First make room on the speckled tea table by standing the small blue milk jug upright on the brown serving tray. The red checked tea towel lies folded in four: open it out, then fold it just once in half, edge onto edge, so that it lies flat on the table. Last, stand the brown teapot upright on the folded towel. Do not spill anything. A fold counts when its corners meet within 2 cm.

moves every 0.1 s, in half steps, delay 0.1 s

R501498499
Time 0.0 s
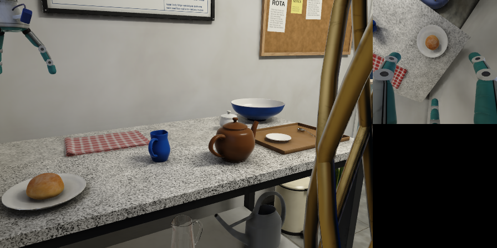C515 R399516417500600500410500456142t500418647i571541647m429541647e462425413

R503500497
Re501520501
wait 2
R500498497
hold
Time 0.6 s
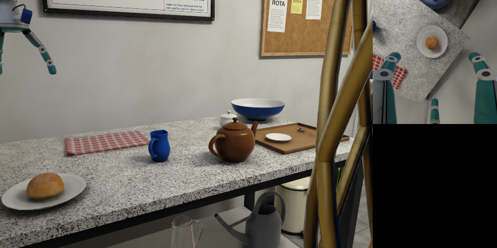C515 R399516417500600500410500456142t500418647i571541647m429541647e462425413

hold
hold
Re517594491
R501498499e518606486
Re516608485
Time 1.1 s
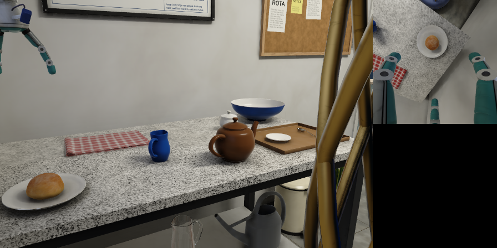C515 R398516417500600500411500455142t500418647i571541647m429541647e462426412

Re513598482
Re509578481
Re503556481
Re501540482
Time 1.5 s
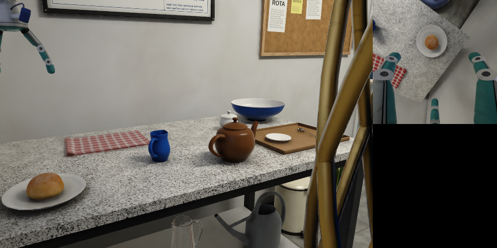C515 R398516417500600500411500455142t500418647i571541647m429541647e464440410

Re495530485
Re495528482
Re494526483
Rt500502500i498499500m502499500e495522485
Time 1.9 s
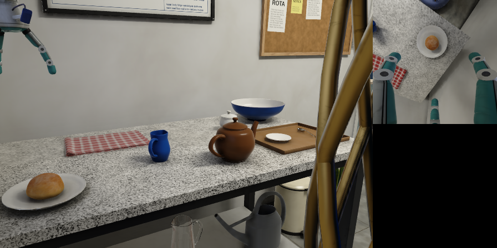C515 R399516417500600500410500456142t500418647i571541647m429541647e464446407

R514504508500506500500t500512500i490494500m510494500
R529512516501512501500i490494500m510494500e524522506
R545520531501520501500t500510499i491495499m509495499e543530509
R560528538500526503500t500507499i491495499m509495499
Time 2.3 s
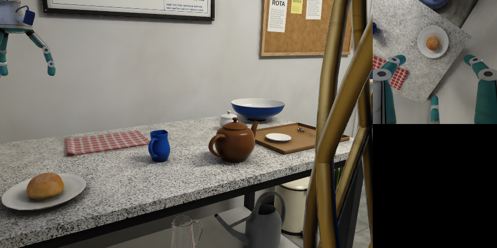C515 R401517419500600500409500459125t500429647i561535647m439535647e465450405

R567534545500530503500t500506500i496498500m504498500
R573536551502534504500t500506500i495497500m505497500
R576538550502534504500t500501501
R580538555502538504500t500503501i486492500m514492500
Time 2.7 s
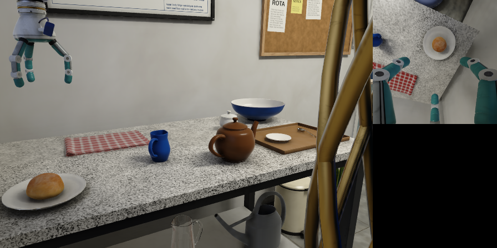C515 R411522426497600501403498474110t500437646i555532647m445532647e473458405

R587544558500540503500t500502500i498499500m502499500
R595550562500542503500t500501500i499499500m501499500
R599550566503544503500t500501499i505503500m495503500e546552477
R602554566501546501500
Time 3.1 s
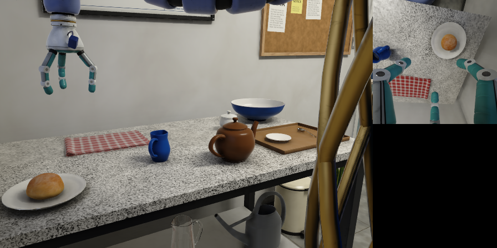C515 R426531437494600501400494499102t500438647i550529647m450529647e483471398

R601550568503546503500
R601552568502546504500
R599550569502546504500
R599552569503546503500
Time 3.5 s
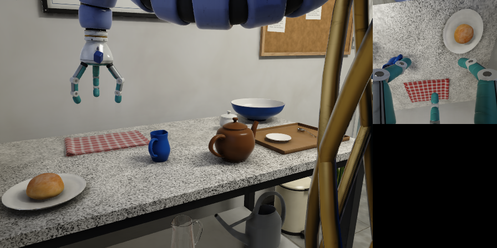C515 R440538447492600503403492521104t500439646i552530647m448530647e488477397

R598550571503546503500
R598550568503546503500
R601552568502546504500e546530515
R599548569502548504500e546524521
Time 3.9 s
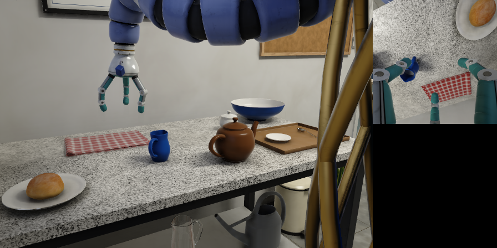C515 R458547460491599506413489548104t500439646i552530647m448530647e497487399

R599550566502546504500
R596548564502544504500
R589546563502542504500
R576538553502536504500
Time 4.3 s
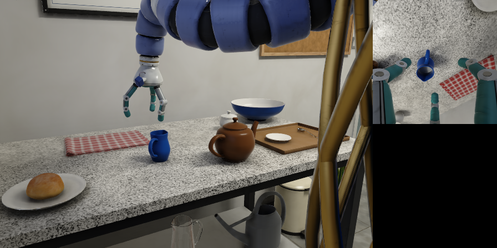C515 R471554469490599508425487565104t500439646i552530647m448530647e503490402

R561530543501530501500
R542520525501520501500
R523510513
hold
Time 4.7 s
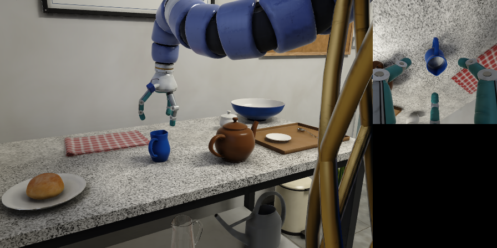C515 R481559476490599510437486576104t500439646i552530647m448530647e508495406

hold
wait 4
R500498494
hold
hold
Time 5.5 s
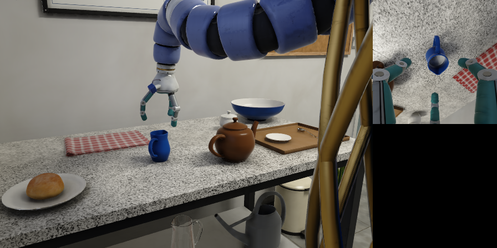C515 R482559476490599511438486577104t500439646i552530647m448530647e509495406

hold
hold
R494518495t500505500i497498500m503498500
R488542492t500513500i487493500m513493500
R484570494t500506500i496498500m504498500
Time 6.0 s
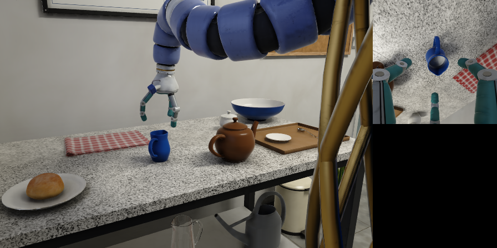C515 R481561476491599511438486577101t500442646i551529647m449529647e509495406

R481590497t500512499i486492499m514492499
R483600501t500496500i504502500m496502500
R487600505
R490588505
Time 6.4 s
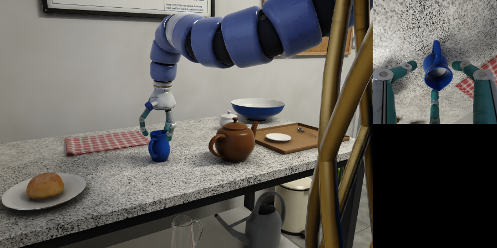C515 R479575476491599510437487577084t500449646i543525647m456525647e511501408

R495568506
R496542502
hold
hold
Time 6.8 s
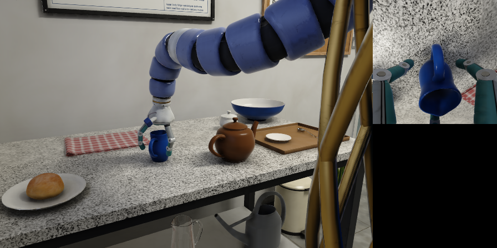C515 R478585477491599510437486577095t500445646i548528647m452528647e514507411

hold
hold
Rt500507500i495497500m505497500
Rt500513500i490494500m510494500
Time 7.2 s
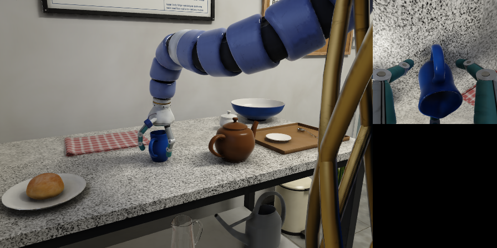C515 R478586477490599511438486577095t500445646i548528647m452528647e514508411

Ri490494500m510494500
Rt500512500i490494500m510494500
Rt500501500i498499499m503499499
Rt500506499i491495498m512494498
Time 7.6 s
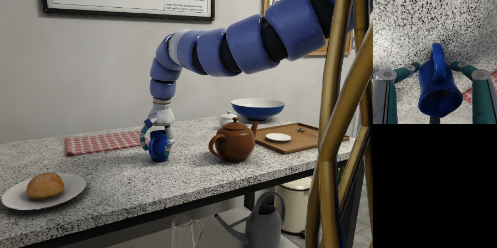C515 R478586477490599511438486577070t500459646i537521647m460523647e514508411

Rt500513496i481489494m521488494
Rt500520494i474485490m529483490
Ri475486491
Rm527485491
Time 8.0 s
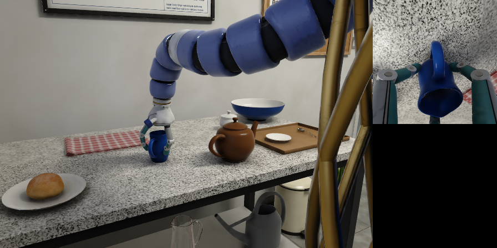C515 R478586477490599511438486577065t500461646i535519646m463521646e514508411

hold
hold
R500480500
R503458503
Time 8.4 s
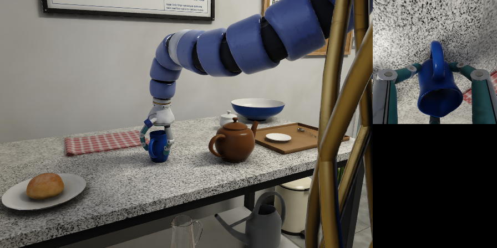C515 R478586477491599511438486577065t500461646i535519646m463521646e514508411

R512434516500504500500
R527424533500508500500i475488492e495460520
R551436560500514500500
R574456582500518500500
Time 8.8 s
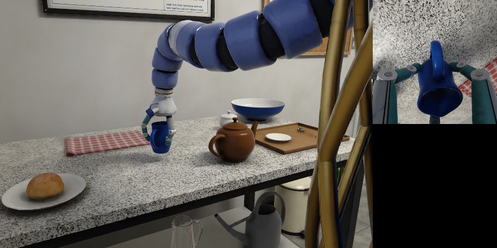C515 R480577480490599511439486578065t500461646i535519646m463521646e513504411

R592476598500522497500
R598488606501524499500
R600492610501524499500
R600492610500524500500i474489491
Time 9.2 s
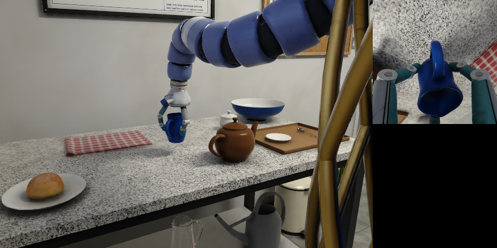C515 R494573496492599511449486585065t500461646i535519646m463521646e519502422

R604492609500524500500
R608492604501524501500
R613494598501524501500
R617492594501524501500
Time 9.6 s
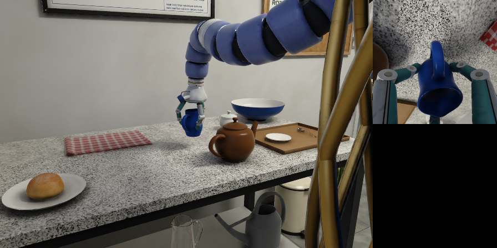C515 R510573513494599512460486591065t500461646i535519646m463521646e530502438

R619492590500524500500
R623494582500524500500
R628496577500524500500
R630494571501524501500
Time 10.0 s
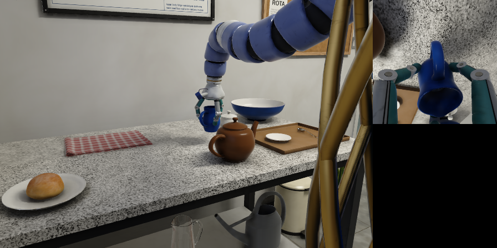C515 R530573528496599513473487595065t500461646i535519646m463521646e543501452

R636492565503524500500
R637494558501524499500
R638496551500524500500
R642498546500524500500e600484548
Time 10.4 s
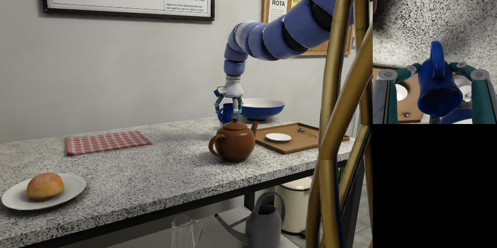C515 R551573538498599514485486598065t500461646i535519646m463521646e558500461

R644496545500522500500
R645490546501522501500
R655484550503524500500t500524493i471484489m532483488
R646492545501522501500
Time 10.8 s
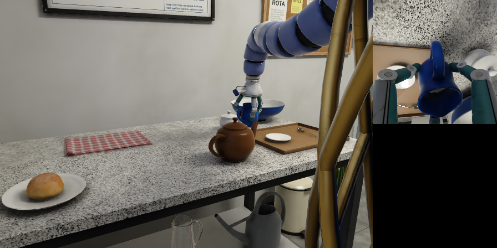C515 R573573546499599514498486599065t500461646i535519646m463521646e573498469

R645496543500522500500
R642494543500522500500e617454556
R641496542500522500500e616446557
R629500540503520500500e607444555
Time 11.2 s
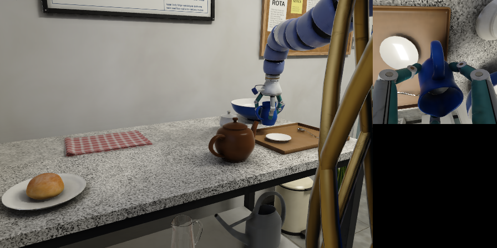C515 R596574553501599513510487599064t500462646i535519646m463522646e591494477

R603514529503516500500e584458550
R573528518501512501500e557472544
R547534514501508499500e532468545
R526534505e516468542
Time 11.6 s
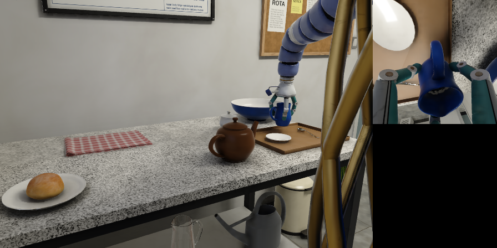C515 R613577558502599513518487597064t500462646i535519646m463522646e605486484

R513528501e503470535
R506518497501502501500e490478526
R498514490i470484488m530481488e487486518
Re489488512
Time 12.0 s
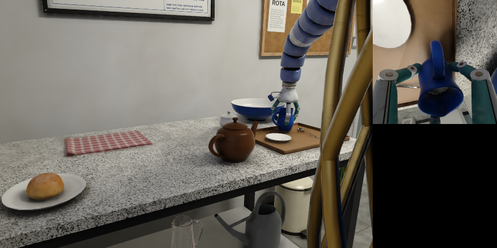C515 R616583559502599513520487597064t500462646i535519646m463522646e607483489

R498494496
R498492496501500499500
hold
R498494496
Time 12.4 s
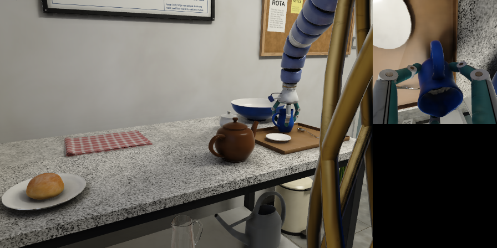C515 R616583559502599514520486597064t500462646i535519646m463521646e605483490

hold
hold
hold
hold
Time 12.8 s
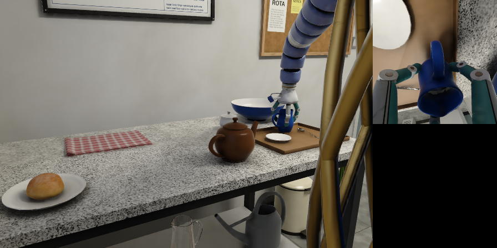C515 R615584559502599514520486597064t500462646i535519646m463521646e605484490

R500492494
hold
hold
hold
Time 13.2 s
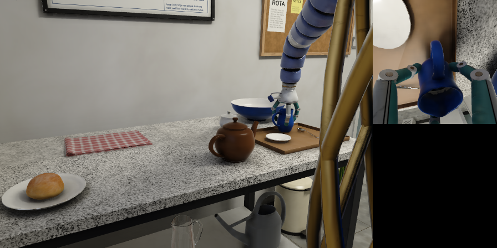C515 R616583559503599514520486597064t500462646i535519646m463521646e605484489

hold
hold
hold
hold
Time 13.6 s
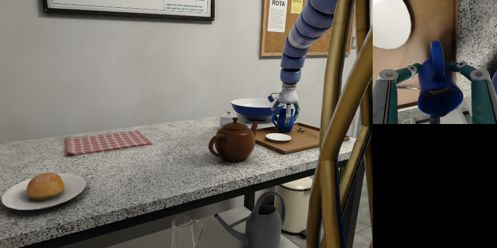C515 R616584559503599514520486597064t500462646i535519646m463521646e605485489

hold
R497494494
R497492494
hold
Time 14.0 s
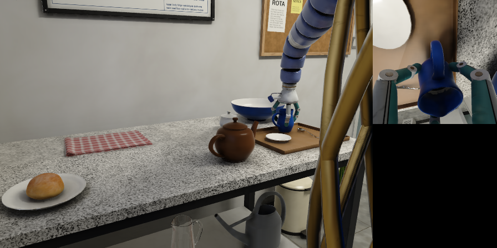C515 R616584559503599514520486597064t500462646i535519646m463521646e605485489

hold
hold
R499494499t500521494i472486490m528483490
Rt500510498i487494497m513492497
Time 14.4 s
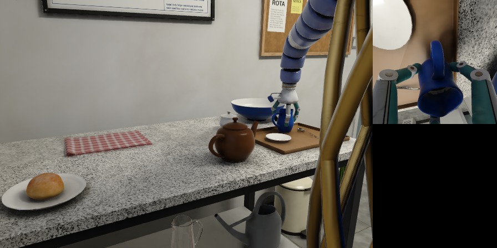C515 R615583559502599514520486597064t500462646i535519646m463521646e604486488

Rt500499500i501500500m499500500
Rt500498500i502501500m498502500
Rt500496500i504502500m497503500
Rt500487500i510507500m490506500
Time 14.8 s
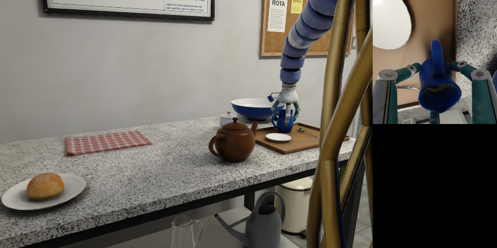C515 R615583559503599514520486597068t500460646i537520646m461522646e604486488

Rm491505500
Rm495503500
Ri502502500
hold
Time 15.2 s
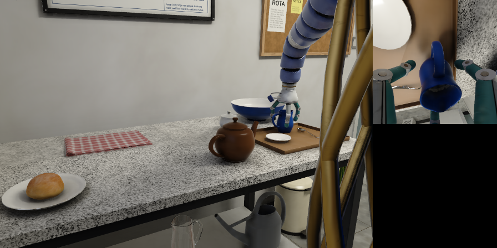C515 R615583559502599514520486597090t500448646i546526646m453527647e604486488

hold
Rt500499500
Rm501499500
hold
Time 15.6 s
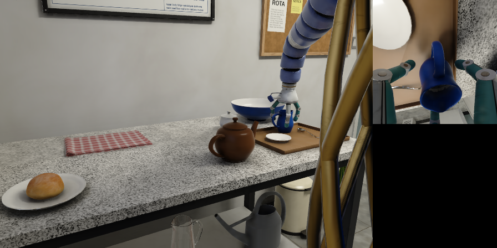C515 R615583559502599514520486597090t500447646i546527646m453527647e604486488

hold
R500484494t500492500i507504500m493504500
R498470493t500486500i515509500m485509500e508516483
R500456492t500486500i514508500e509520476
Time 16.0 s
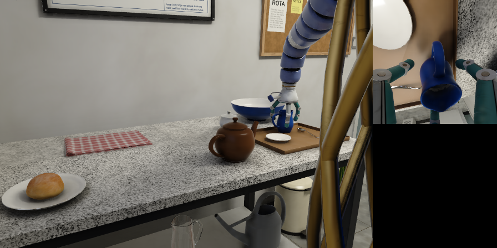C515 R615583558502599513520486597097t500443646i549528647m451528647e604486488

R500438489t500488501e507510474
R497420486e502502474
R494402483t500497500e493494475
R492390479500498500500t500501500
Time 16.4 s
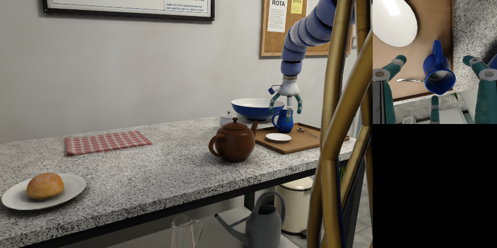C515 R615573557503599514520486597125t500428647i560535647m439535647e605490482

R477398463499492501500
R458412442497484500500
R434436424496478499500
R415464409494472497500e408522440
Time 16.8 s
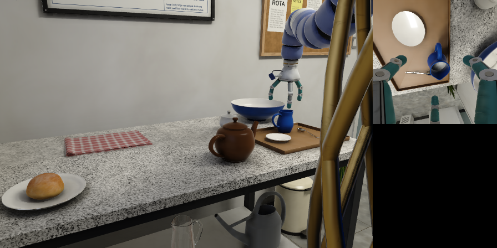C515 R611557551502599514515485598124t500430647i561535647m439535647e601491477

R405482402493468499500e399526435
R398492395491464498500e387524431
R395494390491462498500e378518429
R399496391491464498500e374506428
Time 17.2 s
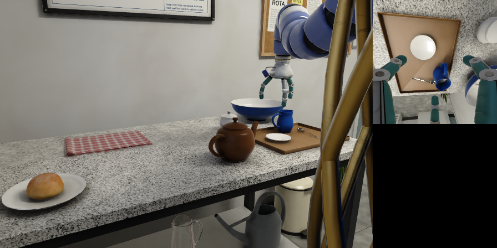C515 R597554537501599512498488599124t500430647i561535647m439535647e585496466

R399498394491464498500e370492429
R399498394491464498500e368480428
R399500391491464498500e368470422
R399496394491464498500e372456421
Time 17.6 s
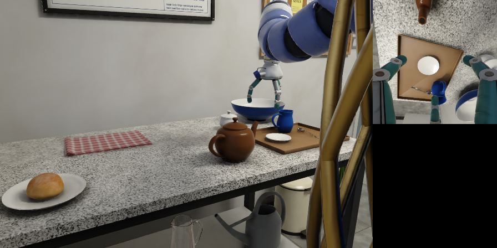C515 R581554520500600509478491597124t500430647i561535647m439535647e565496454

R400496393491464498500e380456417
R399496394491464498500e392466417
R399496394493464499500
R398498393491464498500
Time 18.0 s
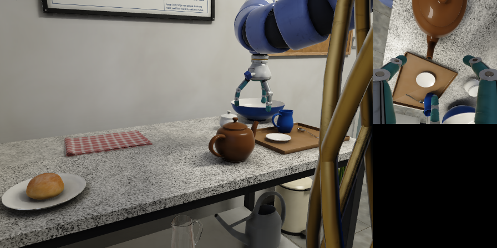C515 R563554502499600505457495590124t500430647i561535647m439535647e541490437

R404496398494464497500
R407496404494466497500
R421498417494472497500
R438498435494478497500
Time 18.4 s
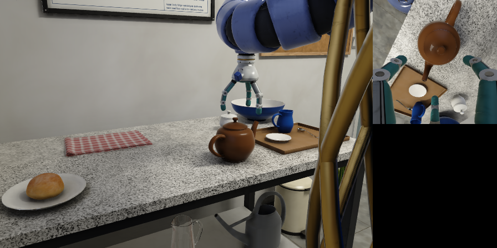C515 R550554488499600502443498582124t500430647i561535647m439535647e531489426

R457500455496484499500
hold
R488498486
hold
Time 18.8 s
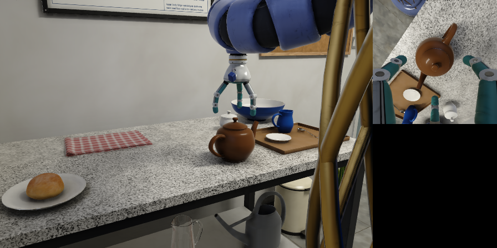C515 R544554482500600500436499577124t500430647i561535647m439535647e525489419

hold
hold
hold
hold
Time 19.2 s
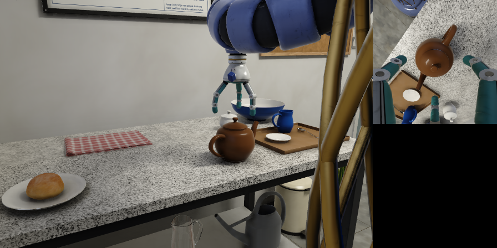C515 R543554481500600500436500577124t500430647i561535647m439535647e525489419

hold
R501500499
hold
hold
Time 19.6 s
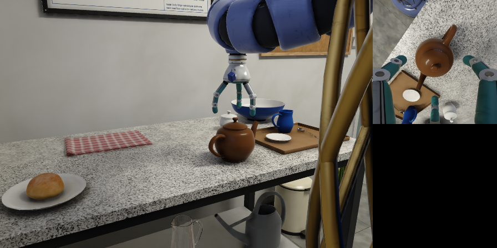C515 R543554481500600500436500577124t500430647i561535647m439535647e525489419

hold
hold
Rt500497499i503502499m497501499
Rt500486495i513507496m488507496
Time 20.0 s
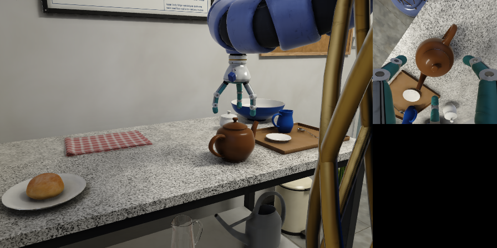C515 R544554482499600500436500577124t500430647i561535647m439535647e525489419

Rt500473489i525514490m476514490
Rt500469485i529517485m471517485
Rt500476486i523514485m476514485
hold
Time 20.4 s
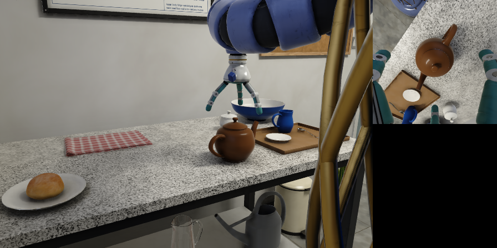C515 R544554482499600500436500577142t500400635i587550636m413550636e525489419

Rt500494494
Ri502501498
Rt500500499i500499500m501499500
R499510499t500512510i489493508m512493508
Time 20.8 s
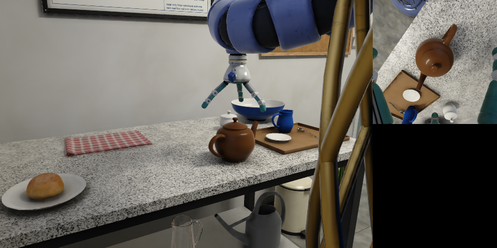C515 R544554482499600500436500577142t500392627i595555629m404555629e525489419

R499528499
R499550499t500512510i489494508m511494508
R499566499501500499500t500511508i491495507m510494508
R499572499t500505503i495497504m504498503
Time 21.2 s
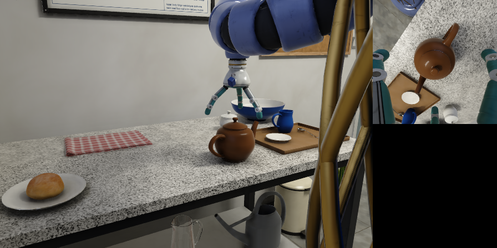C515 R544559482500600500436500577142t500404638i584548637m417548637e526491419

R499572499t500505503i495497504m504498503
R500570497t500501500i496498502m503498502
R500572497t500508503i487492506m513492506
R500566497t500502501i494497503m505497503
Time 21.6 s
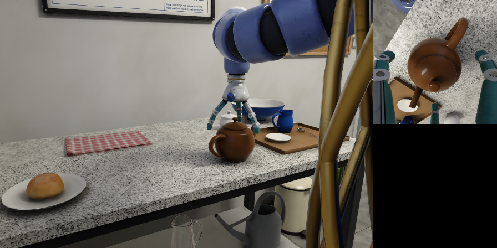C515 R544572482500600500436500577142t500411642i576544643m424544643e530500417

R500558494t500510504i485491506m514492506
R500540497t500497500i506503498m495503498
Ri507504497
Rt500494498m491505496
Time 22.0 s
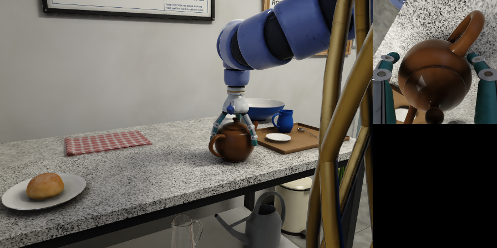C515 R544580482500600500436500577142t500415644i571540646m429541646e531503417

R497500497500500500500
hold
hold
R500498497t500502501m500500501
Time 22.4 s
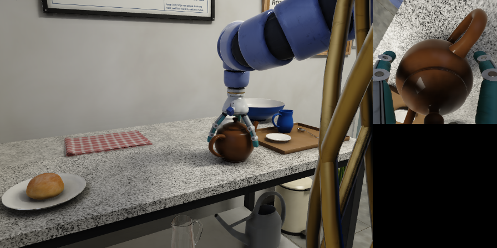C515 R544580482500600500436500577142t500411643i577544643m423544643e532504417

Rt500515504i491495504m510495504
Rt500514504m511494504
Rt500509502m511494503
Rt500498500i490494501m511493501
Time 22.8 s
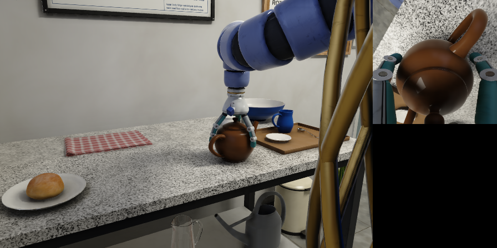C515 R544580482500600500436500577142t500422646i570540646m432540646e532504417

Rt500492498i494497502m504497502
Rt500501501i485492504m512493504
Rt500514504i473485505m525486504
Rt500522505i465480503m533481502
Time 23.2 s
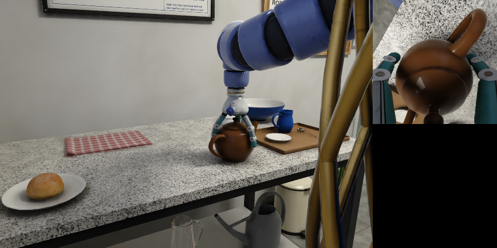C515 R543580482500600500436500577135t500420646i565537647m437536648e532504417

Rm533482502
hold
hold
R501488496
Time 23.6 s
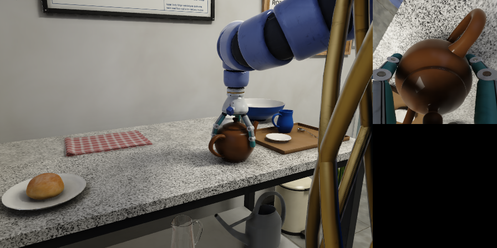C515 R543580482500600500436500577132t500422647i564536648m438535648e532504417

R501478496e493484499
R501470496
R500466497i466483503m532485502
R500472497
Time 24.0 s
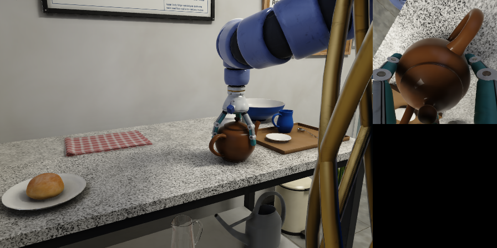C515 R544578482500600500436500577131t500422647i564535648m439532649e531503417

Ri465483502m532488501
R501480499
hold
hold
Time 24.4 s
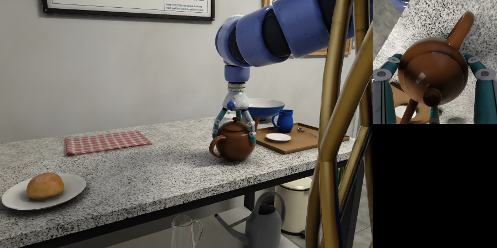C515 R544576482500600500436500577127t500423647i562535649m441532650e530501417

hold
R501474499
R504458501500502500500m530489500
R522450512501504501500
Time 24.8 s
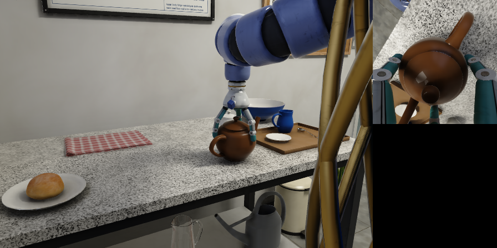C515 R544574482500600500436500577127t500424647i562535649m441532650e530501417

R543454521500506500500
R566466531500506500500
R582478540500508497500e546500556
R591486546501508499500i468482501m529489500e556504560
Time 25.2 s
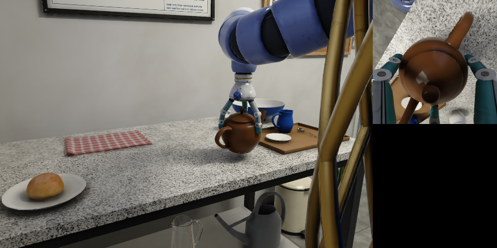C515 R551569486499600500439499579127t500424647i562535649m442532650e532499421

R595492547501508499500e562504562
R597496548500508500500t500518501i476485493m521485493e571508562
R601502549499508499500t500520497i477486492m512489492e575510563
R604502549501510499500t500516497i487490494m501496495e578510560
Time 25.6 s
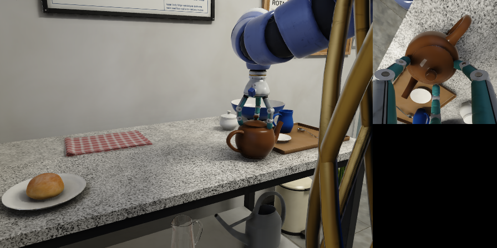C515 R565567493499600500442499582080t500437650i542527649m474517647e542499430

R604506549501510499500t500507498i495493498m489506501e579510556
R605506548501510499500t500500499i496493499m485508503e582508553
R604504546501508499500i494494500e583506554
R604502546500508497500t500497500i492496500m492504501e584504553
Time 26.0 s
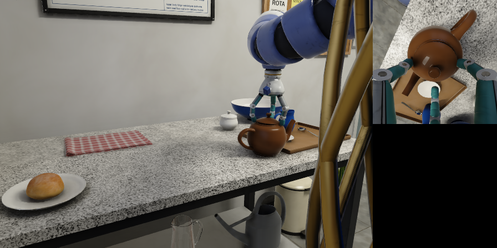C515 R581567502499600500447499585087t500443647i550529647m465521646e554500440

R604500546501508499500t500494499i495497500m491505500e589502551
R604508546501508496500t500494499i504500500m483510500e588502549
R600508542501508499500t500492499i509501500m482511499e590498544
R571508529501506499500t500494500i511502500m486508499
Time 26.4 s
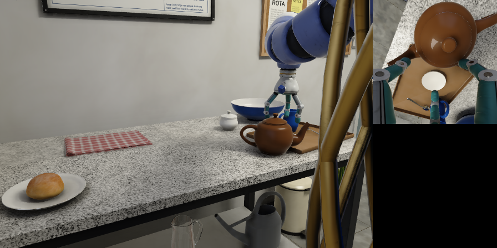C515 R597568510500600500451500587104t500437646i553532646m451528647e568500449

hold
Ri501501500m497501500
hold
Ri498500500
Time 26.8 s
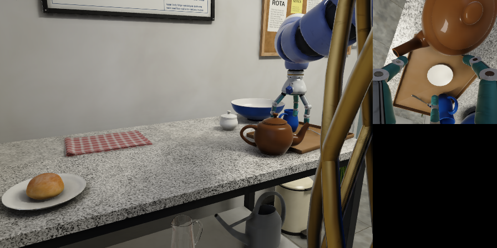C515 R604569513500600500453500588121t500432647i561534646m441534646e576500453

R499492499t500493500i504503500m494503500
R499472499t500482498i515509498m484509498e492478506
R496448499500502500500t500478495i518511495m482511495e485456511
R491420495500506500500t500482494e474434511
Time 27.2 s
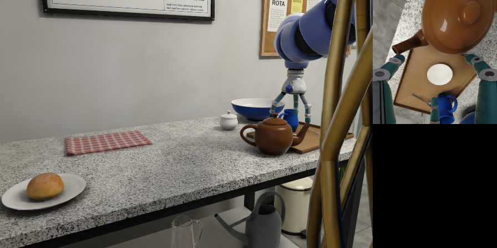C515 R604567513500600501453499588142t500421646i569540646m430540646e576499453

R480408490500512500500t500492496e461430507
R465426476500524500500t500497499e449444494
R452456464499536499500t500499500
R441480454497544500500t500501501
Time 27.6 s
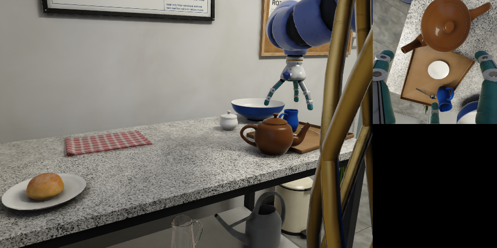C515 R601555511500600501460499591142t500408641i578545642m422545642e570489453

R437494450497546500500t500502500
R437498448497546500500
R440502447499546499500
R443502450499544499500
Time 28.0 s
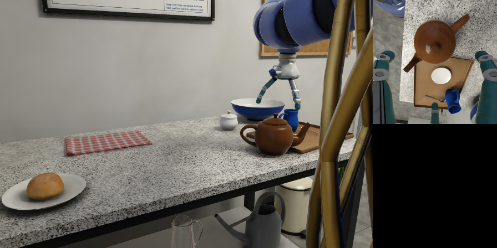C515 R591553504500600501484499599142t500410642i578545642m422545642e559487448

R447502457499540499500
R459500465500532500500
R469498474500524500500
hold
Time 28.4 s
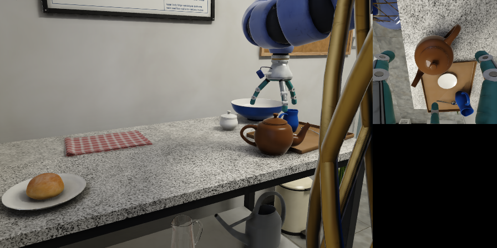C515 R583554497500600500506500600142t500410641i578545642m422545642e549487440

R490498491
hold
hold
hold
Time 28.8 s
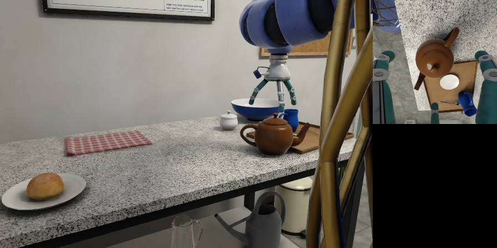C515 R582554497500600500509500600142t500410641i578545642m422545642e548487440

R500516497500504500500i499499500m501499500
R501536499500508500500t500505503i492495504m508495504
R503558500500508500500t500502502i498499502m502499502
R501572499500506500500t500507503i491495504m509495504
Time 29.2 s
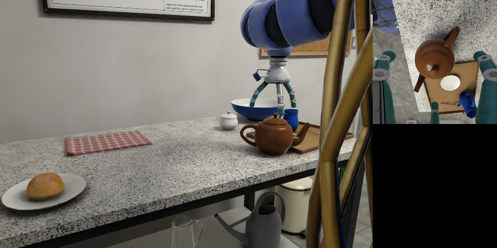C515 R582557497500600500511500599142t500412643i575543643m426543643e549488440

R501576499t500499499i502501499m497502499
R500578497t500499500m497501499
R500576497t500497499
R498572496
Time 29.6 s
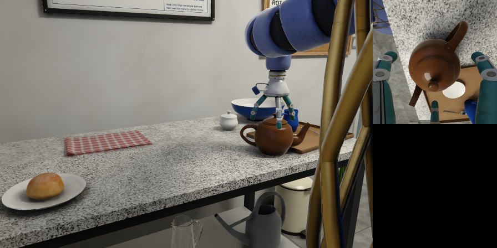C515 R582570497500600499513501599142t500413643i574543644m425543644e552495439

R500562497
R499550499
R500538497
R498526496
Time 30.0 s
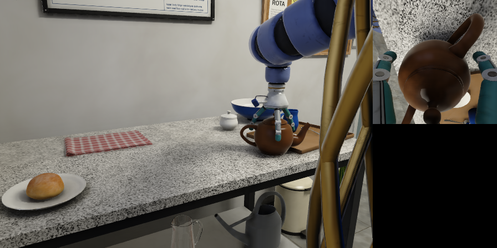C515 R582580497500600499513501599142t500412643i576544643m424544644e555502437

hold
R498506496
hold
hold
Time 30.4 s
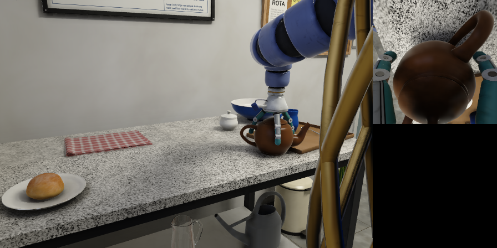C515 R582582497500600500513500599142t500412643i576544643m424544644e555503437

R500498497
hold
Rt500508503i497498502m506497503
Rt500514503i492495503m512494503
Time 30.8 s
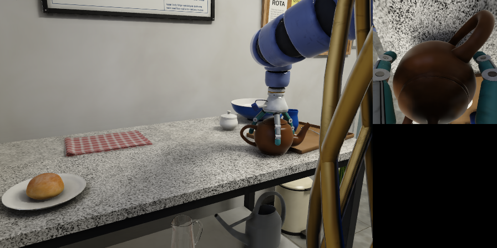C515 R582582497500600500513500599142t500412643i576544643m424543644e555504437

hold
Rt500506501i492495502m510494501
Rt500495499i487493501m510494500
Rt500498501i487493504m511493503
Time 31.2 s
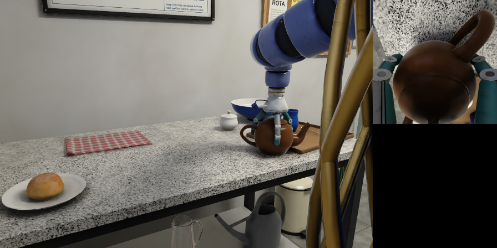C515 R583583497500600500513500599136t500424646i567538646m435537646e555504437

Rt500509504i476487505m524486505
Rt500520505i466481504m534481503
Rm534481502
hold
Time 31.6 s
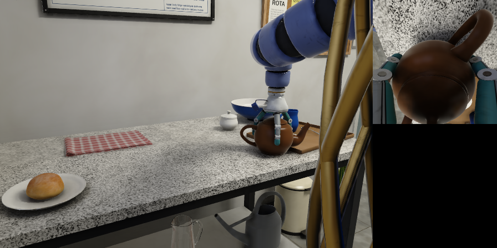C515 R583582497500600500513500599132t500423647i563536648m437535647e555503437

Rm534482502
hold
hold
R497494494
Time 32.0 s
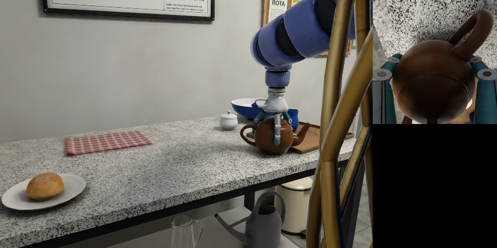C515 R583582497500600500513500599132t500423647i563536648m437535647e556504437

R495488493500502500500
R494482492
R495480493
R497480494
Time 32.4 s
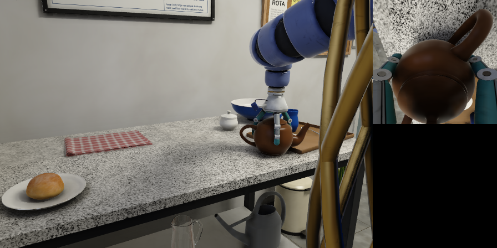C515 R582582497500600500514500599132t500422647i563535648m438535648e555503436

hold
hold
R499484499
Re497490503
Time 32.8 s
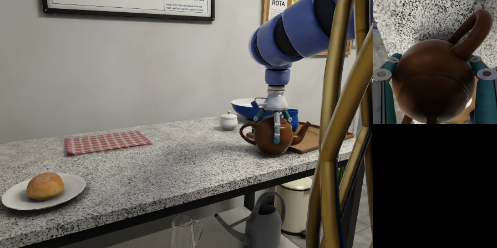C515 R582581496500600500514500599132t500422647i563535648m438535648e554503436

Ri466483502
hold
hold
R498490490501486499500
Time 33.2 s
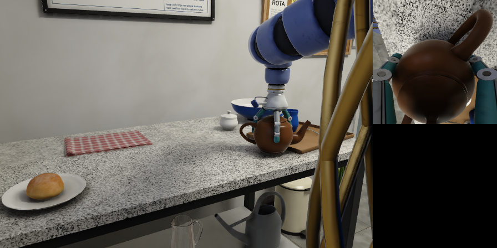C515 R582580496500600500514500599132t500422647i563535648m438535648e554502436

R498490482501470499500
R496490475500458500500e489502485
R497492473499452499500e489502485
R500492473499452499500e491502486
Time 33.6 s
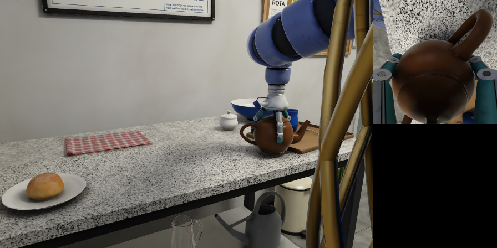C515 R581579494500600500499500600132t500422647i563535648m438535648e553502435

R502490474500450497500e491504486
R503490476501450499500e492504485
R505490477501450499500e495506485
R505492477500450500500e498508487
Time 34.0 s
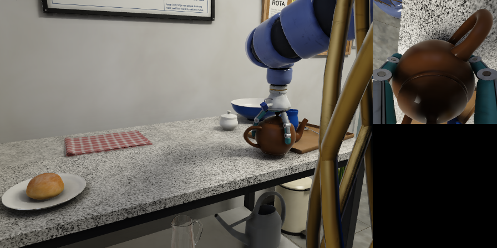C515 R582579490500600500472500596132t500422647i563535648m438535648e551503432

R506492478499450499500e500508489
R506492478499450499500e500508489
R506490481500452497500e500508489
R506492478501452499500e500508489
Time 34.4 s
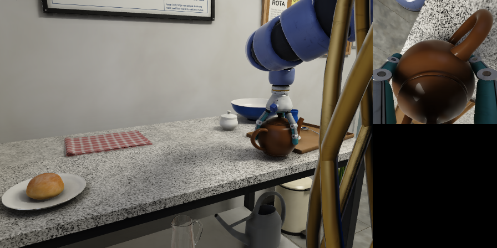C515 R583580487500600500446500584132t500422647i563535648m438535648e551505429

R506492478500452500500e497500489
R506494478500450500500t500519504i466484502m533484501e494492492
R506492478499450499500e494494492
R506492478499450499500e495498490
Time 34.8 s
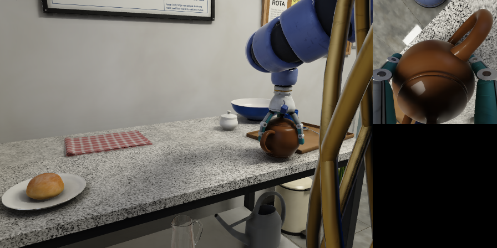C515 R584580484500600500426500567132t500422647i563535648m438535648e551505427

R506494478499452499500e498506487
R505498480500456500500e501508487
R505502483501464499500e502512489
R504504487e502510491
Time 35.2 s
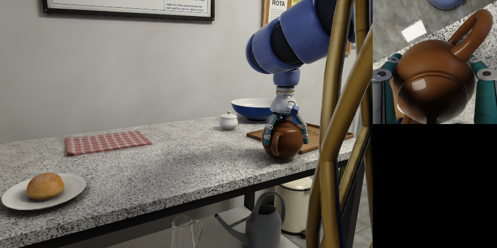C515 R585580481500600500411500545132t500422647i563535648m438535648e550506425

R502504491501488499500e503508494
R500504494e504508498
R500504497e503504500
Re501502501
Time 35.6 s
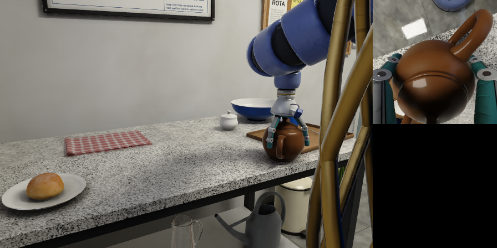C515 R585582480500600500408500539132t500422647i563535648m438535648e551508424

hold
hold
R500492497
hold
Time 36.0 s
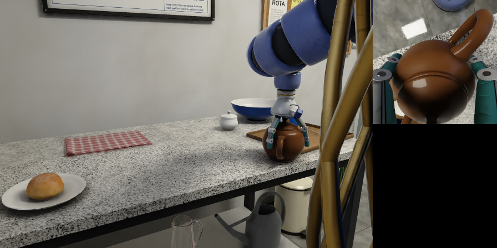C515 R585582481500600500408500539132t500422647i563535648m438535648e551508424

hold
hold
hold
hold
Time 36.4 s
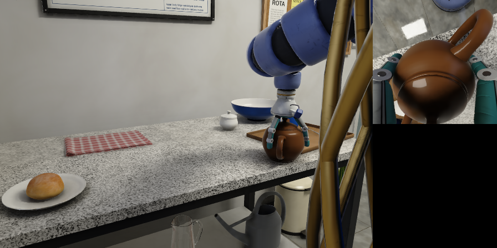C515 R585582480500600500408500539132t500422647i563535648m438535648e551508424

hold
hold
hold
hold
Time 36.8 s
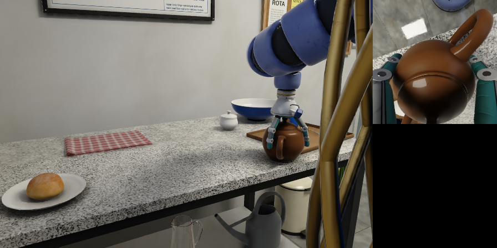C515 R585582480500600500408500539132t500422647i563535648m438535648e551508424

hold
hold
hold
R500498497500500500500t500511503i481491503m518491503
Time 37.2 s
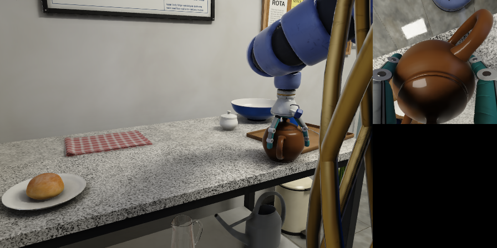C515 R585582480500600500408500539132t500422647i563535648m438535648e551508424

Rt500501500i498499500m502499500
Rt500498500i502501500m498501500
Rt500496500i503502501m497502501
Rt500495499i508505499m492505499
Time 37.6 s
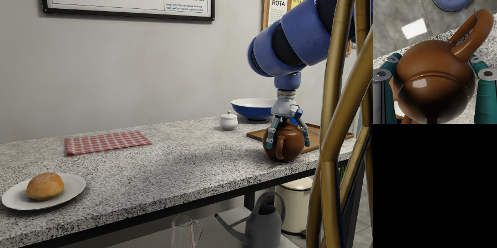C515 R586582480500600500408500539137t500420647i566537647m435536647e551508424

Rt500490496i510507496m489507496
Rt500493496i508505496
Ri504503497
Rt500500499
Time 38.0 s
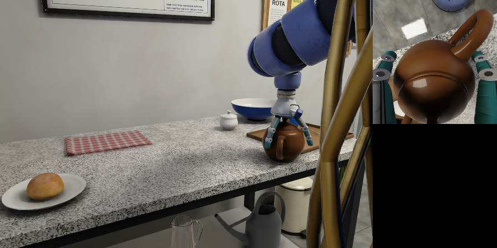C515 R586582480500600500408500539142t500411643i576543644m424543644e551508424

Rt500501500
hold
hold
hold
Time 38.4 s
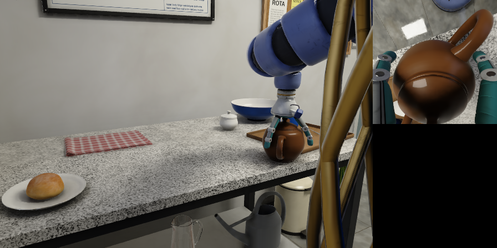C515 R586582480500600500408500539142t500412643i576544643m424544644e551508424

hold
R497478497e490480505
R497456497e482460511
R499424499e478446515
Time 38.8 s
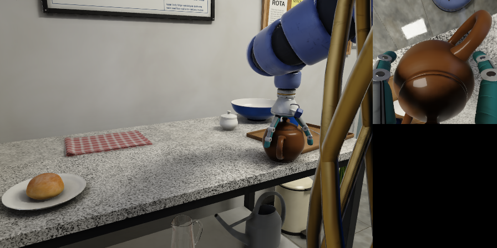C515 R585581480500600500408500539142t500412643i576544643m424544644e551507424

R500402497e478440518
R500388497e480442519
R493384499e478442524
R471392508500508503500
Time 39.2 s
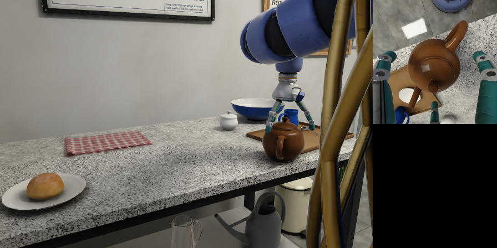C515 R586566480500600501408500539142t500412643i576544643m424544644e547499426

R440408515500518506500
R406438525500530508500
R384462535502538513500e456464503
R369480540502544515500e460478499
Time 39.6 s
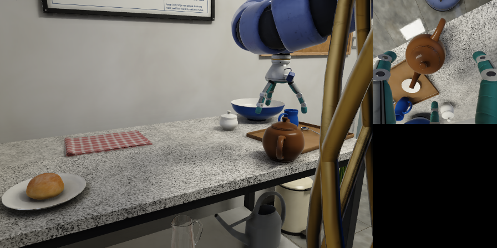C515 R576553483498600502412497548142t500412643i576544643m424544644e542490428

R363488540502546515500e464498494
R360492540503546514500e463498493
R359492539505546515500e464504489
R360492540505546515500e466500490
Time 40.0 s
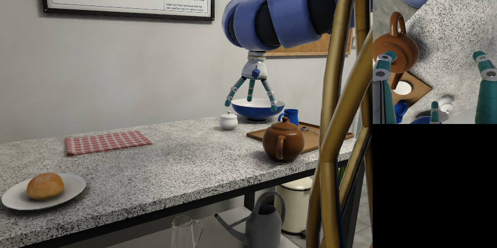C515 R555551491491600504427491568142t500412643i576544643m424544644e535487428

R360492540506546517500e469506493
R360494540506546517500e467502494
R360492540506546517500e469506499
R360492540506546517500e469504499
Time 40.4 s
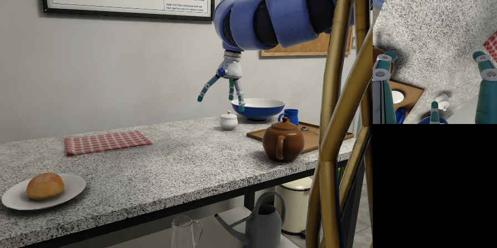C515 R533550498485598510447484584142t500412643i576544643m424544644e530488427

R359492539506546517500e470512503
R357492540506546517500e471504506
R359492542506548517500e472506513
R359494539505546518500e472506513
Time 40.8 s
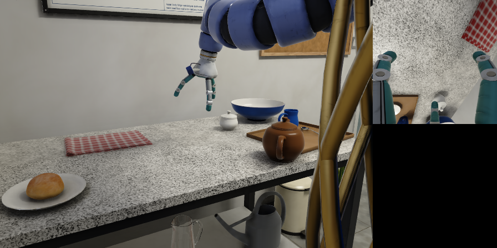C515 R511549505481597516471479593142t500412643i576544643m424544644e525489428

R360492540505548518500
R360492540506546517500
R360492540506546517500
R359494539506546517500
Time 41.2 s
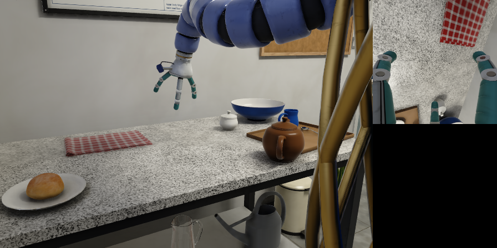C515 R489548512479595523498476597142t500412643i576544643m424544644e520488431

R362492539506546517500
R371490537506542517500
R385494530506538517500
R394494527505534515500
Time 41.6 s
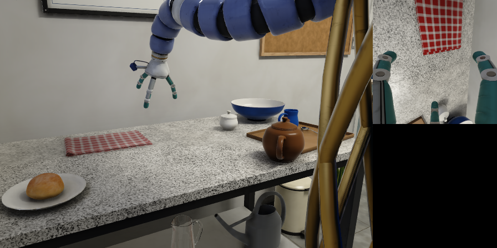C515 R467547519479593531523474594142t500412643i576544643m424544644e516485439

R405496524503532514500
R409494525503530514500
R416496523503528511500
R419496523503526511500
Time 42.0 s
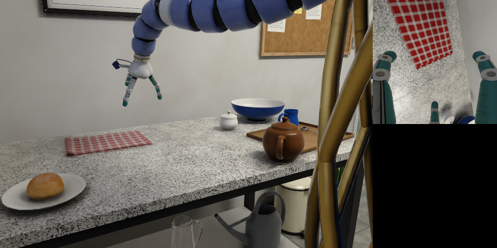C515 R452547524479591536541474588142t500412643i576544643m424544643e511481447

R423492525503526511500
R427494520502524510500
R432490521503522508500
R441494517502520507500
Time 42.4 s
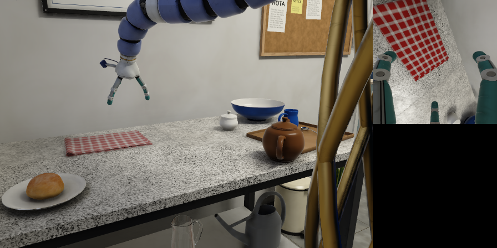C515 R440547528480589540554475581142t500412643i576544643m424544643e504474454

R455492513502516507500
hold
hold
hold
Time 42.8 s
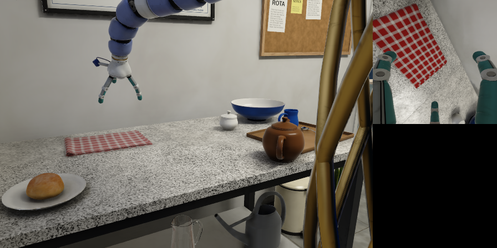C515 R433546530481589543561477576142t500412643i576544643m424544643e496467458

hold
R500498497
hold
Rm501500500
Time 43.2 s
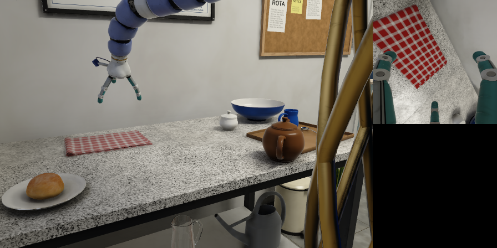C515 R432546530481588543561477576142t500412643i576544643m424544643e495466458

R500498497t500502501i498499501m502499501
Rt500504503i497498502m504498502
Rt500505503i496497503m504498503
Rt500504502
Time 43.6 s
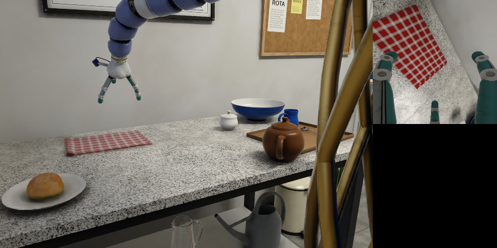C515 R432546530481588543561477576142t500415645i574542645m427542645e495466458

hold
Ri498500501
hold
hold
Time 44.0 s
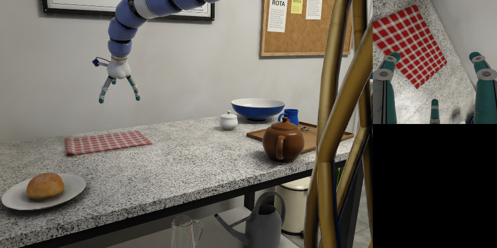C515 R432546530481588543561477576142t500418646i571541646m428541647e495466458

R500502497
R500512497e497506506
R500528497e499522504
R501544499e499540504
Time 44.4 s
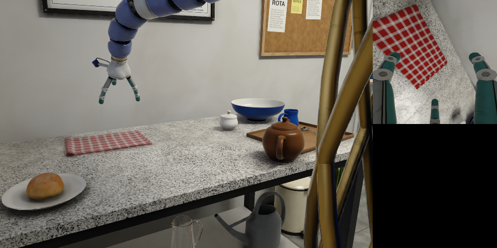C515 R432547530481588543561477576142t500418646i571541647m428541647e495467458

R501558499e496550504
R500564497e494552503
R500562497e494552503
R500554497e497550503
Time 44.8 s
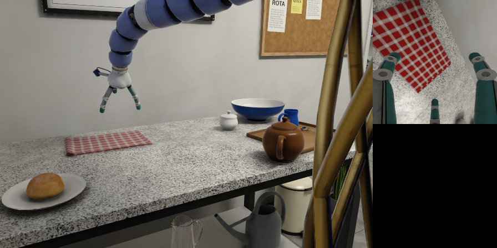C515 R433557530481588543561477576142t500418646i571541647m428541647e495474458

R500554497e497552503
R500554497e497552503
R500554497e497552503
R500556497e497552503
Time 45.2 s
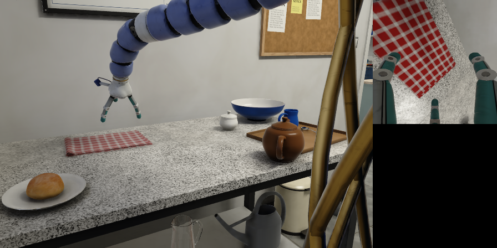C515 R433566530481588543561477576142t500418646i571541647m428541647e495483458

R500556497e497554503
R500556497e499556501
R500558497e499558501
R500554497e499558501
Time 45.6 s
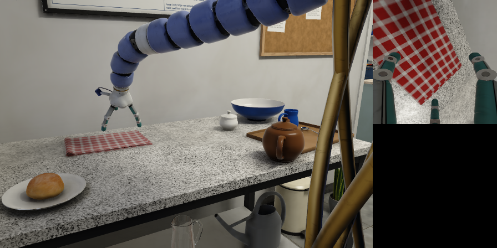C515 R432575530481588543561477576142t500418646i571541647m428541647e495492459

R501544499e501554501
R500528497e500538500
Re499518501
R500504497
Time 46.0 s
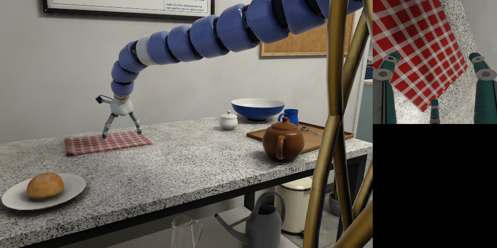C515 R432582530481588543561477576142t500418646i571541647m428541647e495502458

hold
hold
hold
R499508504t500513501i490494500m511494500
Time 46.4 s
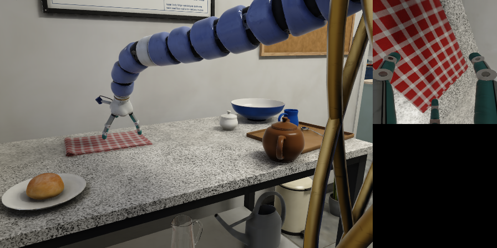C515 R432582530481588543561477576142t500418646i571541647m428541647e495502458

R496514510501500499500e475480512
R495518517t500511500i491494499m509495499e464472513
R492520512t500506499i493495499m507496499e463480502
R496524504t500505500i497498500m503498500e467496492
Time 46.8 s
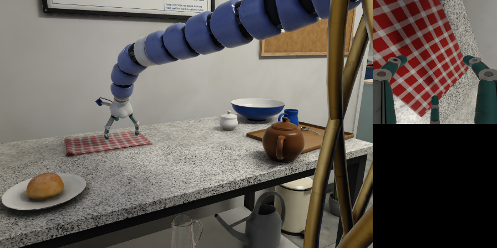C515 R432585532481588543561476576122t500431647i560535647m440535647e493500460

R500524497t500503500i499500500m500499500e472508483
R503516494t500500501i491495501m509495501e482510481
R503508494501500501500t500498500i498499500m502499500e490510488
Rt500502500i495497501m506497501e497508492
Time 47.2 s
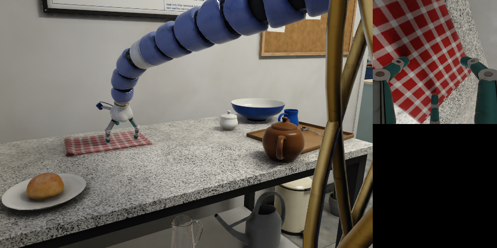C515 R432589533481588543561476576111t500434647i554531647m445531647e488500459

Rt500515500i485491500m516491500
R503498494t500502500i498499500m502499500
Rt500498499i505503499m495503499
hold
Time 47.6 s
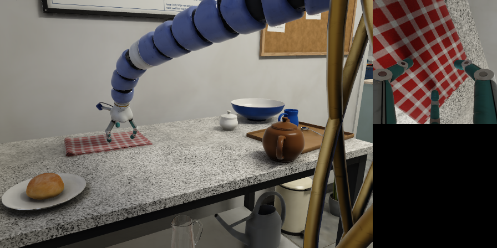C515 R431589533481588543561477576095t500441647i546527648m454527648e487500458

R501496496i507504499
hold
hold
hold
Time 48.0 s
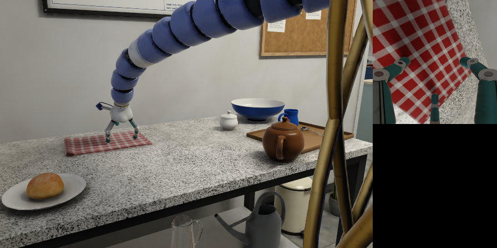C515 R431589533481588543561476576111t500436646i555532647m445532647e486497458

hold
hold
hold
hold
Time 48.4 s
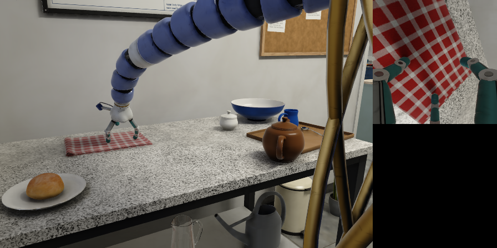C515 R431589533481588543561476575111t500436646i555532647m445532647e486497458

hold
hold
hold
hold
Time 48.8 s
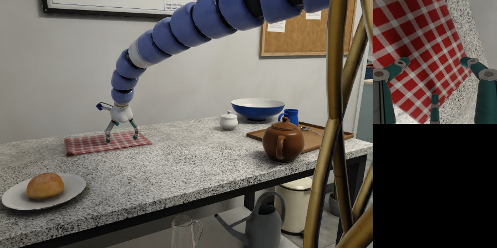C515 R431589533481588543561476575111t500436646i555532647m445532647e486497458

hold
R501500496
hold
hold
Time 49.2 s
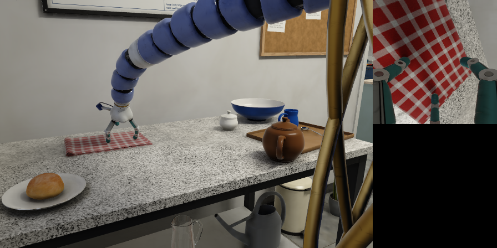C515 R431589533481588543561476576111t500436646i555532647m445532647e487498458

hold
hold
R501498499504500501500e516556485
R501500496509500502500e528590472
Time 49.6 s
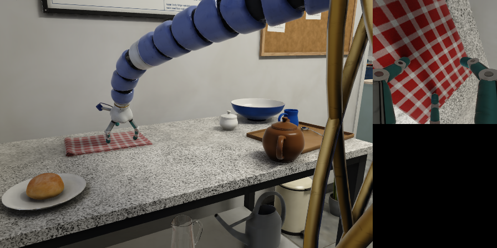C515 R431590533481588543561476575111t500436646i555532647m445532647e487499458

R504502493510500504500
R507504493
hold
hold
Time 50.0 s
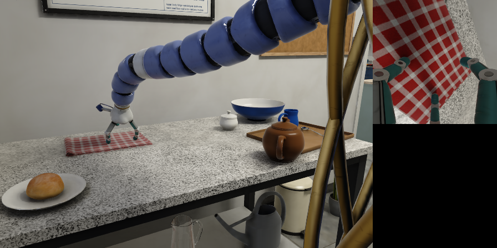C515 R432590532479586546562474575111t500436646i555532646m445532647e491512453

R501502496
hold
hold
hold
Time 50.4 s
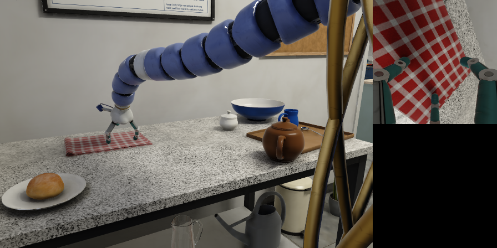C515 R432590532479586547562474574111t500436646i555532646m445532647e492514453

hold
hold
hold
hold
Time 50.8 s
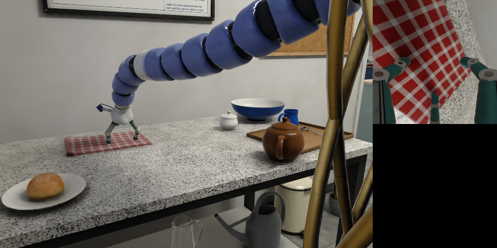C515 R432590532479586547562474574111t500436646i555532646m445532647e492514452

R500500497
R500502497
R500504497
hold
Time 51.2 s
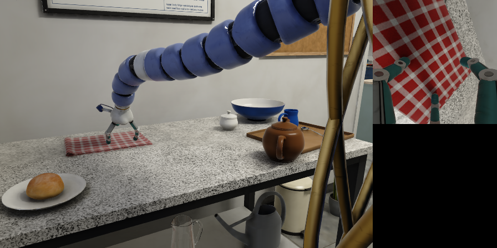C515 R432590532479586547562474574111t500436646i555532646m445532647e492514453

R501502499
R501502499m499500500
hold
hold
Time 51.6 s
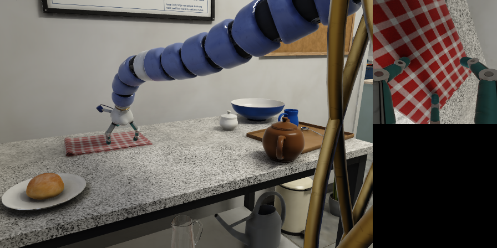C515 R432591532479586547562474574111t500436646i555532646m445532647e492514453

hold
Rm498500500
hold
Rt500499501
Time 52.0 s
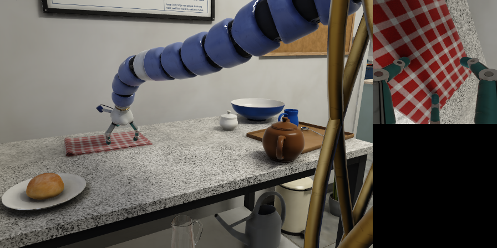C515 R432591532479586547562474574111t500436646i555532646m446532647e492514453

R514500497
R531500496499498499500m497500500
R554502495497496497500
R568502494496494496500m497500500
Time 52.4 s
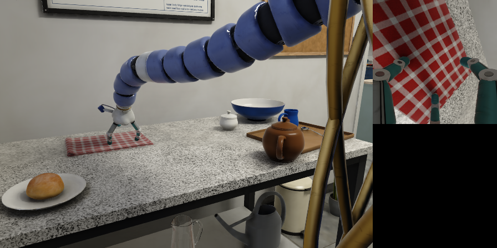C515 R434591532479586546561475575112t500435647i555532646m445532647e494516452

R576500494496492496500
R580502492494492497500t500501500m497500500
R582500494494492497500t500501499
R582500494494492497500
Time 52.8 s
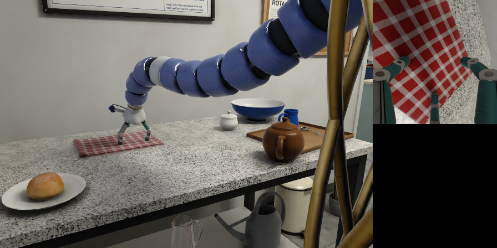C515 R446591531479588542558476578112t500435647i555532646m445532647e503525450

R582500494496494496500
R579498494496494496500m496501499
R580500492496494496500
R582498494494492495500
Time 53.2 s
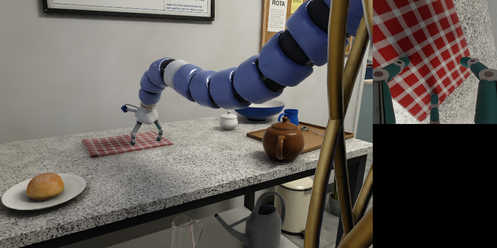C515 R458591529479590539554477581111t500436646i555532646m445531647e512531449

R580496492494492497500
R582496494494492497500
R580498492494492497500m499501500
R579502491496492496500m501500500
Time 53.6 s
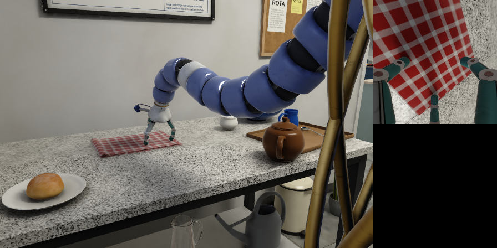C515 R471591528479591535551479584113t500436646i555532646m443532646e521535448

R578498492496494496500
R578498492496494496500
R579496491496494496500
R579498491496492496500
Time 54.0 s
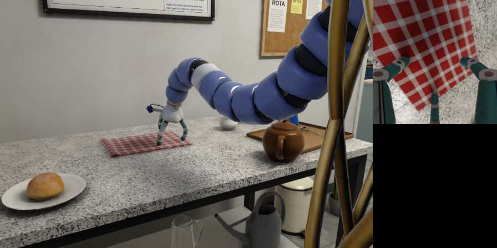C515 R483591527479592533547480586112t500436646i555532646m445532646e530539448

R577500490496492496500
R577502490494492497500
R577502490496492496500
R580502489496492496500
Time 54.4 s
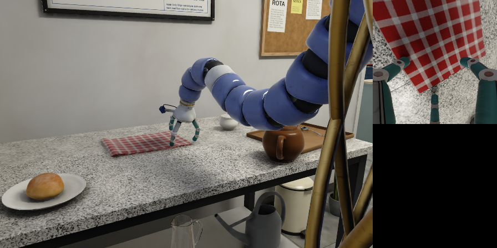C515 R496591525479593530543482588112t500436646i555532646m444532646e539541447

R580504489496492496500
R579506488
R577506490497494497500
R577504490497492497500
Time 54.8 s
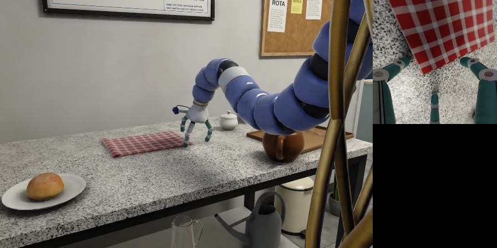C515 R509592524480594527539483590112t500436646i555532646m444532646e548544447

R577502490496492496500
R577502490496492496500
R576496491496492496500
R576494491496492496500
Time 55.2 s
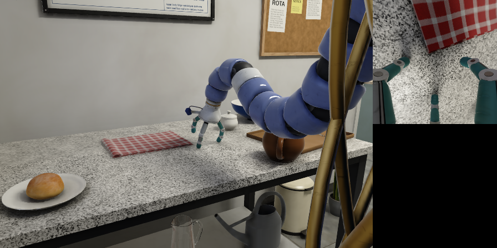C515 R521593522480595524535484592112t500436646i555532646m444532646e557545447

R576494491
R575494490497494497500
R566496490496494499500
R553496492497494497500
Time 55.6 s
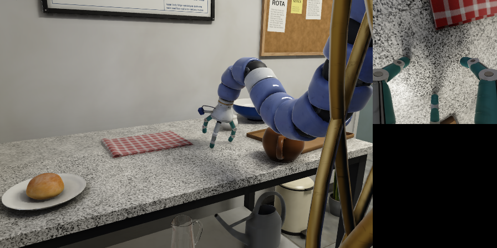C515 R533592521481596522531485594112t500436646i555532646m444532646e565546447

R534498496
R517498496499498499500
hold
hold
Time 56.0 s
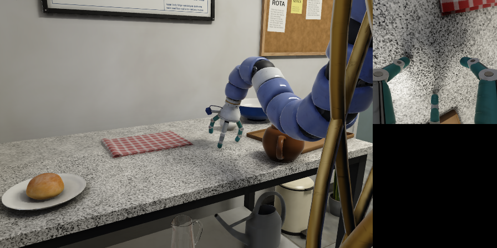C515 R539592521481596521529486595112t500436646i555532646m444532646e570546447

R500498497
hold
hold
R500490497e501492501
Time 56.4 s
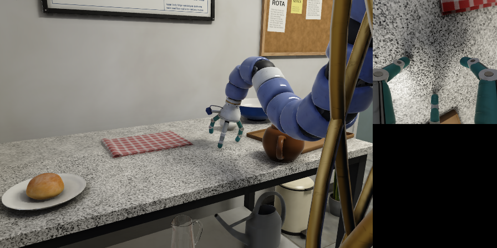C515 R539592520481596520529486595112t500436646i555532646m444532646e570546447

R500476497e501478501
R499458499e501460501
R499446499e500448500
R497448497e500448500
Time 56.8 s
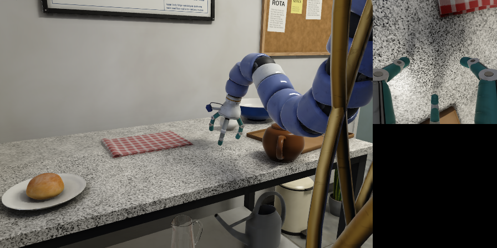C515 R539588521481596520529486595112t500436646i555532646m444532646e571543447

R500460497e500462500
hold
R500490497
hold
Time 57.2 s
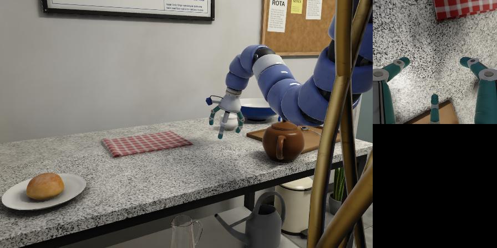C515 R539582520481596520529486595112t500436646i555532646m444532646e571537447

hold
R477498501500502500500
R453498503500506500500
R420500508500510500500
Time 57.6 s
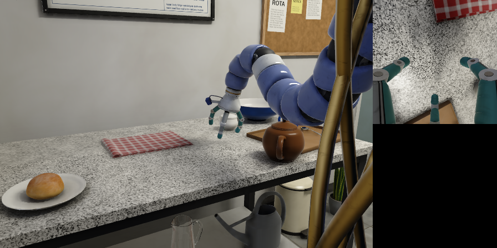C515 R538582521481596520530486594112t500436646i555532646m444532646e570536447

R396500510500514500500
R376500514501516499500
R368500514501518499500
R362500515501518499500
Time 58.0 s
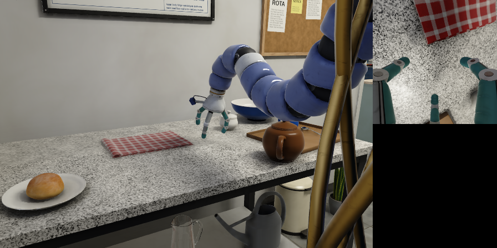C515 R522583523483596521536487592112t500436646i555532646m444532646e559534449

R359498515501518501500
R356500515501518501500
R358500516501518501500
R358500516503518500500
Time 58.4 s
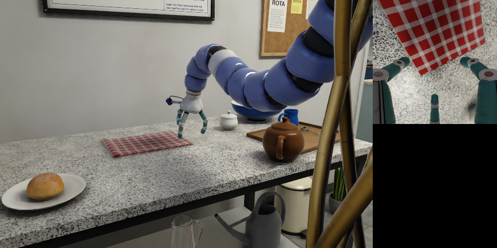C515 R500584526485596522545487588112t500436646i555532646m444532646e541530452

R361502516503518500500
R370510511503516500500
R390522510503514500500
R424532506
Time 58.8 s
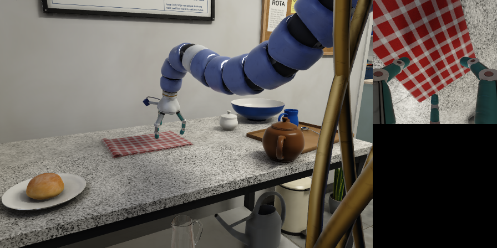C515 R478585529488596524553486583112t500436646i555532646m444532646e524522456

R456538503
R480530498501502501500
hold
hold
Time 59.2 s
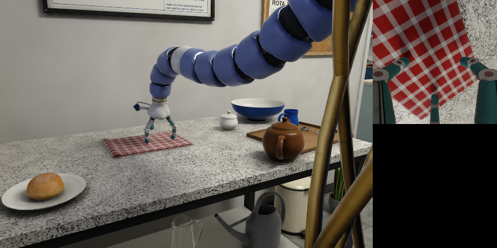C515 R471591530488596525556486582112t500436646i555532646m444532646e517518458

hold
hold
hold
R501500499
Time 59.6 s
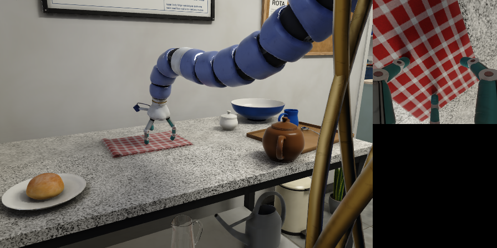C515 R471591530488596525556486582112t500436646i555532646m444532646e517519458

R501502499
R500504497
R500504497
R500504497
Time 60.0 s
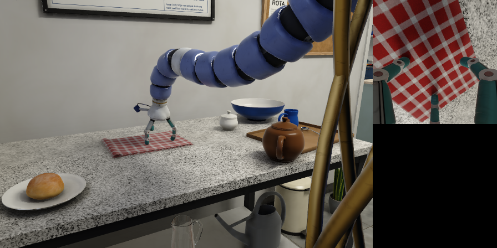C515 R471592530488596525556486582112t500436646i555532646m444532646e517519458

R499506499
R508506497m500500501
R524506495500496500500
R542504492500494500500t500500501m500500501
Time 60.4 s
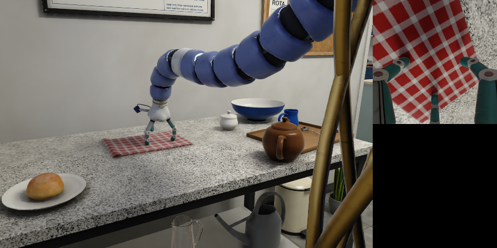C515 R471592530488596525556486582112t500436646i555532646m445532646e517519458

R558504490500492500500
R565504489500492500500m497501500
R569504487501490501500
R569506487500490500500t500501500m496500499
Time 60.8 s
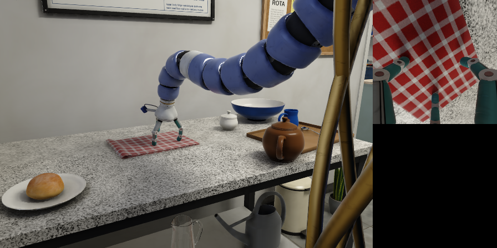C515 R479592529487596524553486584111t500435647i555532646m447532647e523523456

R570506488500490500500m495500499
R570506488500490500500t500502500
R572506487500490500500m495501500
R572506490500490500500
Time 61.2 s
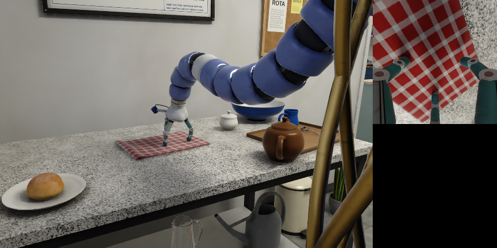C515 R490592527486596523548486587111t500436647i555532646m446532646e531529453

R570506488500490500500m495500500
R569504487500490500500
R570506486500490500500m495500500
R570506486500490500500
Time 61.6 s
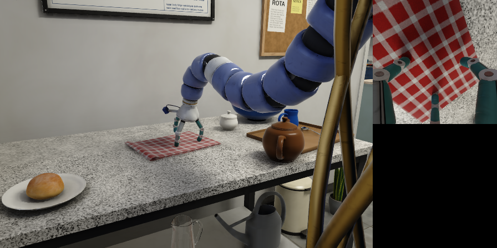C515 R500592526484596523544486589111t500436647i555532646m445532647e539532451

R570506488500490500500
R570504488500490500500m495500499
R572504487500490500500
R570506486499490501500
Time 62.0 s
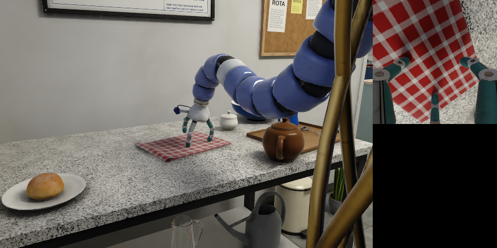C515 R511592524483596522539486591112t500436647i555532646m444532646e547536449

R569506487500490500500m496499500
R569504490500490500500
R569504490500490500500
R569504487500490500500t500499500
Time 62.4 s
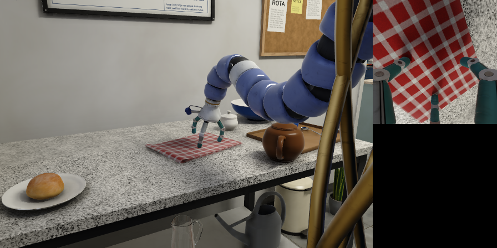C515 R521592522482596521534486593112t500437647i555532646m444532646e556538447

R567504486500490500500m497500500
R564504486499492501500
R555506488499492501500
R541506491m498499500
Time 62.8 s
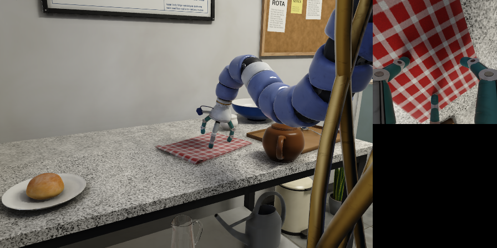C515 R531592521481596520529486595113t500436647i555532646m444532646e564540446

R525506493
hold
hold
R503504497501500501500t500501500
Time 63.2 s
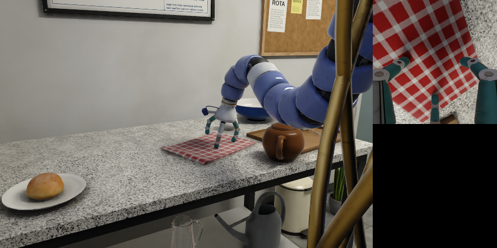C515 R535592520481596519527487595112t500436647i555532646m445532646e567540446

hold
Rm495500500
R501488499500500500500t500512500i489494500m510493500
R504472498499502501500
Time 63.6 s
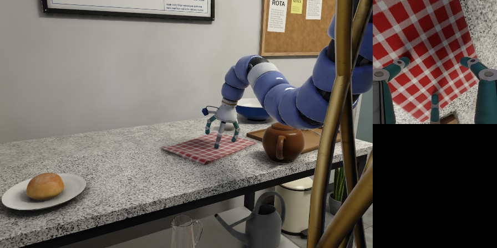C515 R535592520481596519527486595111t500436647i555532646m445532646e568540445

R513462501494508500500t500511500i490494500m510494500
R528462502486516501500t500505500i490494500m511494500
R543474504479522500500t500503500i490494500m511494500
R548488506476526500500t500504500i490494500m511494500e528470550
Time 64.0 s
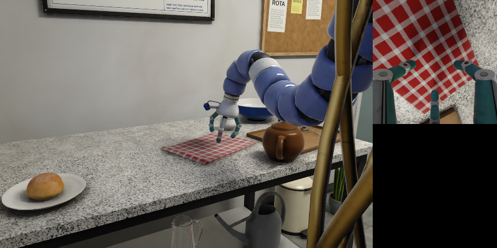C515 R539587520482597515533492594079t500449647i540523647m460523647e569537449

R550496508476528500500t500506500i491495500m505497500e555470556
R551500506473528500500t500512500i496497500m504498500e572464561
R553498508473530500500t500512500i496498500m504498500e575458563
R556496507472532498500t500506499i491495498m510494498e568452562
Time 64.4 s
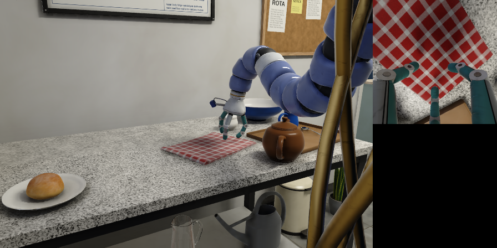C515 R546587522483598506546503589063t500458647i533519647m466520647e575533455

R557500506472532498500t500501500i499499500m501499500e556454557
R557496509472532498500t500502500m499500500e546452556
R557500509473530500500i503502501m497502501e539454549
R551508506476528500500t500502500
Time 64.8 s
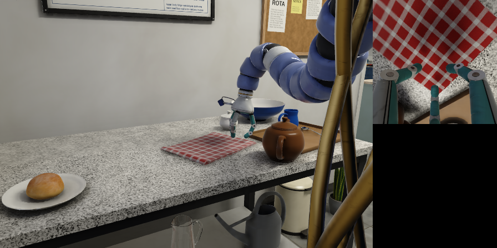C515 R555588523483598493560516578056t500463646i531517646m469517646e585526464

R544520502479524500500
R527526503487516499500
R514528499
R504520498
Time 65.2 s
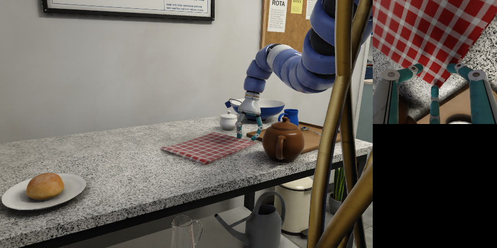C515 R562591523482597484569524568056t500464646i531518647m469518647e588522470

Re494478503
R500504497
hold
R500500500500502500500
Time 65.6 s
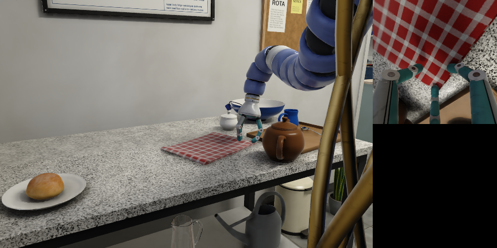C515 R562593523482597483570524567056t500464646i531518646m469518646e587521471

hold
R500500497
hold
hold
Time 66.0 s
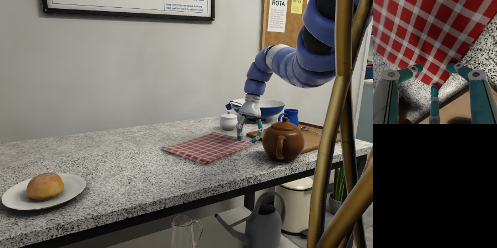C515 R562593524482597484570525567055t500464646i531517646m469517646e587519471

R498502496
hold
R497504494m500501500
Ri501502500
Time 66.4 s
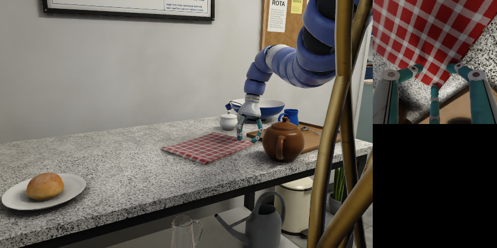C515 R562593524482597484570524567055t500464646i530517646m469518646e587519471

hold
Ri502501501
Ri502501501m500501501
hold
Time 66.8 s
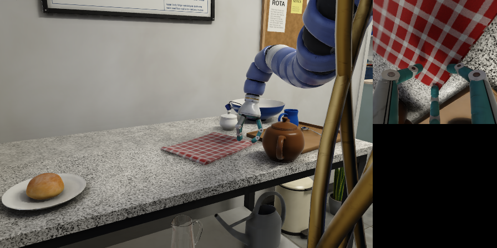C515 R562593524482597484570524567056t500464646i530518646m469518646e587519470

hold
R500504494t500505500i497498501m504498500
hold
Ri496497500m504497500
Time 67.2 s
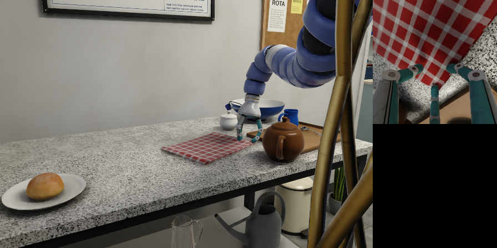C515 R562593524482597484570524567052t500466646i530517647m470517647e587519470

Rt500505500i495497500m504498500
Ri495498500m504498500
Rt500505500i496498500m504498500e494494503
R500502497t500505500i495498500m504498500
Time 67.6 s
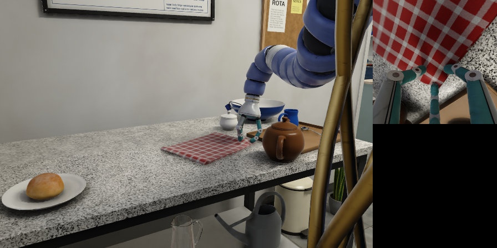C515 R562593524482597484570524567042t500472646i526514646m474515646e587519470

Rm504498500
Rt500505500i495499500m504498500
Rt500504500i495499500m504498500
Rt500504500i495499500m504498500
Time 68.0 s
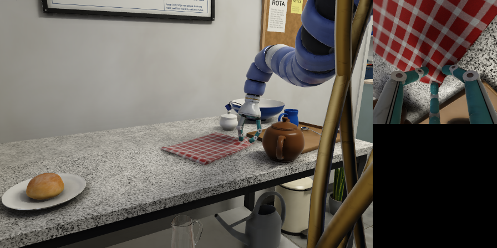C515 R562593524482597484570524567033t500478646i522512647m477512646e586518470

Rt500505500i495498500m504498500
Ri495498500m505498500
Rt500505500i495498500
Rt500505500i495498500m505498500
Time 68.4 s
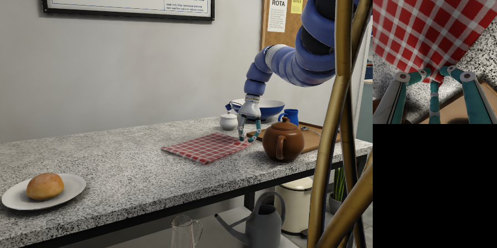C515 R562593524482597484570524567023t500483646i518509647m481510647e586518470

Ri495498500m505498500
Rt500505500i495498500m505498500
Rt500505500i494498500m506498500
Rt500505500i494497499m506497499
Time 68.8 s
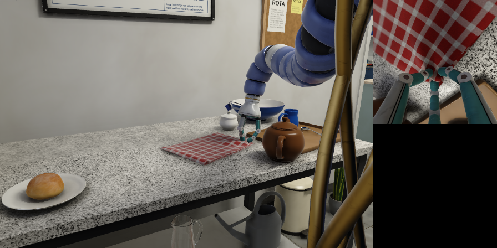C515 R562593524482597484570524567015t500488647i515507647m484509648e586518470

Rt500506500i493497499m507497499
Rt500506500i493497499m503499499
Rt500507499i493498499
Rt500508499i493498499m502499498
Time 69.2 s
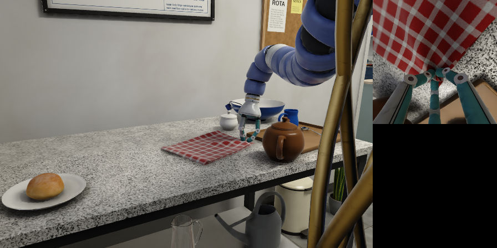C515 R562593524482597484570524567008t500493648i510504648m485508648e586518471

Ri493497499
Ri493497499
Ri492496498
Rt500508496i491495495m507497497
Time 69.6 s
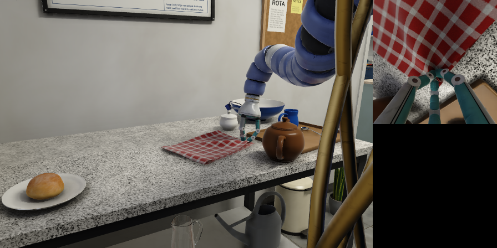C515 R562593524482597484570524567004t500496648i508504649m485508647e586518471

Rt500513492i484491489m514493493
Rt500519488i477487483m520489488
Ri476486482m519489488
Ri477486483
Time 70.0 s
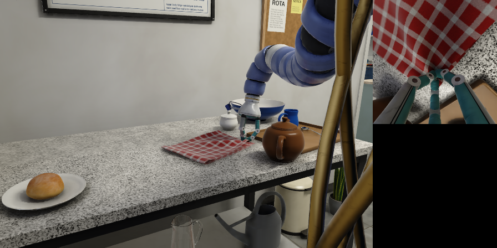C515 R562593524482597484570524567001t500498648i507504648m488507646e586518471

hold
R501502496e494494500
R501504496e490490502
Re489488500
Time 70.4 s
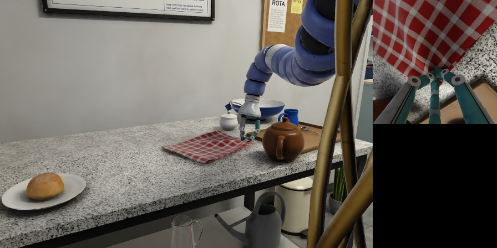C515 R562593524482597484570525567001t500498648i507504648m488507646e586518471

R503502497
R501502499e487488502
hold
R503504500
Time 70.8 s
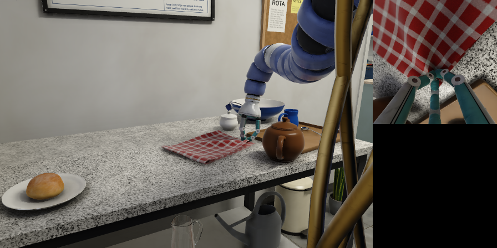C515 R562593524481597483570525567000t500497648i507504648m488507646e585516471

hold
hold
R501504499
hold
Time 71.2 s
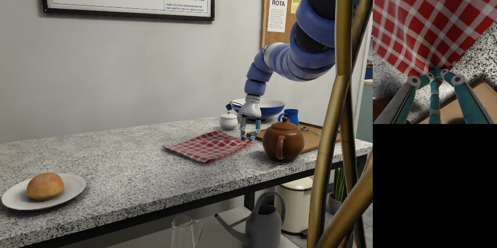C515 R562594524481597483570525567000t500497648i507504648m488507646e584515471

R503504500
hold
hold
R501504499
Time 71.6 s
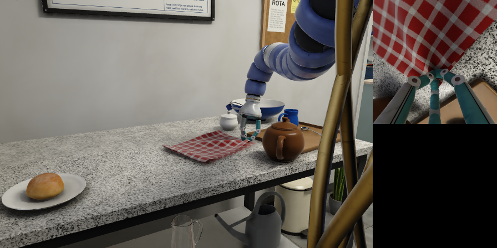C515 R563594524482597483570525567000t500497648i507504648m488507646e584515471

R501504499
R503504500
hold
hold
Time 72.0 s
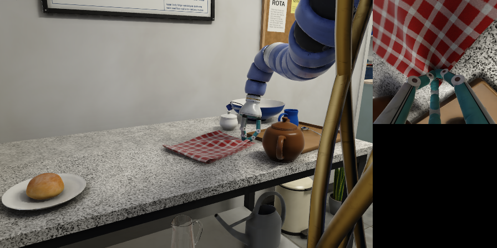C515 R563594524482597483570525567000t500497648i507504648m488507646e584515471

R501504499
hold
R503504500
hold
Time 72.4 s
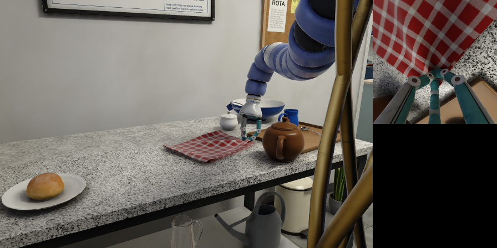C515 R563594525482597483570525567000t500497648i507503648m488507646e584515472

hold
hold
hold
R496490496e493490499
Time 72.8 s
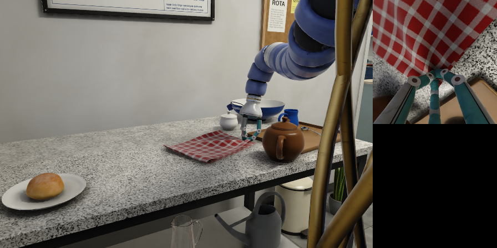C515 R563594525482597483570525567000t500497648i507503648m488507646e584514472

R493474493e488476495
R490458491e494470492
R490446488e501470493
R490448488
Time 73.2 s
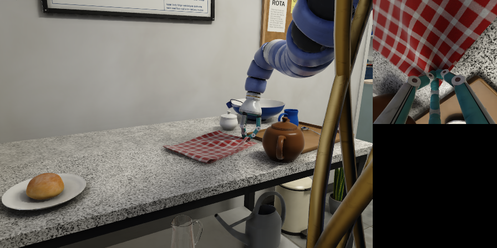C515 R563590524482597484570525567000t500497648i506505648m488507646e583512471

R491456489
R493470490
hold
R500492494
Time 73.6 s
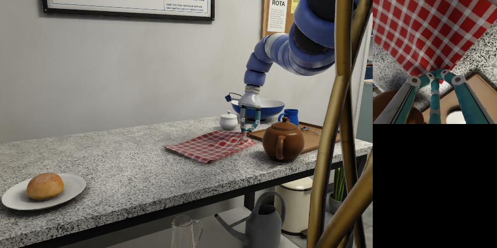C515 R561584523482597484570524567000t500498647i506505648m488507646e585509470

hold
hold
hold
R500498497
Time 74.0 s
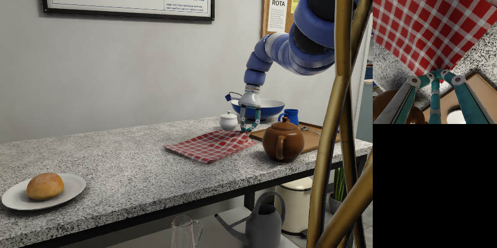C515 R561583523482597484570525567000t500498647i506505648m489508646e585508470

hold
hold
hold
hold
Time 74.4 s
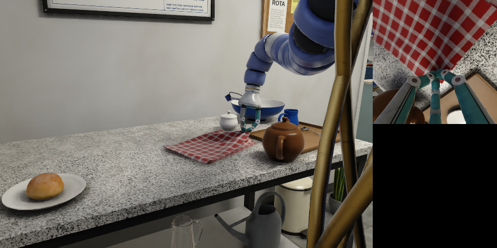C515 R561583523482597483570525567000t500498647i506505648m489508646e585508470

hold
hold
hold
hold
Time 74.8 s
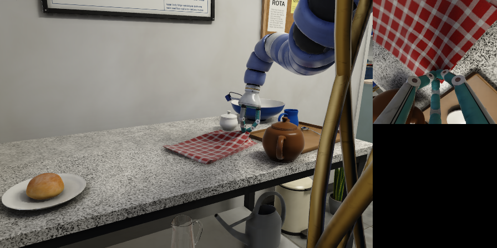C515 R561583523482597483570525567000t500498647i506505648m489508646e585508470

R490478499501500501500
R477458498504500504500
R453438492509500505500
R430430479510502507500
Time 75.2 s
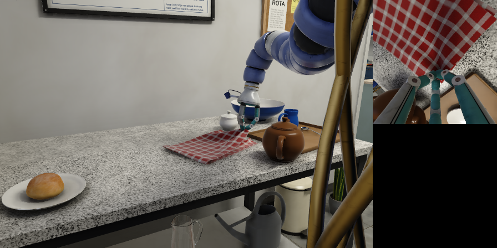C515 R559580523481597485570524567000t500498647i506505648m490508646e585507469

R408430467513502507500
R395436455514502508500
R387450445514502508500
R385460438514502508500
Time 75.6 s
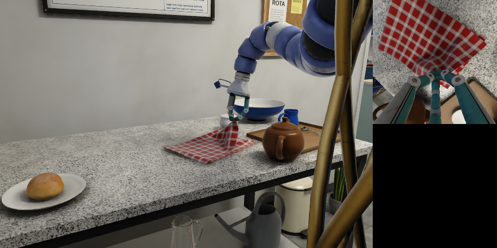C515 R546570519478597493570521568000t500498647i506505648m490508646e588505465

R385466436516502506500
R388474433517500505500
R388478433517502502500
R388480433518502501500
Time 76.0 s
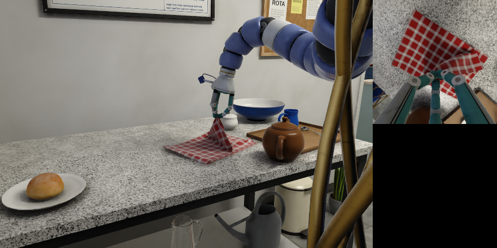C515 R528564510476597502570516569000t500498647i506505648m490508645e588505459

R389482428517502499500
R388486424518502498500
R389486420515502498500
R393490415514502497500e422530472
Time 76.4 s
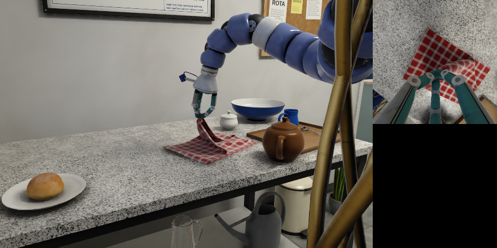C515 R511562499478597512571507570000t500498647i506505648m490508645e581505455

R396492410510500495500
R398494407507500495500
R404496404504500496500
R406500401e421512468
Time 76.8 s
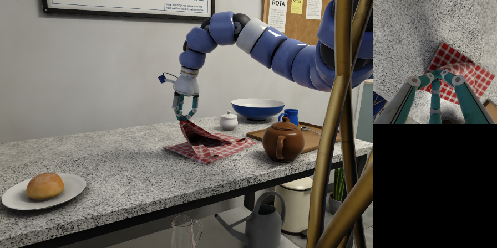C515 R495561486481596518572501570000t500498647i506505648m490508645e569509450

R412504398e429504468
R415506395497500500500e435494470
R419508393496500502500e436498469
R422510390493500502500e436508466
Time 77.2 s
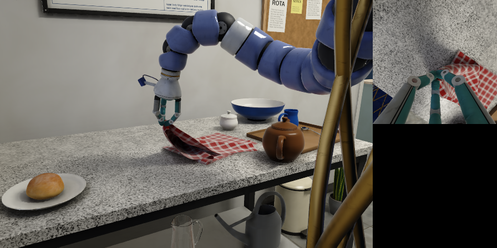C515 R480562470481597518572501569000t500498647i506506648m490508645e557510445

R426514386e436516460
R430518384493498502500e439516460
R434522383493498502500e444518457
R438526384493498502500e444516457
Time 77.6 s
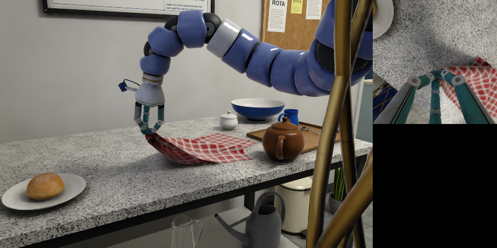C515 R468564453480597515572504569000t500498647i506506648m490508645e547512440

R441534384493500502500e447518454
R445540385493500502500e450524451
R450550392e458524451
R457558401496498502500e464530451
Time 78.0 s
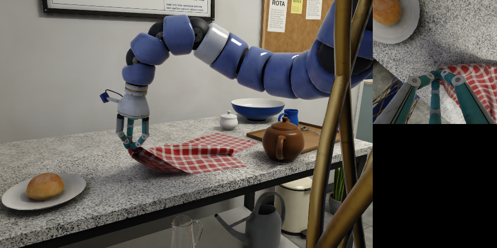C515 R459570435480597511572507569000t500498647i506506648m490508645e538514432

R467564418496498502500e475536456
R476570435e483542460
R485574454e490542466
R490572466
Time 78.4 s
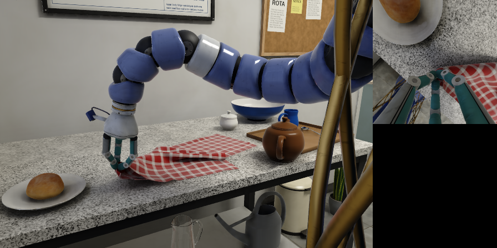C515 R454581422480597509571508570000t500498647i506506648m490508645e533520425

R492564476499500501500
R492554479
R497540486
R498524490
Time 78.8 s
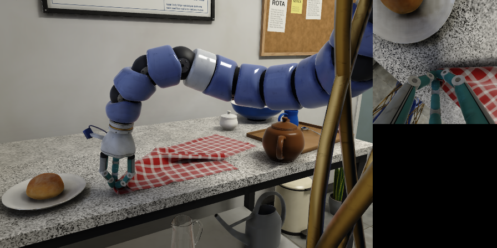C515 R452591418479598508571509570000t500498647i506506648m490508645e532526421

hold
hold
hold
hold
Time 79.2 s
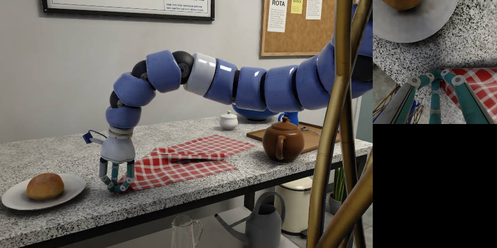C515 R452593418479597508571509570000t500498647i506506648m490508645e532528419

hold
hold
hold
R499500499
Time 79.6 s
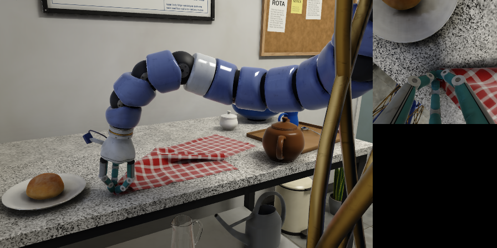C515 R452593418479597508571509570000t500498647i506506648m490508645e532528419

hold
hold
hold
Rt500516490i479486485m515489490
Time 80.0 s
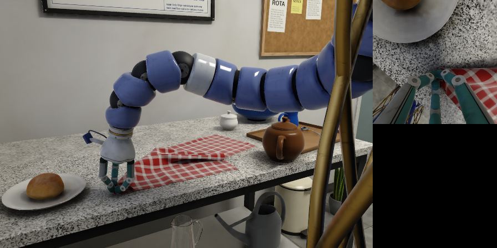C515 R452593418479597508571509570000t500498647i506506648m490508645e532528419

R500498497t500501496i492494492m505495495
R500496497t500478501i513506498m489505500
R500494497t500468501i524512499m480510501
R500492497t500474500i524513500m478513502
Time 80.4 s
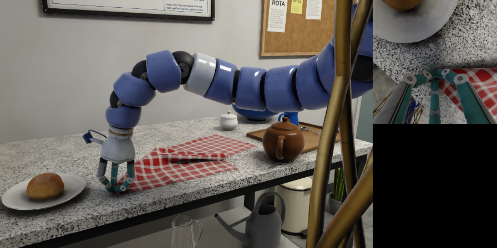C515 R452593418479597508571509570011t500487647i510506646m486508644e532528419

R500488497t500484499m486508502
R501472499i507504500
R500450500m499500500
R507426507e502458524
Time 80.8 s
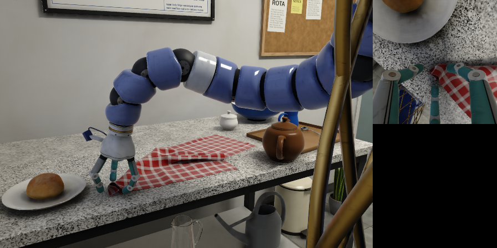C515 R452590418479597508571509570055t500465647i531517646m468518647e532527420

R518408516
R541408538501498499500
R565418562503496497500
R588444581504490496500e581456563
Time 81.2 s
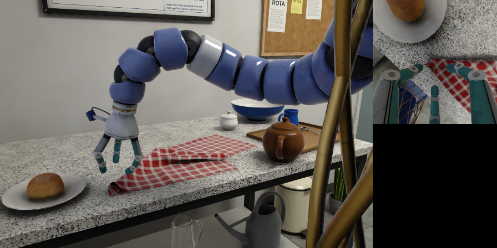C515 R456577421478597509571509570055t500464647i531518647m469518646e534520424

R603470592504486496500e600464562
R608488599504484496500e610470557
R610494599505484494500e613474549
R609496600507484495500e609474543
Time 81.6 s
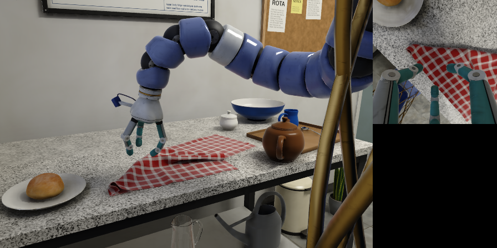C515 R471572436479597510566506575055t500464647i531518647m469518646e548514434

R610496599507484495500e606478538
R605496596507484495500e597500527
R600494592507484495500e589514519
R599494591506484497500e581524515
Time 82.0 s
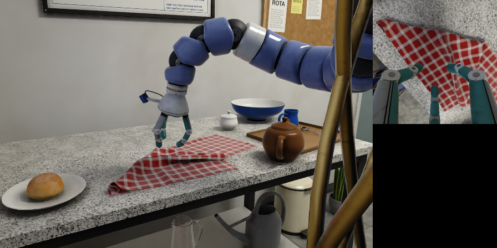C515 R489571452481597512559502581055t500464647i531518647m469518646e566511440

R603496595507484495500e584512515
R606496597505484494500e584508515
R609496600507484495500e581508515
R609496600507484495500
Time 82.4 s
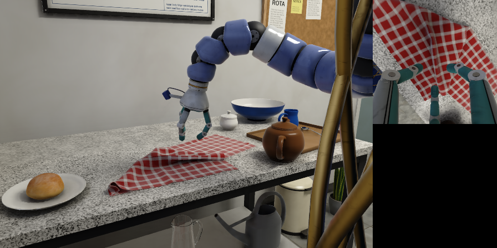C515 R505570467481597513551498586055t500464647i531518647m469518646e579513442

R609496600507484495500
R610496599507484495500e570504513
R609494597507484495500
R609494597507484495500
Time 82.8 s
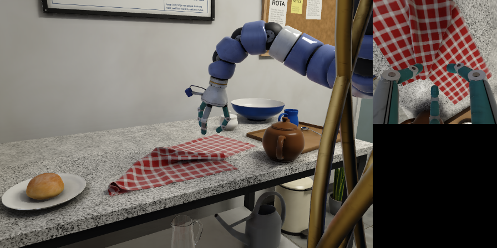C515 R523570483482597514543495590055t500464647i531518647m469518646e592514444

R609494600510484495500e556502513
R606494597510484495500e549504515
R600492592508484497500e546498518
R583494576507486495500
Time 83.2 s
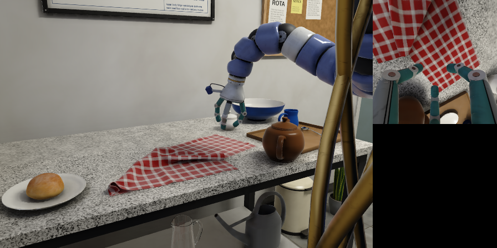C515 R540570499483597516535491593055t500464647i531518647m469518646e601514447

R565496559506490497500
R540496536
R519496518
R509498505
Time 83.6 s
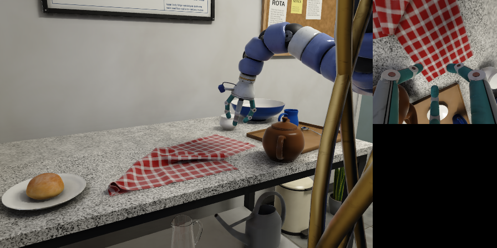C515 R550569509483597517529489595055t500464647i531518647m469518646e606513449

hold
hold
hold
hold
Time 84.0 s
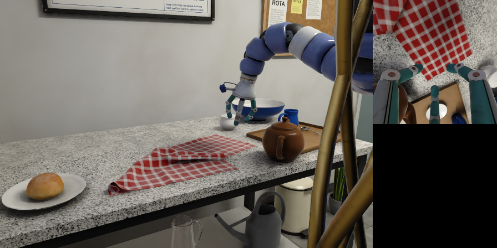C515 R551569510483597518529488595055t500464647i531518647m469518646e606513449

hold
R497496497
hold
hold
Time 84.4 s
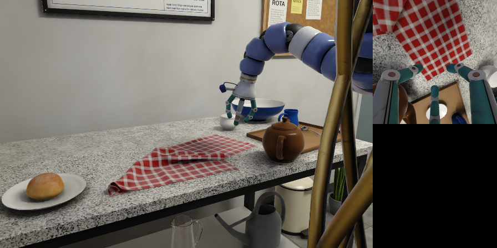C515 R551569510483597518529488595055t500464647i531518647m469518646e606513449

hold
hold
R498504496e500504500
R498518496e500520500
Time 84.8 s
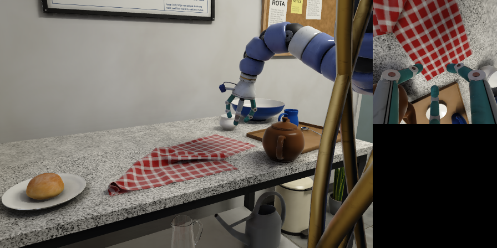C515 R551569510483597518529488595055t500464647i531518647m469518646e606513449

R498538496e500538500
R500552497e500552500
R500554497e500554500
R500544497e501550501
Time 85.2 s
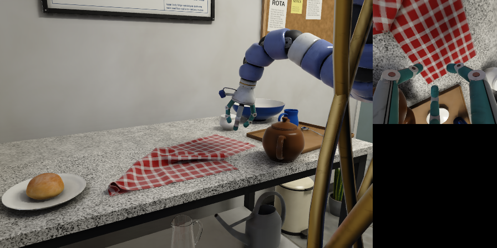C515 R551575509483597517529488595055t500464647i531518647m469518646e606517449

R500526497
hold
R499502499
hold
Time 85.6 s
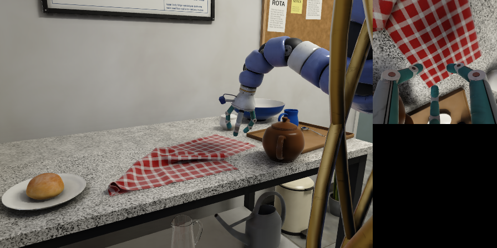C515 R551580509483597518529488595055t500464647i531518647m469518646e606523449

hold
R497514486500502500500
R493532475501504499500
R491552465501506499500
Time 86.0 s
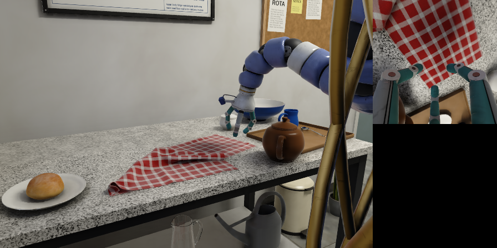C515 R551581509483597518530488595055t500464647i531518647m469518646e606524449

R491562465501506499500
R493556475
R496546483
R500530492500502500500
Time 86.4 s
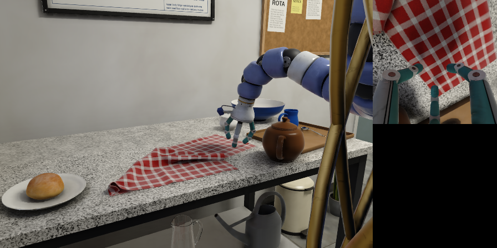C515 R549590504484597519532487594055t500464647i531518647m469518646e606529444

hold
hold
hold
hold
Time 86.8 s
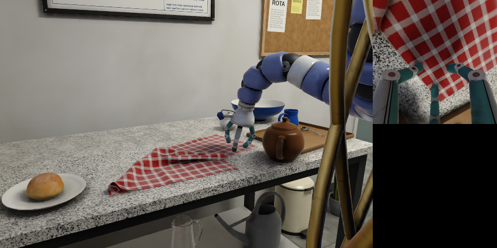C515 R550593504485597519533487594055t500464647i531518647m469518646e606531443

hold
R500500497
R500502497
hold
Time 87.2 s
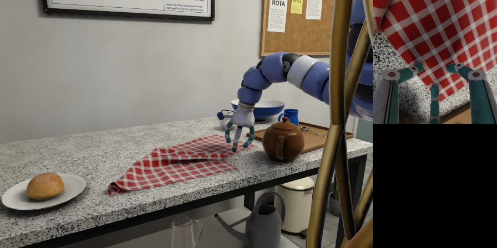C515 R550593504484597519533487594055t500464647i531518647m469518646e606532443

R499502499
R499502499
hold
hold
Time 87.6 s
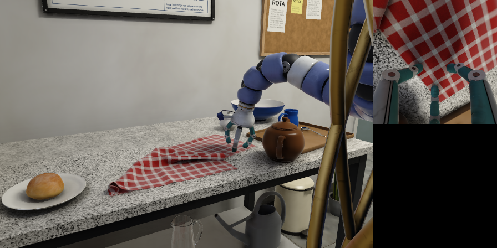C515 R550594504484597518533488594055t500464647i531518647m469518646e606532443

hold
R500502497m500500501
Rt500503500i498499500m502500501
Rt500505500i496498500m504498500
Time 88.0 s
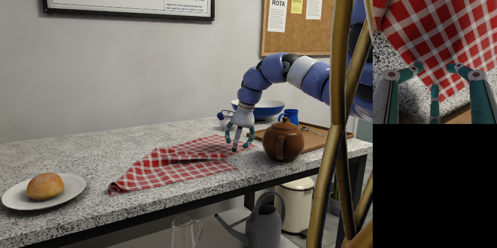C515 R550594504484597518533488594055t500464647i531518647m469518647e606532443

Rt500505500i496498500m504497500
R500502497t500505500i496498500m504497500
Rt500505500i496498500m504497500
Rt500505500i496498500m504497500
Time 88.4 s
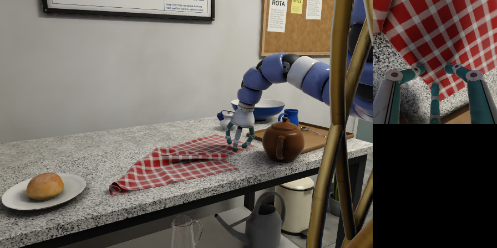C515 R550594504485597518533487594045t500470647i527515647m473516647e606532443

Rt500505500i496498500m504497500
Rt500505500i496498500m504497500
Rt500505500i496498500m504497500
Rt500505500i496497500m504497500
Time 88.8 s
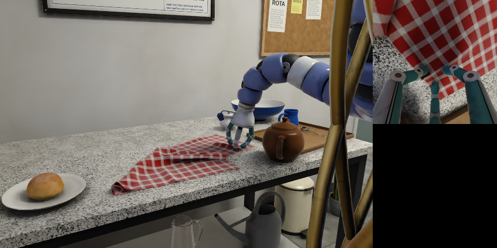C515 R550594504484597518533488594034t500476647i522513647m478513646e606532443

Rt500505500i496497500m504497500
Rt500505500i496497500m504497500
Rt500505500i496498500m504497500
Rt500505500i495498500m504497500
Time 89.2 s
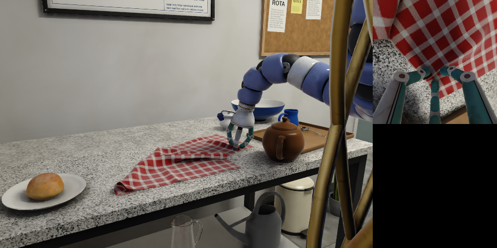C515 R550594504484597519533487594024t500481647i518510647m482511647e606532443

Rt500505500i495497500m504497500
Rt500506500i495497500m504497500
Rt500506500i495497500m505497500
Rt500506500i495496500m505497500
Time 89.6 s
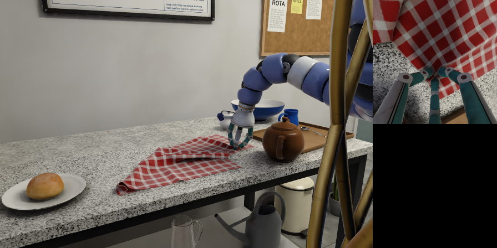C515 R550594504484597519533487594014t500487647i513508647m487508647e606532443

Rt500507499i494496499m505497500
Rt500507499i493495499m505497500
Rt500503498i492495498m506496499
Ri497497498m505497499
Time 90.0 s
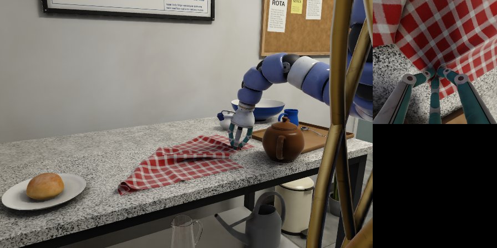C515 R550594504484597519533487593008t500490649i511508649m490507648e606532443

Rt500510496i490493494m509494495
Rt500516493i483489489m515490490
Rt500521489i477486484m521487484
hold
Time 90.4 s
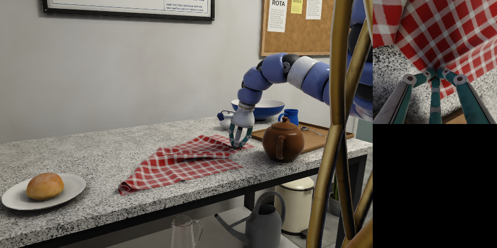C515 R550594504484597519533487594003t500491648i508506648m492507648e606532443

R500500497
hold
R501500496
hold
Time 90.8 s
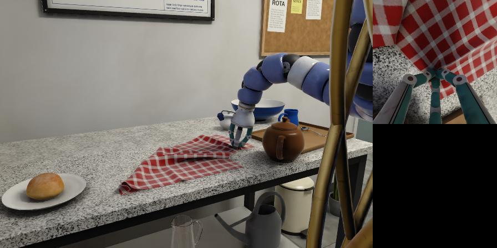C515 R550594503484597519533487594002t500492647i507506647m492507647e606532443

R501502496
R501502496t500518490
hold
R501502496
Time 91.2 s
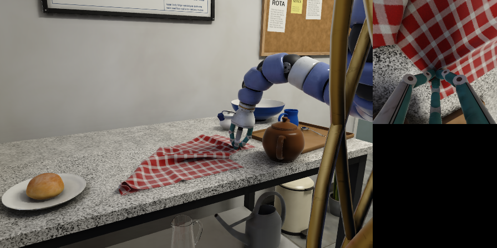C515 R550594503484597519533487593002t500492647i507506647m492507647e606532442

hold
R501502496
hold
R501502496
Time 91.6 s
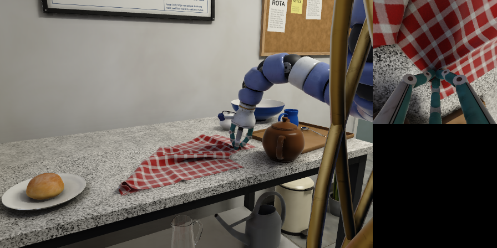C515 R550594503484597519533487593002t500492647i507506647m492507647e607532442

R501502496
hold
R501502496
hold
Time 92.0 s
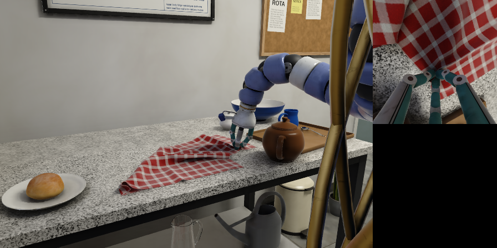C515 R551594503484597519533487593002t500492647i507506647m492507647e607532442

R501502496m520486486
hold
hold
R500502494
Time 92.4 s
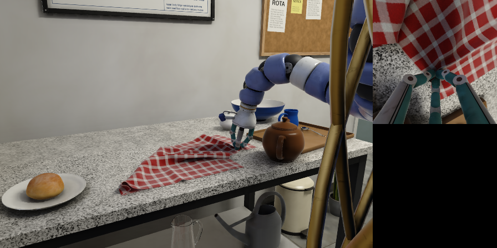C515 R551594502484597519533487593002t500492647i507506647m492507647e607532442

hold
hold
R501502496
hold
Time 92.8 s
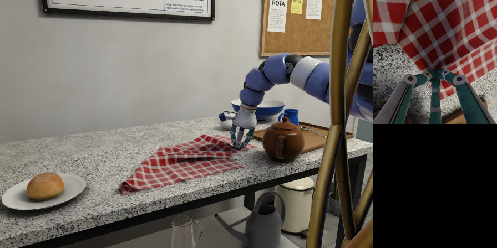C515 R551594502484597519533487593002t500492647i507506647m492507647e608532441

hold
hold
R496482502
R490464507
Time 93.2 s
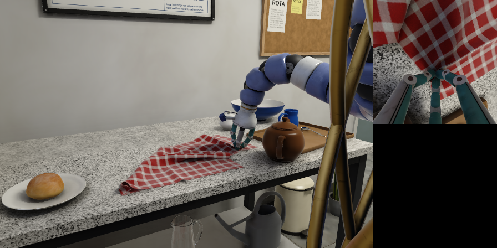C515 R551594502484597519533487593002t500492647i507506647m492507647e608532441

R486450509
R486446509
R490462505
hold
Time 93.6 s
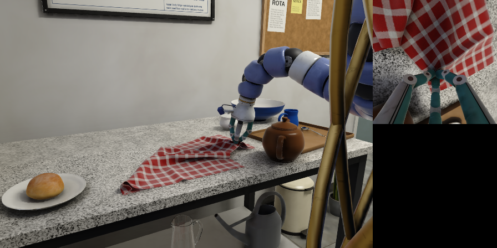C515 R550587504484597519533487594002t500492647i507506647m492507647e607530444

hold
hold
R499496499500500500500
hold
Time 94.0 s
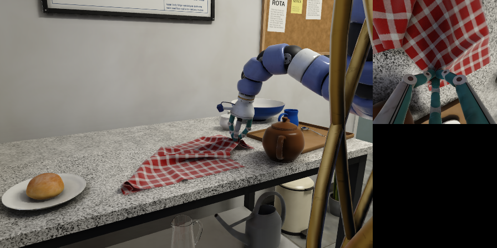C515 R549586504484597519533487594002t500492647i507506647m492507647e606528445

R500498497
R508508494
R518518489
R523528486
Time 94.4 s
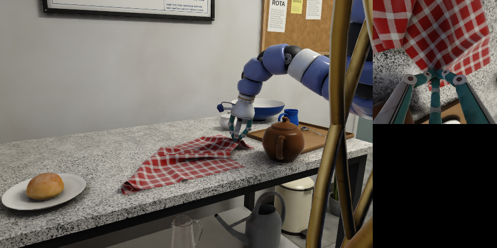C515 R550586504484597518533488594002t500492647i507506647m492507647e606528445

R525534485499500501500
R519534488
R514532491
R507522493
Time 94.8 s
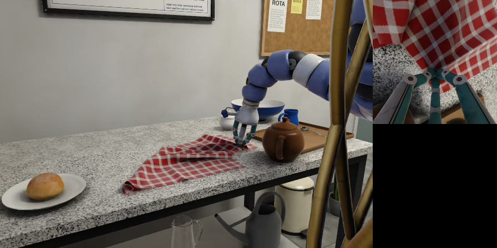C515 R553592502484597518533488594002t500492647i507506647m492507647e609531442

hold
hold
hold
R500500500501500499500i481487486m519487486
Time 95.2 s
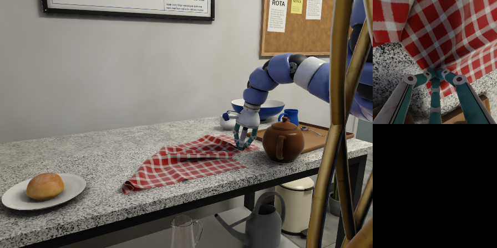C515 R554594502484597518533488594002t500492647i507506647m492507647e610533441

R500498503t500507494i491492491m510492491
R500498506t500487499i510503498m491503498
R500498506t500479499i523511499m478510499
R500498506t500474500i525514501m476513501
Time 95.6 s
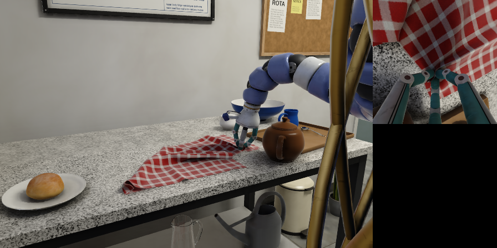C515 R554594502484597518533488594008t500486646i510506645m490506645e609533441

R502498504t500481500i519511501m482510501
R502498504t500486500i508505500
R502498504t500491500i502501500m495503500
R502498504m496502501
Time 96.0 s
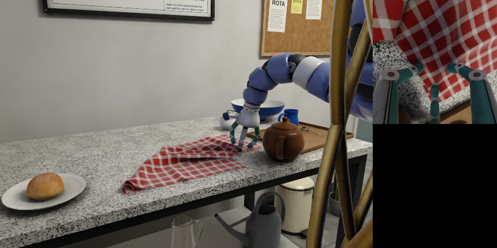C515 R554594504484597518533488594055t500464646i531518646m470517646e609532442

R502498504t500501500i497498500m502499500
R503498506t500509499i491495498m510494498
R503498506t500515497i484491495m517490495
R503498506t500515497i484490494m518490494
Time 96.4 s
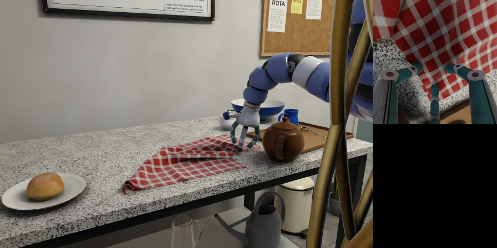C515 R555594505484597518533488594047t500466645i526515645m474515645e609532442

R502498504t500495502i508504502m492505502
R502498504
R502498504
R500498506
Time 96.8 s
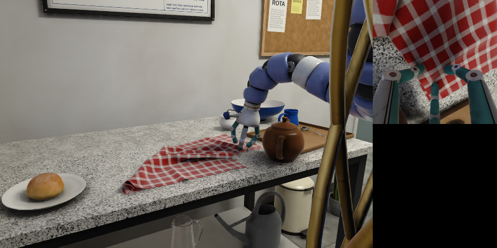C515 R555594506484597518533488594049t500466646i528516646m473516646e609532443

R502498504
R503498506t500499500
R503498506t500499500
R503498506
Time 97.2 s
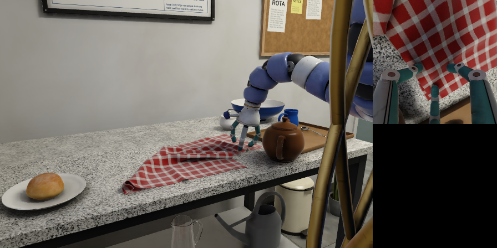C515 R556593507484597518533488594056t500464647i531518646m469518646e609532444

R500498506
R500498503
hold
hold
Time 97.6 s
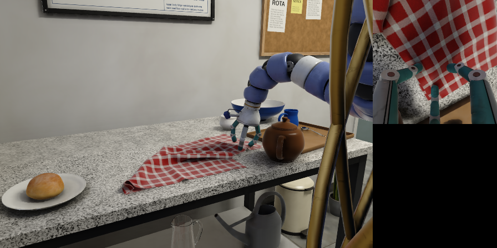C515 R556593508484597518533488594056t500463647i531518646m469518646e608532444

R500478497e507484504
R500460497t500501500e510474507
R500448497e510470509
R500450497e509472511
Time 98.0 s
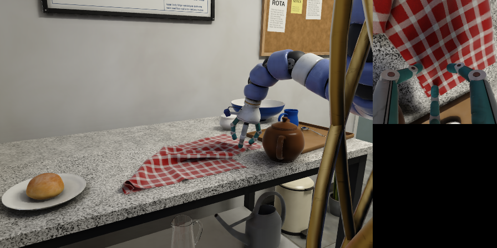C515 R556589508484597519533487594056t500464647i531518646m469518646e609529445

R499464499
R499478499
hold
R499494499501500501500
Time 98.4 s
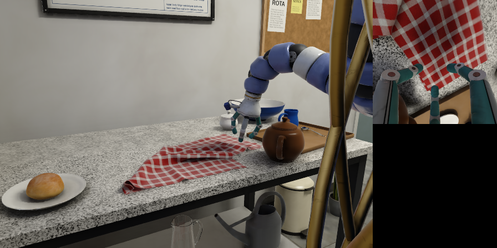C515 R556585508484597518533488594056t500464647i531518646m469518646e610527446

hold
hold
hold
R514502505499504499500t500505500i496498500m504498500
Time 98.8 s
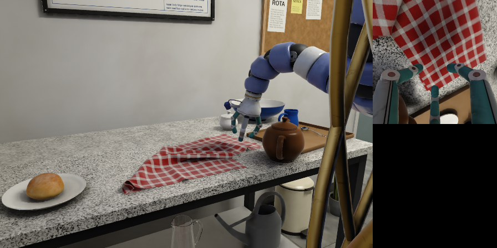C515 R556585508484597519533487593056t500464647i531518646m469518646e610526446

R530508511496508499500
R545512516496510499500i496498500
R549516521496510499500t500502499i497499499m503498499
R545522516496510499500t500507498i491495497m509495497
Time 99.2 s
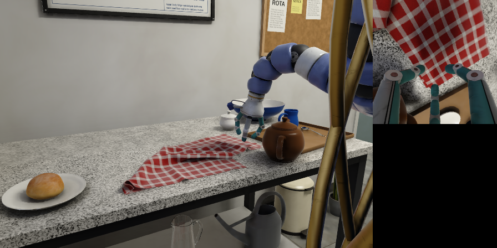C515 R561586510485597517537489592047t500469646i528516646m473516646e611527446

R536526514t500502499i497498499m503498499
R523530507t500505499i494496499m506496499
R511530502499502499500t500496501i504502502m496502502
R504522498
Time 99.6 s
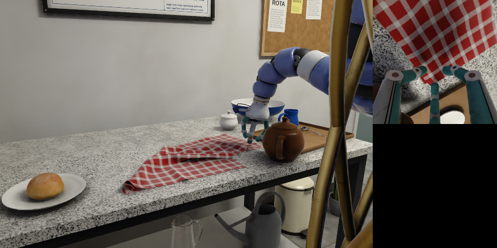C515 R566591513486598516540491591035t500474645i522512645m478512645e613528447

hold
Rt500499501
hold
hold
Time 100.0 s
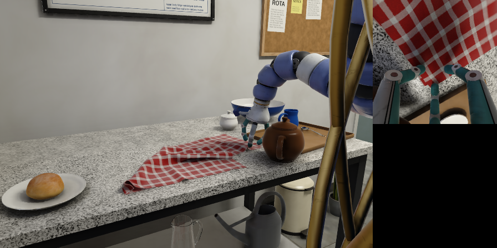C515 R567593513486598515540491591044t500469646i526515646m474515646e612530446

hold
hold
hold
R500498497
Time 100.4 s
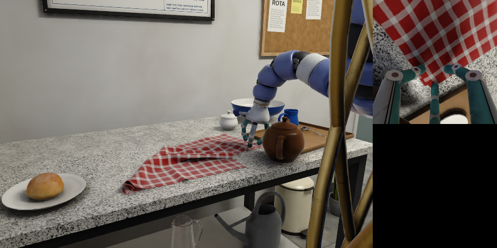C515 R567593513486598515540491591044t500470647i526515646m474515646e612530446

hold
R500500497
hold
hold
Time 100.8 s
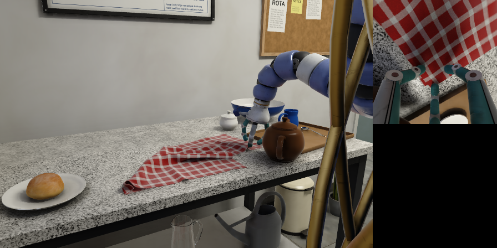C515 R567593513486598515540491591044t500470647i526515646m474515646e612530446

R499500499
hold
hold
hold
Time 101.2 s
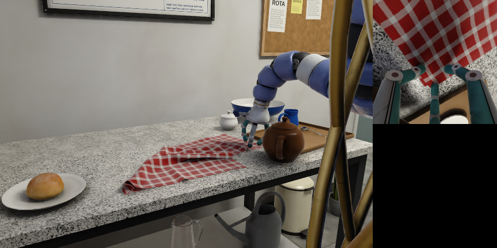C515 R567594513486598515540491591044t500470647i526515646m474515646e612530446

R500498497
hold
hold
R500500497
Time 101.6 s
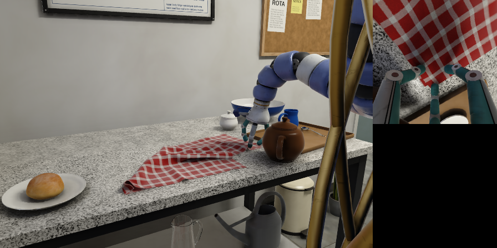C515 R567594513486598515540491591044t500470647i526515646m474515646e612530446

hold
hold
R499500499
hold
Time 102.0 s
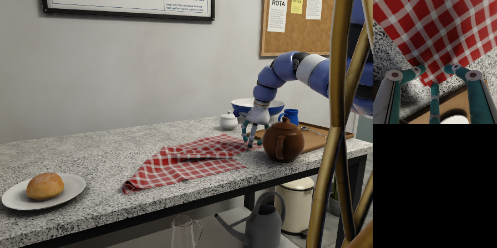C515 R567594513486598515540491591044t500470647i526515646m474515646e612530446

hold
Rm499501501
hold
hold
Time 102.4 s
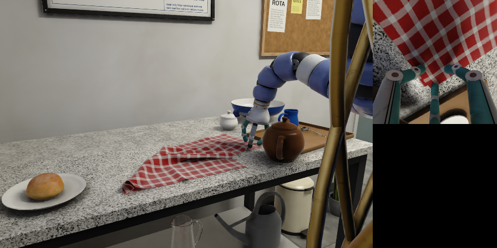C515 R567594513486598515540491591044t500470647i526515646m474515646e612530446

hold
Rt500511500i490495500m509495500
R498500496t500506498i493496498m507496498
Rt500512496i486492494m514492494
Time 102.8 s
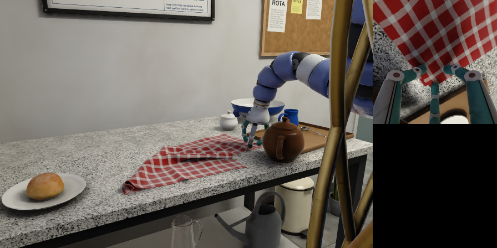C515 R567594513486598516540491591035t500475647i523513647m478513647e612530446

Rt500516493i481489490m520489490
R501498496t500514495m516491492
Rt500508497i490494496m510494496
Rt500492506i510506508m490506508
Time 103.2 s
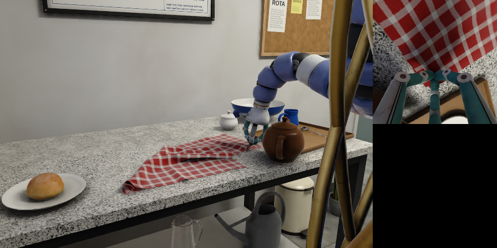C515 R567594513486598515540491591000t500490641i506503639m494503639e612530446

R501498496t500494504i505504505m495503505
Rt500492505i509506506m491506506
hold
hold
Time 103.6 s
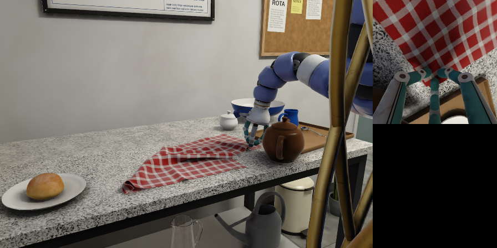C515 R567594512486598516540491591016t500483646i514508645m487507645e612530446

hold
Rt500499500m497501501
Rm497502501
R499498499t500496500i503502500m495503501
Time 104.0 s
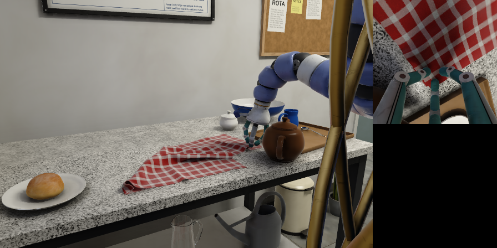C515 R567594512486598515540491591020t500482646i516509647m485509646e612530446

R499482499t500482500i512507500m483510500
R499462499497502500500t500480500i512507500m481511500
R499456501492510500500t500487500m483510500
R502464504485522502500t500498500m496502500
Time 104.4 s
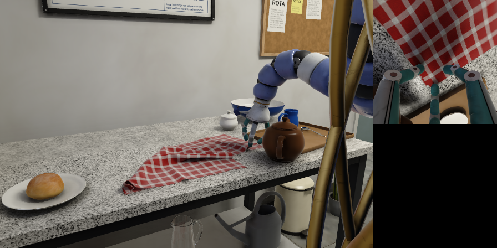C515 R567591512486598515541492591050t500465647i526515647m470517647e613529446

R500480508479530502500t500503500m503498500
R500492508475534504500t500503500
R499496510473536503500t500502500
R499496513473538503500
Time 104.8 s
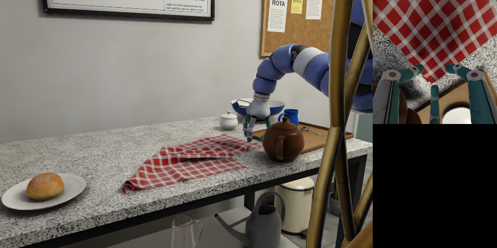C515 R567588513486599506554503584051t500466647i529517647m470517646e610527452

R500498511472538501500
R500500508472536501500
R500504508473534503500
R499512507477530501500
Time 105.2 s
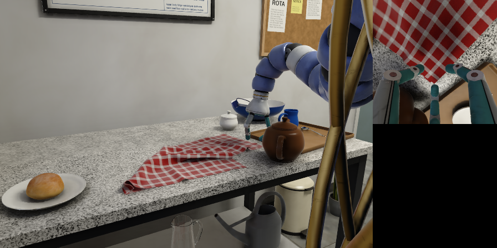C515 R568588516484598493570516569050t500467647i529517647m471517646e605525459

R499524501483522501500
R500530500
R499524499
hold
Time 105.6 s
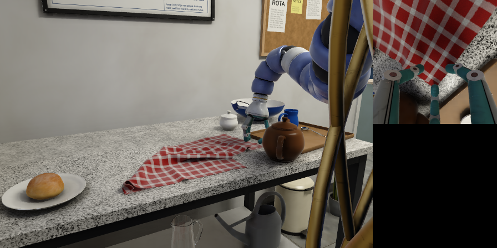C515 R567593516482597486577523559050t500467647i529517647m471517646e600525463

hold
hold
hold
hold
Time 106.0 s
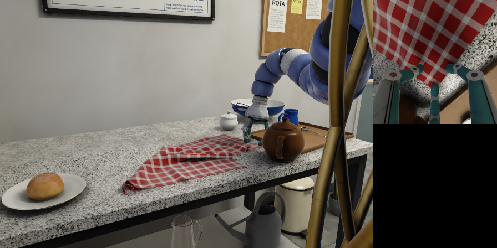C515 R568594516482597486578523559050t500467647i529517647m471517646e600526463

hold
hold
R500500497
R500504497
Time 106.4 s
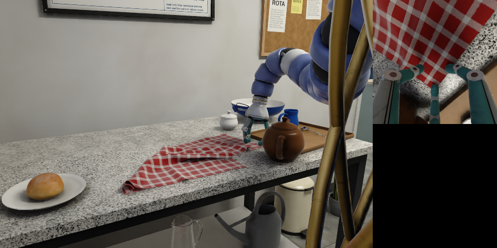C515 R567594516482597486578523559050t500467647i529516647m471517646e600526463

R500506497
R499506499
hold
hold
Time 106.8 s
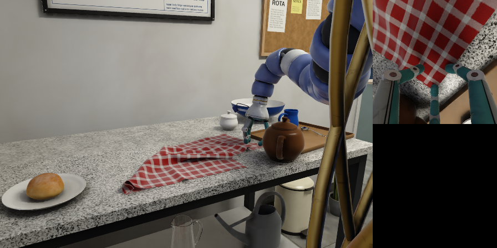C515 R568594516482597487578522559050t500467647i529516646m471516646e600526463

R498504496m501501501
R498504496
Ri500502501m501502501
hold
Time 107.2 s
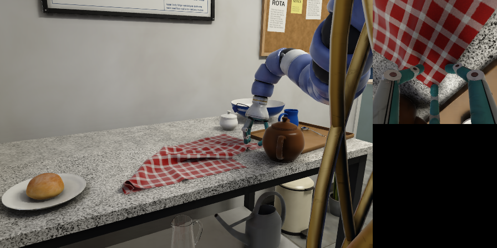C515 R568594516482598487578522559049t500467647i528515646m471515646e599526463

Ri500502501
hold
Rt500505500i496499500m505499500
R499506499m505498500
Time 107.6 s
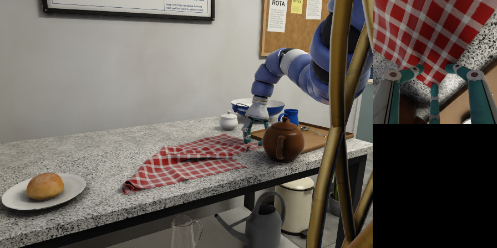C515 R568594516482598487578522559049t500467647i528516646m471516646e599526463

Rt500505500i496498500
R499504501t500505500i496499500m504498500e489490500
R499504501t500505500i497499501m504499501e487484499
R499504501t500505500i497499501m504499501e489488503
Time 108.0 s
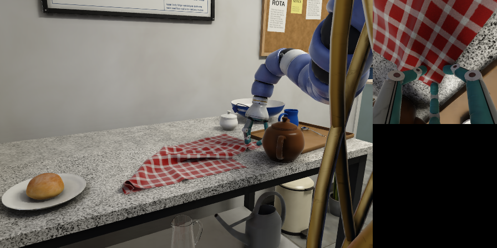C515 R568594517482597486578522559037t500474647i524513646m477512646e599526463

R497504503t500505500i497500501m504499501
R500504503t500505500i497500501m504499500
Rt500505500i496500501m504499500
R501504501t500505500i496500501m504499501
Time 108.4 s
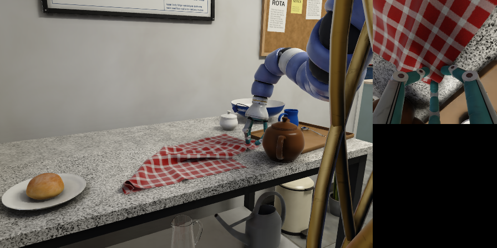C515 R568594518482597487578522559026t500480647i521510646m481509646e598524464

R500504500t500505500i496500501m504499501
R500504500t500505500i496500501m504499501
R500504503t500505500i496500501m505499500
Rt500505500i496499501m505499500
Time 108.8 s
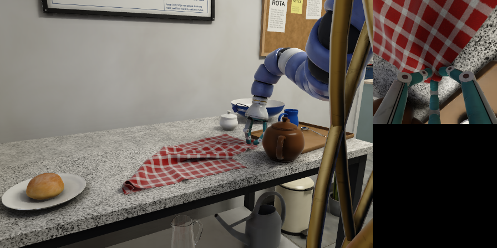C515 R568594518482597487577522559016t500486647i516508646m486506646e597524464

R500504503t500505499i496499500m505499500
Rt500506499i496500500m505499500
R499504501t500506499i495500500m505499500
R499504501t500505500m505499500
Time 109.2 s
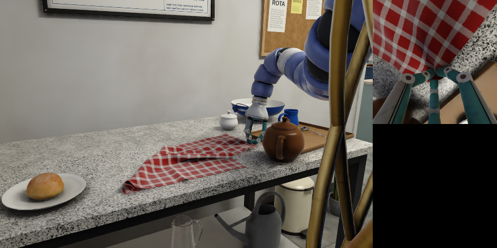C515 R568595519482597486578523559007t500490647i513505646m490504646e596523465

Rt500501500i496500501m501501500
R500504500t500501499i495499500
Ri494499500
Rt500503499i498501500
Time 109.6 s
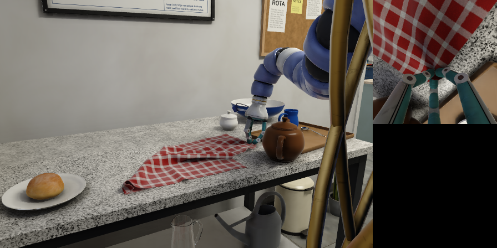C515 R568595520482597486578523559006t500490648i510503647m489504647e596523465

Rt500508496i493498496m509498496
Rt500513493i486494491m516494491
Rt500517490i480491487m522491487
hold
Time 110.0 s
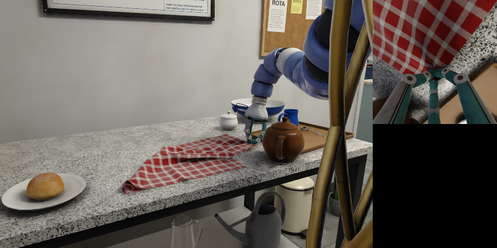C515 R568595520482597486578523559003t500492647i509503646m489503646e596523465

hold
hold
R497490500
R494476503
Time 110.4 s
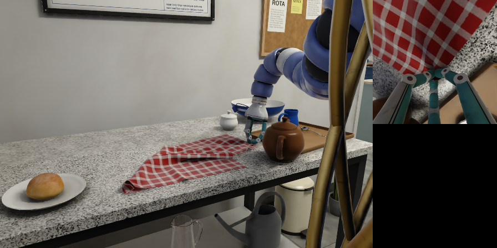C515 R568595520482597486578523559003t500492647i509503646m489503646e596523465

R492462506
R489452506i482491488
R490454505
R492460506
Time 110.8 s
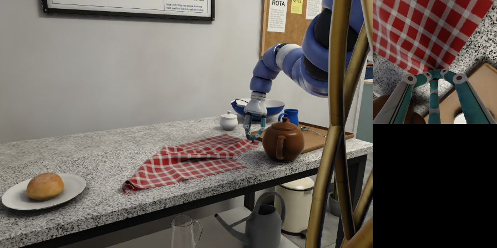C515 R567589521482597487578522559000t500494646i506501645m489504646e595521466

R494474503
hold
hold
hold
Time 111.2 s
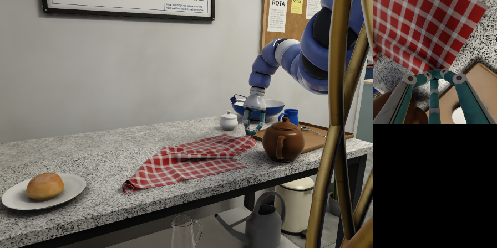C515 R566586522482597487578522559001t500494646i507501645m490505646e594518468

hold
hold
hold
Rt500495499
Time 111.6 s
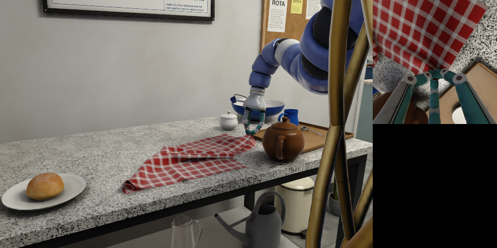C515 R566585522482597486578523559001t500494646i507501645m490505646e594518468

hold
Rt500495499
Rt500495499
Rt500494500
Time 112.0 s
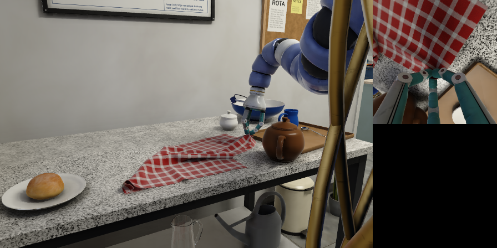C515 R566585522482597486578523559005t500486646i507497643m490500646e594518468

Rt500493500
Rt500491501
Rt500492501
hold
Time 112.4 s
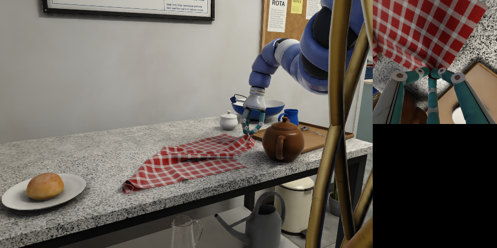C515 R566585522482597486578523559010t500477646i506496643m491499645e594518468

Ri484499491
hold
hold
R495482506509496502500
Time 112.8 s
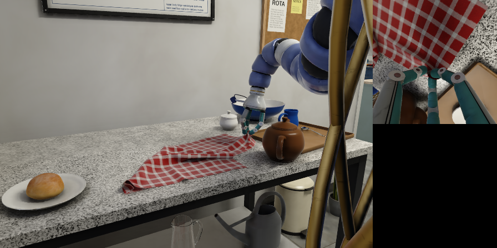C515 R566585522482597486578523559013t500473647i506495643m491499645e594518468

R486468515517492508500
R483454522525488512500
R480450525529486513500
R480450525529486513500
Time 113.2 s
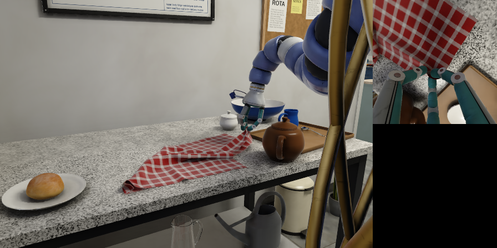C515 R564581525479598494574520564013t500473647i506495643m491499645e597517466

R481456521525488512500
R488470513516492509500
hold
hold
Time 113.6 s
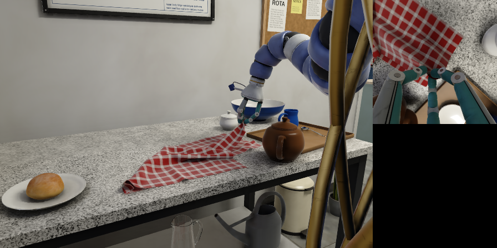C515 R562575529474596505569515571013t500473647i506495643m491498645e602516464

hold
hold
hold
hold
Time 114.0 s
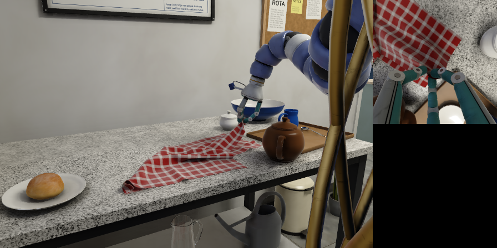C515 R561574529473596505569515571013t500473647i506495643m491498645e603516464

hold
R485490513508496497500
R469482531518490495500
R453476552528486493500
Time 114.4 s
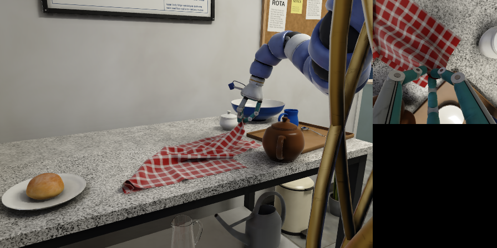C515 R561574530474596507568514572013t500473647i506495643m491498645e603516464

R441472565534482493500
R435474571536480490500
R431476575539478487500
R428482578540478485500
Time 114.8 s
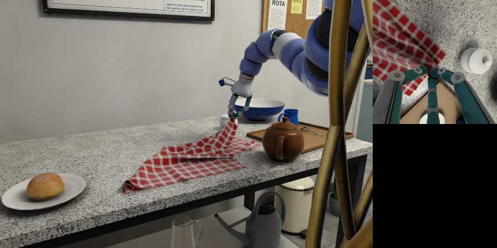C515 R551570541476595520561498579013t500473647i507495643m491498645e594516466

R427490577542478484500
R426498578543476483500
R424504577542476481500
R425512575542476481500
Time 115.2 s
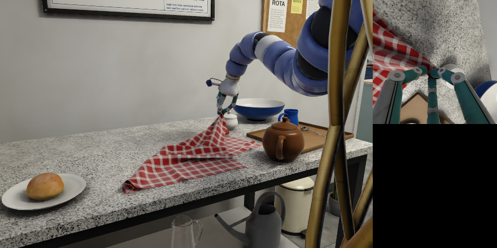C515 R540569555480591537549476584013t500473647i507495643m491498645e581517468

R427516574539476481500
R431520575539476481500
R432526574536476484500
R435534568532478486500
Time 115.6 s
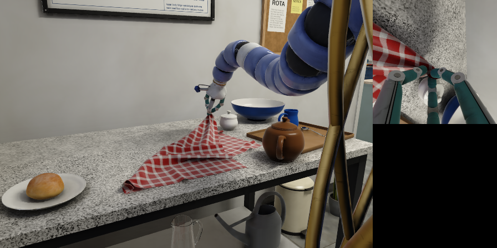C515 R529572568482584552535456583013t500473647i506495643m491498645e566520468

R441538565528480487500
R442540563526480489500
R446544562525482490500
R450548555521484492500
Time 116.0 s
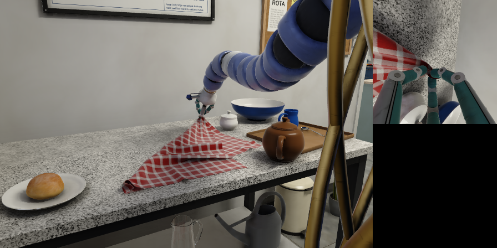C515 R519577579481577561522442579013t500473647i507495643m491498645e553522471

R455548549518486495500
R465552538514490494500
R470550532511492497500
R476542524508494497500
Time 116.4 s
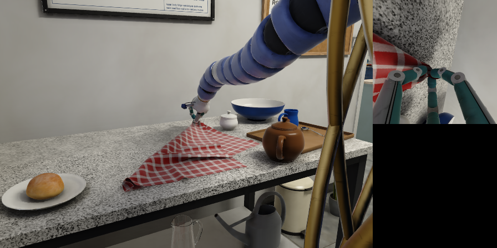C515 R512586588478571567515435575013t500473647i507495643m491498645e543520476

R482532519
R488526513504496498500e496456548
Re502464540
R494506500501498499500
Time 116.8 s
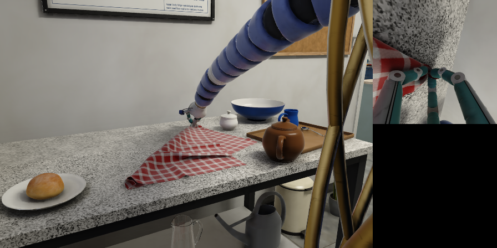C515 R510591592477569568512432573012t500475646i507495643m491498645e540515483

hold
hold
hold
hold
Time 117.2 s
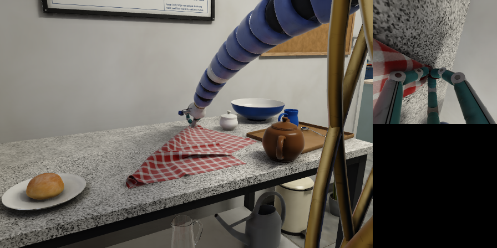C515 R509592592477569569511432572010t500477645i507495643m491498645e539511487

R504496496t500501502i498508499m505505497e503506497
R504488496t500494501i522523503m481520501
R504484496t500493502i525526503m478523501
R501480493t500492501m479517501
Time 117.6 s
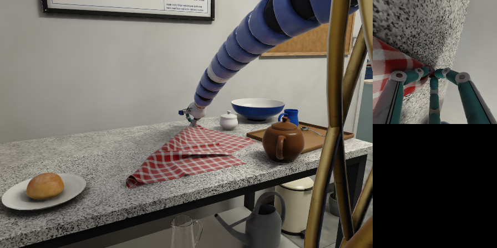C515 R509591592477569568511432572033t500474647i520513646m481513645e539511486

R501482493i506504501m493503501
R500480494i497496500m502496501
R500466494t500501499i495494500
R504450493t500502499e487474485
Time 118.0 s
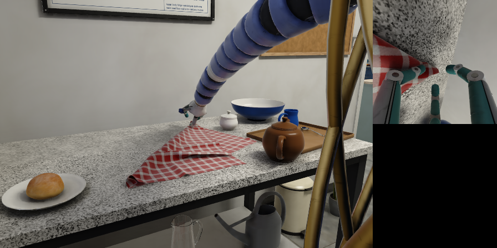C515 R509589592477569568511432573046t500469647i527517647m473516647e538511485

R503444481499500499500e481464480
R507450469496500499500t500501500e482460472
R509458457t500501500e481468464
R511464450494498497500
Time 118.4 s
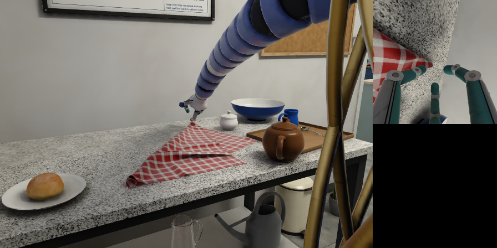C515 R510581589477570567511433573041t500471646i525514646m476514647e536507481

R516476438491498498500
R518490427487496496500
R519498423487496496500
R515502433
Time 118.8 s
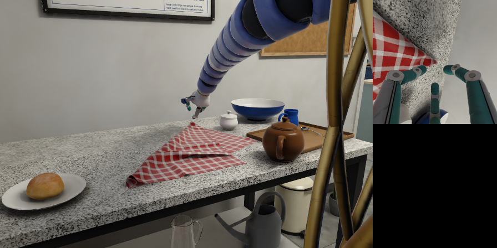C515 R512577580476573564509436576040t500472646i525514646m476514647e535505473

R511500453491498498500
R506500470
R503502479
R505500483
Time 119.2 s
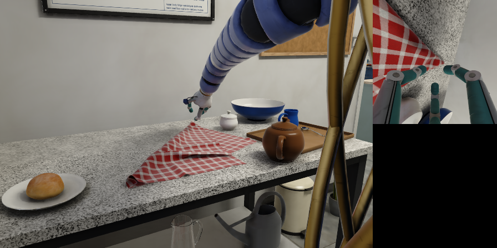C515 R514578573476576561507439579040t500472646i525514646m476514647e536505466

R502500483499500499500
R502500483
R502500483496498499500
R504498484
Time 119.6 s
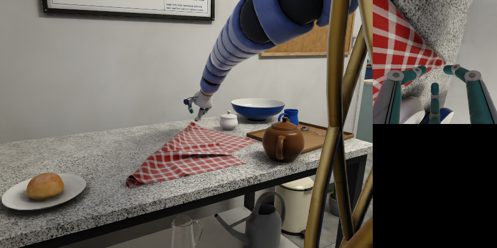C515 R514578571476576560507440580040t500472646i525514646m476514647e535504465

R505498486
R508494488e507506495
R513492495500502500500e521522492
R514490497e535538491
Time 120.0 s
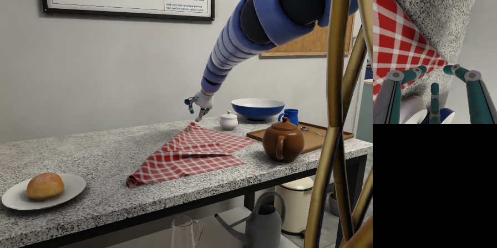C515 R515578569476578558506441581040t500472646i525514646m476514647e536504464

R508492494e545550490
R498496485499498499500e548552489
R492506471496496499500e549550485
R490504472e545542490
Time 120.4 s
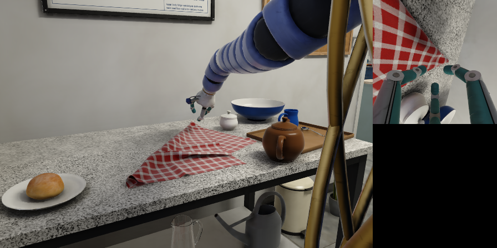C515 R517577568477578558506441581040t500472646i525514646m476514647e542510462

R496504475e539532493
R499500483e532522494
R504500484499498501500e533518500
R502500483497498500500e531516501
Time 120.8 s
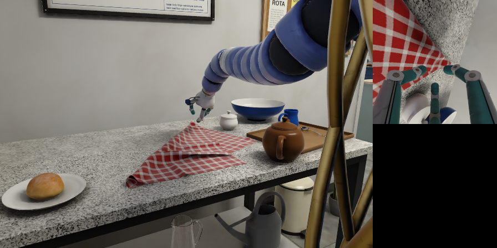C515 R516578565477579557505443582040t500472646i525514646m476514647e548515460

R505498474496498499500e551522498
R507498463494498500500e565524497
R511500453493496499500e575524495
R512502449493496499500e573520494
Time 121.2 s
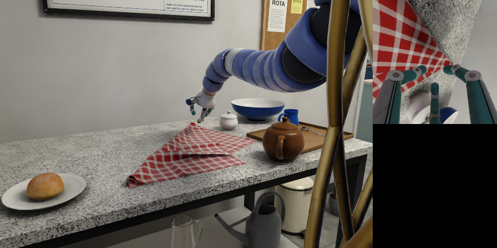C515 R517578561477580555504444583040t500472646i525514646m476514647e555518459

R510500447492496500500e569514493
R516504438490496499500e572512493
R517500426487494499500e579508491
R522500411484492496500e585508491
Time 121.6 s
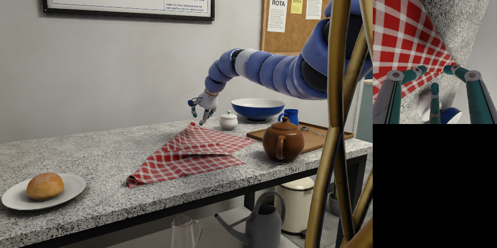C515 R519579552477583551503448585040t500472646i525514646m476514647e566521457

R528502393481492497500e588504483
R529500380479490497500e590500479
R534504368477490495500e588496475
R535504364476490497500e584498474
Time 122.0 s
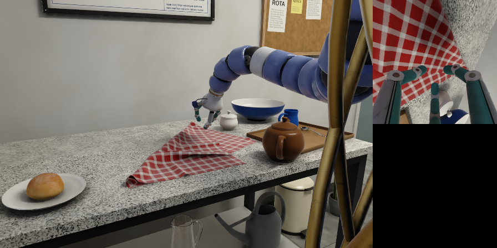C515 R523579535477587543498455589040t500472646i525514646m476514647e580521455

R534502363474490495500e580496475
R534502363474490495500
R534502363474490495500
R536502363474490495500
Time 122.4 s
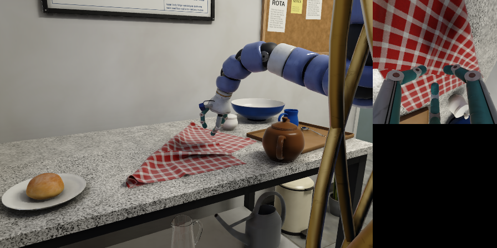C515 R528580513477592531492466594040t500472646i525514646m476514647e593521449

R535502361474490495500
R536502363474492495500e555494469
R532502367474492495500e544514470
R530502376477492495500e534530469
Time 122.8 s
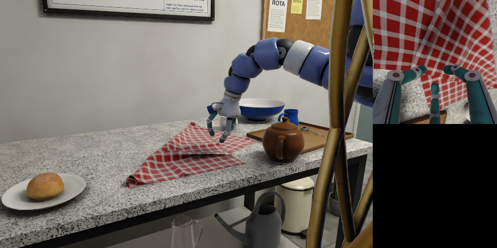C515 R533581491479596519488478597040t500472646i525514646m476514647e603520444

R527500397480492495500
R518498421484494496500
R513498450489496498500
hold
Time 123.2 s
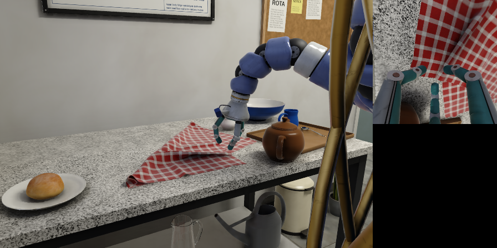C515 R537582475480598509484488598040t500472646i525514646m476514647e608524439

hold
R500498494
hold
hold
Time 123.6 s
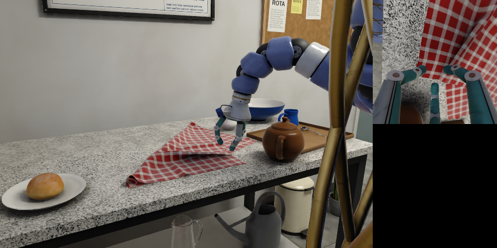C515 R538582473480598507483490598040t500472646i525514646m476514647e609525438

R499512499t500497500i502501500m498501500
R499530499t500492500i507504500m493504500
R497546500e495532485
R499554499e493538480
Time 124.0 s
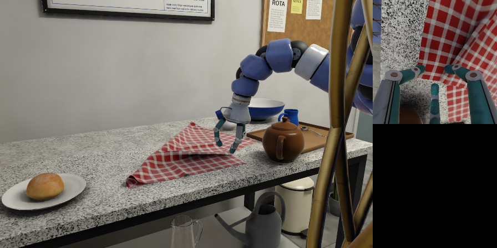C515 R538585473480598506483490598049t500467647i528516646m472516647e609526438

R499548499i502501500e493540480
R500540497e495536482
R500524497e497526486
hold
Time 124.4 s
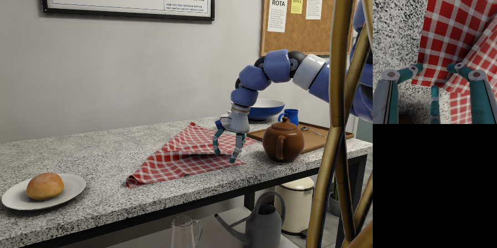C515 R538592473481598506483490598056t500464646i531518646m469518647e607532435

hold
hold
hold
R499500499
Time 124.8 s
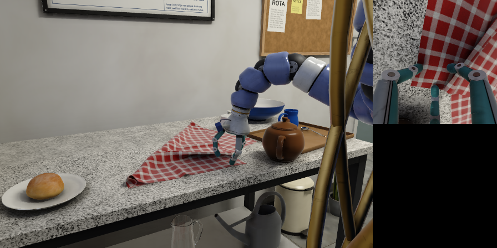C515 R538593473480598507483490598056t500464646i531518646m469518647e607534434

R499502499
R499504499
R500504497
R500504497
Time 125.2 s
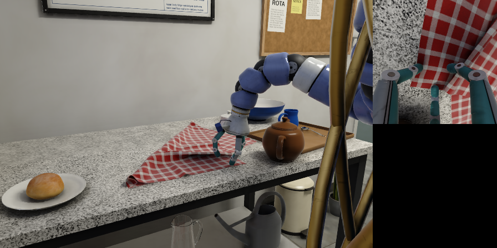C515 R538594473481598507483490598056t500464646i531518646m469518647e607534434

R500504497
hold
R499504499m499499500
hold
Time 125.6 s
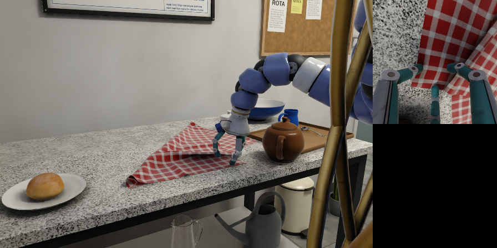C515 R538594473481598507483490598055t500465646i531518646m469519646e607534434

hold
R500504497t500504500i496498500m503497500
hold
R503504497i496498500
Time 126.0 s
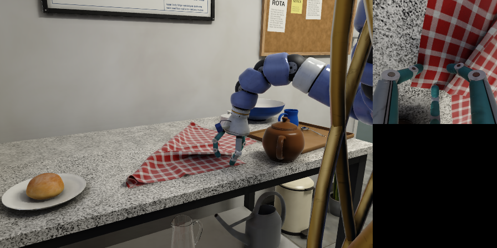C515 R538594473481598507483490598052t500466646i530517646m470518646e607534434

R503504497t500504500i496498500m503498500
R503504497i496498500m503498501
R503504497t500503501i496498500
R503504497t500503501i496497500m502497501
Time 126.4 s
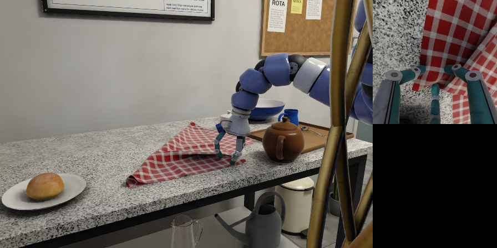C515 R538594473481598506483490598043t500471646i525515646m475516646e607534434

R503504497t500503500i496497500m503497500
R503504497t500504500i496497500m503497500
R503504497t500504500i496498500m503497500
R503504497t500503501i496498500m502497501
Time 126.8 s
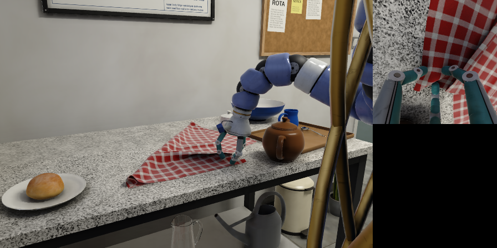C515 R539594472481598506483490598033t500476646i521512646m479514646e608534433

R503504497t500503501i496498500m502497501
Rt500503501i496498500m502497501
R503504497t500504500i496498500m503497500
Rt500504500i496498500m503497500
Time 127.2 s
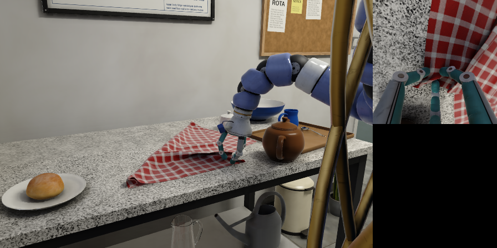C515 R539594472481598506483490598023t500481646i516509647m483511646e608534433

R503504497t500503501i496497500m503497501
Rt500503501i496497500m502497501
R503504497t500503501i496497500m502497501
Rt500503501i495498500m503497501
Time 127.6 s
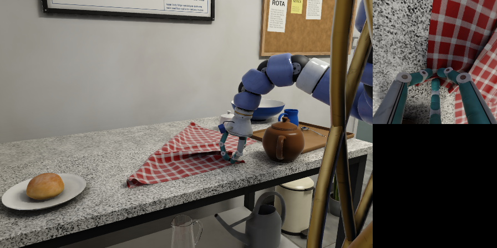C515 R540595472481598507483490598012t500486646i512507647m488509646e609534433

R501504499t500503501i495498500m503497501
R501504499t500503501i495497500m503497501
Rt500504500i495497499m503496500
Rt500505500i493497499m499498500
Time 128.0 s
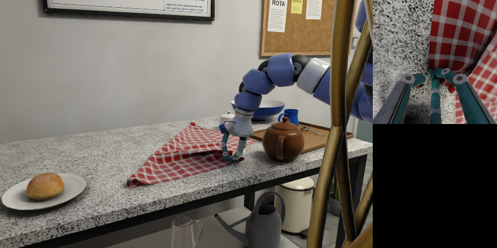C515 R540595472481598507483490598004t500491647i509504648m491507647e609534432

Rt500505500i492497499
Rt500506500
Rt500506499i493498498
Rt500504498i491497496m503496498
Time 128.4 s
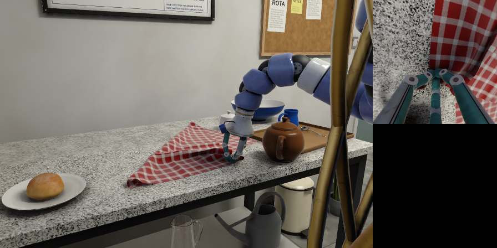C515 R541594471481598507483490598001t500494648i507503650m490508647e609534432

Rt500510494i483491490m511491493
Rt500515490i476487483m518487488
Rt500517490i475486482m520486487
Rm520486487
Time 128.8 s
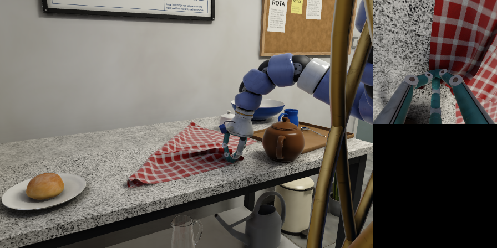C515 R540595472480598507483490598000t500495647i506502649m491508646e609534432

R497500500
R493486502
R487470505501502501500
R482452508
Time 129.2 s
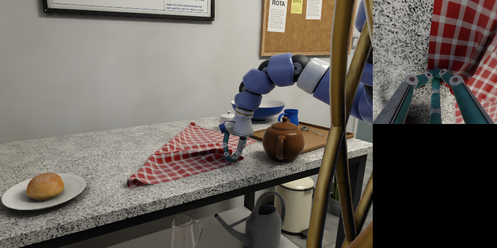C515 R540594472480598507483490598000t500495647i507502649m491508647e609534432

R481442509t500513493i480490487m514489491e494464527
R480444507503500500500t500509496i485493491m510492495e493460529
R485452505
R487468502
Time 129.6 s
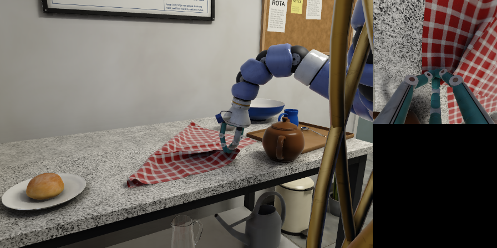C515 R537586474480598508484489598001t500494648i507502649m491508647e608530436

hold
R496492499
hold
hold
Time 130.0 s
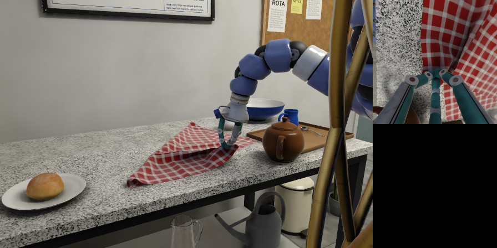C515 R536583474480598508484488598001t500494648i507502649m491508647e607528438

hold
hold
hold
hold
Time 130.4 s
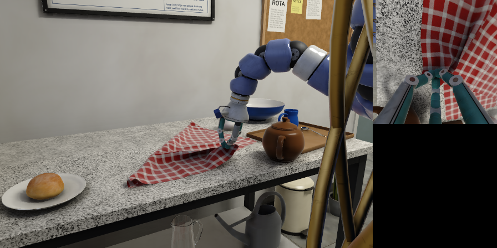C515 R536583474480598508484488598001t500494648i507502649m491508647e607527438

hold
hold
R482488505501500501500
R461476513
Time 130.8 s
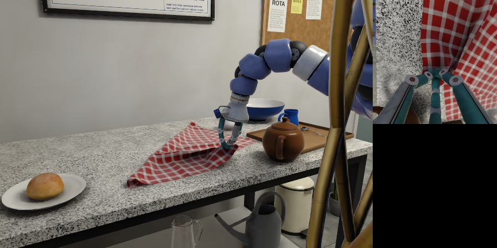C515 R536583474480598508484488598001t500494648i507502649m491508647e607527438

R433462526503500503500
R415454533506500503500
R401454537507500504500
R393458537509502502500e407476539
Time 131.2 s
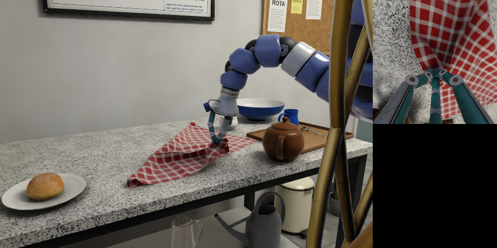C515 R526577479479597510484486598001t500494648i507502649m491508647e600526443

R390464537509502502500
R387470537510502501500t500511494i482491489m512491493
R384476532511500502500t500513493i480490487m514490491
R384480532511502502500t500514492i479489486m516489490
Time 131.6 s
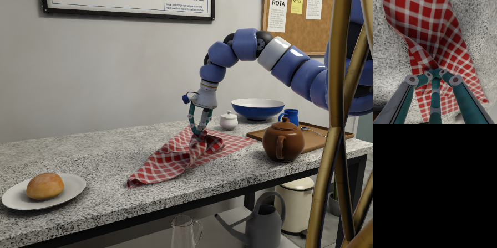C515 R509572486477596514485482597000t500494648i507502649m491508647e584523449

R381482529513502501500t500515491i477488484m517488488
R379482528513502501500t500517490i475487482m519487487
R377486525513502501500i474487481m520486486
R378490521513502504500t500517490e385488492
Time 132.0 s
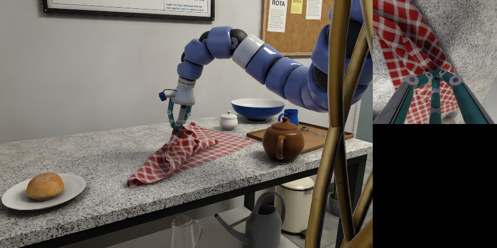C515 R490569491477595519485477596000t500495647i507502649m491508647e566521451

R378494518513500504500e389492485
R379496517512500505500
R379498514512500505500
R377498512510502507500
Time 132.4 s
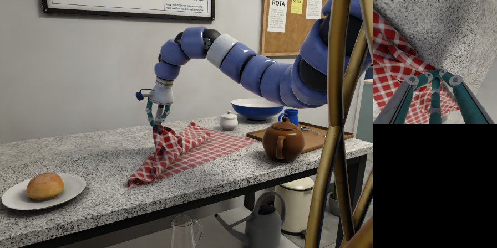C515 R471569495476594524486472595000t500495647i507502649m491508647e548520450

R376500508509500508500
R377506507509500508500
R378508502507500510500
R378510502507500510500
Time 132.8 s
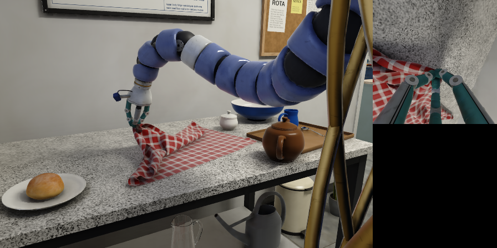C515 R451569497472592527487469594000t500495647i507502649m491508647e529520446

R377512498508500512500
R379518495506500511500
R379518493508500512500
R382524490506498511500e393486451
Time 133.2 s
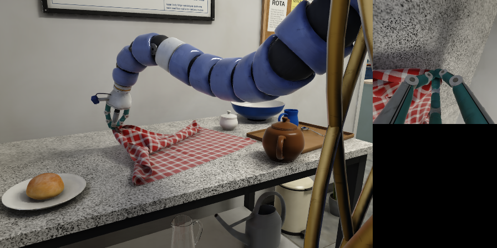C515 R432571497467590528489466593000t500495647i507502649m491507647e511519440

R383532488506498511500
R386536488506500511500
R399548486506500511500
R409556484505500510500
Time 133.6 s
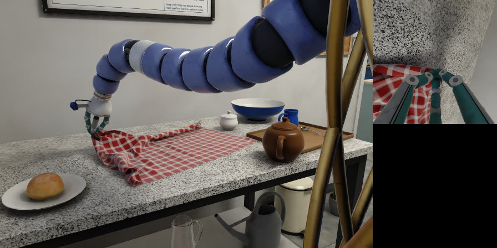C515 R413577496461587530490464593000t500495647i506503649m491508647e494516433

R433564487503500508500
R447566490
R466564493
R474550495503500503500
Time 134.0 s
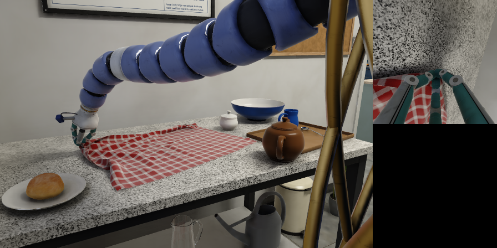C515 R401587494458586530491463593000t500495647i506503649m491508647e481514429

R487536496
hold
Rt500514491i477488484m517488488
Rt500510495i483491490m512491493
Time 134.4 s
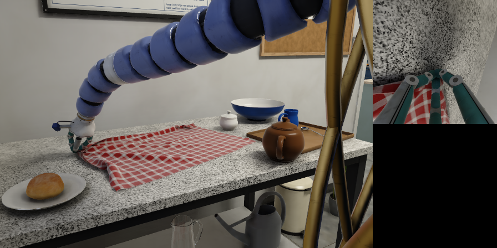C515 R398593494457585531492462592000t500495647i506503649m491508647e476511429

Rt500508496i485492491m510492494
hold
hold
hold
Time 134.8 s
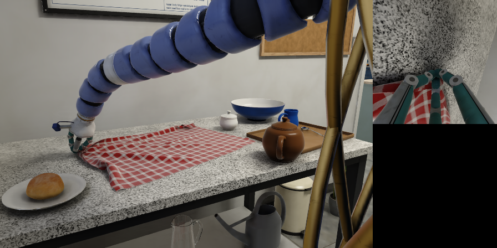C515 R399593494457585531492462592000t500495647i507503650m491508647e475511429

R504500498
hold
R504500498
hold
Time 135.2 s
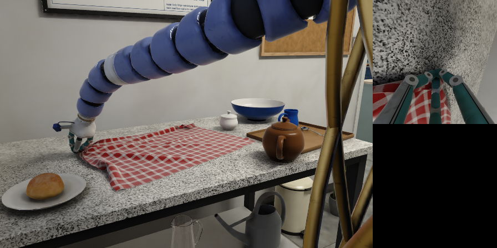C515 R399593494457585531492462592000t500495647i507503650m491508647e476512429

hold
hold
R501496499499498504500m509492494
R503496500496498504500t500500498i493497494m503496496
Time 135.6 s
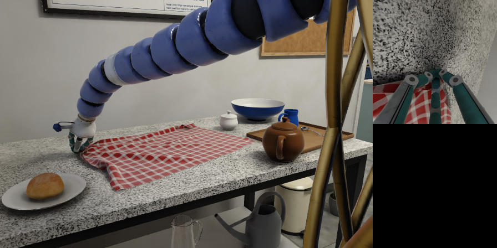C515 R399593494457585531492462592000t500495647i507503650m491508647e476512429

R506494500495496506500t500490499i510507498m490503499
R503494500495496506500t500472501i521513497m482508499
R504496498495498506500t500477501i521513499m480510501
R504498498495498506500t500483500m487507501
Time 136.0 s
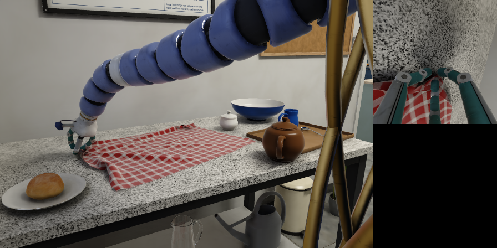C515 R399592494454584528491464593028t500477648i518510647m480511646e479514431

R506498500495498506500t500493499
R504496498495496506500m499501500
R504496498495496506500t500496500
R504496498495496506500
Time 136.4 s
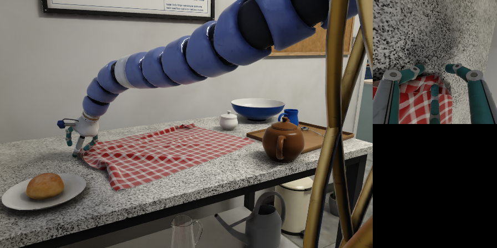C515 R400592494452584525491467594050t500467646i529516647m472516647e482517433

R504496501495498506500t500499500
R504494501495498506500t500501500
R503494500495498506500
R501494501495498506500
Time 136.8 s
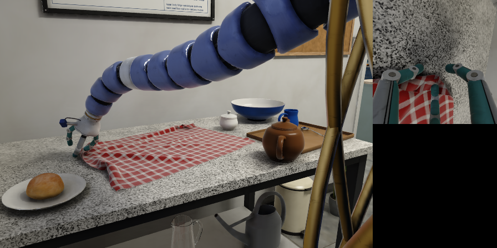C515 R400592494449583522491470595050t500466647i529516647m472517647e485519435

R486496501498502509500t500501500
R470496500502506513500
R455496499506512517500
R449496499508514518500
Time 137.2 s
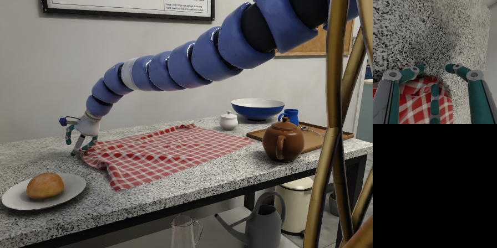C515 R398591495445581522493470595050t500467646i529516647m472517647e486520436

R445498498509516519500
R443498500508516521500
R442496501509516522500
R449496499509516519500
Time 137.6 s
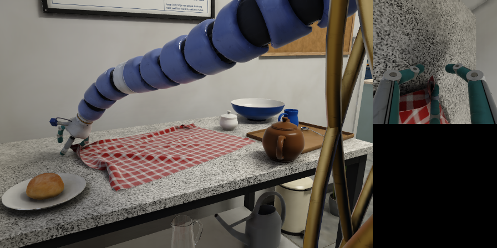C515 R389591495439573529505466594050t500467646i529516647m472517647e481518433

R462476497508514515500
R477456495e490496475
R501442493
R524438492501504499500
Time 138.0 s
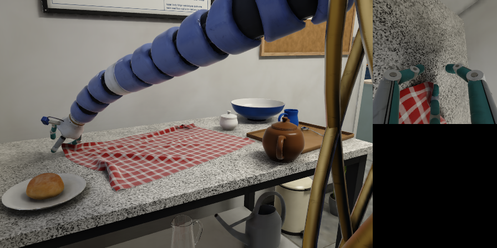C515 R382587495436568536513464592050t500467646i529516647m472517647e476516431

R545438490497504494500
R566446484495504490500
R581452482494504486500
R598460479492506482500
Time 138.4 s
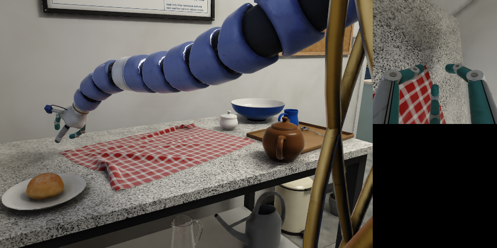C515 R390578494438570536514465592050t500467646i529516647m472517647e483519426

R608460477489506479500
R616462474488506478500
R619460474488506478500
R619460474486506477500
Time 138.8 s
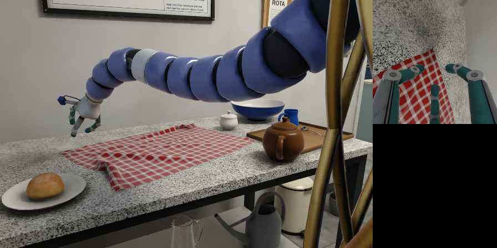C515 R406572491447577535514468594050t500467646i529516647m472517647e497522428

R619462474486506477500
R615462478486506477500
R611466477486506477500
R595472482488506481500
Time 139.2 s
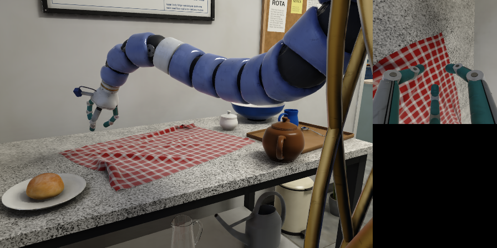C515 R425565486457585532514471595050t500467646i529516647m472517647e512519434

R576478485489504485500
R548484492
R527492497495502493500
hold
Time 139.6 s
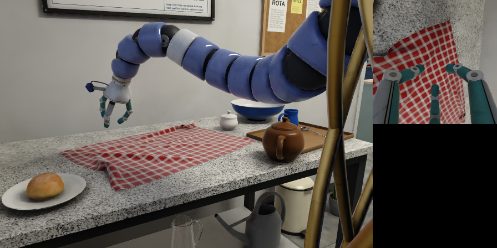C515 R436562484464589529514475596050t500467646i529516647m472517647e521516439

hold
R501498499499500499500
hold
R501498496
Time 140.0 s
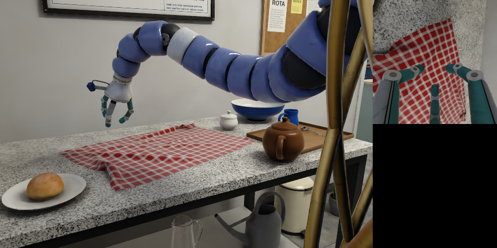C515 R437562484466590528514475596050t500467646i529516647m472517647e521515439

R505506483499502499500
R511514464497504497500
R521528438494508495500
R532542415491512492500
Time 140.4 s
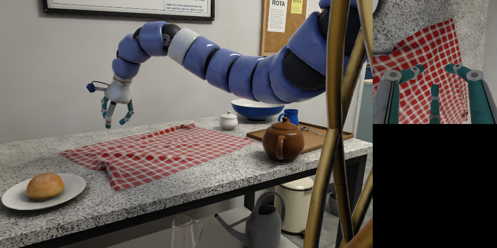C515 R438563481466590528515476596050t500467646i529516647m472517647e521515439

R539554398490514491500
R540558385488516489500e521552465
R542560381487516491500e523540466
R543560376485516489500e521536465
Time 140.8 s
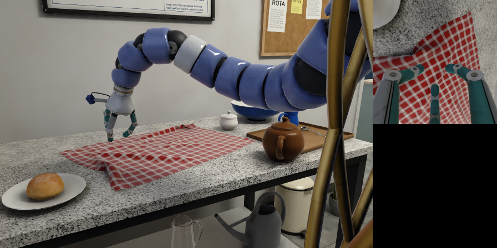C515 R444571465473593526521480596050t500467646i529516647m472517647e526521436

R544562378485516489500e520530467
R544562378487516488500e517522467
R540564388488516489500e516522468
R537568401488514489500e511528470
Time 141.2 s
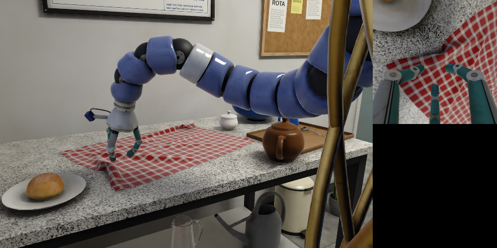C515 R450581446479595522529485595050t500467646i529516647m472517647e529526430

R527566427491510492500
R515556454
R506540478
R502524491499502499500
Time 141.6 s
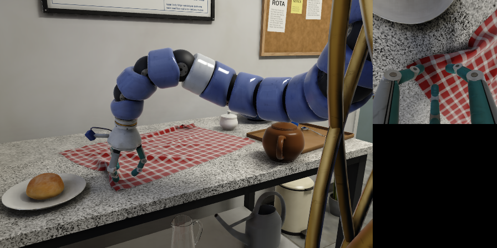C515 R455591435484597519533488593050t500467646i529516647m472517647e531531426

R501510496
hold
hold
hold
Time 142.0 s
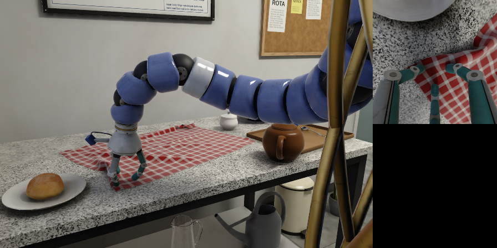C515 R455593435485597518534488593050t500467646i529516647m472517647e531532425

hold
hold
hold
hold
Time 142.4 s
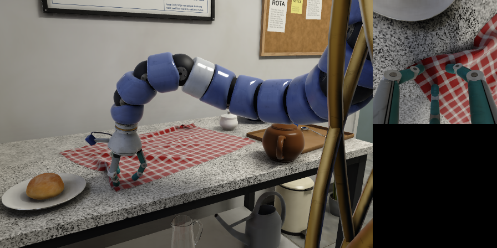C515 R455593435485597518534488593050t500467646i529516647m472517647e531532425

R500500497
R500502497
hold
R499504499
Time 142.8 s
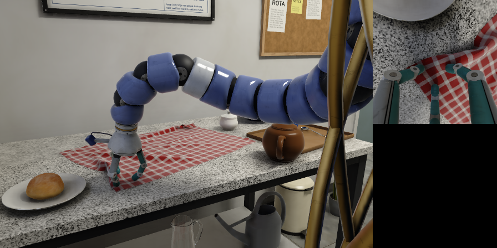C515 R455593435485597518534488593050t500467646i529516647m472517647e531533425

R500504494500498500500
R507506487500496500500
R512506478500494500500
R516506474500494500500
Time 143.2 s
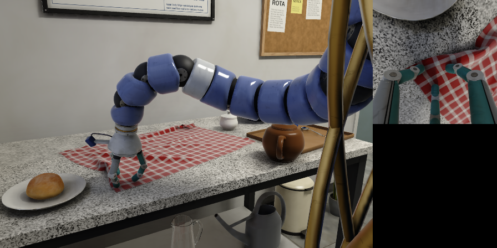C515 R455594434484597518533488594049t500468646i529516647m473517646e531533424

R516504471500492500500m498499500
R517504470500492500500t500497501
R517502470500492500500m496499501
R516502471500492500500
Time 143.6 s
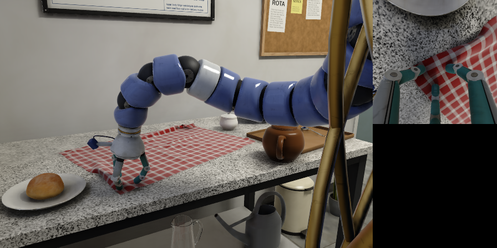C515 R458594430483597517529488595047t500469646i529516647m473517646e534534424

R513504477t500495501m496499501
R508504483500496500500t500495502
Rm495499501
Rt500494502
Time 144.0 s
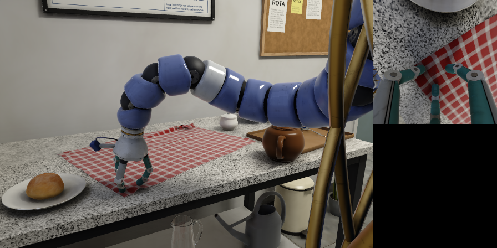C515 R460594427483597517526488596048t500469646i529516647m473517646e536535423

hold
Rt500493502m495499502
Rm494499502
R500492497t500492502
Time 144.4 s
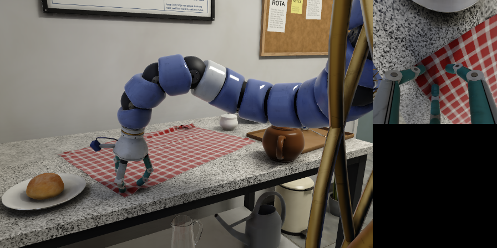C515 R460594427483597517526488596048t500469646i529516647m473517646e536535423

R499474499e500478511
R500452506m494499501e504464520
R505432524503500503500t500501500m499500500e508454529
R516426550504502504500t500504499m503501499e522454539
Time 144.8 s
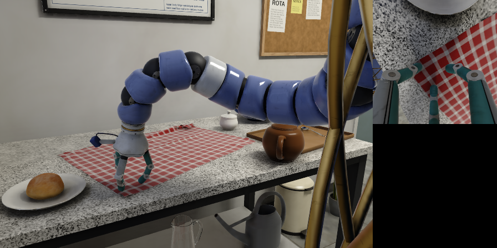C515 R460590427483597517526488596056t500462648i529516647m467516648e536533424

R529440584507502507500t500505499m504501499e544462546
R540458607509504508500t500503499e559474548
R545470623510504509500e570488545
R545476628512504511500e568504538
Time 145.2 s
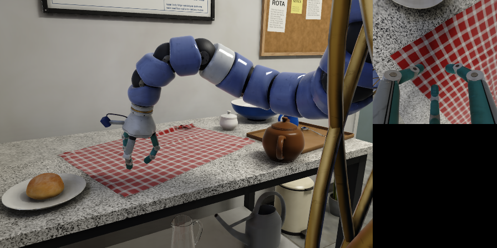C515 R465581440479596521528485595051t500467647i529516647m471517647e542526431

R547480632513504509500e567508534
R548482634515504511500
R548482634515504511500e561510531
R548480634515506511500e558510529
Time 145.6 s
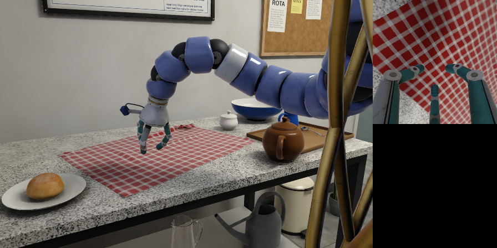C515 R472578462475593527530481593050t500467647i529516647m471517647e552526437

R547480635513506512500e555504532
R547480635512506511500e551502530
R548480637513504509500e545510528
R547478632515504511500
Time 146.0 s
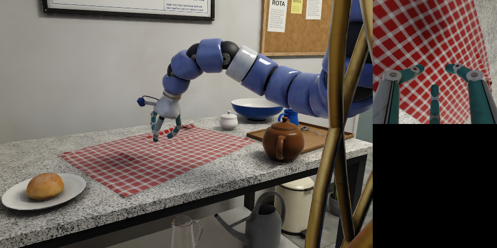C515 R480575484471590533534477591050t500467647i529516647m471517647e561527442

R545478634515504511500
R548480634515506511500
R548480634515506511500
R547478632516506512500e522508529
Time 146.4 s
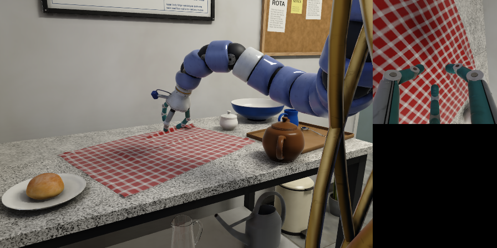C515 R487572506466585540538474589050t500467647i529516647m471517647e567528447

R548480634515504511500
R547480632515504511500
R547480632515504511500
R547480632515506511500
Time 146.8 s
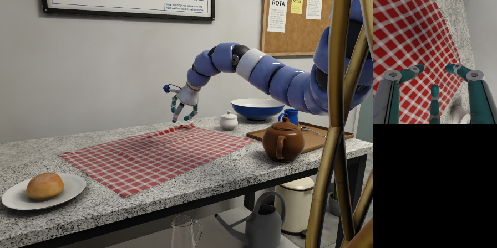C515 R496569530462580547542470586050t500467647i529516647m471517647e570528454

R545478634516506512500
R547480632515506511500
R545478634515506511500
R544478630515506511500
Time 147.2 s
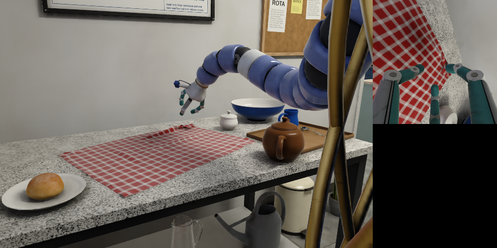C515 R502566549459575552545467583050t500467647i529516647m471517647e570527459

R544482624513506509500
R537480610514506508500
R531486585512504505500
R520488559510504504500
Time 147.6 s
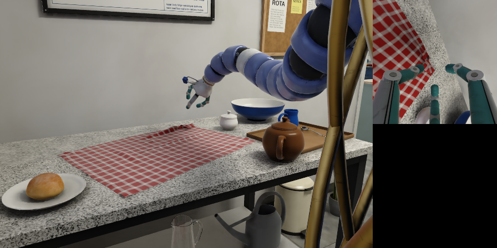C515 R509563569456569557549465580050t500467647i529516647m471517647e566524467

R511492532
R505496513
hold
hold
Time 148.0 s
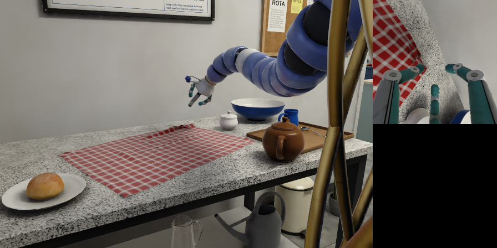C515 R511562575456567560550463578050t500467647i529516647m471517647e565523470

hold
hold
hold
R499496499
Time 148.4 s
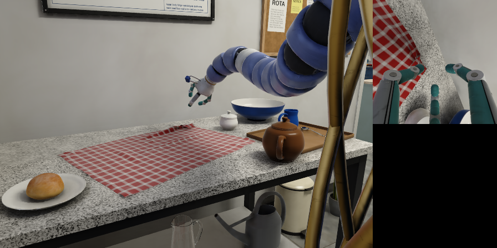C515 R511562575456567560550463578050t500467647i529516647m471517647e564523470

R499494499
hold
hold
hold
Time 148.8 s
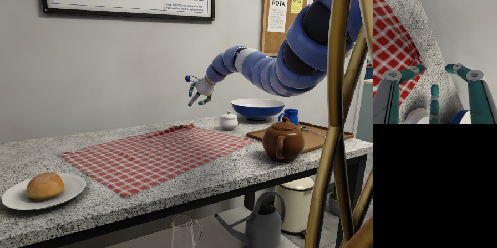C515 R511562575456567560550463578050t500467647i529516647m471517647e564523470

hold
R500504497e496502502
R500518497e496516502
R500536497e496536502
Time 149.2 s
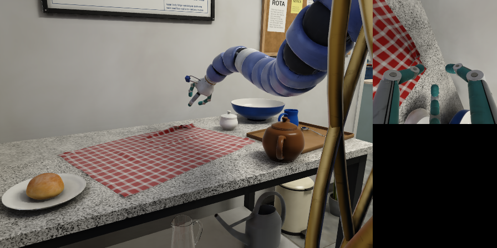C515 R511562575456567560550463578050t500467647i529516647m471517647e564523470

R500552497e499554501
R497564497e496562502
R497560497e496560502
R500558497e497558503
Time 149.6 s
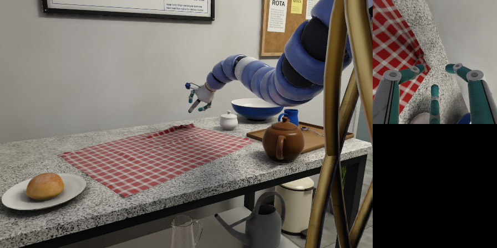C515 R511571575456567560550463578050t500467647i529516647m471517647e564530470

R500552497e499556501
R500554497e499556501
R500548497e499550501
R500542497e499544501
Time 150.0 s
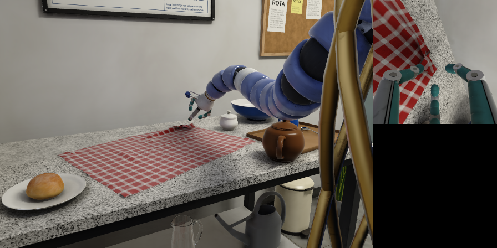C515 R511580575456567560550463578050t500467647i529516647m471517647e564539470

R500528497e500538503
hold
hold
hold
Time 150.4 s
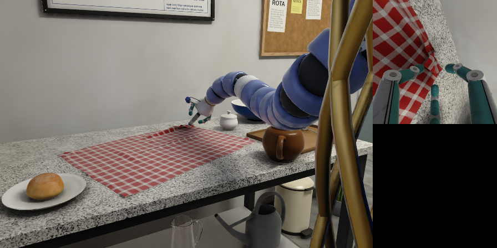C515 R511585575456567560550463578050t500467647i529516647m471517647e564546470

hold
hold
R496516504494500497500
R491532510491502495500
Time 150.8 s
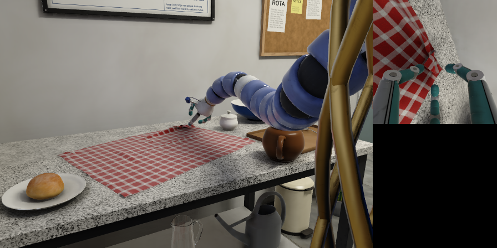C515 R511585575456567560550463578050t500467647i529516647m471517647e564546470

R481536521491502495500
R474528525
R470520527499504499500
R466508528503504500500
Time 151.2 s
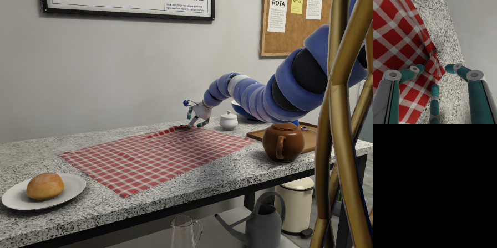C515 R509591579458570558550465579050t500467647i529516647m471517647e558543473

R466502528504504501500
R466500528506504503500
R466498531506504503500
R469498531506504503500
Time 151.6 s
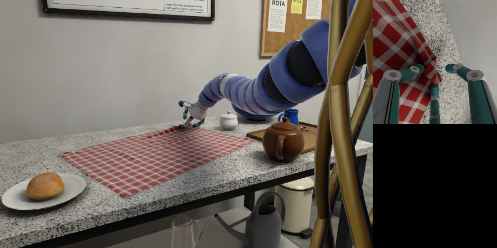C515 R503592584458568560552464577050t500467647i529516647m471517647e550540477

R469496531507504504500
R469500531507504504500
R467496533507504504500
R466496531507504504500
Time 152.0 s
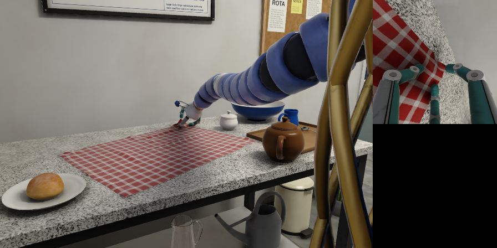C515 R499591590458565563555463575050t500467647i529516647m471517647e544536480

R469500531506504503500
R466492531507504504500
R473486527506504503500
R475476521506502503500
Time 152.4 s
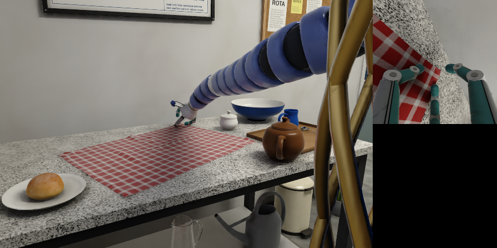C515 R494592596458562566557462573050t500467647i529516647m471517647e540530486

R488462508e492478509
R500452497e494494489
R515448481499500499500e500512470
R534446466496498496500
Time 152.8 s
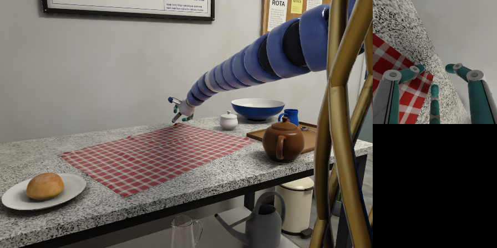C515 R491586598457561567558461572050t500467647i529516647m471517647e538526488

R547448451491496492500
R555450437487492491500
R558460431485490489500
R551468438487490491500
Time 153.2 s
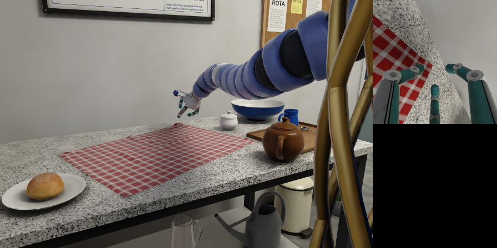C515 R499579590459565563555463575050t500467647i529516647m471517647e542529481

R540480450488492492500
R523484469
hold
hold
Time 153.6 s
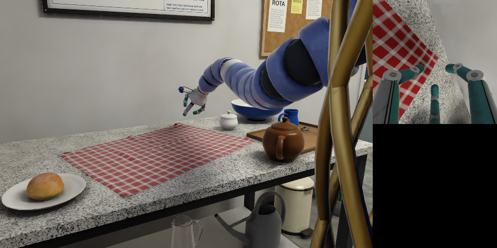C515 R505575583459570558550464579050t500467647i529516647m471517647e550531477

hold
R501498496
hold
R500496497
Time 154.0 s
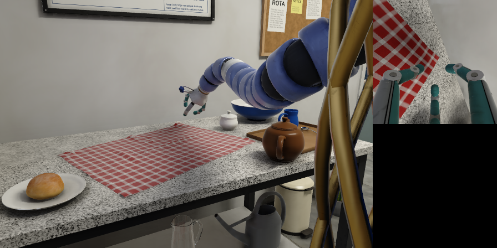C515 R505575583459571558550465579050t500467647i529516647m471517647e551531477

R500484497e494482503
R500466497e497464503
R500446497e497448503
R498434496e499438504
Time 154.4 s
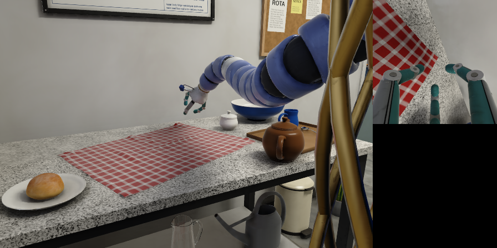C515 R505573583459571558550465579050t500467647i529516647m471517647e551529477

R497432497e497434503
R499438499e497436503
R500452497e497448503
Re499470501
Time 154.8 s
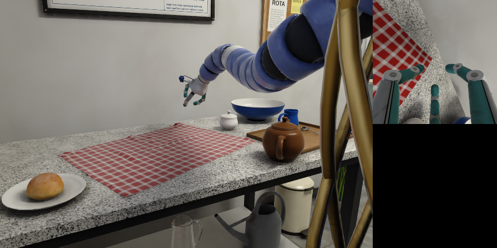C515 R505562583459571557550465579050t500467647i529516647m471517647e551519477

hold
hold
hold
hold
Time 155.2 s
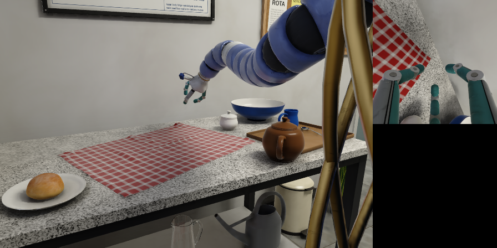C515 R505561583459571557550465579050t500467647i529516647m471517647e551516477

hold
R508508488496496496500t500502499i497499499m502499499
R519524479491494492500t500505499i493496498m507496498
R537544466485490486500t500502499i496498499m503498499
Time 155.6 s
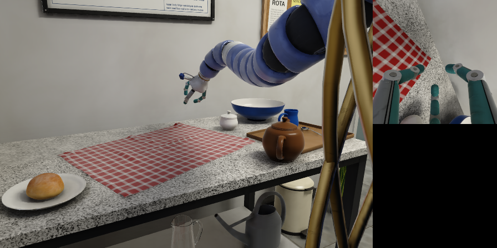C515 R506561582459572556549465580048t500468646i528516647m472516646e551516477

R549560458479488481500t500506499i492496498m508496498
R560572449475486477500t500499501i502501501m498501501
R563580443471484476500t500499501
R565582441471484476500
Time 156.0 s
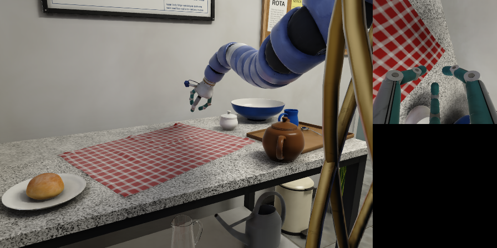C515 R514571575463581546541470586039t500471646i523513646m476514646e555517478

R564582442471484476500
R553578451476486478500
R539572460481488482500
R524560473
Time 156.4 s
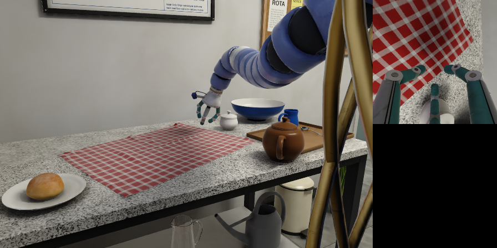C515 R524585567471590531530478593044t500470646i526515647m474515646e557519479

R512546484493496493500
R505528491
hold
hold
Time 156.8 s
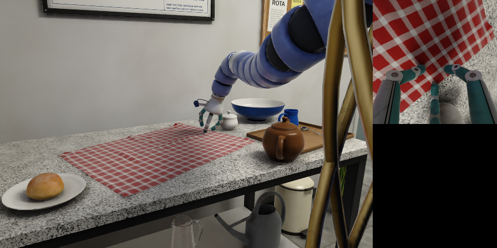C515 R526593564473593526527481594044t500470646i526515647m474515646e556520480

hold
hold
R499498499
R500502497
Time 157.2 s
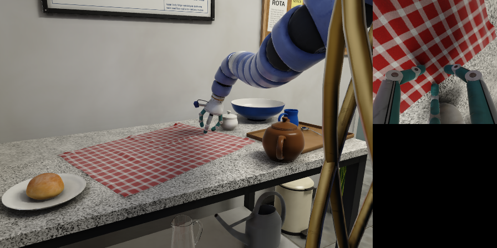C515 R526593564473593526527481594044t500470646i526515647m474515646e556520480

R500504497
R500506497
R500506497
R499506499
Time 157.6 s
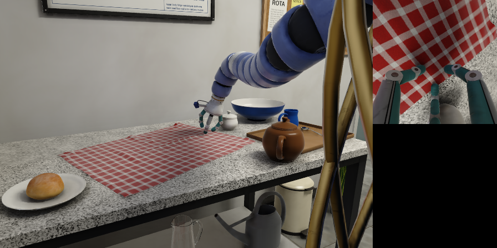C515 R526594564473593526527481594044t500470646i526515647m474515646e556521480

hold
R499506499
Rt500499501
hold
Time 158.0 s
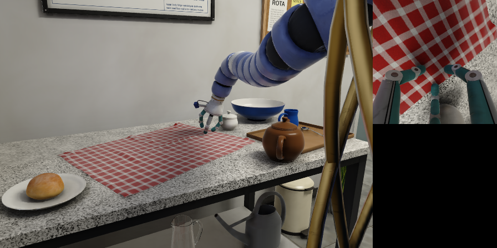C515 R526594564473593526527482595044t500470646i526515647m474515646e556520481

hold
R498506496t500504501i496498500m503498501
R498506493
R498508493t500504500i496497500m504497500
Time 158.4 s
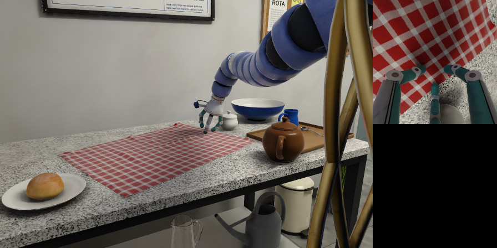C515 R526594564473593525527482595041t500472647i524514647m475515647e556520481

R497508492t500505500i496497500m504497500
Rt500505500i496497500m504496500
R497506492i496498500m504497500
R498506490t500504500i495498500m503497500
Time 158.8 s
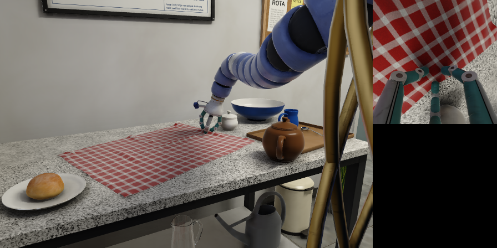C515 R526594563473593526527482595028t500479646i520511647m481512646e556521480

R498506490t500503501i495498500m503497500
R498506490t500503501i495498500m503497500
Rt500503501i495497500m503497501
R498506493t500503501i496497500m503497501
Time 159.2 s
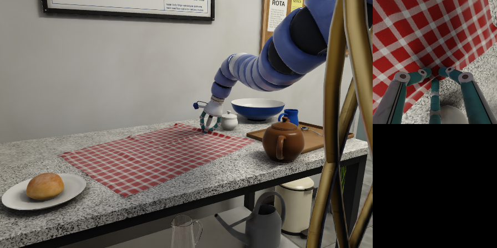C515 R525594562473593526527482595018t500484646i514509647m485509646e557523479

R498506493t500503501i495497500m503497501
R500506492t500504501i495497500m504497500
R500506492t500504501i495497500m504497500
R498506493t500504500i495497499m504496500
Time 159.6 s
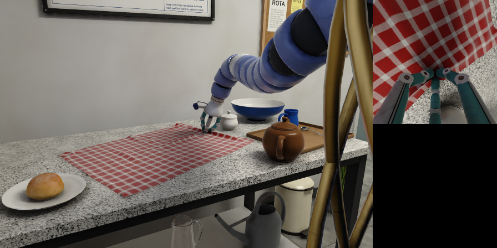C515 R525595561473593526527481595006t500490646i510506647m490507647e557524478

R498506493t500504500i494496499m504496500
Rt500504500i497498498m500498499
Rt500505500
Rt500505500
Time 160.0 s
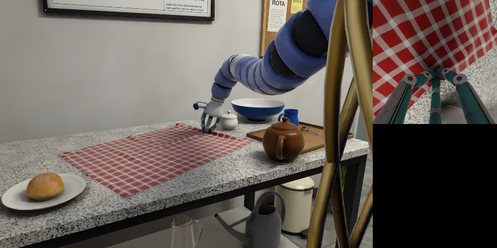C515 R525595560473593526527481594004t500493647i510506649m492508647e558525477

Rt500502498i492496496m504494497
Rt500507495i485492492m512490493
Rt500512492i478488487m519485488
Rt500514492i478489486m520485487
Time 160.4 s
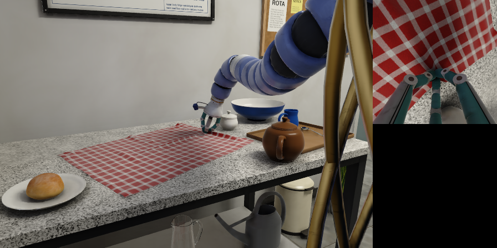C515 R525595560473593526527481594001t500495646i508503647m492508646e558525477

hold
hold
hold
R490496488
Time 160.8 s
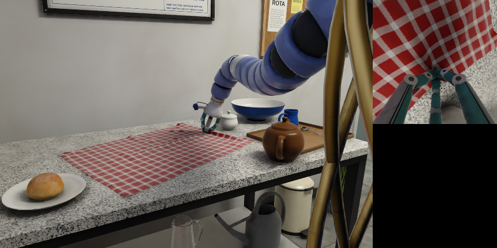C515 R525595560473593526527481594000t500495646i508502647m492508646e558525477

R479488475
R467484462
R458480454
R451484444499500501500
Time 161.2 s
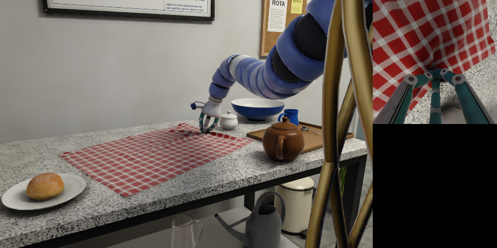C515 R522594557474593526527481594000t500495646i507502647m492507647e558526474

R442488439
R442498433
R433496431
R430496428
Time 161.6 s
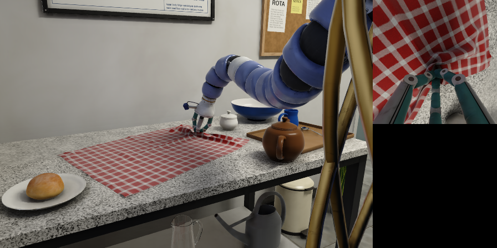C515 R513592548473593526527481594000t500495646i507502647m492507647e559530469

R429498424
R430500425
R430498425
R429498427
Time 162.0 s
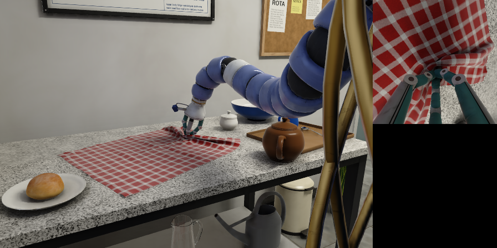C515 R502592536473593526527481594000t500495646i507502647m492507647e558534463

R433500428
R441498440
R453498451t500513492i481491487m517487488
R470500470t500512493i483492489m516488490
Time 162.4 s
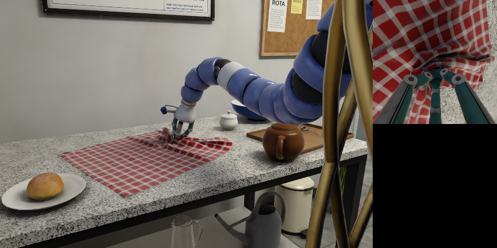C515 R492592526473593526527481594000t500495646i507502647m492507647e554537458

R484498482t500507496i489495494m510492494
Rt500506497i490496495m509492495
Ri490496494
Ri489496494
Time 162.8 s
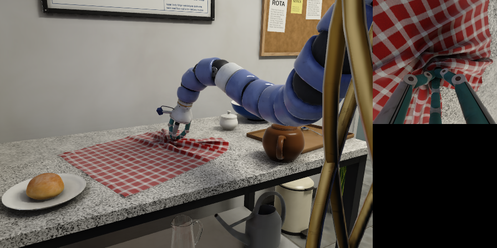C515 R489592523473593526527482595001t500494647i508502647m492507647e552538457

Rt500507496
hold
hold
Rt500500498i497500497m503496496
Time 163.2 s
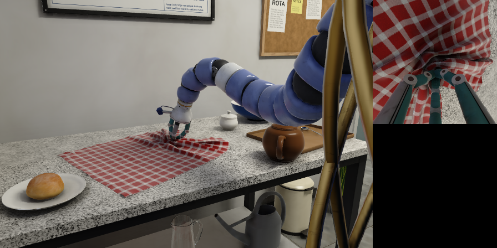C515 R489592523473593526527482595000t500494647i507502647m492507647e552538457

R500496497t500488500i510508500m491503499
R500494497t500477501i518512500m483508500
R500492497t500481501i520513501m482510501
R500492497t500482500i514508501
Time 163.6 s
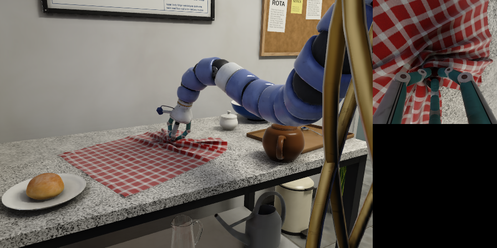C515 R489591523473593526527482595025t500478647i517510646m482510646e552538457

R500488497t500489499i506504500m494503500
R500474497t500491499m498501500e505482507
R501456499501500499500t500497500e505470510
R514440502501494493500i498499499m502499499e506456517
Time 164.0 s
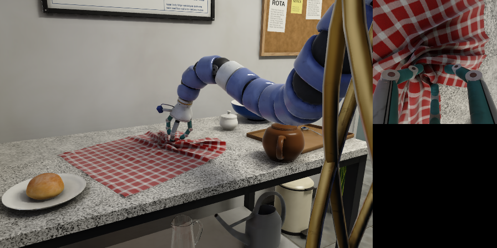C515 R490589523473593526527482595049t500464646i526515647m473515647e553537457

R531436507501486487500t500508499i491495497m509495497
R552450515502478480500t500514497i484491494m516491494
R566472520502472474500t500501500i499500500m501500500
R577492519501468469500t500498502i508504503m493504503
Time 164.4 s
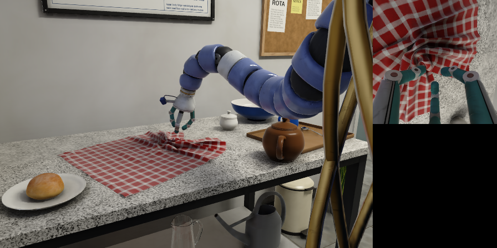C515 R495580525477594525518479596027t500474645i516510643m483510643e554530460

R582500521503468467500t500495502i511506504
R582500521503466467500
R582502521503466467500
R582502521501466466500
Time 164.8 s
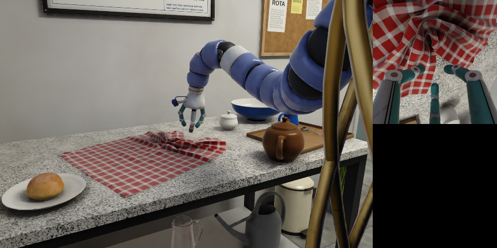C515 R508580528489597523497476597045t500469647i526515647m474515647e556527462

R582504521501466466500
R582502521501466466500
R583502522503468467500
R579502521503468467500
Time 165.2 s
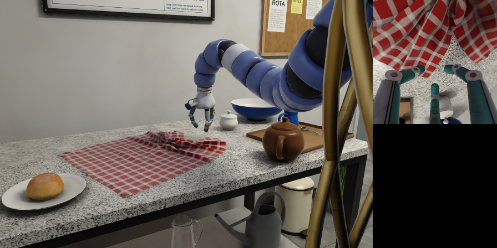C515 R522581532502597523475478594045t500469647i527515647m474515647e557525463

R574502519503470470500
R562502516503474473500
R550500511502480480500
R530498506502488486500
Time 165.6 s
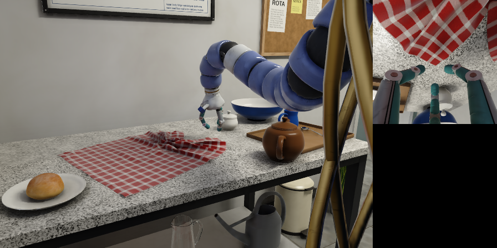C515 R533582535513596525457483589045t500469647i527515647m474515647e559525462

hold
R504498498
hold
hold
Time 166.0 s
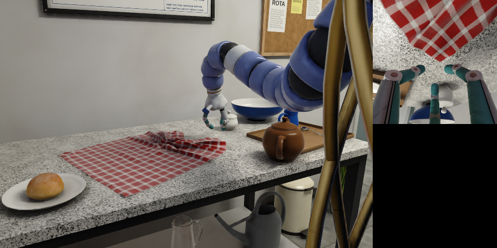C515 R536582536517595526453484587045t500469647i527515647m474515647e559525462

hold
hold
hold
R497498497
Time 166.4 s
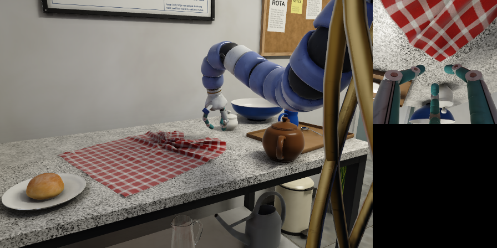C515 R536582536517595526453484587045t500469647i527515647m474515647e559525462

hold
hold
R489512498500496500500
R480526498500494500500
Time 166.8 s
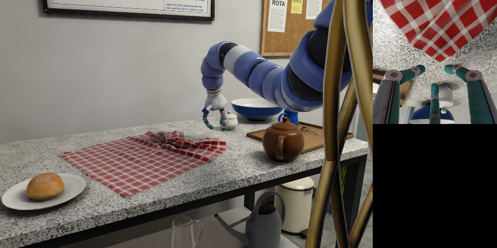C515 R536582536517595526453484587045t500469647i527515647m474515647e559525462

R473544497499492501500
R476552497500492500500
R486548495
R493540496
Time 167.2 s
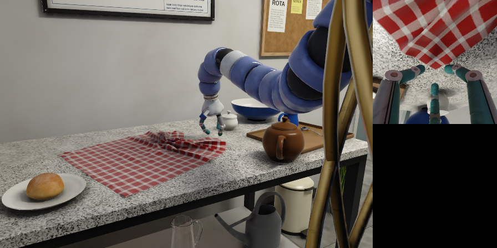C515 R532589536515595526449485585045t500469647i527515647m474515647e556528461

R496524496
hold
hold
hold
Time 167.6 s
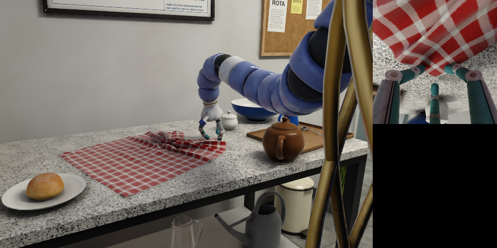C515 R532594536515595527449485584045t500469647i526515647m474515647e555531460

hold
hold
hold
hold
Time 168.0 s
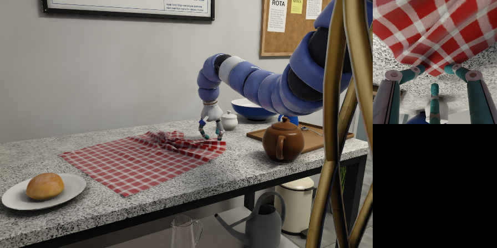C515 R532594536515595527448485584045t500469647i527515647m474515647e555531460

R499500499
R499502499
hold
hold
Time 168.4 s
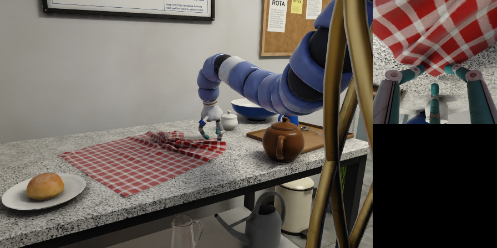C515 R532594536515595527449485584045t500469646i526515647m474515647e555531460

hold
hold
Rt500505500i496498500m505497499
R498502496m505497500
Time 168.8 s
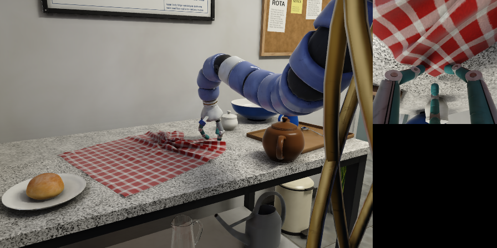C515 R532594536515595527448485584045t500469646i526515647m474515647e554531460

R498502493i496498500m505497500
Rt500504500i496497500m504497500
R498500493t500504500i496497500m505497499
R497500494t500504501m505497500
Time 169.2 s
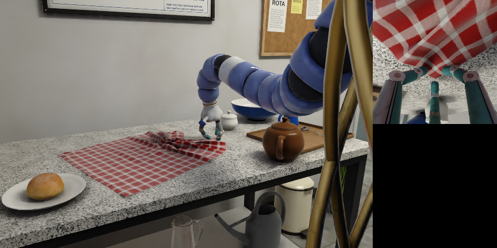C515 R532594535515595527448485584032t500476646i521513646m480511647e555532460

R497500494t500504500i496497500m504498500
R497500494t500504500m504498500
Rt500504500i496497500m505498500
R497500494t500504500i496497500m504498500
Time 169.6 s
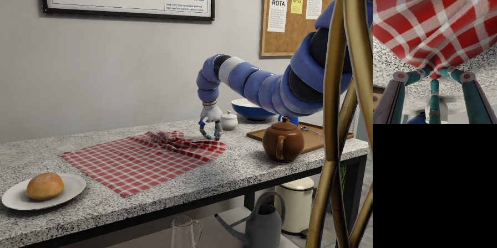C515 R531594535515595527448485584021t500481646i517510646m485509647e555532460

Rt500504500m504497500
R497500494t500504500i496497500m504497500
Rt500504501i496497500m505497500
R497500494t500504501m505497500
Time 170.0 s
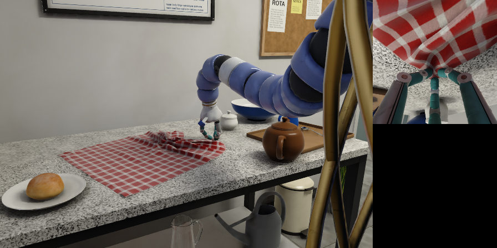C515 R531594534515595527448485584011t500486646i512508646m489506647e555532459

Rt500504500i496497500m505497499
R497502494t500505500i496497500m505497500
Rt500505500i496497500m505497500
Rt500505500i496497500m505497500
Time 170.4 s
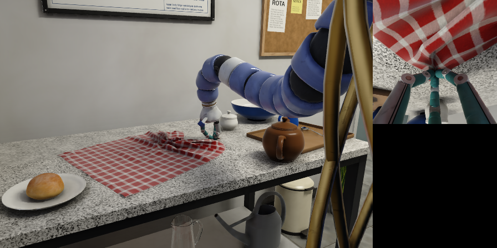C515 R531594534515595527448484584001t500491647i508505647m494504647e555532459

Rt500506500i495496500m506496499
Rt500501499i494496499
Rt500505498i494496497m507495496
Rt500512494i487491491m515491490
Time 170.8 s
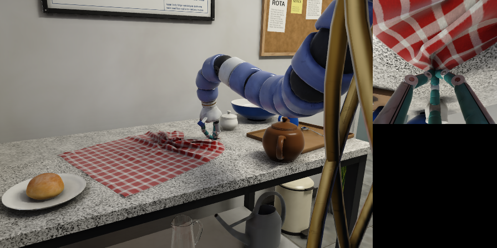C515 R530594534515595527448484584000t500492648i506505649m495503649e555532459

Rt500518491i481488486m523487484
Rt500518490i479487485m525486482
hold
R500498497i479487485m525485481
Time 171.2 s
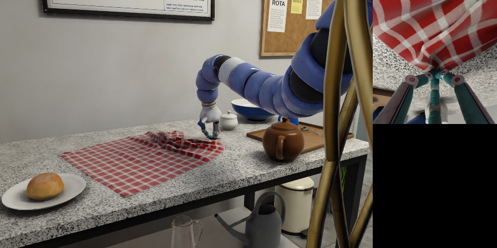C515 R530594534515595527448484584000t500495647i505504647m495503649e555532459

R501482493
R501464487
R499444477500502503500
R496436466i479487484
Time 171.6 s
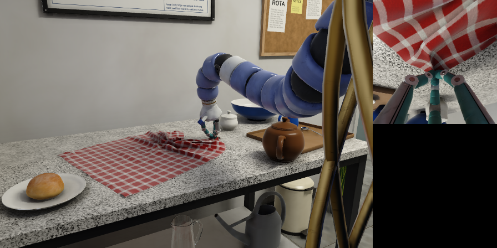C515 R531592533515595527448484584000t500495647i505504648m495503649e556532459

R488438448499500504500
R481448431500500506500
R475462415499500507500t500503499i496497498m506496496
R472476404499500507500m504497496e546484477
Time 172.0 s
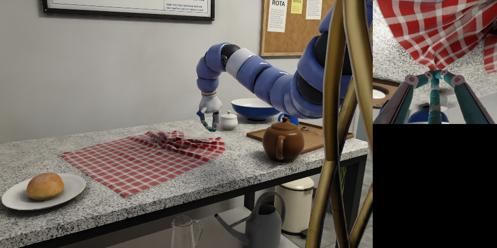C515 R528582525513595528449482584000t500494647i505504648m495503649e561529458

R471486398499500507500i497497498m503498496e549478477
R470490394499500507500t500503498i497497498
R471496392499500507500i496497498
R470500391498498509500t500504498i495496497m506496497e534488474
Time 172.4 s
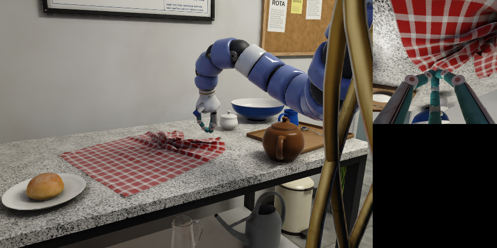C515 R524579510509595529450479584000t500494648i507505648m493505648e569527454

R467502394498498509500t500505497i494496496m507495496e527486476
R460498396498498509500t500505498e516484479
R452500399498498509500e499492480
R446498402499498507500t500505498i493495497m507495496e491496478
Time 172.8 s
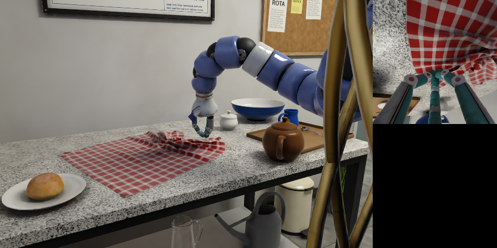C515 R518580494504596529450477583000t500494647i506505648m493504648e574525450

R443500405499500507500i494496497e481496480
R442500406499500507500t500504498m506496496e475500480
R439500406498498509500i495497497e474500481
R438500408498498509500e469502480
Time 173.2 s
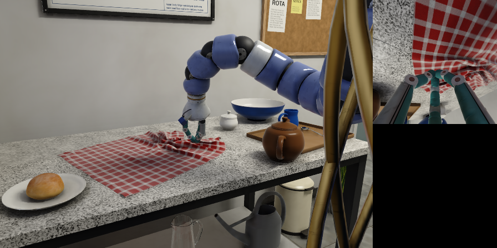C515 R509579479500595530451474583000t500494648i506505648m493504648e572524446

R435500411499498510500e467500480
R434500412500500508500m507496496e458502478
R430502414500498508500e454506477
R430502417500498508500e448508477
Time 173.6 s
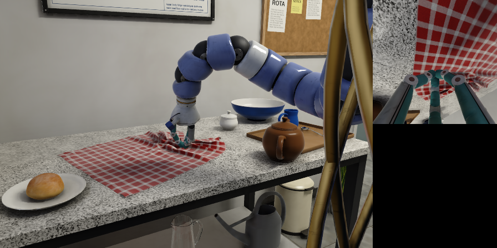C515 R498580466496595530451472583000t500494647i506505648m493505648e566524443

R427504420500498508500e444510476
R427504422500500508500e441512473
R429508424500500508500e443516470
R433512428e445518468
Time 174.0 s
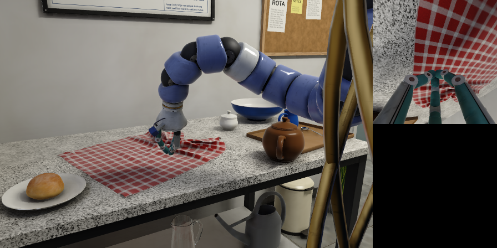C515 R487581453491595530452470582000t500494647i506505648m493505648e558526439

R438520432500498506500e449522467
R443524437500498506500e456522468
R449528443500498506500
R454530447500500506500
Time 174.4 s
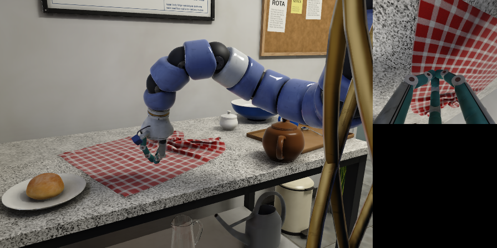C515 R477584443488595530452468582000t500494647i506505648m493505648e549529434

R460530452500500506500
R467526459m506496496
R478518471
Rt500503497
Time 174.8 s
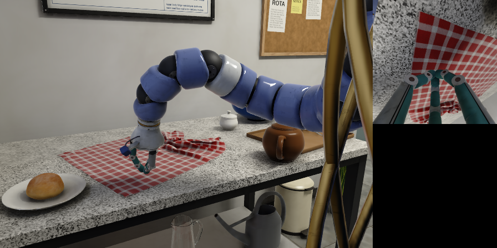C515 R471589436486594530453467582000t500494647i506505648m493505648e544533429

Ri495497496
Rt500504497i494497496m507496496
hold
Rt500504498
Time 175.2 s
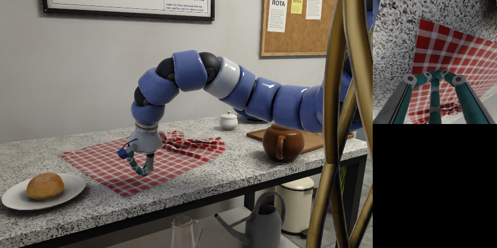C515 R470589435485594530453466582000t500493646i506505647m494504648e543534428

R500496500501500501500i495497497
R508488512500504503500t500495500i502501499m499501498
R520474529499508504500t500481501i516509501m485509500
R533460552497516506500t500472501i520512500m478513500e537478534
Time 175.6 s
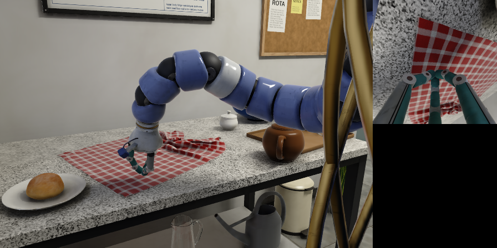C515 R470588436485594531454466582002t500491646i507505647m493505647e543533428

R547450573496524507500t500479500i523513500m477513500e550472543
R556454592492530509500t500486499
R563462606489534509500
R566476617483536509500i503501500m497501500
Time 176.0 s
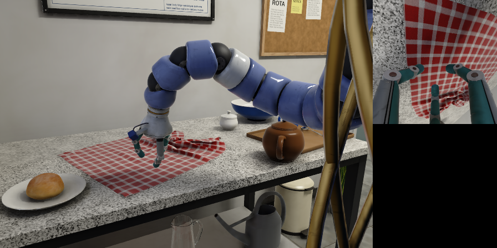C515 R477581448484594530466467588054t500465647i530518647m470518647e550530434

R566484620481536509500t500499500e565490557
R566492623481538509500t500501500
R565494622481538509500i499499500
R566496623481538509500
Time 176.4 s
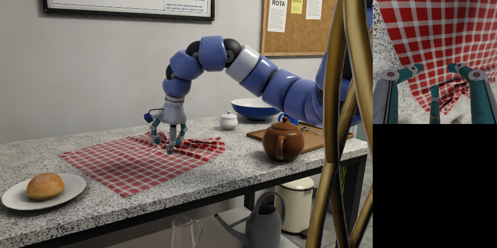C515 R488579467485596522487476596057t500464646i532518647m468518647e560529443

R565496622481536509500
R566496623482536511500
R565496622483538509500e536484547
R566496623483538509500
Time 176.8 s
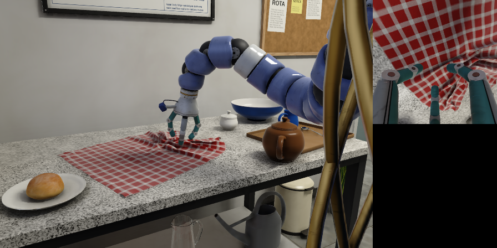C515 R498579487483598514507487599056t500464646i531518647m468518647e567528451

R566496620482538508500
R567498619479536505500
R566500612479532502500
R564506599477528498500
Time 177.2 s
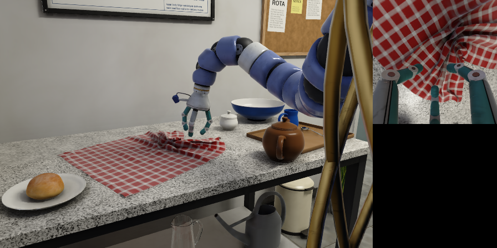C515 R509579506481598506528500596056t500464646i531518647m468518647e571525459

R560510585477524495500
R554510571477518493500
R546512556480514490500
R539510546480510490500
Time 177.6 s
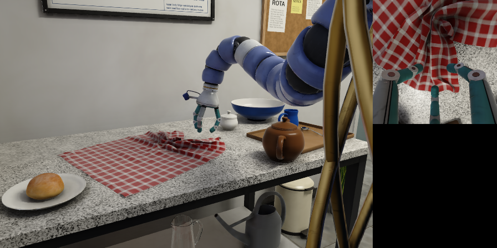C515 R519581520482598494540513591056t500464646i531518647m468518647e566521467

R536512538483508489500
R533510535483508489500
R531510531484508491500
R521504519488504492500
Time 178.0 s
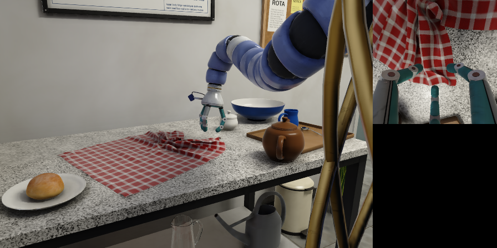C515 R525583527486598484545520587056t500464646i531518647m468518647e556515474

R510500509
hold
R501498499
hold
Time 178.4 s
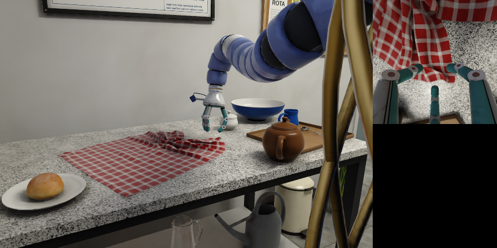C515 R527584529488597480547523585056t500464646i531518647m468518647e551511479

hold
R498510493e490498493
R500524489501502499500e481498485
R499538486e471496484
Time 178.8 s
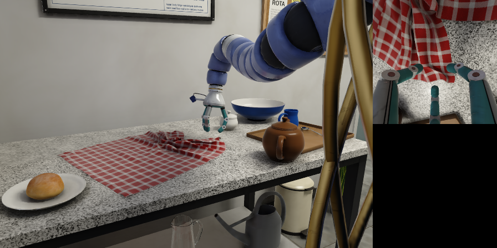C515 R528585529489597480547523585056t500464646i531518647m468518647e551511479

R498542487e465492487
R501540490e469490493
R498532493e473490497
hold
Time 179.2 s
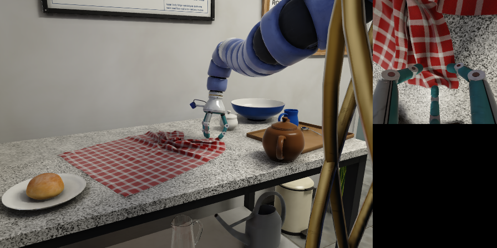C515 R528591527489597480548523585056t500464646i531518647m468518647e546510477

hold
R501502496
hold
hold
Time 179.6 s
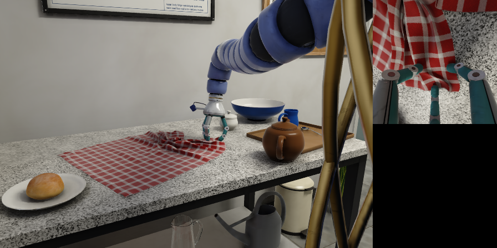C515 R528593527489598481548522585056t500464646i531518647m468518647e544509476

hold
hold
hold
hold
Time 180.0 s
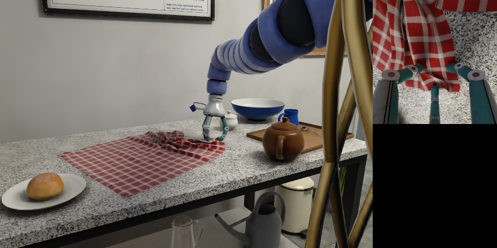C515 R528593527489598481548522585056t500464646i531518647m468518647e544509476

hold
hold
hold
R501500499
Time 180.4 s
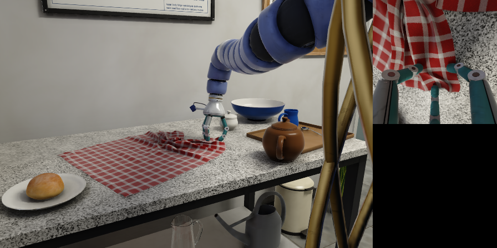C515 R528593527489598481548522585056t500464646i531518647m468518647e544509476

R501504499
R501506499
R500506497
R500506497i500501500m501500500
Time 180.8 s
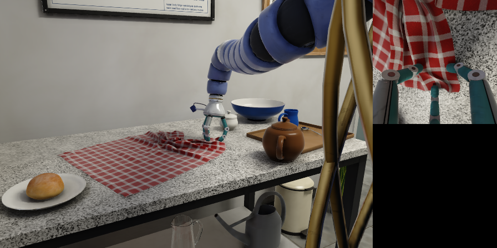C515 R528594527489598481548522585055t500464646i531517647m468518647e544510477

R498506496
hold
R498506496i500502500
hold
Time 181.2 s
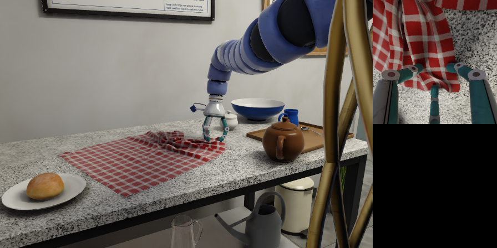C515 R528594527489598481548522585055t500464646i531517646m469517646e544510477

hold
R500506497t500505500i496499500m504499500e496496504
Re492490506
R501506499e489484509
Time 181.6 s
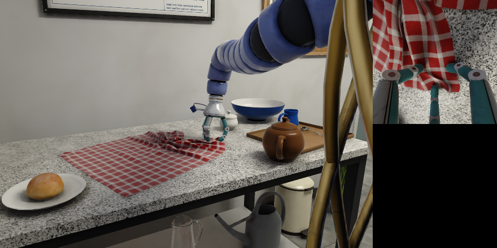C515 R528594527489598481548522585052t500467646i530516646m469517646e544510477

R500506500t500505500i497499501m504499501e488480510
R499504501i497500501e486476512
Rt500504500i497500501m499502501e486476512
R500506500t500504500i496500501e489478515
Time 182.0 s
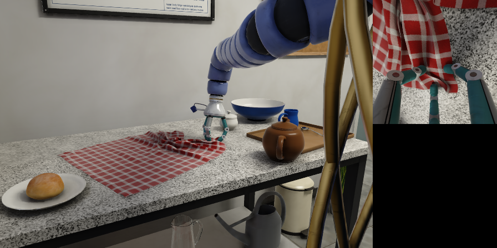C515 R528594528489598481548522585043t500472646i526513646m472514646e542506478

Rt500504500i496500501e492480512
Rt500504500
R500504500t500504500i496500501
R503506500t500504500i496500501
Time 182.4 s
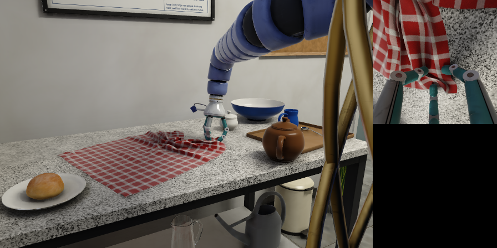C515 R528594528489598481548522585037t500477646i522511646m471513645e540503479

Rt500504500
R504506498t500504500i496500500
R503506500t500504500i496500500
R503506500t500504500i496500500
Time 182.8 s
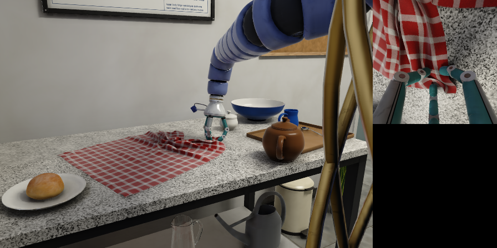C515 R529595529489598481548522585030t500482646i518508646m472512645e541502480

R503506500t500504500i497500501
R503504500t500504500i497500501
R503506500t500504500i497500501
R503506500t500504500i497500501
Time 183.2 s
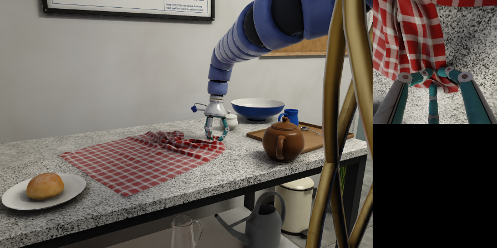C515 R529595529489598481548522585023t500487646i514506646m472511645e541503481

R503506500t500504500i496500501
Rt500504500i496499501
Rt500505500i496499501
R503506497t500505500i496499501
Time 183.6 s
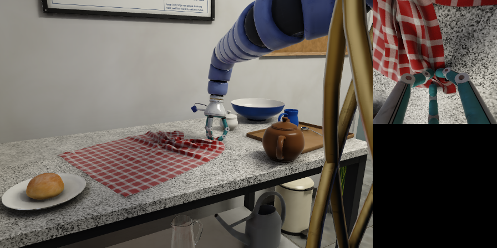C515 R529595530489598481548522585018t500490647i510504646m472511645e541503481

Rt500502499i498501500m500505502
Rt500509495i491496495m508499499
Rt500515492i483492490m516494496
Rt500518490i479489486m520492493
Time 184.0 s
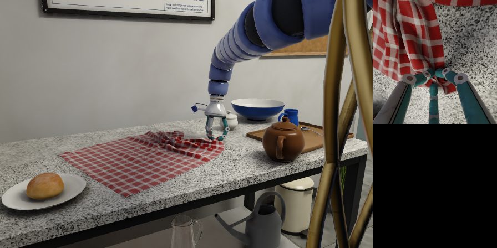C515 R529595530489598481548522585015t500491647i509505647m475512645e542503481

hold
Rt500518490
Ri479488487m505498498
R501502496
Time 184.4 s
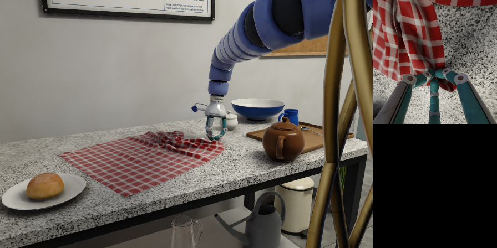C515 R529595530489598481548522585005t500492647i509505646m488506641e542503481

R501490493
R500474489
R498462487t500518490
R495456487i479485486e486460495
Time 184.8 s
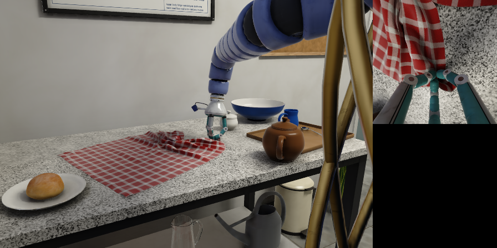C515 R530593529489598481548522585002t500496646i508509647m490505640e541502480

R498468490m503499499e489466503
Ri483484487e492476506
hold
R499494499t500512493
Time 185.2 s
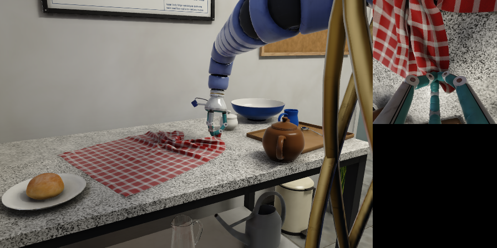C515 R529589528489598481548522585000t500499644i503509646m490506641e540496479

Rm504498498
Ri483483486
hold
Rt500513493
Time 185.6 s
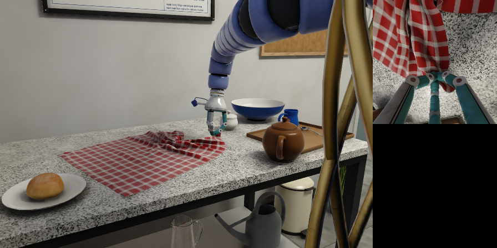C515 R529588528489598481548522585000t500499644i503509647m490506641e540496479

hold
Ri482483486e506520500
Rm505497498e511530500
R499498499e514536494
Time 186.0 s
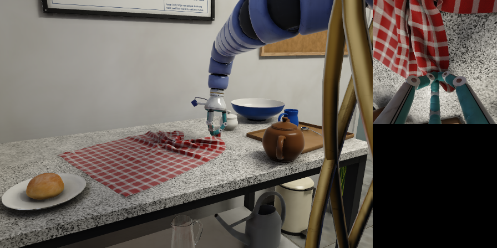C515 R529588528489598481548522585000t500500645i503509647m490506641e540496479

Rt500513492m505497497e515536495
Ri481482485e518540498
Rm505497497e520536499
Re520532499
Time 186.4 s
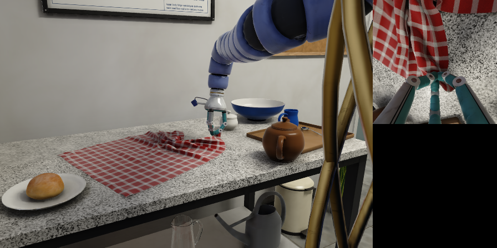C515 R529588528489598481548522585000t500500645i503509647m490506641e542502478

Re521532500
Re523532502
R500498494499500501500e524528503
R500498497e524526506
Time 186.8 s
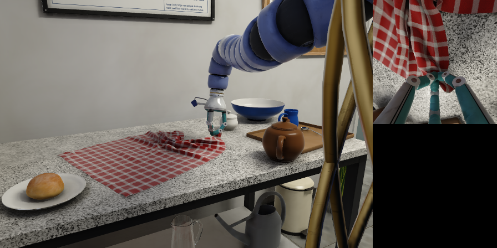C515 R529588528489598481548522585000t500500645i503509647m490505641e545507477

Re523524507
Re524526506
Re523526507
Re523524505
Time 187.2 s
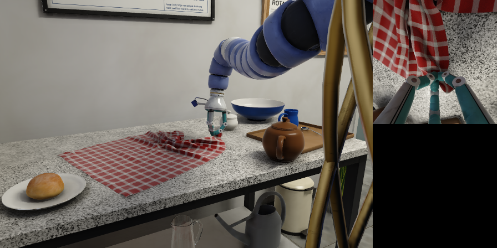C515 R529588528489597480548522585000t500500645i503509647m490505641e549511478

Rt500514492e520522508
R500496494501500501500
R497484486507502504500e540524480
R496472475513502507500i481481484m506497496e561526463
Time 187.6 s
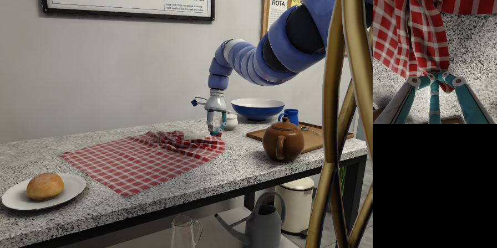C515 R529588528489598481548522585000t500501645i503510647m490506642e552514478

R491462459514502508500
R483456441513500507500
R475462423
R469472407503498500500e546496453
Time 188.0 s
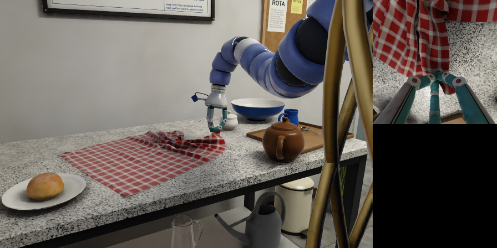C515 R528582523485598489548517586000t500501645i503510647m490506642e563518472

R464480400500498497500e535492453
R464488394500500497500e539494454
R464490391504500498500e548500460
R467496388507502501500e556508459
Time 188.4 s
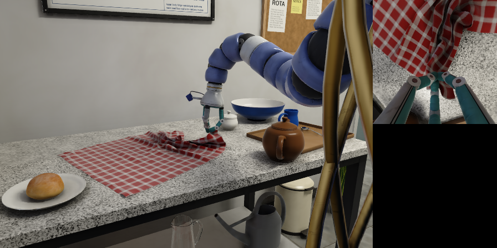C515 R522580508487599491548514587000t500501645i503510647m490505641e571518464

R464498388509500502500
R460500390509500502500
R455498399510500504500
R446498402510502504500
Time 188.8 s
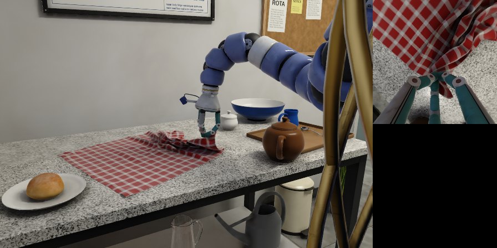C515 R516579491487599497548509587000t500501645i503510647m490505641e579519457

R441498405512502505500
R432496408512502505500
R430496411512500505500e462546471
R425496410512500505500e455544469
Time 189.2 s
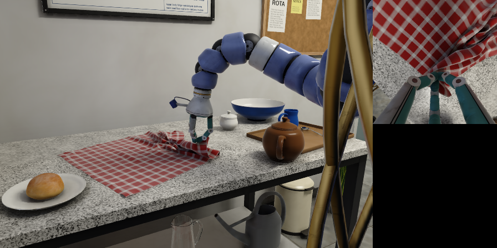C515 R507580477485599505549503587000t500501645i503510647m490505641e579520452

R423496413513502507500e449542467
R421496411514502505500e442524466
R421500414513502504500e439516466
R420502416513500504500e435514465
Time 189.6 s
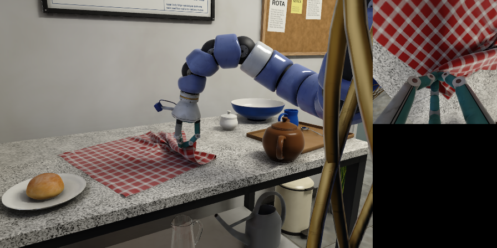C515 R495579463483598512549498587000t500501645i503510647m490505641e572525447

R420506419510500504500e432514465
R422510423510500504500e430514463
R426514427510500504500e435516462
R433518431511500502500e439516460
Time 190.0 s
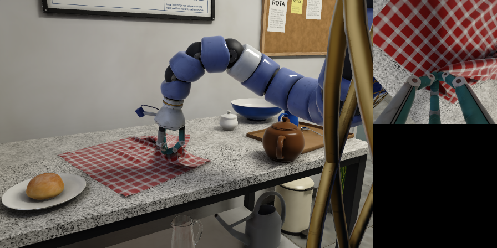C515 R483581451481597518550493587000t500501645i503510647m490505641e561527441

R438524435511500502500e443518459
R444528440510500504500
R449530446509500502500e453532457
R458530451509500502500
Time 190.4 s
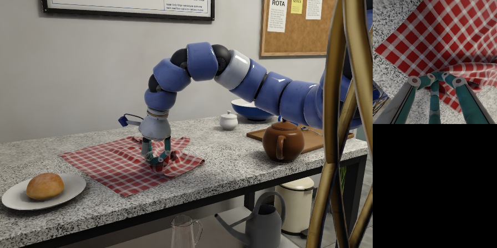C515 R473585442480595524550489586000t500501645i503510647m490505641e551530435

R466526458
R478518471
hold
hold
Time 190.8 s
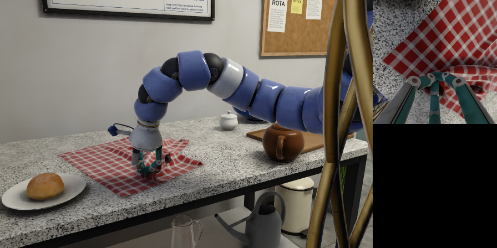C515 R468589436480594527550487586000t500501645i503510647m490505641e546535429

hold
hold
hold
hold
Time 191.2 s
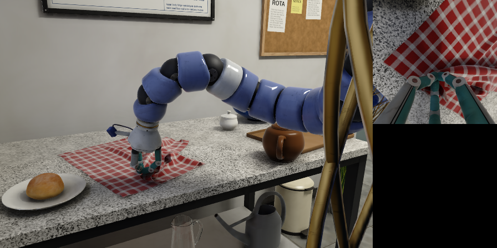C515 R468589436479594527550487586000t500501645i503510647m490505641e545535429

R499500499
hold
hold
hold
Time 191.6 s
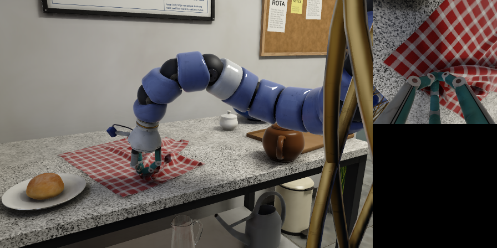C515 R467589436479594527550487586000t500501645i503510647m490505641e545535429

R498504493
R498510490
R497516489
R498516490
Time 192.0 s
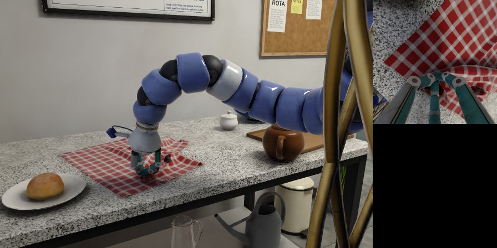C515 R467590435480594527550487586000t500501645i503510647m490505641e545536428

hold
R500506494
hold
R498500496
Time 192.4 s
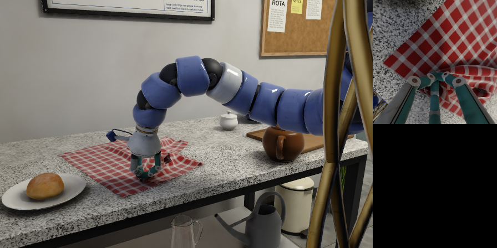C515 R467592434480594527550487586000t500501645i503510647m490505641e545537428

hold
hold
hold
R500496497t500509494i483486487m504498498
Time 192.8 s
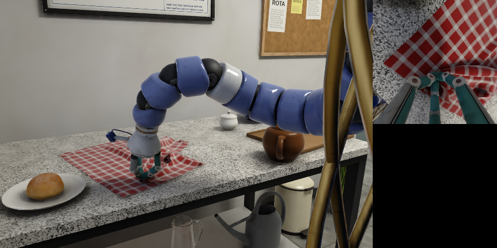C515 R467592434479594527550487586000t500501645i503510647m490505641e545537427

Rt500491500i500496495m494504502
R500494497t500475502i519507499m483510505
R499494499t500469502i524507500m480512505
R499492499t500478501i526509502
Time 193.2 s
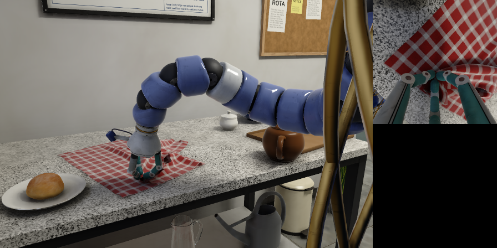C515 R467592434479594527550487586018t500485646i510511645m481511645e545537427

R499490499t500484500
R500480497
R500468497t500495500
R500454497m499501500e489474512
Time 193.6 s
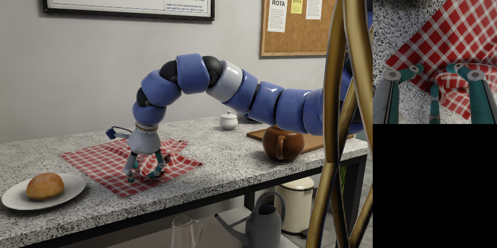C515 R467590434479594527550487586054t500465647i531518647m470517646e545536428

R500446497e488458519
R499450499e492454520
R500460497e494456519
R500474497e496470513
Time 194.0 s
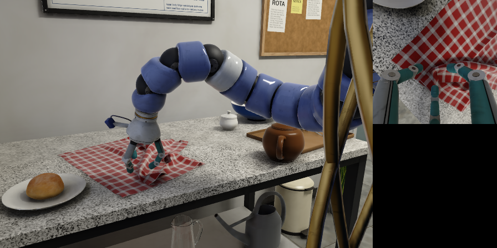C515 R467582434479594527550487586055t500464647i531518647m469518646e544531430

hold
hold
hold
hold
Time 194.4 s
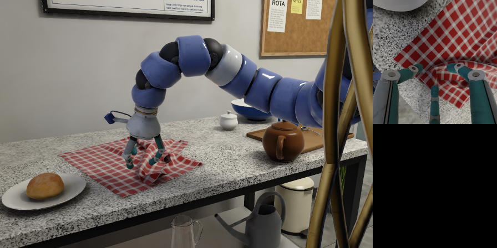C515 R467580434479594527550487586056t500464647i531518647m469518646e543527432

R502498513501494499500
R506498529503486497500
R512496555504474496500e528502523
R517494573504464493500e535506530
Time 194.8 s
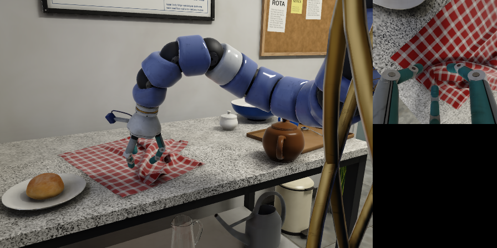C515 R468580437479594526546486588056t500464647i531518647m469518646e544527432

R522494585504456493500e538516532
R522494591505452491500e538508535
R524496595505452491500e537504537
R525496597505452491500e530508536
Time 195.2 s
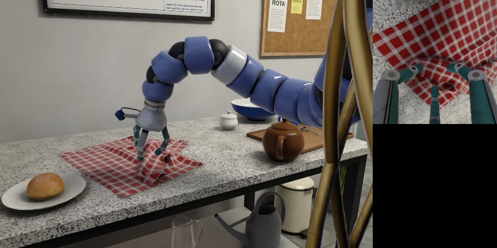C515 R471579450477595523524483596056t500464647i531518647m469518646e549528437

R525496597505452491500
R524496595505450491500
R523494597507450493500
R523494597507452493500
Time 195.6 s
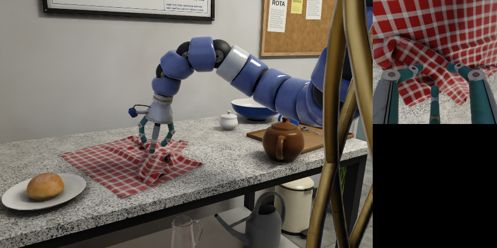C515 R475579466477595518497480598056t500464647i531518647m469518646e554528443

R521492595507452493500
R523492597505452491500
R521492595505450491500
R523494597505450491500
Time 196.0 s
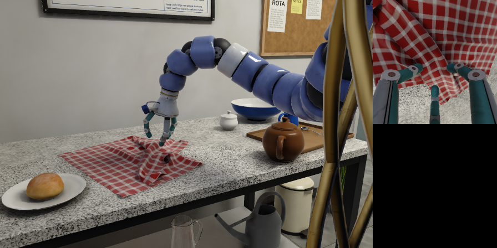C515 R479578482476596514470479593056t500464647i531518647m469518646e556526449

R527496598505450491500
R529498602504452493500
R531500605500454494500
R537506605496456496500
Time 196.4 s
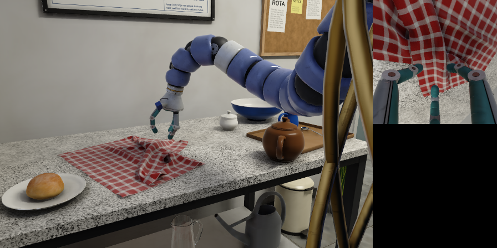C515 R483577498477597509445480581056t500464647i531518647m469518646e553524455

R537510596491462498500
R533508585490466499500
R529510572490470499500
R527508563490474499500
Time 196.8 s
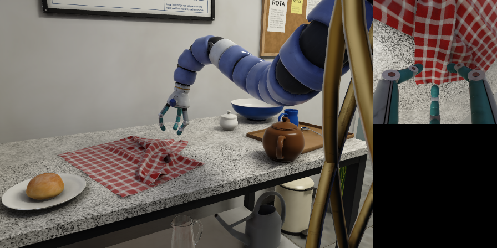C515 R489579515477597497428485567056t500464647i531518647m469518646e545519464

R522508550493480499500e449464535
R514504529496486499500
hold
R501500501
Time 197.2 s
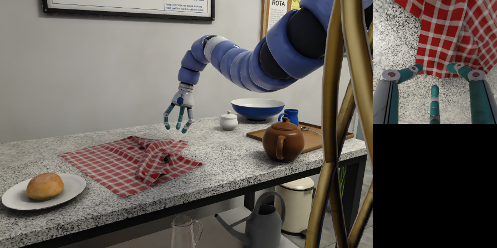C515 R492580521477597491422487561056t500464647i531518647m469518646e539515469

R500498500501500499500
R499498499
hold
R498502496
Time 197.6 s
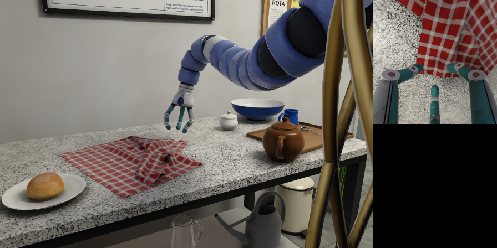C515 R492581521478597491421488561056t500464647i531518647m469518646e538514469

R495516493500498500500e486500495
R490534491500496500500e474504490
R487550488501494499500e471514487
R488558489501494499500
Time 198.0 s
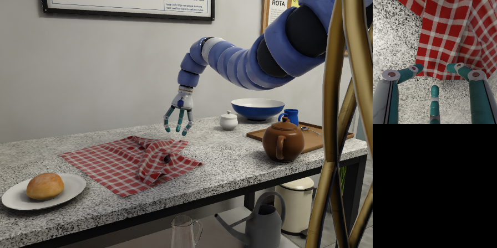C515 R491585521478597490420488559056t500464647i531518647m469518646e535515468

R495554490
R497542494
R498524496
R497510497
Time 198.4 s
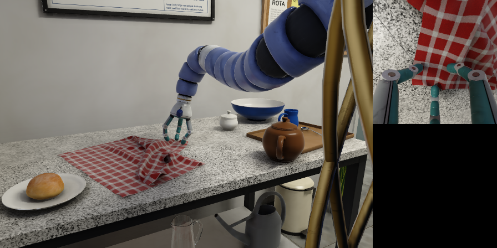C515 R491593520478597490419488558056t500464647i531518647m469518646e534518467

hold
hold
hold
hold
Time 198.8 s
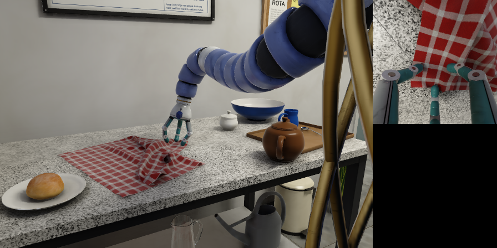C515 R490593520478597490419488558056t500464647i531518647m469518646e534519467

R500500497
R500502497
R500506497
R500506497
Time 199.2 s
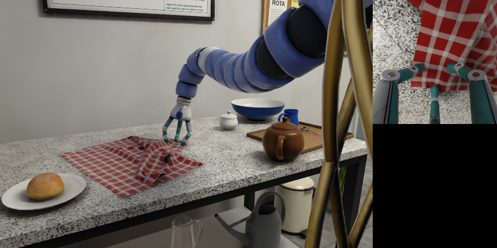C515 R490594520478597490419488558055t500464647i531518647m469518646e534520467

R500508497
hold
R499506499
hold
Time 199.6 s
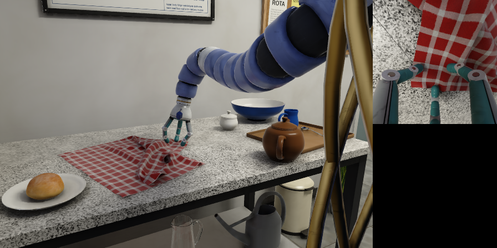C515 R491594520479597490419488558055t500465646i531518647m469519646e534520467

hold
Rt500499501m499499501
R500506497
hold
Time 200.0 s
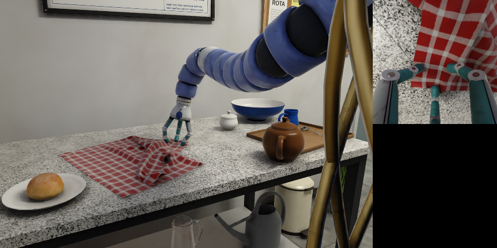C515 R490594520479597490419489558055t500464646i531518647m470518646e533519467

Rt500504500i495497499m503497500
R501506499t500505500i495497500m504497500
hold
R501506499t500504500i496498500m503497500
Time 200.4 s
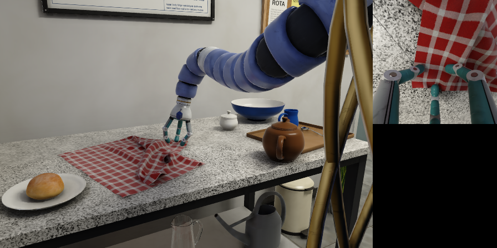C515 R491594520479597490419488558047t500468646i527516647m472516646e533519467

R501506499t500504501i495497500m503497501
R503506500t500504501i495497500m503498501
Rt500504501i495498500m503498501
R504506498t500504500i495497500m504497500
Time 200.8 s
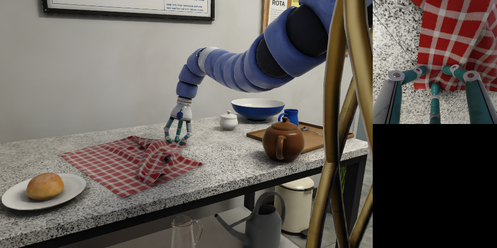C515 R491594520479597490419488558037t500474646i522513647m477515647e534520467

Rt500505500i495497500m504497500
R504506498t500504500i495497500m503497500
Rt500503501i495497500m503497501
Rt500503501i495497500m503497501
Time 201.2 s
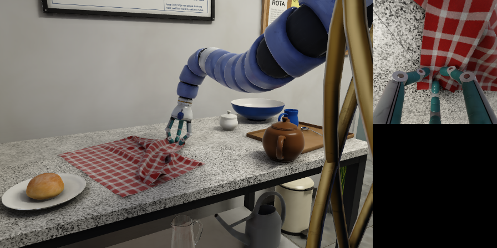C515 R492594520479597490419488558024t500481646i517510647m482512646e534520467

R503504497t500503501i495497500m503497501
R504506498t500504500i495497499m503496500
Rt500504500i494497499m504496500
R503506500t500504500i495497499m503496500
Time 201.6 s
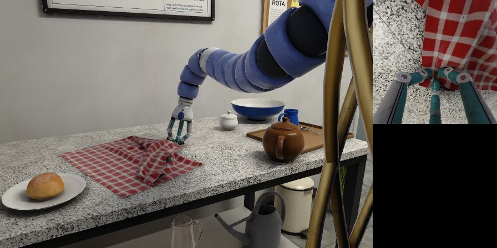C515 R492595521478597490419488558013t500486646i512507647m487509646e535520467

Rt500503501i495497500m503497501
R503504497t500503501i496497500m503497501
R503504497t500503501i495497500
R503506497t500504500i494497499m504496500
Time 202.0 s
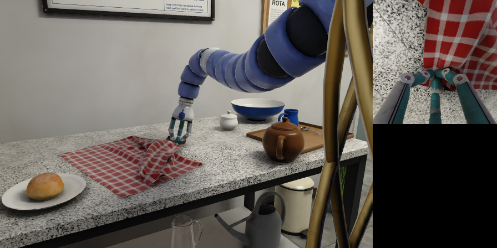C515 R493595521478597490419488558005t500490646i509505648m491507647e535520468

R503506497t500505500i493496498m500498499
Rt500505500i496498498m500498499
R503508497t500504498i490495495m506494497
Rt500509494i484490489m514490492
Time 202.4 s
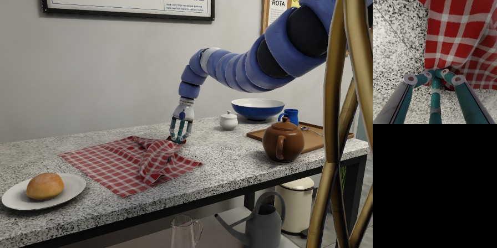C515 R493594521478597490419488558003t500493647i508505649m491508647e535520468

Rt500514491i477486484m520485487
Rt500515491i476486483m520486486
Ri480487485
hold
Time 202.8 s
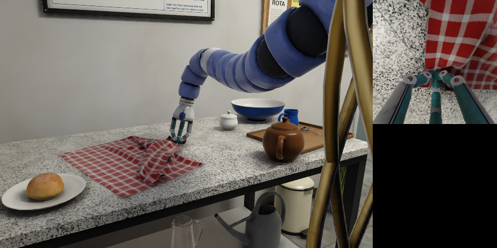C515 R493595521478597490419488558000t500494646i503503646m494507646e535520468

hold
R498486496
R496470496500498500500
R494456495
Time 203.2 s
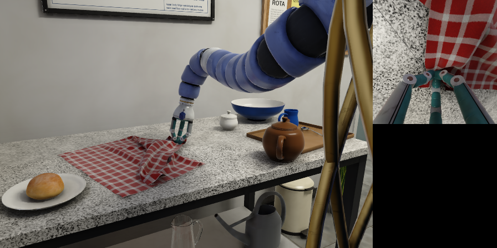C515 R493594521478597490419488558000t500493646i504503647m494507647e535520468

R493452493
R495464493
hold
R498492496
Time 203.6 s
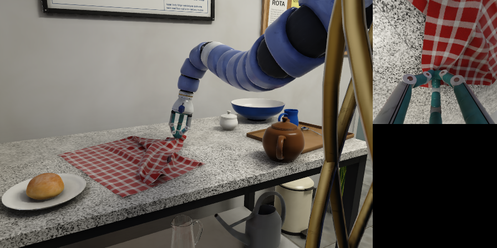C515 R492588521478597490419488557000t500493646i504502647m495506646e536517468

hold
hold
hold
hold
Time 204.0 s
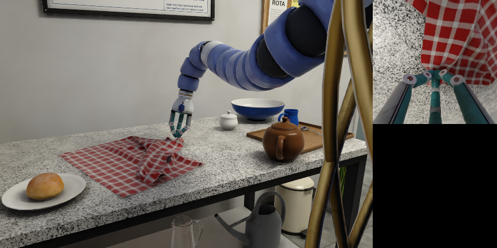C515 R492587521478597490419488557000t500493646i505502647m495505646e536517468

hold
hold
Rt500514491i481490486m517488487
Rt500508496i489495493m508493494
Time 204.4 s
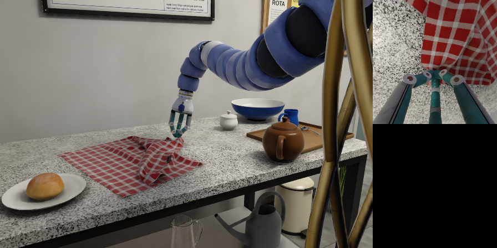C515 R492587521478597490419488557000t500493646i505502647m495505646e536517468

R491488498504500501500t500502498i495499497m502496498
R482470499510502504500m501496498
R466454499514502505500i495499497
R452444496516502506500t500503498
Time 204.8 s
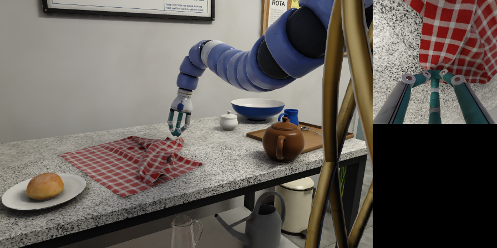C515 R490585521477597493419485557000t500491646i505503647m493504646e536516467

R433444493513502507500m503498498
R416452491507502507500e447474487
R405464494505502507500e429472489
R398474496506500505500e416474488
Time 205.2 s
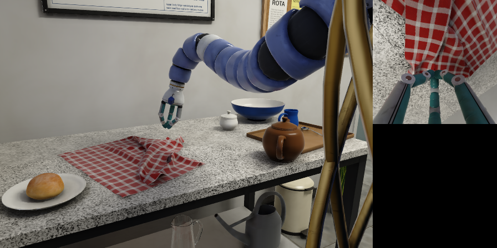C515 R480577521474597499421479557000t500491646i505503647m492504646e534514465

R395482499510500507500e419484485
R392486502514502508500
R391492492516502509500
R393498483517504511500i496498498
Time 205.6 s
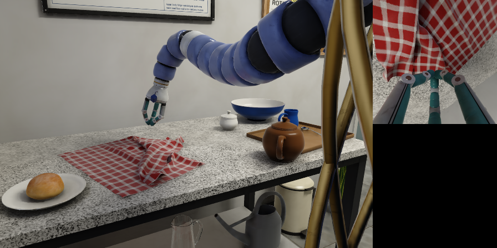C515 R463574521471595503422474556000t500491646i505503647m492504646e521511463

R397498476517504511500
R395500469517502511500m503498498
R396500462519502509500
R398500461520502510500
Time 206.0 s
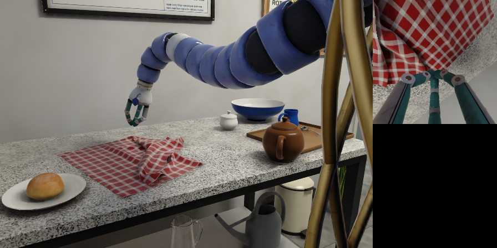C515 R447574518466593512424465555000t500491646i505503647m492504646e512513457

R400502455519502512500e455524443
R403506452517502511500e455526443
R404510450517502511500e454526441
R410516450516502509500
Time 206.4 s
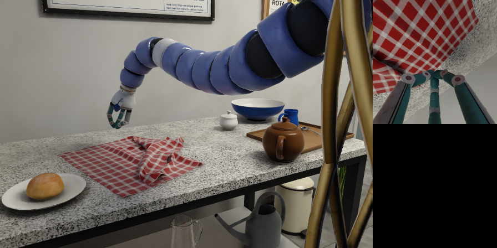C515 R431575512461590521427456552000t500491646i505503647m492504646e504517449

R417524457516502509500
R426534462514502508500
R436540469513502509500
R442544477512502508500
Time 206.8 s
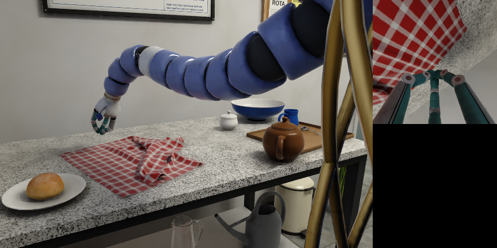C515 R418579506458586528429449549000t500491646i505503647m492504646e497521441

R451544479510502507500
R457540482509502505500
R468530484507502504500
hold
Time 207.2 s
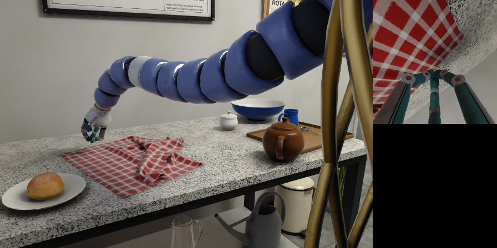C515 R410586503455583533431445547000t500491646i505503647m492504646e491525435

hold
hold
hold
hold
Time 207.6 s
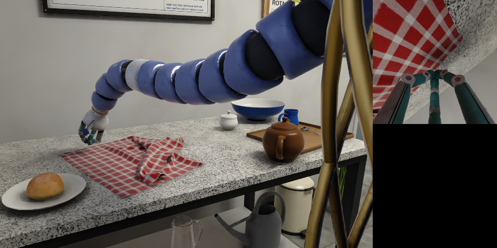C515 R408587503455582535432443546000t500491646i505503647m492504646e489526434

hold
hold
R500498500
hold
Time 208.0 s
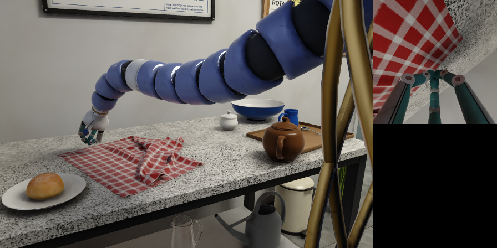C515 R408588503455582535432443546000t500491646i505503647m492504646e490526433

hold
R501498499
hold
hold
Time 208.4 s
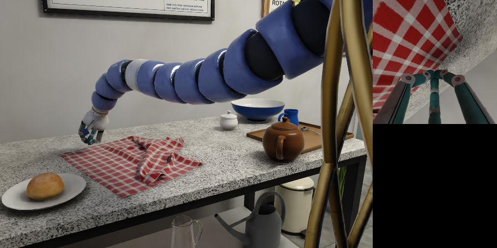C515 R408587503455582535432443546000t500491646i505503647m492504646e489526434

R518484501497504500500t500502499i496499498m502498498
R537468504494508497500t500493500i505504500m494503500
R566450511489516498500t500483500i520512501m481510501
R590440517484522496500t500474500i525515500m474515501
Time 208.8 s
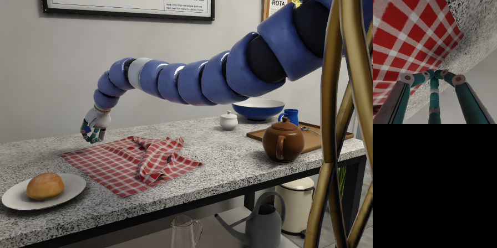C515 R411585503456583534433444549005t500488646i507505646m490505646e491526434

R614448523479528497500t500477500i524514500e577478543
R627458530476532497500t500485501e586476549
R636476532473536497500i507504500m495503500e587478550
R639488535472538498500t500498500m499501500e590482553
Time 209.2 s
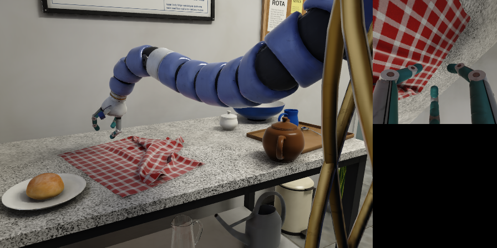C515 R429577507462587531441451564060t500462647i532520647m466518647e503523440

R642496535469538499500i501500500e590480553
R642498538469538499500e591480551
R643500536469538499500i500499500e588478549
R642500538470538500500t500501500m501500500e584476544
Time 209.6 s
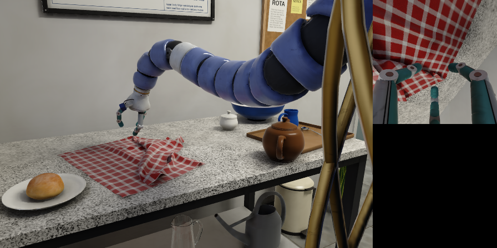C515 R451577513468592525456463582061t500461646i533520647m466519647e519521448

R640504536470536500500
R636508535472534498500
R626512534474530498500e573494542
R612516532479526500500e571510546
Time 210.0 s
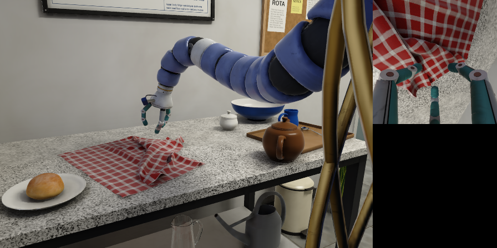C515 R473578518472595516473476593060t500462646i533519647m467519647e532518454

R593516526483520498500e566520544
R570514518487514499500e551522536
R546508512e532514524
Re515508514
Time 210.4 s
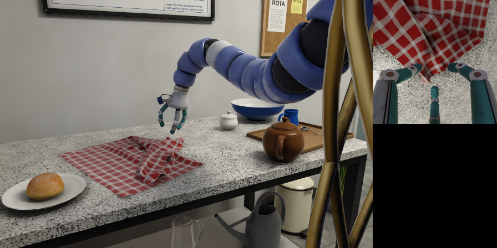C515 R487580522474596510484485598060t500462646i533519647m467519647e543520461

R508498500
hold
hold
hold
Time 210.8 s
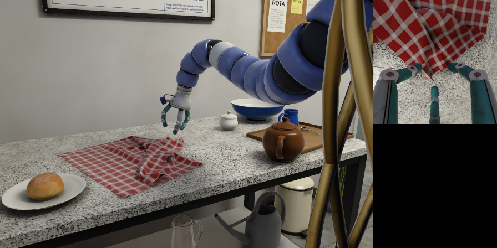C515 R489581523474596510485486598060t500462646i533519647m467519647e546521462

hold
R499498499
R500498497499504499500
R498500496496510499500
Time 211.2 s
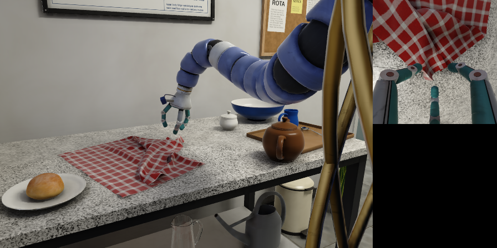C515 R489581523474596510485486598060t500462646i533519647m467519647e546521462

R498500493491520498500
R497500492486530498500
R497500492483536498500e473490508
R497500492481542497500e472492510
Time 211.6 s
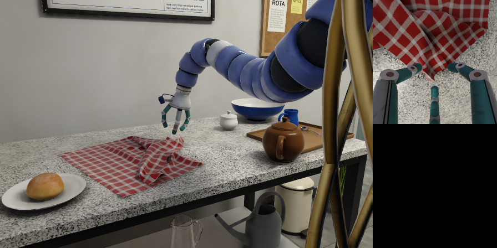C515 R489581522476597507495491600060t500462646i533519647m467519647e543520462

R497500492479544497500e471490511
R495502490479544497500e462482506
R497502492479544497500e461476505
R497500492480544495500
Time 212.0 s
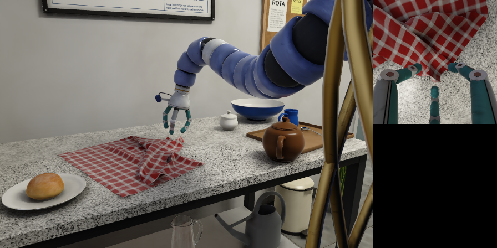C515 R489582521478598501519503598060t500462646i533519647m467519647e539518464

R498500490480546495500
R495500490479546497500
R495500490480544495500e449460499
R497504489479544497500e446454502
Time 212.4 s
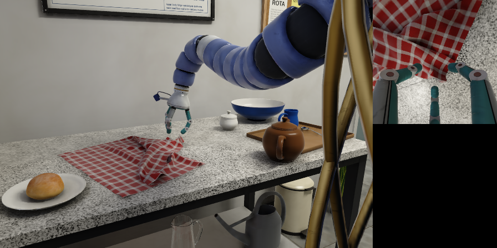C515 R489582520479598495543513589060t500462646i533519647m467519647e533513464

R494500489480544495500
R498502487480544495500
R498500490480544495500
R500502489480544495500
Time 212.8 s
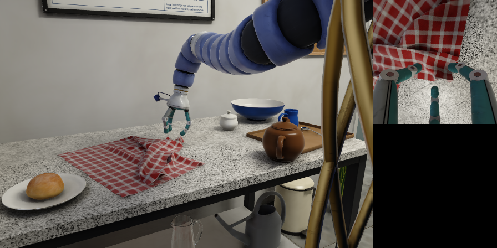C515 R488583519479597489563522574060t500462646i533519647m467519647e525506464

R498514490481538497500
R498538490487526496500
R500554494493514499500
R500556497
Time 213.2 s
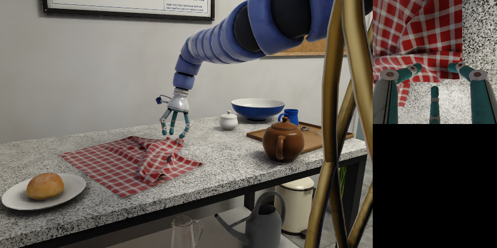C515 R488586518478596484577527558060t500462646i533519647m467519647e522502467

R501542499
hold
hold
hold
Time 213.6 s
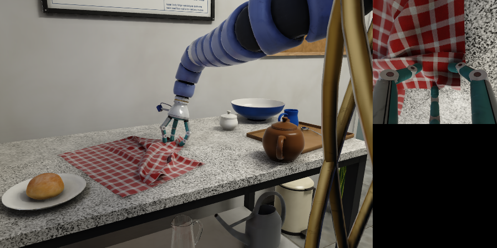C515 R488593518478596483577528557060t500462646i533519647m467519647e522505468

hold
hold
hold
hold
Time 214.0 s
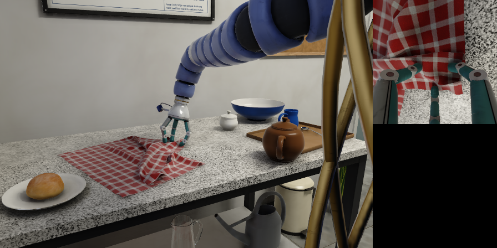C515 R488593518478596483577528557060t500462646i533519647m467519647e522505468

R500502497
R500504497
R500506497
Ri499501500
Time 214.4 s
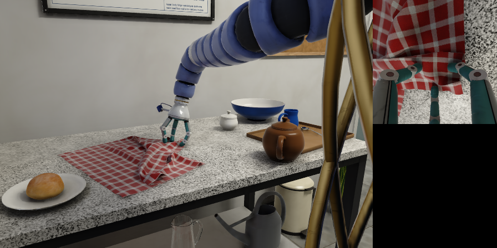C515 R488594518478596484577528557060t500462646i533518647m467518647e522505468

hold
hold
Rm501501500
Rm501502500
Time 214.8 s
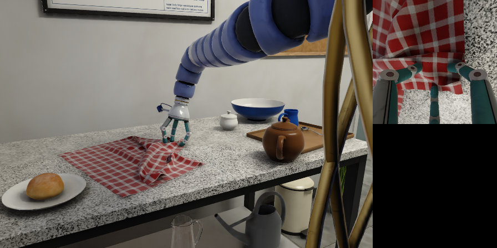C515 R488594518478596484577527557059t500462646i533518646m467518646e522506468

hold
R498504496i500502500
hold
Ri500502501
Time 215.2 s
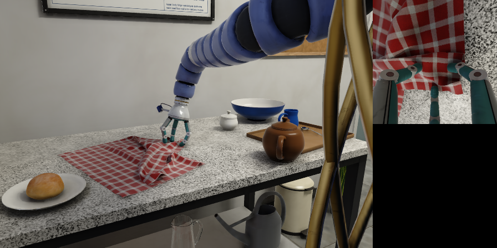C515 R488594518478596484577527557059t500462646i533518646m467518646e522506468

Rt500504501i496499501m504499501
R500504497
R501504499t500505500i496498500m504498500
Rt500506499i496498500m504498500
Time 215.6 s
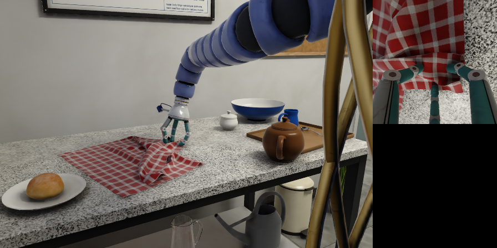C515 R488594518478596484578527557053t500466647i530517646m470517646e522506468

R503504500t500506499i496498500m504498500
Rt500505500m504499501
R501504499t500504500i496499500m504499500
R501504499t500504500m504499500
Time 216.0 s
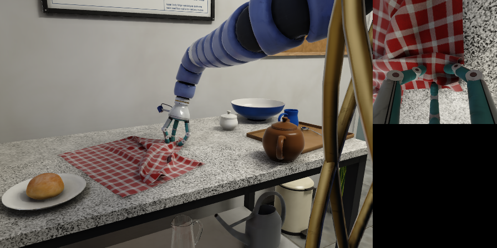C515 R488594518478596484577528557042t500472646i526514646m474514646e522506469

R501504499t500505500i496499501m504499500
R501504499t500505500m504499501
R501502499t500505500i497500501
R501504499t500505500i496500501m504499501
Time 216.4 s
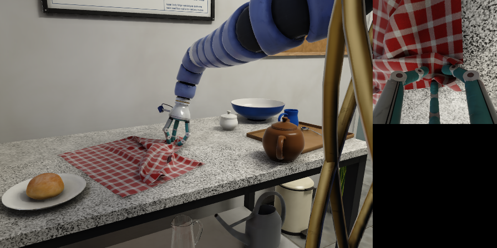C515 R489594519478596484577528557032t500478647i523511646m478511646e522506469

R501504499t500505500i496499500m504499500
R501504499t500505500i496499500m505499500
R501504499t500505500i496499500m505499500
Rt500505500i496500501
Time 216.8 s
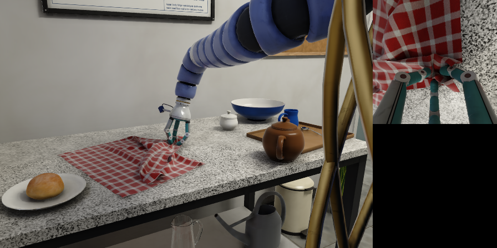C515 R489594519478596484577528557022t500483647i518509646m483508646e523506469

R501502499t500505500i496500501m504499501
R501502499t500505500i496500501m504499501
R501504499t500505500i496499501
R501504499t500506499i496499500m505499500
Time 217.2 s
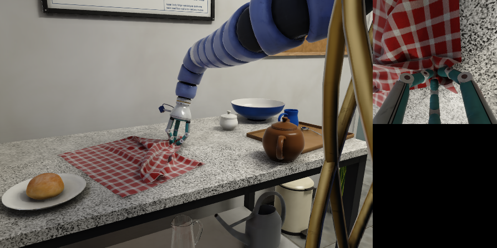C515 R490594519478596484577528557011t500489647i514507646m487506647e523506470

R501504499t500506499i495499500m505498500
R503504500t500507499i495499500
Rt500502499i495498500m501501500
Ri494498499
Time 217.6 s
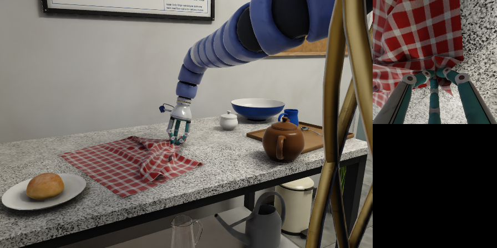C515 R490594519478596483577528557007t500490649i511506647m489505647e523506470

Rt500504498i497500499m503500499
Rt500511495i491497495m510496495
Rt500517492i485493491m516492491
Rt500521489i480489487m520489487
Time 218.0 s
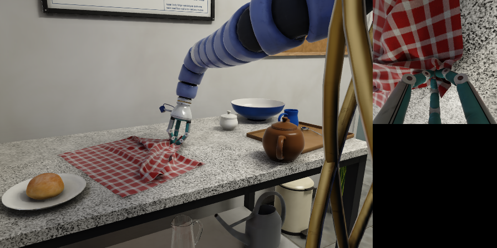C515 R490595520478596483577528557004t500490648i509505647m491506646e524506470

Ri481489487
hold
hold
hold
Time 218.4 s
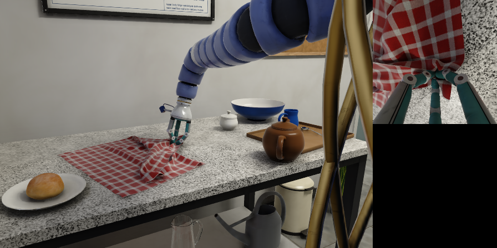C515 R490595520478596483577528557003t500491648i508505646m492506646e524506470

R494486497506500500500
R491468498511502500500
R486448498516502501500
R486436498518502501500
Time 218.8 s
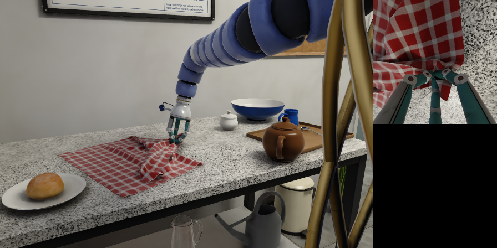C515 R490592520477596486578526557002t500492648i508505646m493506646e523505469

R484436499518502501500
R486446498516502501500e491480459
R490464499
R494480497506500500500
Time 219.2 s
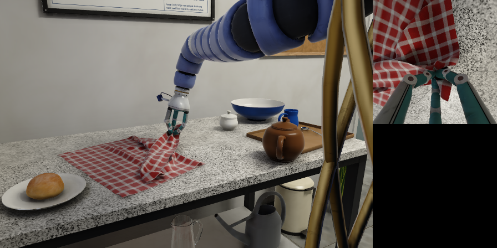C515 R488583520476597496578522559002t500492648i509505646m493506646e521500461

hold
hold
hold
hold
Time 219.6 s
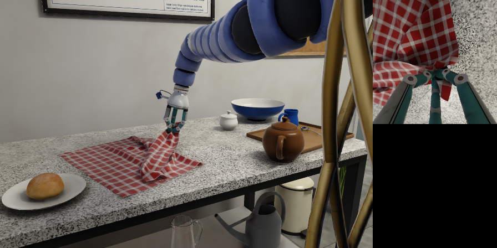C515 R487581520477597497578521559002t500492648i509505646m493506646e521500459

hold
hold
R498500496
hold
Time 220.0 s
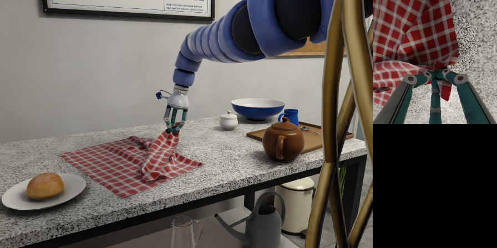C515 R487582520477597497578521559002t500492648i509505646m493506646e521500459

hold
R500498497
hold
hold
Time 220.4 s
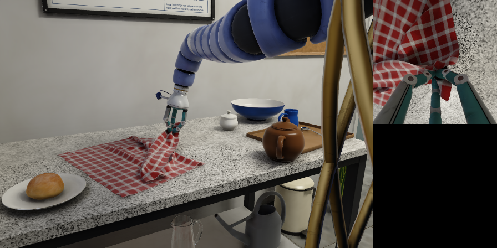C515 R487582520477597497578521559002t500492648i509505646m493506646e521500459

hold
hold
hold
hold
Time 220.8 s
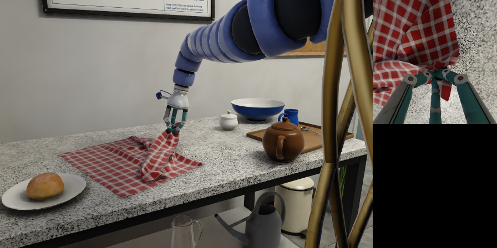C515 R487582520477597497578521559002t500492648i509505646m493506646e521500459

hold
hold
R479490497503500503500
R456480495507502504500
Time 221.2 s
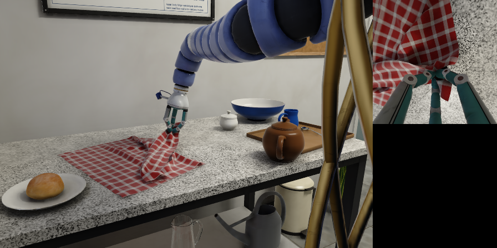C515 R487582520477597497578521559002t500492648i509505646m493506646e521500459

R430470493510502507500
R413464491514502508500
R402464494514502508500
R395468499516502509500
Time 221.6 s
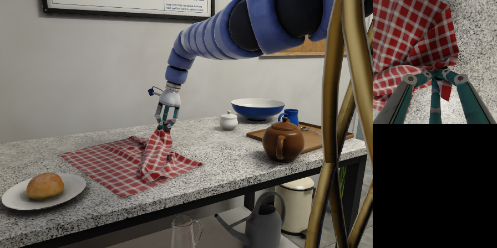C515 R477578520473596503578520559002t500492648i509505646m493506646e516498456

R391476503516502509500
R391486503516502512500e451506482
R394492495517502511500
R393496486517502511500
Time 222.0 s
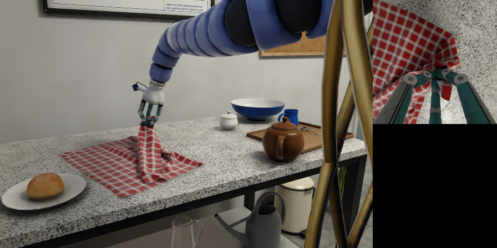C515 R457574521468594511578519560002t500492648i509505646m493506646e506497452

R393498478517502511500
R394500471517502511500
R395502464517502511500
R400508455517502511500e449520440
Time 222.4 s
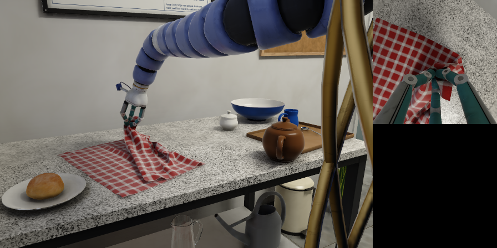C515 R442574518464591519577518561002t500492648i509505646m493506646e499497447

R406514452517502511500e455526437
R414524451516502509500
R423530459514502508500
R430536463512502508500
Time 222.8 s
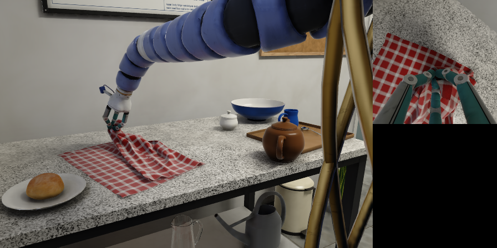C515 R427577512460587527577517562002t500493647i509505646m493507646e491500438

R438538470510502507500
R444538473510502507500t500517490
R448534477509502505500
R455530481509500505500
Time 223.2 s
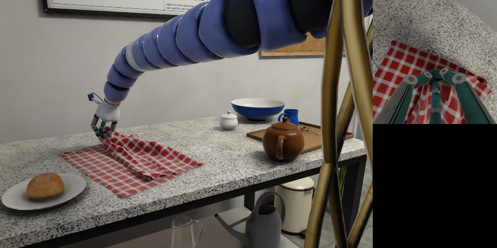C515 R416584507457584532577516562000t500493647i507500645m493508646e484505432

R471520487i483494489
hold
hold
hold
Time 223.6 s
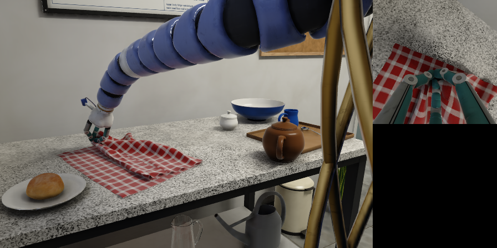C515 R412586506455583534577515562000t500493647i507500645m493508646e482507430

hold
hold
hold
hold
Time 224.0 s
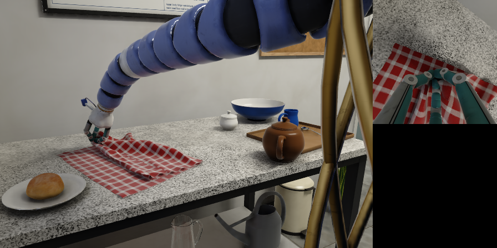C515 R412586506455583534577515562000t500493647i507500645m493508646e482507430

hold
R503498500
hold
hold
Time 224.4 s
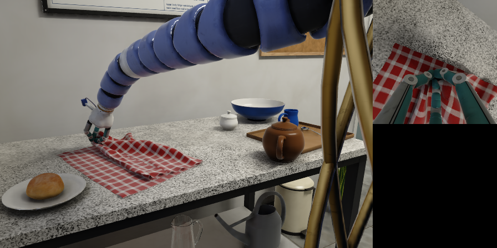C515 R412586506455583534577515562000t500493647i507500645m493508646e482507430

R497500486e500508492
R493500472
R490502458
R487502452
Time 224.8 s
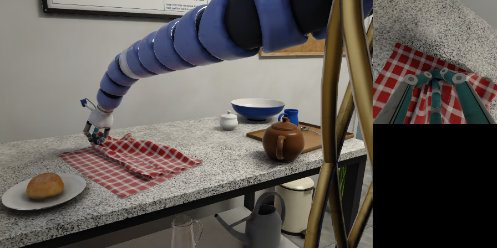C515 R412587504455583534577516562000t500493647i507500645m493508646e482508429

R488502454
R490502461
R495500473
hold
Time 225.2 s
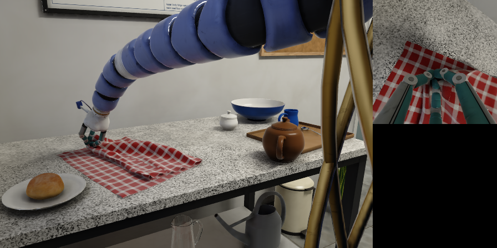C515 R410587497455583534577516562000t500493647i507500645m493508646e481507423

hold
hold
hold
hold
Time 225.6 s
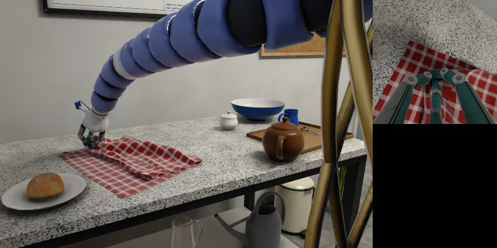C515 R410587496455583534577515562000t500493647i507500645m493508646e480506422

hold
R497498497
hold
hold
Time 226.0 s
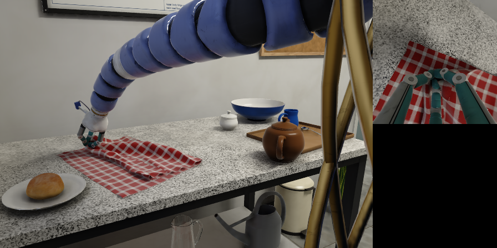C515 R410587496455583534577515562000t500493647i507500645m493508646e480506422

hold
hold
hold
R501496499e501508501
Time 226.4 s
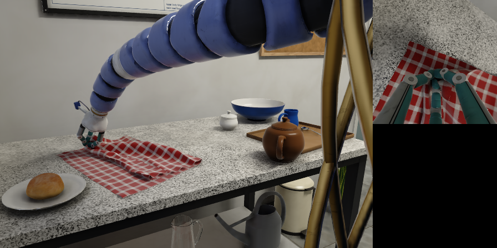C515 R409587496455583534577515562000t500493647i507500645m493508646e480506422

R501496501e509516502
Re513528504
R501498499e517532502
Re516534504
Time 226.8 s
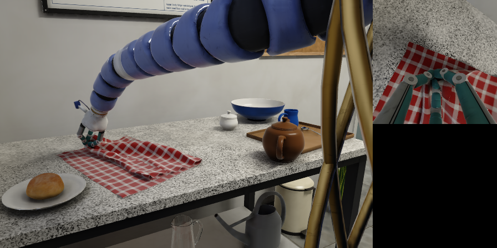C515 R409587496455583535577515562000t500493647i507500645m493508646e481508422

Re516536506
Re520536508
Re519532509
Re517530511
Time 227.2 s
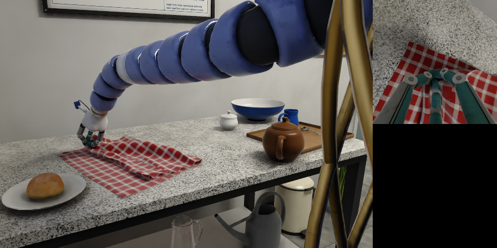C515 R409587496456583535577515562000t500493647i507500645m493508646e483513422

Re519530512
Re518528513
Re519528515
Re518528516
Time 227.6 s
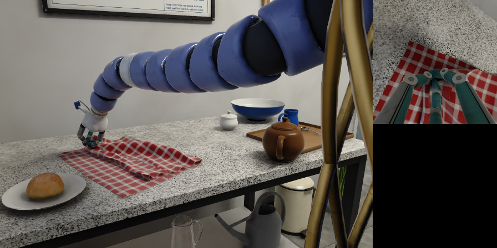C515 R409587496456583534577515562000t500493647i507500645m493508646e486518424

Re516528518
Re515526516
Re514524518
R500498497e513522515
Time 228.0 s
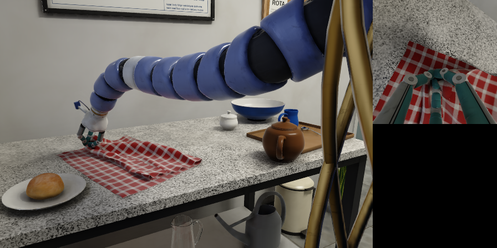C515 R409587496456583535577515562000t500493647i507500645m493508646e489522426

Re513522515
Re513520512
Re511520515
Re509518514
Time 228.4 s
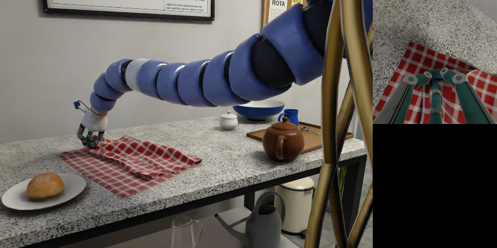C515 R409587496456583535577515562000t500493647i507500645m493508646e491525428

Re506516514
Re509516511
hold
Re509516511
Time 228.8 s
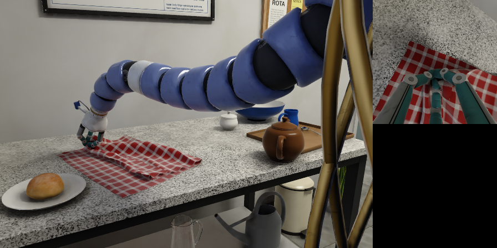C515 R409587496456583535577515562000t500493647i507500645m493508646e493528429

hold
Re505518513
hold
hold
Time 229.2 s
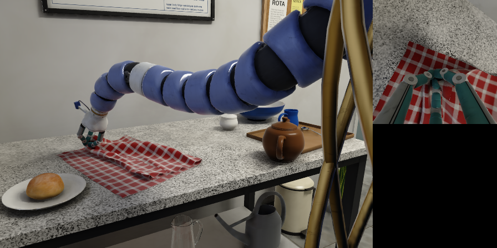C515 R409587496456583535577515562000t500493647i507500645m493508646e494530431

Re500512508
hold
Re500514508
hold
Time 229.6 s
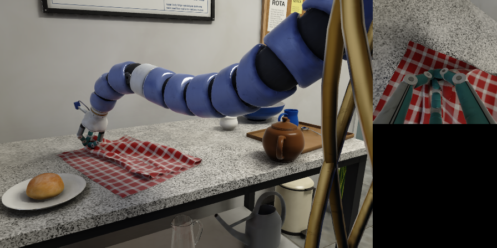C515 R409587496456583534577515562000t500493647i507500645m493508646e494532432

Re500514506
hold
hold
hold
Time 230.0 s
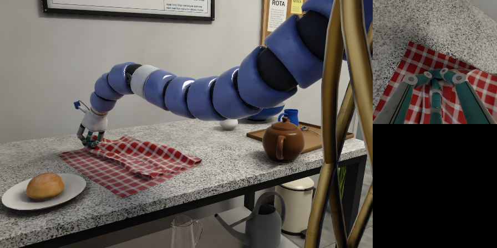C515 R409587496455583534577515562000t500493647i507500645m493508646e495534432

Re496508502
R501500499t500515491i484495490m516487489
R500504497t500505495i493500495m507492494
R498508496t500489499i507508500m493500499
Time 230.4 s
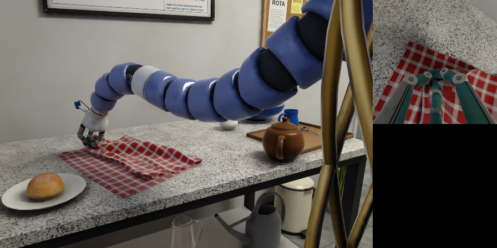C515 R409587496455583535577515562000t500493647i507500645m493508646e495535433

R499510499t500483500i514512502m485505501
R497512497t500485500i516513503m483506501
R496512499t500489500i511508502
R491510498499502501500i505503501m495502501
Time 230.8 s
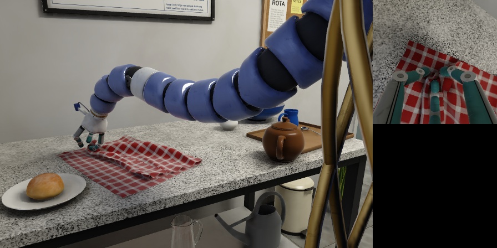C515 R409589496455583534577515562029t500478646i520511646m480511646e494536432

R478506494496510504500t500498500i501501500
R466500490492516509500
R453494486491522513500m501500500
R448492485489522515500
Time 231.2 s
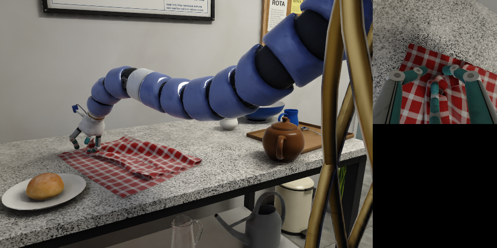C515 R406590495455582534579519558036t500474646i522513646m477513647e492535432

R444494484491522513500
R444496484491520513500e451476488
R441496484492516512500
R440498486493514510500
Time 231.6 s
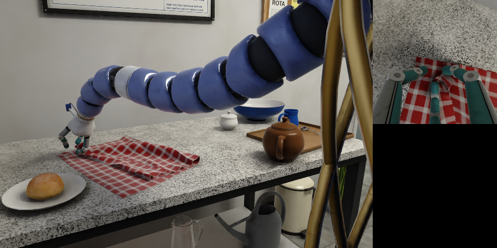C515 R397590493453581535584528547035t500474646i522513646m478513647e485531429

R436494484496510510500
R436494484498510509500
R443498483498508509500e442442493
R446496485498508509500e442432501
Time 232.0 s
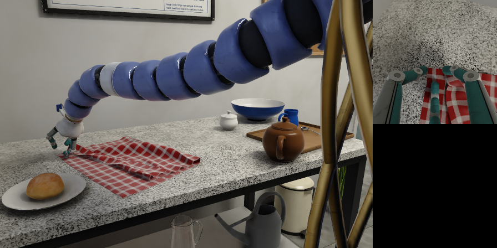C515 R386590492451579536585534541035t500474646i522513646m478513647e476524428

R460484485497508506500e463452499
R471462481497506506500e477470490
R497448486e502496480
R516438485499500501500e520504475
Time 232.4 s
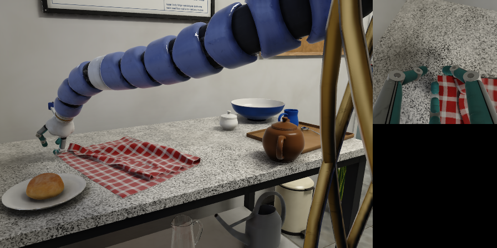C515 R379587489450578537585538537035t500474646i522513646m478513647e469516427

R539438487500496497500e536508479
R564444483502488491500e553514486
R585454478505478483500e572512493
R601472473506472478500e579510499
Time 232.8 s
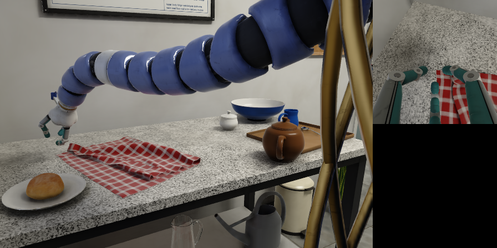C515 R386578487450579535585536539035t500474646i522513646m478513647e474519423

R601476473507470477500e581512512
R606484473506468476500
R612486472506466473500
R616490471504464471500
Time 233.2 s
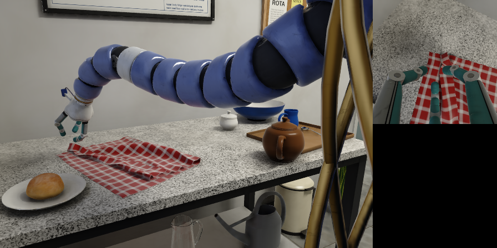C515 R403575483454583531581524553035t500474646i523513646m478513647e488522424

R619492471504464471500
R606494473503466473500
R590498476500472476500
R560496485499480483500
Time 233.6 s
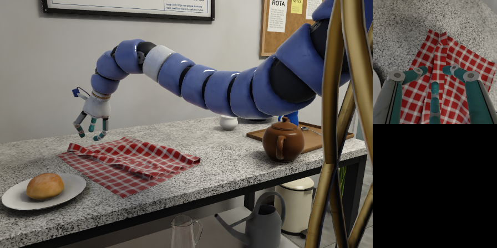C515 R420573478461588527572511569035t500474646i523513646m478513647e505526432

R535496491
hold
hold
hold
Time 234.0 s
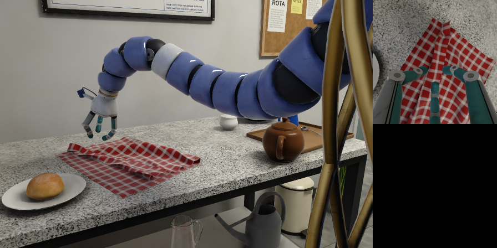C515 R426573477465590524568507573035t500474646i523513646m478513647e510526434

hold
hold
hold
R518500486503494497500t500493500i505503500m494503500
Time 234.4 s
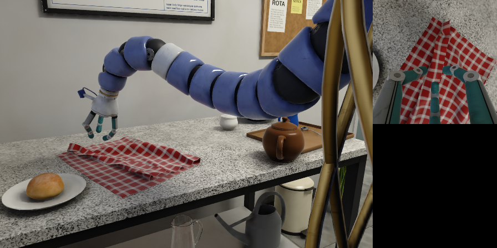C515 R427573477465591523568507573035t500474646i523513646m478513647e510525435

R538502473505488494500t500490500i509505500m491505500
R567506453508478488500
R589508438511470485500
R604510427511464483500i502501500e601510517
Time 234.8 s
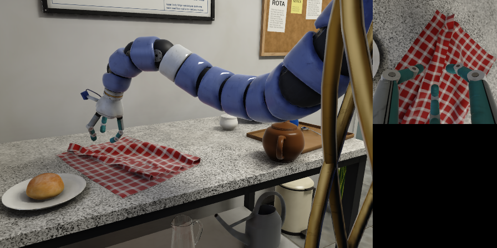C515 R433574473467591524563502578053t500465646i530518646m470517647e515527436

R614512420510460480500
R618516416512458478500
R617516414512458478500
R610524416509462478500e591508499
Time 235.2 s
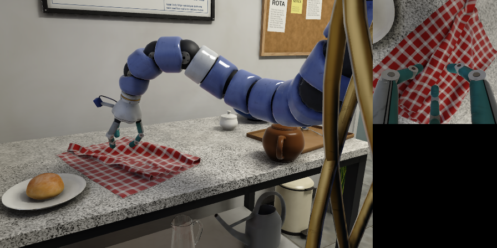C515 R451576461471592525545490589055t500465646i531518646m469518647e532529437

R596528422506468481500e576510494
R569532433504478487500e558512490
R547534448
R524524465
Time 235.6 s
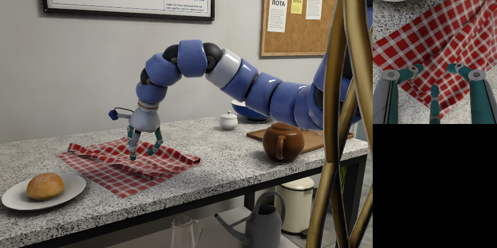C515 R466580449475593525529482594055t500465646i531518646m469518647e545531436

hold
R501504490499498499500
R500500494
hold
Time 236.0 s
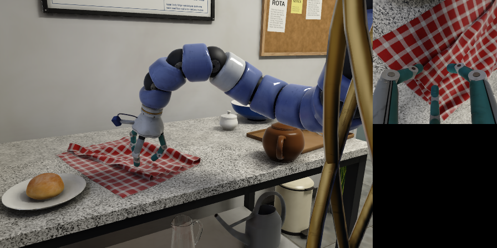C515 R468583446475594524527483595055t500465646i531518646m469518647e548532435

hold
R503500503t500493500i505503500m494503500
R505502510t500482500i516509500m484509500
R509504514t500479500i518510500m481511500
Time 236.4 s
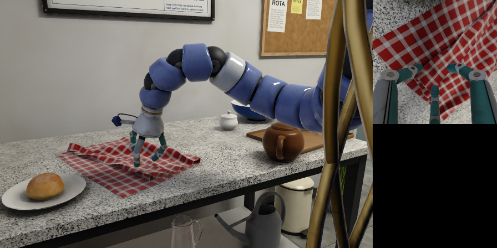C515 R468583446476594524527483595061t500461646i533519647m467519647e548532435

R509504517i514508500
R509504517
R509506517
R508508515
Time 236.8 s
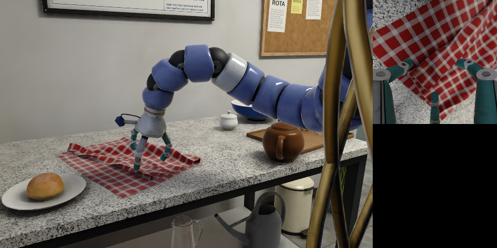C515 R469584449476594524527483595098t500443646i549528647m450529647e550533436

R509512514
R507516510
R506522505
R501524501
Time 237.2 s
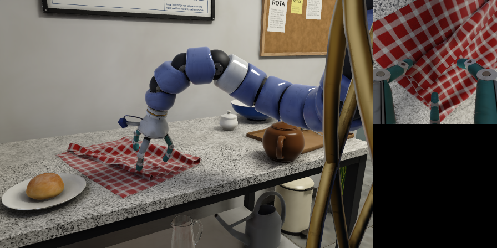C515 R471586452475594524527483595099t500442646i550529647m450529647e552533436

R501526499
R500524497
R500522497
R500516497
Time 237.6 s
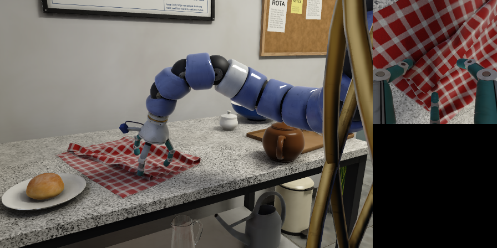C515 R471590452476594524527483595099t500442646i550529647m450529647e553535435

hold
hold
R497498497
hold
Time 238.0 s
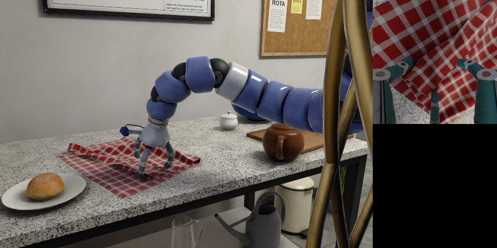C515 R471592452476594524527483595099t500442646i550529647m450529647e553537435

hold
hold
hold
R498498496t500507501i496498500m504498500
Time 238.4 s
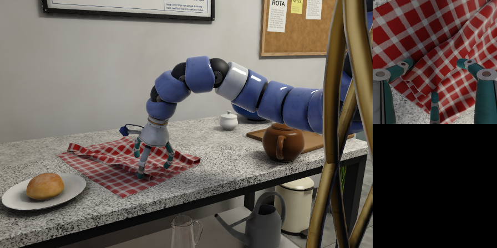C515 R471592452476594524527483595099t500442646i550529647m450529647e553537435

R497500492
R495500490t500505500i496498500
R497500489i496498500m504498500
R497500489i496497500m504498500
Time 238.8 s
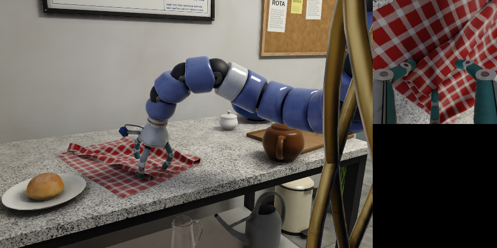C515 R471592451476594524527483595090t500449647i546527647m453527647e553537434

R497500489t500504500i496497500m504498500
R495500490i496497500m504497500
R494500489t500505500i496498500m504497500
R495500490t500505500i496498500m504497500
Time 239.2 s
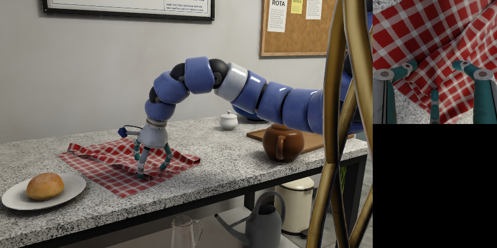C515 R470592450476594524527483595080t500452647i541524647m458525647e552537434

R497500489t500505500i496498500m504498500
R497500489t500505500i496498500m504498500
R497500489t500505500i496498500m505498500
R495500490t500505500i495497500m505497500
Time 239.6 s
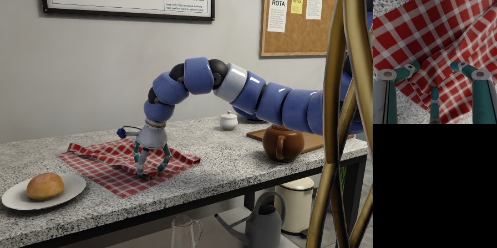C515 R470592449476594524527483595070t500458647i537521647m462522647e552538433

R495500490t500505500m505497500
R494500489t500505500i495497500m505497500
R495500487t500505500i495497500m505497500
R495500487t500505500i495497500m505497500
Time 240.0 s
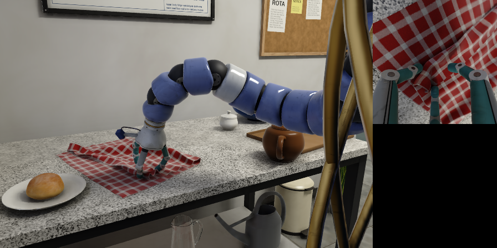C515 R469592447476594524527483595058t500464647i532518647m467519647e551538433

R497502489t500505500i495497500m505497500
R497502489t500505500i495497500m505497500
R497500489t500505500i495497500m505497500
R495500490t500505500i495497500m505497500
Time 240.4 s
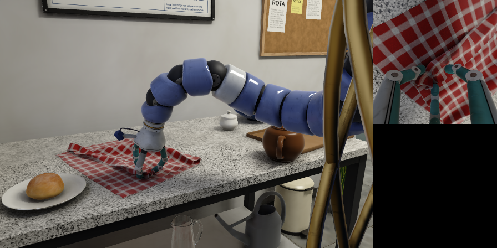C515 R469593446476594524527483595045t500470647i526515647m473516647e550539432

R495500490t500505500i495497500m505497500
R495500490t500505500i495497500m505497500
R497500489t500505500i495497500m505497500
R497500489t500505500i495497500m505497500
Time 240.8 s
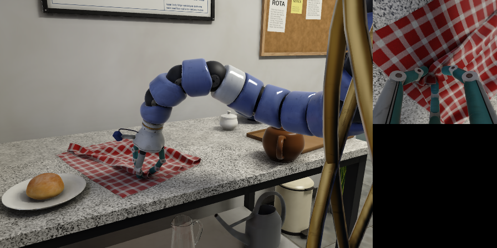C515 R468593445475594524527483595032t500477647i521512647m479513647e550539431

R497500489t500505500i495497500m505497500
R495500490t500505500i495497500m505497500
R495500490t500505500i495497500m506497500
R495502490t500505500i495497500m506497499
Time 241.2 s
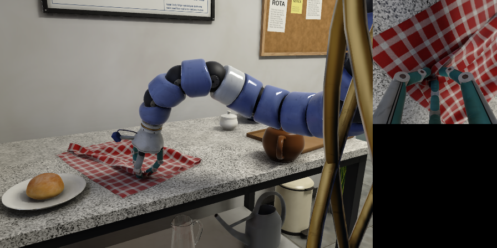C515 R467593443475594524527483595019t500483647i515509647m484510647e549539431

R497502489t500505500i495497500m506496499
R497502489t500505499i495497499m506496499
R497500489t500506499i494497499
R497500489t500506499i495497499m505496499
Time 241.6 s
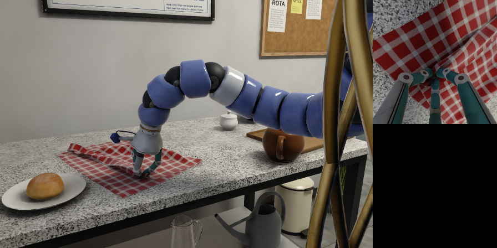C515 R467593442475594524527483595008t500487647i509505647m490508647e548540430

R497500489t500506500i496497500m505495499
R497500489t500504499i495497499
R495502490t500501499i494496499m506494499
R497502492t500507497i493495496m507494496
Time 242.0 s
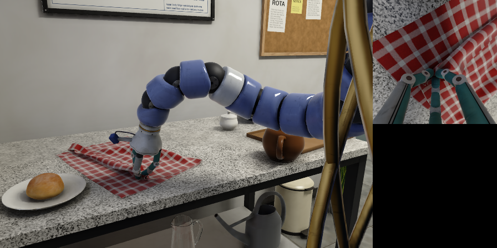C515 R466593441475594524527483595005t500488648i508505648m491507649e548540429

Rt500514493i486492491m514490490
Rt500520490i480488485m521487484
Rt500520489i479487484m522486483
Rm521486485
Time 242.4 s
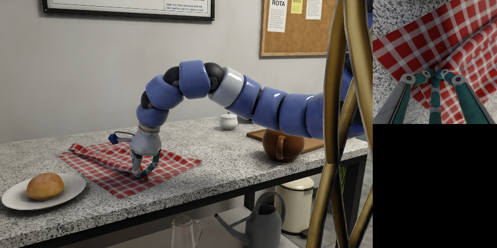C515 R466594440475594524527483595003t500490648i507505648m492506648e547540429

hold
hold
hold
R505490491
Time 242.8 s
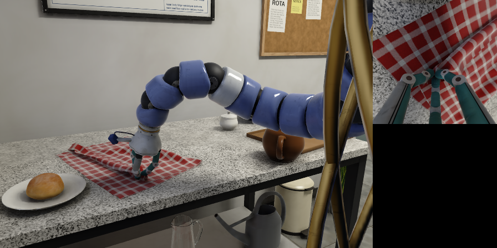C515 R466594440475594524527483595003t500490648i506505647m492506648e547540429

R511482485e509484505
R517482475e516472509
R524486468m521486485e522474506
R527492465
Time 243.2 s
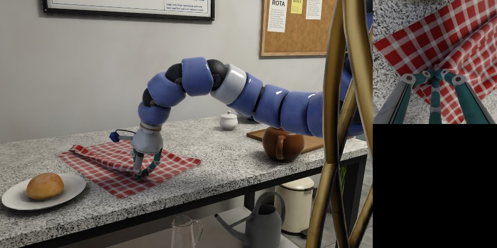C515 R468591438475594524527483595002t500490648i506505647m493506648e549538429

R525496466
R517500475
hold
hold
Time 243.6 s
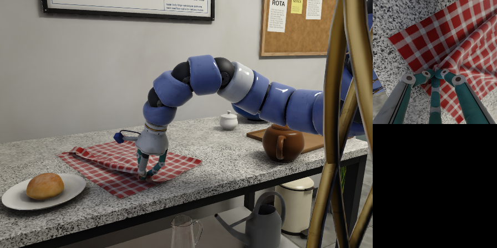C515 R472591434475594524527483595002t500490648i506504647m493506648e552537429

hold
R500498497
hold
hold
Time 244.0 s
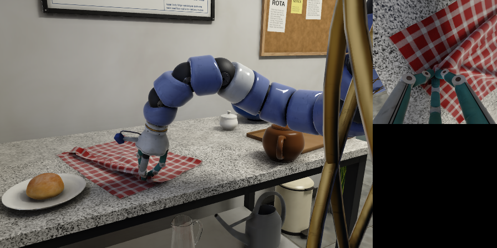C515 R472591433476594524527483595002t500490648i506504647m493506648e552537429

hold
hold
hold
hold
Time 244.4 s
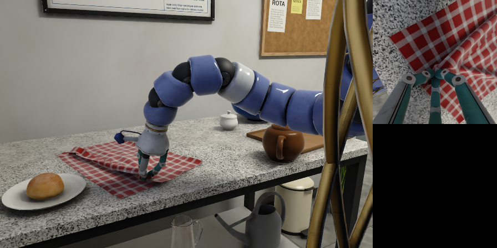C515 R472591433476594524527483595002t500490648i506504647m493506648e552537429

hold
hold
R496502502
R493504505
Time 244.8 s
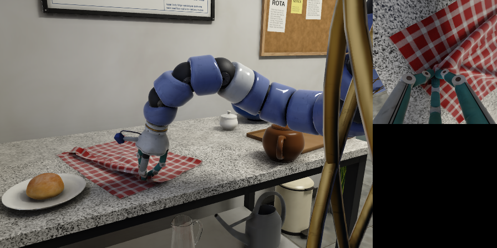C515 R472591433476594524527483595002t500490648i506504647m493506648e552537429

R490506507
R490506507
R493506505
hold
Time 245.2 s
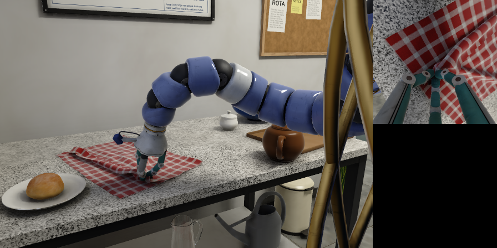C515 R471592435476594524527483595002t500490648i506504647m493506648e551537429

hold
hold
hold
hold
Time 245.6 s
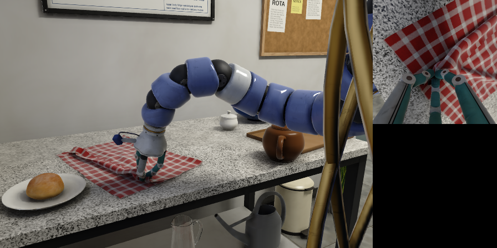C515 R470592435475594524527483595002t500490648i506504647m493506648e551538429

hold
hold
hold
R496500499494500497500t500515491i483489487m517488487
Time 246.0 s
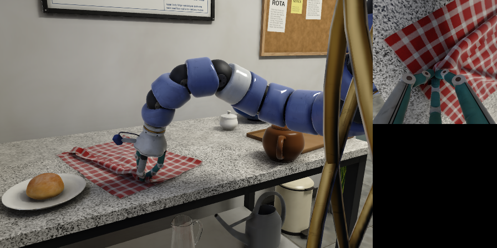C515 R470592435475594524527483595002t500490648i506504647m493506648e551538429

R494502500490502496500t500501496i497498494m503496494
R492500500486504495500t500485499i514507499m487506498
R492500500484504494500t500482500i520511500m481509500
R490498499484504494500t500479501i521512502m479511501e478492515
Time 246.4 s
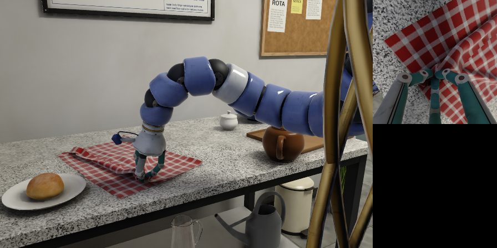C515 R470593435478596519528488595013t500483646i511507645m488507645e550538430

R492498500484504494500t500490500i512507501m488506501e480484519
R493498502484504494500t500497500i504502500m496502500
R494498500484504494500e485482519
R493498499484504494500
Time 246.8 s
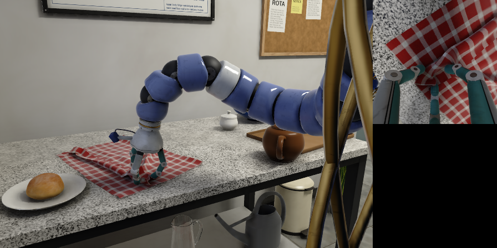C515 R469593435481598510530495595046t500469647i527515646m473515646e546537432

R494500500484504494500
R493500502484504494500e481494515
R492500500484504494500e481490515
R492498500484504494500
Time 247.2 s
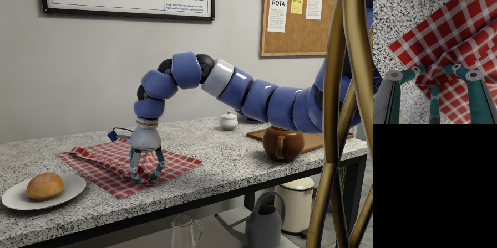C515 R468593436485599502532503595045t500469647i527515646m473515646e543536435

R491498498484504494500e479488514
R484498485e478490504
R473498470e470492491
R461500456e464500480
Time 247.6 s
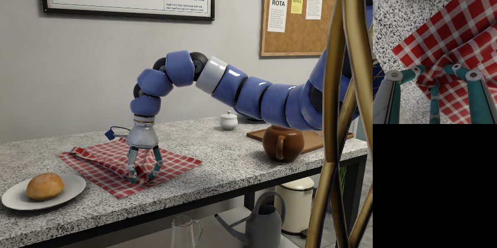C515 R466593435488599494534510594045t500470647i527515646m473515646e540534437

R457500450e455502475
R455500448
R455500448
R455500448
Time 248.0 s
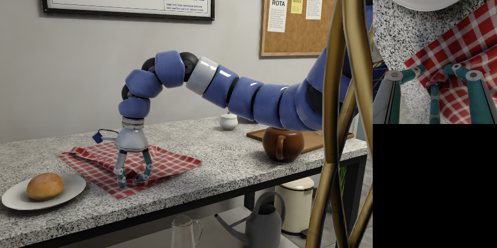C515 R459593428488599494534510594045t500470647i527515646m473515646e533534433

R454500447
R454498447e453496471
R454498447e455494472
R454496447e456494471
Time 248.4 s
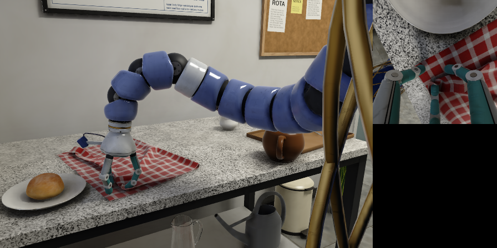C515 R452593420488599494534510594045t500470647i527515646m473515646e526535428

R455490451503500503500e460496469
R464466462512500511500e483482477
R475444480519502518500
R485430511524502522500
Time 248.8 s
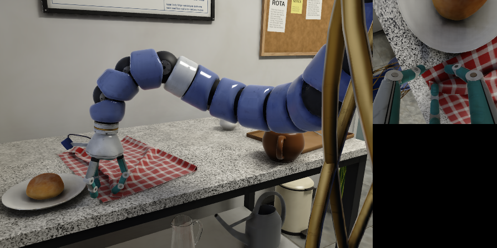C515 R446591413486599497534508594045t500470647i527515646m473515646e519533424

R489432542522502520500
R486446574516502515500e515482525
R486462598512502508500
R484474613507502504500
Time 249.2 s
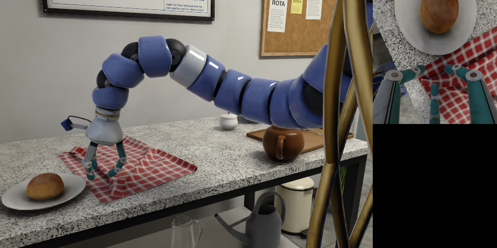C515 R443581420476597508534500594045t500470647i527515646m473515646e523528425

R485478617506500503500
R485478617506500503500
R485480617507500504500
R485482617
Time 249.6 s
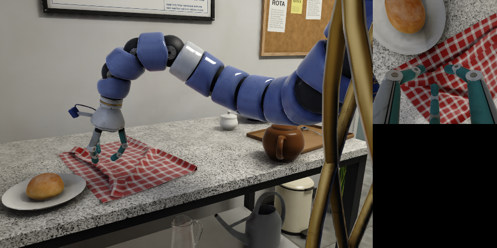C515 R441577439475596511535499594045t500470647i527515646m473515646e522526431

R485482611507500504500
R489484595
R490486573
R495492544
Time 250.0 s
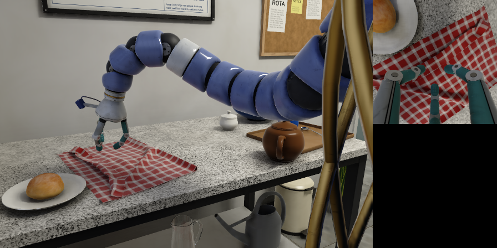C515 R438574456473595513535497594045t500470647i527515646m473515646e520523435

hold
R500498506503500500500
hold
hold
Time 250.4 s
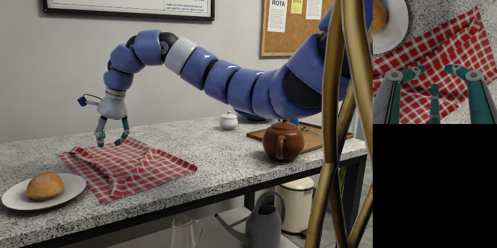C515 R438574460473595514535496594045t500470647i527515646m473515646e519522436

hold
R489502512503492503500t500488500i510506500m490506500
R479506529507484504500i511506500
R465508550510472507500t500490500
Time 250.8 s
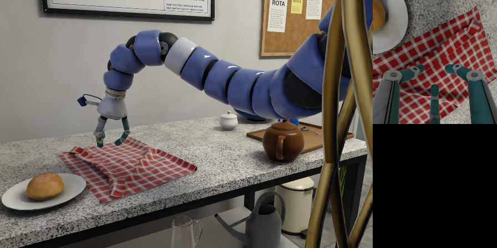C515 R438574461473595514533495594055t500464647i531518647m469517647e519522436

R455510564512464508500m496503500
R450512576513458509500
R445512580515456511500
R444514582515456511500
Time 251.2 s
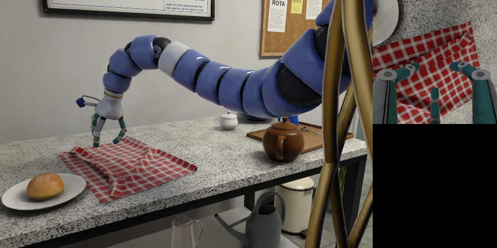C515 R430576472466593513515491599069t500458647i537521646m463521647e515524436

R447514582516456512500
R446512583516456512500
R447514582516456512500
R447510576515456511500
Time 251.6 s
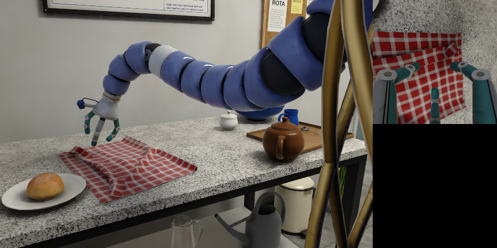C515 R422579485458590510491485598069t500457647i538521646m463522647e506524439

R452512570516460509500
R457508558514464508500
R465506547512472508500
R476502532509480505500
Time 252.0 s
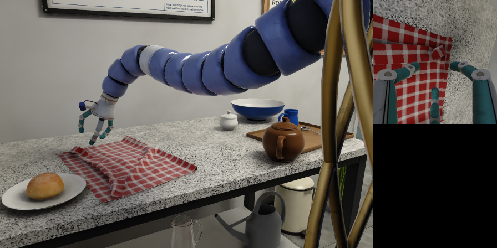C515 R413581497452587506470477592069t500457647i538521646m463522647e494518446

hold
hold
R499496501
hold
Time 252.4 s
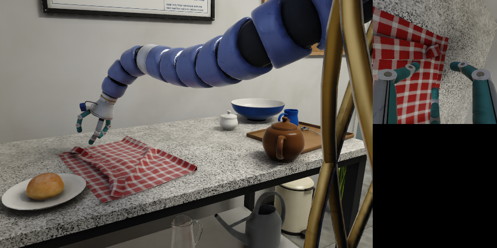C515 R412581499450587505466475590069t500457647i538521646m463522647e493516447

hold
hold
hold
hold
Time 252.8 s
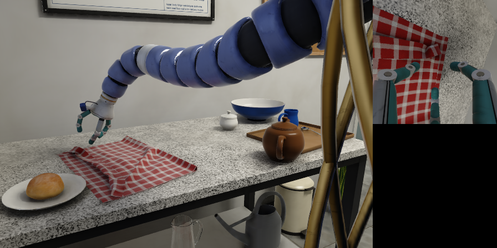C515 R412581500450587506466474590069t500457647i538521646m463522647e493516448

R500496497
hold
hold
hold
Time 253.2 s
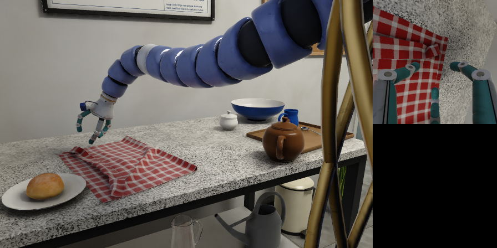C515 R412581500450587506466474590069t500457647i538521646m463522647e493516448

R487498493500512503500t500503500i498499500m502499500
R471498487502524504500i497498500m503498500
R455498481502536507500t500508498i490495498m510494498
R450498478503544508500t500503500i497499500m503498500e453492430
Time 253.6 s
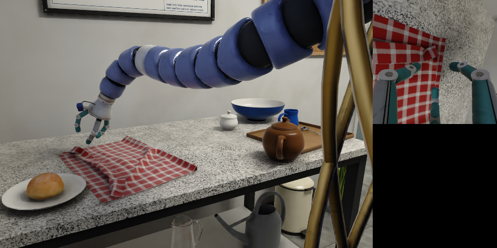C515 R409581499450586509472474593065t500460647i536520646m465520647e492516446

R445498477503548508500t500500501m499500500e440482423
R444500476503550508500t500497501m497502501
R448510477503548508500
R452518478505542507500
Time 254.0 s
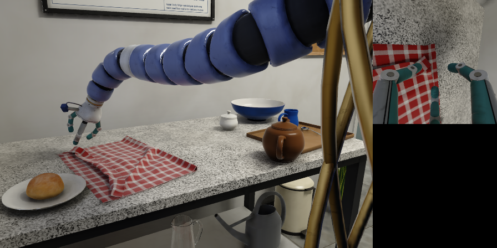C515 R400581497450583522498473596061t500461647i533519646m467519646e484514435

R468532482504530504500i501500500
R482540487
R495544490
R500540497
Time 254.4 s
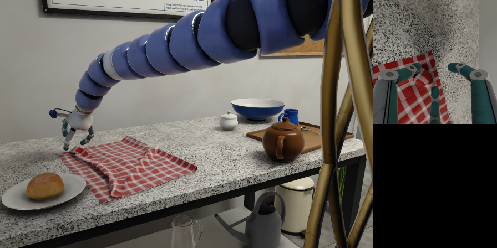C515 R395586495452582531513471595062t500461647i534519646m467520647e475510427

R500530494
hold
hold
hold
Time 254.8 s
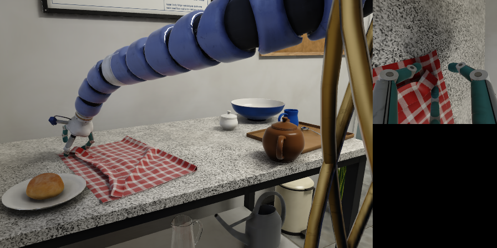C515 R395591494452582532514471595062t500461647i534519646m467520647e474512427

hold
hold
hold
R504496501
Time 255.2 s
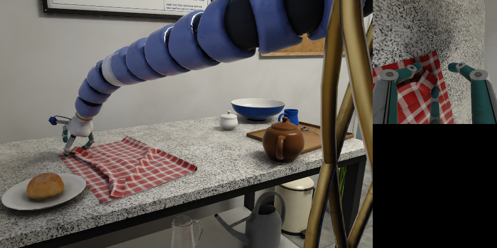C515 R395591494452582532514471595062t500461647i534519646m467520647e474512427

hold
hold
hold
hold
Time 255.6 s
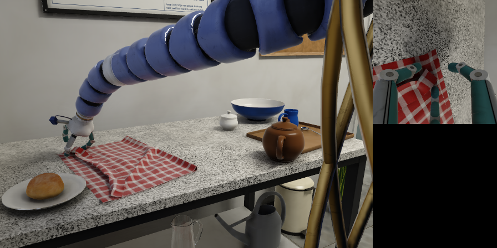C515 R395591495452582532514471595062t500461647i534519646m467520647e474512427

hold
R500498497t500505500i496498500m504497500
R500500494
R498500493t500505500i496498500m504497500
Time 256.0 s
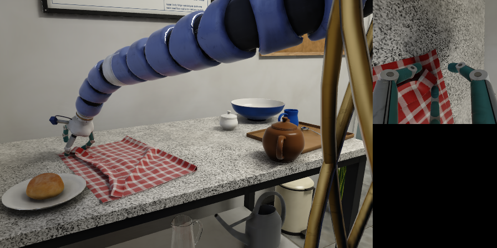C515 R395591495452582532514471595058t500463647i532519646m468519647e474512427

R500500492t500506500i496498500m504497500
R500500492t500505500i496498500m504498500
R500500492t500506500i496498500m504498500
R500500492t500506500i496498500m504498500
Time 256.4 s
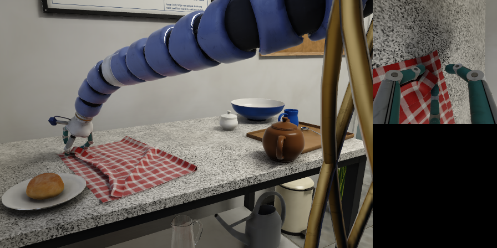C515 R395591494452582532514471595046t500470647i528516646m473516647e474512426

R498500490t500506500i496498500m504497500
Rt500506500i496498500m504497500
R498500490t500506500i496498500m504497500
R498498490t500505500i496498500m505498500
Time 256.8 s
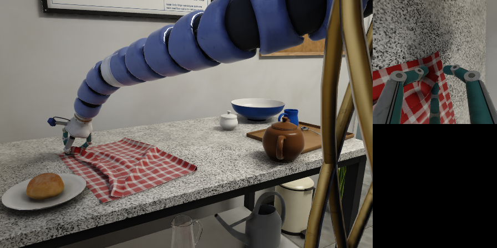C515 R395591493452582532514471595035t500477647i523514646m477513647e474512425

R498500490t500505500i496497500m505498500
R498500490t500505500i496497500m505498500
R498500490t500505500i496497500m505497500
R498500490t500506500i496498500m505497500
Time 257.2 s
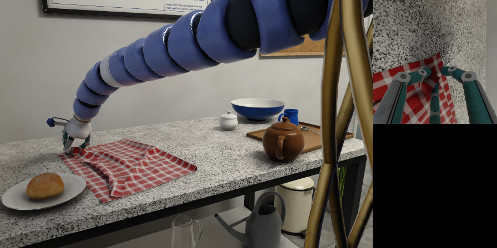C515 R394592491452582532514471595023t500483647i519511646m482511647e473512424

R498500490t500506500i496498500m505497500
R500500492t500506500i496498500m505497500
R500500492t500506500i496498500m505497500
R500500492t500506499i496498500m505497499
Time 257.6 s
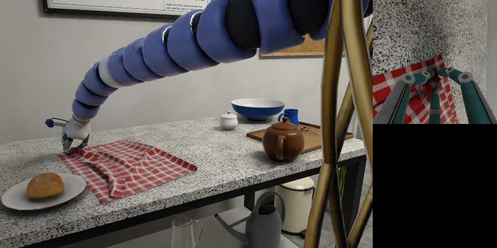C515 R394592490452582532514471595011t500490647i514508647m488508647e473512423

R498500490t500506499i496497500m505496499
R498500490t500506500i496497500m505497500
R498500490i496497500
Rt500506499i495498500m502498499
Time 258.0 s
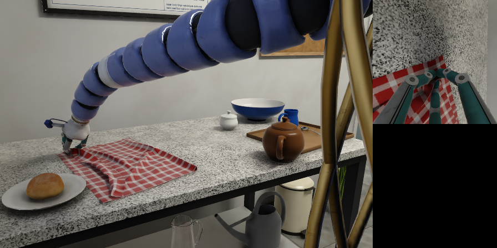C515 R394592489452582532514471595003t500495648i510506647m490507648e473512423

Ri495497500
Rt500504498i494497499
Ri494496499
Ri493495498
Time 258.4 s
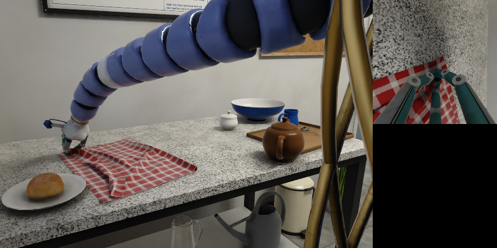C515 R393592489452582532514471595001t500496648i507505648m490508649e473512422

Rt500505498i496497498m504496498
Rt500511494i489493492m512492493
Rt500517491i482489487m518488488
Rt500520488i478486483m522486484
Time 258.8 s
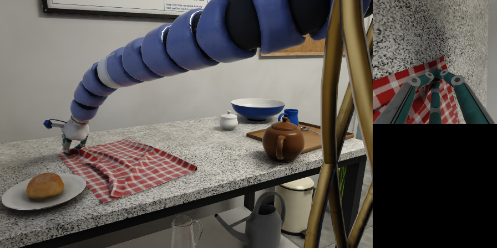C515 R393592489452582532514471595000t500496648i506505648m491507648e473512422

Rm521486485
hold
R500498497
hold
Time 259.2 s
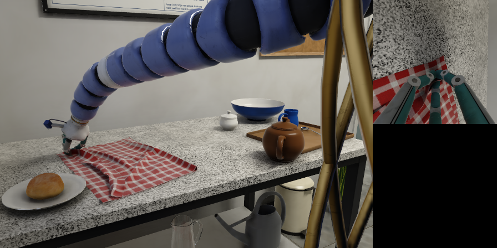C515 R393592489452582532514471595000t500497648i506505648m492507647e473512422

hold
hold
R494498503500500503500
R486498509502500504500
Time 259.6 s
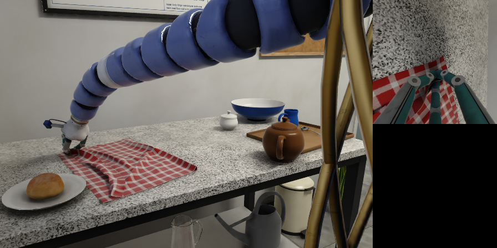C515 R393592488452582532514471595000t500497648i506505648m492507647e472512422

R481496515
R479496516503500506500
R481496518503500506500
R482496516503500506500
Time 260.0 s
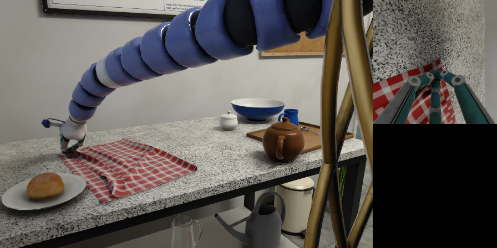C515 R390592491450580533515470594000t500497648i506505648m492507647e471512425

hold
R495496506
hold
R500500497
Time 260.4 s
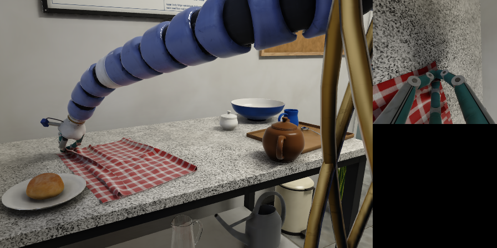C515 R388592493449579534515470594000t500497648i506505648m492507647e470511427

R500500497
hold
hold
hold
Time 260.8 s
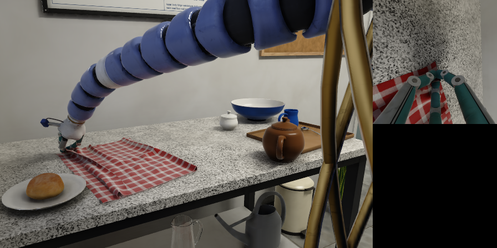C515 R388592493449579534515470594000t500497648i506505648m492507647e470512428

hold
hold
R497498497503500503500
R493500496505500507500
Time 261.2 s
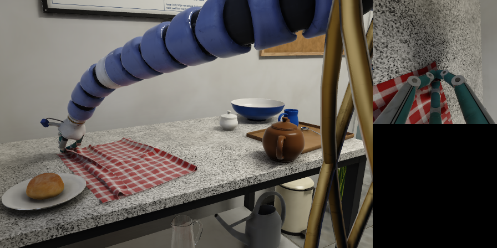C515 R388592493449579534515470594000t500497648i506505648m492507647e470512428

R490502496506500508500
R490502496506500508500
hold
R496498499
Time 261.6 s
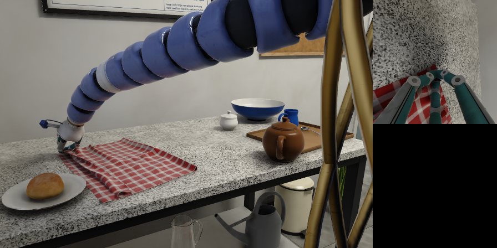C515 R386592493446576536516468593000t500497648i506505648m492507647e471514426

hold
hold
hold
hold
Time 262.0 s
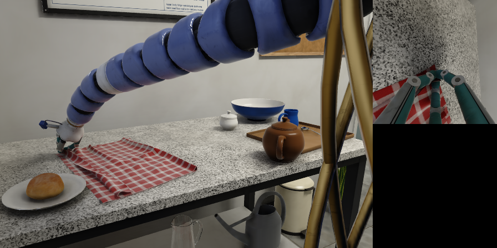C515 R386592493445575536517467593000t500497648i506505648m492507647e471515426

hold
hold
R497496497t500518489i479486484
R494494495t500510492i487491489m513490490
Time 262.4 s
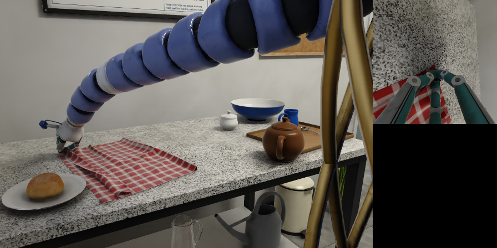C515 R386592493445575536517467593000t500497648i506505648m492507647e471515426

R491494492t500493497i502499496m499498496
R491496492t500486498i513506498m490504499
R491496492t500484500i515508500m488506500
R491498492t500484501
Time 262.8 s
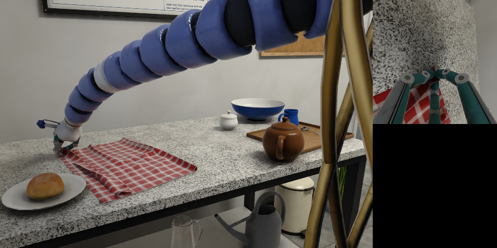C515 R384592492445575537517467593011t500487646i511506645m487507645e470514426

R485498484t500492501i506504501m495503501
R476498476501498501500t500497500
R470496467
R466496466503498503500
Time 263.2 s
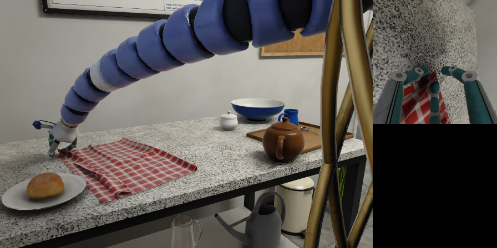C515 R381592490445575537516467593031t500476647i520512646m480511646e468512426

R466494466502498504500
R467492465502498504500
R480476471
R493460478e485452478
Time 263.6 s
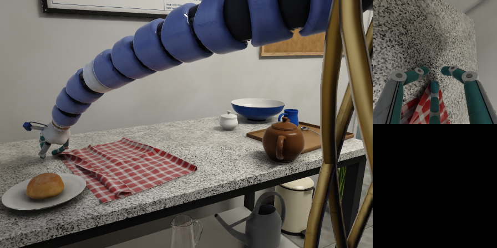C515 R376591485443574537516466593031t500477646i520512646m480511647e465512423

R508448483e486428479
R526450489499500499500e500436479
R545456492498500496500e514452472
R558458499497498494500e520456478
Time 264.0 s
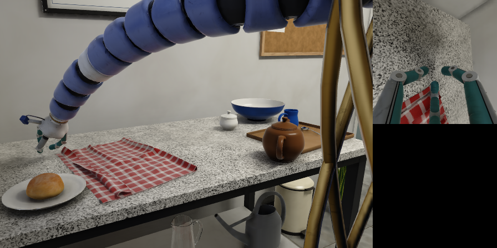C515 R377585482443574536516466593031t500477646i520512646m480511647e463502420

R579464502495498490500e534444490
R602474507494496486500
R619484506492496485500
R621488505491496483500e556442516
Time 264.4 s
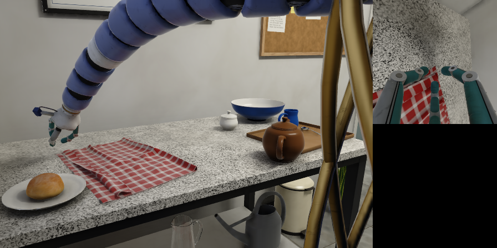C515 R389579483445577534513468594031t500477646i520512646m480512647e468493418

R612490505491496483500
R599492504491496486500e552460520
R588494507492498488500e545456533
R572494507494498489500e540446548
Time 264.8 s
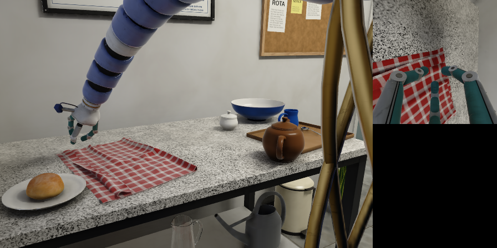C515 R407578483450582529509471595031t500477646i520512646m480512647e477484420

R558492507495498490500e536442558
R538494503e526456548
hold
R510494501
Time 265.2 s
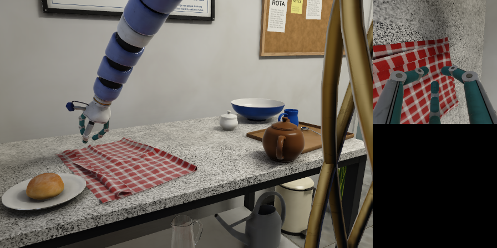C515 R415578484454584527507473596031t500477646i520512646m480512647e483475427

hold
R503496500
hold
hold
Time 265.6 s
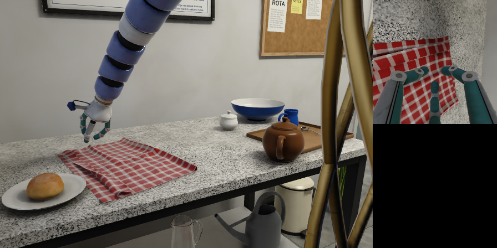C515 R416577484454585527506473596031t500477646i520512646m480512647e484474429

hold
R501498499
R503498500
R503500503500502500500
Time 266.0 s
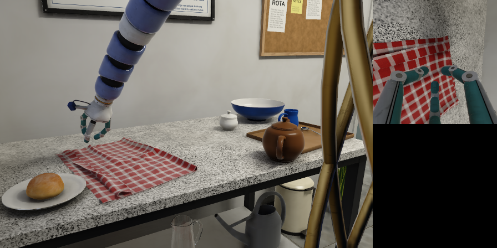C515 R416577484454585527506473596031t500477646i520512646m480512647e484474429

R504500504
R505502507497504500500e497508500
R506502508497506500500e497508500
R506502511497506500500e497512497
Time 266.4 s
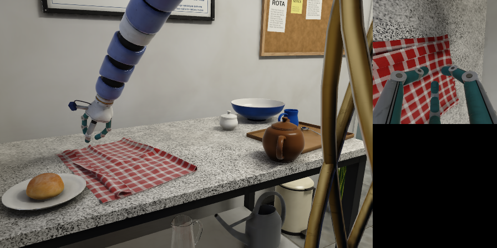C515 R417578486455585527508474596031t500477646i520512646m480512647e484474429

R506502511499506501500e498514496
R508502512499506501500e497518497
R506502514499508501500e496516499
R506502517497510503500e497520497
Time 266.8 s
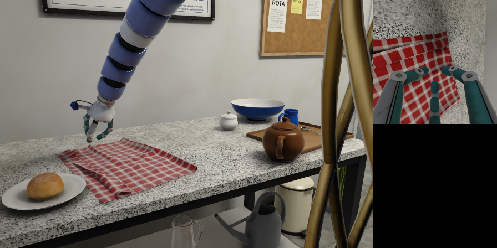C515 R417578487455585527511476596031t500477646i520512646m480512647e484476429

R504500517497510503500e496520496
R501498517497510503500e494518497
R499496516497508503500e494520497
R498496514496508504500e498522493
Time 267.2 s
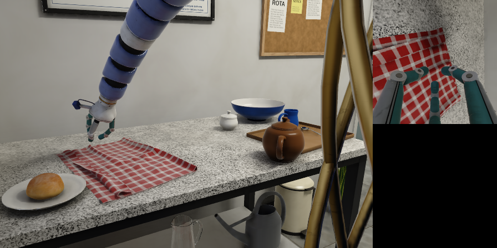C515 R418578491455585528517477596031t500477646i520512646m480512647e483479428

R496494513496508504500e497524492
R492490514497508506500e495526493
R488488510496506507500e497526494
R482488505498506509500e495528490
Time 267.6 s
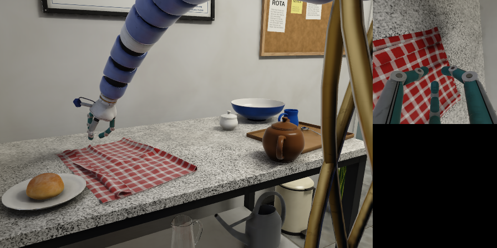C515 R417578493454585528521480596031t500477646i520512646m480512647e483482427

R479484502496504510500e500526489
R475480501496504510500e498526487
R470478497496502510500e497528489
R464478489496500510500
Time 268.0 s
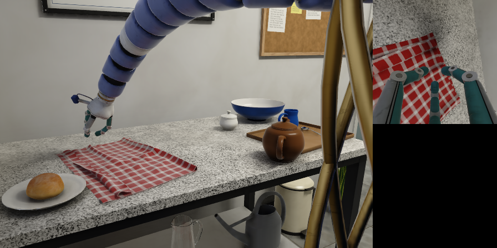C515 R414575494451583527525484596031t500477646i520512646m480512647e482486426

R460476485496498513500e497532489
R455474478496496513500
R453472471495494514500
R450470463493490513500
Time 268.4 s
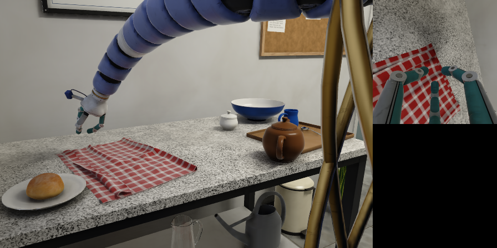C515 R407572492446580524524487596031t500477646i520512646m480512647e481490424

R450470457493488513500
R454468458496486510500
R466466466499486507500
R484464485503486503500
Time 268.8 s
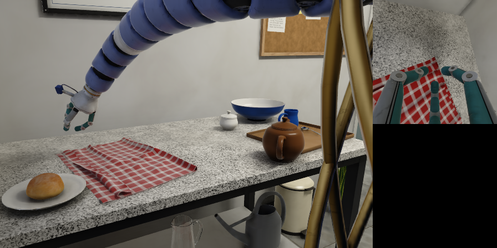C515 R399567485439577519519491598031t500477646i520512646m480512647e480489423

R509462511508486497500
R531464534511486491500
R544466543515486487500
R548474539514488485500
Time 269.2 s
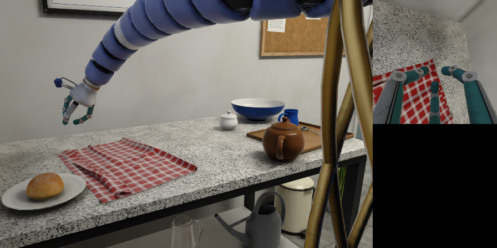C515 R400561487440578517511487599031t500477646i520512646m480512647e481487423

R542478531516490485500
R535482515515490487500e565616527
R526488502514490488500e577644546
R521492492514488488500e584644547
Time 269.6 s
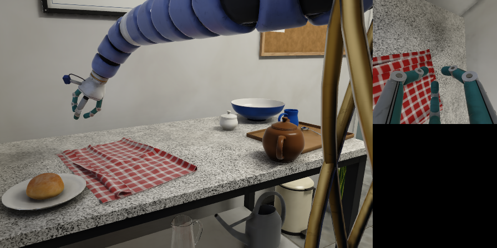C515 R407558493445581520506479598031t500477646i520512646m480512647e484489425

R521506471514484485500e581636545
R520518448515480481500e577624535
R524530432513478480500e572610528
R528538425512478478500e567594521
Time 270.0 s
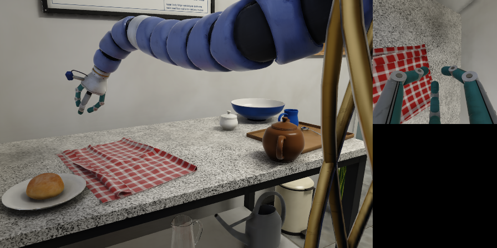C515 R409555496447581524503473596031t500477646i520512646m480512647e490500429

R531544425512480478500e556580516
R530542435509482481500e547560511
R529536448506486484500e534542507
R524528459505490488500e529532504
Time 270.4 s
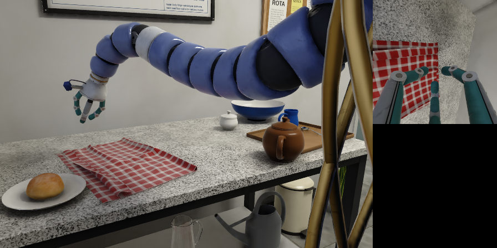C515 R413561486454585525490467594031t500477646i520512646m480512647e499512431

R524526462505490488500e524528503
R524526462505490488500e521528503
R522526461505490488500
R522528461505492488500
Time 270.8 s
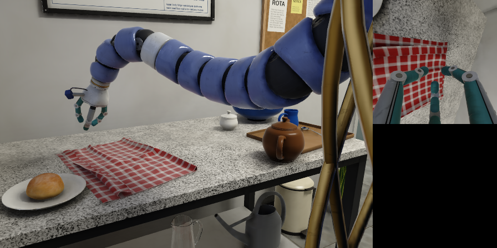C515 R417565480458587526483465592031t500477646i520512646m480512647e503517431

R524528462504492490500
R522526464502494491500
R522524464502494491500
R523526466502494491500
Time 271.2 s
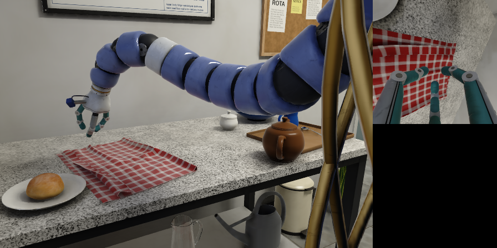C515 R420569474461588526477463590031t500477646i520512646m480512647e507521431

R523524469502494491500
R520520472501494493500
R516516474501496493500
R513512477500496494500
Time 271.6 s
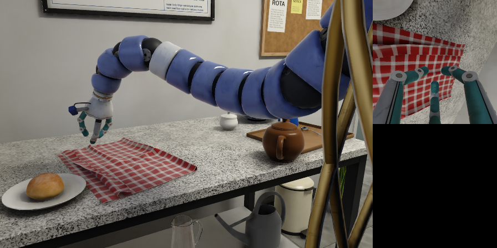C515 R424573470465590527473463589031t500477646i520512646m480512647e510523430

R510512480
R509510484501498496500
R508508488
hold
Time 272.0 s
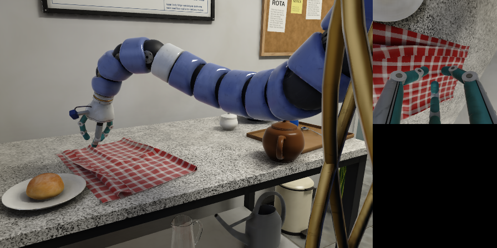C515 R426575467467590527471463588031t500477646i520512646m480512647e512525429

R504502496
hold
hold
hold
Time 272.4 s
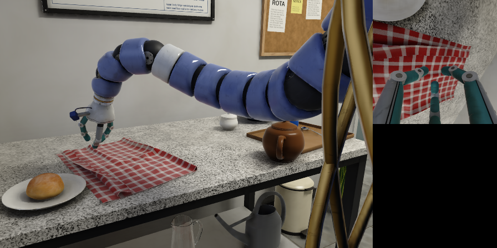C515 R426576466467591527470463588031t500477646i520512646m480512647e512525429

R512500478501494499500t500490500i509505500m492505500
R525498458504490496500t500485500i513507500m487507500
R545498430507484493500
R560496408509480490500m493504500
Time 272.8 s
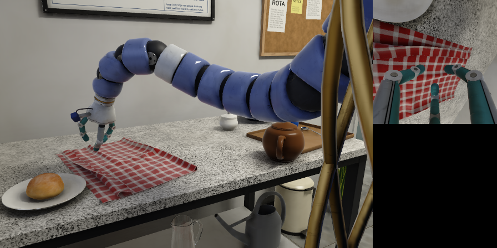C515 R428576463467591527467462587051t500466647i529517646m472516647e514525430

R570498394509478487500e556524495
R574498384511476485500e555520485
R578498379511474485500e547520481
R578496379511474485500e544510478
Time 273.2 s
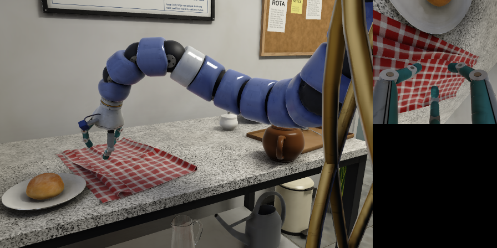C515 R439576447469591529455459580060t500462647i533519646m467519647e523528429

R578502382508476486500e543504480
R577512386507480487500e542504478
R575526395504486490500e542506478
R568534405502490491500e540498483
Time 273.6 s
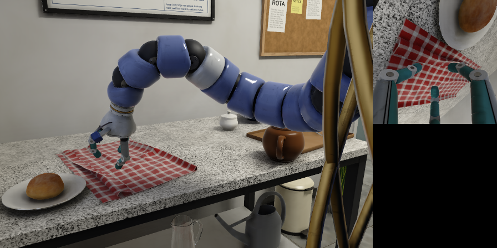C515 R452576428472591531443458571060t500462647i533519646m467519647e531529425

R555534423e532500486
R541532443e524504489
R525522464
hold
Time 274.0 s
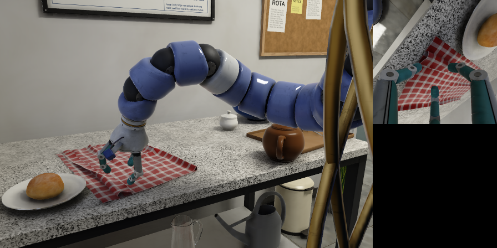C515 R460582417473591531440459568060t500462647i533519646m467519647e537530423

hold
hold
hold
hold
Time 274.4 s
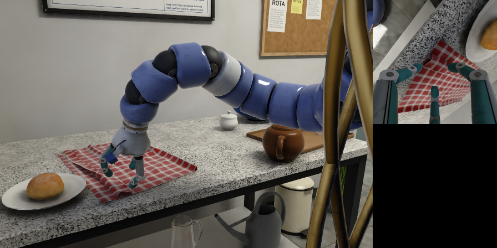C515 R461583416473591530440459569060t500462647i533519646m467519647e538531422

hold
R498500496
hold
hold
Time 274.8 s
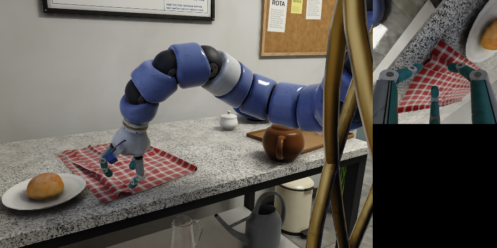C515 R461583415473591530440460569060t500462647i533519646m467519647e538531422

hold
R492506500t500494500i505503500m494503500
R486514503t500488500i511506500m489506500
R479522505i510506500m490506500
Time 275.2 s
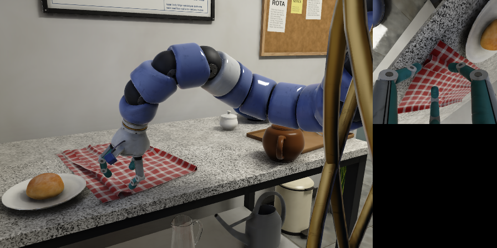C515 R460583416473591530440460569065t500459647i535520646m465520647e537531422

R479524505e491520489
R479524508e492528488
R479522511501500501500e490528488
R479516514e490518493
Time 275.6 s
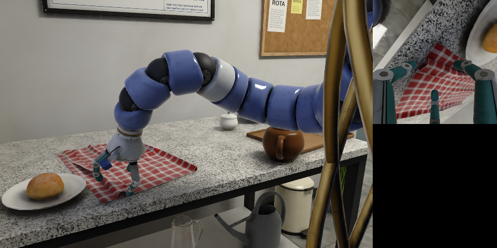C515 R457587417473592530439460569084t500450647i543525646m457525647e536533420

R479508514
R479502516
R479498516
R478498518
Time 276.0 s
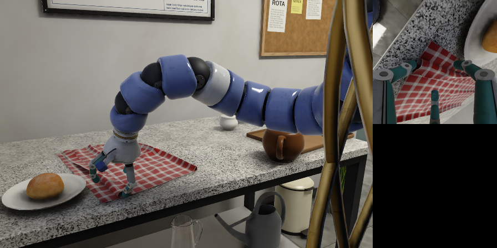C515 R454589420473591530440459569084t500450647i544525646m457525647e534535420

R480498519e484508499
R480498519e484514496
R480498519e483516495
R479498516e484510496
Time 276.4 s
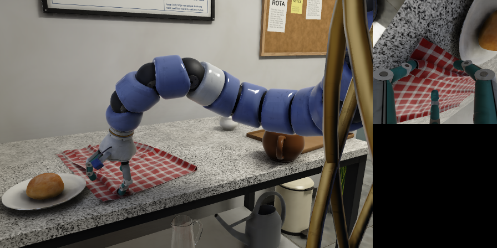C515 R451589423473591530440459569084t500450647i544525646m457525647e532536420

R481498515
R486500509
hold
R499500501
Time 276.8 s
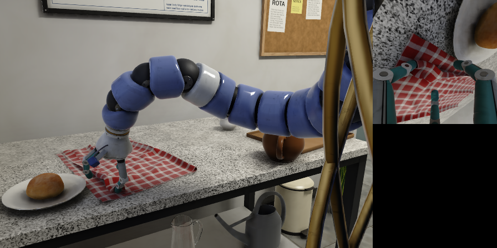C515 R448589426473591530440459569084t500450647i544525646m457525647e529537420

hold
hold
hold
hold
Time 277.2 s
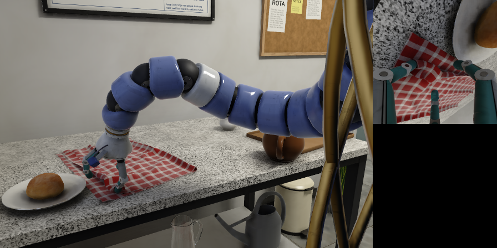C515 R448589426473591530440459568084t500450647i544525646m457525647e529537420

R511494488501500499500t500505500i496498500m504498500
R519484479i494497500m506497500
R524464476501502499500i496498500m504498500e507480504
R522444479500504500500t500506499i493496499m507496499e505458515
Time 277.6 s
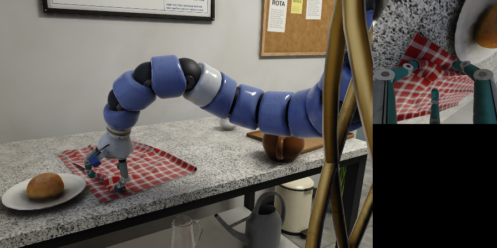C515 R450588424473591531440459568076t500454647i540523646m460523647e530537419

R518446492494516503500t500501500i500499500m499500500e502456521
R511458502490528505500t500499500i501500500m499501500e498462520
R503476511486538509500e497472519
R495488514485542511500m499501500e493484513
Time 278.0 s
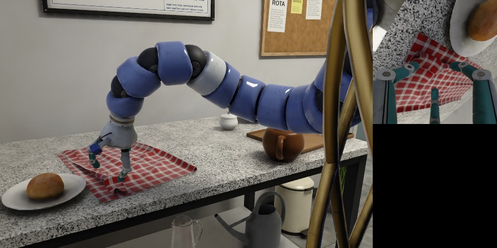C515 R452580424474592531447460575073t500455646i538522646m461522646e531532422

R494496516486544512500
R494498519486544512500
R494500519486544512500
R495502520486544512500e496502507
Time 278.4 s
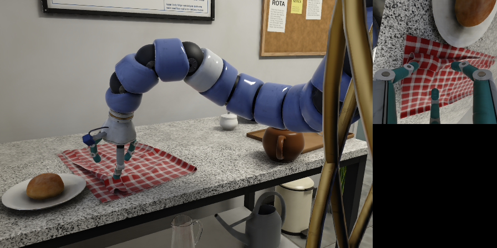C515 R452579426475592529469464588074t500455646i539522646m461523646e530530423

R495502520486544512500e499490513
R495502520486544512500e499490513
R494502519486544512500
R494502519486544512500
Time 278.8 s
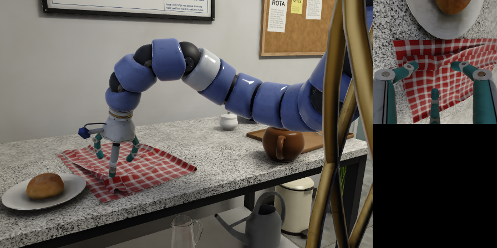C515 R451580430476593528494470595074t500455646i539522646m461523646e529530425

R494502519486544512500e498500509
R495502517486542512500e499490513
R496502516488538510500e502488513
R498502511489532509500
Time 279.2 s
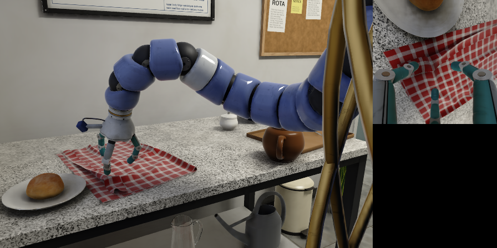C515 R450580433477594526521479595074t500455646i539522646m461523646e529530426

R500500508
hold
R500500500499504501500
hold
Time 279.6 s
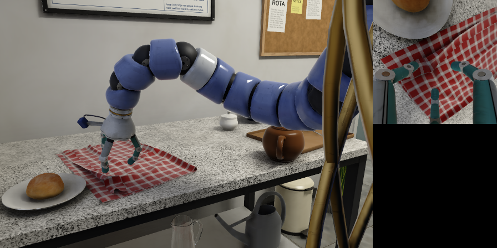C515 R450581435476594525529482594074t500455646i539522646m461523646e529530427

hold
hold
R512502481
R527504462501500501500
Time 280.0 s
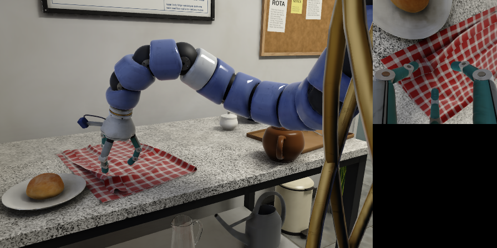C515 R450581435476594525530483594074t500455646i539522646m461523646e529530427

R544508440
R556510427503500503500e543506488
R559510418e548494489
R560512420e546496488
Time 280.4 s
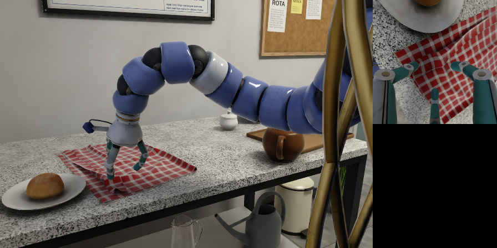C515 R456582426475593526530482593074t500455646i539522646m461523646e533532425

R552512426501500501500e537504483
R543510442
R525506461
hold
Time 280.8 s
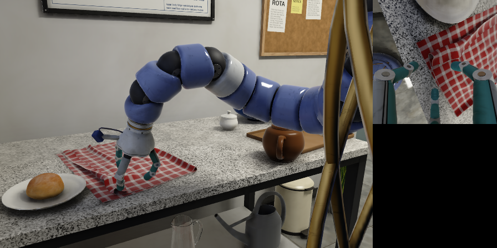C515 R465584415474593528531481593074t500455646i539522646m461523646e540532423

hold
hold
R500498497
hold
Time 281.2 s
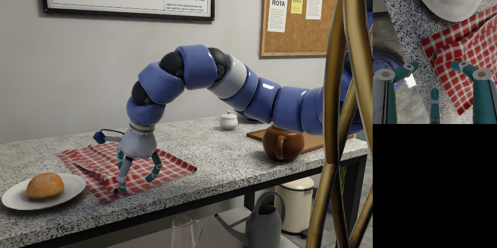C515 R465584414474593527531481593074t500455646i539522646m461523646e541533422

R500498497500498500500
R497500500503488497500
R494500503504476493500
R490502507508464488500
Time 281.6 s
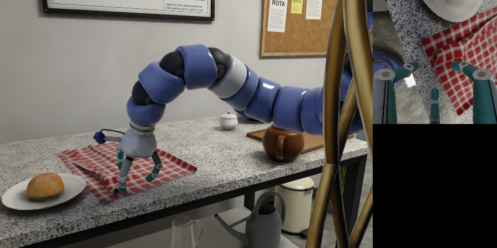C515 R465584414474593527528480594074t500455646i539522646m461523646e541533422

R489502509508458486500
R489502509508454486500e493498507
R489502509508454486500
R490504507508454486500
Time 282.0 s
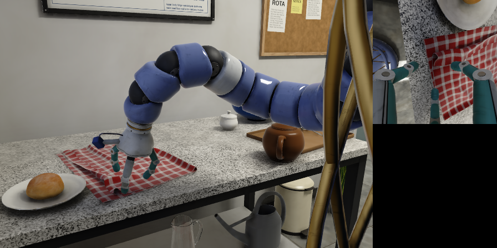C515 R464585416476594525504475597074t500455646i539522646m461523646e540530424

R489504509511454485500e489496503
R489504509511454485500e489504500
R489502509511454485500e489504500
R491502510508454486500e490508502
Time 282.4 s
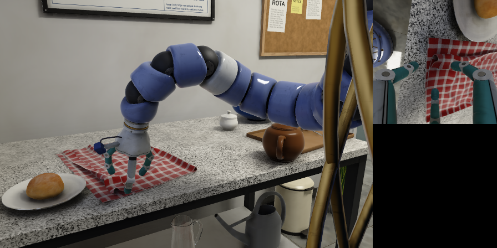C515 R462585417477594524478471593074t500455646i539522646m461523646e538530425

R489502509508454486500e487510499
R489504509508454486500
R489506509511456485500
R489510509509460487500e486504498
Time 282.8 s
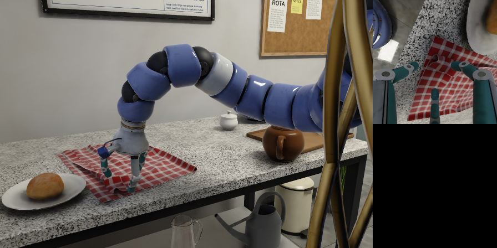C515 R460586419479595522453471583074t500455646i539522646m461523646e536532425

R489516509507468490500e490518493
R489522509504478493500
R488524510
R486518512
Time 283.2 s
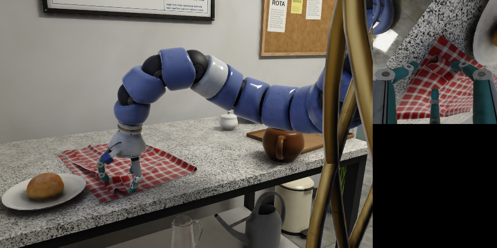C515 R459589421481596521438471573074t500455646i539522646m461523646e534533424

R485510513
R485502513
R484498515
R484494512
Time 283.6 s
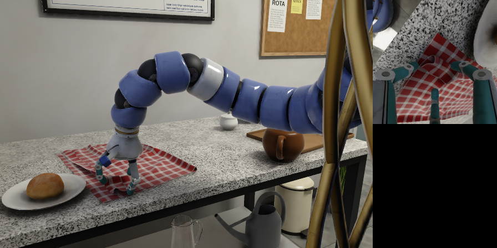C515 R456591424481596521437471572074t500455646i539522646m461523646e532534424

R483492509
R485488508
R486484506
R487482505
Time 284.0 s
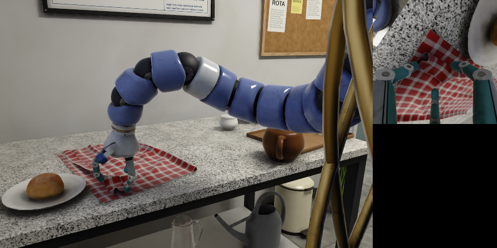C515 R454590425481596521437471572074t500455646i539522646m461523646e531533424

R486482503
R487482502
R487482502
hold
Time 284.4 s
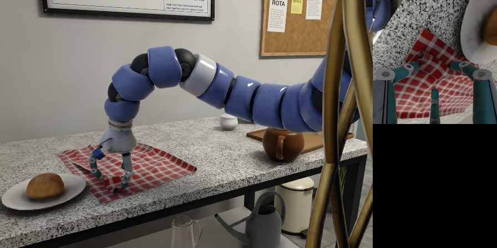C515 R452587426481596521437471572074t500455646i539522646m461523646e529532424

R494492500
hold
hold
hold
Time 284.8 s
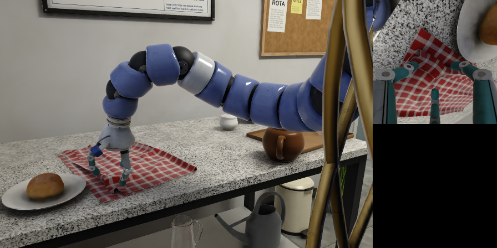C515 R451586427481596522437471572074t500455646i539522646m461523646e527531424

R504496517
R510496536
R515502549
R515508549501500501500e522518515
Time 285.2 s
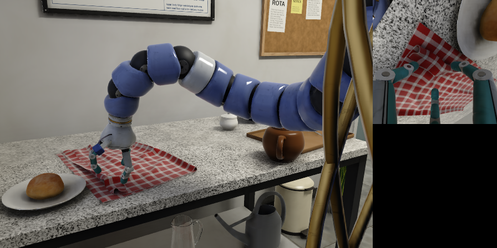C515 R452586430481596522437471572074t500455646i539522646m461523646e528531426

R511516535
R509522522
R508526512
R505524507
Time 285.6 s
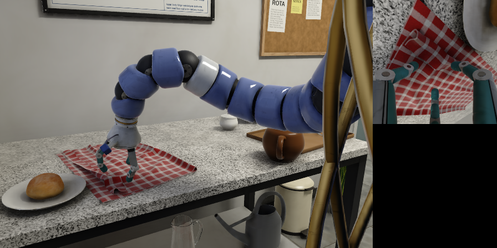C515 R454589436480596522437471572074t500455646i539522646m461523646e532534427

R502516504
hold
hold
R500500497
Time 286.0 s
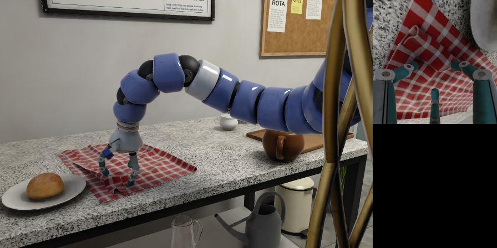C515 R454591437480596522437470572074t500455646i539522646m461523646e533535427

hold
hold
hold
R504500493
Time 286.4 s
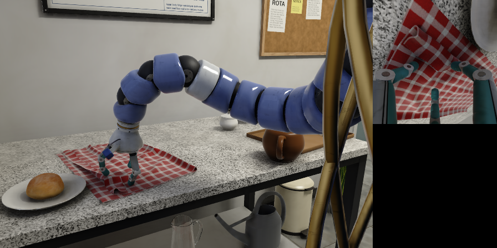C515 R454591437480595522437470572074t500455646i539522646m461523646e533535427

R508498488
R511498485
R512498484
R512500484
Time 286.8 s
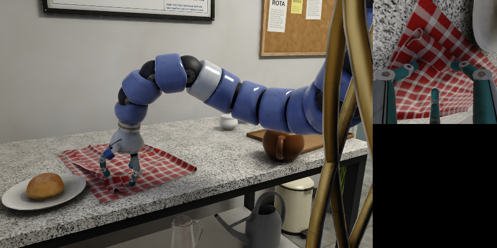C515 R456591435480595522437470572074t500455646i539522646m461523646e533536427

R512500484
hold
R505500494
hold
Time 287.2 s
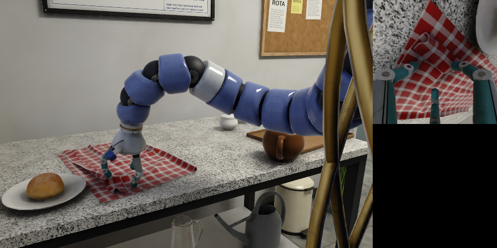C515 R457591433480595522437470572074t500455646i539522646m461523646e535536427

hold
hold
hold
hold
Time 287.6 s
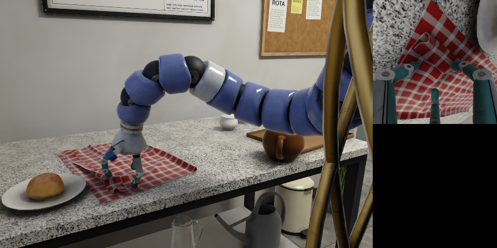C515 R457591433480595522437470572074t500455646i539522646m461523646e535536427

hold
hold
hold
hold
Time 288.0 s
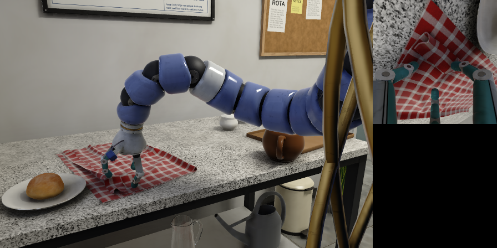C515 R457591433480595522437470572074t500455646i539522646m461523646e535536427

hold
R500500497
hold
hold
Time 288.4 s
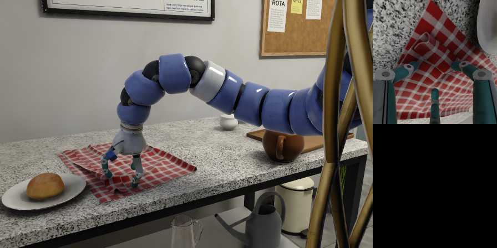C515 R457591433480595522437470572074t500455646i539522646m461523646e535536427

hold
hold
hold
hold
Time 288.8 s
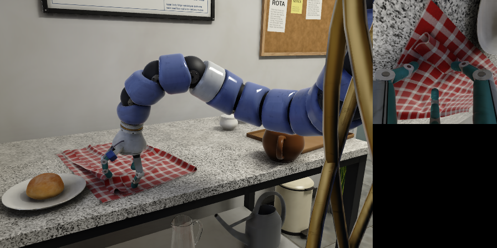C515 R458591433480595522437470572074t500455646i539522646m461523646e535536427

R499502499
hold
hold
Rt500500501
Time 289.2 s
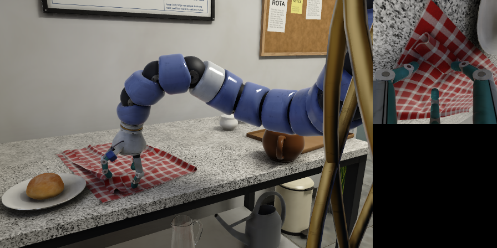C515 R457591433480596522437470572074t500455646i539522646m461523646e535537427

hold
hold
hold
R503502494t500499500
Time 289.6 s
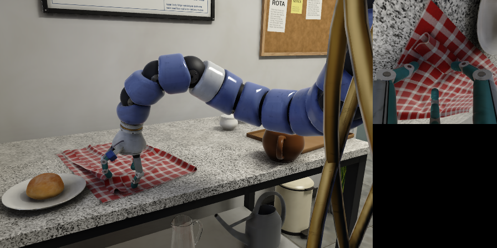C515 R457591433480596522437471572074t500455647i539522646m461523646e535536427

R507502490
R509502487
R511500485
R512500484t500497500
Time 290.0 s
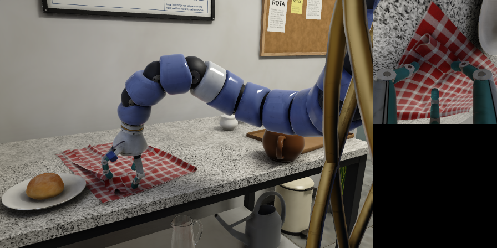C515 R458592432480596522437470572073t500456646i539522646m461523646e535537426

R512500484
Rt500496500
Rt500496501
hold
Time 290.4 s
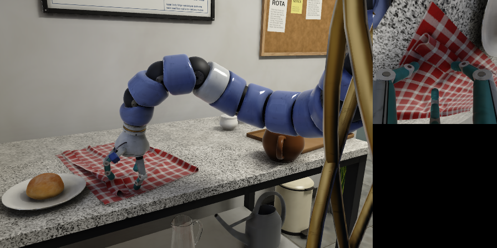C515 R460591431480595522437470572074t500456646i539522646m461523646e537537426

Rt500496501
hold
hold
R500488492e497488503
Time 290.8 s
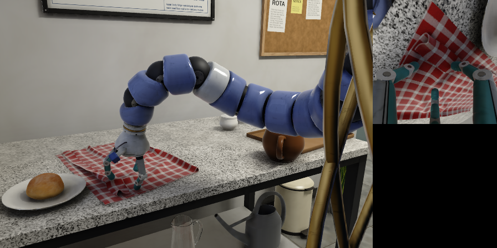C515 R460591431480596522437471572074t500455647i539522646m461523646e537537426

R499476486503500500500t500495500e496476504
R497472470504500501500t500496500e493472499
R495476455506500503500t500501499e491474492
R493484442506500503500t500503500e486482482
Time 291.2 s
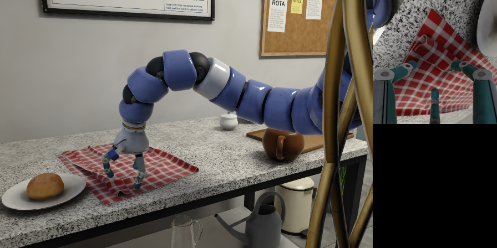C515 R460588428480595523437469572077t500451647i539522646m461523646e536535426

R493492439506500503500t500503500
R489502447
R485510454
R483518463501500501500
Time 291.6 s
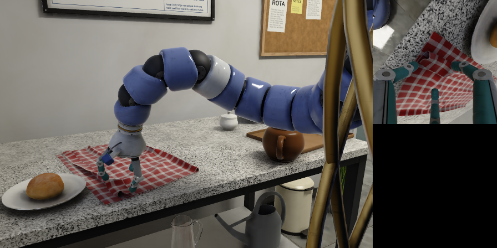C515 R459587420479594526438466571075t500454647i539522646m461523646e534533423

R485520470
R488514481
hold
hold
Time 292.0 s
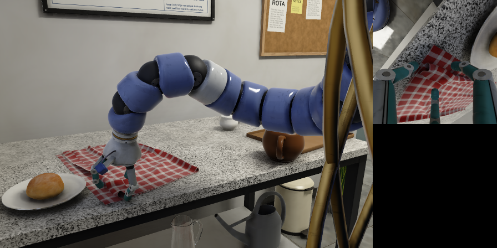C515 R456590415478594526438466570075t500454647i539522646m461523646e532535419

hold
hold
R499478501t500512500i490494500m510494500
R493456510
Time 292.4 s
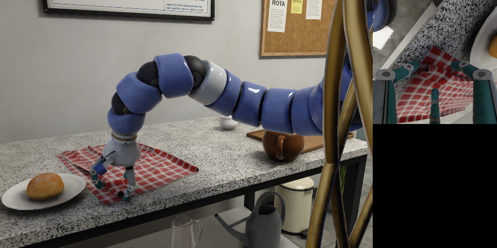C515 R456590415478594526438466570074t500455647i539522646m461523646e532535419

R480436528497506503500t500512500i490494500m510494500
R465432547496514507500t500503499i496498499m504497499e473460527
R449444567493524510500t500508497i490495497m510494497
R436460588492532514500t500503499i498499499m503498499
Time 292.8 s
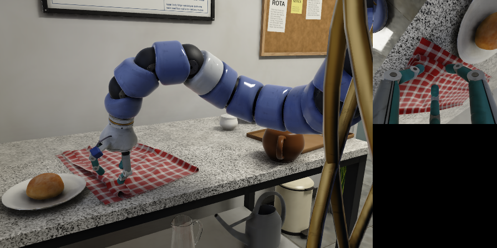C515 R453581420477594526441466573050t500467646i529516646m471516646e529532422

R426474598492536517500t500508498i492495498m508495498
R424484601494538519500t500497502i503502502m497502502
R422486602494540519500t500502500i496498500m504498500
R422488602492540520500t500496502i504502502m496503502
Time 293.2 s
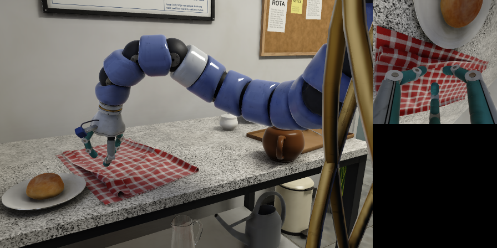C515 R441577436475593526460466585040t500471646i524514645m476514645e523528425

R422492602494540522500
R422498600494540522500m496502501
R422504597495540520500t500499500
R419508594497540519500
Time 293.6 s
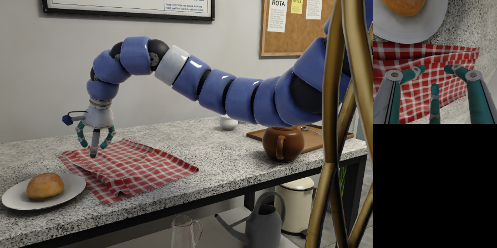C515 R429576453472592526483468593045t500469647i527515646m474515647e514528426

R422516591498538520500
R423522587499538518500e414504473
R423524584499538518500e414510475
R423526581499538518500e406510481
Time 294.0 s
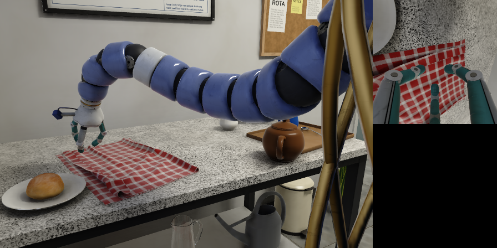C515 R416579468469590530506471595046t500469647i527515647m473515647e501527423

R424522580499536518500e408500491
R430524577499534516500e412488498
R438516565501528514500
R451512550502522513500
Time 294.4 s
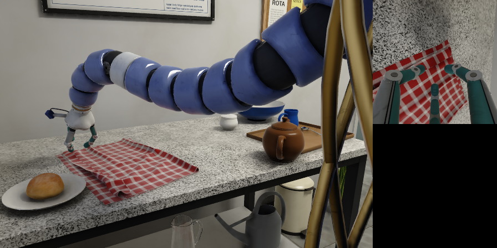C515 R405583481468588534527474593046t500469647i527515647m473515647e485526421

R470508530500514508500
hold
hold
hold
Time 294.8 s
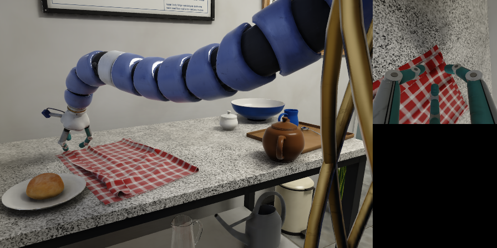C515 R399585486467587536535476590046t500469647i527515647m473515647e477522422

hold
hold
R490508502503502500500
R480520504
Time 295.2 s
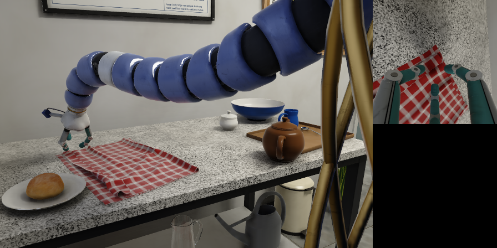C515 R399585487466587537535476590046t500469647i527515647m473515647e477522422

R476530502
R482534499
R489530498
R498530496
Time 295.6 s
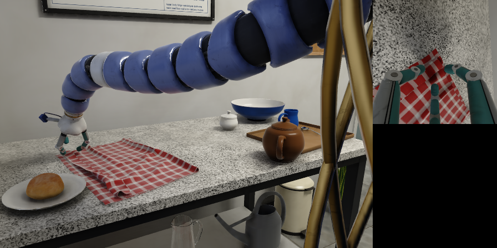C515 R396589488467587538536475590046t500469647i527515647m473515647e472518421

R500518497501500501500
hold
hold
hold
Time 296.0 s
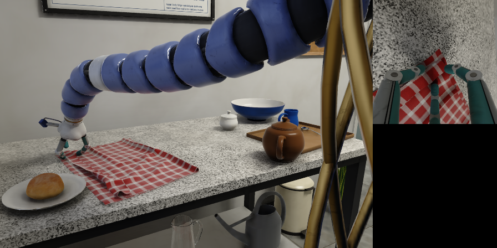C515 R395593487467586538536475590046t500469647i527515647m473515647e471519420

hold
hold
hold
R504498501
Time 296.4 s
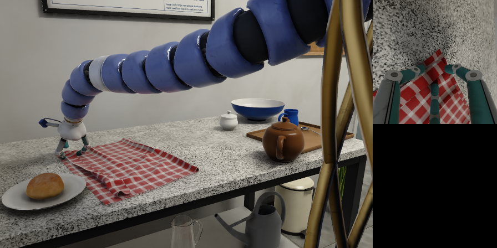C515 R395593487467586538536475590046t500469647i527515647m473515647e471519420

hold
hold
hold
hold
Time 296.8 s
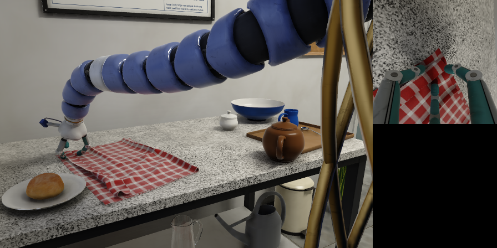C515 R396593488467586538536475590046t500469647i527515647m473515647e471519421

hold
R500500497
R500502497
R500504497
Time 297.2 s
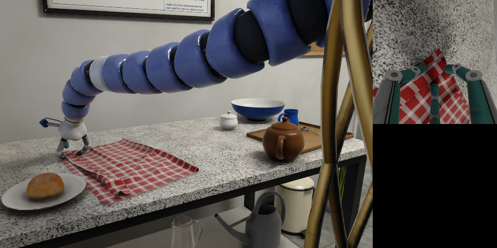C515 R396593488467586538536475590046t500469647i527515647m473515647e471519421

R500504497
R500506497
hold
R501504499
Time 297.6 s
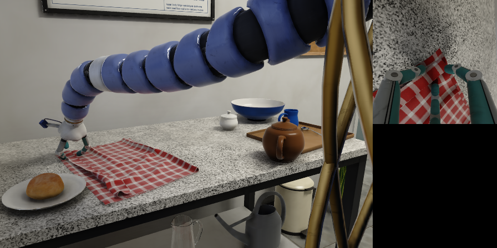C515 R395593487467586538536475590045t500470646i527515647m474516646e471519420

hold
Rt500498501
Rm498499500
hold
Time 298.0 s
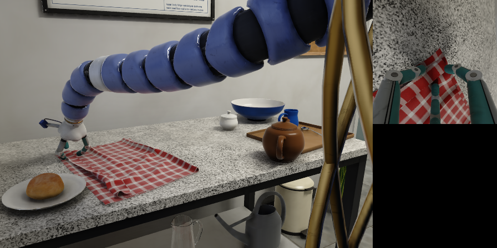C515 R395593487466586538536475590045t500470646i527515647m474516646e471519421

Rm498498500
Rt500503501i496498500m502497501
R503504500t500504501m503497501
R506504500t500504500i495498500
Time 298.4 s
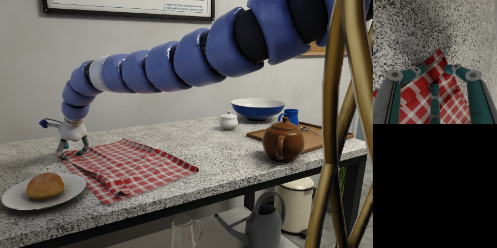C515 R395593487466586538536475590042t500471647i525514647m475515647e471519421

R507504501t500505500i496498500m504497500
R507504501t500503499i497498499m503497499
R507504501t500509497i490494496m511493496
R508504500t500514494i483490491m517489491
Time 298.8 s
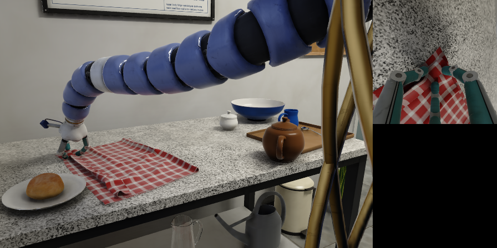C515 R396594487466586538536475590032t500476646i521512646m479513646e472520421

R508502500i486492493m514491493
R507500498t500503500i497498499m503498499
Rt500496503i506503504m494503504
Rt500495503i507504505m493504505
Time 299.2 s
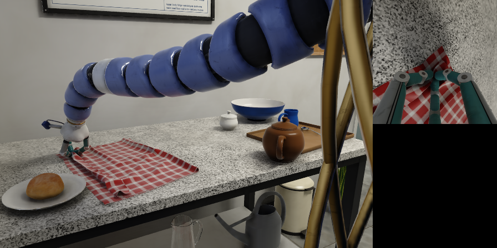C515 R397594488467586538536475590005t500487643i509505641m492505641e473521421

R500498500t500497502
Ri502501502
Rt500500501
hold
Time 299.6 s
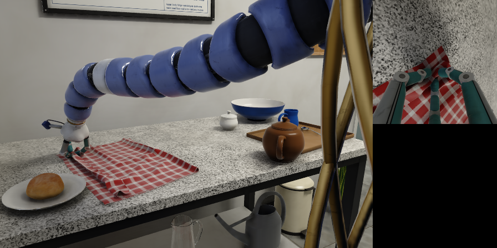C515 R397594488467586538536475590016t500483645i514508645m486508645e473521421

R501498499t500499501i501501501m498501501
R500494497
R497490494
R494486492m499501501
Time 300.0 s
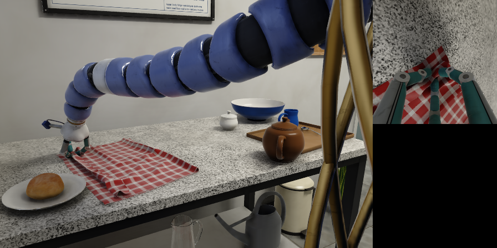C515 R397594488467586538536475590018t500483646i515509646m485508645e473521421

R494484492
R495486493
Rt500495501i504502501m496502501
hold
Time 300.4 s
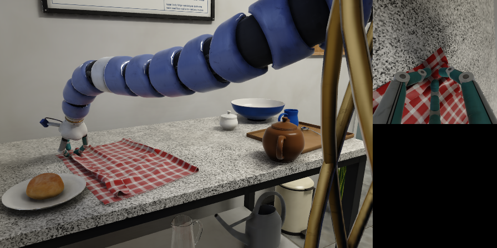C515 R396592487467586538536475590019t500483646i515509646m484509646e473521420

hold
Rt500498500i502501500
hold
Rt500503500i497499500m503499500
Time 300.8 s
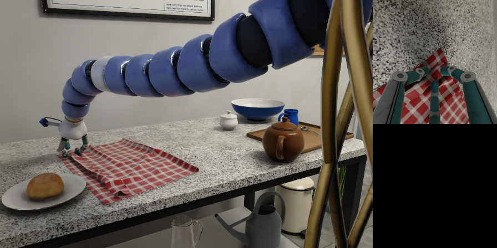C515 R396592487467586538536475590028t500478647i519511647m481511647e473521420

Rt500505500i496498500m505498500
R501498496t500505500i496497500m505497500
R500500494t500506500i495497500m505497500
R500500492t500505500i495497500m505497500
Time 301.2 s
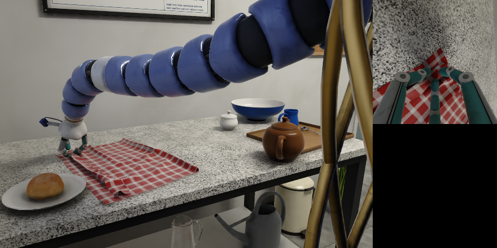C515 R396592487467586538536475590019t500482647i516509647m485509647e473521420

R500500492t500505500i495497500m505497500
R500500492t500506500i495497500m505497500
Rt500505500i495497500m505497500
R498500493t500506500i495497500m505497500
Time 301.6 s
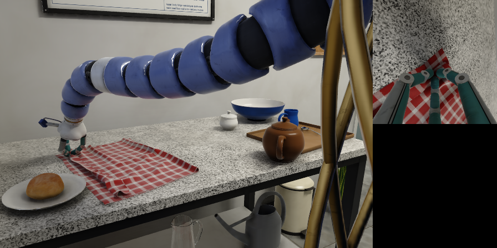C515 R396592486467586538536475590006t500489647i510506647m490506647e473521419

R500500494t500506500i495497500m505497500
Rt500506499i494497499m506497499
Rt500507499i493496499m507496499
Rt500504498i495497497m505497497
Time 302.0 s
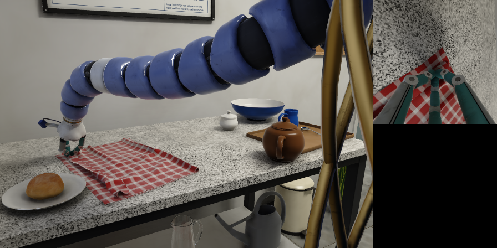C515 R396592485467586538536475590000t500494648i507504648m494504648e473522419

Rt500510495i487492492m513492492
Rt500517491i479488486m520488486
Rt500519489i476486483m523486483
hold
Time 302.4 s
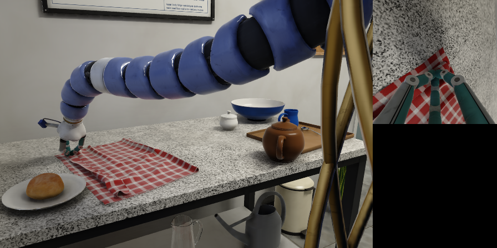C515 R396592485467586538536475590000t500495648i506504648m495504648e473522419

hold
R500488497501498499500t500512492i483490487m517490487
R499474499503494497500t500490500i502500496m498500496
R494466503505484494500t500475499i518510499m484508498
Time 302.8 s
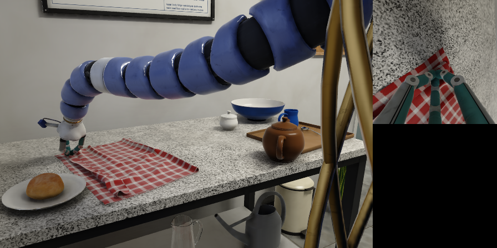C515 R396592485467586538536474590000t500494647i506504648m494504648e473522419

R492470506509474490500t500471501i521512500m479512500
R489478509512466487500t500480499i521513501m478513501
R488484510516462485500t500491499
R488490510516460485500
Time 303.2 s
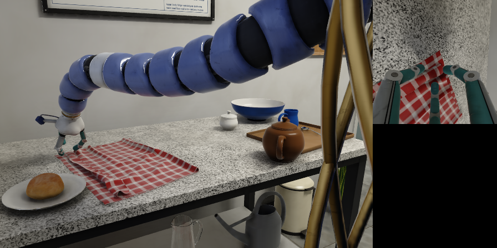C515 R394587486466586538522468592046t500467647i526515647m474515647e472520420

R488492510516458485500i503501500
R488494510515460484500
R489492512515460484500
R490492505511470488500
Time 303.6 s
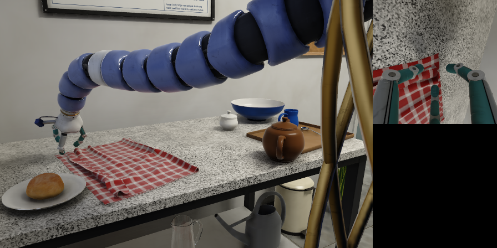C515 R392587488465586538498459591053t500465646i530517647m470517646e471518422

hold
R497494500504492498500
hold
hold
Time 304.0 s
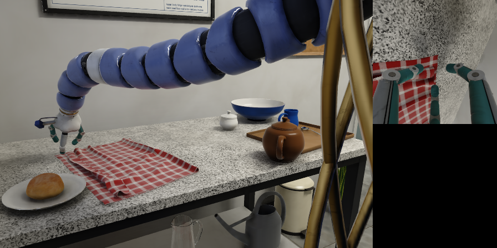C515 R391586489465586537487456589053t500465646i530517647m470517646e470516423

hold
hold
hold
hold
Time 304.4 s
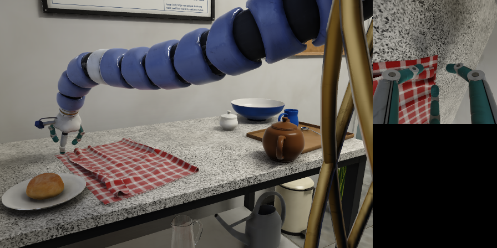C515 R391586489465586537486456589053t500465646i530517647m470517646e470516423

R499496499
hold
hold
hold
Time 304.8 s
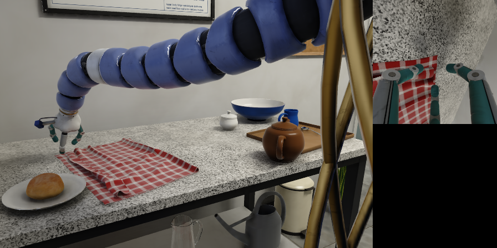C515 R391586489465586537487456589053t500465646i530517647m470517646e469516423

R503508500
R504518504
R505526507
R505526507
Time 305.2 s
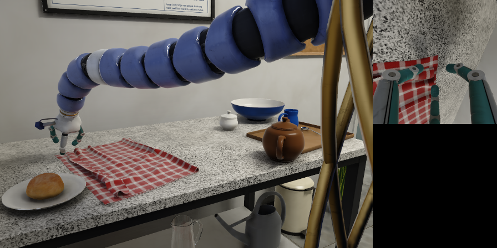C515 R391588490464585538487455588053t500465646i530517647m470517646e469516424

R506522503
hold
hold
hold
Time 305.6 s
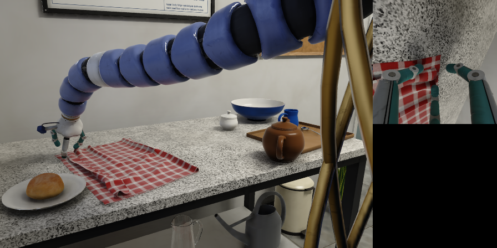C515 R391591490465586538487456589053t500465646i530517647m470517646e469515425

hold
hold
R501500499
R501502499
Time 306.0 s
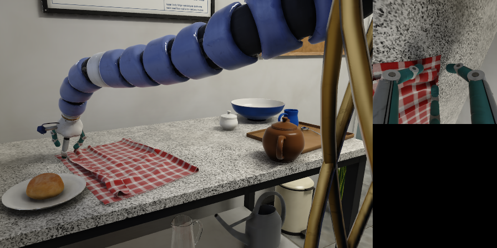C515 R391591490465586537487456589053t500465646i530517647m470517646e469515425

hold
R501502499
R501504499
hold
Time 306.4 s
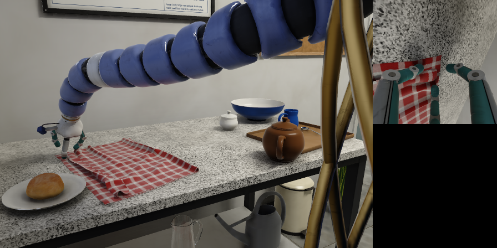C515 R391591490464586537487456589053t500466646i530517647m470517646e469515425

hold
Rt500498501
hold
R501502499500500500500t500497501
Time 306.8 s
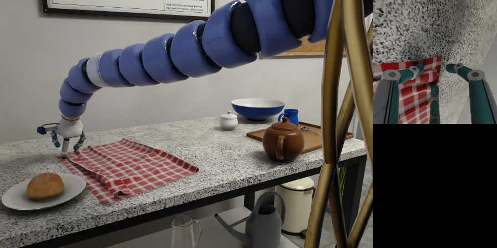C515 R391591490464586537487456589052t500467646i530517647m470517646e468515425

hold
hold
R504502501t500496501
R507502504
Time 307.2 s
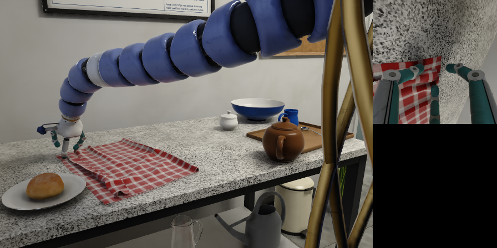C515 R391591490464586537486456589052t500467646i530517647m470517646e468515425

R512502508
R515502511t500496501
R516502512
R516502512t500496501
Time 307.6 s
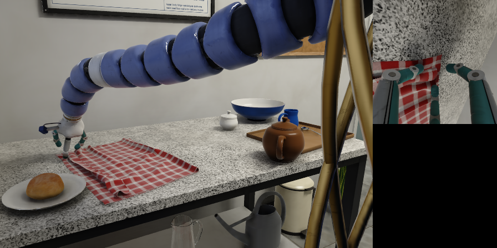C515 R392591491464586537487456589053t500466646i530517647m470517646e469516426

R516502512
R516502512
R515502511t500496501
hold
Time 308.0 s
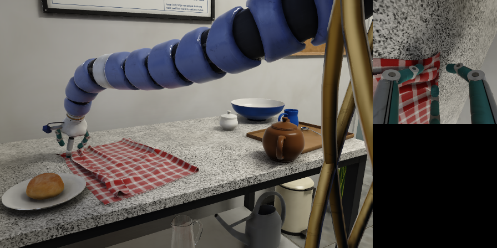C515 R394591493464586537487456589053t500465646i530517647m470517646e471518427

Rt500496501
hold
hold
R500502497
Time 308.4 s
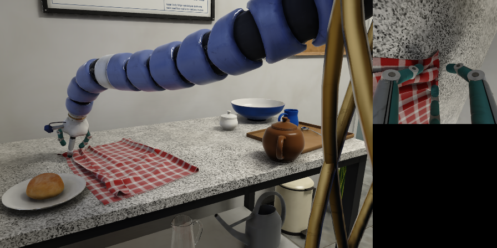C515 R395591494464586537487456589053t500465646i530517647m470517646e472518427

R494502492
R489502485t500495502
R485502481
R484500479
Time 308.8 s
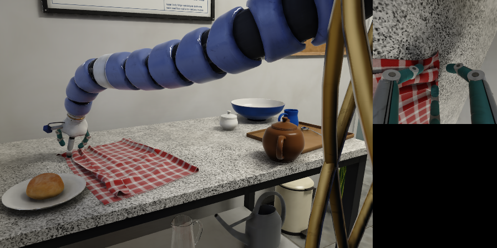C515 R394591493464586537487456589053t500466647i530517647m470517646e472518427

R484502479
R485502484t500494501
R490502488
hold
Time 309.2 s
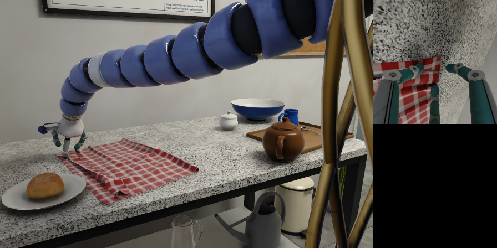C515 R391591490464586537486456589053t500466647i530517647m470517646e469516425

hold
hold
hold
R503486497499504501500t500502499i496498499m503498499
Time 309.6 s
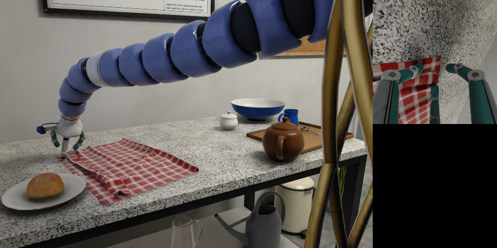C515 R391591490464586537486456589053t500465647i530517647m470517646e468515425

R506474497496510504500t500509498i488494497m511494497
R510472498492520509500t500516495i482490493m518490494
R513478498491528513500t500516495i482490493m518490493
R515490498486532515500t500496502i507503503m494503503
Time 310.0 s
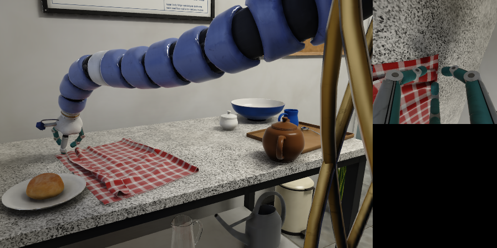C515 R392588489464586537493458591027t500476644i517510643m482510643e470516424

R510492501491526513500
hold
hold
hold
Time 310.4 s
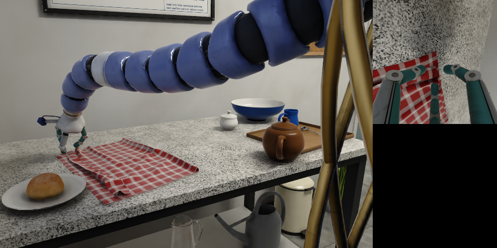C515 R393587490464585537508463592044t500470647i526514647m474515647e472518424

hold
R504496498496508504500
R507494498493518507500
R513494498489526512500
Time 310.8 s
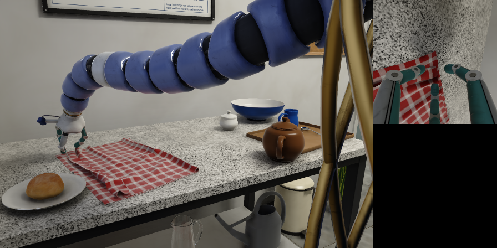C515 R393587490463585537510464593045t500469647i527515647m473515647e472519424

R515496498488530513500
R515496498489530515500
R513496498491526513500
R507494498495518509500
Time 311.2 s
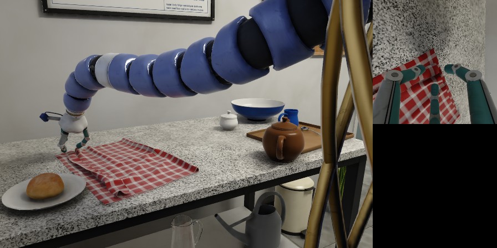C515 R395587490463585538527471592045t500469647i527515647m473515647e474520423

hold
hold
hold
hold
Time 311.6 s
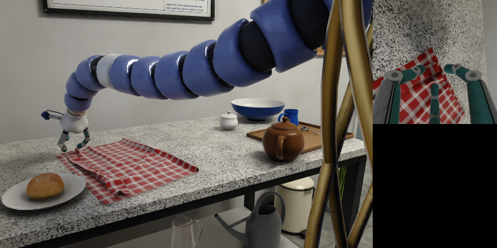C515 R396586490463585538533473590045t500469647i527515647m473515647e475521423

R507506490
R510514480
R513524477
R512530481
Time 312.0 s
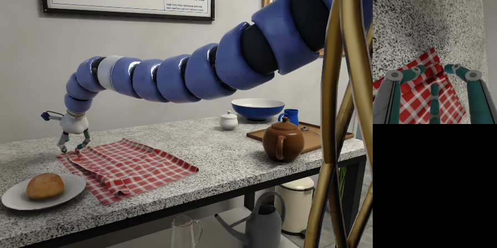C515 R396587488463585538533473590045t500469647i527515647m473515647e476523422

R508530488
R504524493
R501514496500500500500
hold
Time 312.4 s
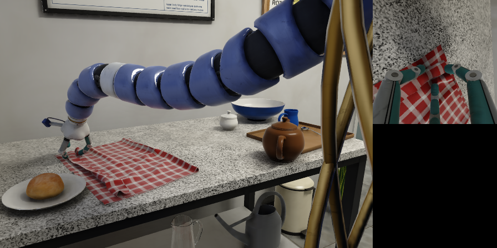C515 R398592486463585538533473590045t500469647i527515647m473515647e478527421

R501502499
hold
hold
hold
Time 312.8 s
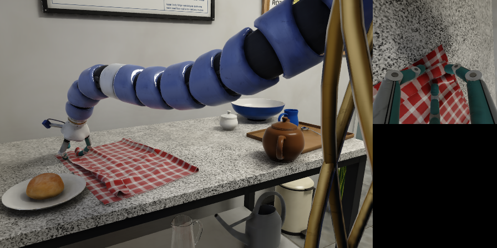C515 R398593486463585538533473590045t500469647i527515647m473515647e478528421

hold
hold
R501500499
R504502498
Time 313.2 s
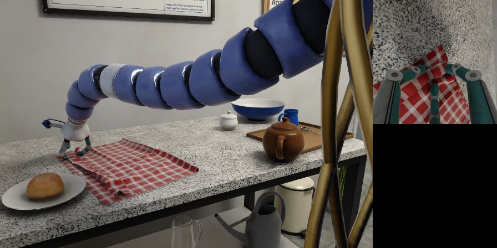C515 R398593486463585538533473590045t500469647i527515647m473515647e478528421

R504504498
R504506498
R501506499
R501504499t500499500m499500500
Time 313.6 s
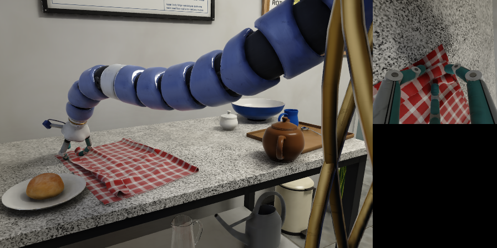C515 R398593486463585538533474590045t500470646i527515647m474516647e478528421

hold
Rt500498500
Rm498500500
Rt500498501
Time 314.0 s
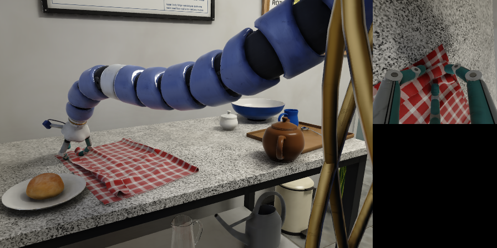C515 R398593486463585538533474590045t500470646i527515647m474516646e478528421

Rt500498501
hold
Rt500497501m498499501
Rt500504501i495498500m503497501
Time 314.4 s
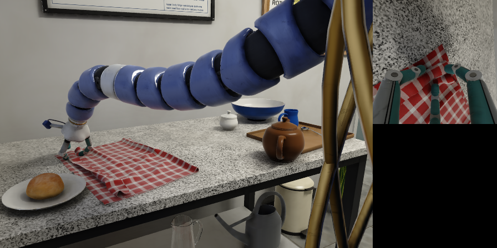C515 R398593486463585538533474590045t500470646i527515647m474516646e478528421

R503504500t500509501m508494501
R506504500t500504500i495497499m504497500
R506504500t500505500i495497500m505497500
R506504500t500503500i495497500m503498500
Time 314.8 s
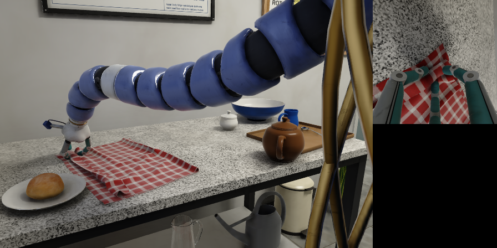C515 R398593486463585538533474590033t500476646i522513647m480513647e479528421

R506504500t500505498i494497497m506495497
R506504500t500511495i487493493m514491493
R506504500t500513494i485491491m516489491
R504500498t500510497i489494495m511493495
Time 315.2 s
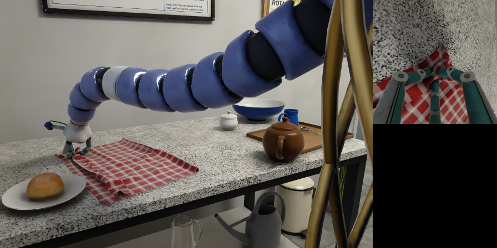C515 R399594486464585538533474590012t500485643i512507643m489507643e479529421

Rt500500501i500500501m500499501
R501496499t500497502i506503504m495502503
Rt500497502m495502503
hold
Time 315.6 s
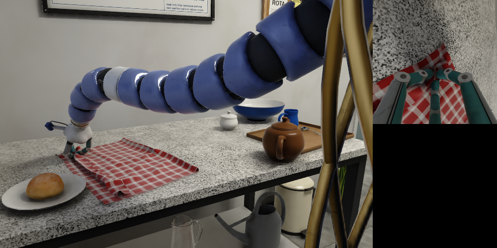C515 R400595486463585538533473590009t500486644i511506643m491506643e480530421

Ri501501501
Ri501501501
Ri507504502m499500501
hold
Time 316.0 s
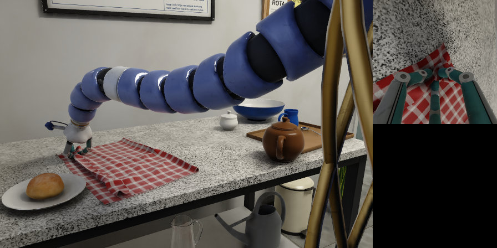C515 R400594486463585538533473590015t500485645i515509645m488507645e480530421

Ri507504502
Ri507504501
Ri507504501
Ri506504500
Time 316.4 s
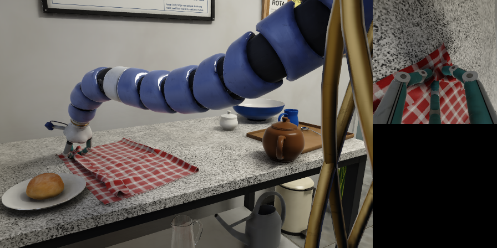C515 R400594486463585538533473590021t500485645i523513647m488507645e480530421

Ri506504500
Ri507504500
Ri507504500
Ri507504500
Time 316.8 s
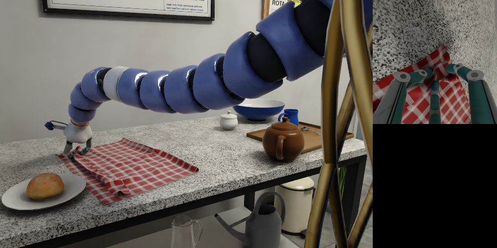C515 R400594486463585538533473590026t500485645i530518647m488507645e480530421

Ri507504500
Ri507504500
Ri507504500
Ri506504499
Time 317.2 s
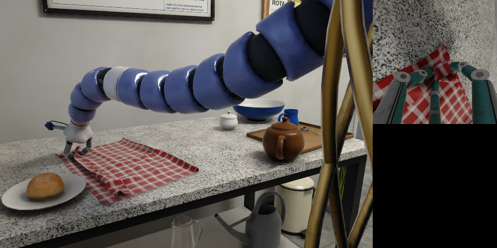C515 R400594486463585538533473590033t500485645i538522647m488507645e480530421

hold
hold
R494498495503492497500
R490498491505486494500
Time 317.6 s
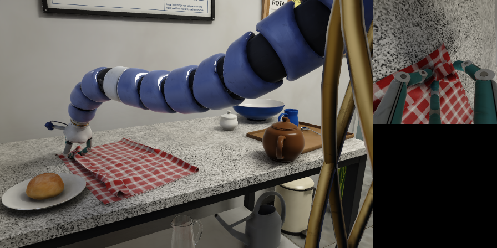C515 R400594486463585538533473590036t500485645i543525646m488507645e480530421

R485498486508482491500
R482498484508482491500
R482498481505486494500
R482498481
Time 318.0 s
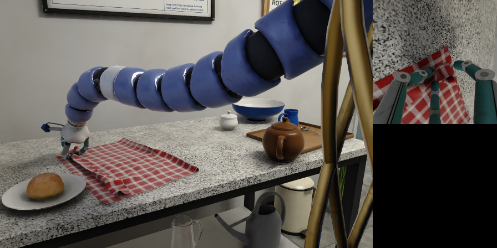C515 R397594485463585538524469592037t500485645i543526646m488507645e478529420

R485500481501496499500
R486500482
R491500486
hold
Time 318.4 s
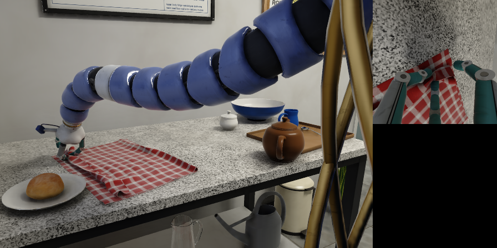C515 R394594482463585538521468592037t500485645i543526646m487507646e476528418

hold
hold
hold
hold
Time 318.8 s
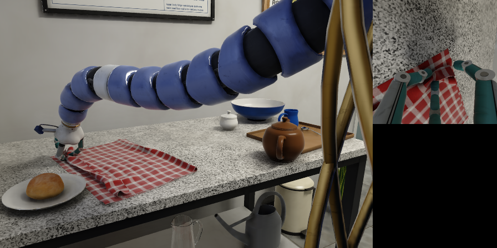C515 R394594482463585538521468592037t500485645i543526646m487507646e475528418

R501500499
hold
hold
hold
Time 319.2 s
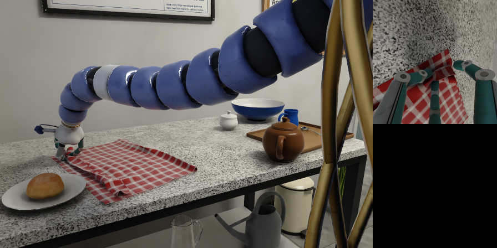C515 R394594482463585538521468592037t500485645i543526646m487507646e475528418

R501500499t500509498m509495495
Rt500507499
Rt500508498m509495495
Rt500510497m508495495
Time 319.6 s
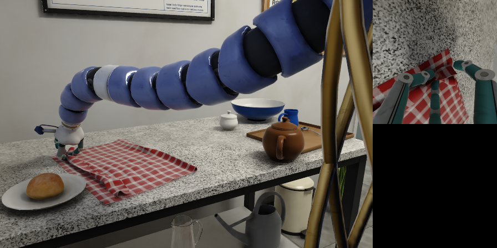C515 R394594482463585538521468592030t500491644i543526646m492505643e475528418

Rt500510496
Rt500511495
Rt500512494
Rt500511494
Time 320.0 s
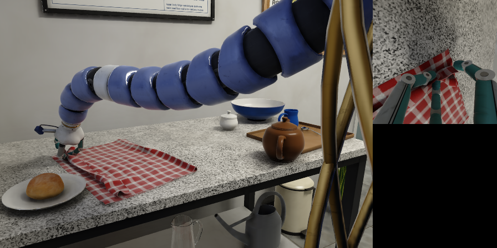C515 R394594482463585538521468592028t500494644i543526646m493508643e475528418

hold
hold
Rm506492495
R500496497
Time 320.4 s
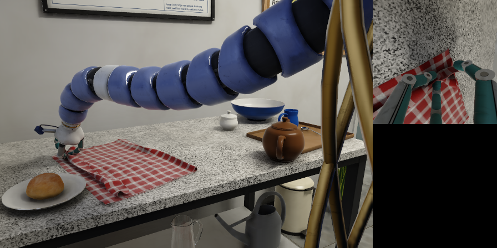C515 R394594482463585538521468592028t500495644i543526646m493508643e475528418

R495492493
R493486490
R488484486
R487484485
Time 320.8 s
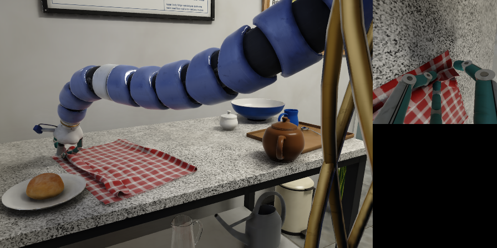C515 R393593481463585538521468592028t500496644i543526646m493509643e475527418

R485488484
R485490484
R487492485
R488492486
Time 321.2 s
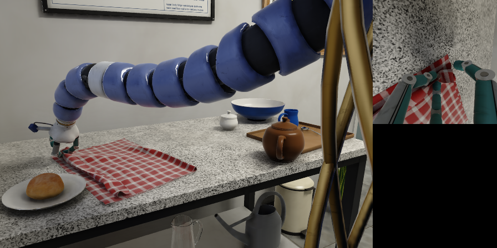C515 R391592479463585538521468592028t500496644i543526646m493509643e473526416

hold
hold
R500496497
hold
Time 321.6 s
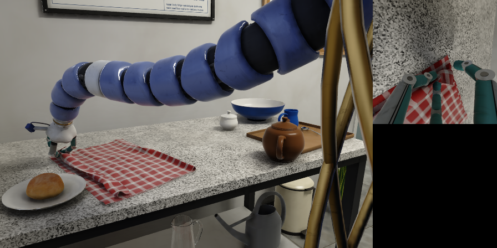C515 R390591477463585538521468592028t500496644i543526646m493509643e472525415

hold
hold
hold
hold
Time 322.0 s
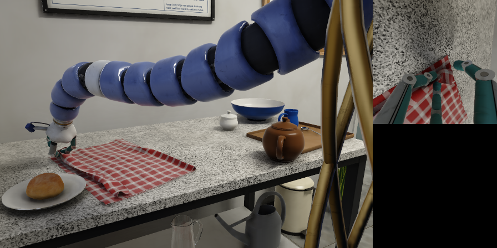C515 R390591477463585538521468592028t500496644i543526646m493509643e472525415

R500496500
hold
hold
R501498499
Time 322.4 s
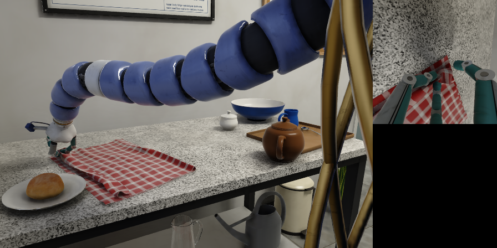C515 R390591477463585538521468592028t500496644i543526646m493509643e472524415

hold
hold
hold
hold
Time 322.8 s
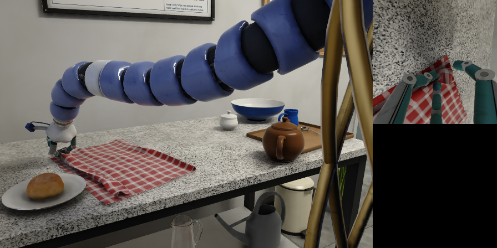C515 R390591477463585538521468592028t500496643i543526646m493509643e472525415

hold
hold
hold
hold
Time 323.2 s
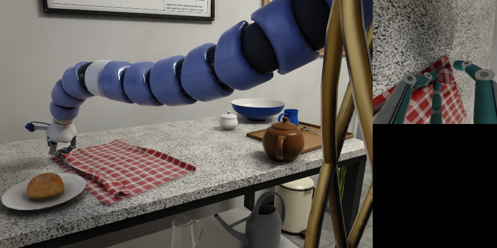C515 R390591477463585538521468592028t500496643i543526646m493509643e472525415

hold
R500506497
R498514496
R498520496
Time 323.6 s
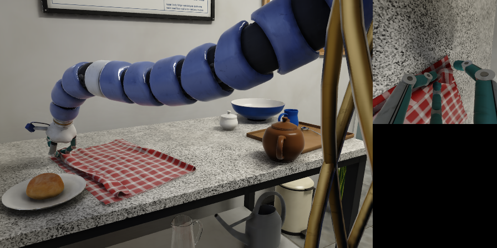C515 R390592477463585538521468592028t500496643i543526646m493509643e472525415

R498520496
hold
R500508497
hold
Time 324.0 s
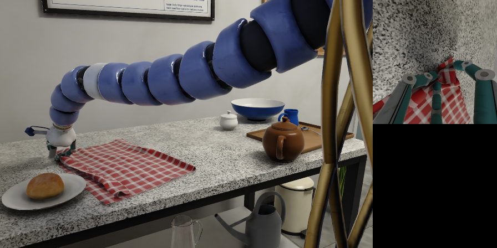C515 R389595477463585538521468592027t500496643i543526646m493509643e471525414

hold
hold
hold
hold
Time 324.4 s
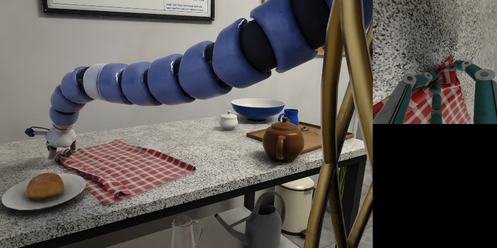C515 R389595477463585538521468592028t500496643i543526646m493509643e471525414

R501498499t500501500
Rt500493501
hold
Rt500493500
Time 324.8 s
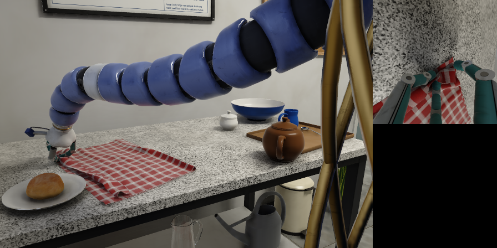C515 R389595477463585538521468592029t500492645i543526646m494506642e471525414

Rt500491502m506494496
Rt500490502m506495496
Rt500488503m506495496
Rt500487503m506496496
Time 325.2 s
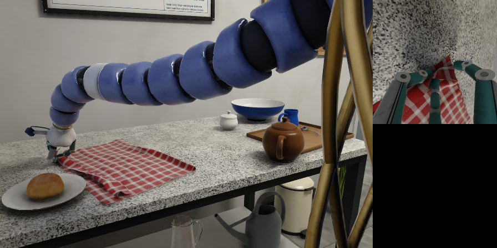C515 R389594477463585538521468592028t500485644i543526646m499501639e471525414

Rt500484505m505497497
Rt500483505
hold
hold
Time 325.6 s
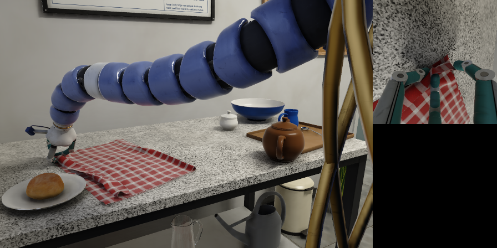C515 R389594477463585538521468592034t500480645i543526646m504498635e471525415

Rt500488504
Rt500490504
Rt500492504
R500512497t500493504
R499516499t500494504
R499520501
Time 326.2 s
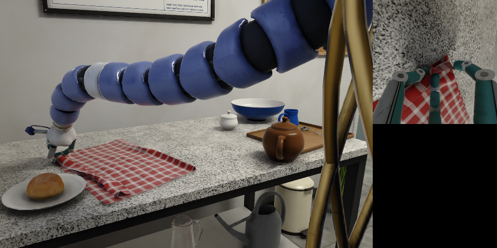C515 R389594477463585538521468592033t500481645i543526646m505498635e471525415

R499524501501500499500t500491504
Rt500487505
Rt500484505
Rt500483505
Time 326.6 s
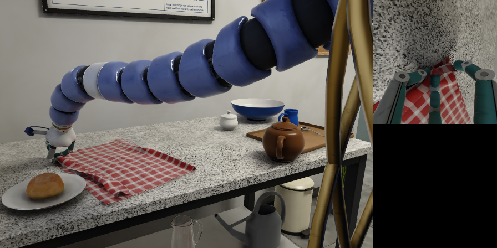C515 R389594476463585538521468592031t500484644i543526646m505498635e470524415

hold
Rt500483505
hold
Rm495502504
Rt500485506m495503505
R501520501t500486505
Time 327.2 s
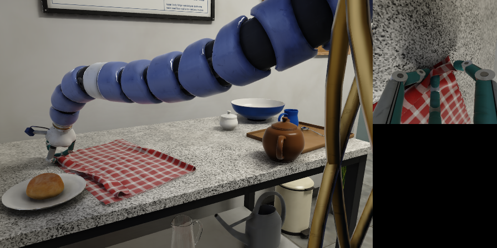C515 R389594477463585538521468592031t500483643i543526646m503498637e470524415

Rt500488505m496502503
Rt500489505m497502503
Rt500490505m497501503
Rt500491505
Rt500492505m498501502
Rt500492505m498501502
Rt500492505m498501502
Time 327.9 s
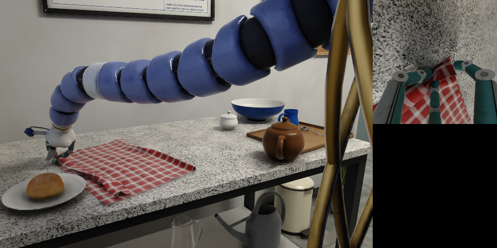C515 R389595477463585538521468593030t500485642i543526646m497502643e470524415

Rt500491505m498501502
Rt500489505
Rt500487506
Rt500485506
Rt500484506
Rt500483506
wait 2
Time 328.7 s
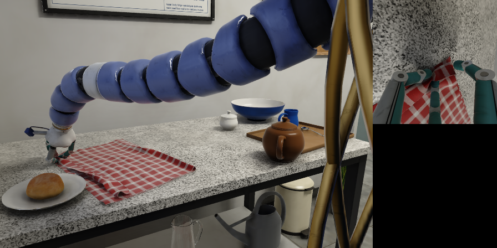C515 R389595477463585538521468592032t500484643i543526646m495503645e470524415

R503514500
R503510497t500487505
hold
R503510497t500489505
Rt500491505
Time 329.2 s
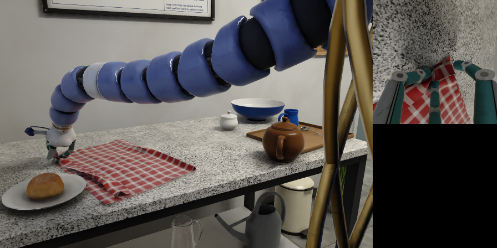C515 R389594477463585538521468592033t500483643i543526646m495503645e470524415

Rt500492505
Rt500493504
Rt500492504
Rt500491505
R501510499t500490505
R501506499494496503500t500488505
R501502496488490508500t500486505
R501500496478486512500t500484505
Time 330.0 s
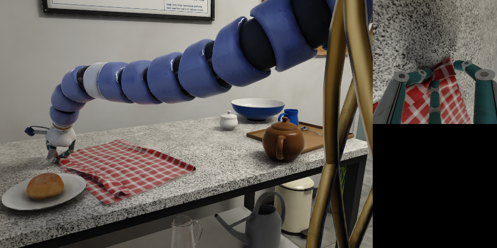C515 R389594477462585537520469593032t500484644i543526646m495503645e471524415

R501500496472482513500t500483505
R500502494467482513500t500484505
R503504497467480513500
R503506497467482513500t500493503
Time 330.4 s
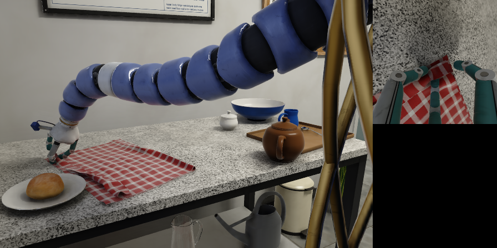C515 R389594477454586521514484598038t500475647i543526646m495503645e476526424

R503504497468482511500t500499502
R501502499476486508500t500504501
Rt500509498
R503500497
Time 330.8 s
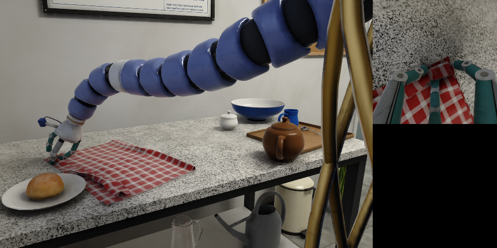C515 R388595476448585503506500600038t500476649i543526646m495503645e479523435

Rt500506496
R500498497t500499499
Rt500497500
hold
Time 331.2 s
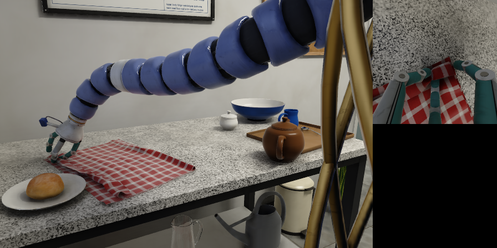C515 R389595476447585501505502600033t500482646i543526646m495503645e479522437

Rt500498501
hold
hold
R498500496
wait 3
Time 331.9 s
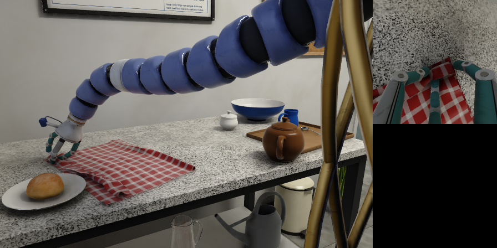C515 R388595476447585501505502600035t500479647i543526646m495503645e479522437

Rt500493499i508504500
Ri509505499
Rt500492500i508504500
Rt500490501i506503500
Rt500489500
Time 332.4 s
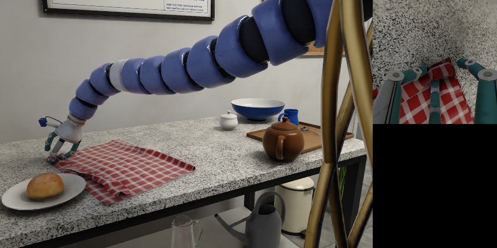C515 R388595476447585501505502600047t500471646i551530646m495503645e479522437

Rt500490500i504502500
Rt500493500i503502500
Ri503502500
Ri503501500
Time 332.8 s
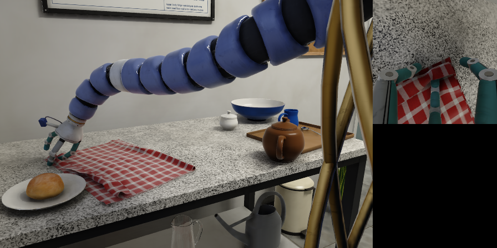C515 R388595476447585501505502600057t500460646i555532646m495503645e479522437

Ri503501500
hold
Ri502502500
hold
Ri502501500
Ri502501500
hold
R501498499i502501500
hold
Ri502501500
R501500499i502501500
hold
Ri502501500
Ri502501500
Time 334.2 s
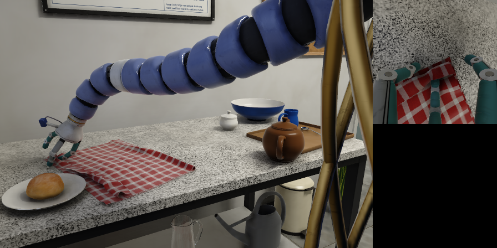C515 R389595476447585501505502600065t500459647i565537646m496503645e479522437

R501498499i502501500
hold
R500496497499500501500
R497490494497500503500
R495486490496500504500
R492486488
R492490485
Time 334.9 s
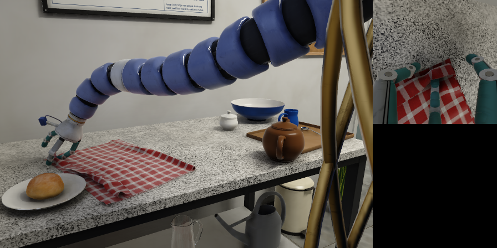C515 R388593475446584500505503600066t500459647i566538646m495503645e480522437

R492496482
R493500480
R493502480
R495502485
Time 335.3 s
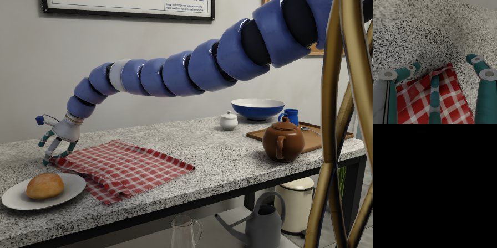C515 R387593473446584499505504600066t500459647i566538646m495503645e479523436

hold
hold
hold
R500498497
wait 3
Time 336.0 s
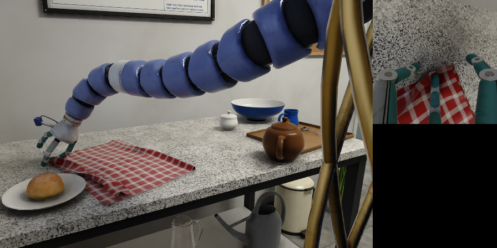C515 R386593471446584499505504600066t500459647i566538646m495503645e479524435

R508500491499496501500
R515500484497490500500
R523500478494486500500
R523498478494484500500
R524498476493484499500
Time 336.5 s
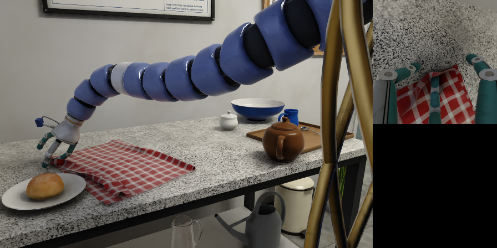C515 R388594469446584496501505600066t500459647i566538646m495503645e481526435

R524500476493484499500
R526502475493484499500
R527502476491484498500
R526500475493486496500
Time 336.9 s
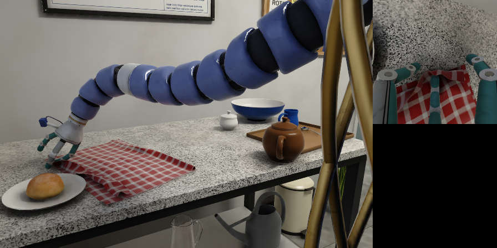C515 R392594466447584489492508599066t500459647i566538646m495503645e485528437

R526498478494486495500
R526498478493486493500
R527498476493486493500
R526498478493486493500
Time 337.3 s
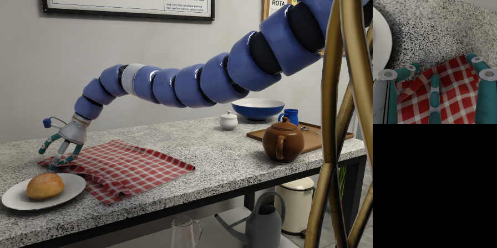C515 R396594462450585482485512598066t500459647i566538646m495503645e487529438

R526498478493486493500
R525500479493488493500
R523500481493488493500
R516500485
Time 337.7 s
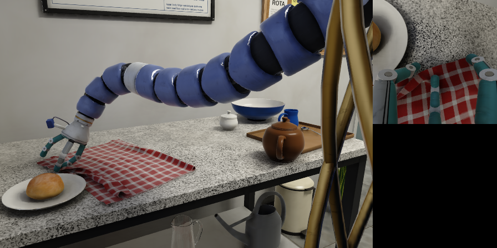C515 R400594458454585475478516596066t500459647i566538646m495503645e488529439

hold
hold
R503498497
R501498499
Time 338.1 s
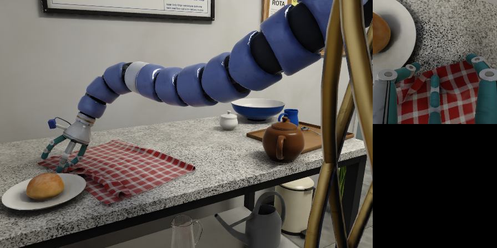C515 R402594457457586472475519595066t500459647i566538646m495503645e488529440

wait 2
R502494504497496497500
R503490508494494497500
R506486511491490495500
R509484511490486493500
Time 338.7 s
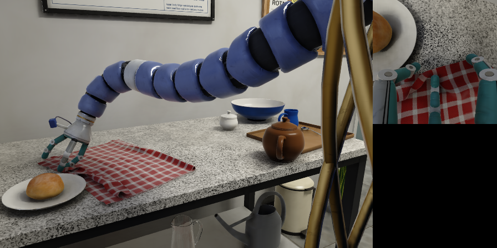C515 R402593457458585469474521594066t500459647i566538646m495503645e487526442

R509486508490486493500
R509488505491488495500
R508490500494492495500e467406533
R510494495e473430521
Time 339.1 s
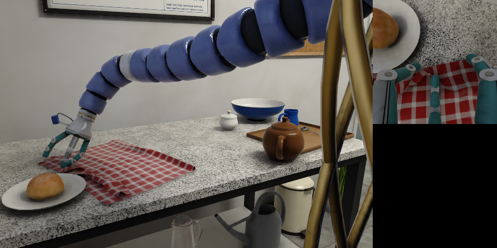C515 R403592459463585462468527591066t500459647i566538646m495503645e483515448

hold
hold
hold
hold
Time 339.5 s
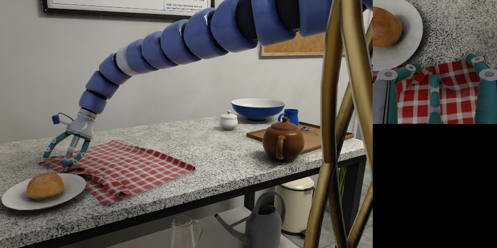C515 R404592459465585460467529590066t500459647i566538646m495503645e480506451

R503496497
hold
hold
hold
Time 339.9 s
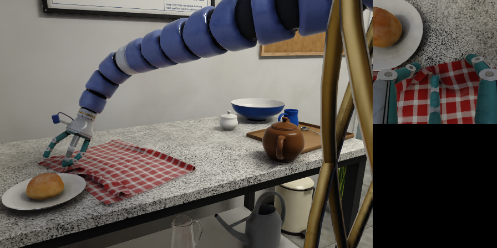C515 R404591459465585460467528590066t500459647i566538646m495503645e479506450

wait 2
Rt500485500i496498501m496502500
Rt500486500
Rt500486500i496498501m496502500
Rt500490500i497498500m496502500
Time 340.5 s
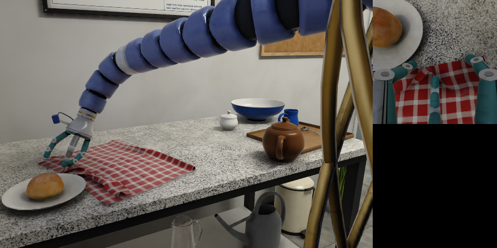C515 R404591459465585460467529590073t500448647i563537647m493504645e479505450

Rt500492500i497498500m495503500
Rt500494500m495503501
Ri497498500m494503502
Rt500498500m494503502
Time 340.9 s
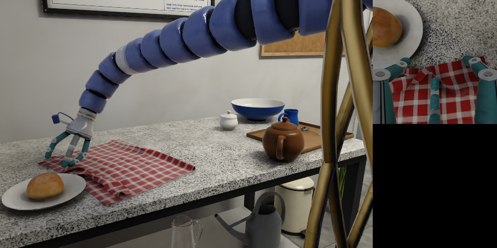C515 R404591459465585460467529590081t500438647i560534647m488507645e479505450

Ri497498500
Ri497499500m497502500
hold
hold
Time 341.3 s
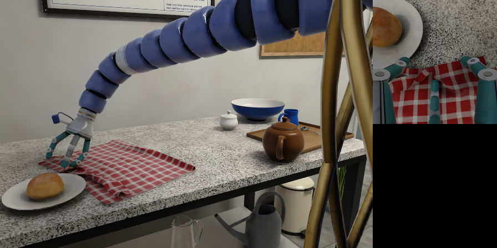C515 R404591459465585460467529590084t500436647i556533647m482510647e479505450

hold
R501486499t500511500i497498500m491505500e511526497
R504476498t500518500i491495500e519542491
R504468498i491495500m493504500e522544491
R508470500503502500500t500511499i491495499e518534489
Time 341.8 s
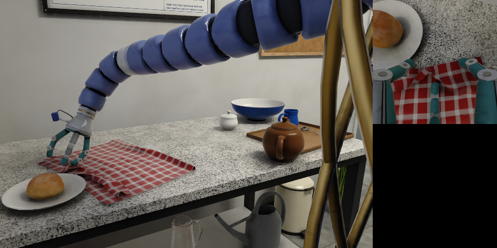C515 R404589459465585461467528590076t500449647i551530647m475514647e480508450

R515468516507506501500t500512500i491494500e524528489
R525468531511512500500t500512500i490494500e530526485
R536470549517518499500t500512500i490494500e542528484
R547470564523522499500t500505500i490494500e555532488
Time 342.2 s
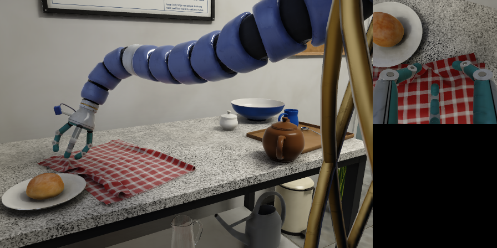C515 R407584462464586466471525592059t500463647i540523647m473515647e485515447

R557472580527528500500t500504500i489494500e565534494
R565478589531532499500t500503499i498499499m503499499e572536495
R566478593531534499500t500509498i493496498m509495497
R568486595531534499500t500502499i497498499m502499499
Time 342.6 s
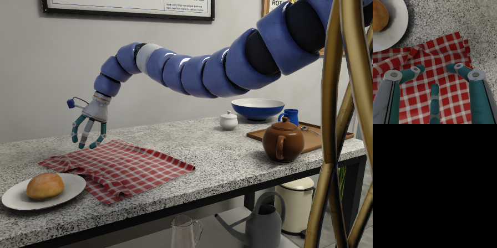C515 R415580475460590484486511598048t500469646i531518646m475515646e494520446

R566492596530534497500t500505499i490494498m506496498
R564502593527534495500t500496501i499499501m494503502
R563512588524534495500
R558514585521532495500
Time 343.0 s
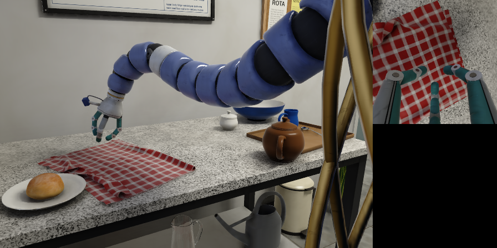C515 R426580491461592505504496600039t500472646i525514646m477513646e504524446

R558520585520532493500
R554524580517530494500
R553524576515530492500
R545522563514526494500
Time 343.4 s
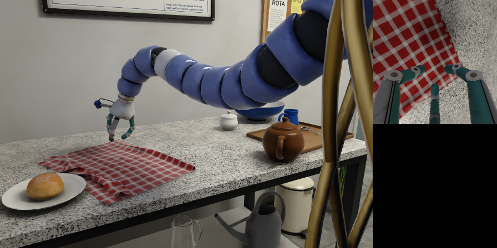C515 R435583505466592520521486597046t500469646i527515646m473515647e507526446

R535518548511520494500
R521512527508512497500
hold
R506500503
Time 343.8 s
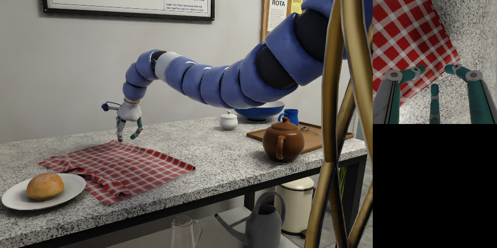C515 R440586513471591529530480593046t500469646i527515646m473515647e508526446

hold
hold
hold
R499508504
R498520509
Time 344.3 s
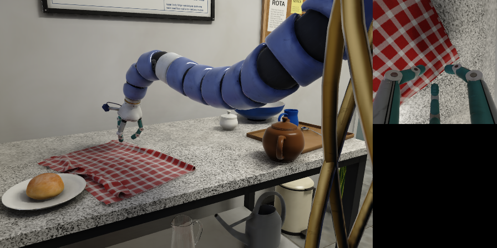C515 R441586514471591530531480593046t500469646i527515646m473515647e508527446

R496528510
R495530509500502500500
R496528504
R497524500
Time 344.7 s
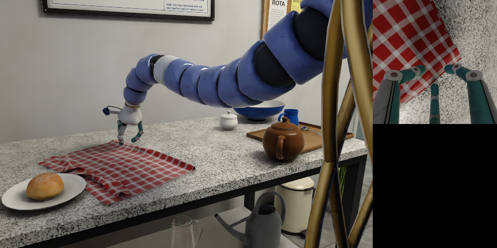C515 R440590516472591529531480593046t500469646i527515646m473515647e506527446

R499514499
hold
hold
hold
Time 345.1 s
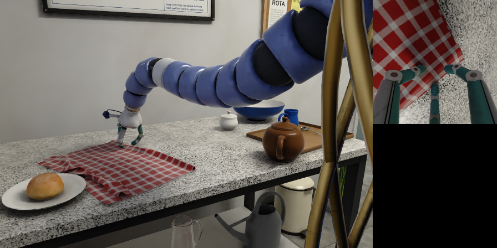C515 R440593516472591529531480593046t500469646i527515646m473515647e505528446

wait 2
R500498497t500504500i496498500m505497500
R501498496
Rt500504500i496498500
R503500497t500504500i496498500m505497500
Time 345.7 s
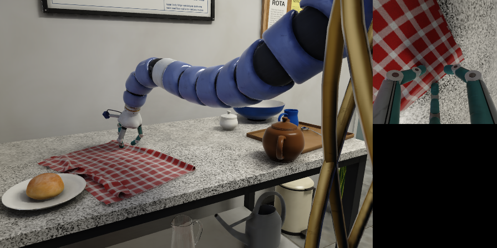C515 R440593516472591529531480593040t500472646i525514647m476514647e505528446

R503500497t500504500i496498500m505497500
R504500496t500504500i496498500m505497500
Rt500504500i496497500m505497500
R503500494t500504500i496497500m505497500
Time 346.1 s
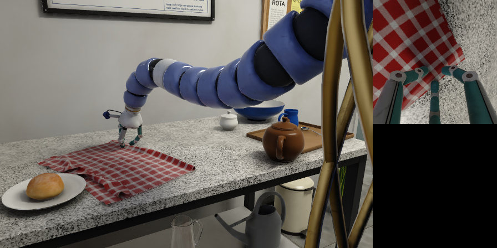C515 R441593515472591530531480593029t500477646i520512647m481511647e506529446

R503500494t500504500i496497500m505497500
R503500494t500504500i496498500m505497499
R504500496t500504500i496498500m505497499
R504500496t500504500i495498500m505497500
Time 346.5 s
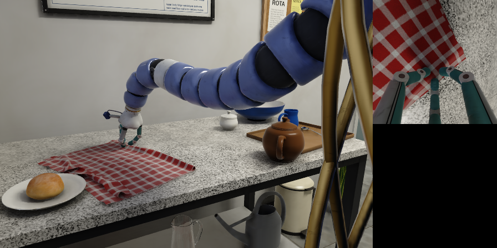C515 R441593515472591530531480593018t500482646i516509647m487507647e507529445

R504502496t500504500i495498500m504498500
Rt500504500i495497500m504498500
R503502494t500504500i495497500m505497500
R503500494t500504500i495497500
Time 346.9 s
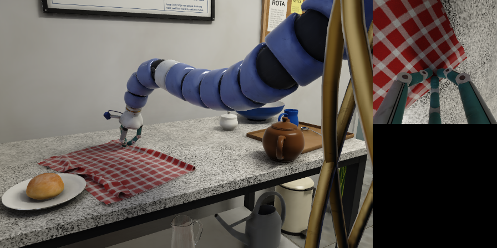C515 R441594515472591530531480593007t500487646i511506647m492505647e507530445

Rt500504500i495497500m505497500
Rt500504500i495497499m505497499
Rt500505500i494497499m506497499
Rt500506500i493496499
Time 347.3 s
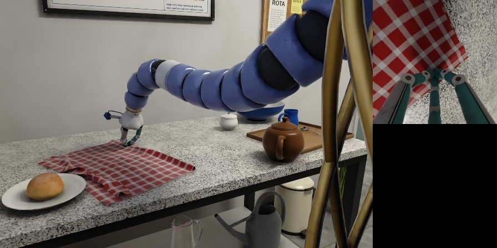C515 R442594514472591530531480593000t500490647i508504648m494503648e508530445

Rt500506499
Rt500508499
Rt500507497i490495495m509495495
Rt500513493i483490489m517490489
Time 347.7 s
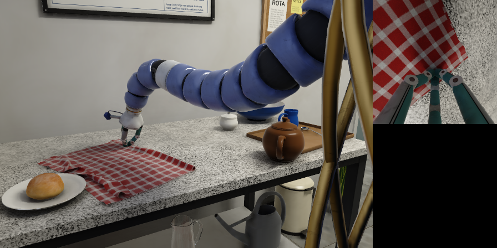C515 R442594514472591530531480593000t500493649i507504650m494503650e508530445

Rt500518489i476486483m523486483
Rt500520488i474485481m525485481
Rt500519489
hold
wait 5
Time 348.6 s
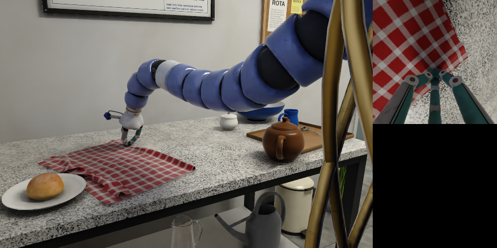C515 R442594514472591530531480593000t500494648i506503649m495503649e508530445

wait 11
R506494505
R510488512
R516488521
R518490522
R518494522
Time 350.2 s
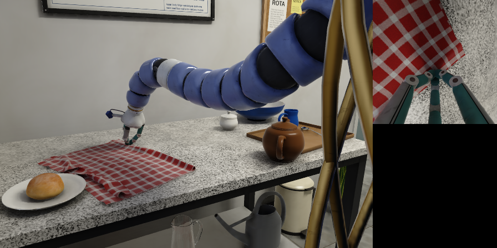C515 R444593516472591530531480593000t500494648i506503649m495503649e509530446

R518496519
hold
Rt500502498i498499497m502499497
Rt500501498i499499497m501500497
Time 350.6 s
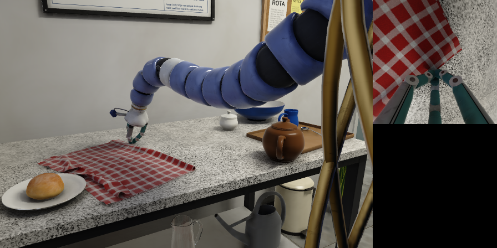C515 R446593519472591529531480593000t500494648i506503649m495503649e510529448

R500498500
Rt500504498i495496496m505497497
Rt500506498i493495496m507496497
R500494497t500505498m507496497
R497480497501496499500t500498499i499499498m500499498
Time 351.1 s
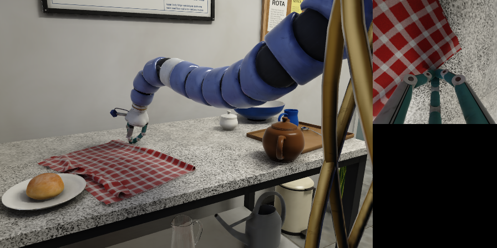C515 R446593520472591529531480593000t500493647i507504648m494505648e510529449

R491468498503492497500t500487500i510505499m489506499
R482466499507480493500t500481500i517509499m482510499
R469474501509470490500t500481500i517509500m483510500
R460484502512460487500
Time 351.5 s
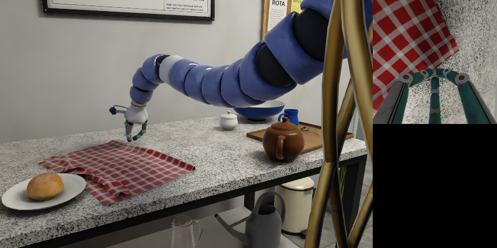C515 R445589520472591529525477594024t500479647i517509647m483510647e508526449

R458490502514456485500i505503500
R459494500514456485500t500499500m499500500
R457494499515454487500i500501500
R458492502515456487500t500501500
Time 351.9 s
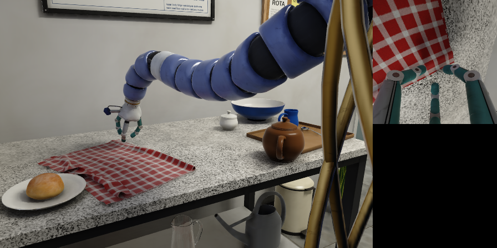C515 R439588520472592529504471596041t500471647i525513647m476515647e502523449

R457494499515454487500
R456494500514454485500
R458492502515456487500
R455494502515456487500
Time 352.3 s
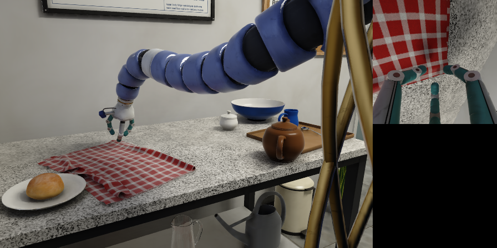C515 R432587521472591529478464591040t500472647i524514647m476514647e495519449

R459502500514458485500
R466512501511466488500
R476518502508476491500
R486522501
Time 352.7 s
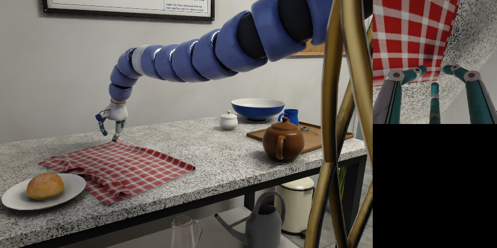C515 R426588522472592529455461580040t500472647i524514647m476514647e488513451

R496526499
R496514499
hold
hold
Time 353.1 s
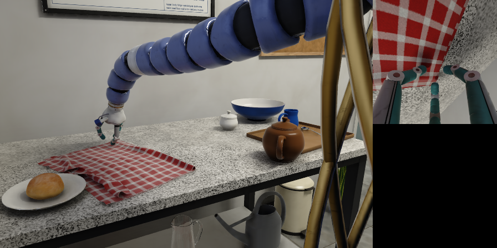C515 R424591522473592529450460577040t500472647i524514647m476514647e485510452

R501498499
hold
hold
hold
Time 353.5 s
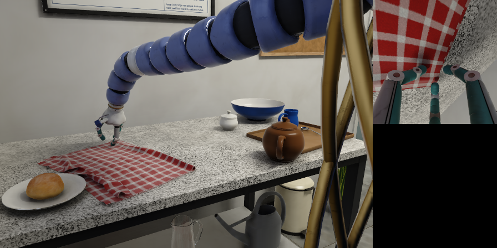C515 R424592522473592530450460577040t500472647i524514647m476514647e485510452

hold
hold
R500500497
R500502497
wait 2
Rt500499500
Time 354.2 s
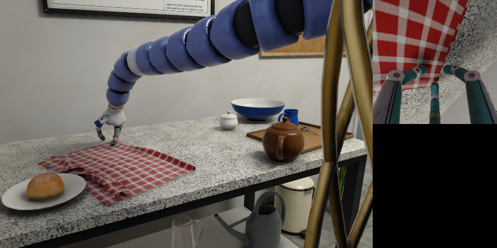C515 R424592522473592529450460577039t500473647i524514647m476514647e485509452

hold
R501500499
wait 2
Rt500498501
hold
R504500501
R507500504
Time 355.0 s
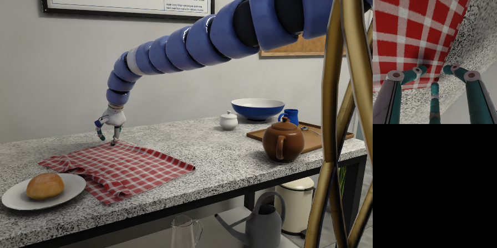C515 R424592522473592529450460577039t500473646i524514647m476514647e485509453

R512500511
R516500515
R519500520
R521500519
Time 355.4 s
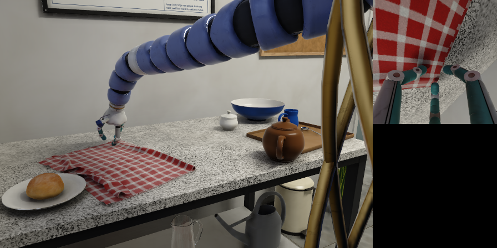C515 R425592524472591530450460577039t500472647i524514647m476514647e486508454

R519500518
R515500511
Rt500498501
hold
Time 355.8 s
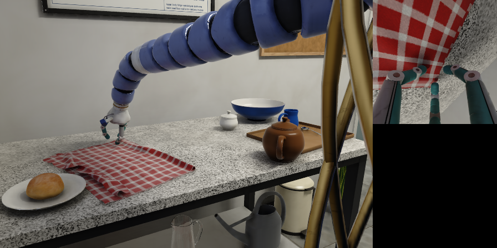C515 R427592527472591530450460577039t500472647i524514647m476514647e487507457

hold
hold
Rt500497500
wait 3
R504488490e499504486
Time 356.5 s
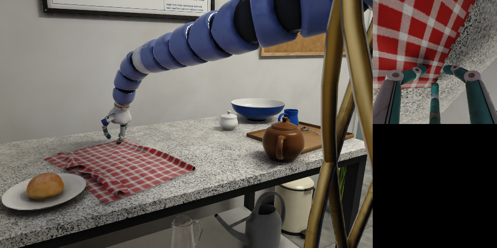C515 R428592528473592529450460577040t500472646i524514647m476514647e488507457

R511476485e502510474
R517470478500500500500e513528465
R526476472500500500500t500501500e525540464
R530482468t500502500e528536463
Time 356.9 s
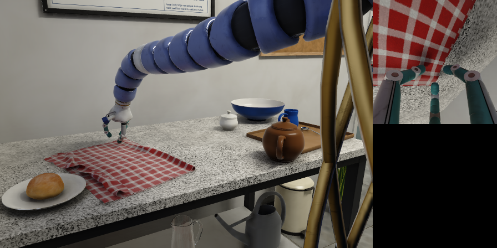C515 R430589526472592529450461577041t500470647i524514647m476514647e489509454

R532488465499500499500
R535494459
R536490457
R542496451499500499500
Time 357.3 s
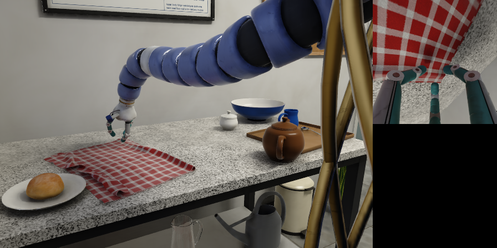C515 R435588520473592528450461578040t500472647i524514647m476514647e495516448

R543492453499500499500
R546496447
R553494442497500497500
R555494437497498497500
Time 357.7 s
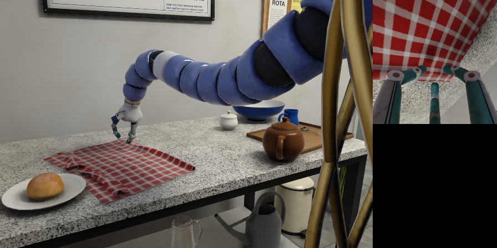C515 R442587513474592528450462578040t500472647i524514647m476514647e506525445

R564494431496498496500
R570494423
R574502419494500497500
R566514428
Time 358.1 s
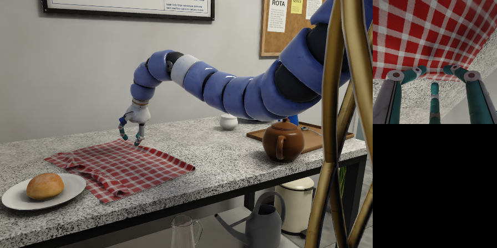C515 R452586502475593528449463578040t500472647i524514647m476514647e521531445

R554528441494500497500e578516498
R536532457e552512496
R524534471e537508496
R511526483497500500500
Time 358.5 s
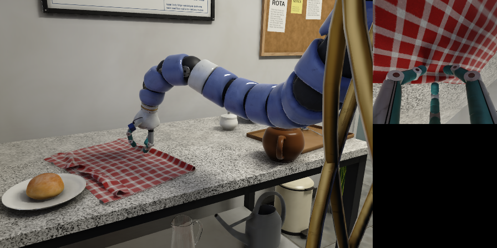C515 R461590493476594526448465578040t500472647i524514647m476514647e535535444

R505520491
hold
hold
hold
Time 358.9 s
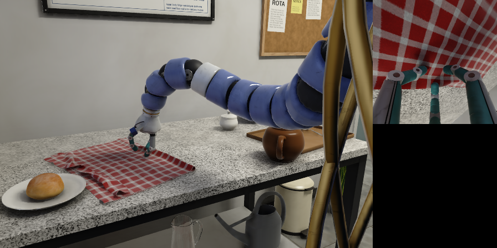C515 R462593491476594525448466579039t500473646i524514647m476514647e537537443

hold
Rt500498501
Rt500497501
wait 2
R514504508
R529504516t500496502
R545504525
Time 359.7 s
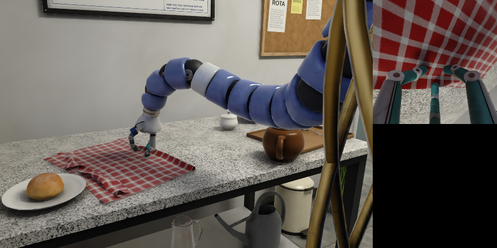C515 R463593492476594525448466579039t500474646i524514647m476514647e537537444

R552504529
R554504530t500495502
R555504532t500494502
R555504529
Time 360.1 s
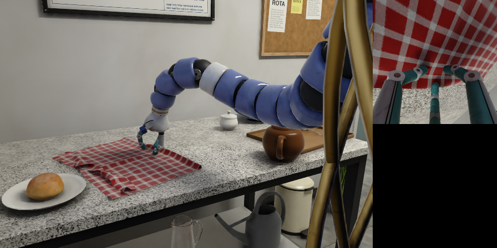C515 R470593496476594525449466579038t500474646i524514647m476514647e543537446

R557504530t500494502
R557504530t500493502
R555504529
R551504528
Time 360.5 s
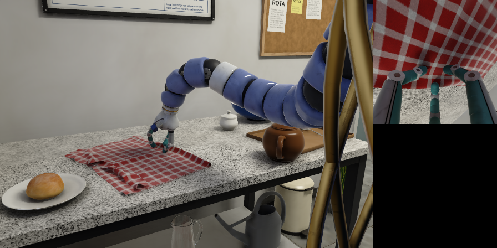C515 R479593501476594525449466579039t500474646i524514647m476514647e550537449

R543504524t500493502
R532504516
Rt500492502
hold
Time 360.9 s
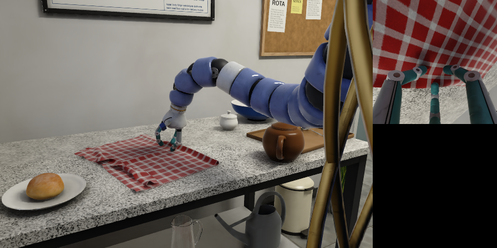C515 R485593505476594524449466579039t500473646i524514647m476514647e555536450

hold
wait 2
R499484499t500487501i505502500m495503500
R492462500501502501500t500472500i515508500m485509500e495476506
R462448509500510506500t500458497i525514500m475514500
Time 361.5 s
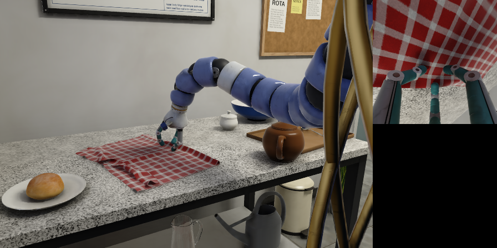C515 R486592505476594524449466579042t500470647i525514647m475514647e556536451

R429444519498520509500t500464497i529517500m471517500
R399452527496530513500t500485499m479512499
R381460532495534514500t500500501
R374466534496538516500
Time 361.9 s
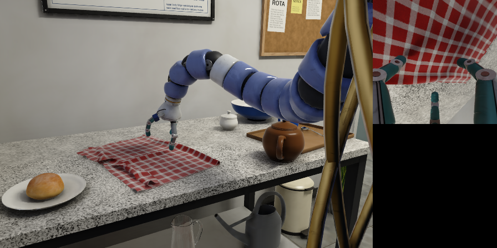C515 R477585508474593525457466583114t500428645i554531648m447531648e548531452

R373470532496538516500i501501499
R373470532498538517500
R377472531498538517500t500501500e359462479
R375478527498540517500e360466478
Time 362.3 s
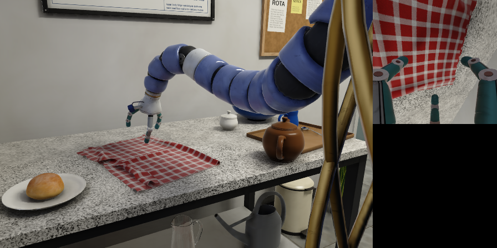C515 R458580515472592527477466591117t500433646i557533647m443533646e526526451

R379490519498542517500e364470476
R383498515498544517500e376466470
R390508508498546517500e384468470
R399522497498546517500e392472466
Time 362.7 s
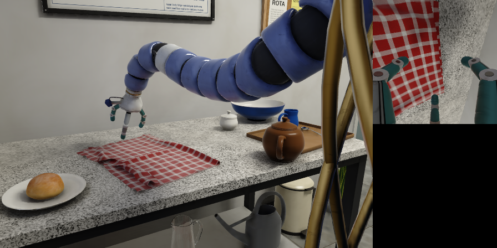C515 R438578519470590531501467595116t500434646i557533646m443533646e504520448

R403526493499546516500e401476469
R412532493499546516500e411476476
R416528491499544516500e414468484
R428524493499538516500e426460495
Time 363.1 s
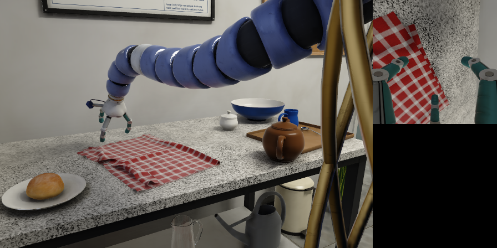C515 R423582520471588537528471592116t500434646i557533646m443533646e488515444

R437518491499530513500e436448504
R457512493500522508500e455454508
R474502495
hold
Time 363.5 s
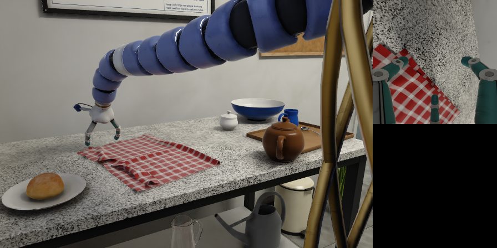C515 R413586519473587541547474585116t500434646i557533646m443533646e477508443

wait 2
R501500496
hold
R501498496
hold
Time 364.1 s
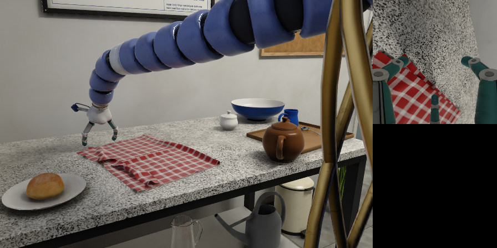C515 R411586519473586543549474583116t500434646i557533646m443533646e476507443

R501498499
hold
hold
hold
hold
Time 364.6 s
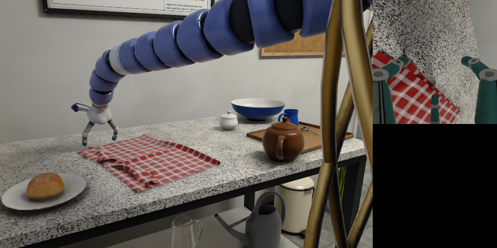C515 R411587519473586543549474583116t500434646i557533646m443533646e476507444

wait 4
R507510498
R510522498
R510528498
R507524498
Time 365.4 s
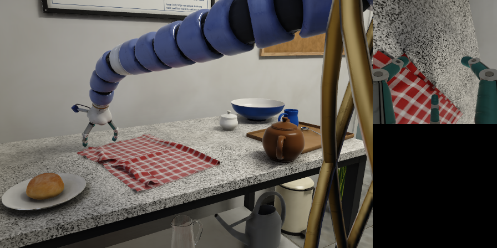C515 R412588519473586543549474583116t500434646i557533646m443533646e476507444

hold
R503504500
hold
Rm499500500
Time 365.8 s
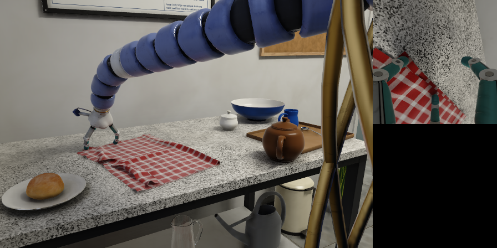C515 R412591519473586542549474583116t500434646i557533646m443534646e476508445

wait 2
Rm498499500
Rt500487500i510505500m487505500
R503500503t500481499i513507500m482508499
R504500504t500480499i512507500m479509498
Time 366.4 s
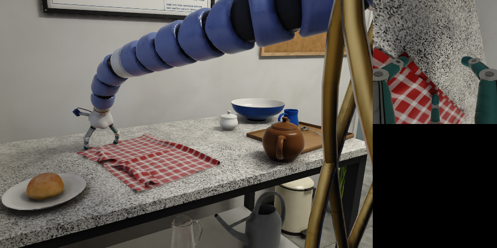C515 R413591519473587542549475583119t500433647i559534647m443535647e477508445

R506504505t500488498m483506496
R506504505m489502496
R504504504m495499498
R504502504t500502500m497498499
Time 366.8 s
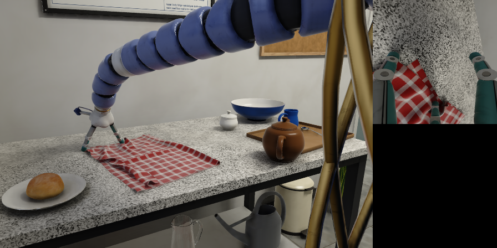C515 R413590520473587542549475584142t500415646i572541646m423545645e477507446

R505502507m498497499
R506502508t500504501m499497499
R506500508t500504502m500497499e502488513
R505500510t500504502m500497498e501480517
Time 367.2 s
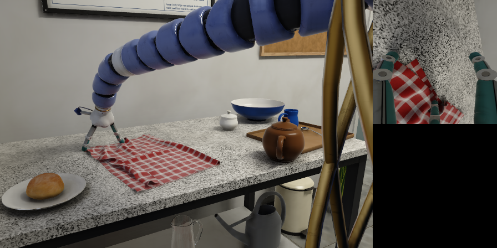C515 R414590521474587542549474583142t500415645i572541647m424543646e477507447

R505500510t500504502m501497497e499476518
Rm502498497e502480515
R503500503t500504502m503499499
hold
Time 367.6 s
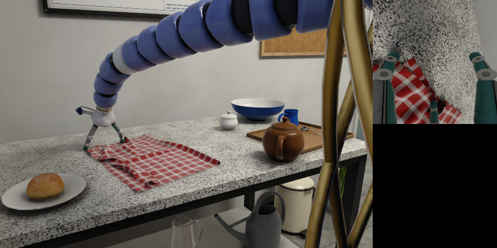C515 R414590522473587542549475583142t500416646i571541647m425540643e477503449

R503500500t500504501m502501502
Rm502501503
Rt500504501m502501503
Rm502500503
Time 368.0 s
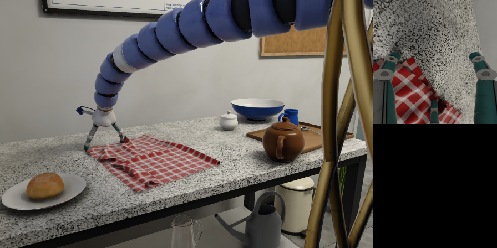C515 R414590522472587542549475584142t500418647i571541647m428541644e477501450

Rm502500502
Rm502499502
hold
Rt500501500
R500496500t500511500i489494500m511493500
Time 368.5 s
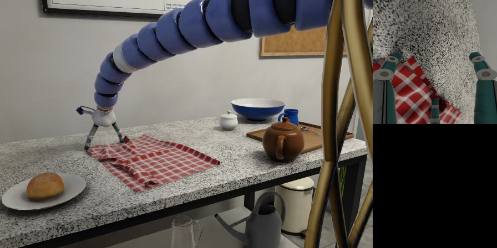C515 R415590522473587542549475583142t500420647i571541647m429542647e477501450

R500488500
R499480501503494500500t500510500i491494500m508494499
R496476502504486498500t500506499i491495499m507495498
R495476506508476497500t500505499i491494499m508495499
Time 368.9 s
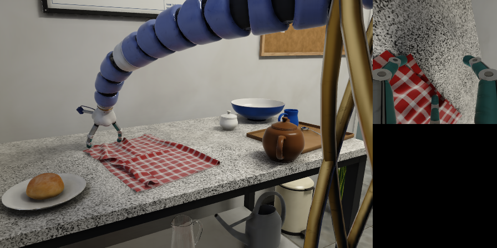C515 R415589523472586542548474584122t500431647i560535647m440535647e477499450

R495488509510470495500t500505500i491495500m509495500
R495496512513468495500t500506500i495497500m505497500
R495498514511468497500t500502500m502499500
R495498509508474497500t500503500i490494500m510494500
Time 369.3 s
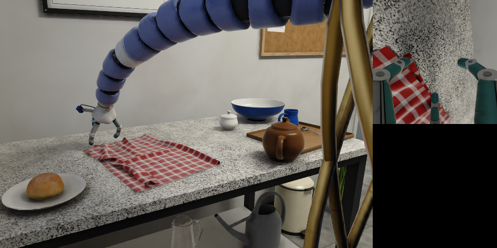C515 R413587525468585543534468589104t500438647i551529647m449529647e478495453

Rt500501500i499500500m501500500
R497496500503492500500i499500500m501499500
Rt500503500i504503500m496502500
hold
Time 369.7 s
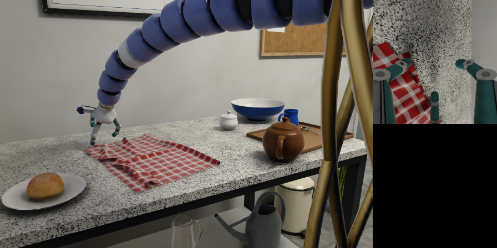C515 R412587525465584542525465590098t500440647i548528647m451528647e480495456

Rt500502500i502501500
hold
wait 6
R496508496
R493516493
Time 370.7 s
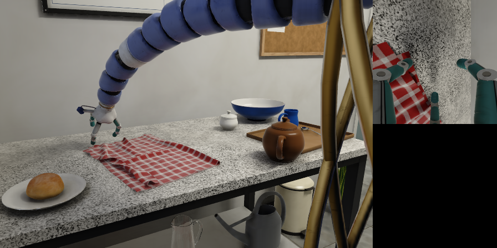C515 R412587526465584542525465590099t500442647i550529647m450529647e480495456

R494522492
R498522493e508554488
Re507538493
R500504497
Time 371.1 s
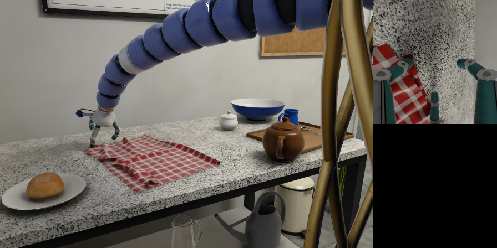C515 R412590525465584542525465591099t500443647i550529647m450529647e480501454

hold
Rt500498500
hold
hold
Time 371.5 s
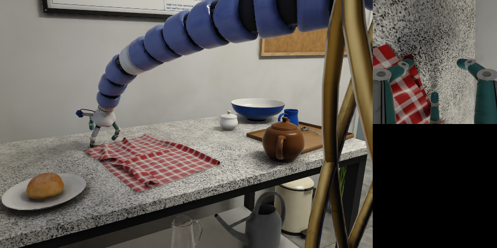C515 R411590525465584541525466591098t500443647i550529647m450529647e481503454

R495502490t500497500
R489502482
R483502474
R482502470t500495500
R482502467t500494500
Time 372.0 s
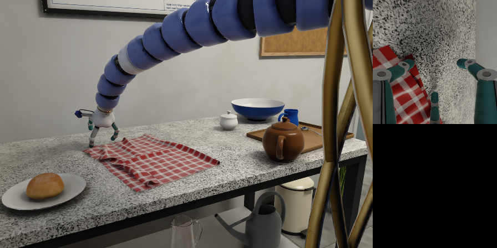C515 R410590523465584541525466591097t500445646i550529647m450529647e479501453

R483502468501500499500
R483502468t500493500
R485504472
R488504478t500493500
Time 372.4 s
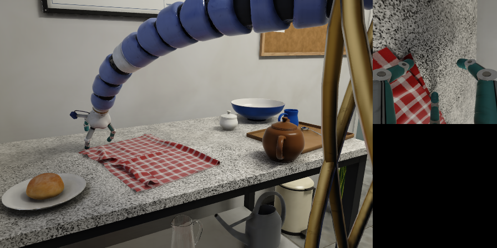C515 R408590519465584542525465591098t500444647i550529647m450529647e476499451

Rt500493500
Rt500492500
R497504494
hold
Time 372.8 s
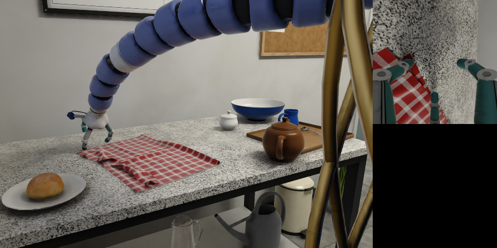C515 R406590517465584541525466591098t500443647i550529647m450529647e475498449

Rt500492500
R498502496t500492499
R498492493
R498480490t500492499
R498478476
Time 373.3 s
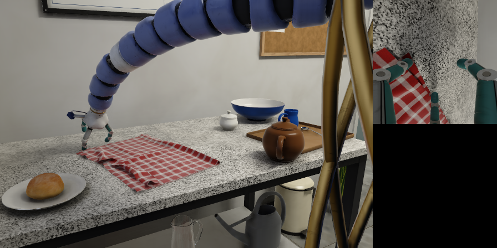C515 R406590517465584541525466591100t500440646i550529647m450529647e475498449

R501480463t500501500
R501486452t500506501
R502496448
R501506455t500504500
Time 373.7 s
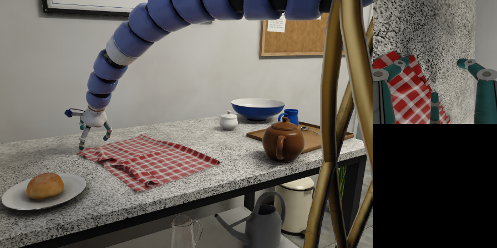C515 R406587512465583542525465590102t500437646i550529647m450529647e472489447

R501514463t500502500
R499520477
R501520490
R500514494
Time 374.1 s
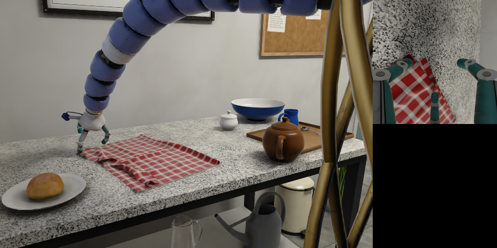C515 R406589506465584542525465590100t500442647i550529647m450529647e470487443

R501508496
hold
Rt500497500
Rt500496500
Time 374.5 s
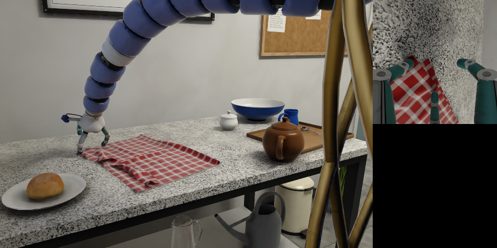C515 R406590506465584541525466591097t500445646i550529647m450529647e470488443

hold
Rt500495500
Rt500494500
hold
Rt500493501
R500506500
R496506507
R492506514t500493500
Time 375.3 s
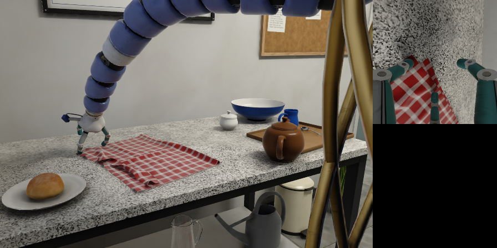C515 R406590506464584541525466591098t500444647i550529647m450529647e470488443

R490506520t500493500
R487508523
R491508524t500497500
R493508526
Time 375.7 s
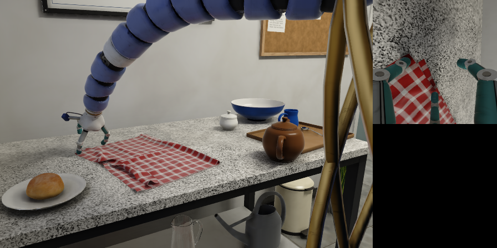C515 R405590509465584540524467591103t500437647i550529647m450529647e471491445

R495510526t500502500
R500510524t500504500
Rt500506501
Rt500507501
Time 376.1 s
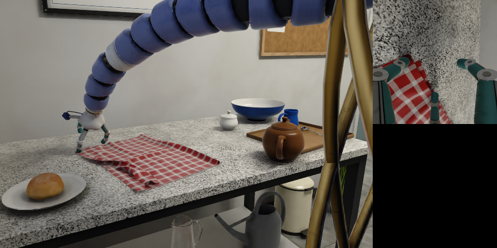C515 R404590513465585540524467591103t500436646i550529647m450529647e473497447

Rt500507501
Rt500507501
Rt500506501
R501506501
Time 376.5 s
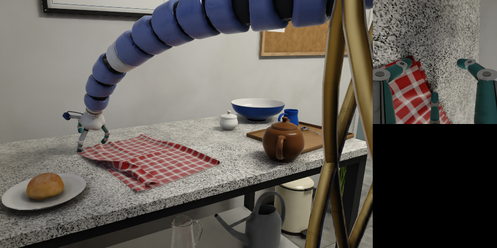C515 R404590513464584540525467591100t500441646i550529647m450529647e473498447

hold
hold
hold
Rt500502500
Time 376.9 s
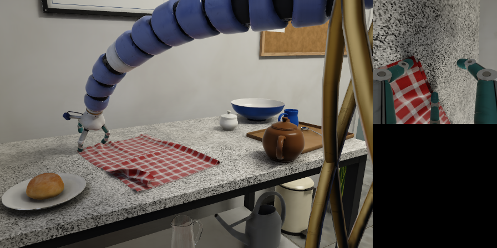C515 R404590513465584541525466591098t500443647i550529647m450529647e473498447

hold
Rt500501500
hold
Rt500499500
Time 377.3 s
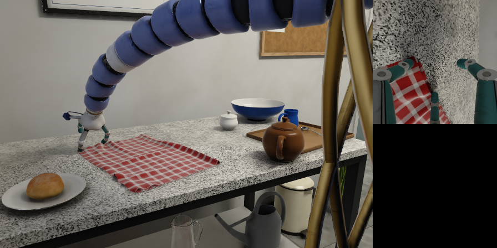C515 R404590513465584541525466591098t500444647i550529647m450529647e473498447

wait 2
Rt500499500
hold
R504506501t500498500
R509506505
R512506511
R513504512
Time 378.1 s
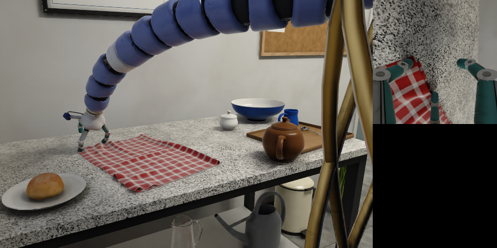C515 R404590514464584541525466591099t500442646i550529647m450529647e473498447

R513498509t500499501
R507490504t500500501
R500482494
R489474482
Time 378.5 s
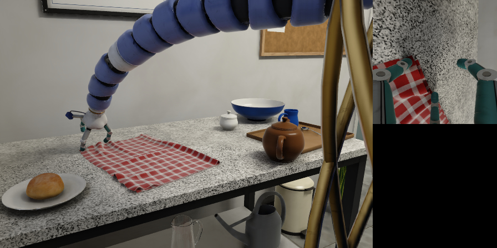C515 R406590516465584541525466591100t500441647i550529647m450529647e474497448

R485470472t500501500
R480470471
R485478478
hold
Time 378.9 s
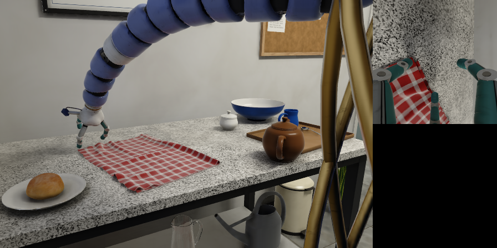C515 R403585512465584542525465590100t500442647i550529647m450529647e471491446

hold
hold
R503508497
R503518500
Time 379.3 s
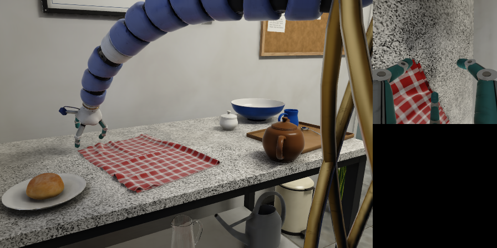C515 R402585511465584542525465590100t500442647i550529647m450529647e470489445

R504526501
R503526503
R501520501
R500516500
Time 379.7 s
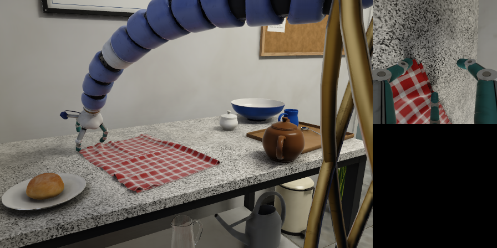C515 R403589512465584542524465590100t500442647i550529647m450529647e471494445

hold
R501506499
hold
hold
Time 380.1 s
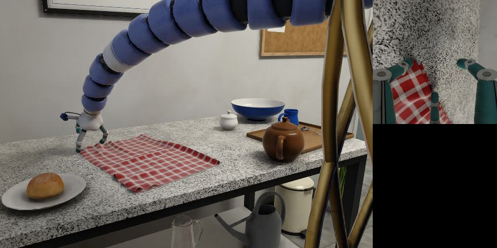C515 R403590512465584542524465591099t500443647i550529647m450529647e472497445

hold
Rt500499499
R502504504
R500504511
R501502517t500498500
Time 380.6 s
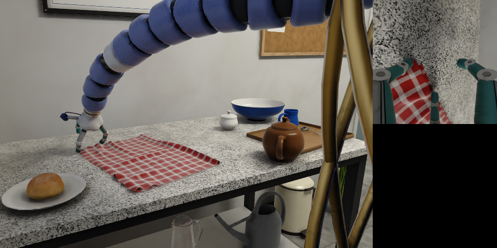C515 R403590512465584541525466591099t500443646i550529647m450529647e472498445

R504502520
R509502517t500500501
R511502518
R512502516
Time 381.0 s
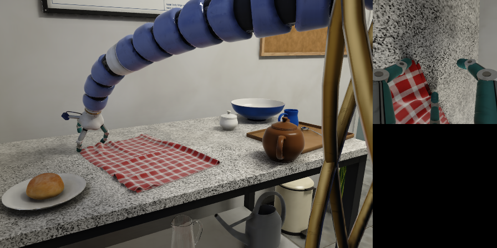C515 R403590514465584541525466591101t500440646i550529647m450529647e474502447

R509504511t500502501
R506498503t500502501
R504490498
R501480490t500503500
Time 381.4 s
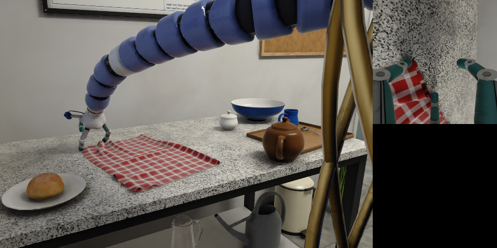C515 R404590516465584541525466591100t500440647i550529647m450529647e475503448

R493470478
R489464465t500500499
R485468460
R487474464t500499500
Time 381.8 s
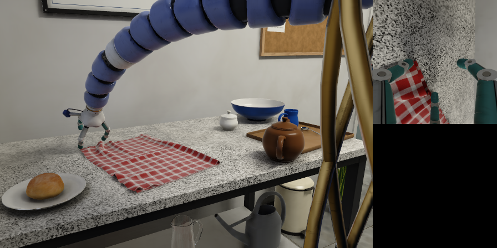C515 R403587514464583542525465590099t500443647i550529647m450529647e472493447

hold
hold
hold
hold
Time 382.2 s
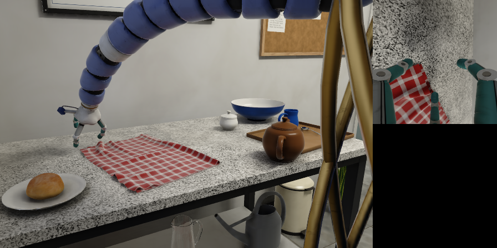C515 R402584510465584542524465590099t500442647i550529647m450529647e469488444

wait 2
R501492499
R501480499e503486506
R501466499e503472506
R501450499e503458506
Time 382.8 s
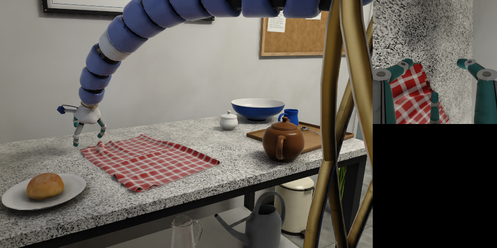C515 R402582510465584542524465590099t500442647i550529647m450529647e469487444

R498438496e501446501
R498426496e499432501
R500428497e500434503
R500430497e500438503
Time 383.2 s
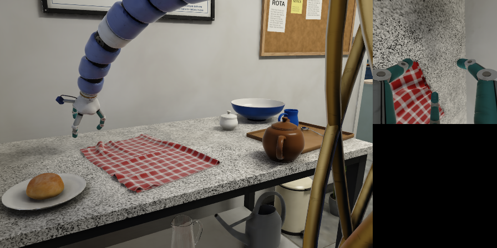C515 R402573510465584542524465590099t500442647i550529647m450529647e470478444

R500434500e501444501
R500436500e501446501
R501438499e501448501
R500440497e501448501
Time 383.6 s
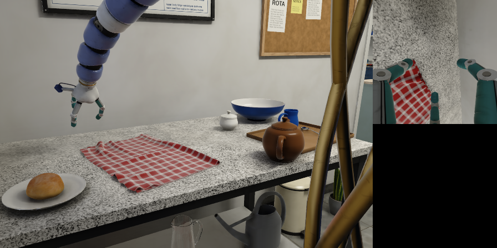C515 R402562510465584542524465590099t500442647i550529647m450529647e469465445

R500440497e500448500
R501444499e501452501
R501444499e501454501
R501442499e501450501
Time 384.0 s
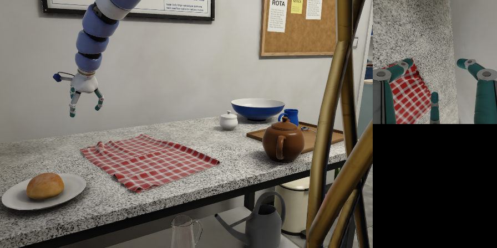C515 R402554510465584542524465590099t500442647i550529647m450529647e469458445

R500444497e501452501
R500446497e501454501
R500448497e501456501
R501450499e501460501
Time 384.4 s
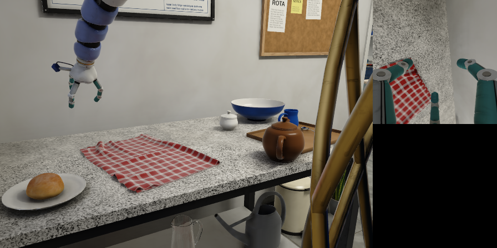C515 R402545510465584542524465590099t500442647i550529647m450529647e469450445

R501456499e503468500
R501468499
hold
hold
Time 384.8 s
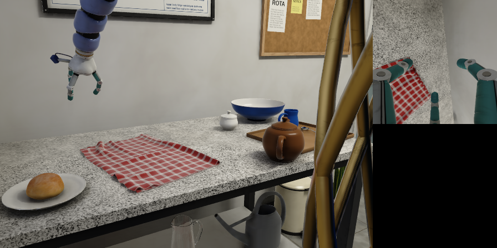C515 R402539510465584542524465590099t500442647i550529647m450529647e470443445

hold
hold
hold
hold
R501498499501498499500
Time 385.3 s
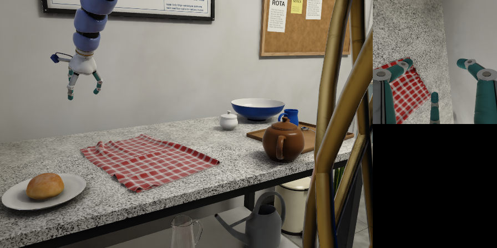C515 R402539510465584542524465590099t500442647i550529647m450529647e470443445

R501500501503496497500
R504502504504494496500
R505504507505492494500
R507506507507490493500
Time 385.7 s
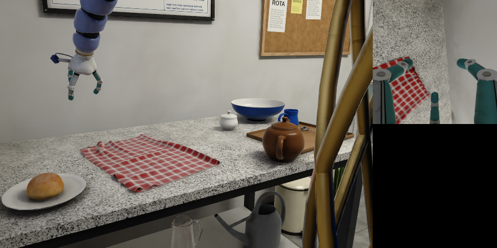C515 R402539510465584542522463590099t500442647i550529647m450529647e470443445

R507506510508488491500
R507508510509486490500
R509510511509484487500
R509510511511482485500
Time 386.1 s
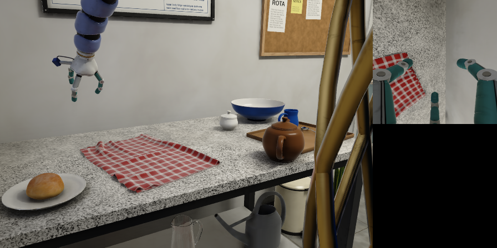C515 R403540512467584544514459590099t500442647i550529647m450529647e470446445

R509510514514482485500
R509508514515480484500
R511510515515478484500
R512512514515476481500
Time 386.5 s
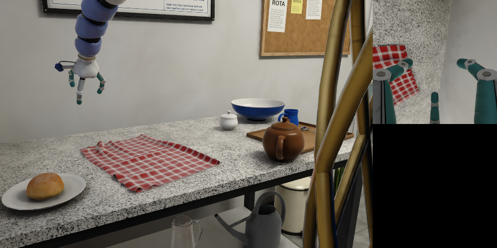C515 R404543515470584546501452588099t500442647i550529647m450529647e471450445

R513512512516474479500e518554501
R516514509516474479500e520556502
R519512509516474479500e523556502
R516508506516474479500e521556495
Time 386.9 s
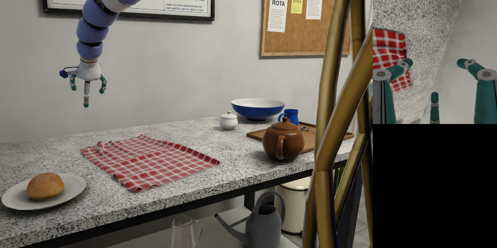C515 R406545517472583548483446583099t500442647i550529647m450529647e474457446

R522510506516474477500e522558491
R520508502515474478500e523558486
R524504503516474477500
R527504500515474478500
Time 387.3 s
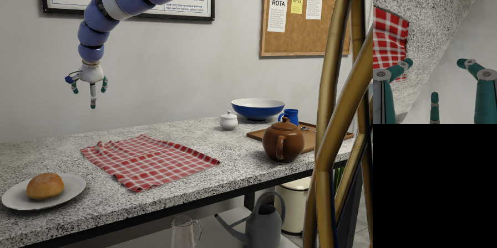C515 R409546519476582551465443574099t500442647i550529647m450529647e477466445

R531504499515474478500
R534496499513476480500
R538494497512478478500
R542492495510480480500
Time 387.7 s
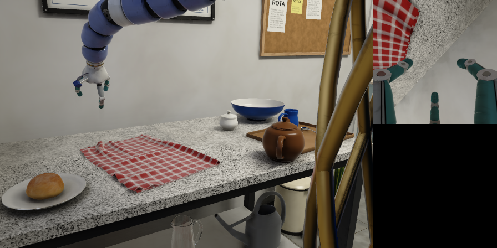C515 R414547519478581554448443564099t500442647i550529647m450529647e482474443

R547488499509482478500
R549488496508482480500
R557484498506486481500
R562480497505488483500
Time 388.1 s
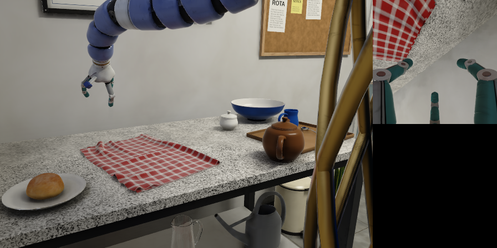C515 R422545519481581555435448555099t500442647i550529647m450529647e487480439

R571478500504490484500
R578478498501492484500
R584476501499494486500e535512483
R592480500497496486500
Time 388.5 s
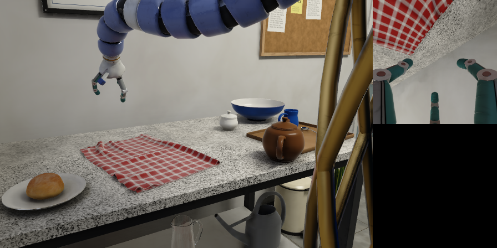C515 R433542519485582555428452551099t500442647i550529647m450529647e492485435

R596480499494498486500
R600478500492500488500
R609484497491502489500
R609484497490502491500
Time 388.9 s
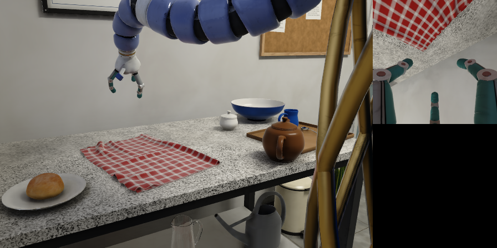C515 R448539519489585552424459551099t500442647i550529647m450529647e498487431

R614490494487502493500e536498487
R617494491484504494500e536490487
R617496488486506495500
R614496485484506496500e531486493
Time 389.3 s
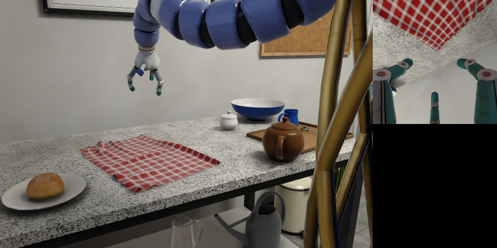C515 R467537518492588547424465554099t500442647i550529647m450529647e504489428

R612502481481506497500
R609504478483506498500
R605504477482506499500
R601510473482506499500e529490494
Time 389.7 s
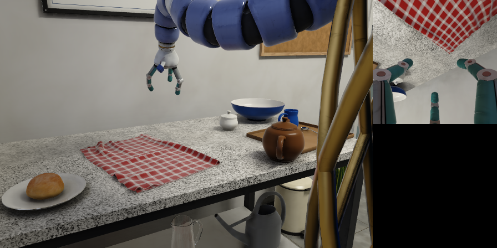C515 R485538515494592539425470559099t500442647i550529647m450529647e509488426

R596512472483506501500
R589512471483506501500e525484496
R581510468485506502500e525490499
R572512469485506502500e524492500
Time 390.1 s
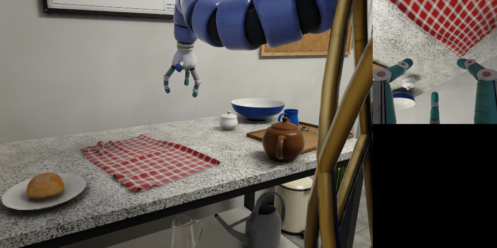C515 R500540510494595531427475564099t500442647i550529647m450529647e513487425

R565512470486506503500e523494502
R558512472486504503500e520496505
R548508474489504503500e519494503
R539506476490502502500
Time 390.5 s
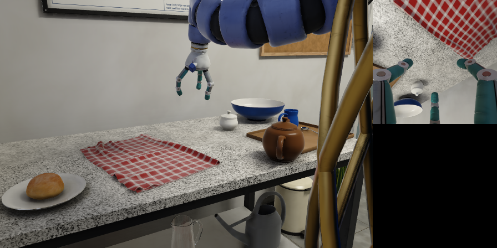C515 R512542505492597523430478568099t500442647i550529647m450529647e518485424

R532504480493502502500
R525506485493502502500
R518504489
hold
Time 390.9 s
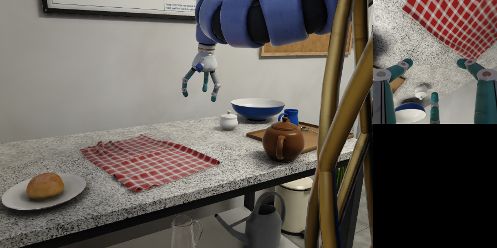C515 R516543503491598519431480569099t500442647i550529647m450529647e519485424

hold
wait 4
R497498497
hold
hold
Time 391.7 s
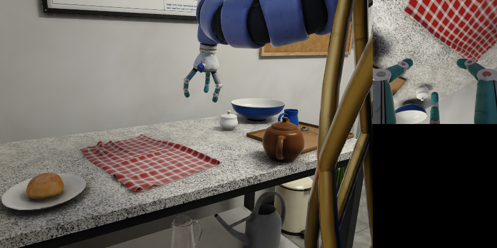C515 R517544502491598519431480570099t500442647i550529647m450529647e520485424

hold
R518500489499498499500t500493500i506503500m494504500
R537502483497494497500t500480500i517509500m484510500
R565508473497488494500t500484500i517509500m484510500
R586510468497484494500t500490500
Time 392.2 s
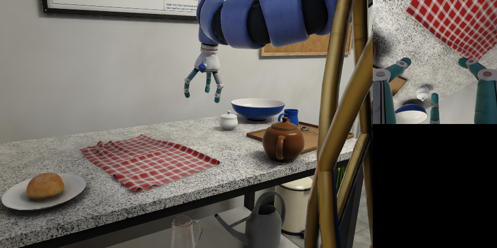C515 R519544502491598518430481569114t500434647i556532647m444532647e520486424

R600514462495482493500t500494499
R609516458494482492500i501501500e529510494
R613518457493480490500t500497500e530502497
R613518457493480490500t500501500e531504501
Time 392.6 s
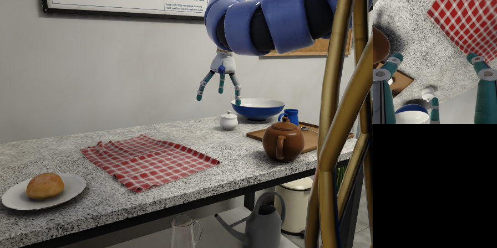C515 R534546497492598516424484563140t500421647i568539647m433539647e525489423

R614514458493480490500e533502503
R614514458493480490500t500501500e533502506
R614516458493480490500e537508507
R614516458493480490500e537508510
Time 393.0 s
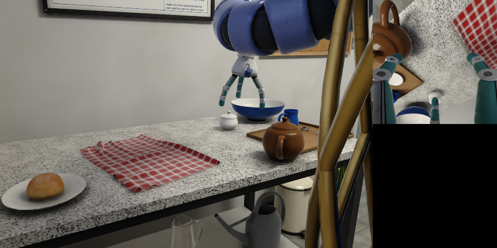C515 R552549490495599511417489555140t500422647i568539647m433539647e530489422

R612516461494482492500e539504511
R606516464494482492500e540508515
R599518469493484493500e546516518
R591518475494486495500e545516519
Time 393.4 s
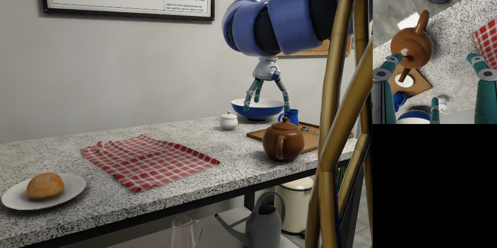C515 R570552484498600508411494546140t500422647i568539647m433539647e536490424

R574514481494490497500e539506522
R557512485494492497500e528496520
R536506490e516492515
hold
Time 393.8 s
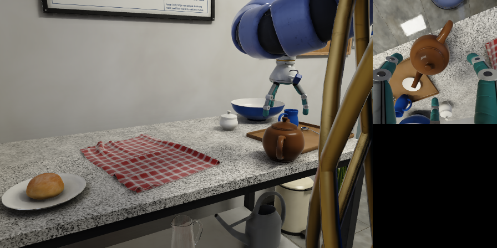C515 R583554481499600504408497540140t500422647i568539647m433539647e542491427

hold
hold
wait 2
Rt500498499i501501499m498501499
Rt500490496i509505496m491505496
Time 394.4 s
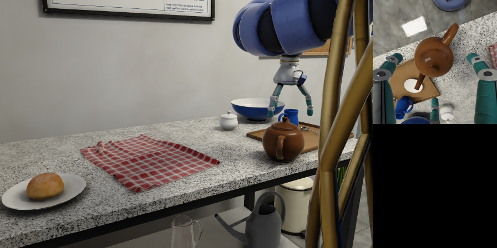C515 R585555480500600503408499539140t500422647i568539647m433539647e543491428

Rt500479489i519511490m481511490
Rt500474483i524514484m476514484
Rt500479485i520512485m480511485
Ri512507490
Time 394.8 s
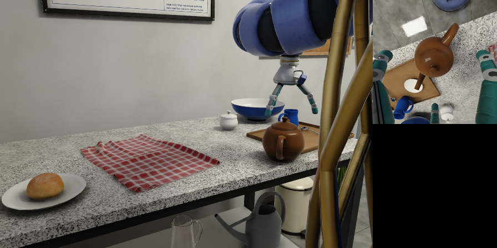C515 R585555480500600503408499539142t500402637i584548639m416549638e543491428

Rt500496496
hold
hold
R500516500499502499500t500512509i488493508m511494508
R503534503496506499500t500512510
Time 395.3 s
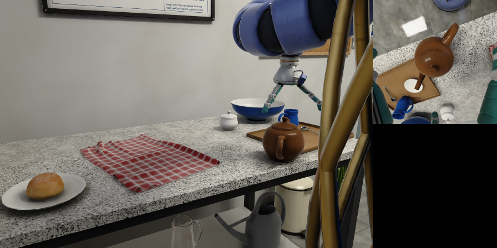C515 R585555480500600503408499539142t500391627i596555629m406554630e543491428

R503556503494506500500t500512510i490494507m511494508
R503568503t500511508i491495507m508495506
R499576499t500509507i491495507
R497576497500502500500t500504503i496497504m505497504e521556486
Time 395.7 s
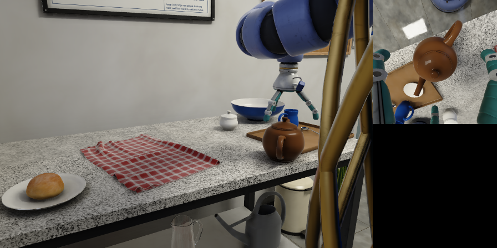C515 R586562481500600501409500541142t500405639i583548638m418548638e545495429

R498574496t500503502i496497503m504498503e521556484
R500568497t500501500i496498502m504498502
R500560497t500507503i489494505m510494505
R498550496t500501500i496498502m503498502
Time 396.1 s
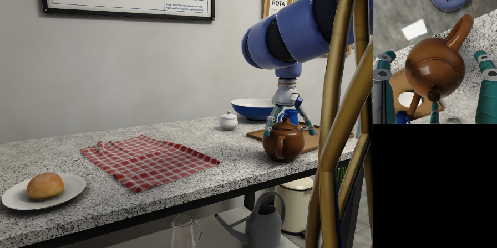C515 R586574481501600500409501542142t500411643i577544643m423544643e548503427

R498536496t500506502i491495504m509495504
R498524496501500501500t500497499i505503498m496503498
R500514497
hold
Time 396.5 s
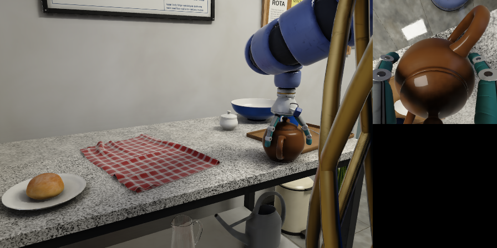C515 R586582481500600500409500542142t500416645i570540646m430541646e550507425

Rm497501499
hold
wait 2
Rt500515503i489494503m511494503
Rt500516503
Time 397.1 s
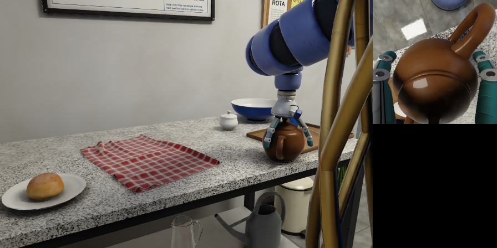C515 R586583481500600500409500542142t500412643i576544644m424544643e550507425

Rt500512502i492495502
Rt500498500i488493501m512493501
Rt500498502i487492504m512493504
Rt500509504i476485505m523487504
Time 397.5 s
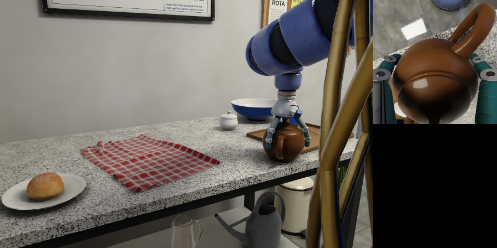C515 R586583481500600500409500542134t500422646i565538646m438536647e550507425

Rt500522505i467481504m530483503
hold
hold
Ri467480503m528482502
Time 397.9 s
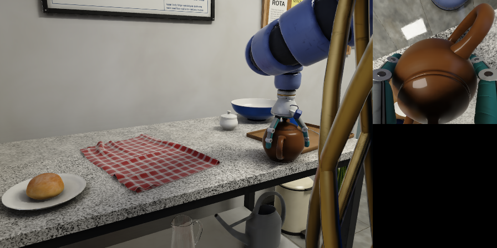C515 R586583481500600501409500542131t500422647i564537647m440535648e550507425

Rm528482501
Ri468479503
hold
hold
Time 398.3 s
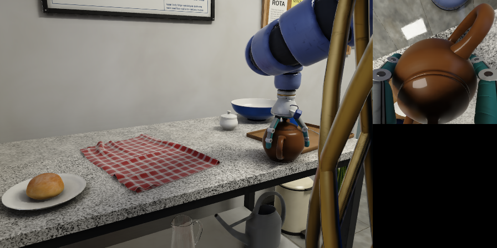C515 R586583481500600501409500542131t500422647i564537647m440534648e550507425

R500492497
R500486497m527481501
R498482496
R498478496i469478502
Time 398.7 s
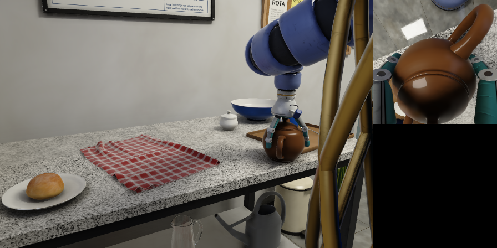C515 R586582481500600500409500542131t500421647i564537647m439533648e550507425

hold
hold
R500482497499500499500i471478502
hold
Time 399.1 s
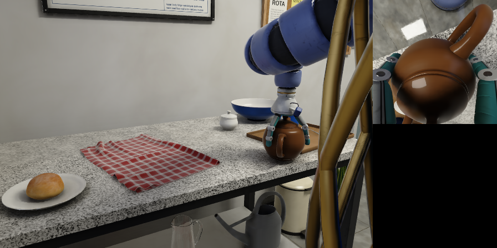C515 R586581481500600500409500542131t500421646i564536647m439533648e550506425

hold
R498490496500500500500
hold
Ri471477502m527483501
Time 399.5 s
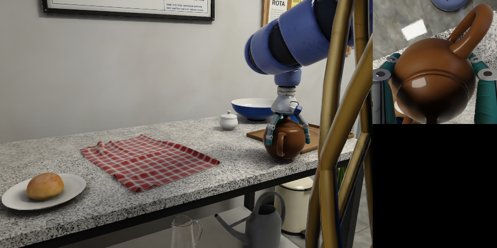C515 R586580481500600500409500542131t500421646i564536647m439533648e550506425

R494486497
R483476495
R469466496501498499500t500521505i472477502m526482501
R456460495501496499500e464474492
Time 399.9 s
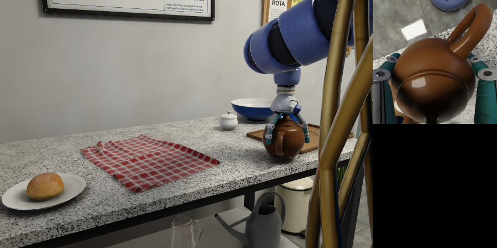C515 R584578481500600500409500542131t500421646i564535647m439532648e549506425

R443462494e458472489
R432466494500494500500e456472486
R419472494500492500500e455484481
R411480494500492500500e458496478
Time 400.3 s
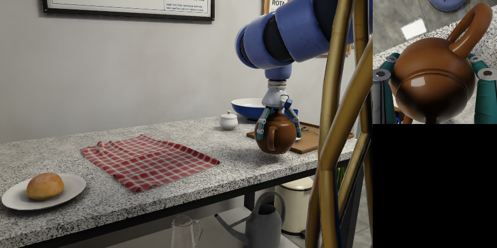C515 R576574480500600500408500540132t500419646i564534647m440532648e543502423

R402486494500490500500t500523505i472477502m525482501e459506473
R401490496500490500500e458500475
R401490496500490500500e457492476
R401490496501492501500e455484478
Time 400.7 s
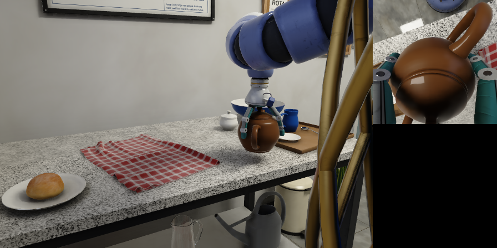C515 R561573480500600500406500535132t500419646i564534647m440532649e536502419

R399490494501492501500i473477502m524482501e458492478
R399492494501492501500e464502478
R399492494501490501500e467504483
R398492493500490500500e464496486
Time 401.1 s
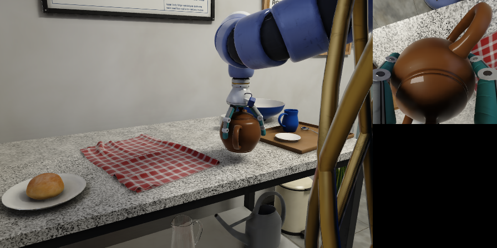C515 R545573480500600500405500531132t500419646i565534647m440532649e530501416

R399492492500490500500e463490487
R399492492500490500500i473476502m523482501e461486489
R399492492501490501500e464488489
R399490494501492501500e469496493
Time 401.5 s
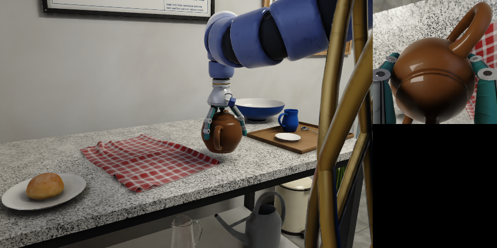C515 R529573479500600500403501525132t500419646i565534647m440532649e524501413

R399490494501492501500
R398490493501492501500
R399492494501490501500i474476502m522482501
R399490494501490501500
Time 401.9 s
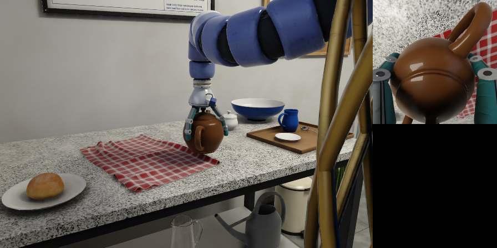C515 R513573479500600500402500521132t500419646i565534647m440531649e519500413

R399492492500490500500
R399492492500492500500
R401490493501492501500i475476502m521482501
R398490493501490501500
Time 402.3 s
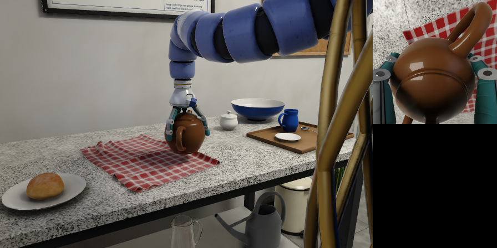C515 R497573478501600500401501516132t500419646i565534647m439531649e514498414

R402490494501490501500
R403492493500490503500
R416498497
R435508497500494503500t500524505m520481501
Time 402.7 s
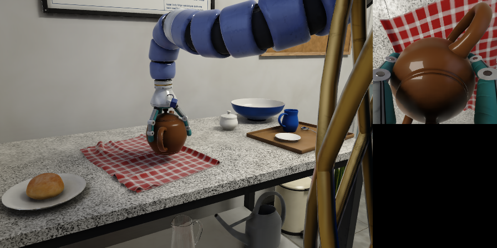C515 R481573478501600500401501510132t500419646i565534647m439531649e511496418

R459520498
R478528494
R491526498
R497522497501500501500
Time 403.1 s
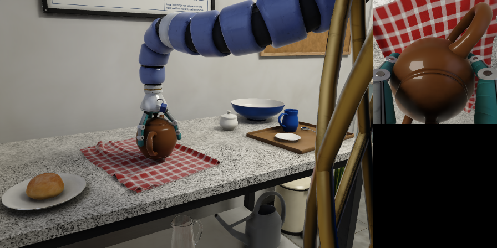C515 R474578477501600500400501508132t500419646i565534647m439531648e511497423

R499516499
R499510499i476476502m519482501
R499506499
R500504497
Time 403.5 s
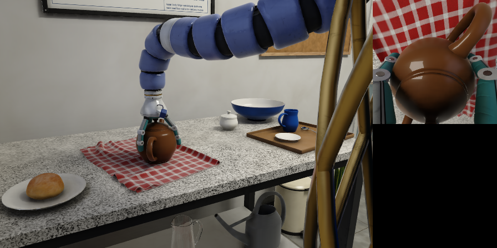C515 R474581478500600500400500508132t500419646i565534647m439531648e511499423

R500500497
R500498497
Rt500525505i477476502m518482501
hold
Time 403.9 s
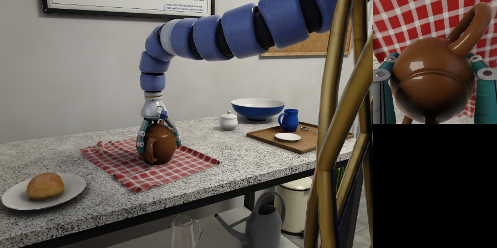C515 R474582478500600500400500508132t500419646i565533647m439531648e512499424

hold
R500492497
hold
hold
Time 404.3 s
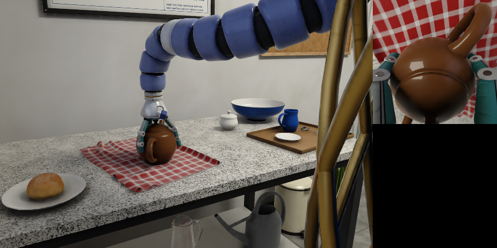C515 R474582478500600500400500508132t500419646i565533647m439531648e512499424

Rt500526506i478476502
R500492497
hold
hold
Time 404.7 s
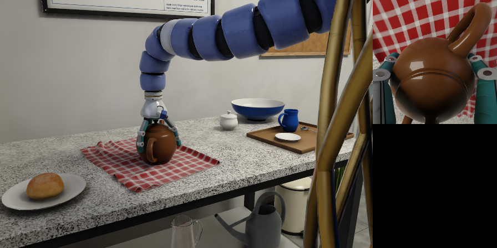C515 R474582478500600500400500508132t500419646i565533647m439531648e512499423

hold
R500498497t500518505i483485503m513489502
Rt500505502i496495502m503496501
R500498497500500500500t500499500i501501500m499501500
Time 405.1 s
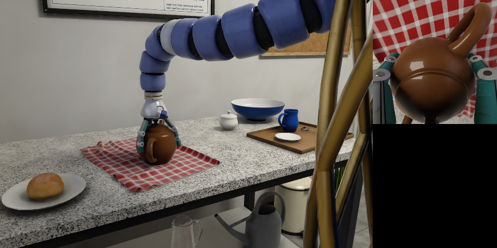C515 R474582478500600500400500508133t500418646i565534647m439531648e512499423

Rt500497500i503501500m497501500
Rt500496499i505502500m494503500
Rt500489494i513509494m484511494
Rt500489493i511509494m487511493
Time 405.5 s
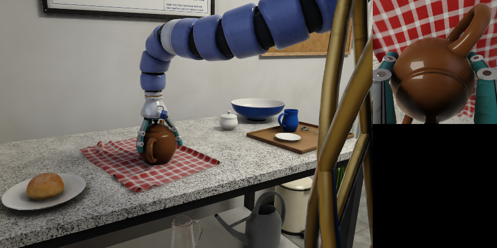C515 R474582478500600500400500508142t500413645i570536647m433534648e512499424

Rt500494495i507507495m491509494
Rt500502500
Rt500504503
Ri500501500
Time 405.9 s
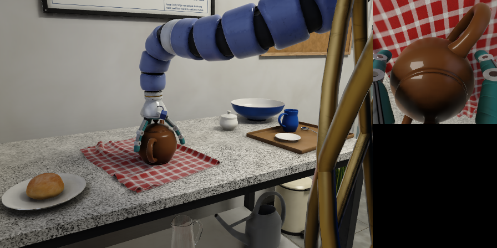C515 R474582477500600500400500508142t500407640i578544642m422544642e512499424

Rt500502501m499501500
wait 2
R500480497
R499460499
R499432499
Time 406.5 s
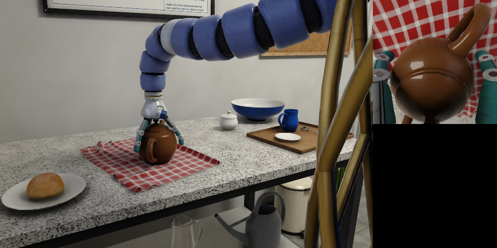C515 R474581478500600500400500508142t500410641i579545642m421545642e512499424

R498414496
R500402497
R501396499
R507396498
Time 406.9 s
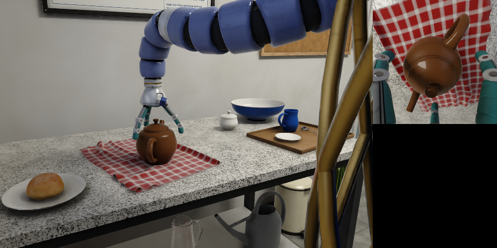C515 R474568478499600500400499508142t500410641i578545642m421545642e508492420

R519400506501502499500
R549422515500506497500
R578450528500510497500
R599474537500512497500
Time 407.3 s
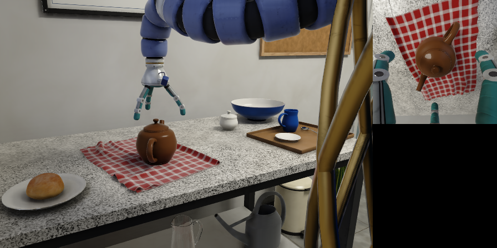C515 R478553479499600501400499510142t500410641i578545642m421545642e506485419

R604488538500510497500
R591494534500510497500
R569496525
R543498515
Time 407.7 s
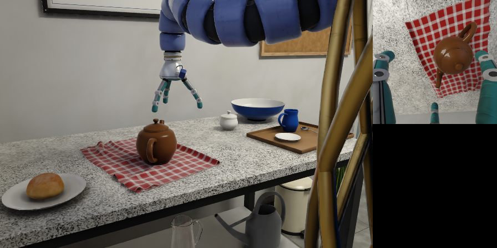C515 R492551484499600501401499515142t500410641i578545642m421545642e510486421

hold
hold
hold
hold
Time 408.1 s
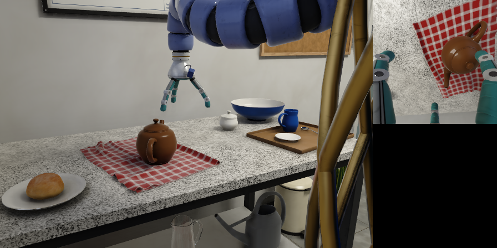C515 R497551486500600500401500516142t500410641i578545642m421545642e512487422

hold
R520504502500504500500t500511505i489494505m512493505
R543512509500506500500
R573522521500508500500t500510504
R595528527500510500500t500505501i490494501m510494501
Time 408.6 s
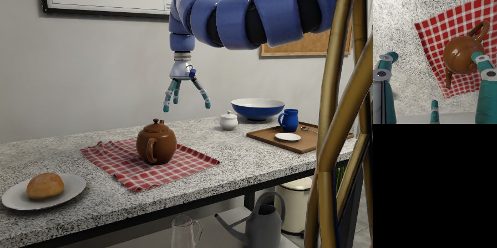C515 R500552487500600500402500518142t500417645i571541645m429540645e513488423

R609534532500510500500i490494500m505497500
R616536533500512500500t500503500i496497500m504498500
R619536536500512500500t500507500i497498500m504498500
R619534536500512500500t500504501i496497501m505498501
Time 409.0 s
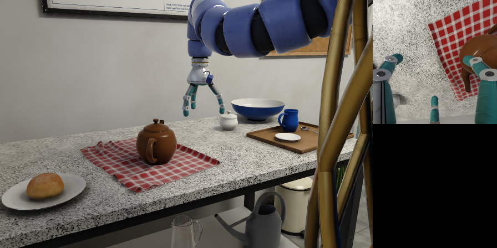C515 R516557492500600500403500523130t500423646i560535646m438536647e521493427

R621534537501512499500t500509503i483491502m515491502
R621534537501512499500t500503500i499500500m501500500e571528541
R621534537501512499500t500503499m498501499e573524542
R622536536500512500500
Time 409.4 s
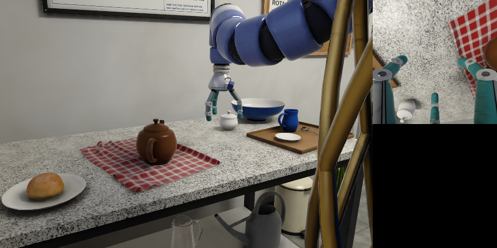C515 R535563498500600500405500530110t500432648i551530648m447530648e532499433

R622536536500514500500
R622536536500514500500
R622536536501512499500
R619534536501512499500
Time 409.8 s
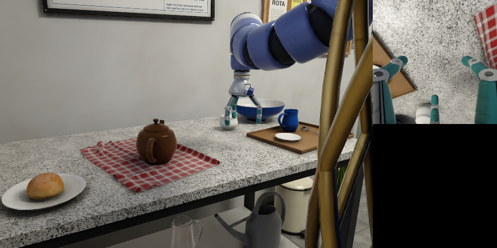C515 R554569504500600499407500536119t500432647i558534647m442534647e545503440

R618534535501512499500
R609532532501512501500e585514537
R592526527501510501500e568502532
R572518520e551490528
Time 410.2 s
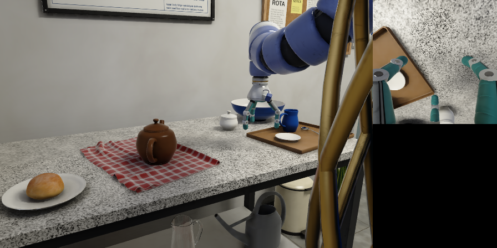C515 R573575510500600499409500542119t500432647i558534647m442534647e559507446

R542508511e529492516
hold
R507498501501502499500
hold
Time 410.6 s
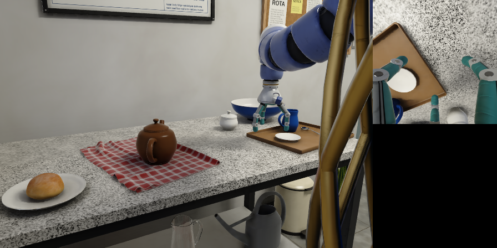C515 R582578513500600499411500545119t500432647i558534647m442534647e565506449

hold
hold
R503518500
R506538503
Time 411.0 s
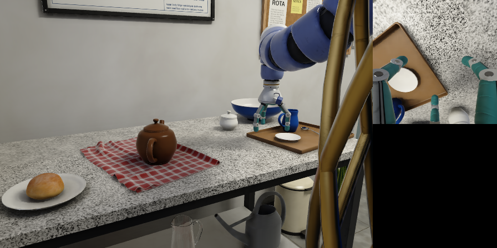C515 R582578513500600500411500546119t500432647i558534647m442534647e565506449

R507558504501502501500
R507566504
R506560503
R504546501
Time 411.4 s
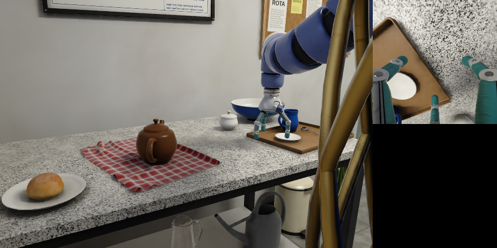C515 R584587514500600499411500546120t500432647i558534647m442534647e568509450

R501534499
R498526496
R497518497
hold
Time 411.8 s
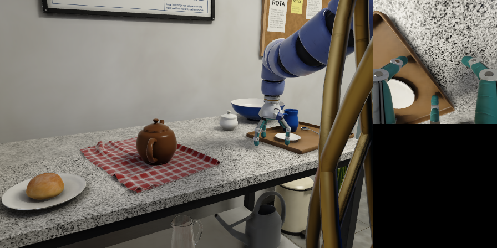C515 R584593514500600500411500546120t500432647i559534647m442534647e571512450

hold
hold
hold
R496496496
R493496493500500497500
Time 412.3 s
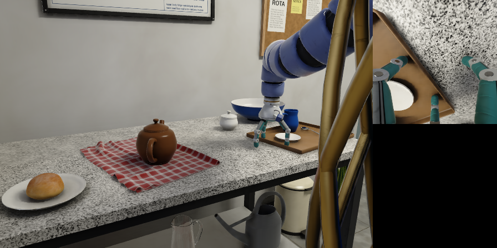C515 R584594515499600500411499546120t500432647i558534647m442534647e572513450

R488498492
R486498492500502497500
R484498496
R484498496500504500500
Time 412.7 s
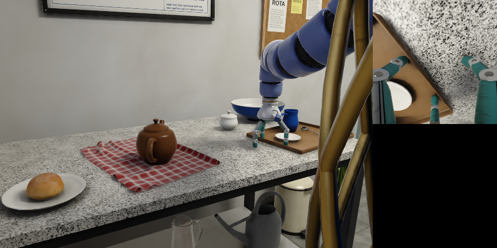C515 R582594514501600500412501547120t500432647i559534647m442534647e570513449

R484498499
R484498499500504500500
R482498499500504500500t500502500
R483496498
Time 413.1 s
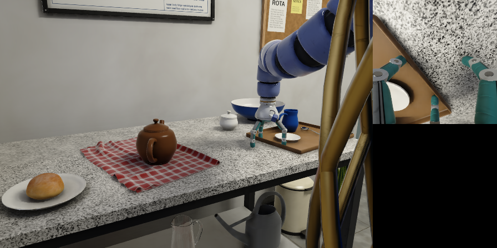C515 R580594514501600500412501548121t500430646i559534647m442534647e569513449

R483496498501504501500t500503501
R484496499501504501500
R484498499
R484498499500504500500t500503500
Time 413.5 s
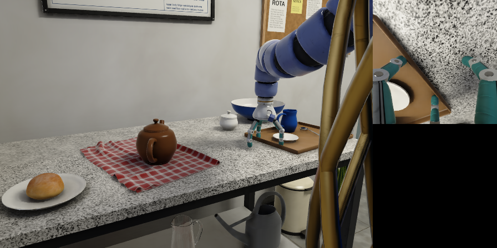C515 R578593514500600500413500550120t500431647i559534647m442534647e567512449

R484498499500506500500
R483498498
R483498498t500503501
R483498498500504500500
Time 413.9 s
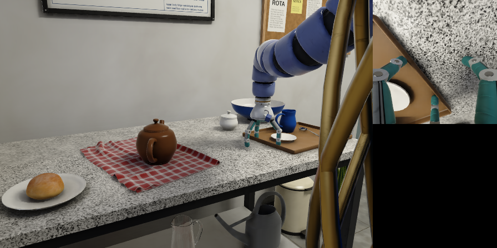C515 R575594515500600500414500552120t500432646i559534647m441534647e566512449

R484498499500504500500
R484498499500506500500
R484498499
R484498499t500503500
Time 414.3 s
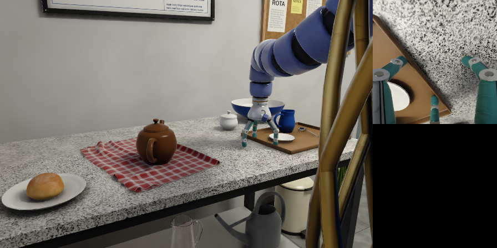C515 R573594515501600500415501553119t500432647i559534647m441534647e565512450

R484498499500504500500
R486498498
R489498498500504500500
hold
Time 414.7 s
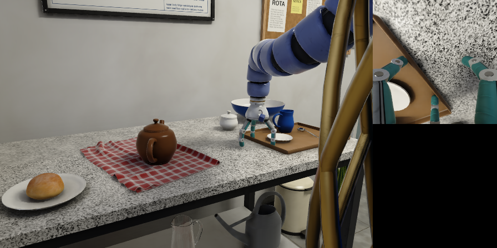C515 R571594515501600500416501555119t500433647i559534647m441534647e564511450

hold
hold
R501490499t500495500i505503500m495503500
R504478498t500488501i513507500m488507500
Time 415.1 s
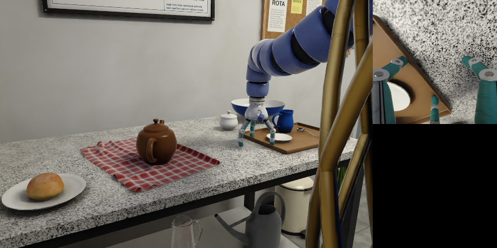C515 R570594515501600500417501555119t500433647i559534647m441534647e564511450

R504458498t500488501
R503436500i507504500m493504500e482466502
R497416500503500500500t500495499
R490402499503500500500t500498499
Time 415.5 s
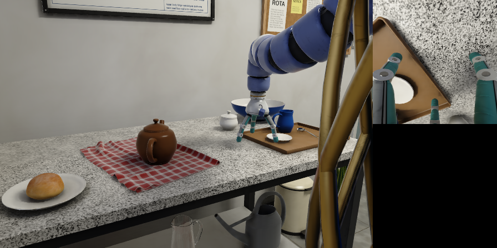C515 R571587516500600500417500555142t500420648i571541647m429541646e563509450

R476394497504500501500e454444493
R466388499507500501500e446432491
R453386498510500501500e436430484
R448386498511500502500e435434482
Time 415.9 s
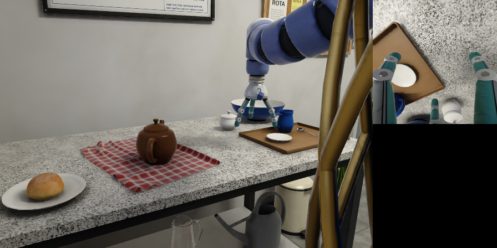C515 R568571516500600504417498555142t500418647i571541647m429541647e556501448

R442384498513500504500e437438480
R440388497513500504500e440440480
R442390498513500504500e441448481
R446398500513500504500
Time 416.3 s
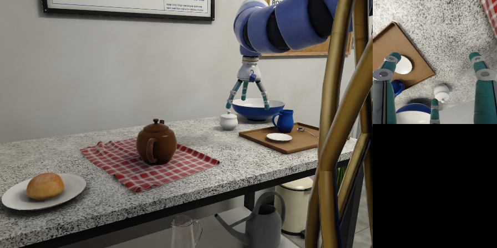C515 R559553516497599511417492555142t500418647i571541647m429541647e545491445

R453414501511500502500
R465434500
R476460497
hold
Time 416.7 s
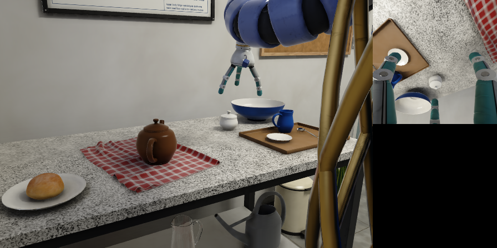C515 R552540516496598517417487555142t500418647i571541647m429541647e538484442

hold
hold
hold
R500498497503502500500
hold
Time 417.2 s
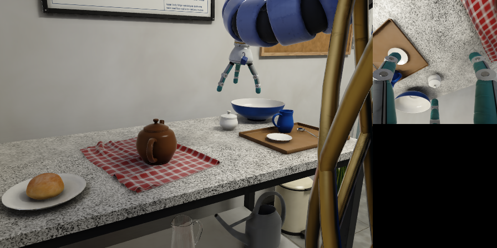C515 R551539516496598517417487555142t500418647i571541647m429541647e537483442

hold
R500498497500500500500
hold
hold
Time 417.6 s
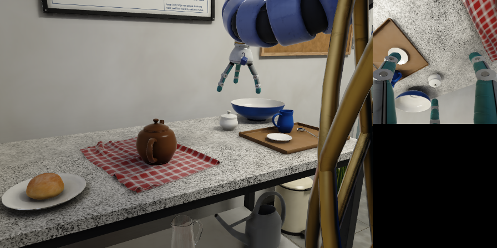C515 R551539516496598518418487555142t500418647i571541647m429541647e537483442

hold
hold
hold
hold
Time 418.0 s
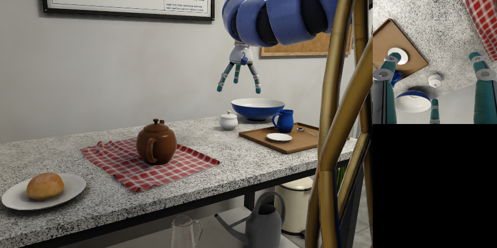C515 R551539516496598517417487555142t500418647i571541647m429541647e537483442

hold
hold
hold
hold
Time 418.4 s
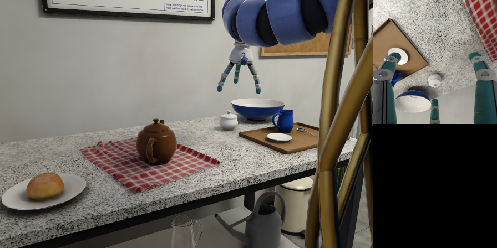C515 R551539516496598517417487555142t500418647i571541647m429541647e537483442

done
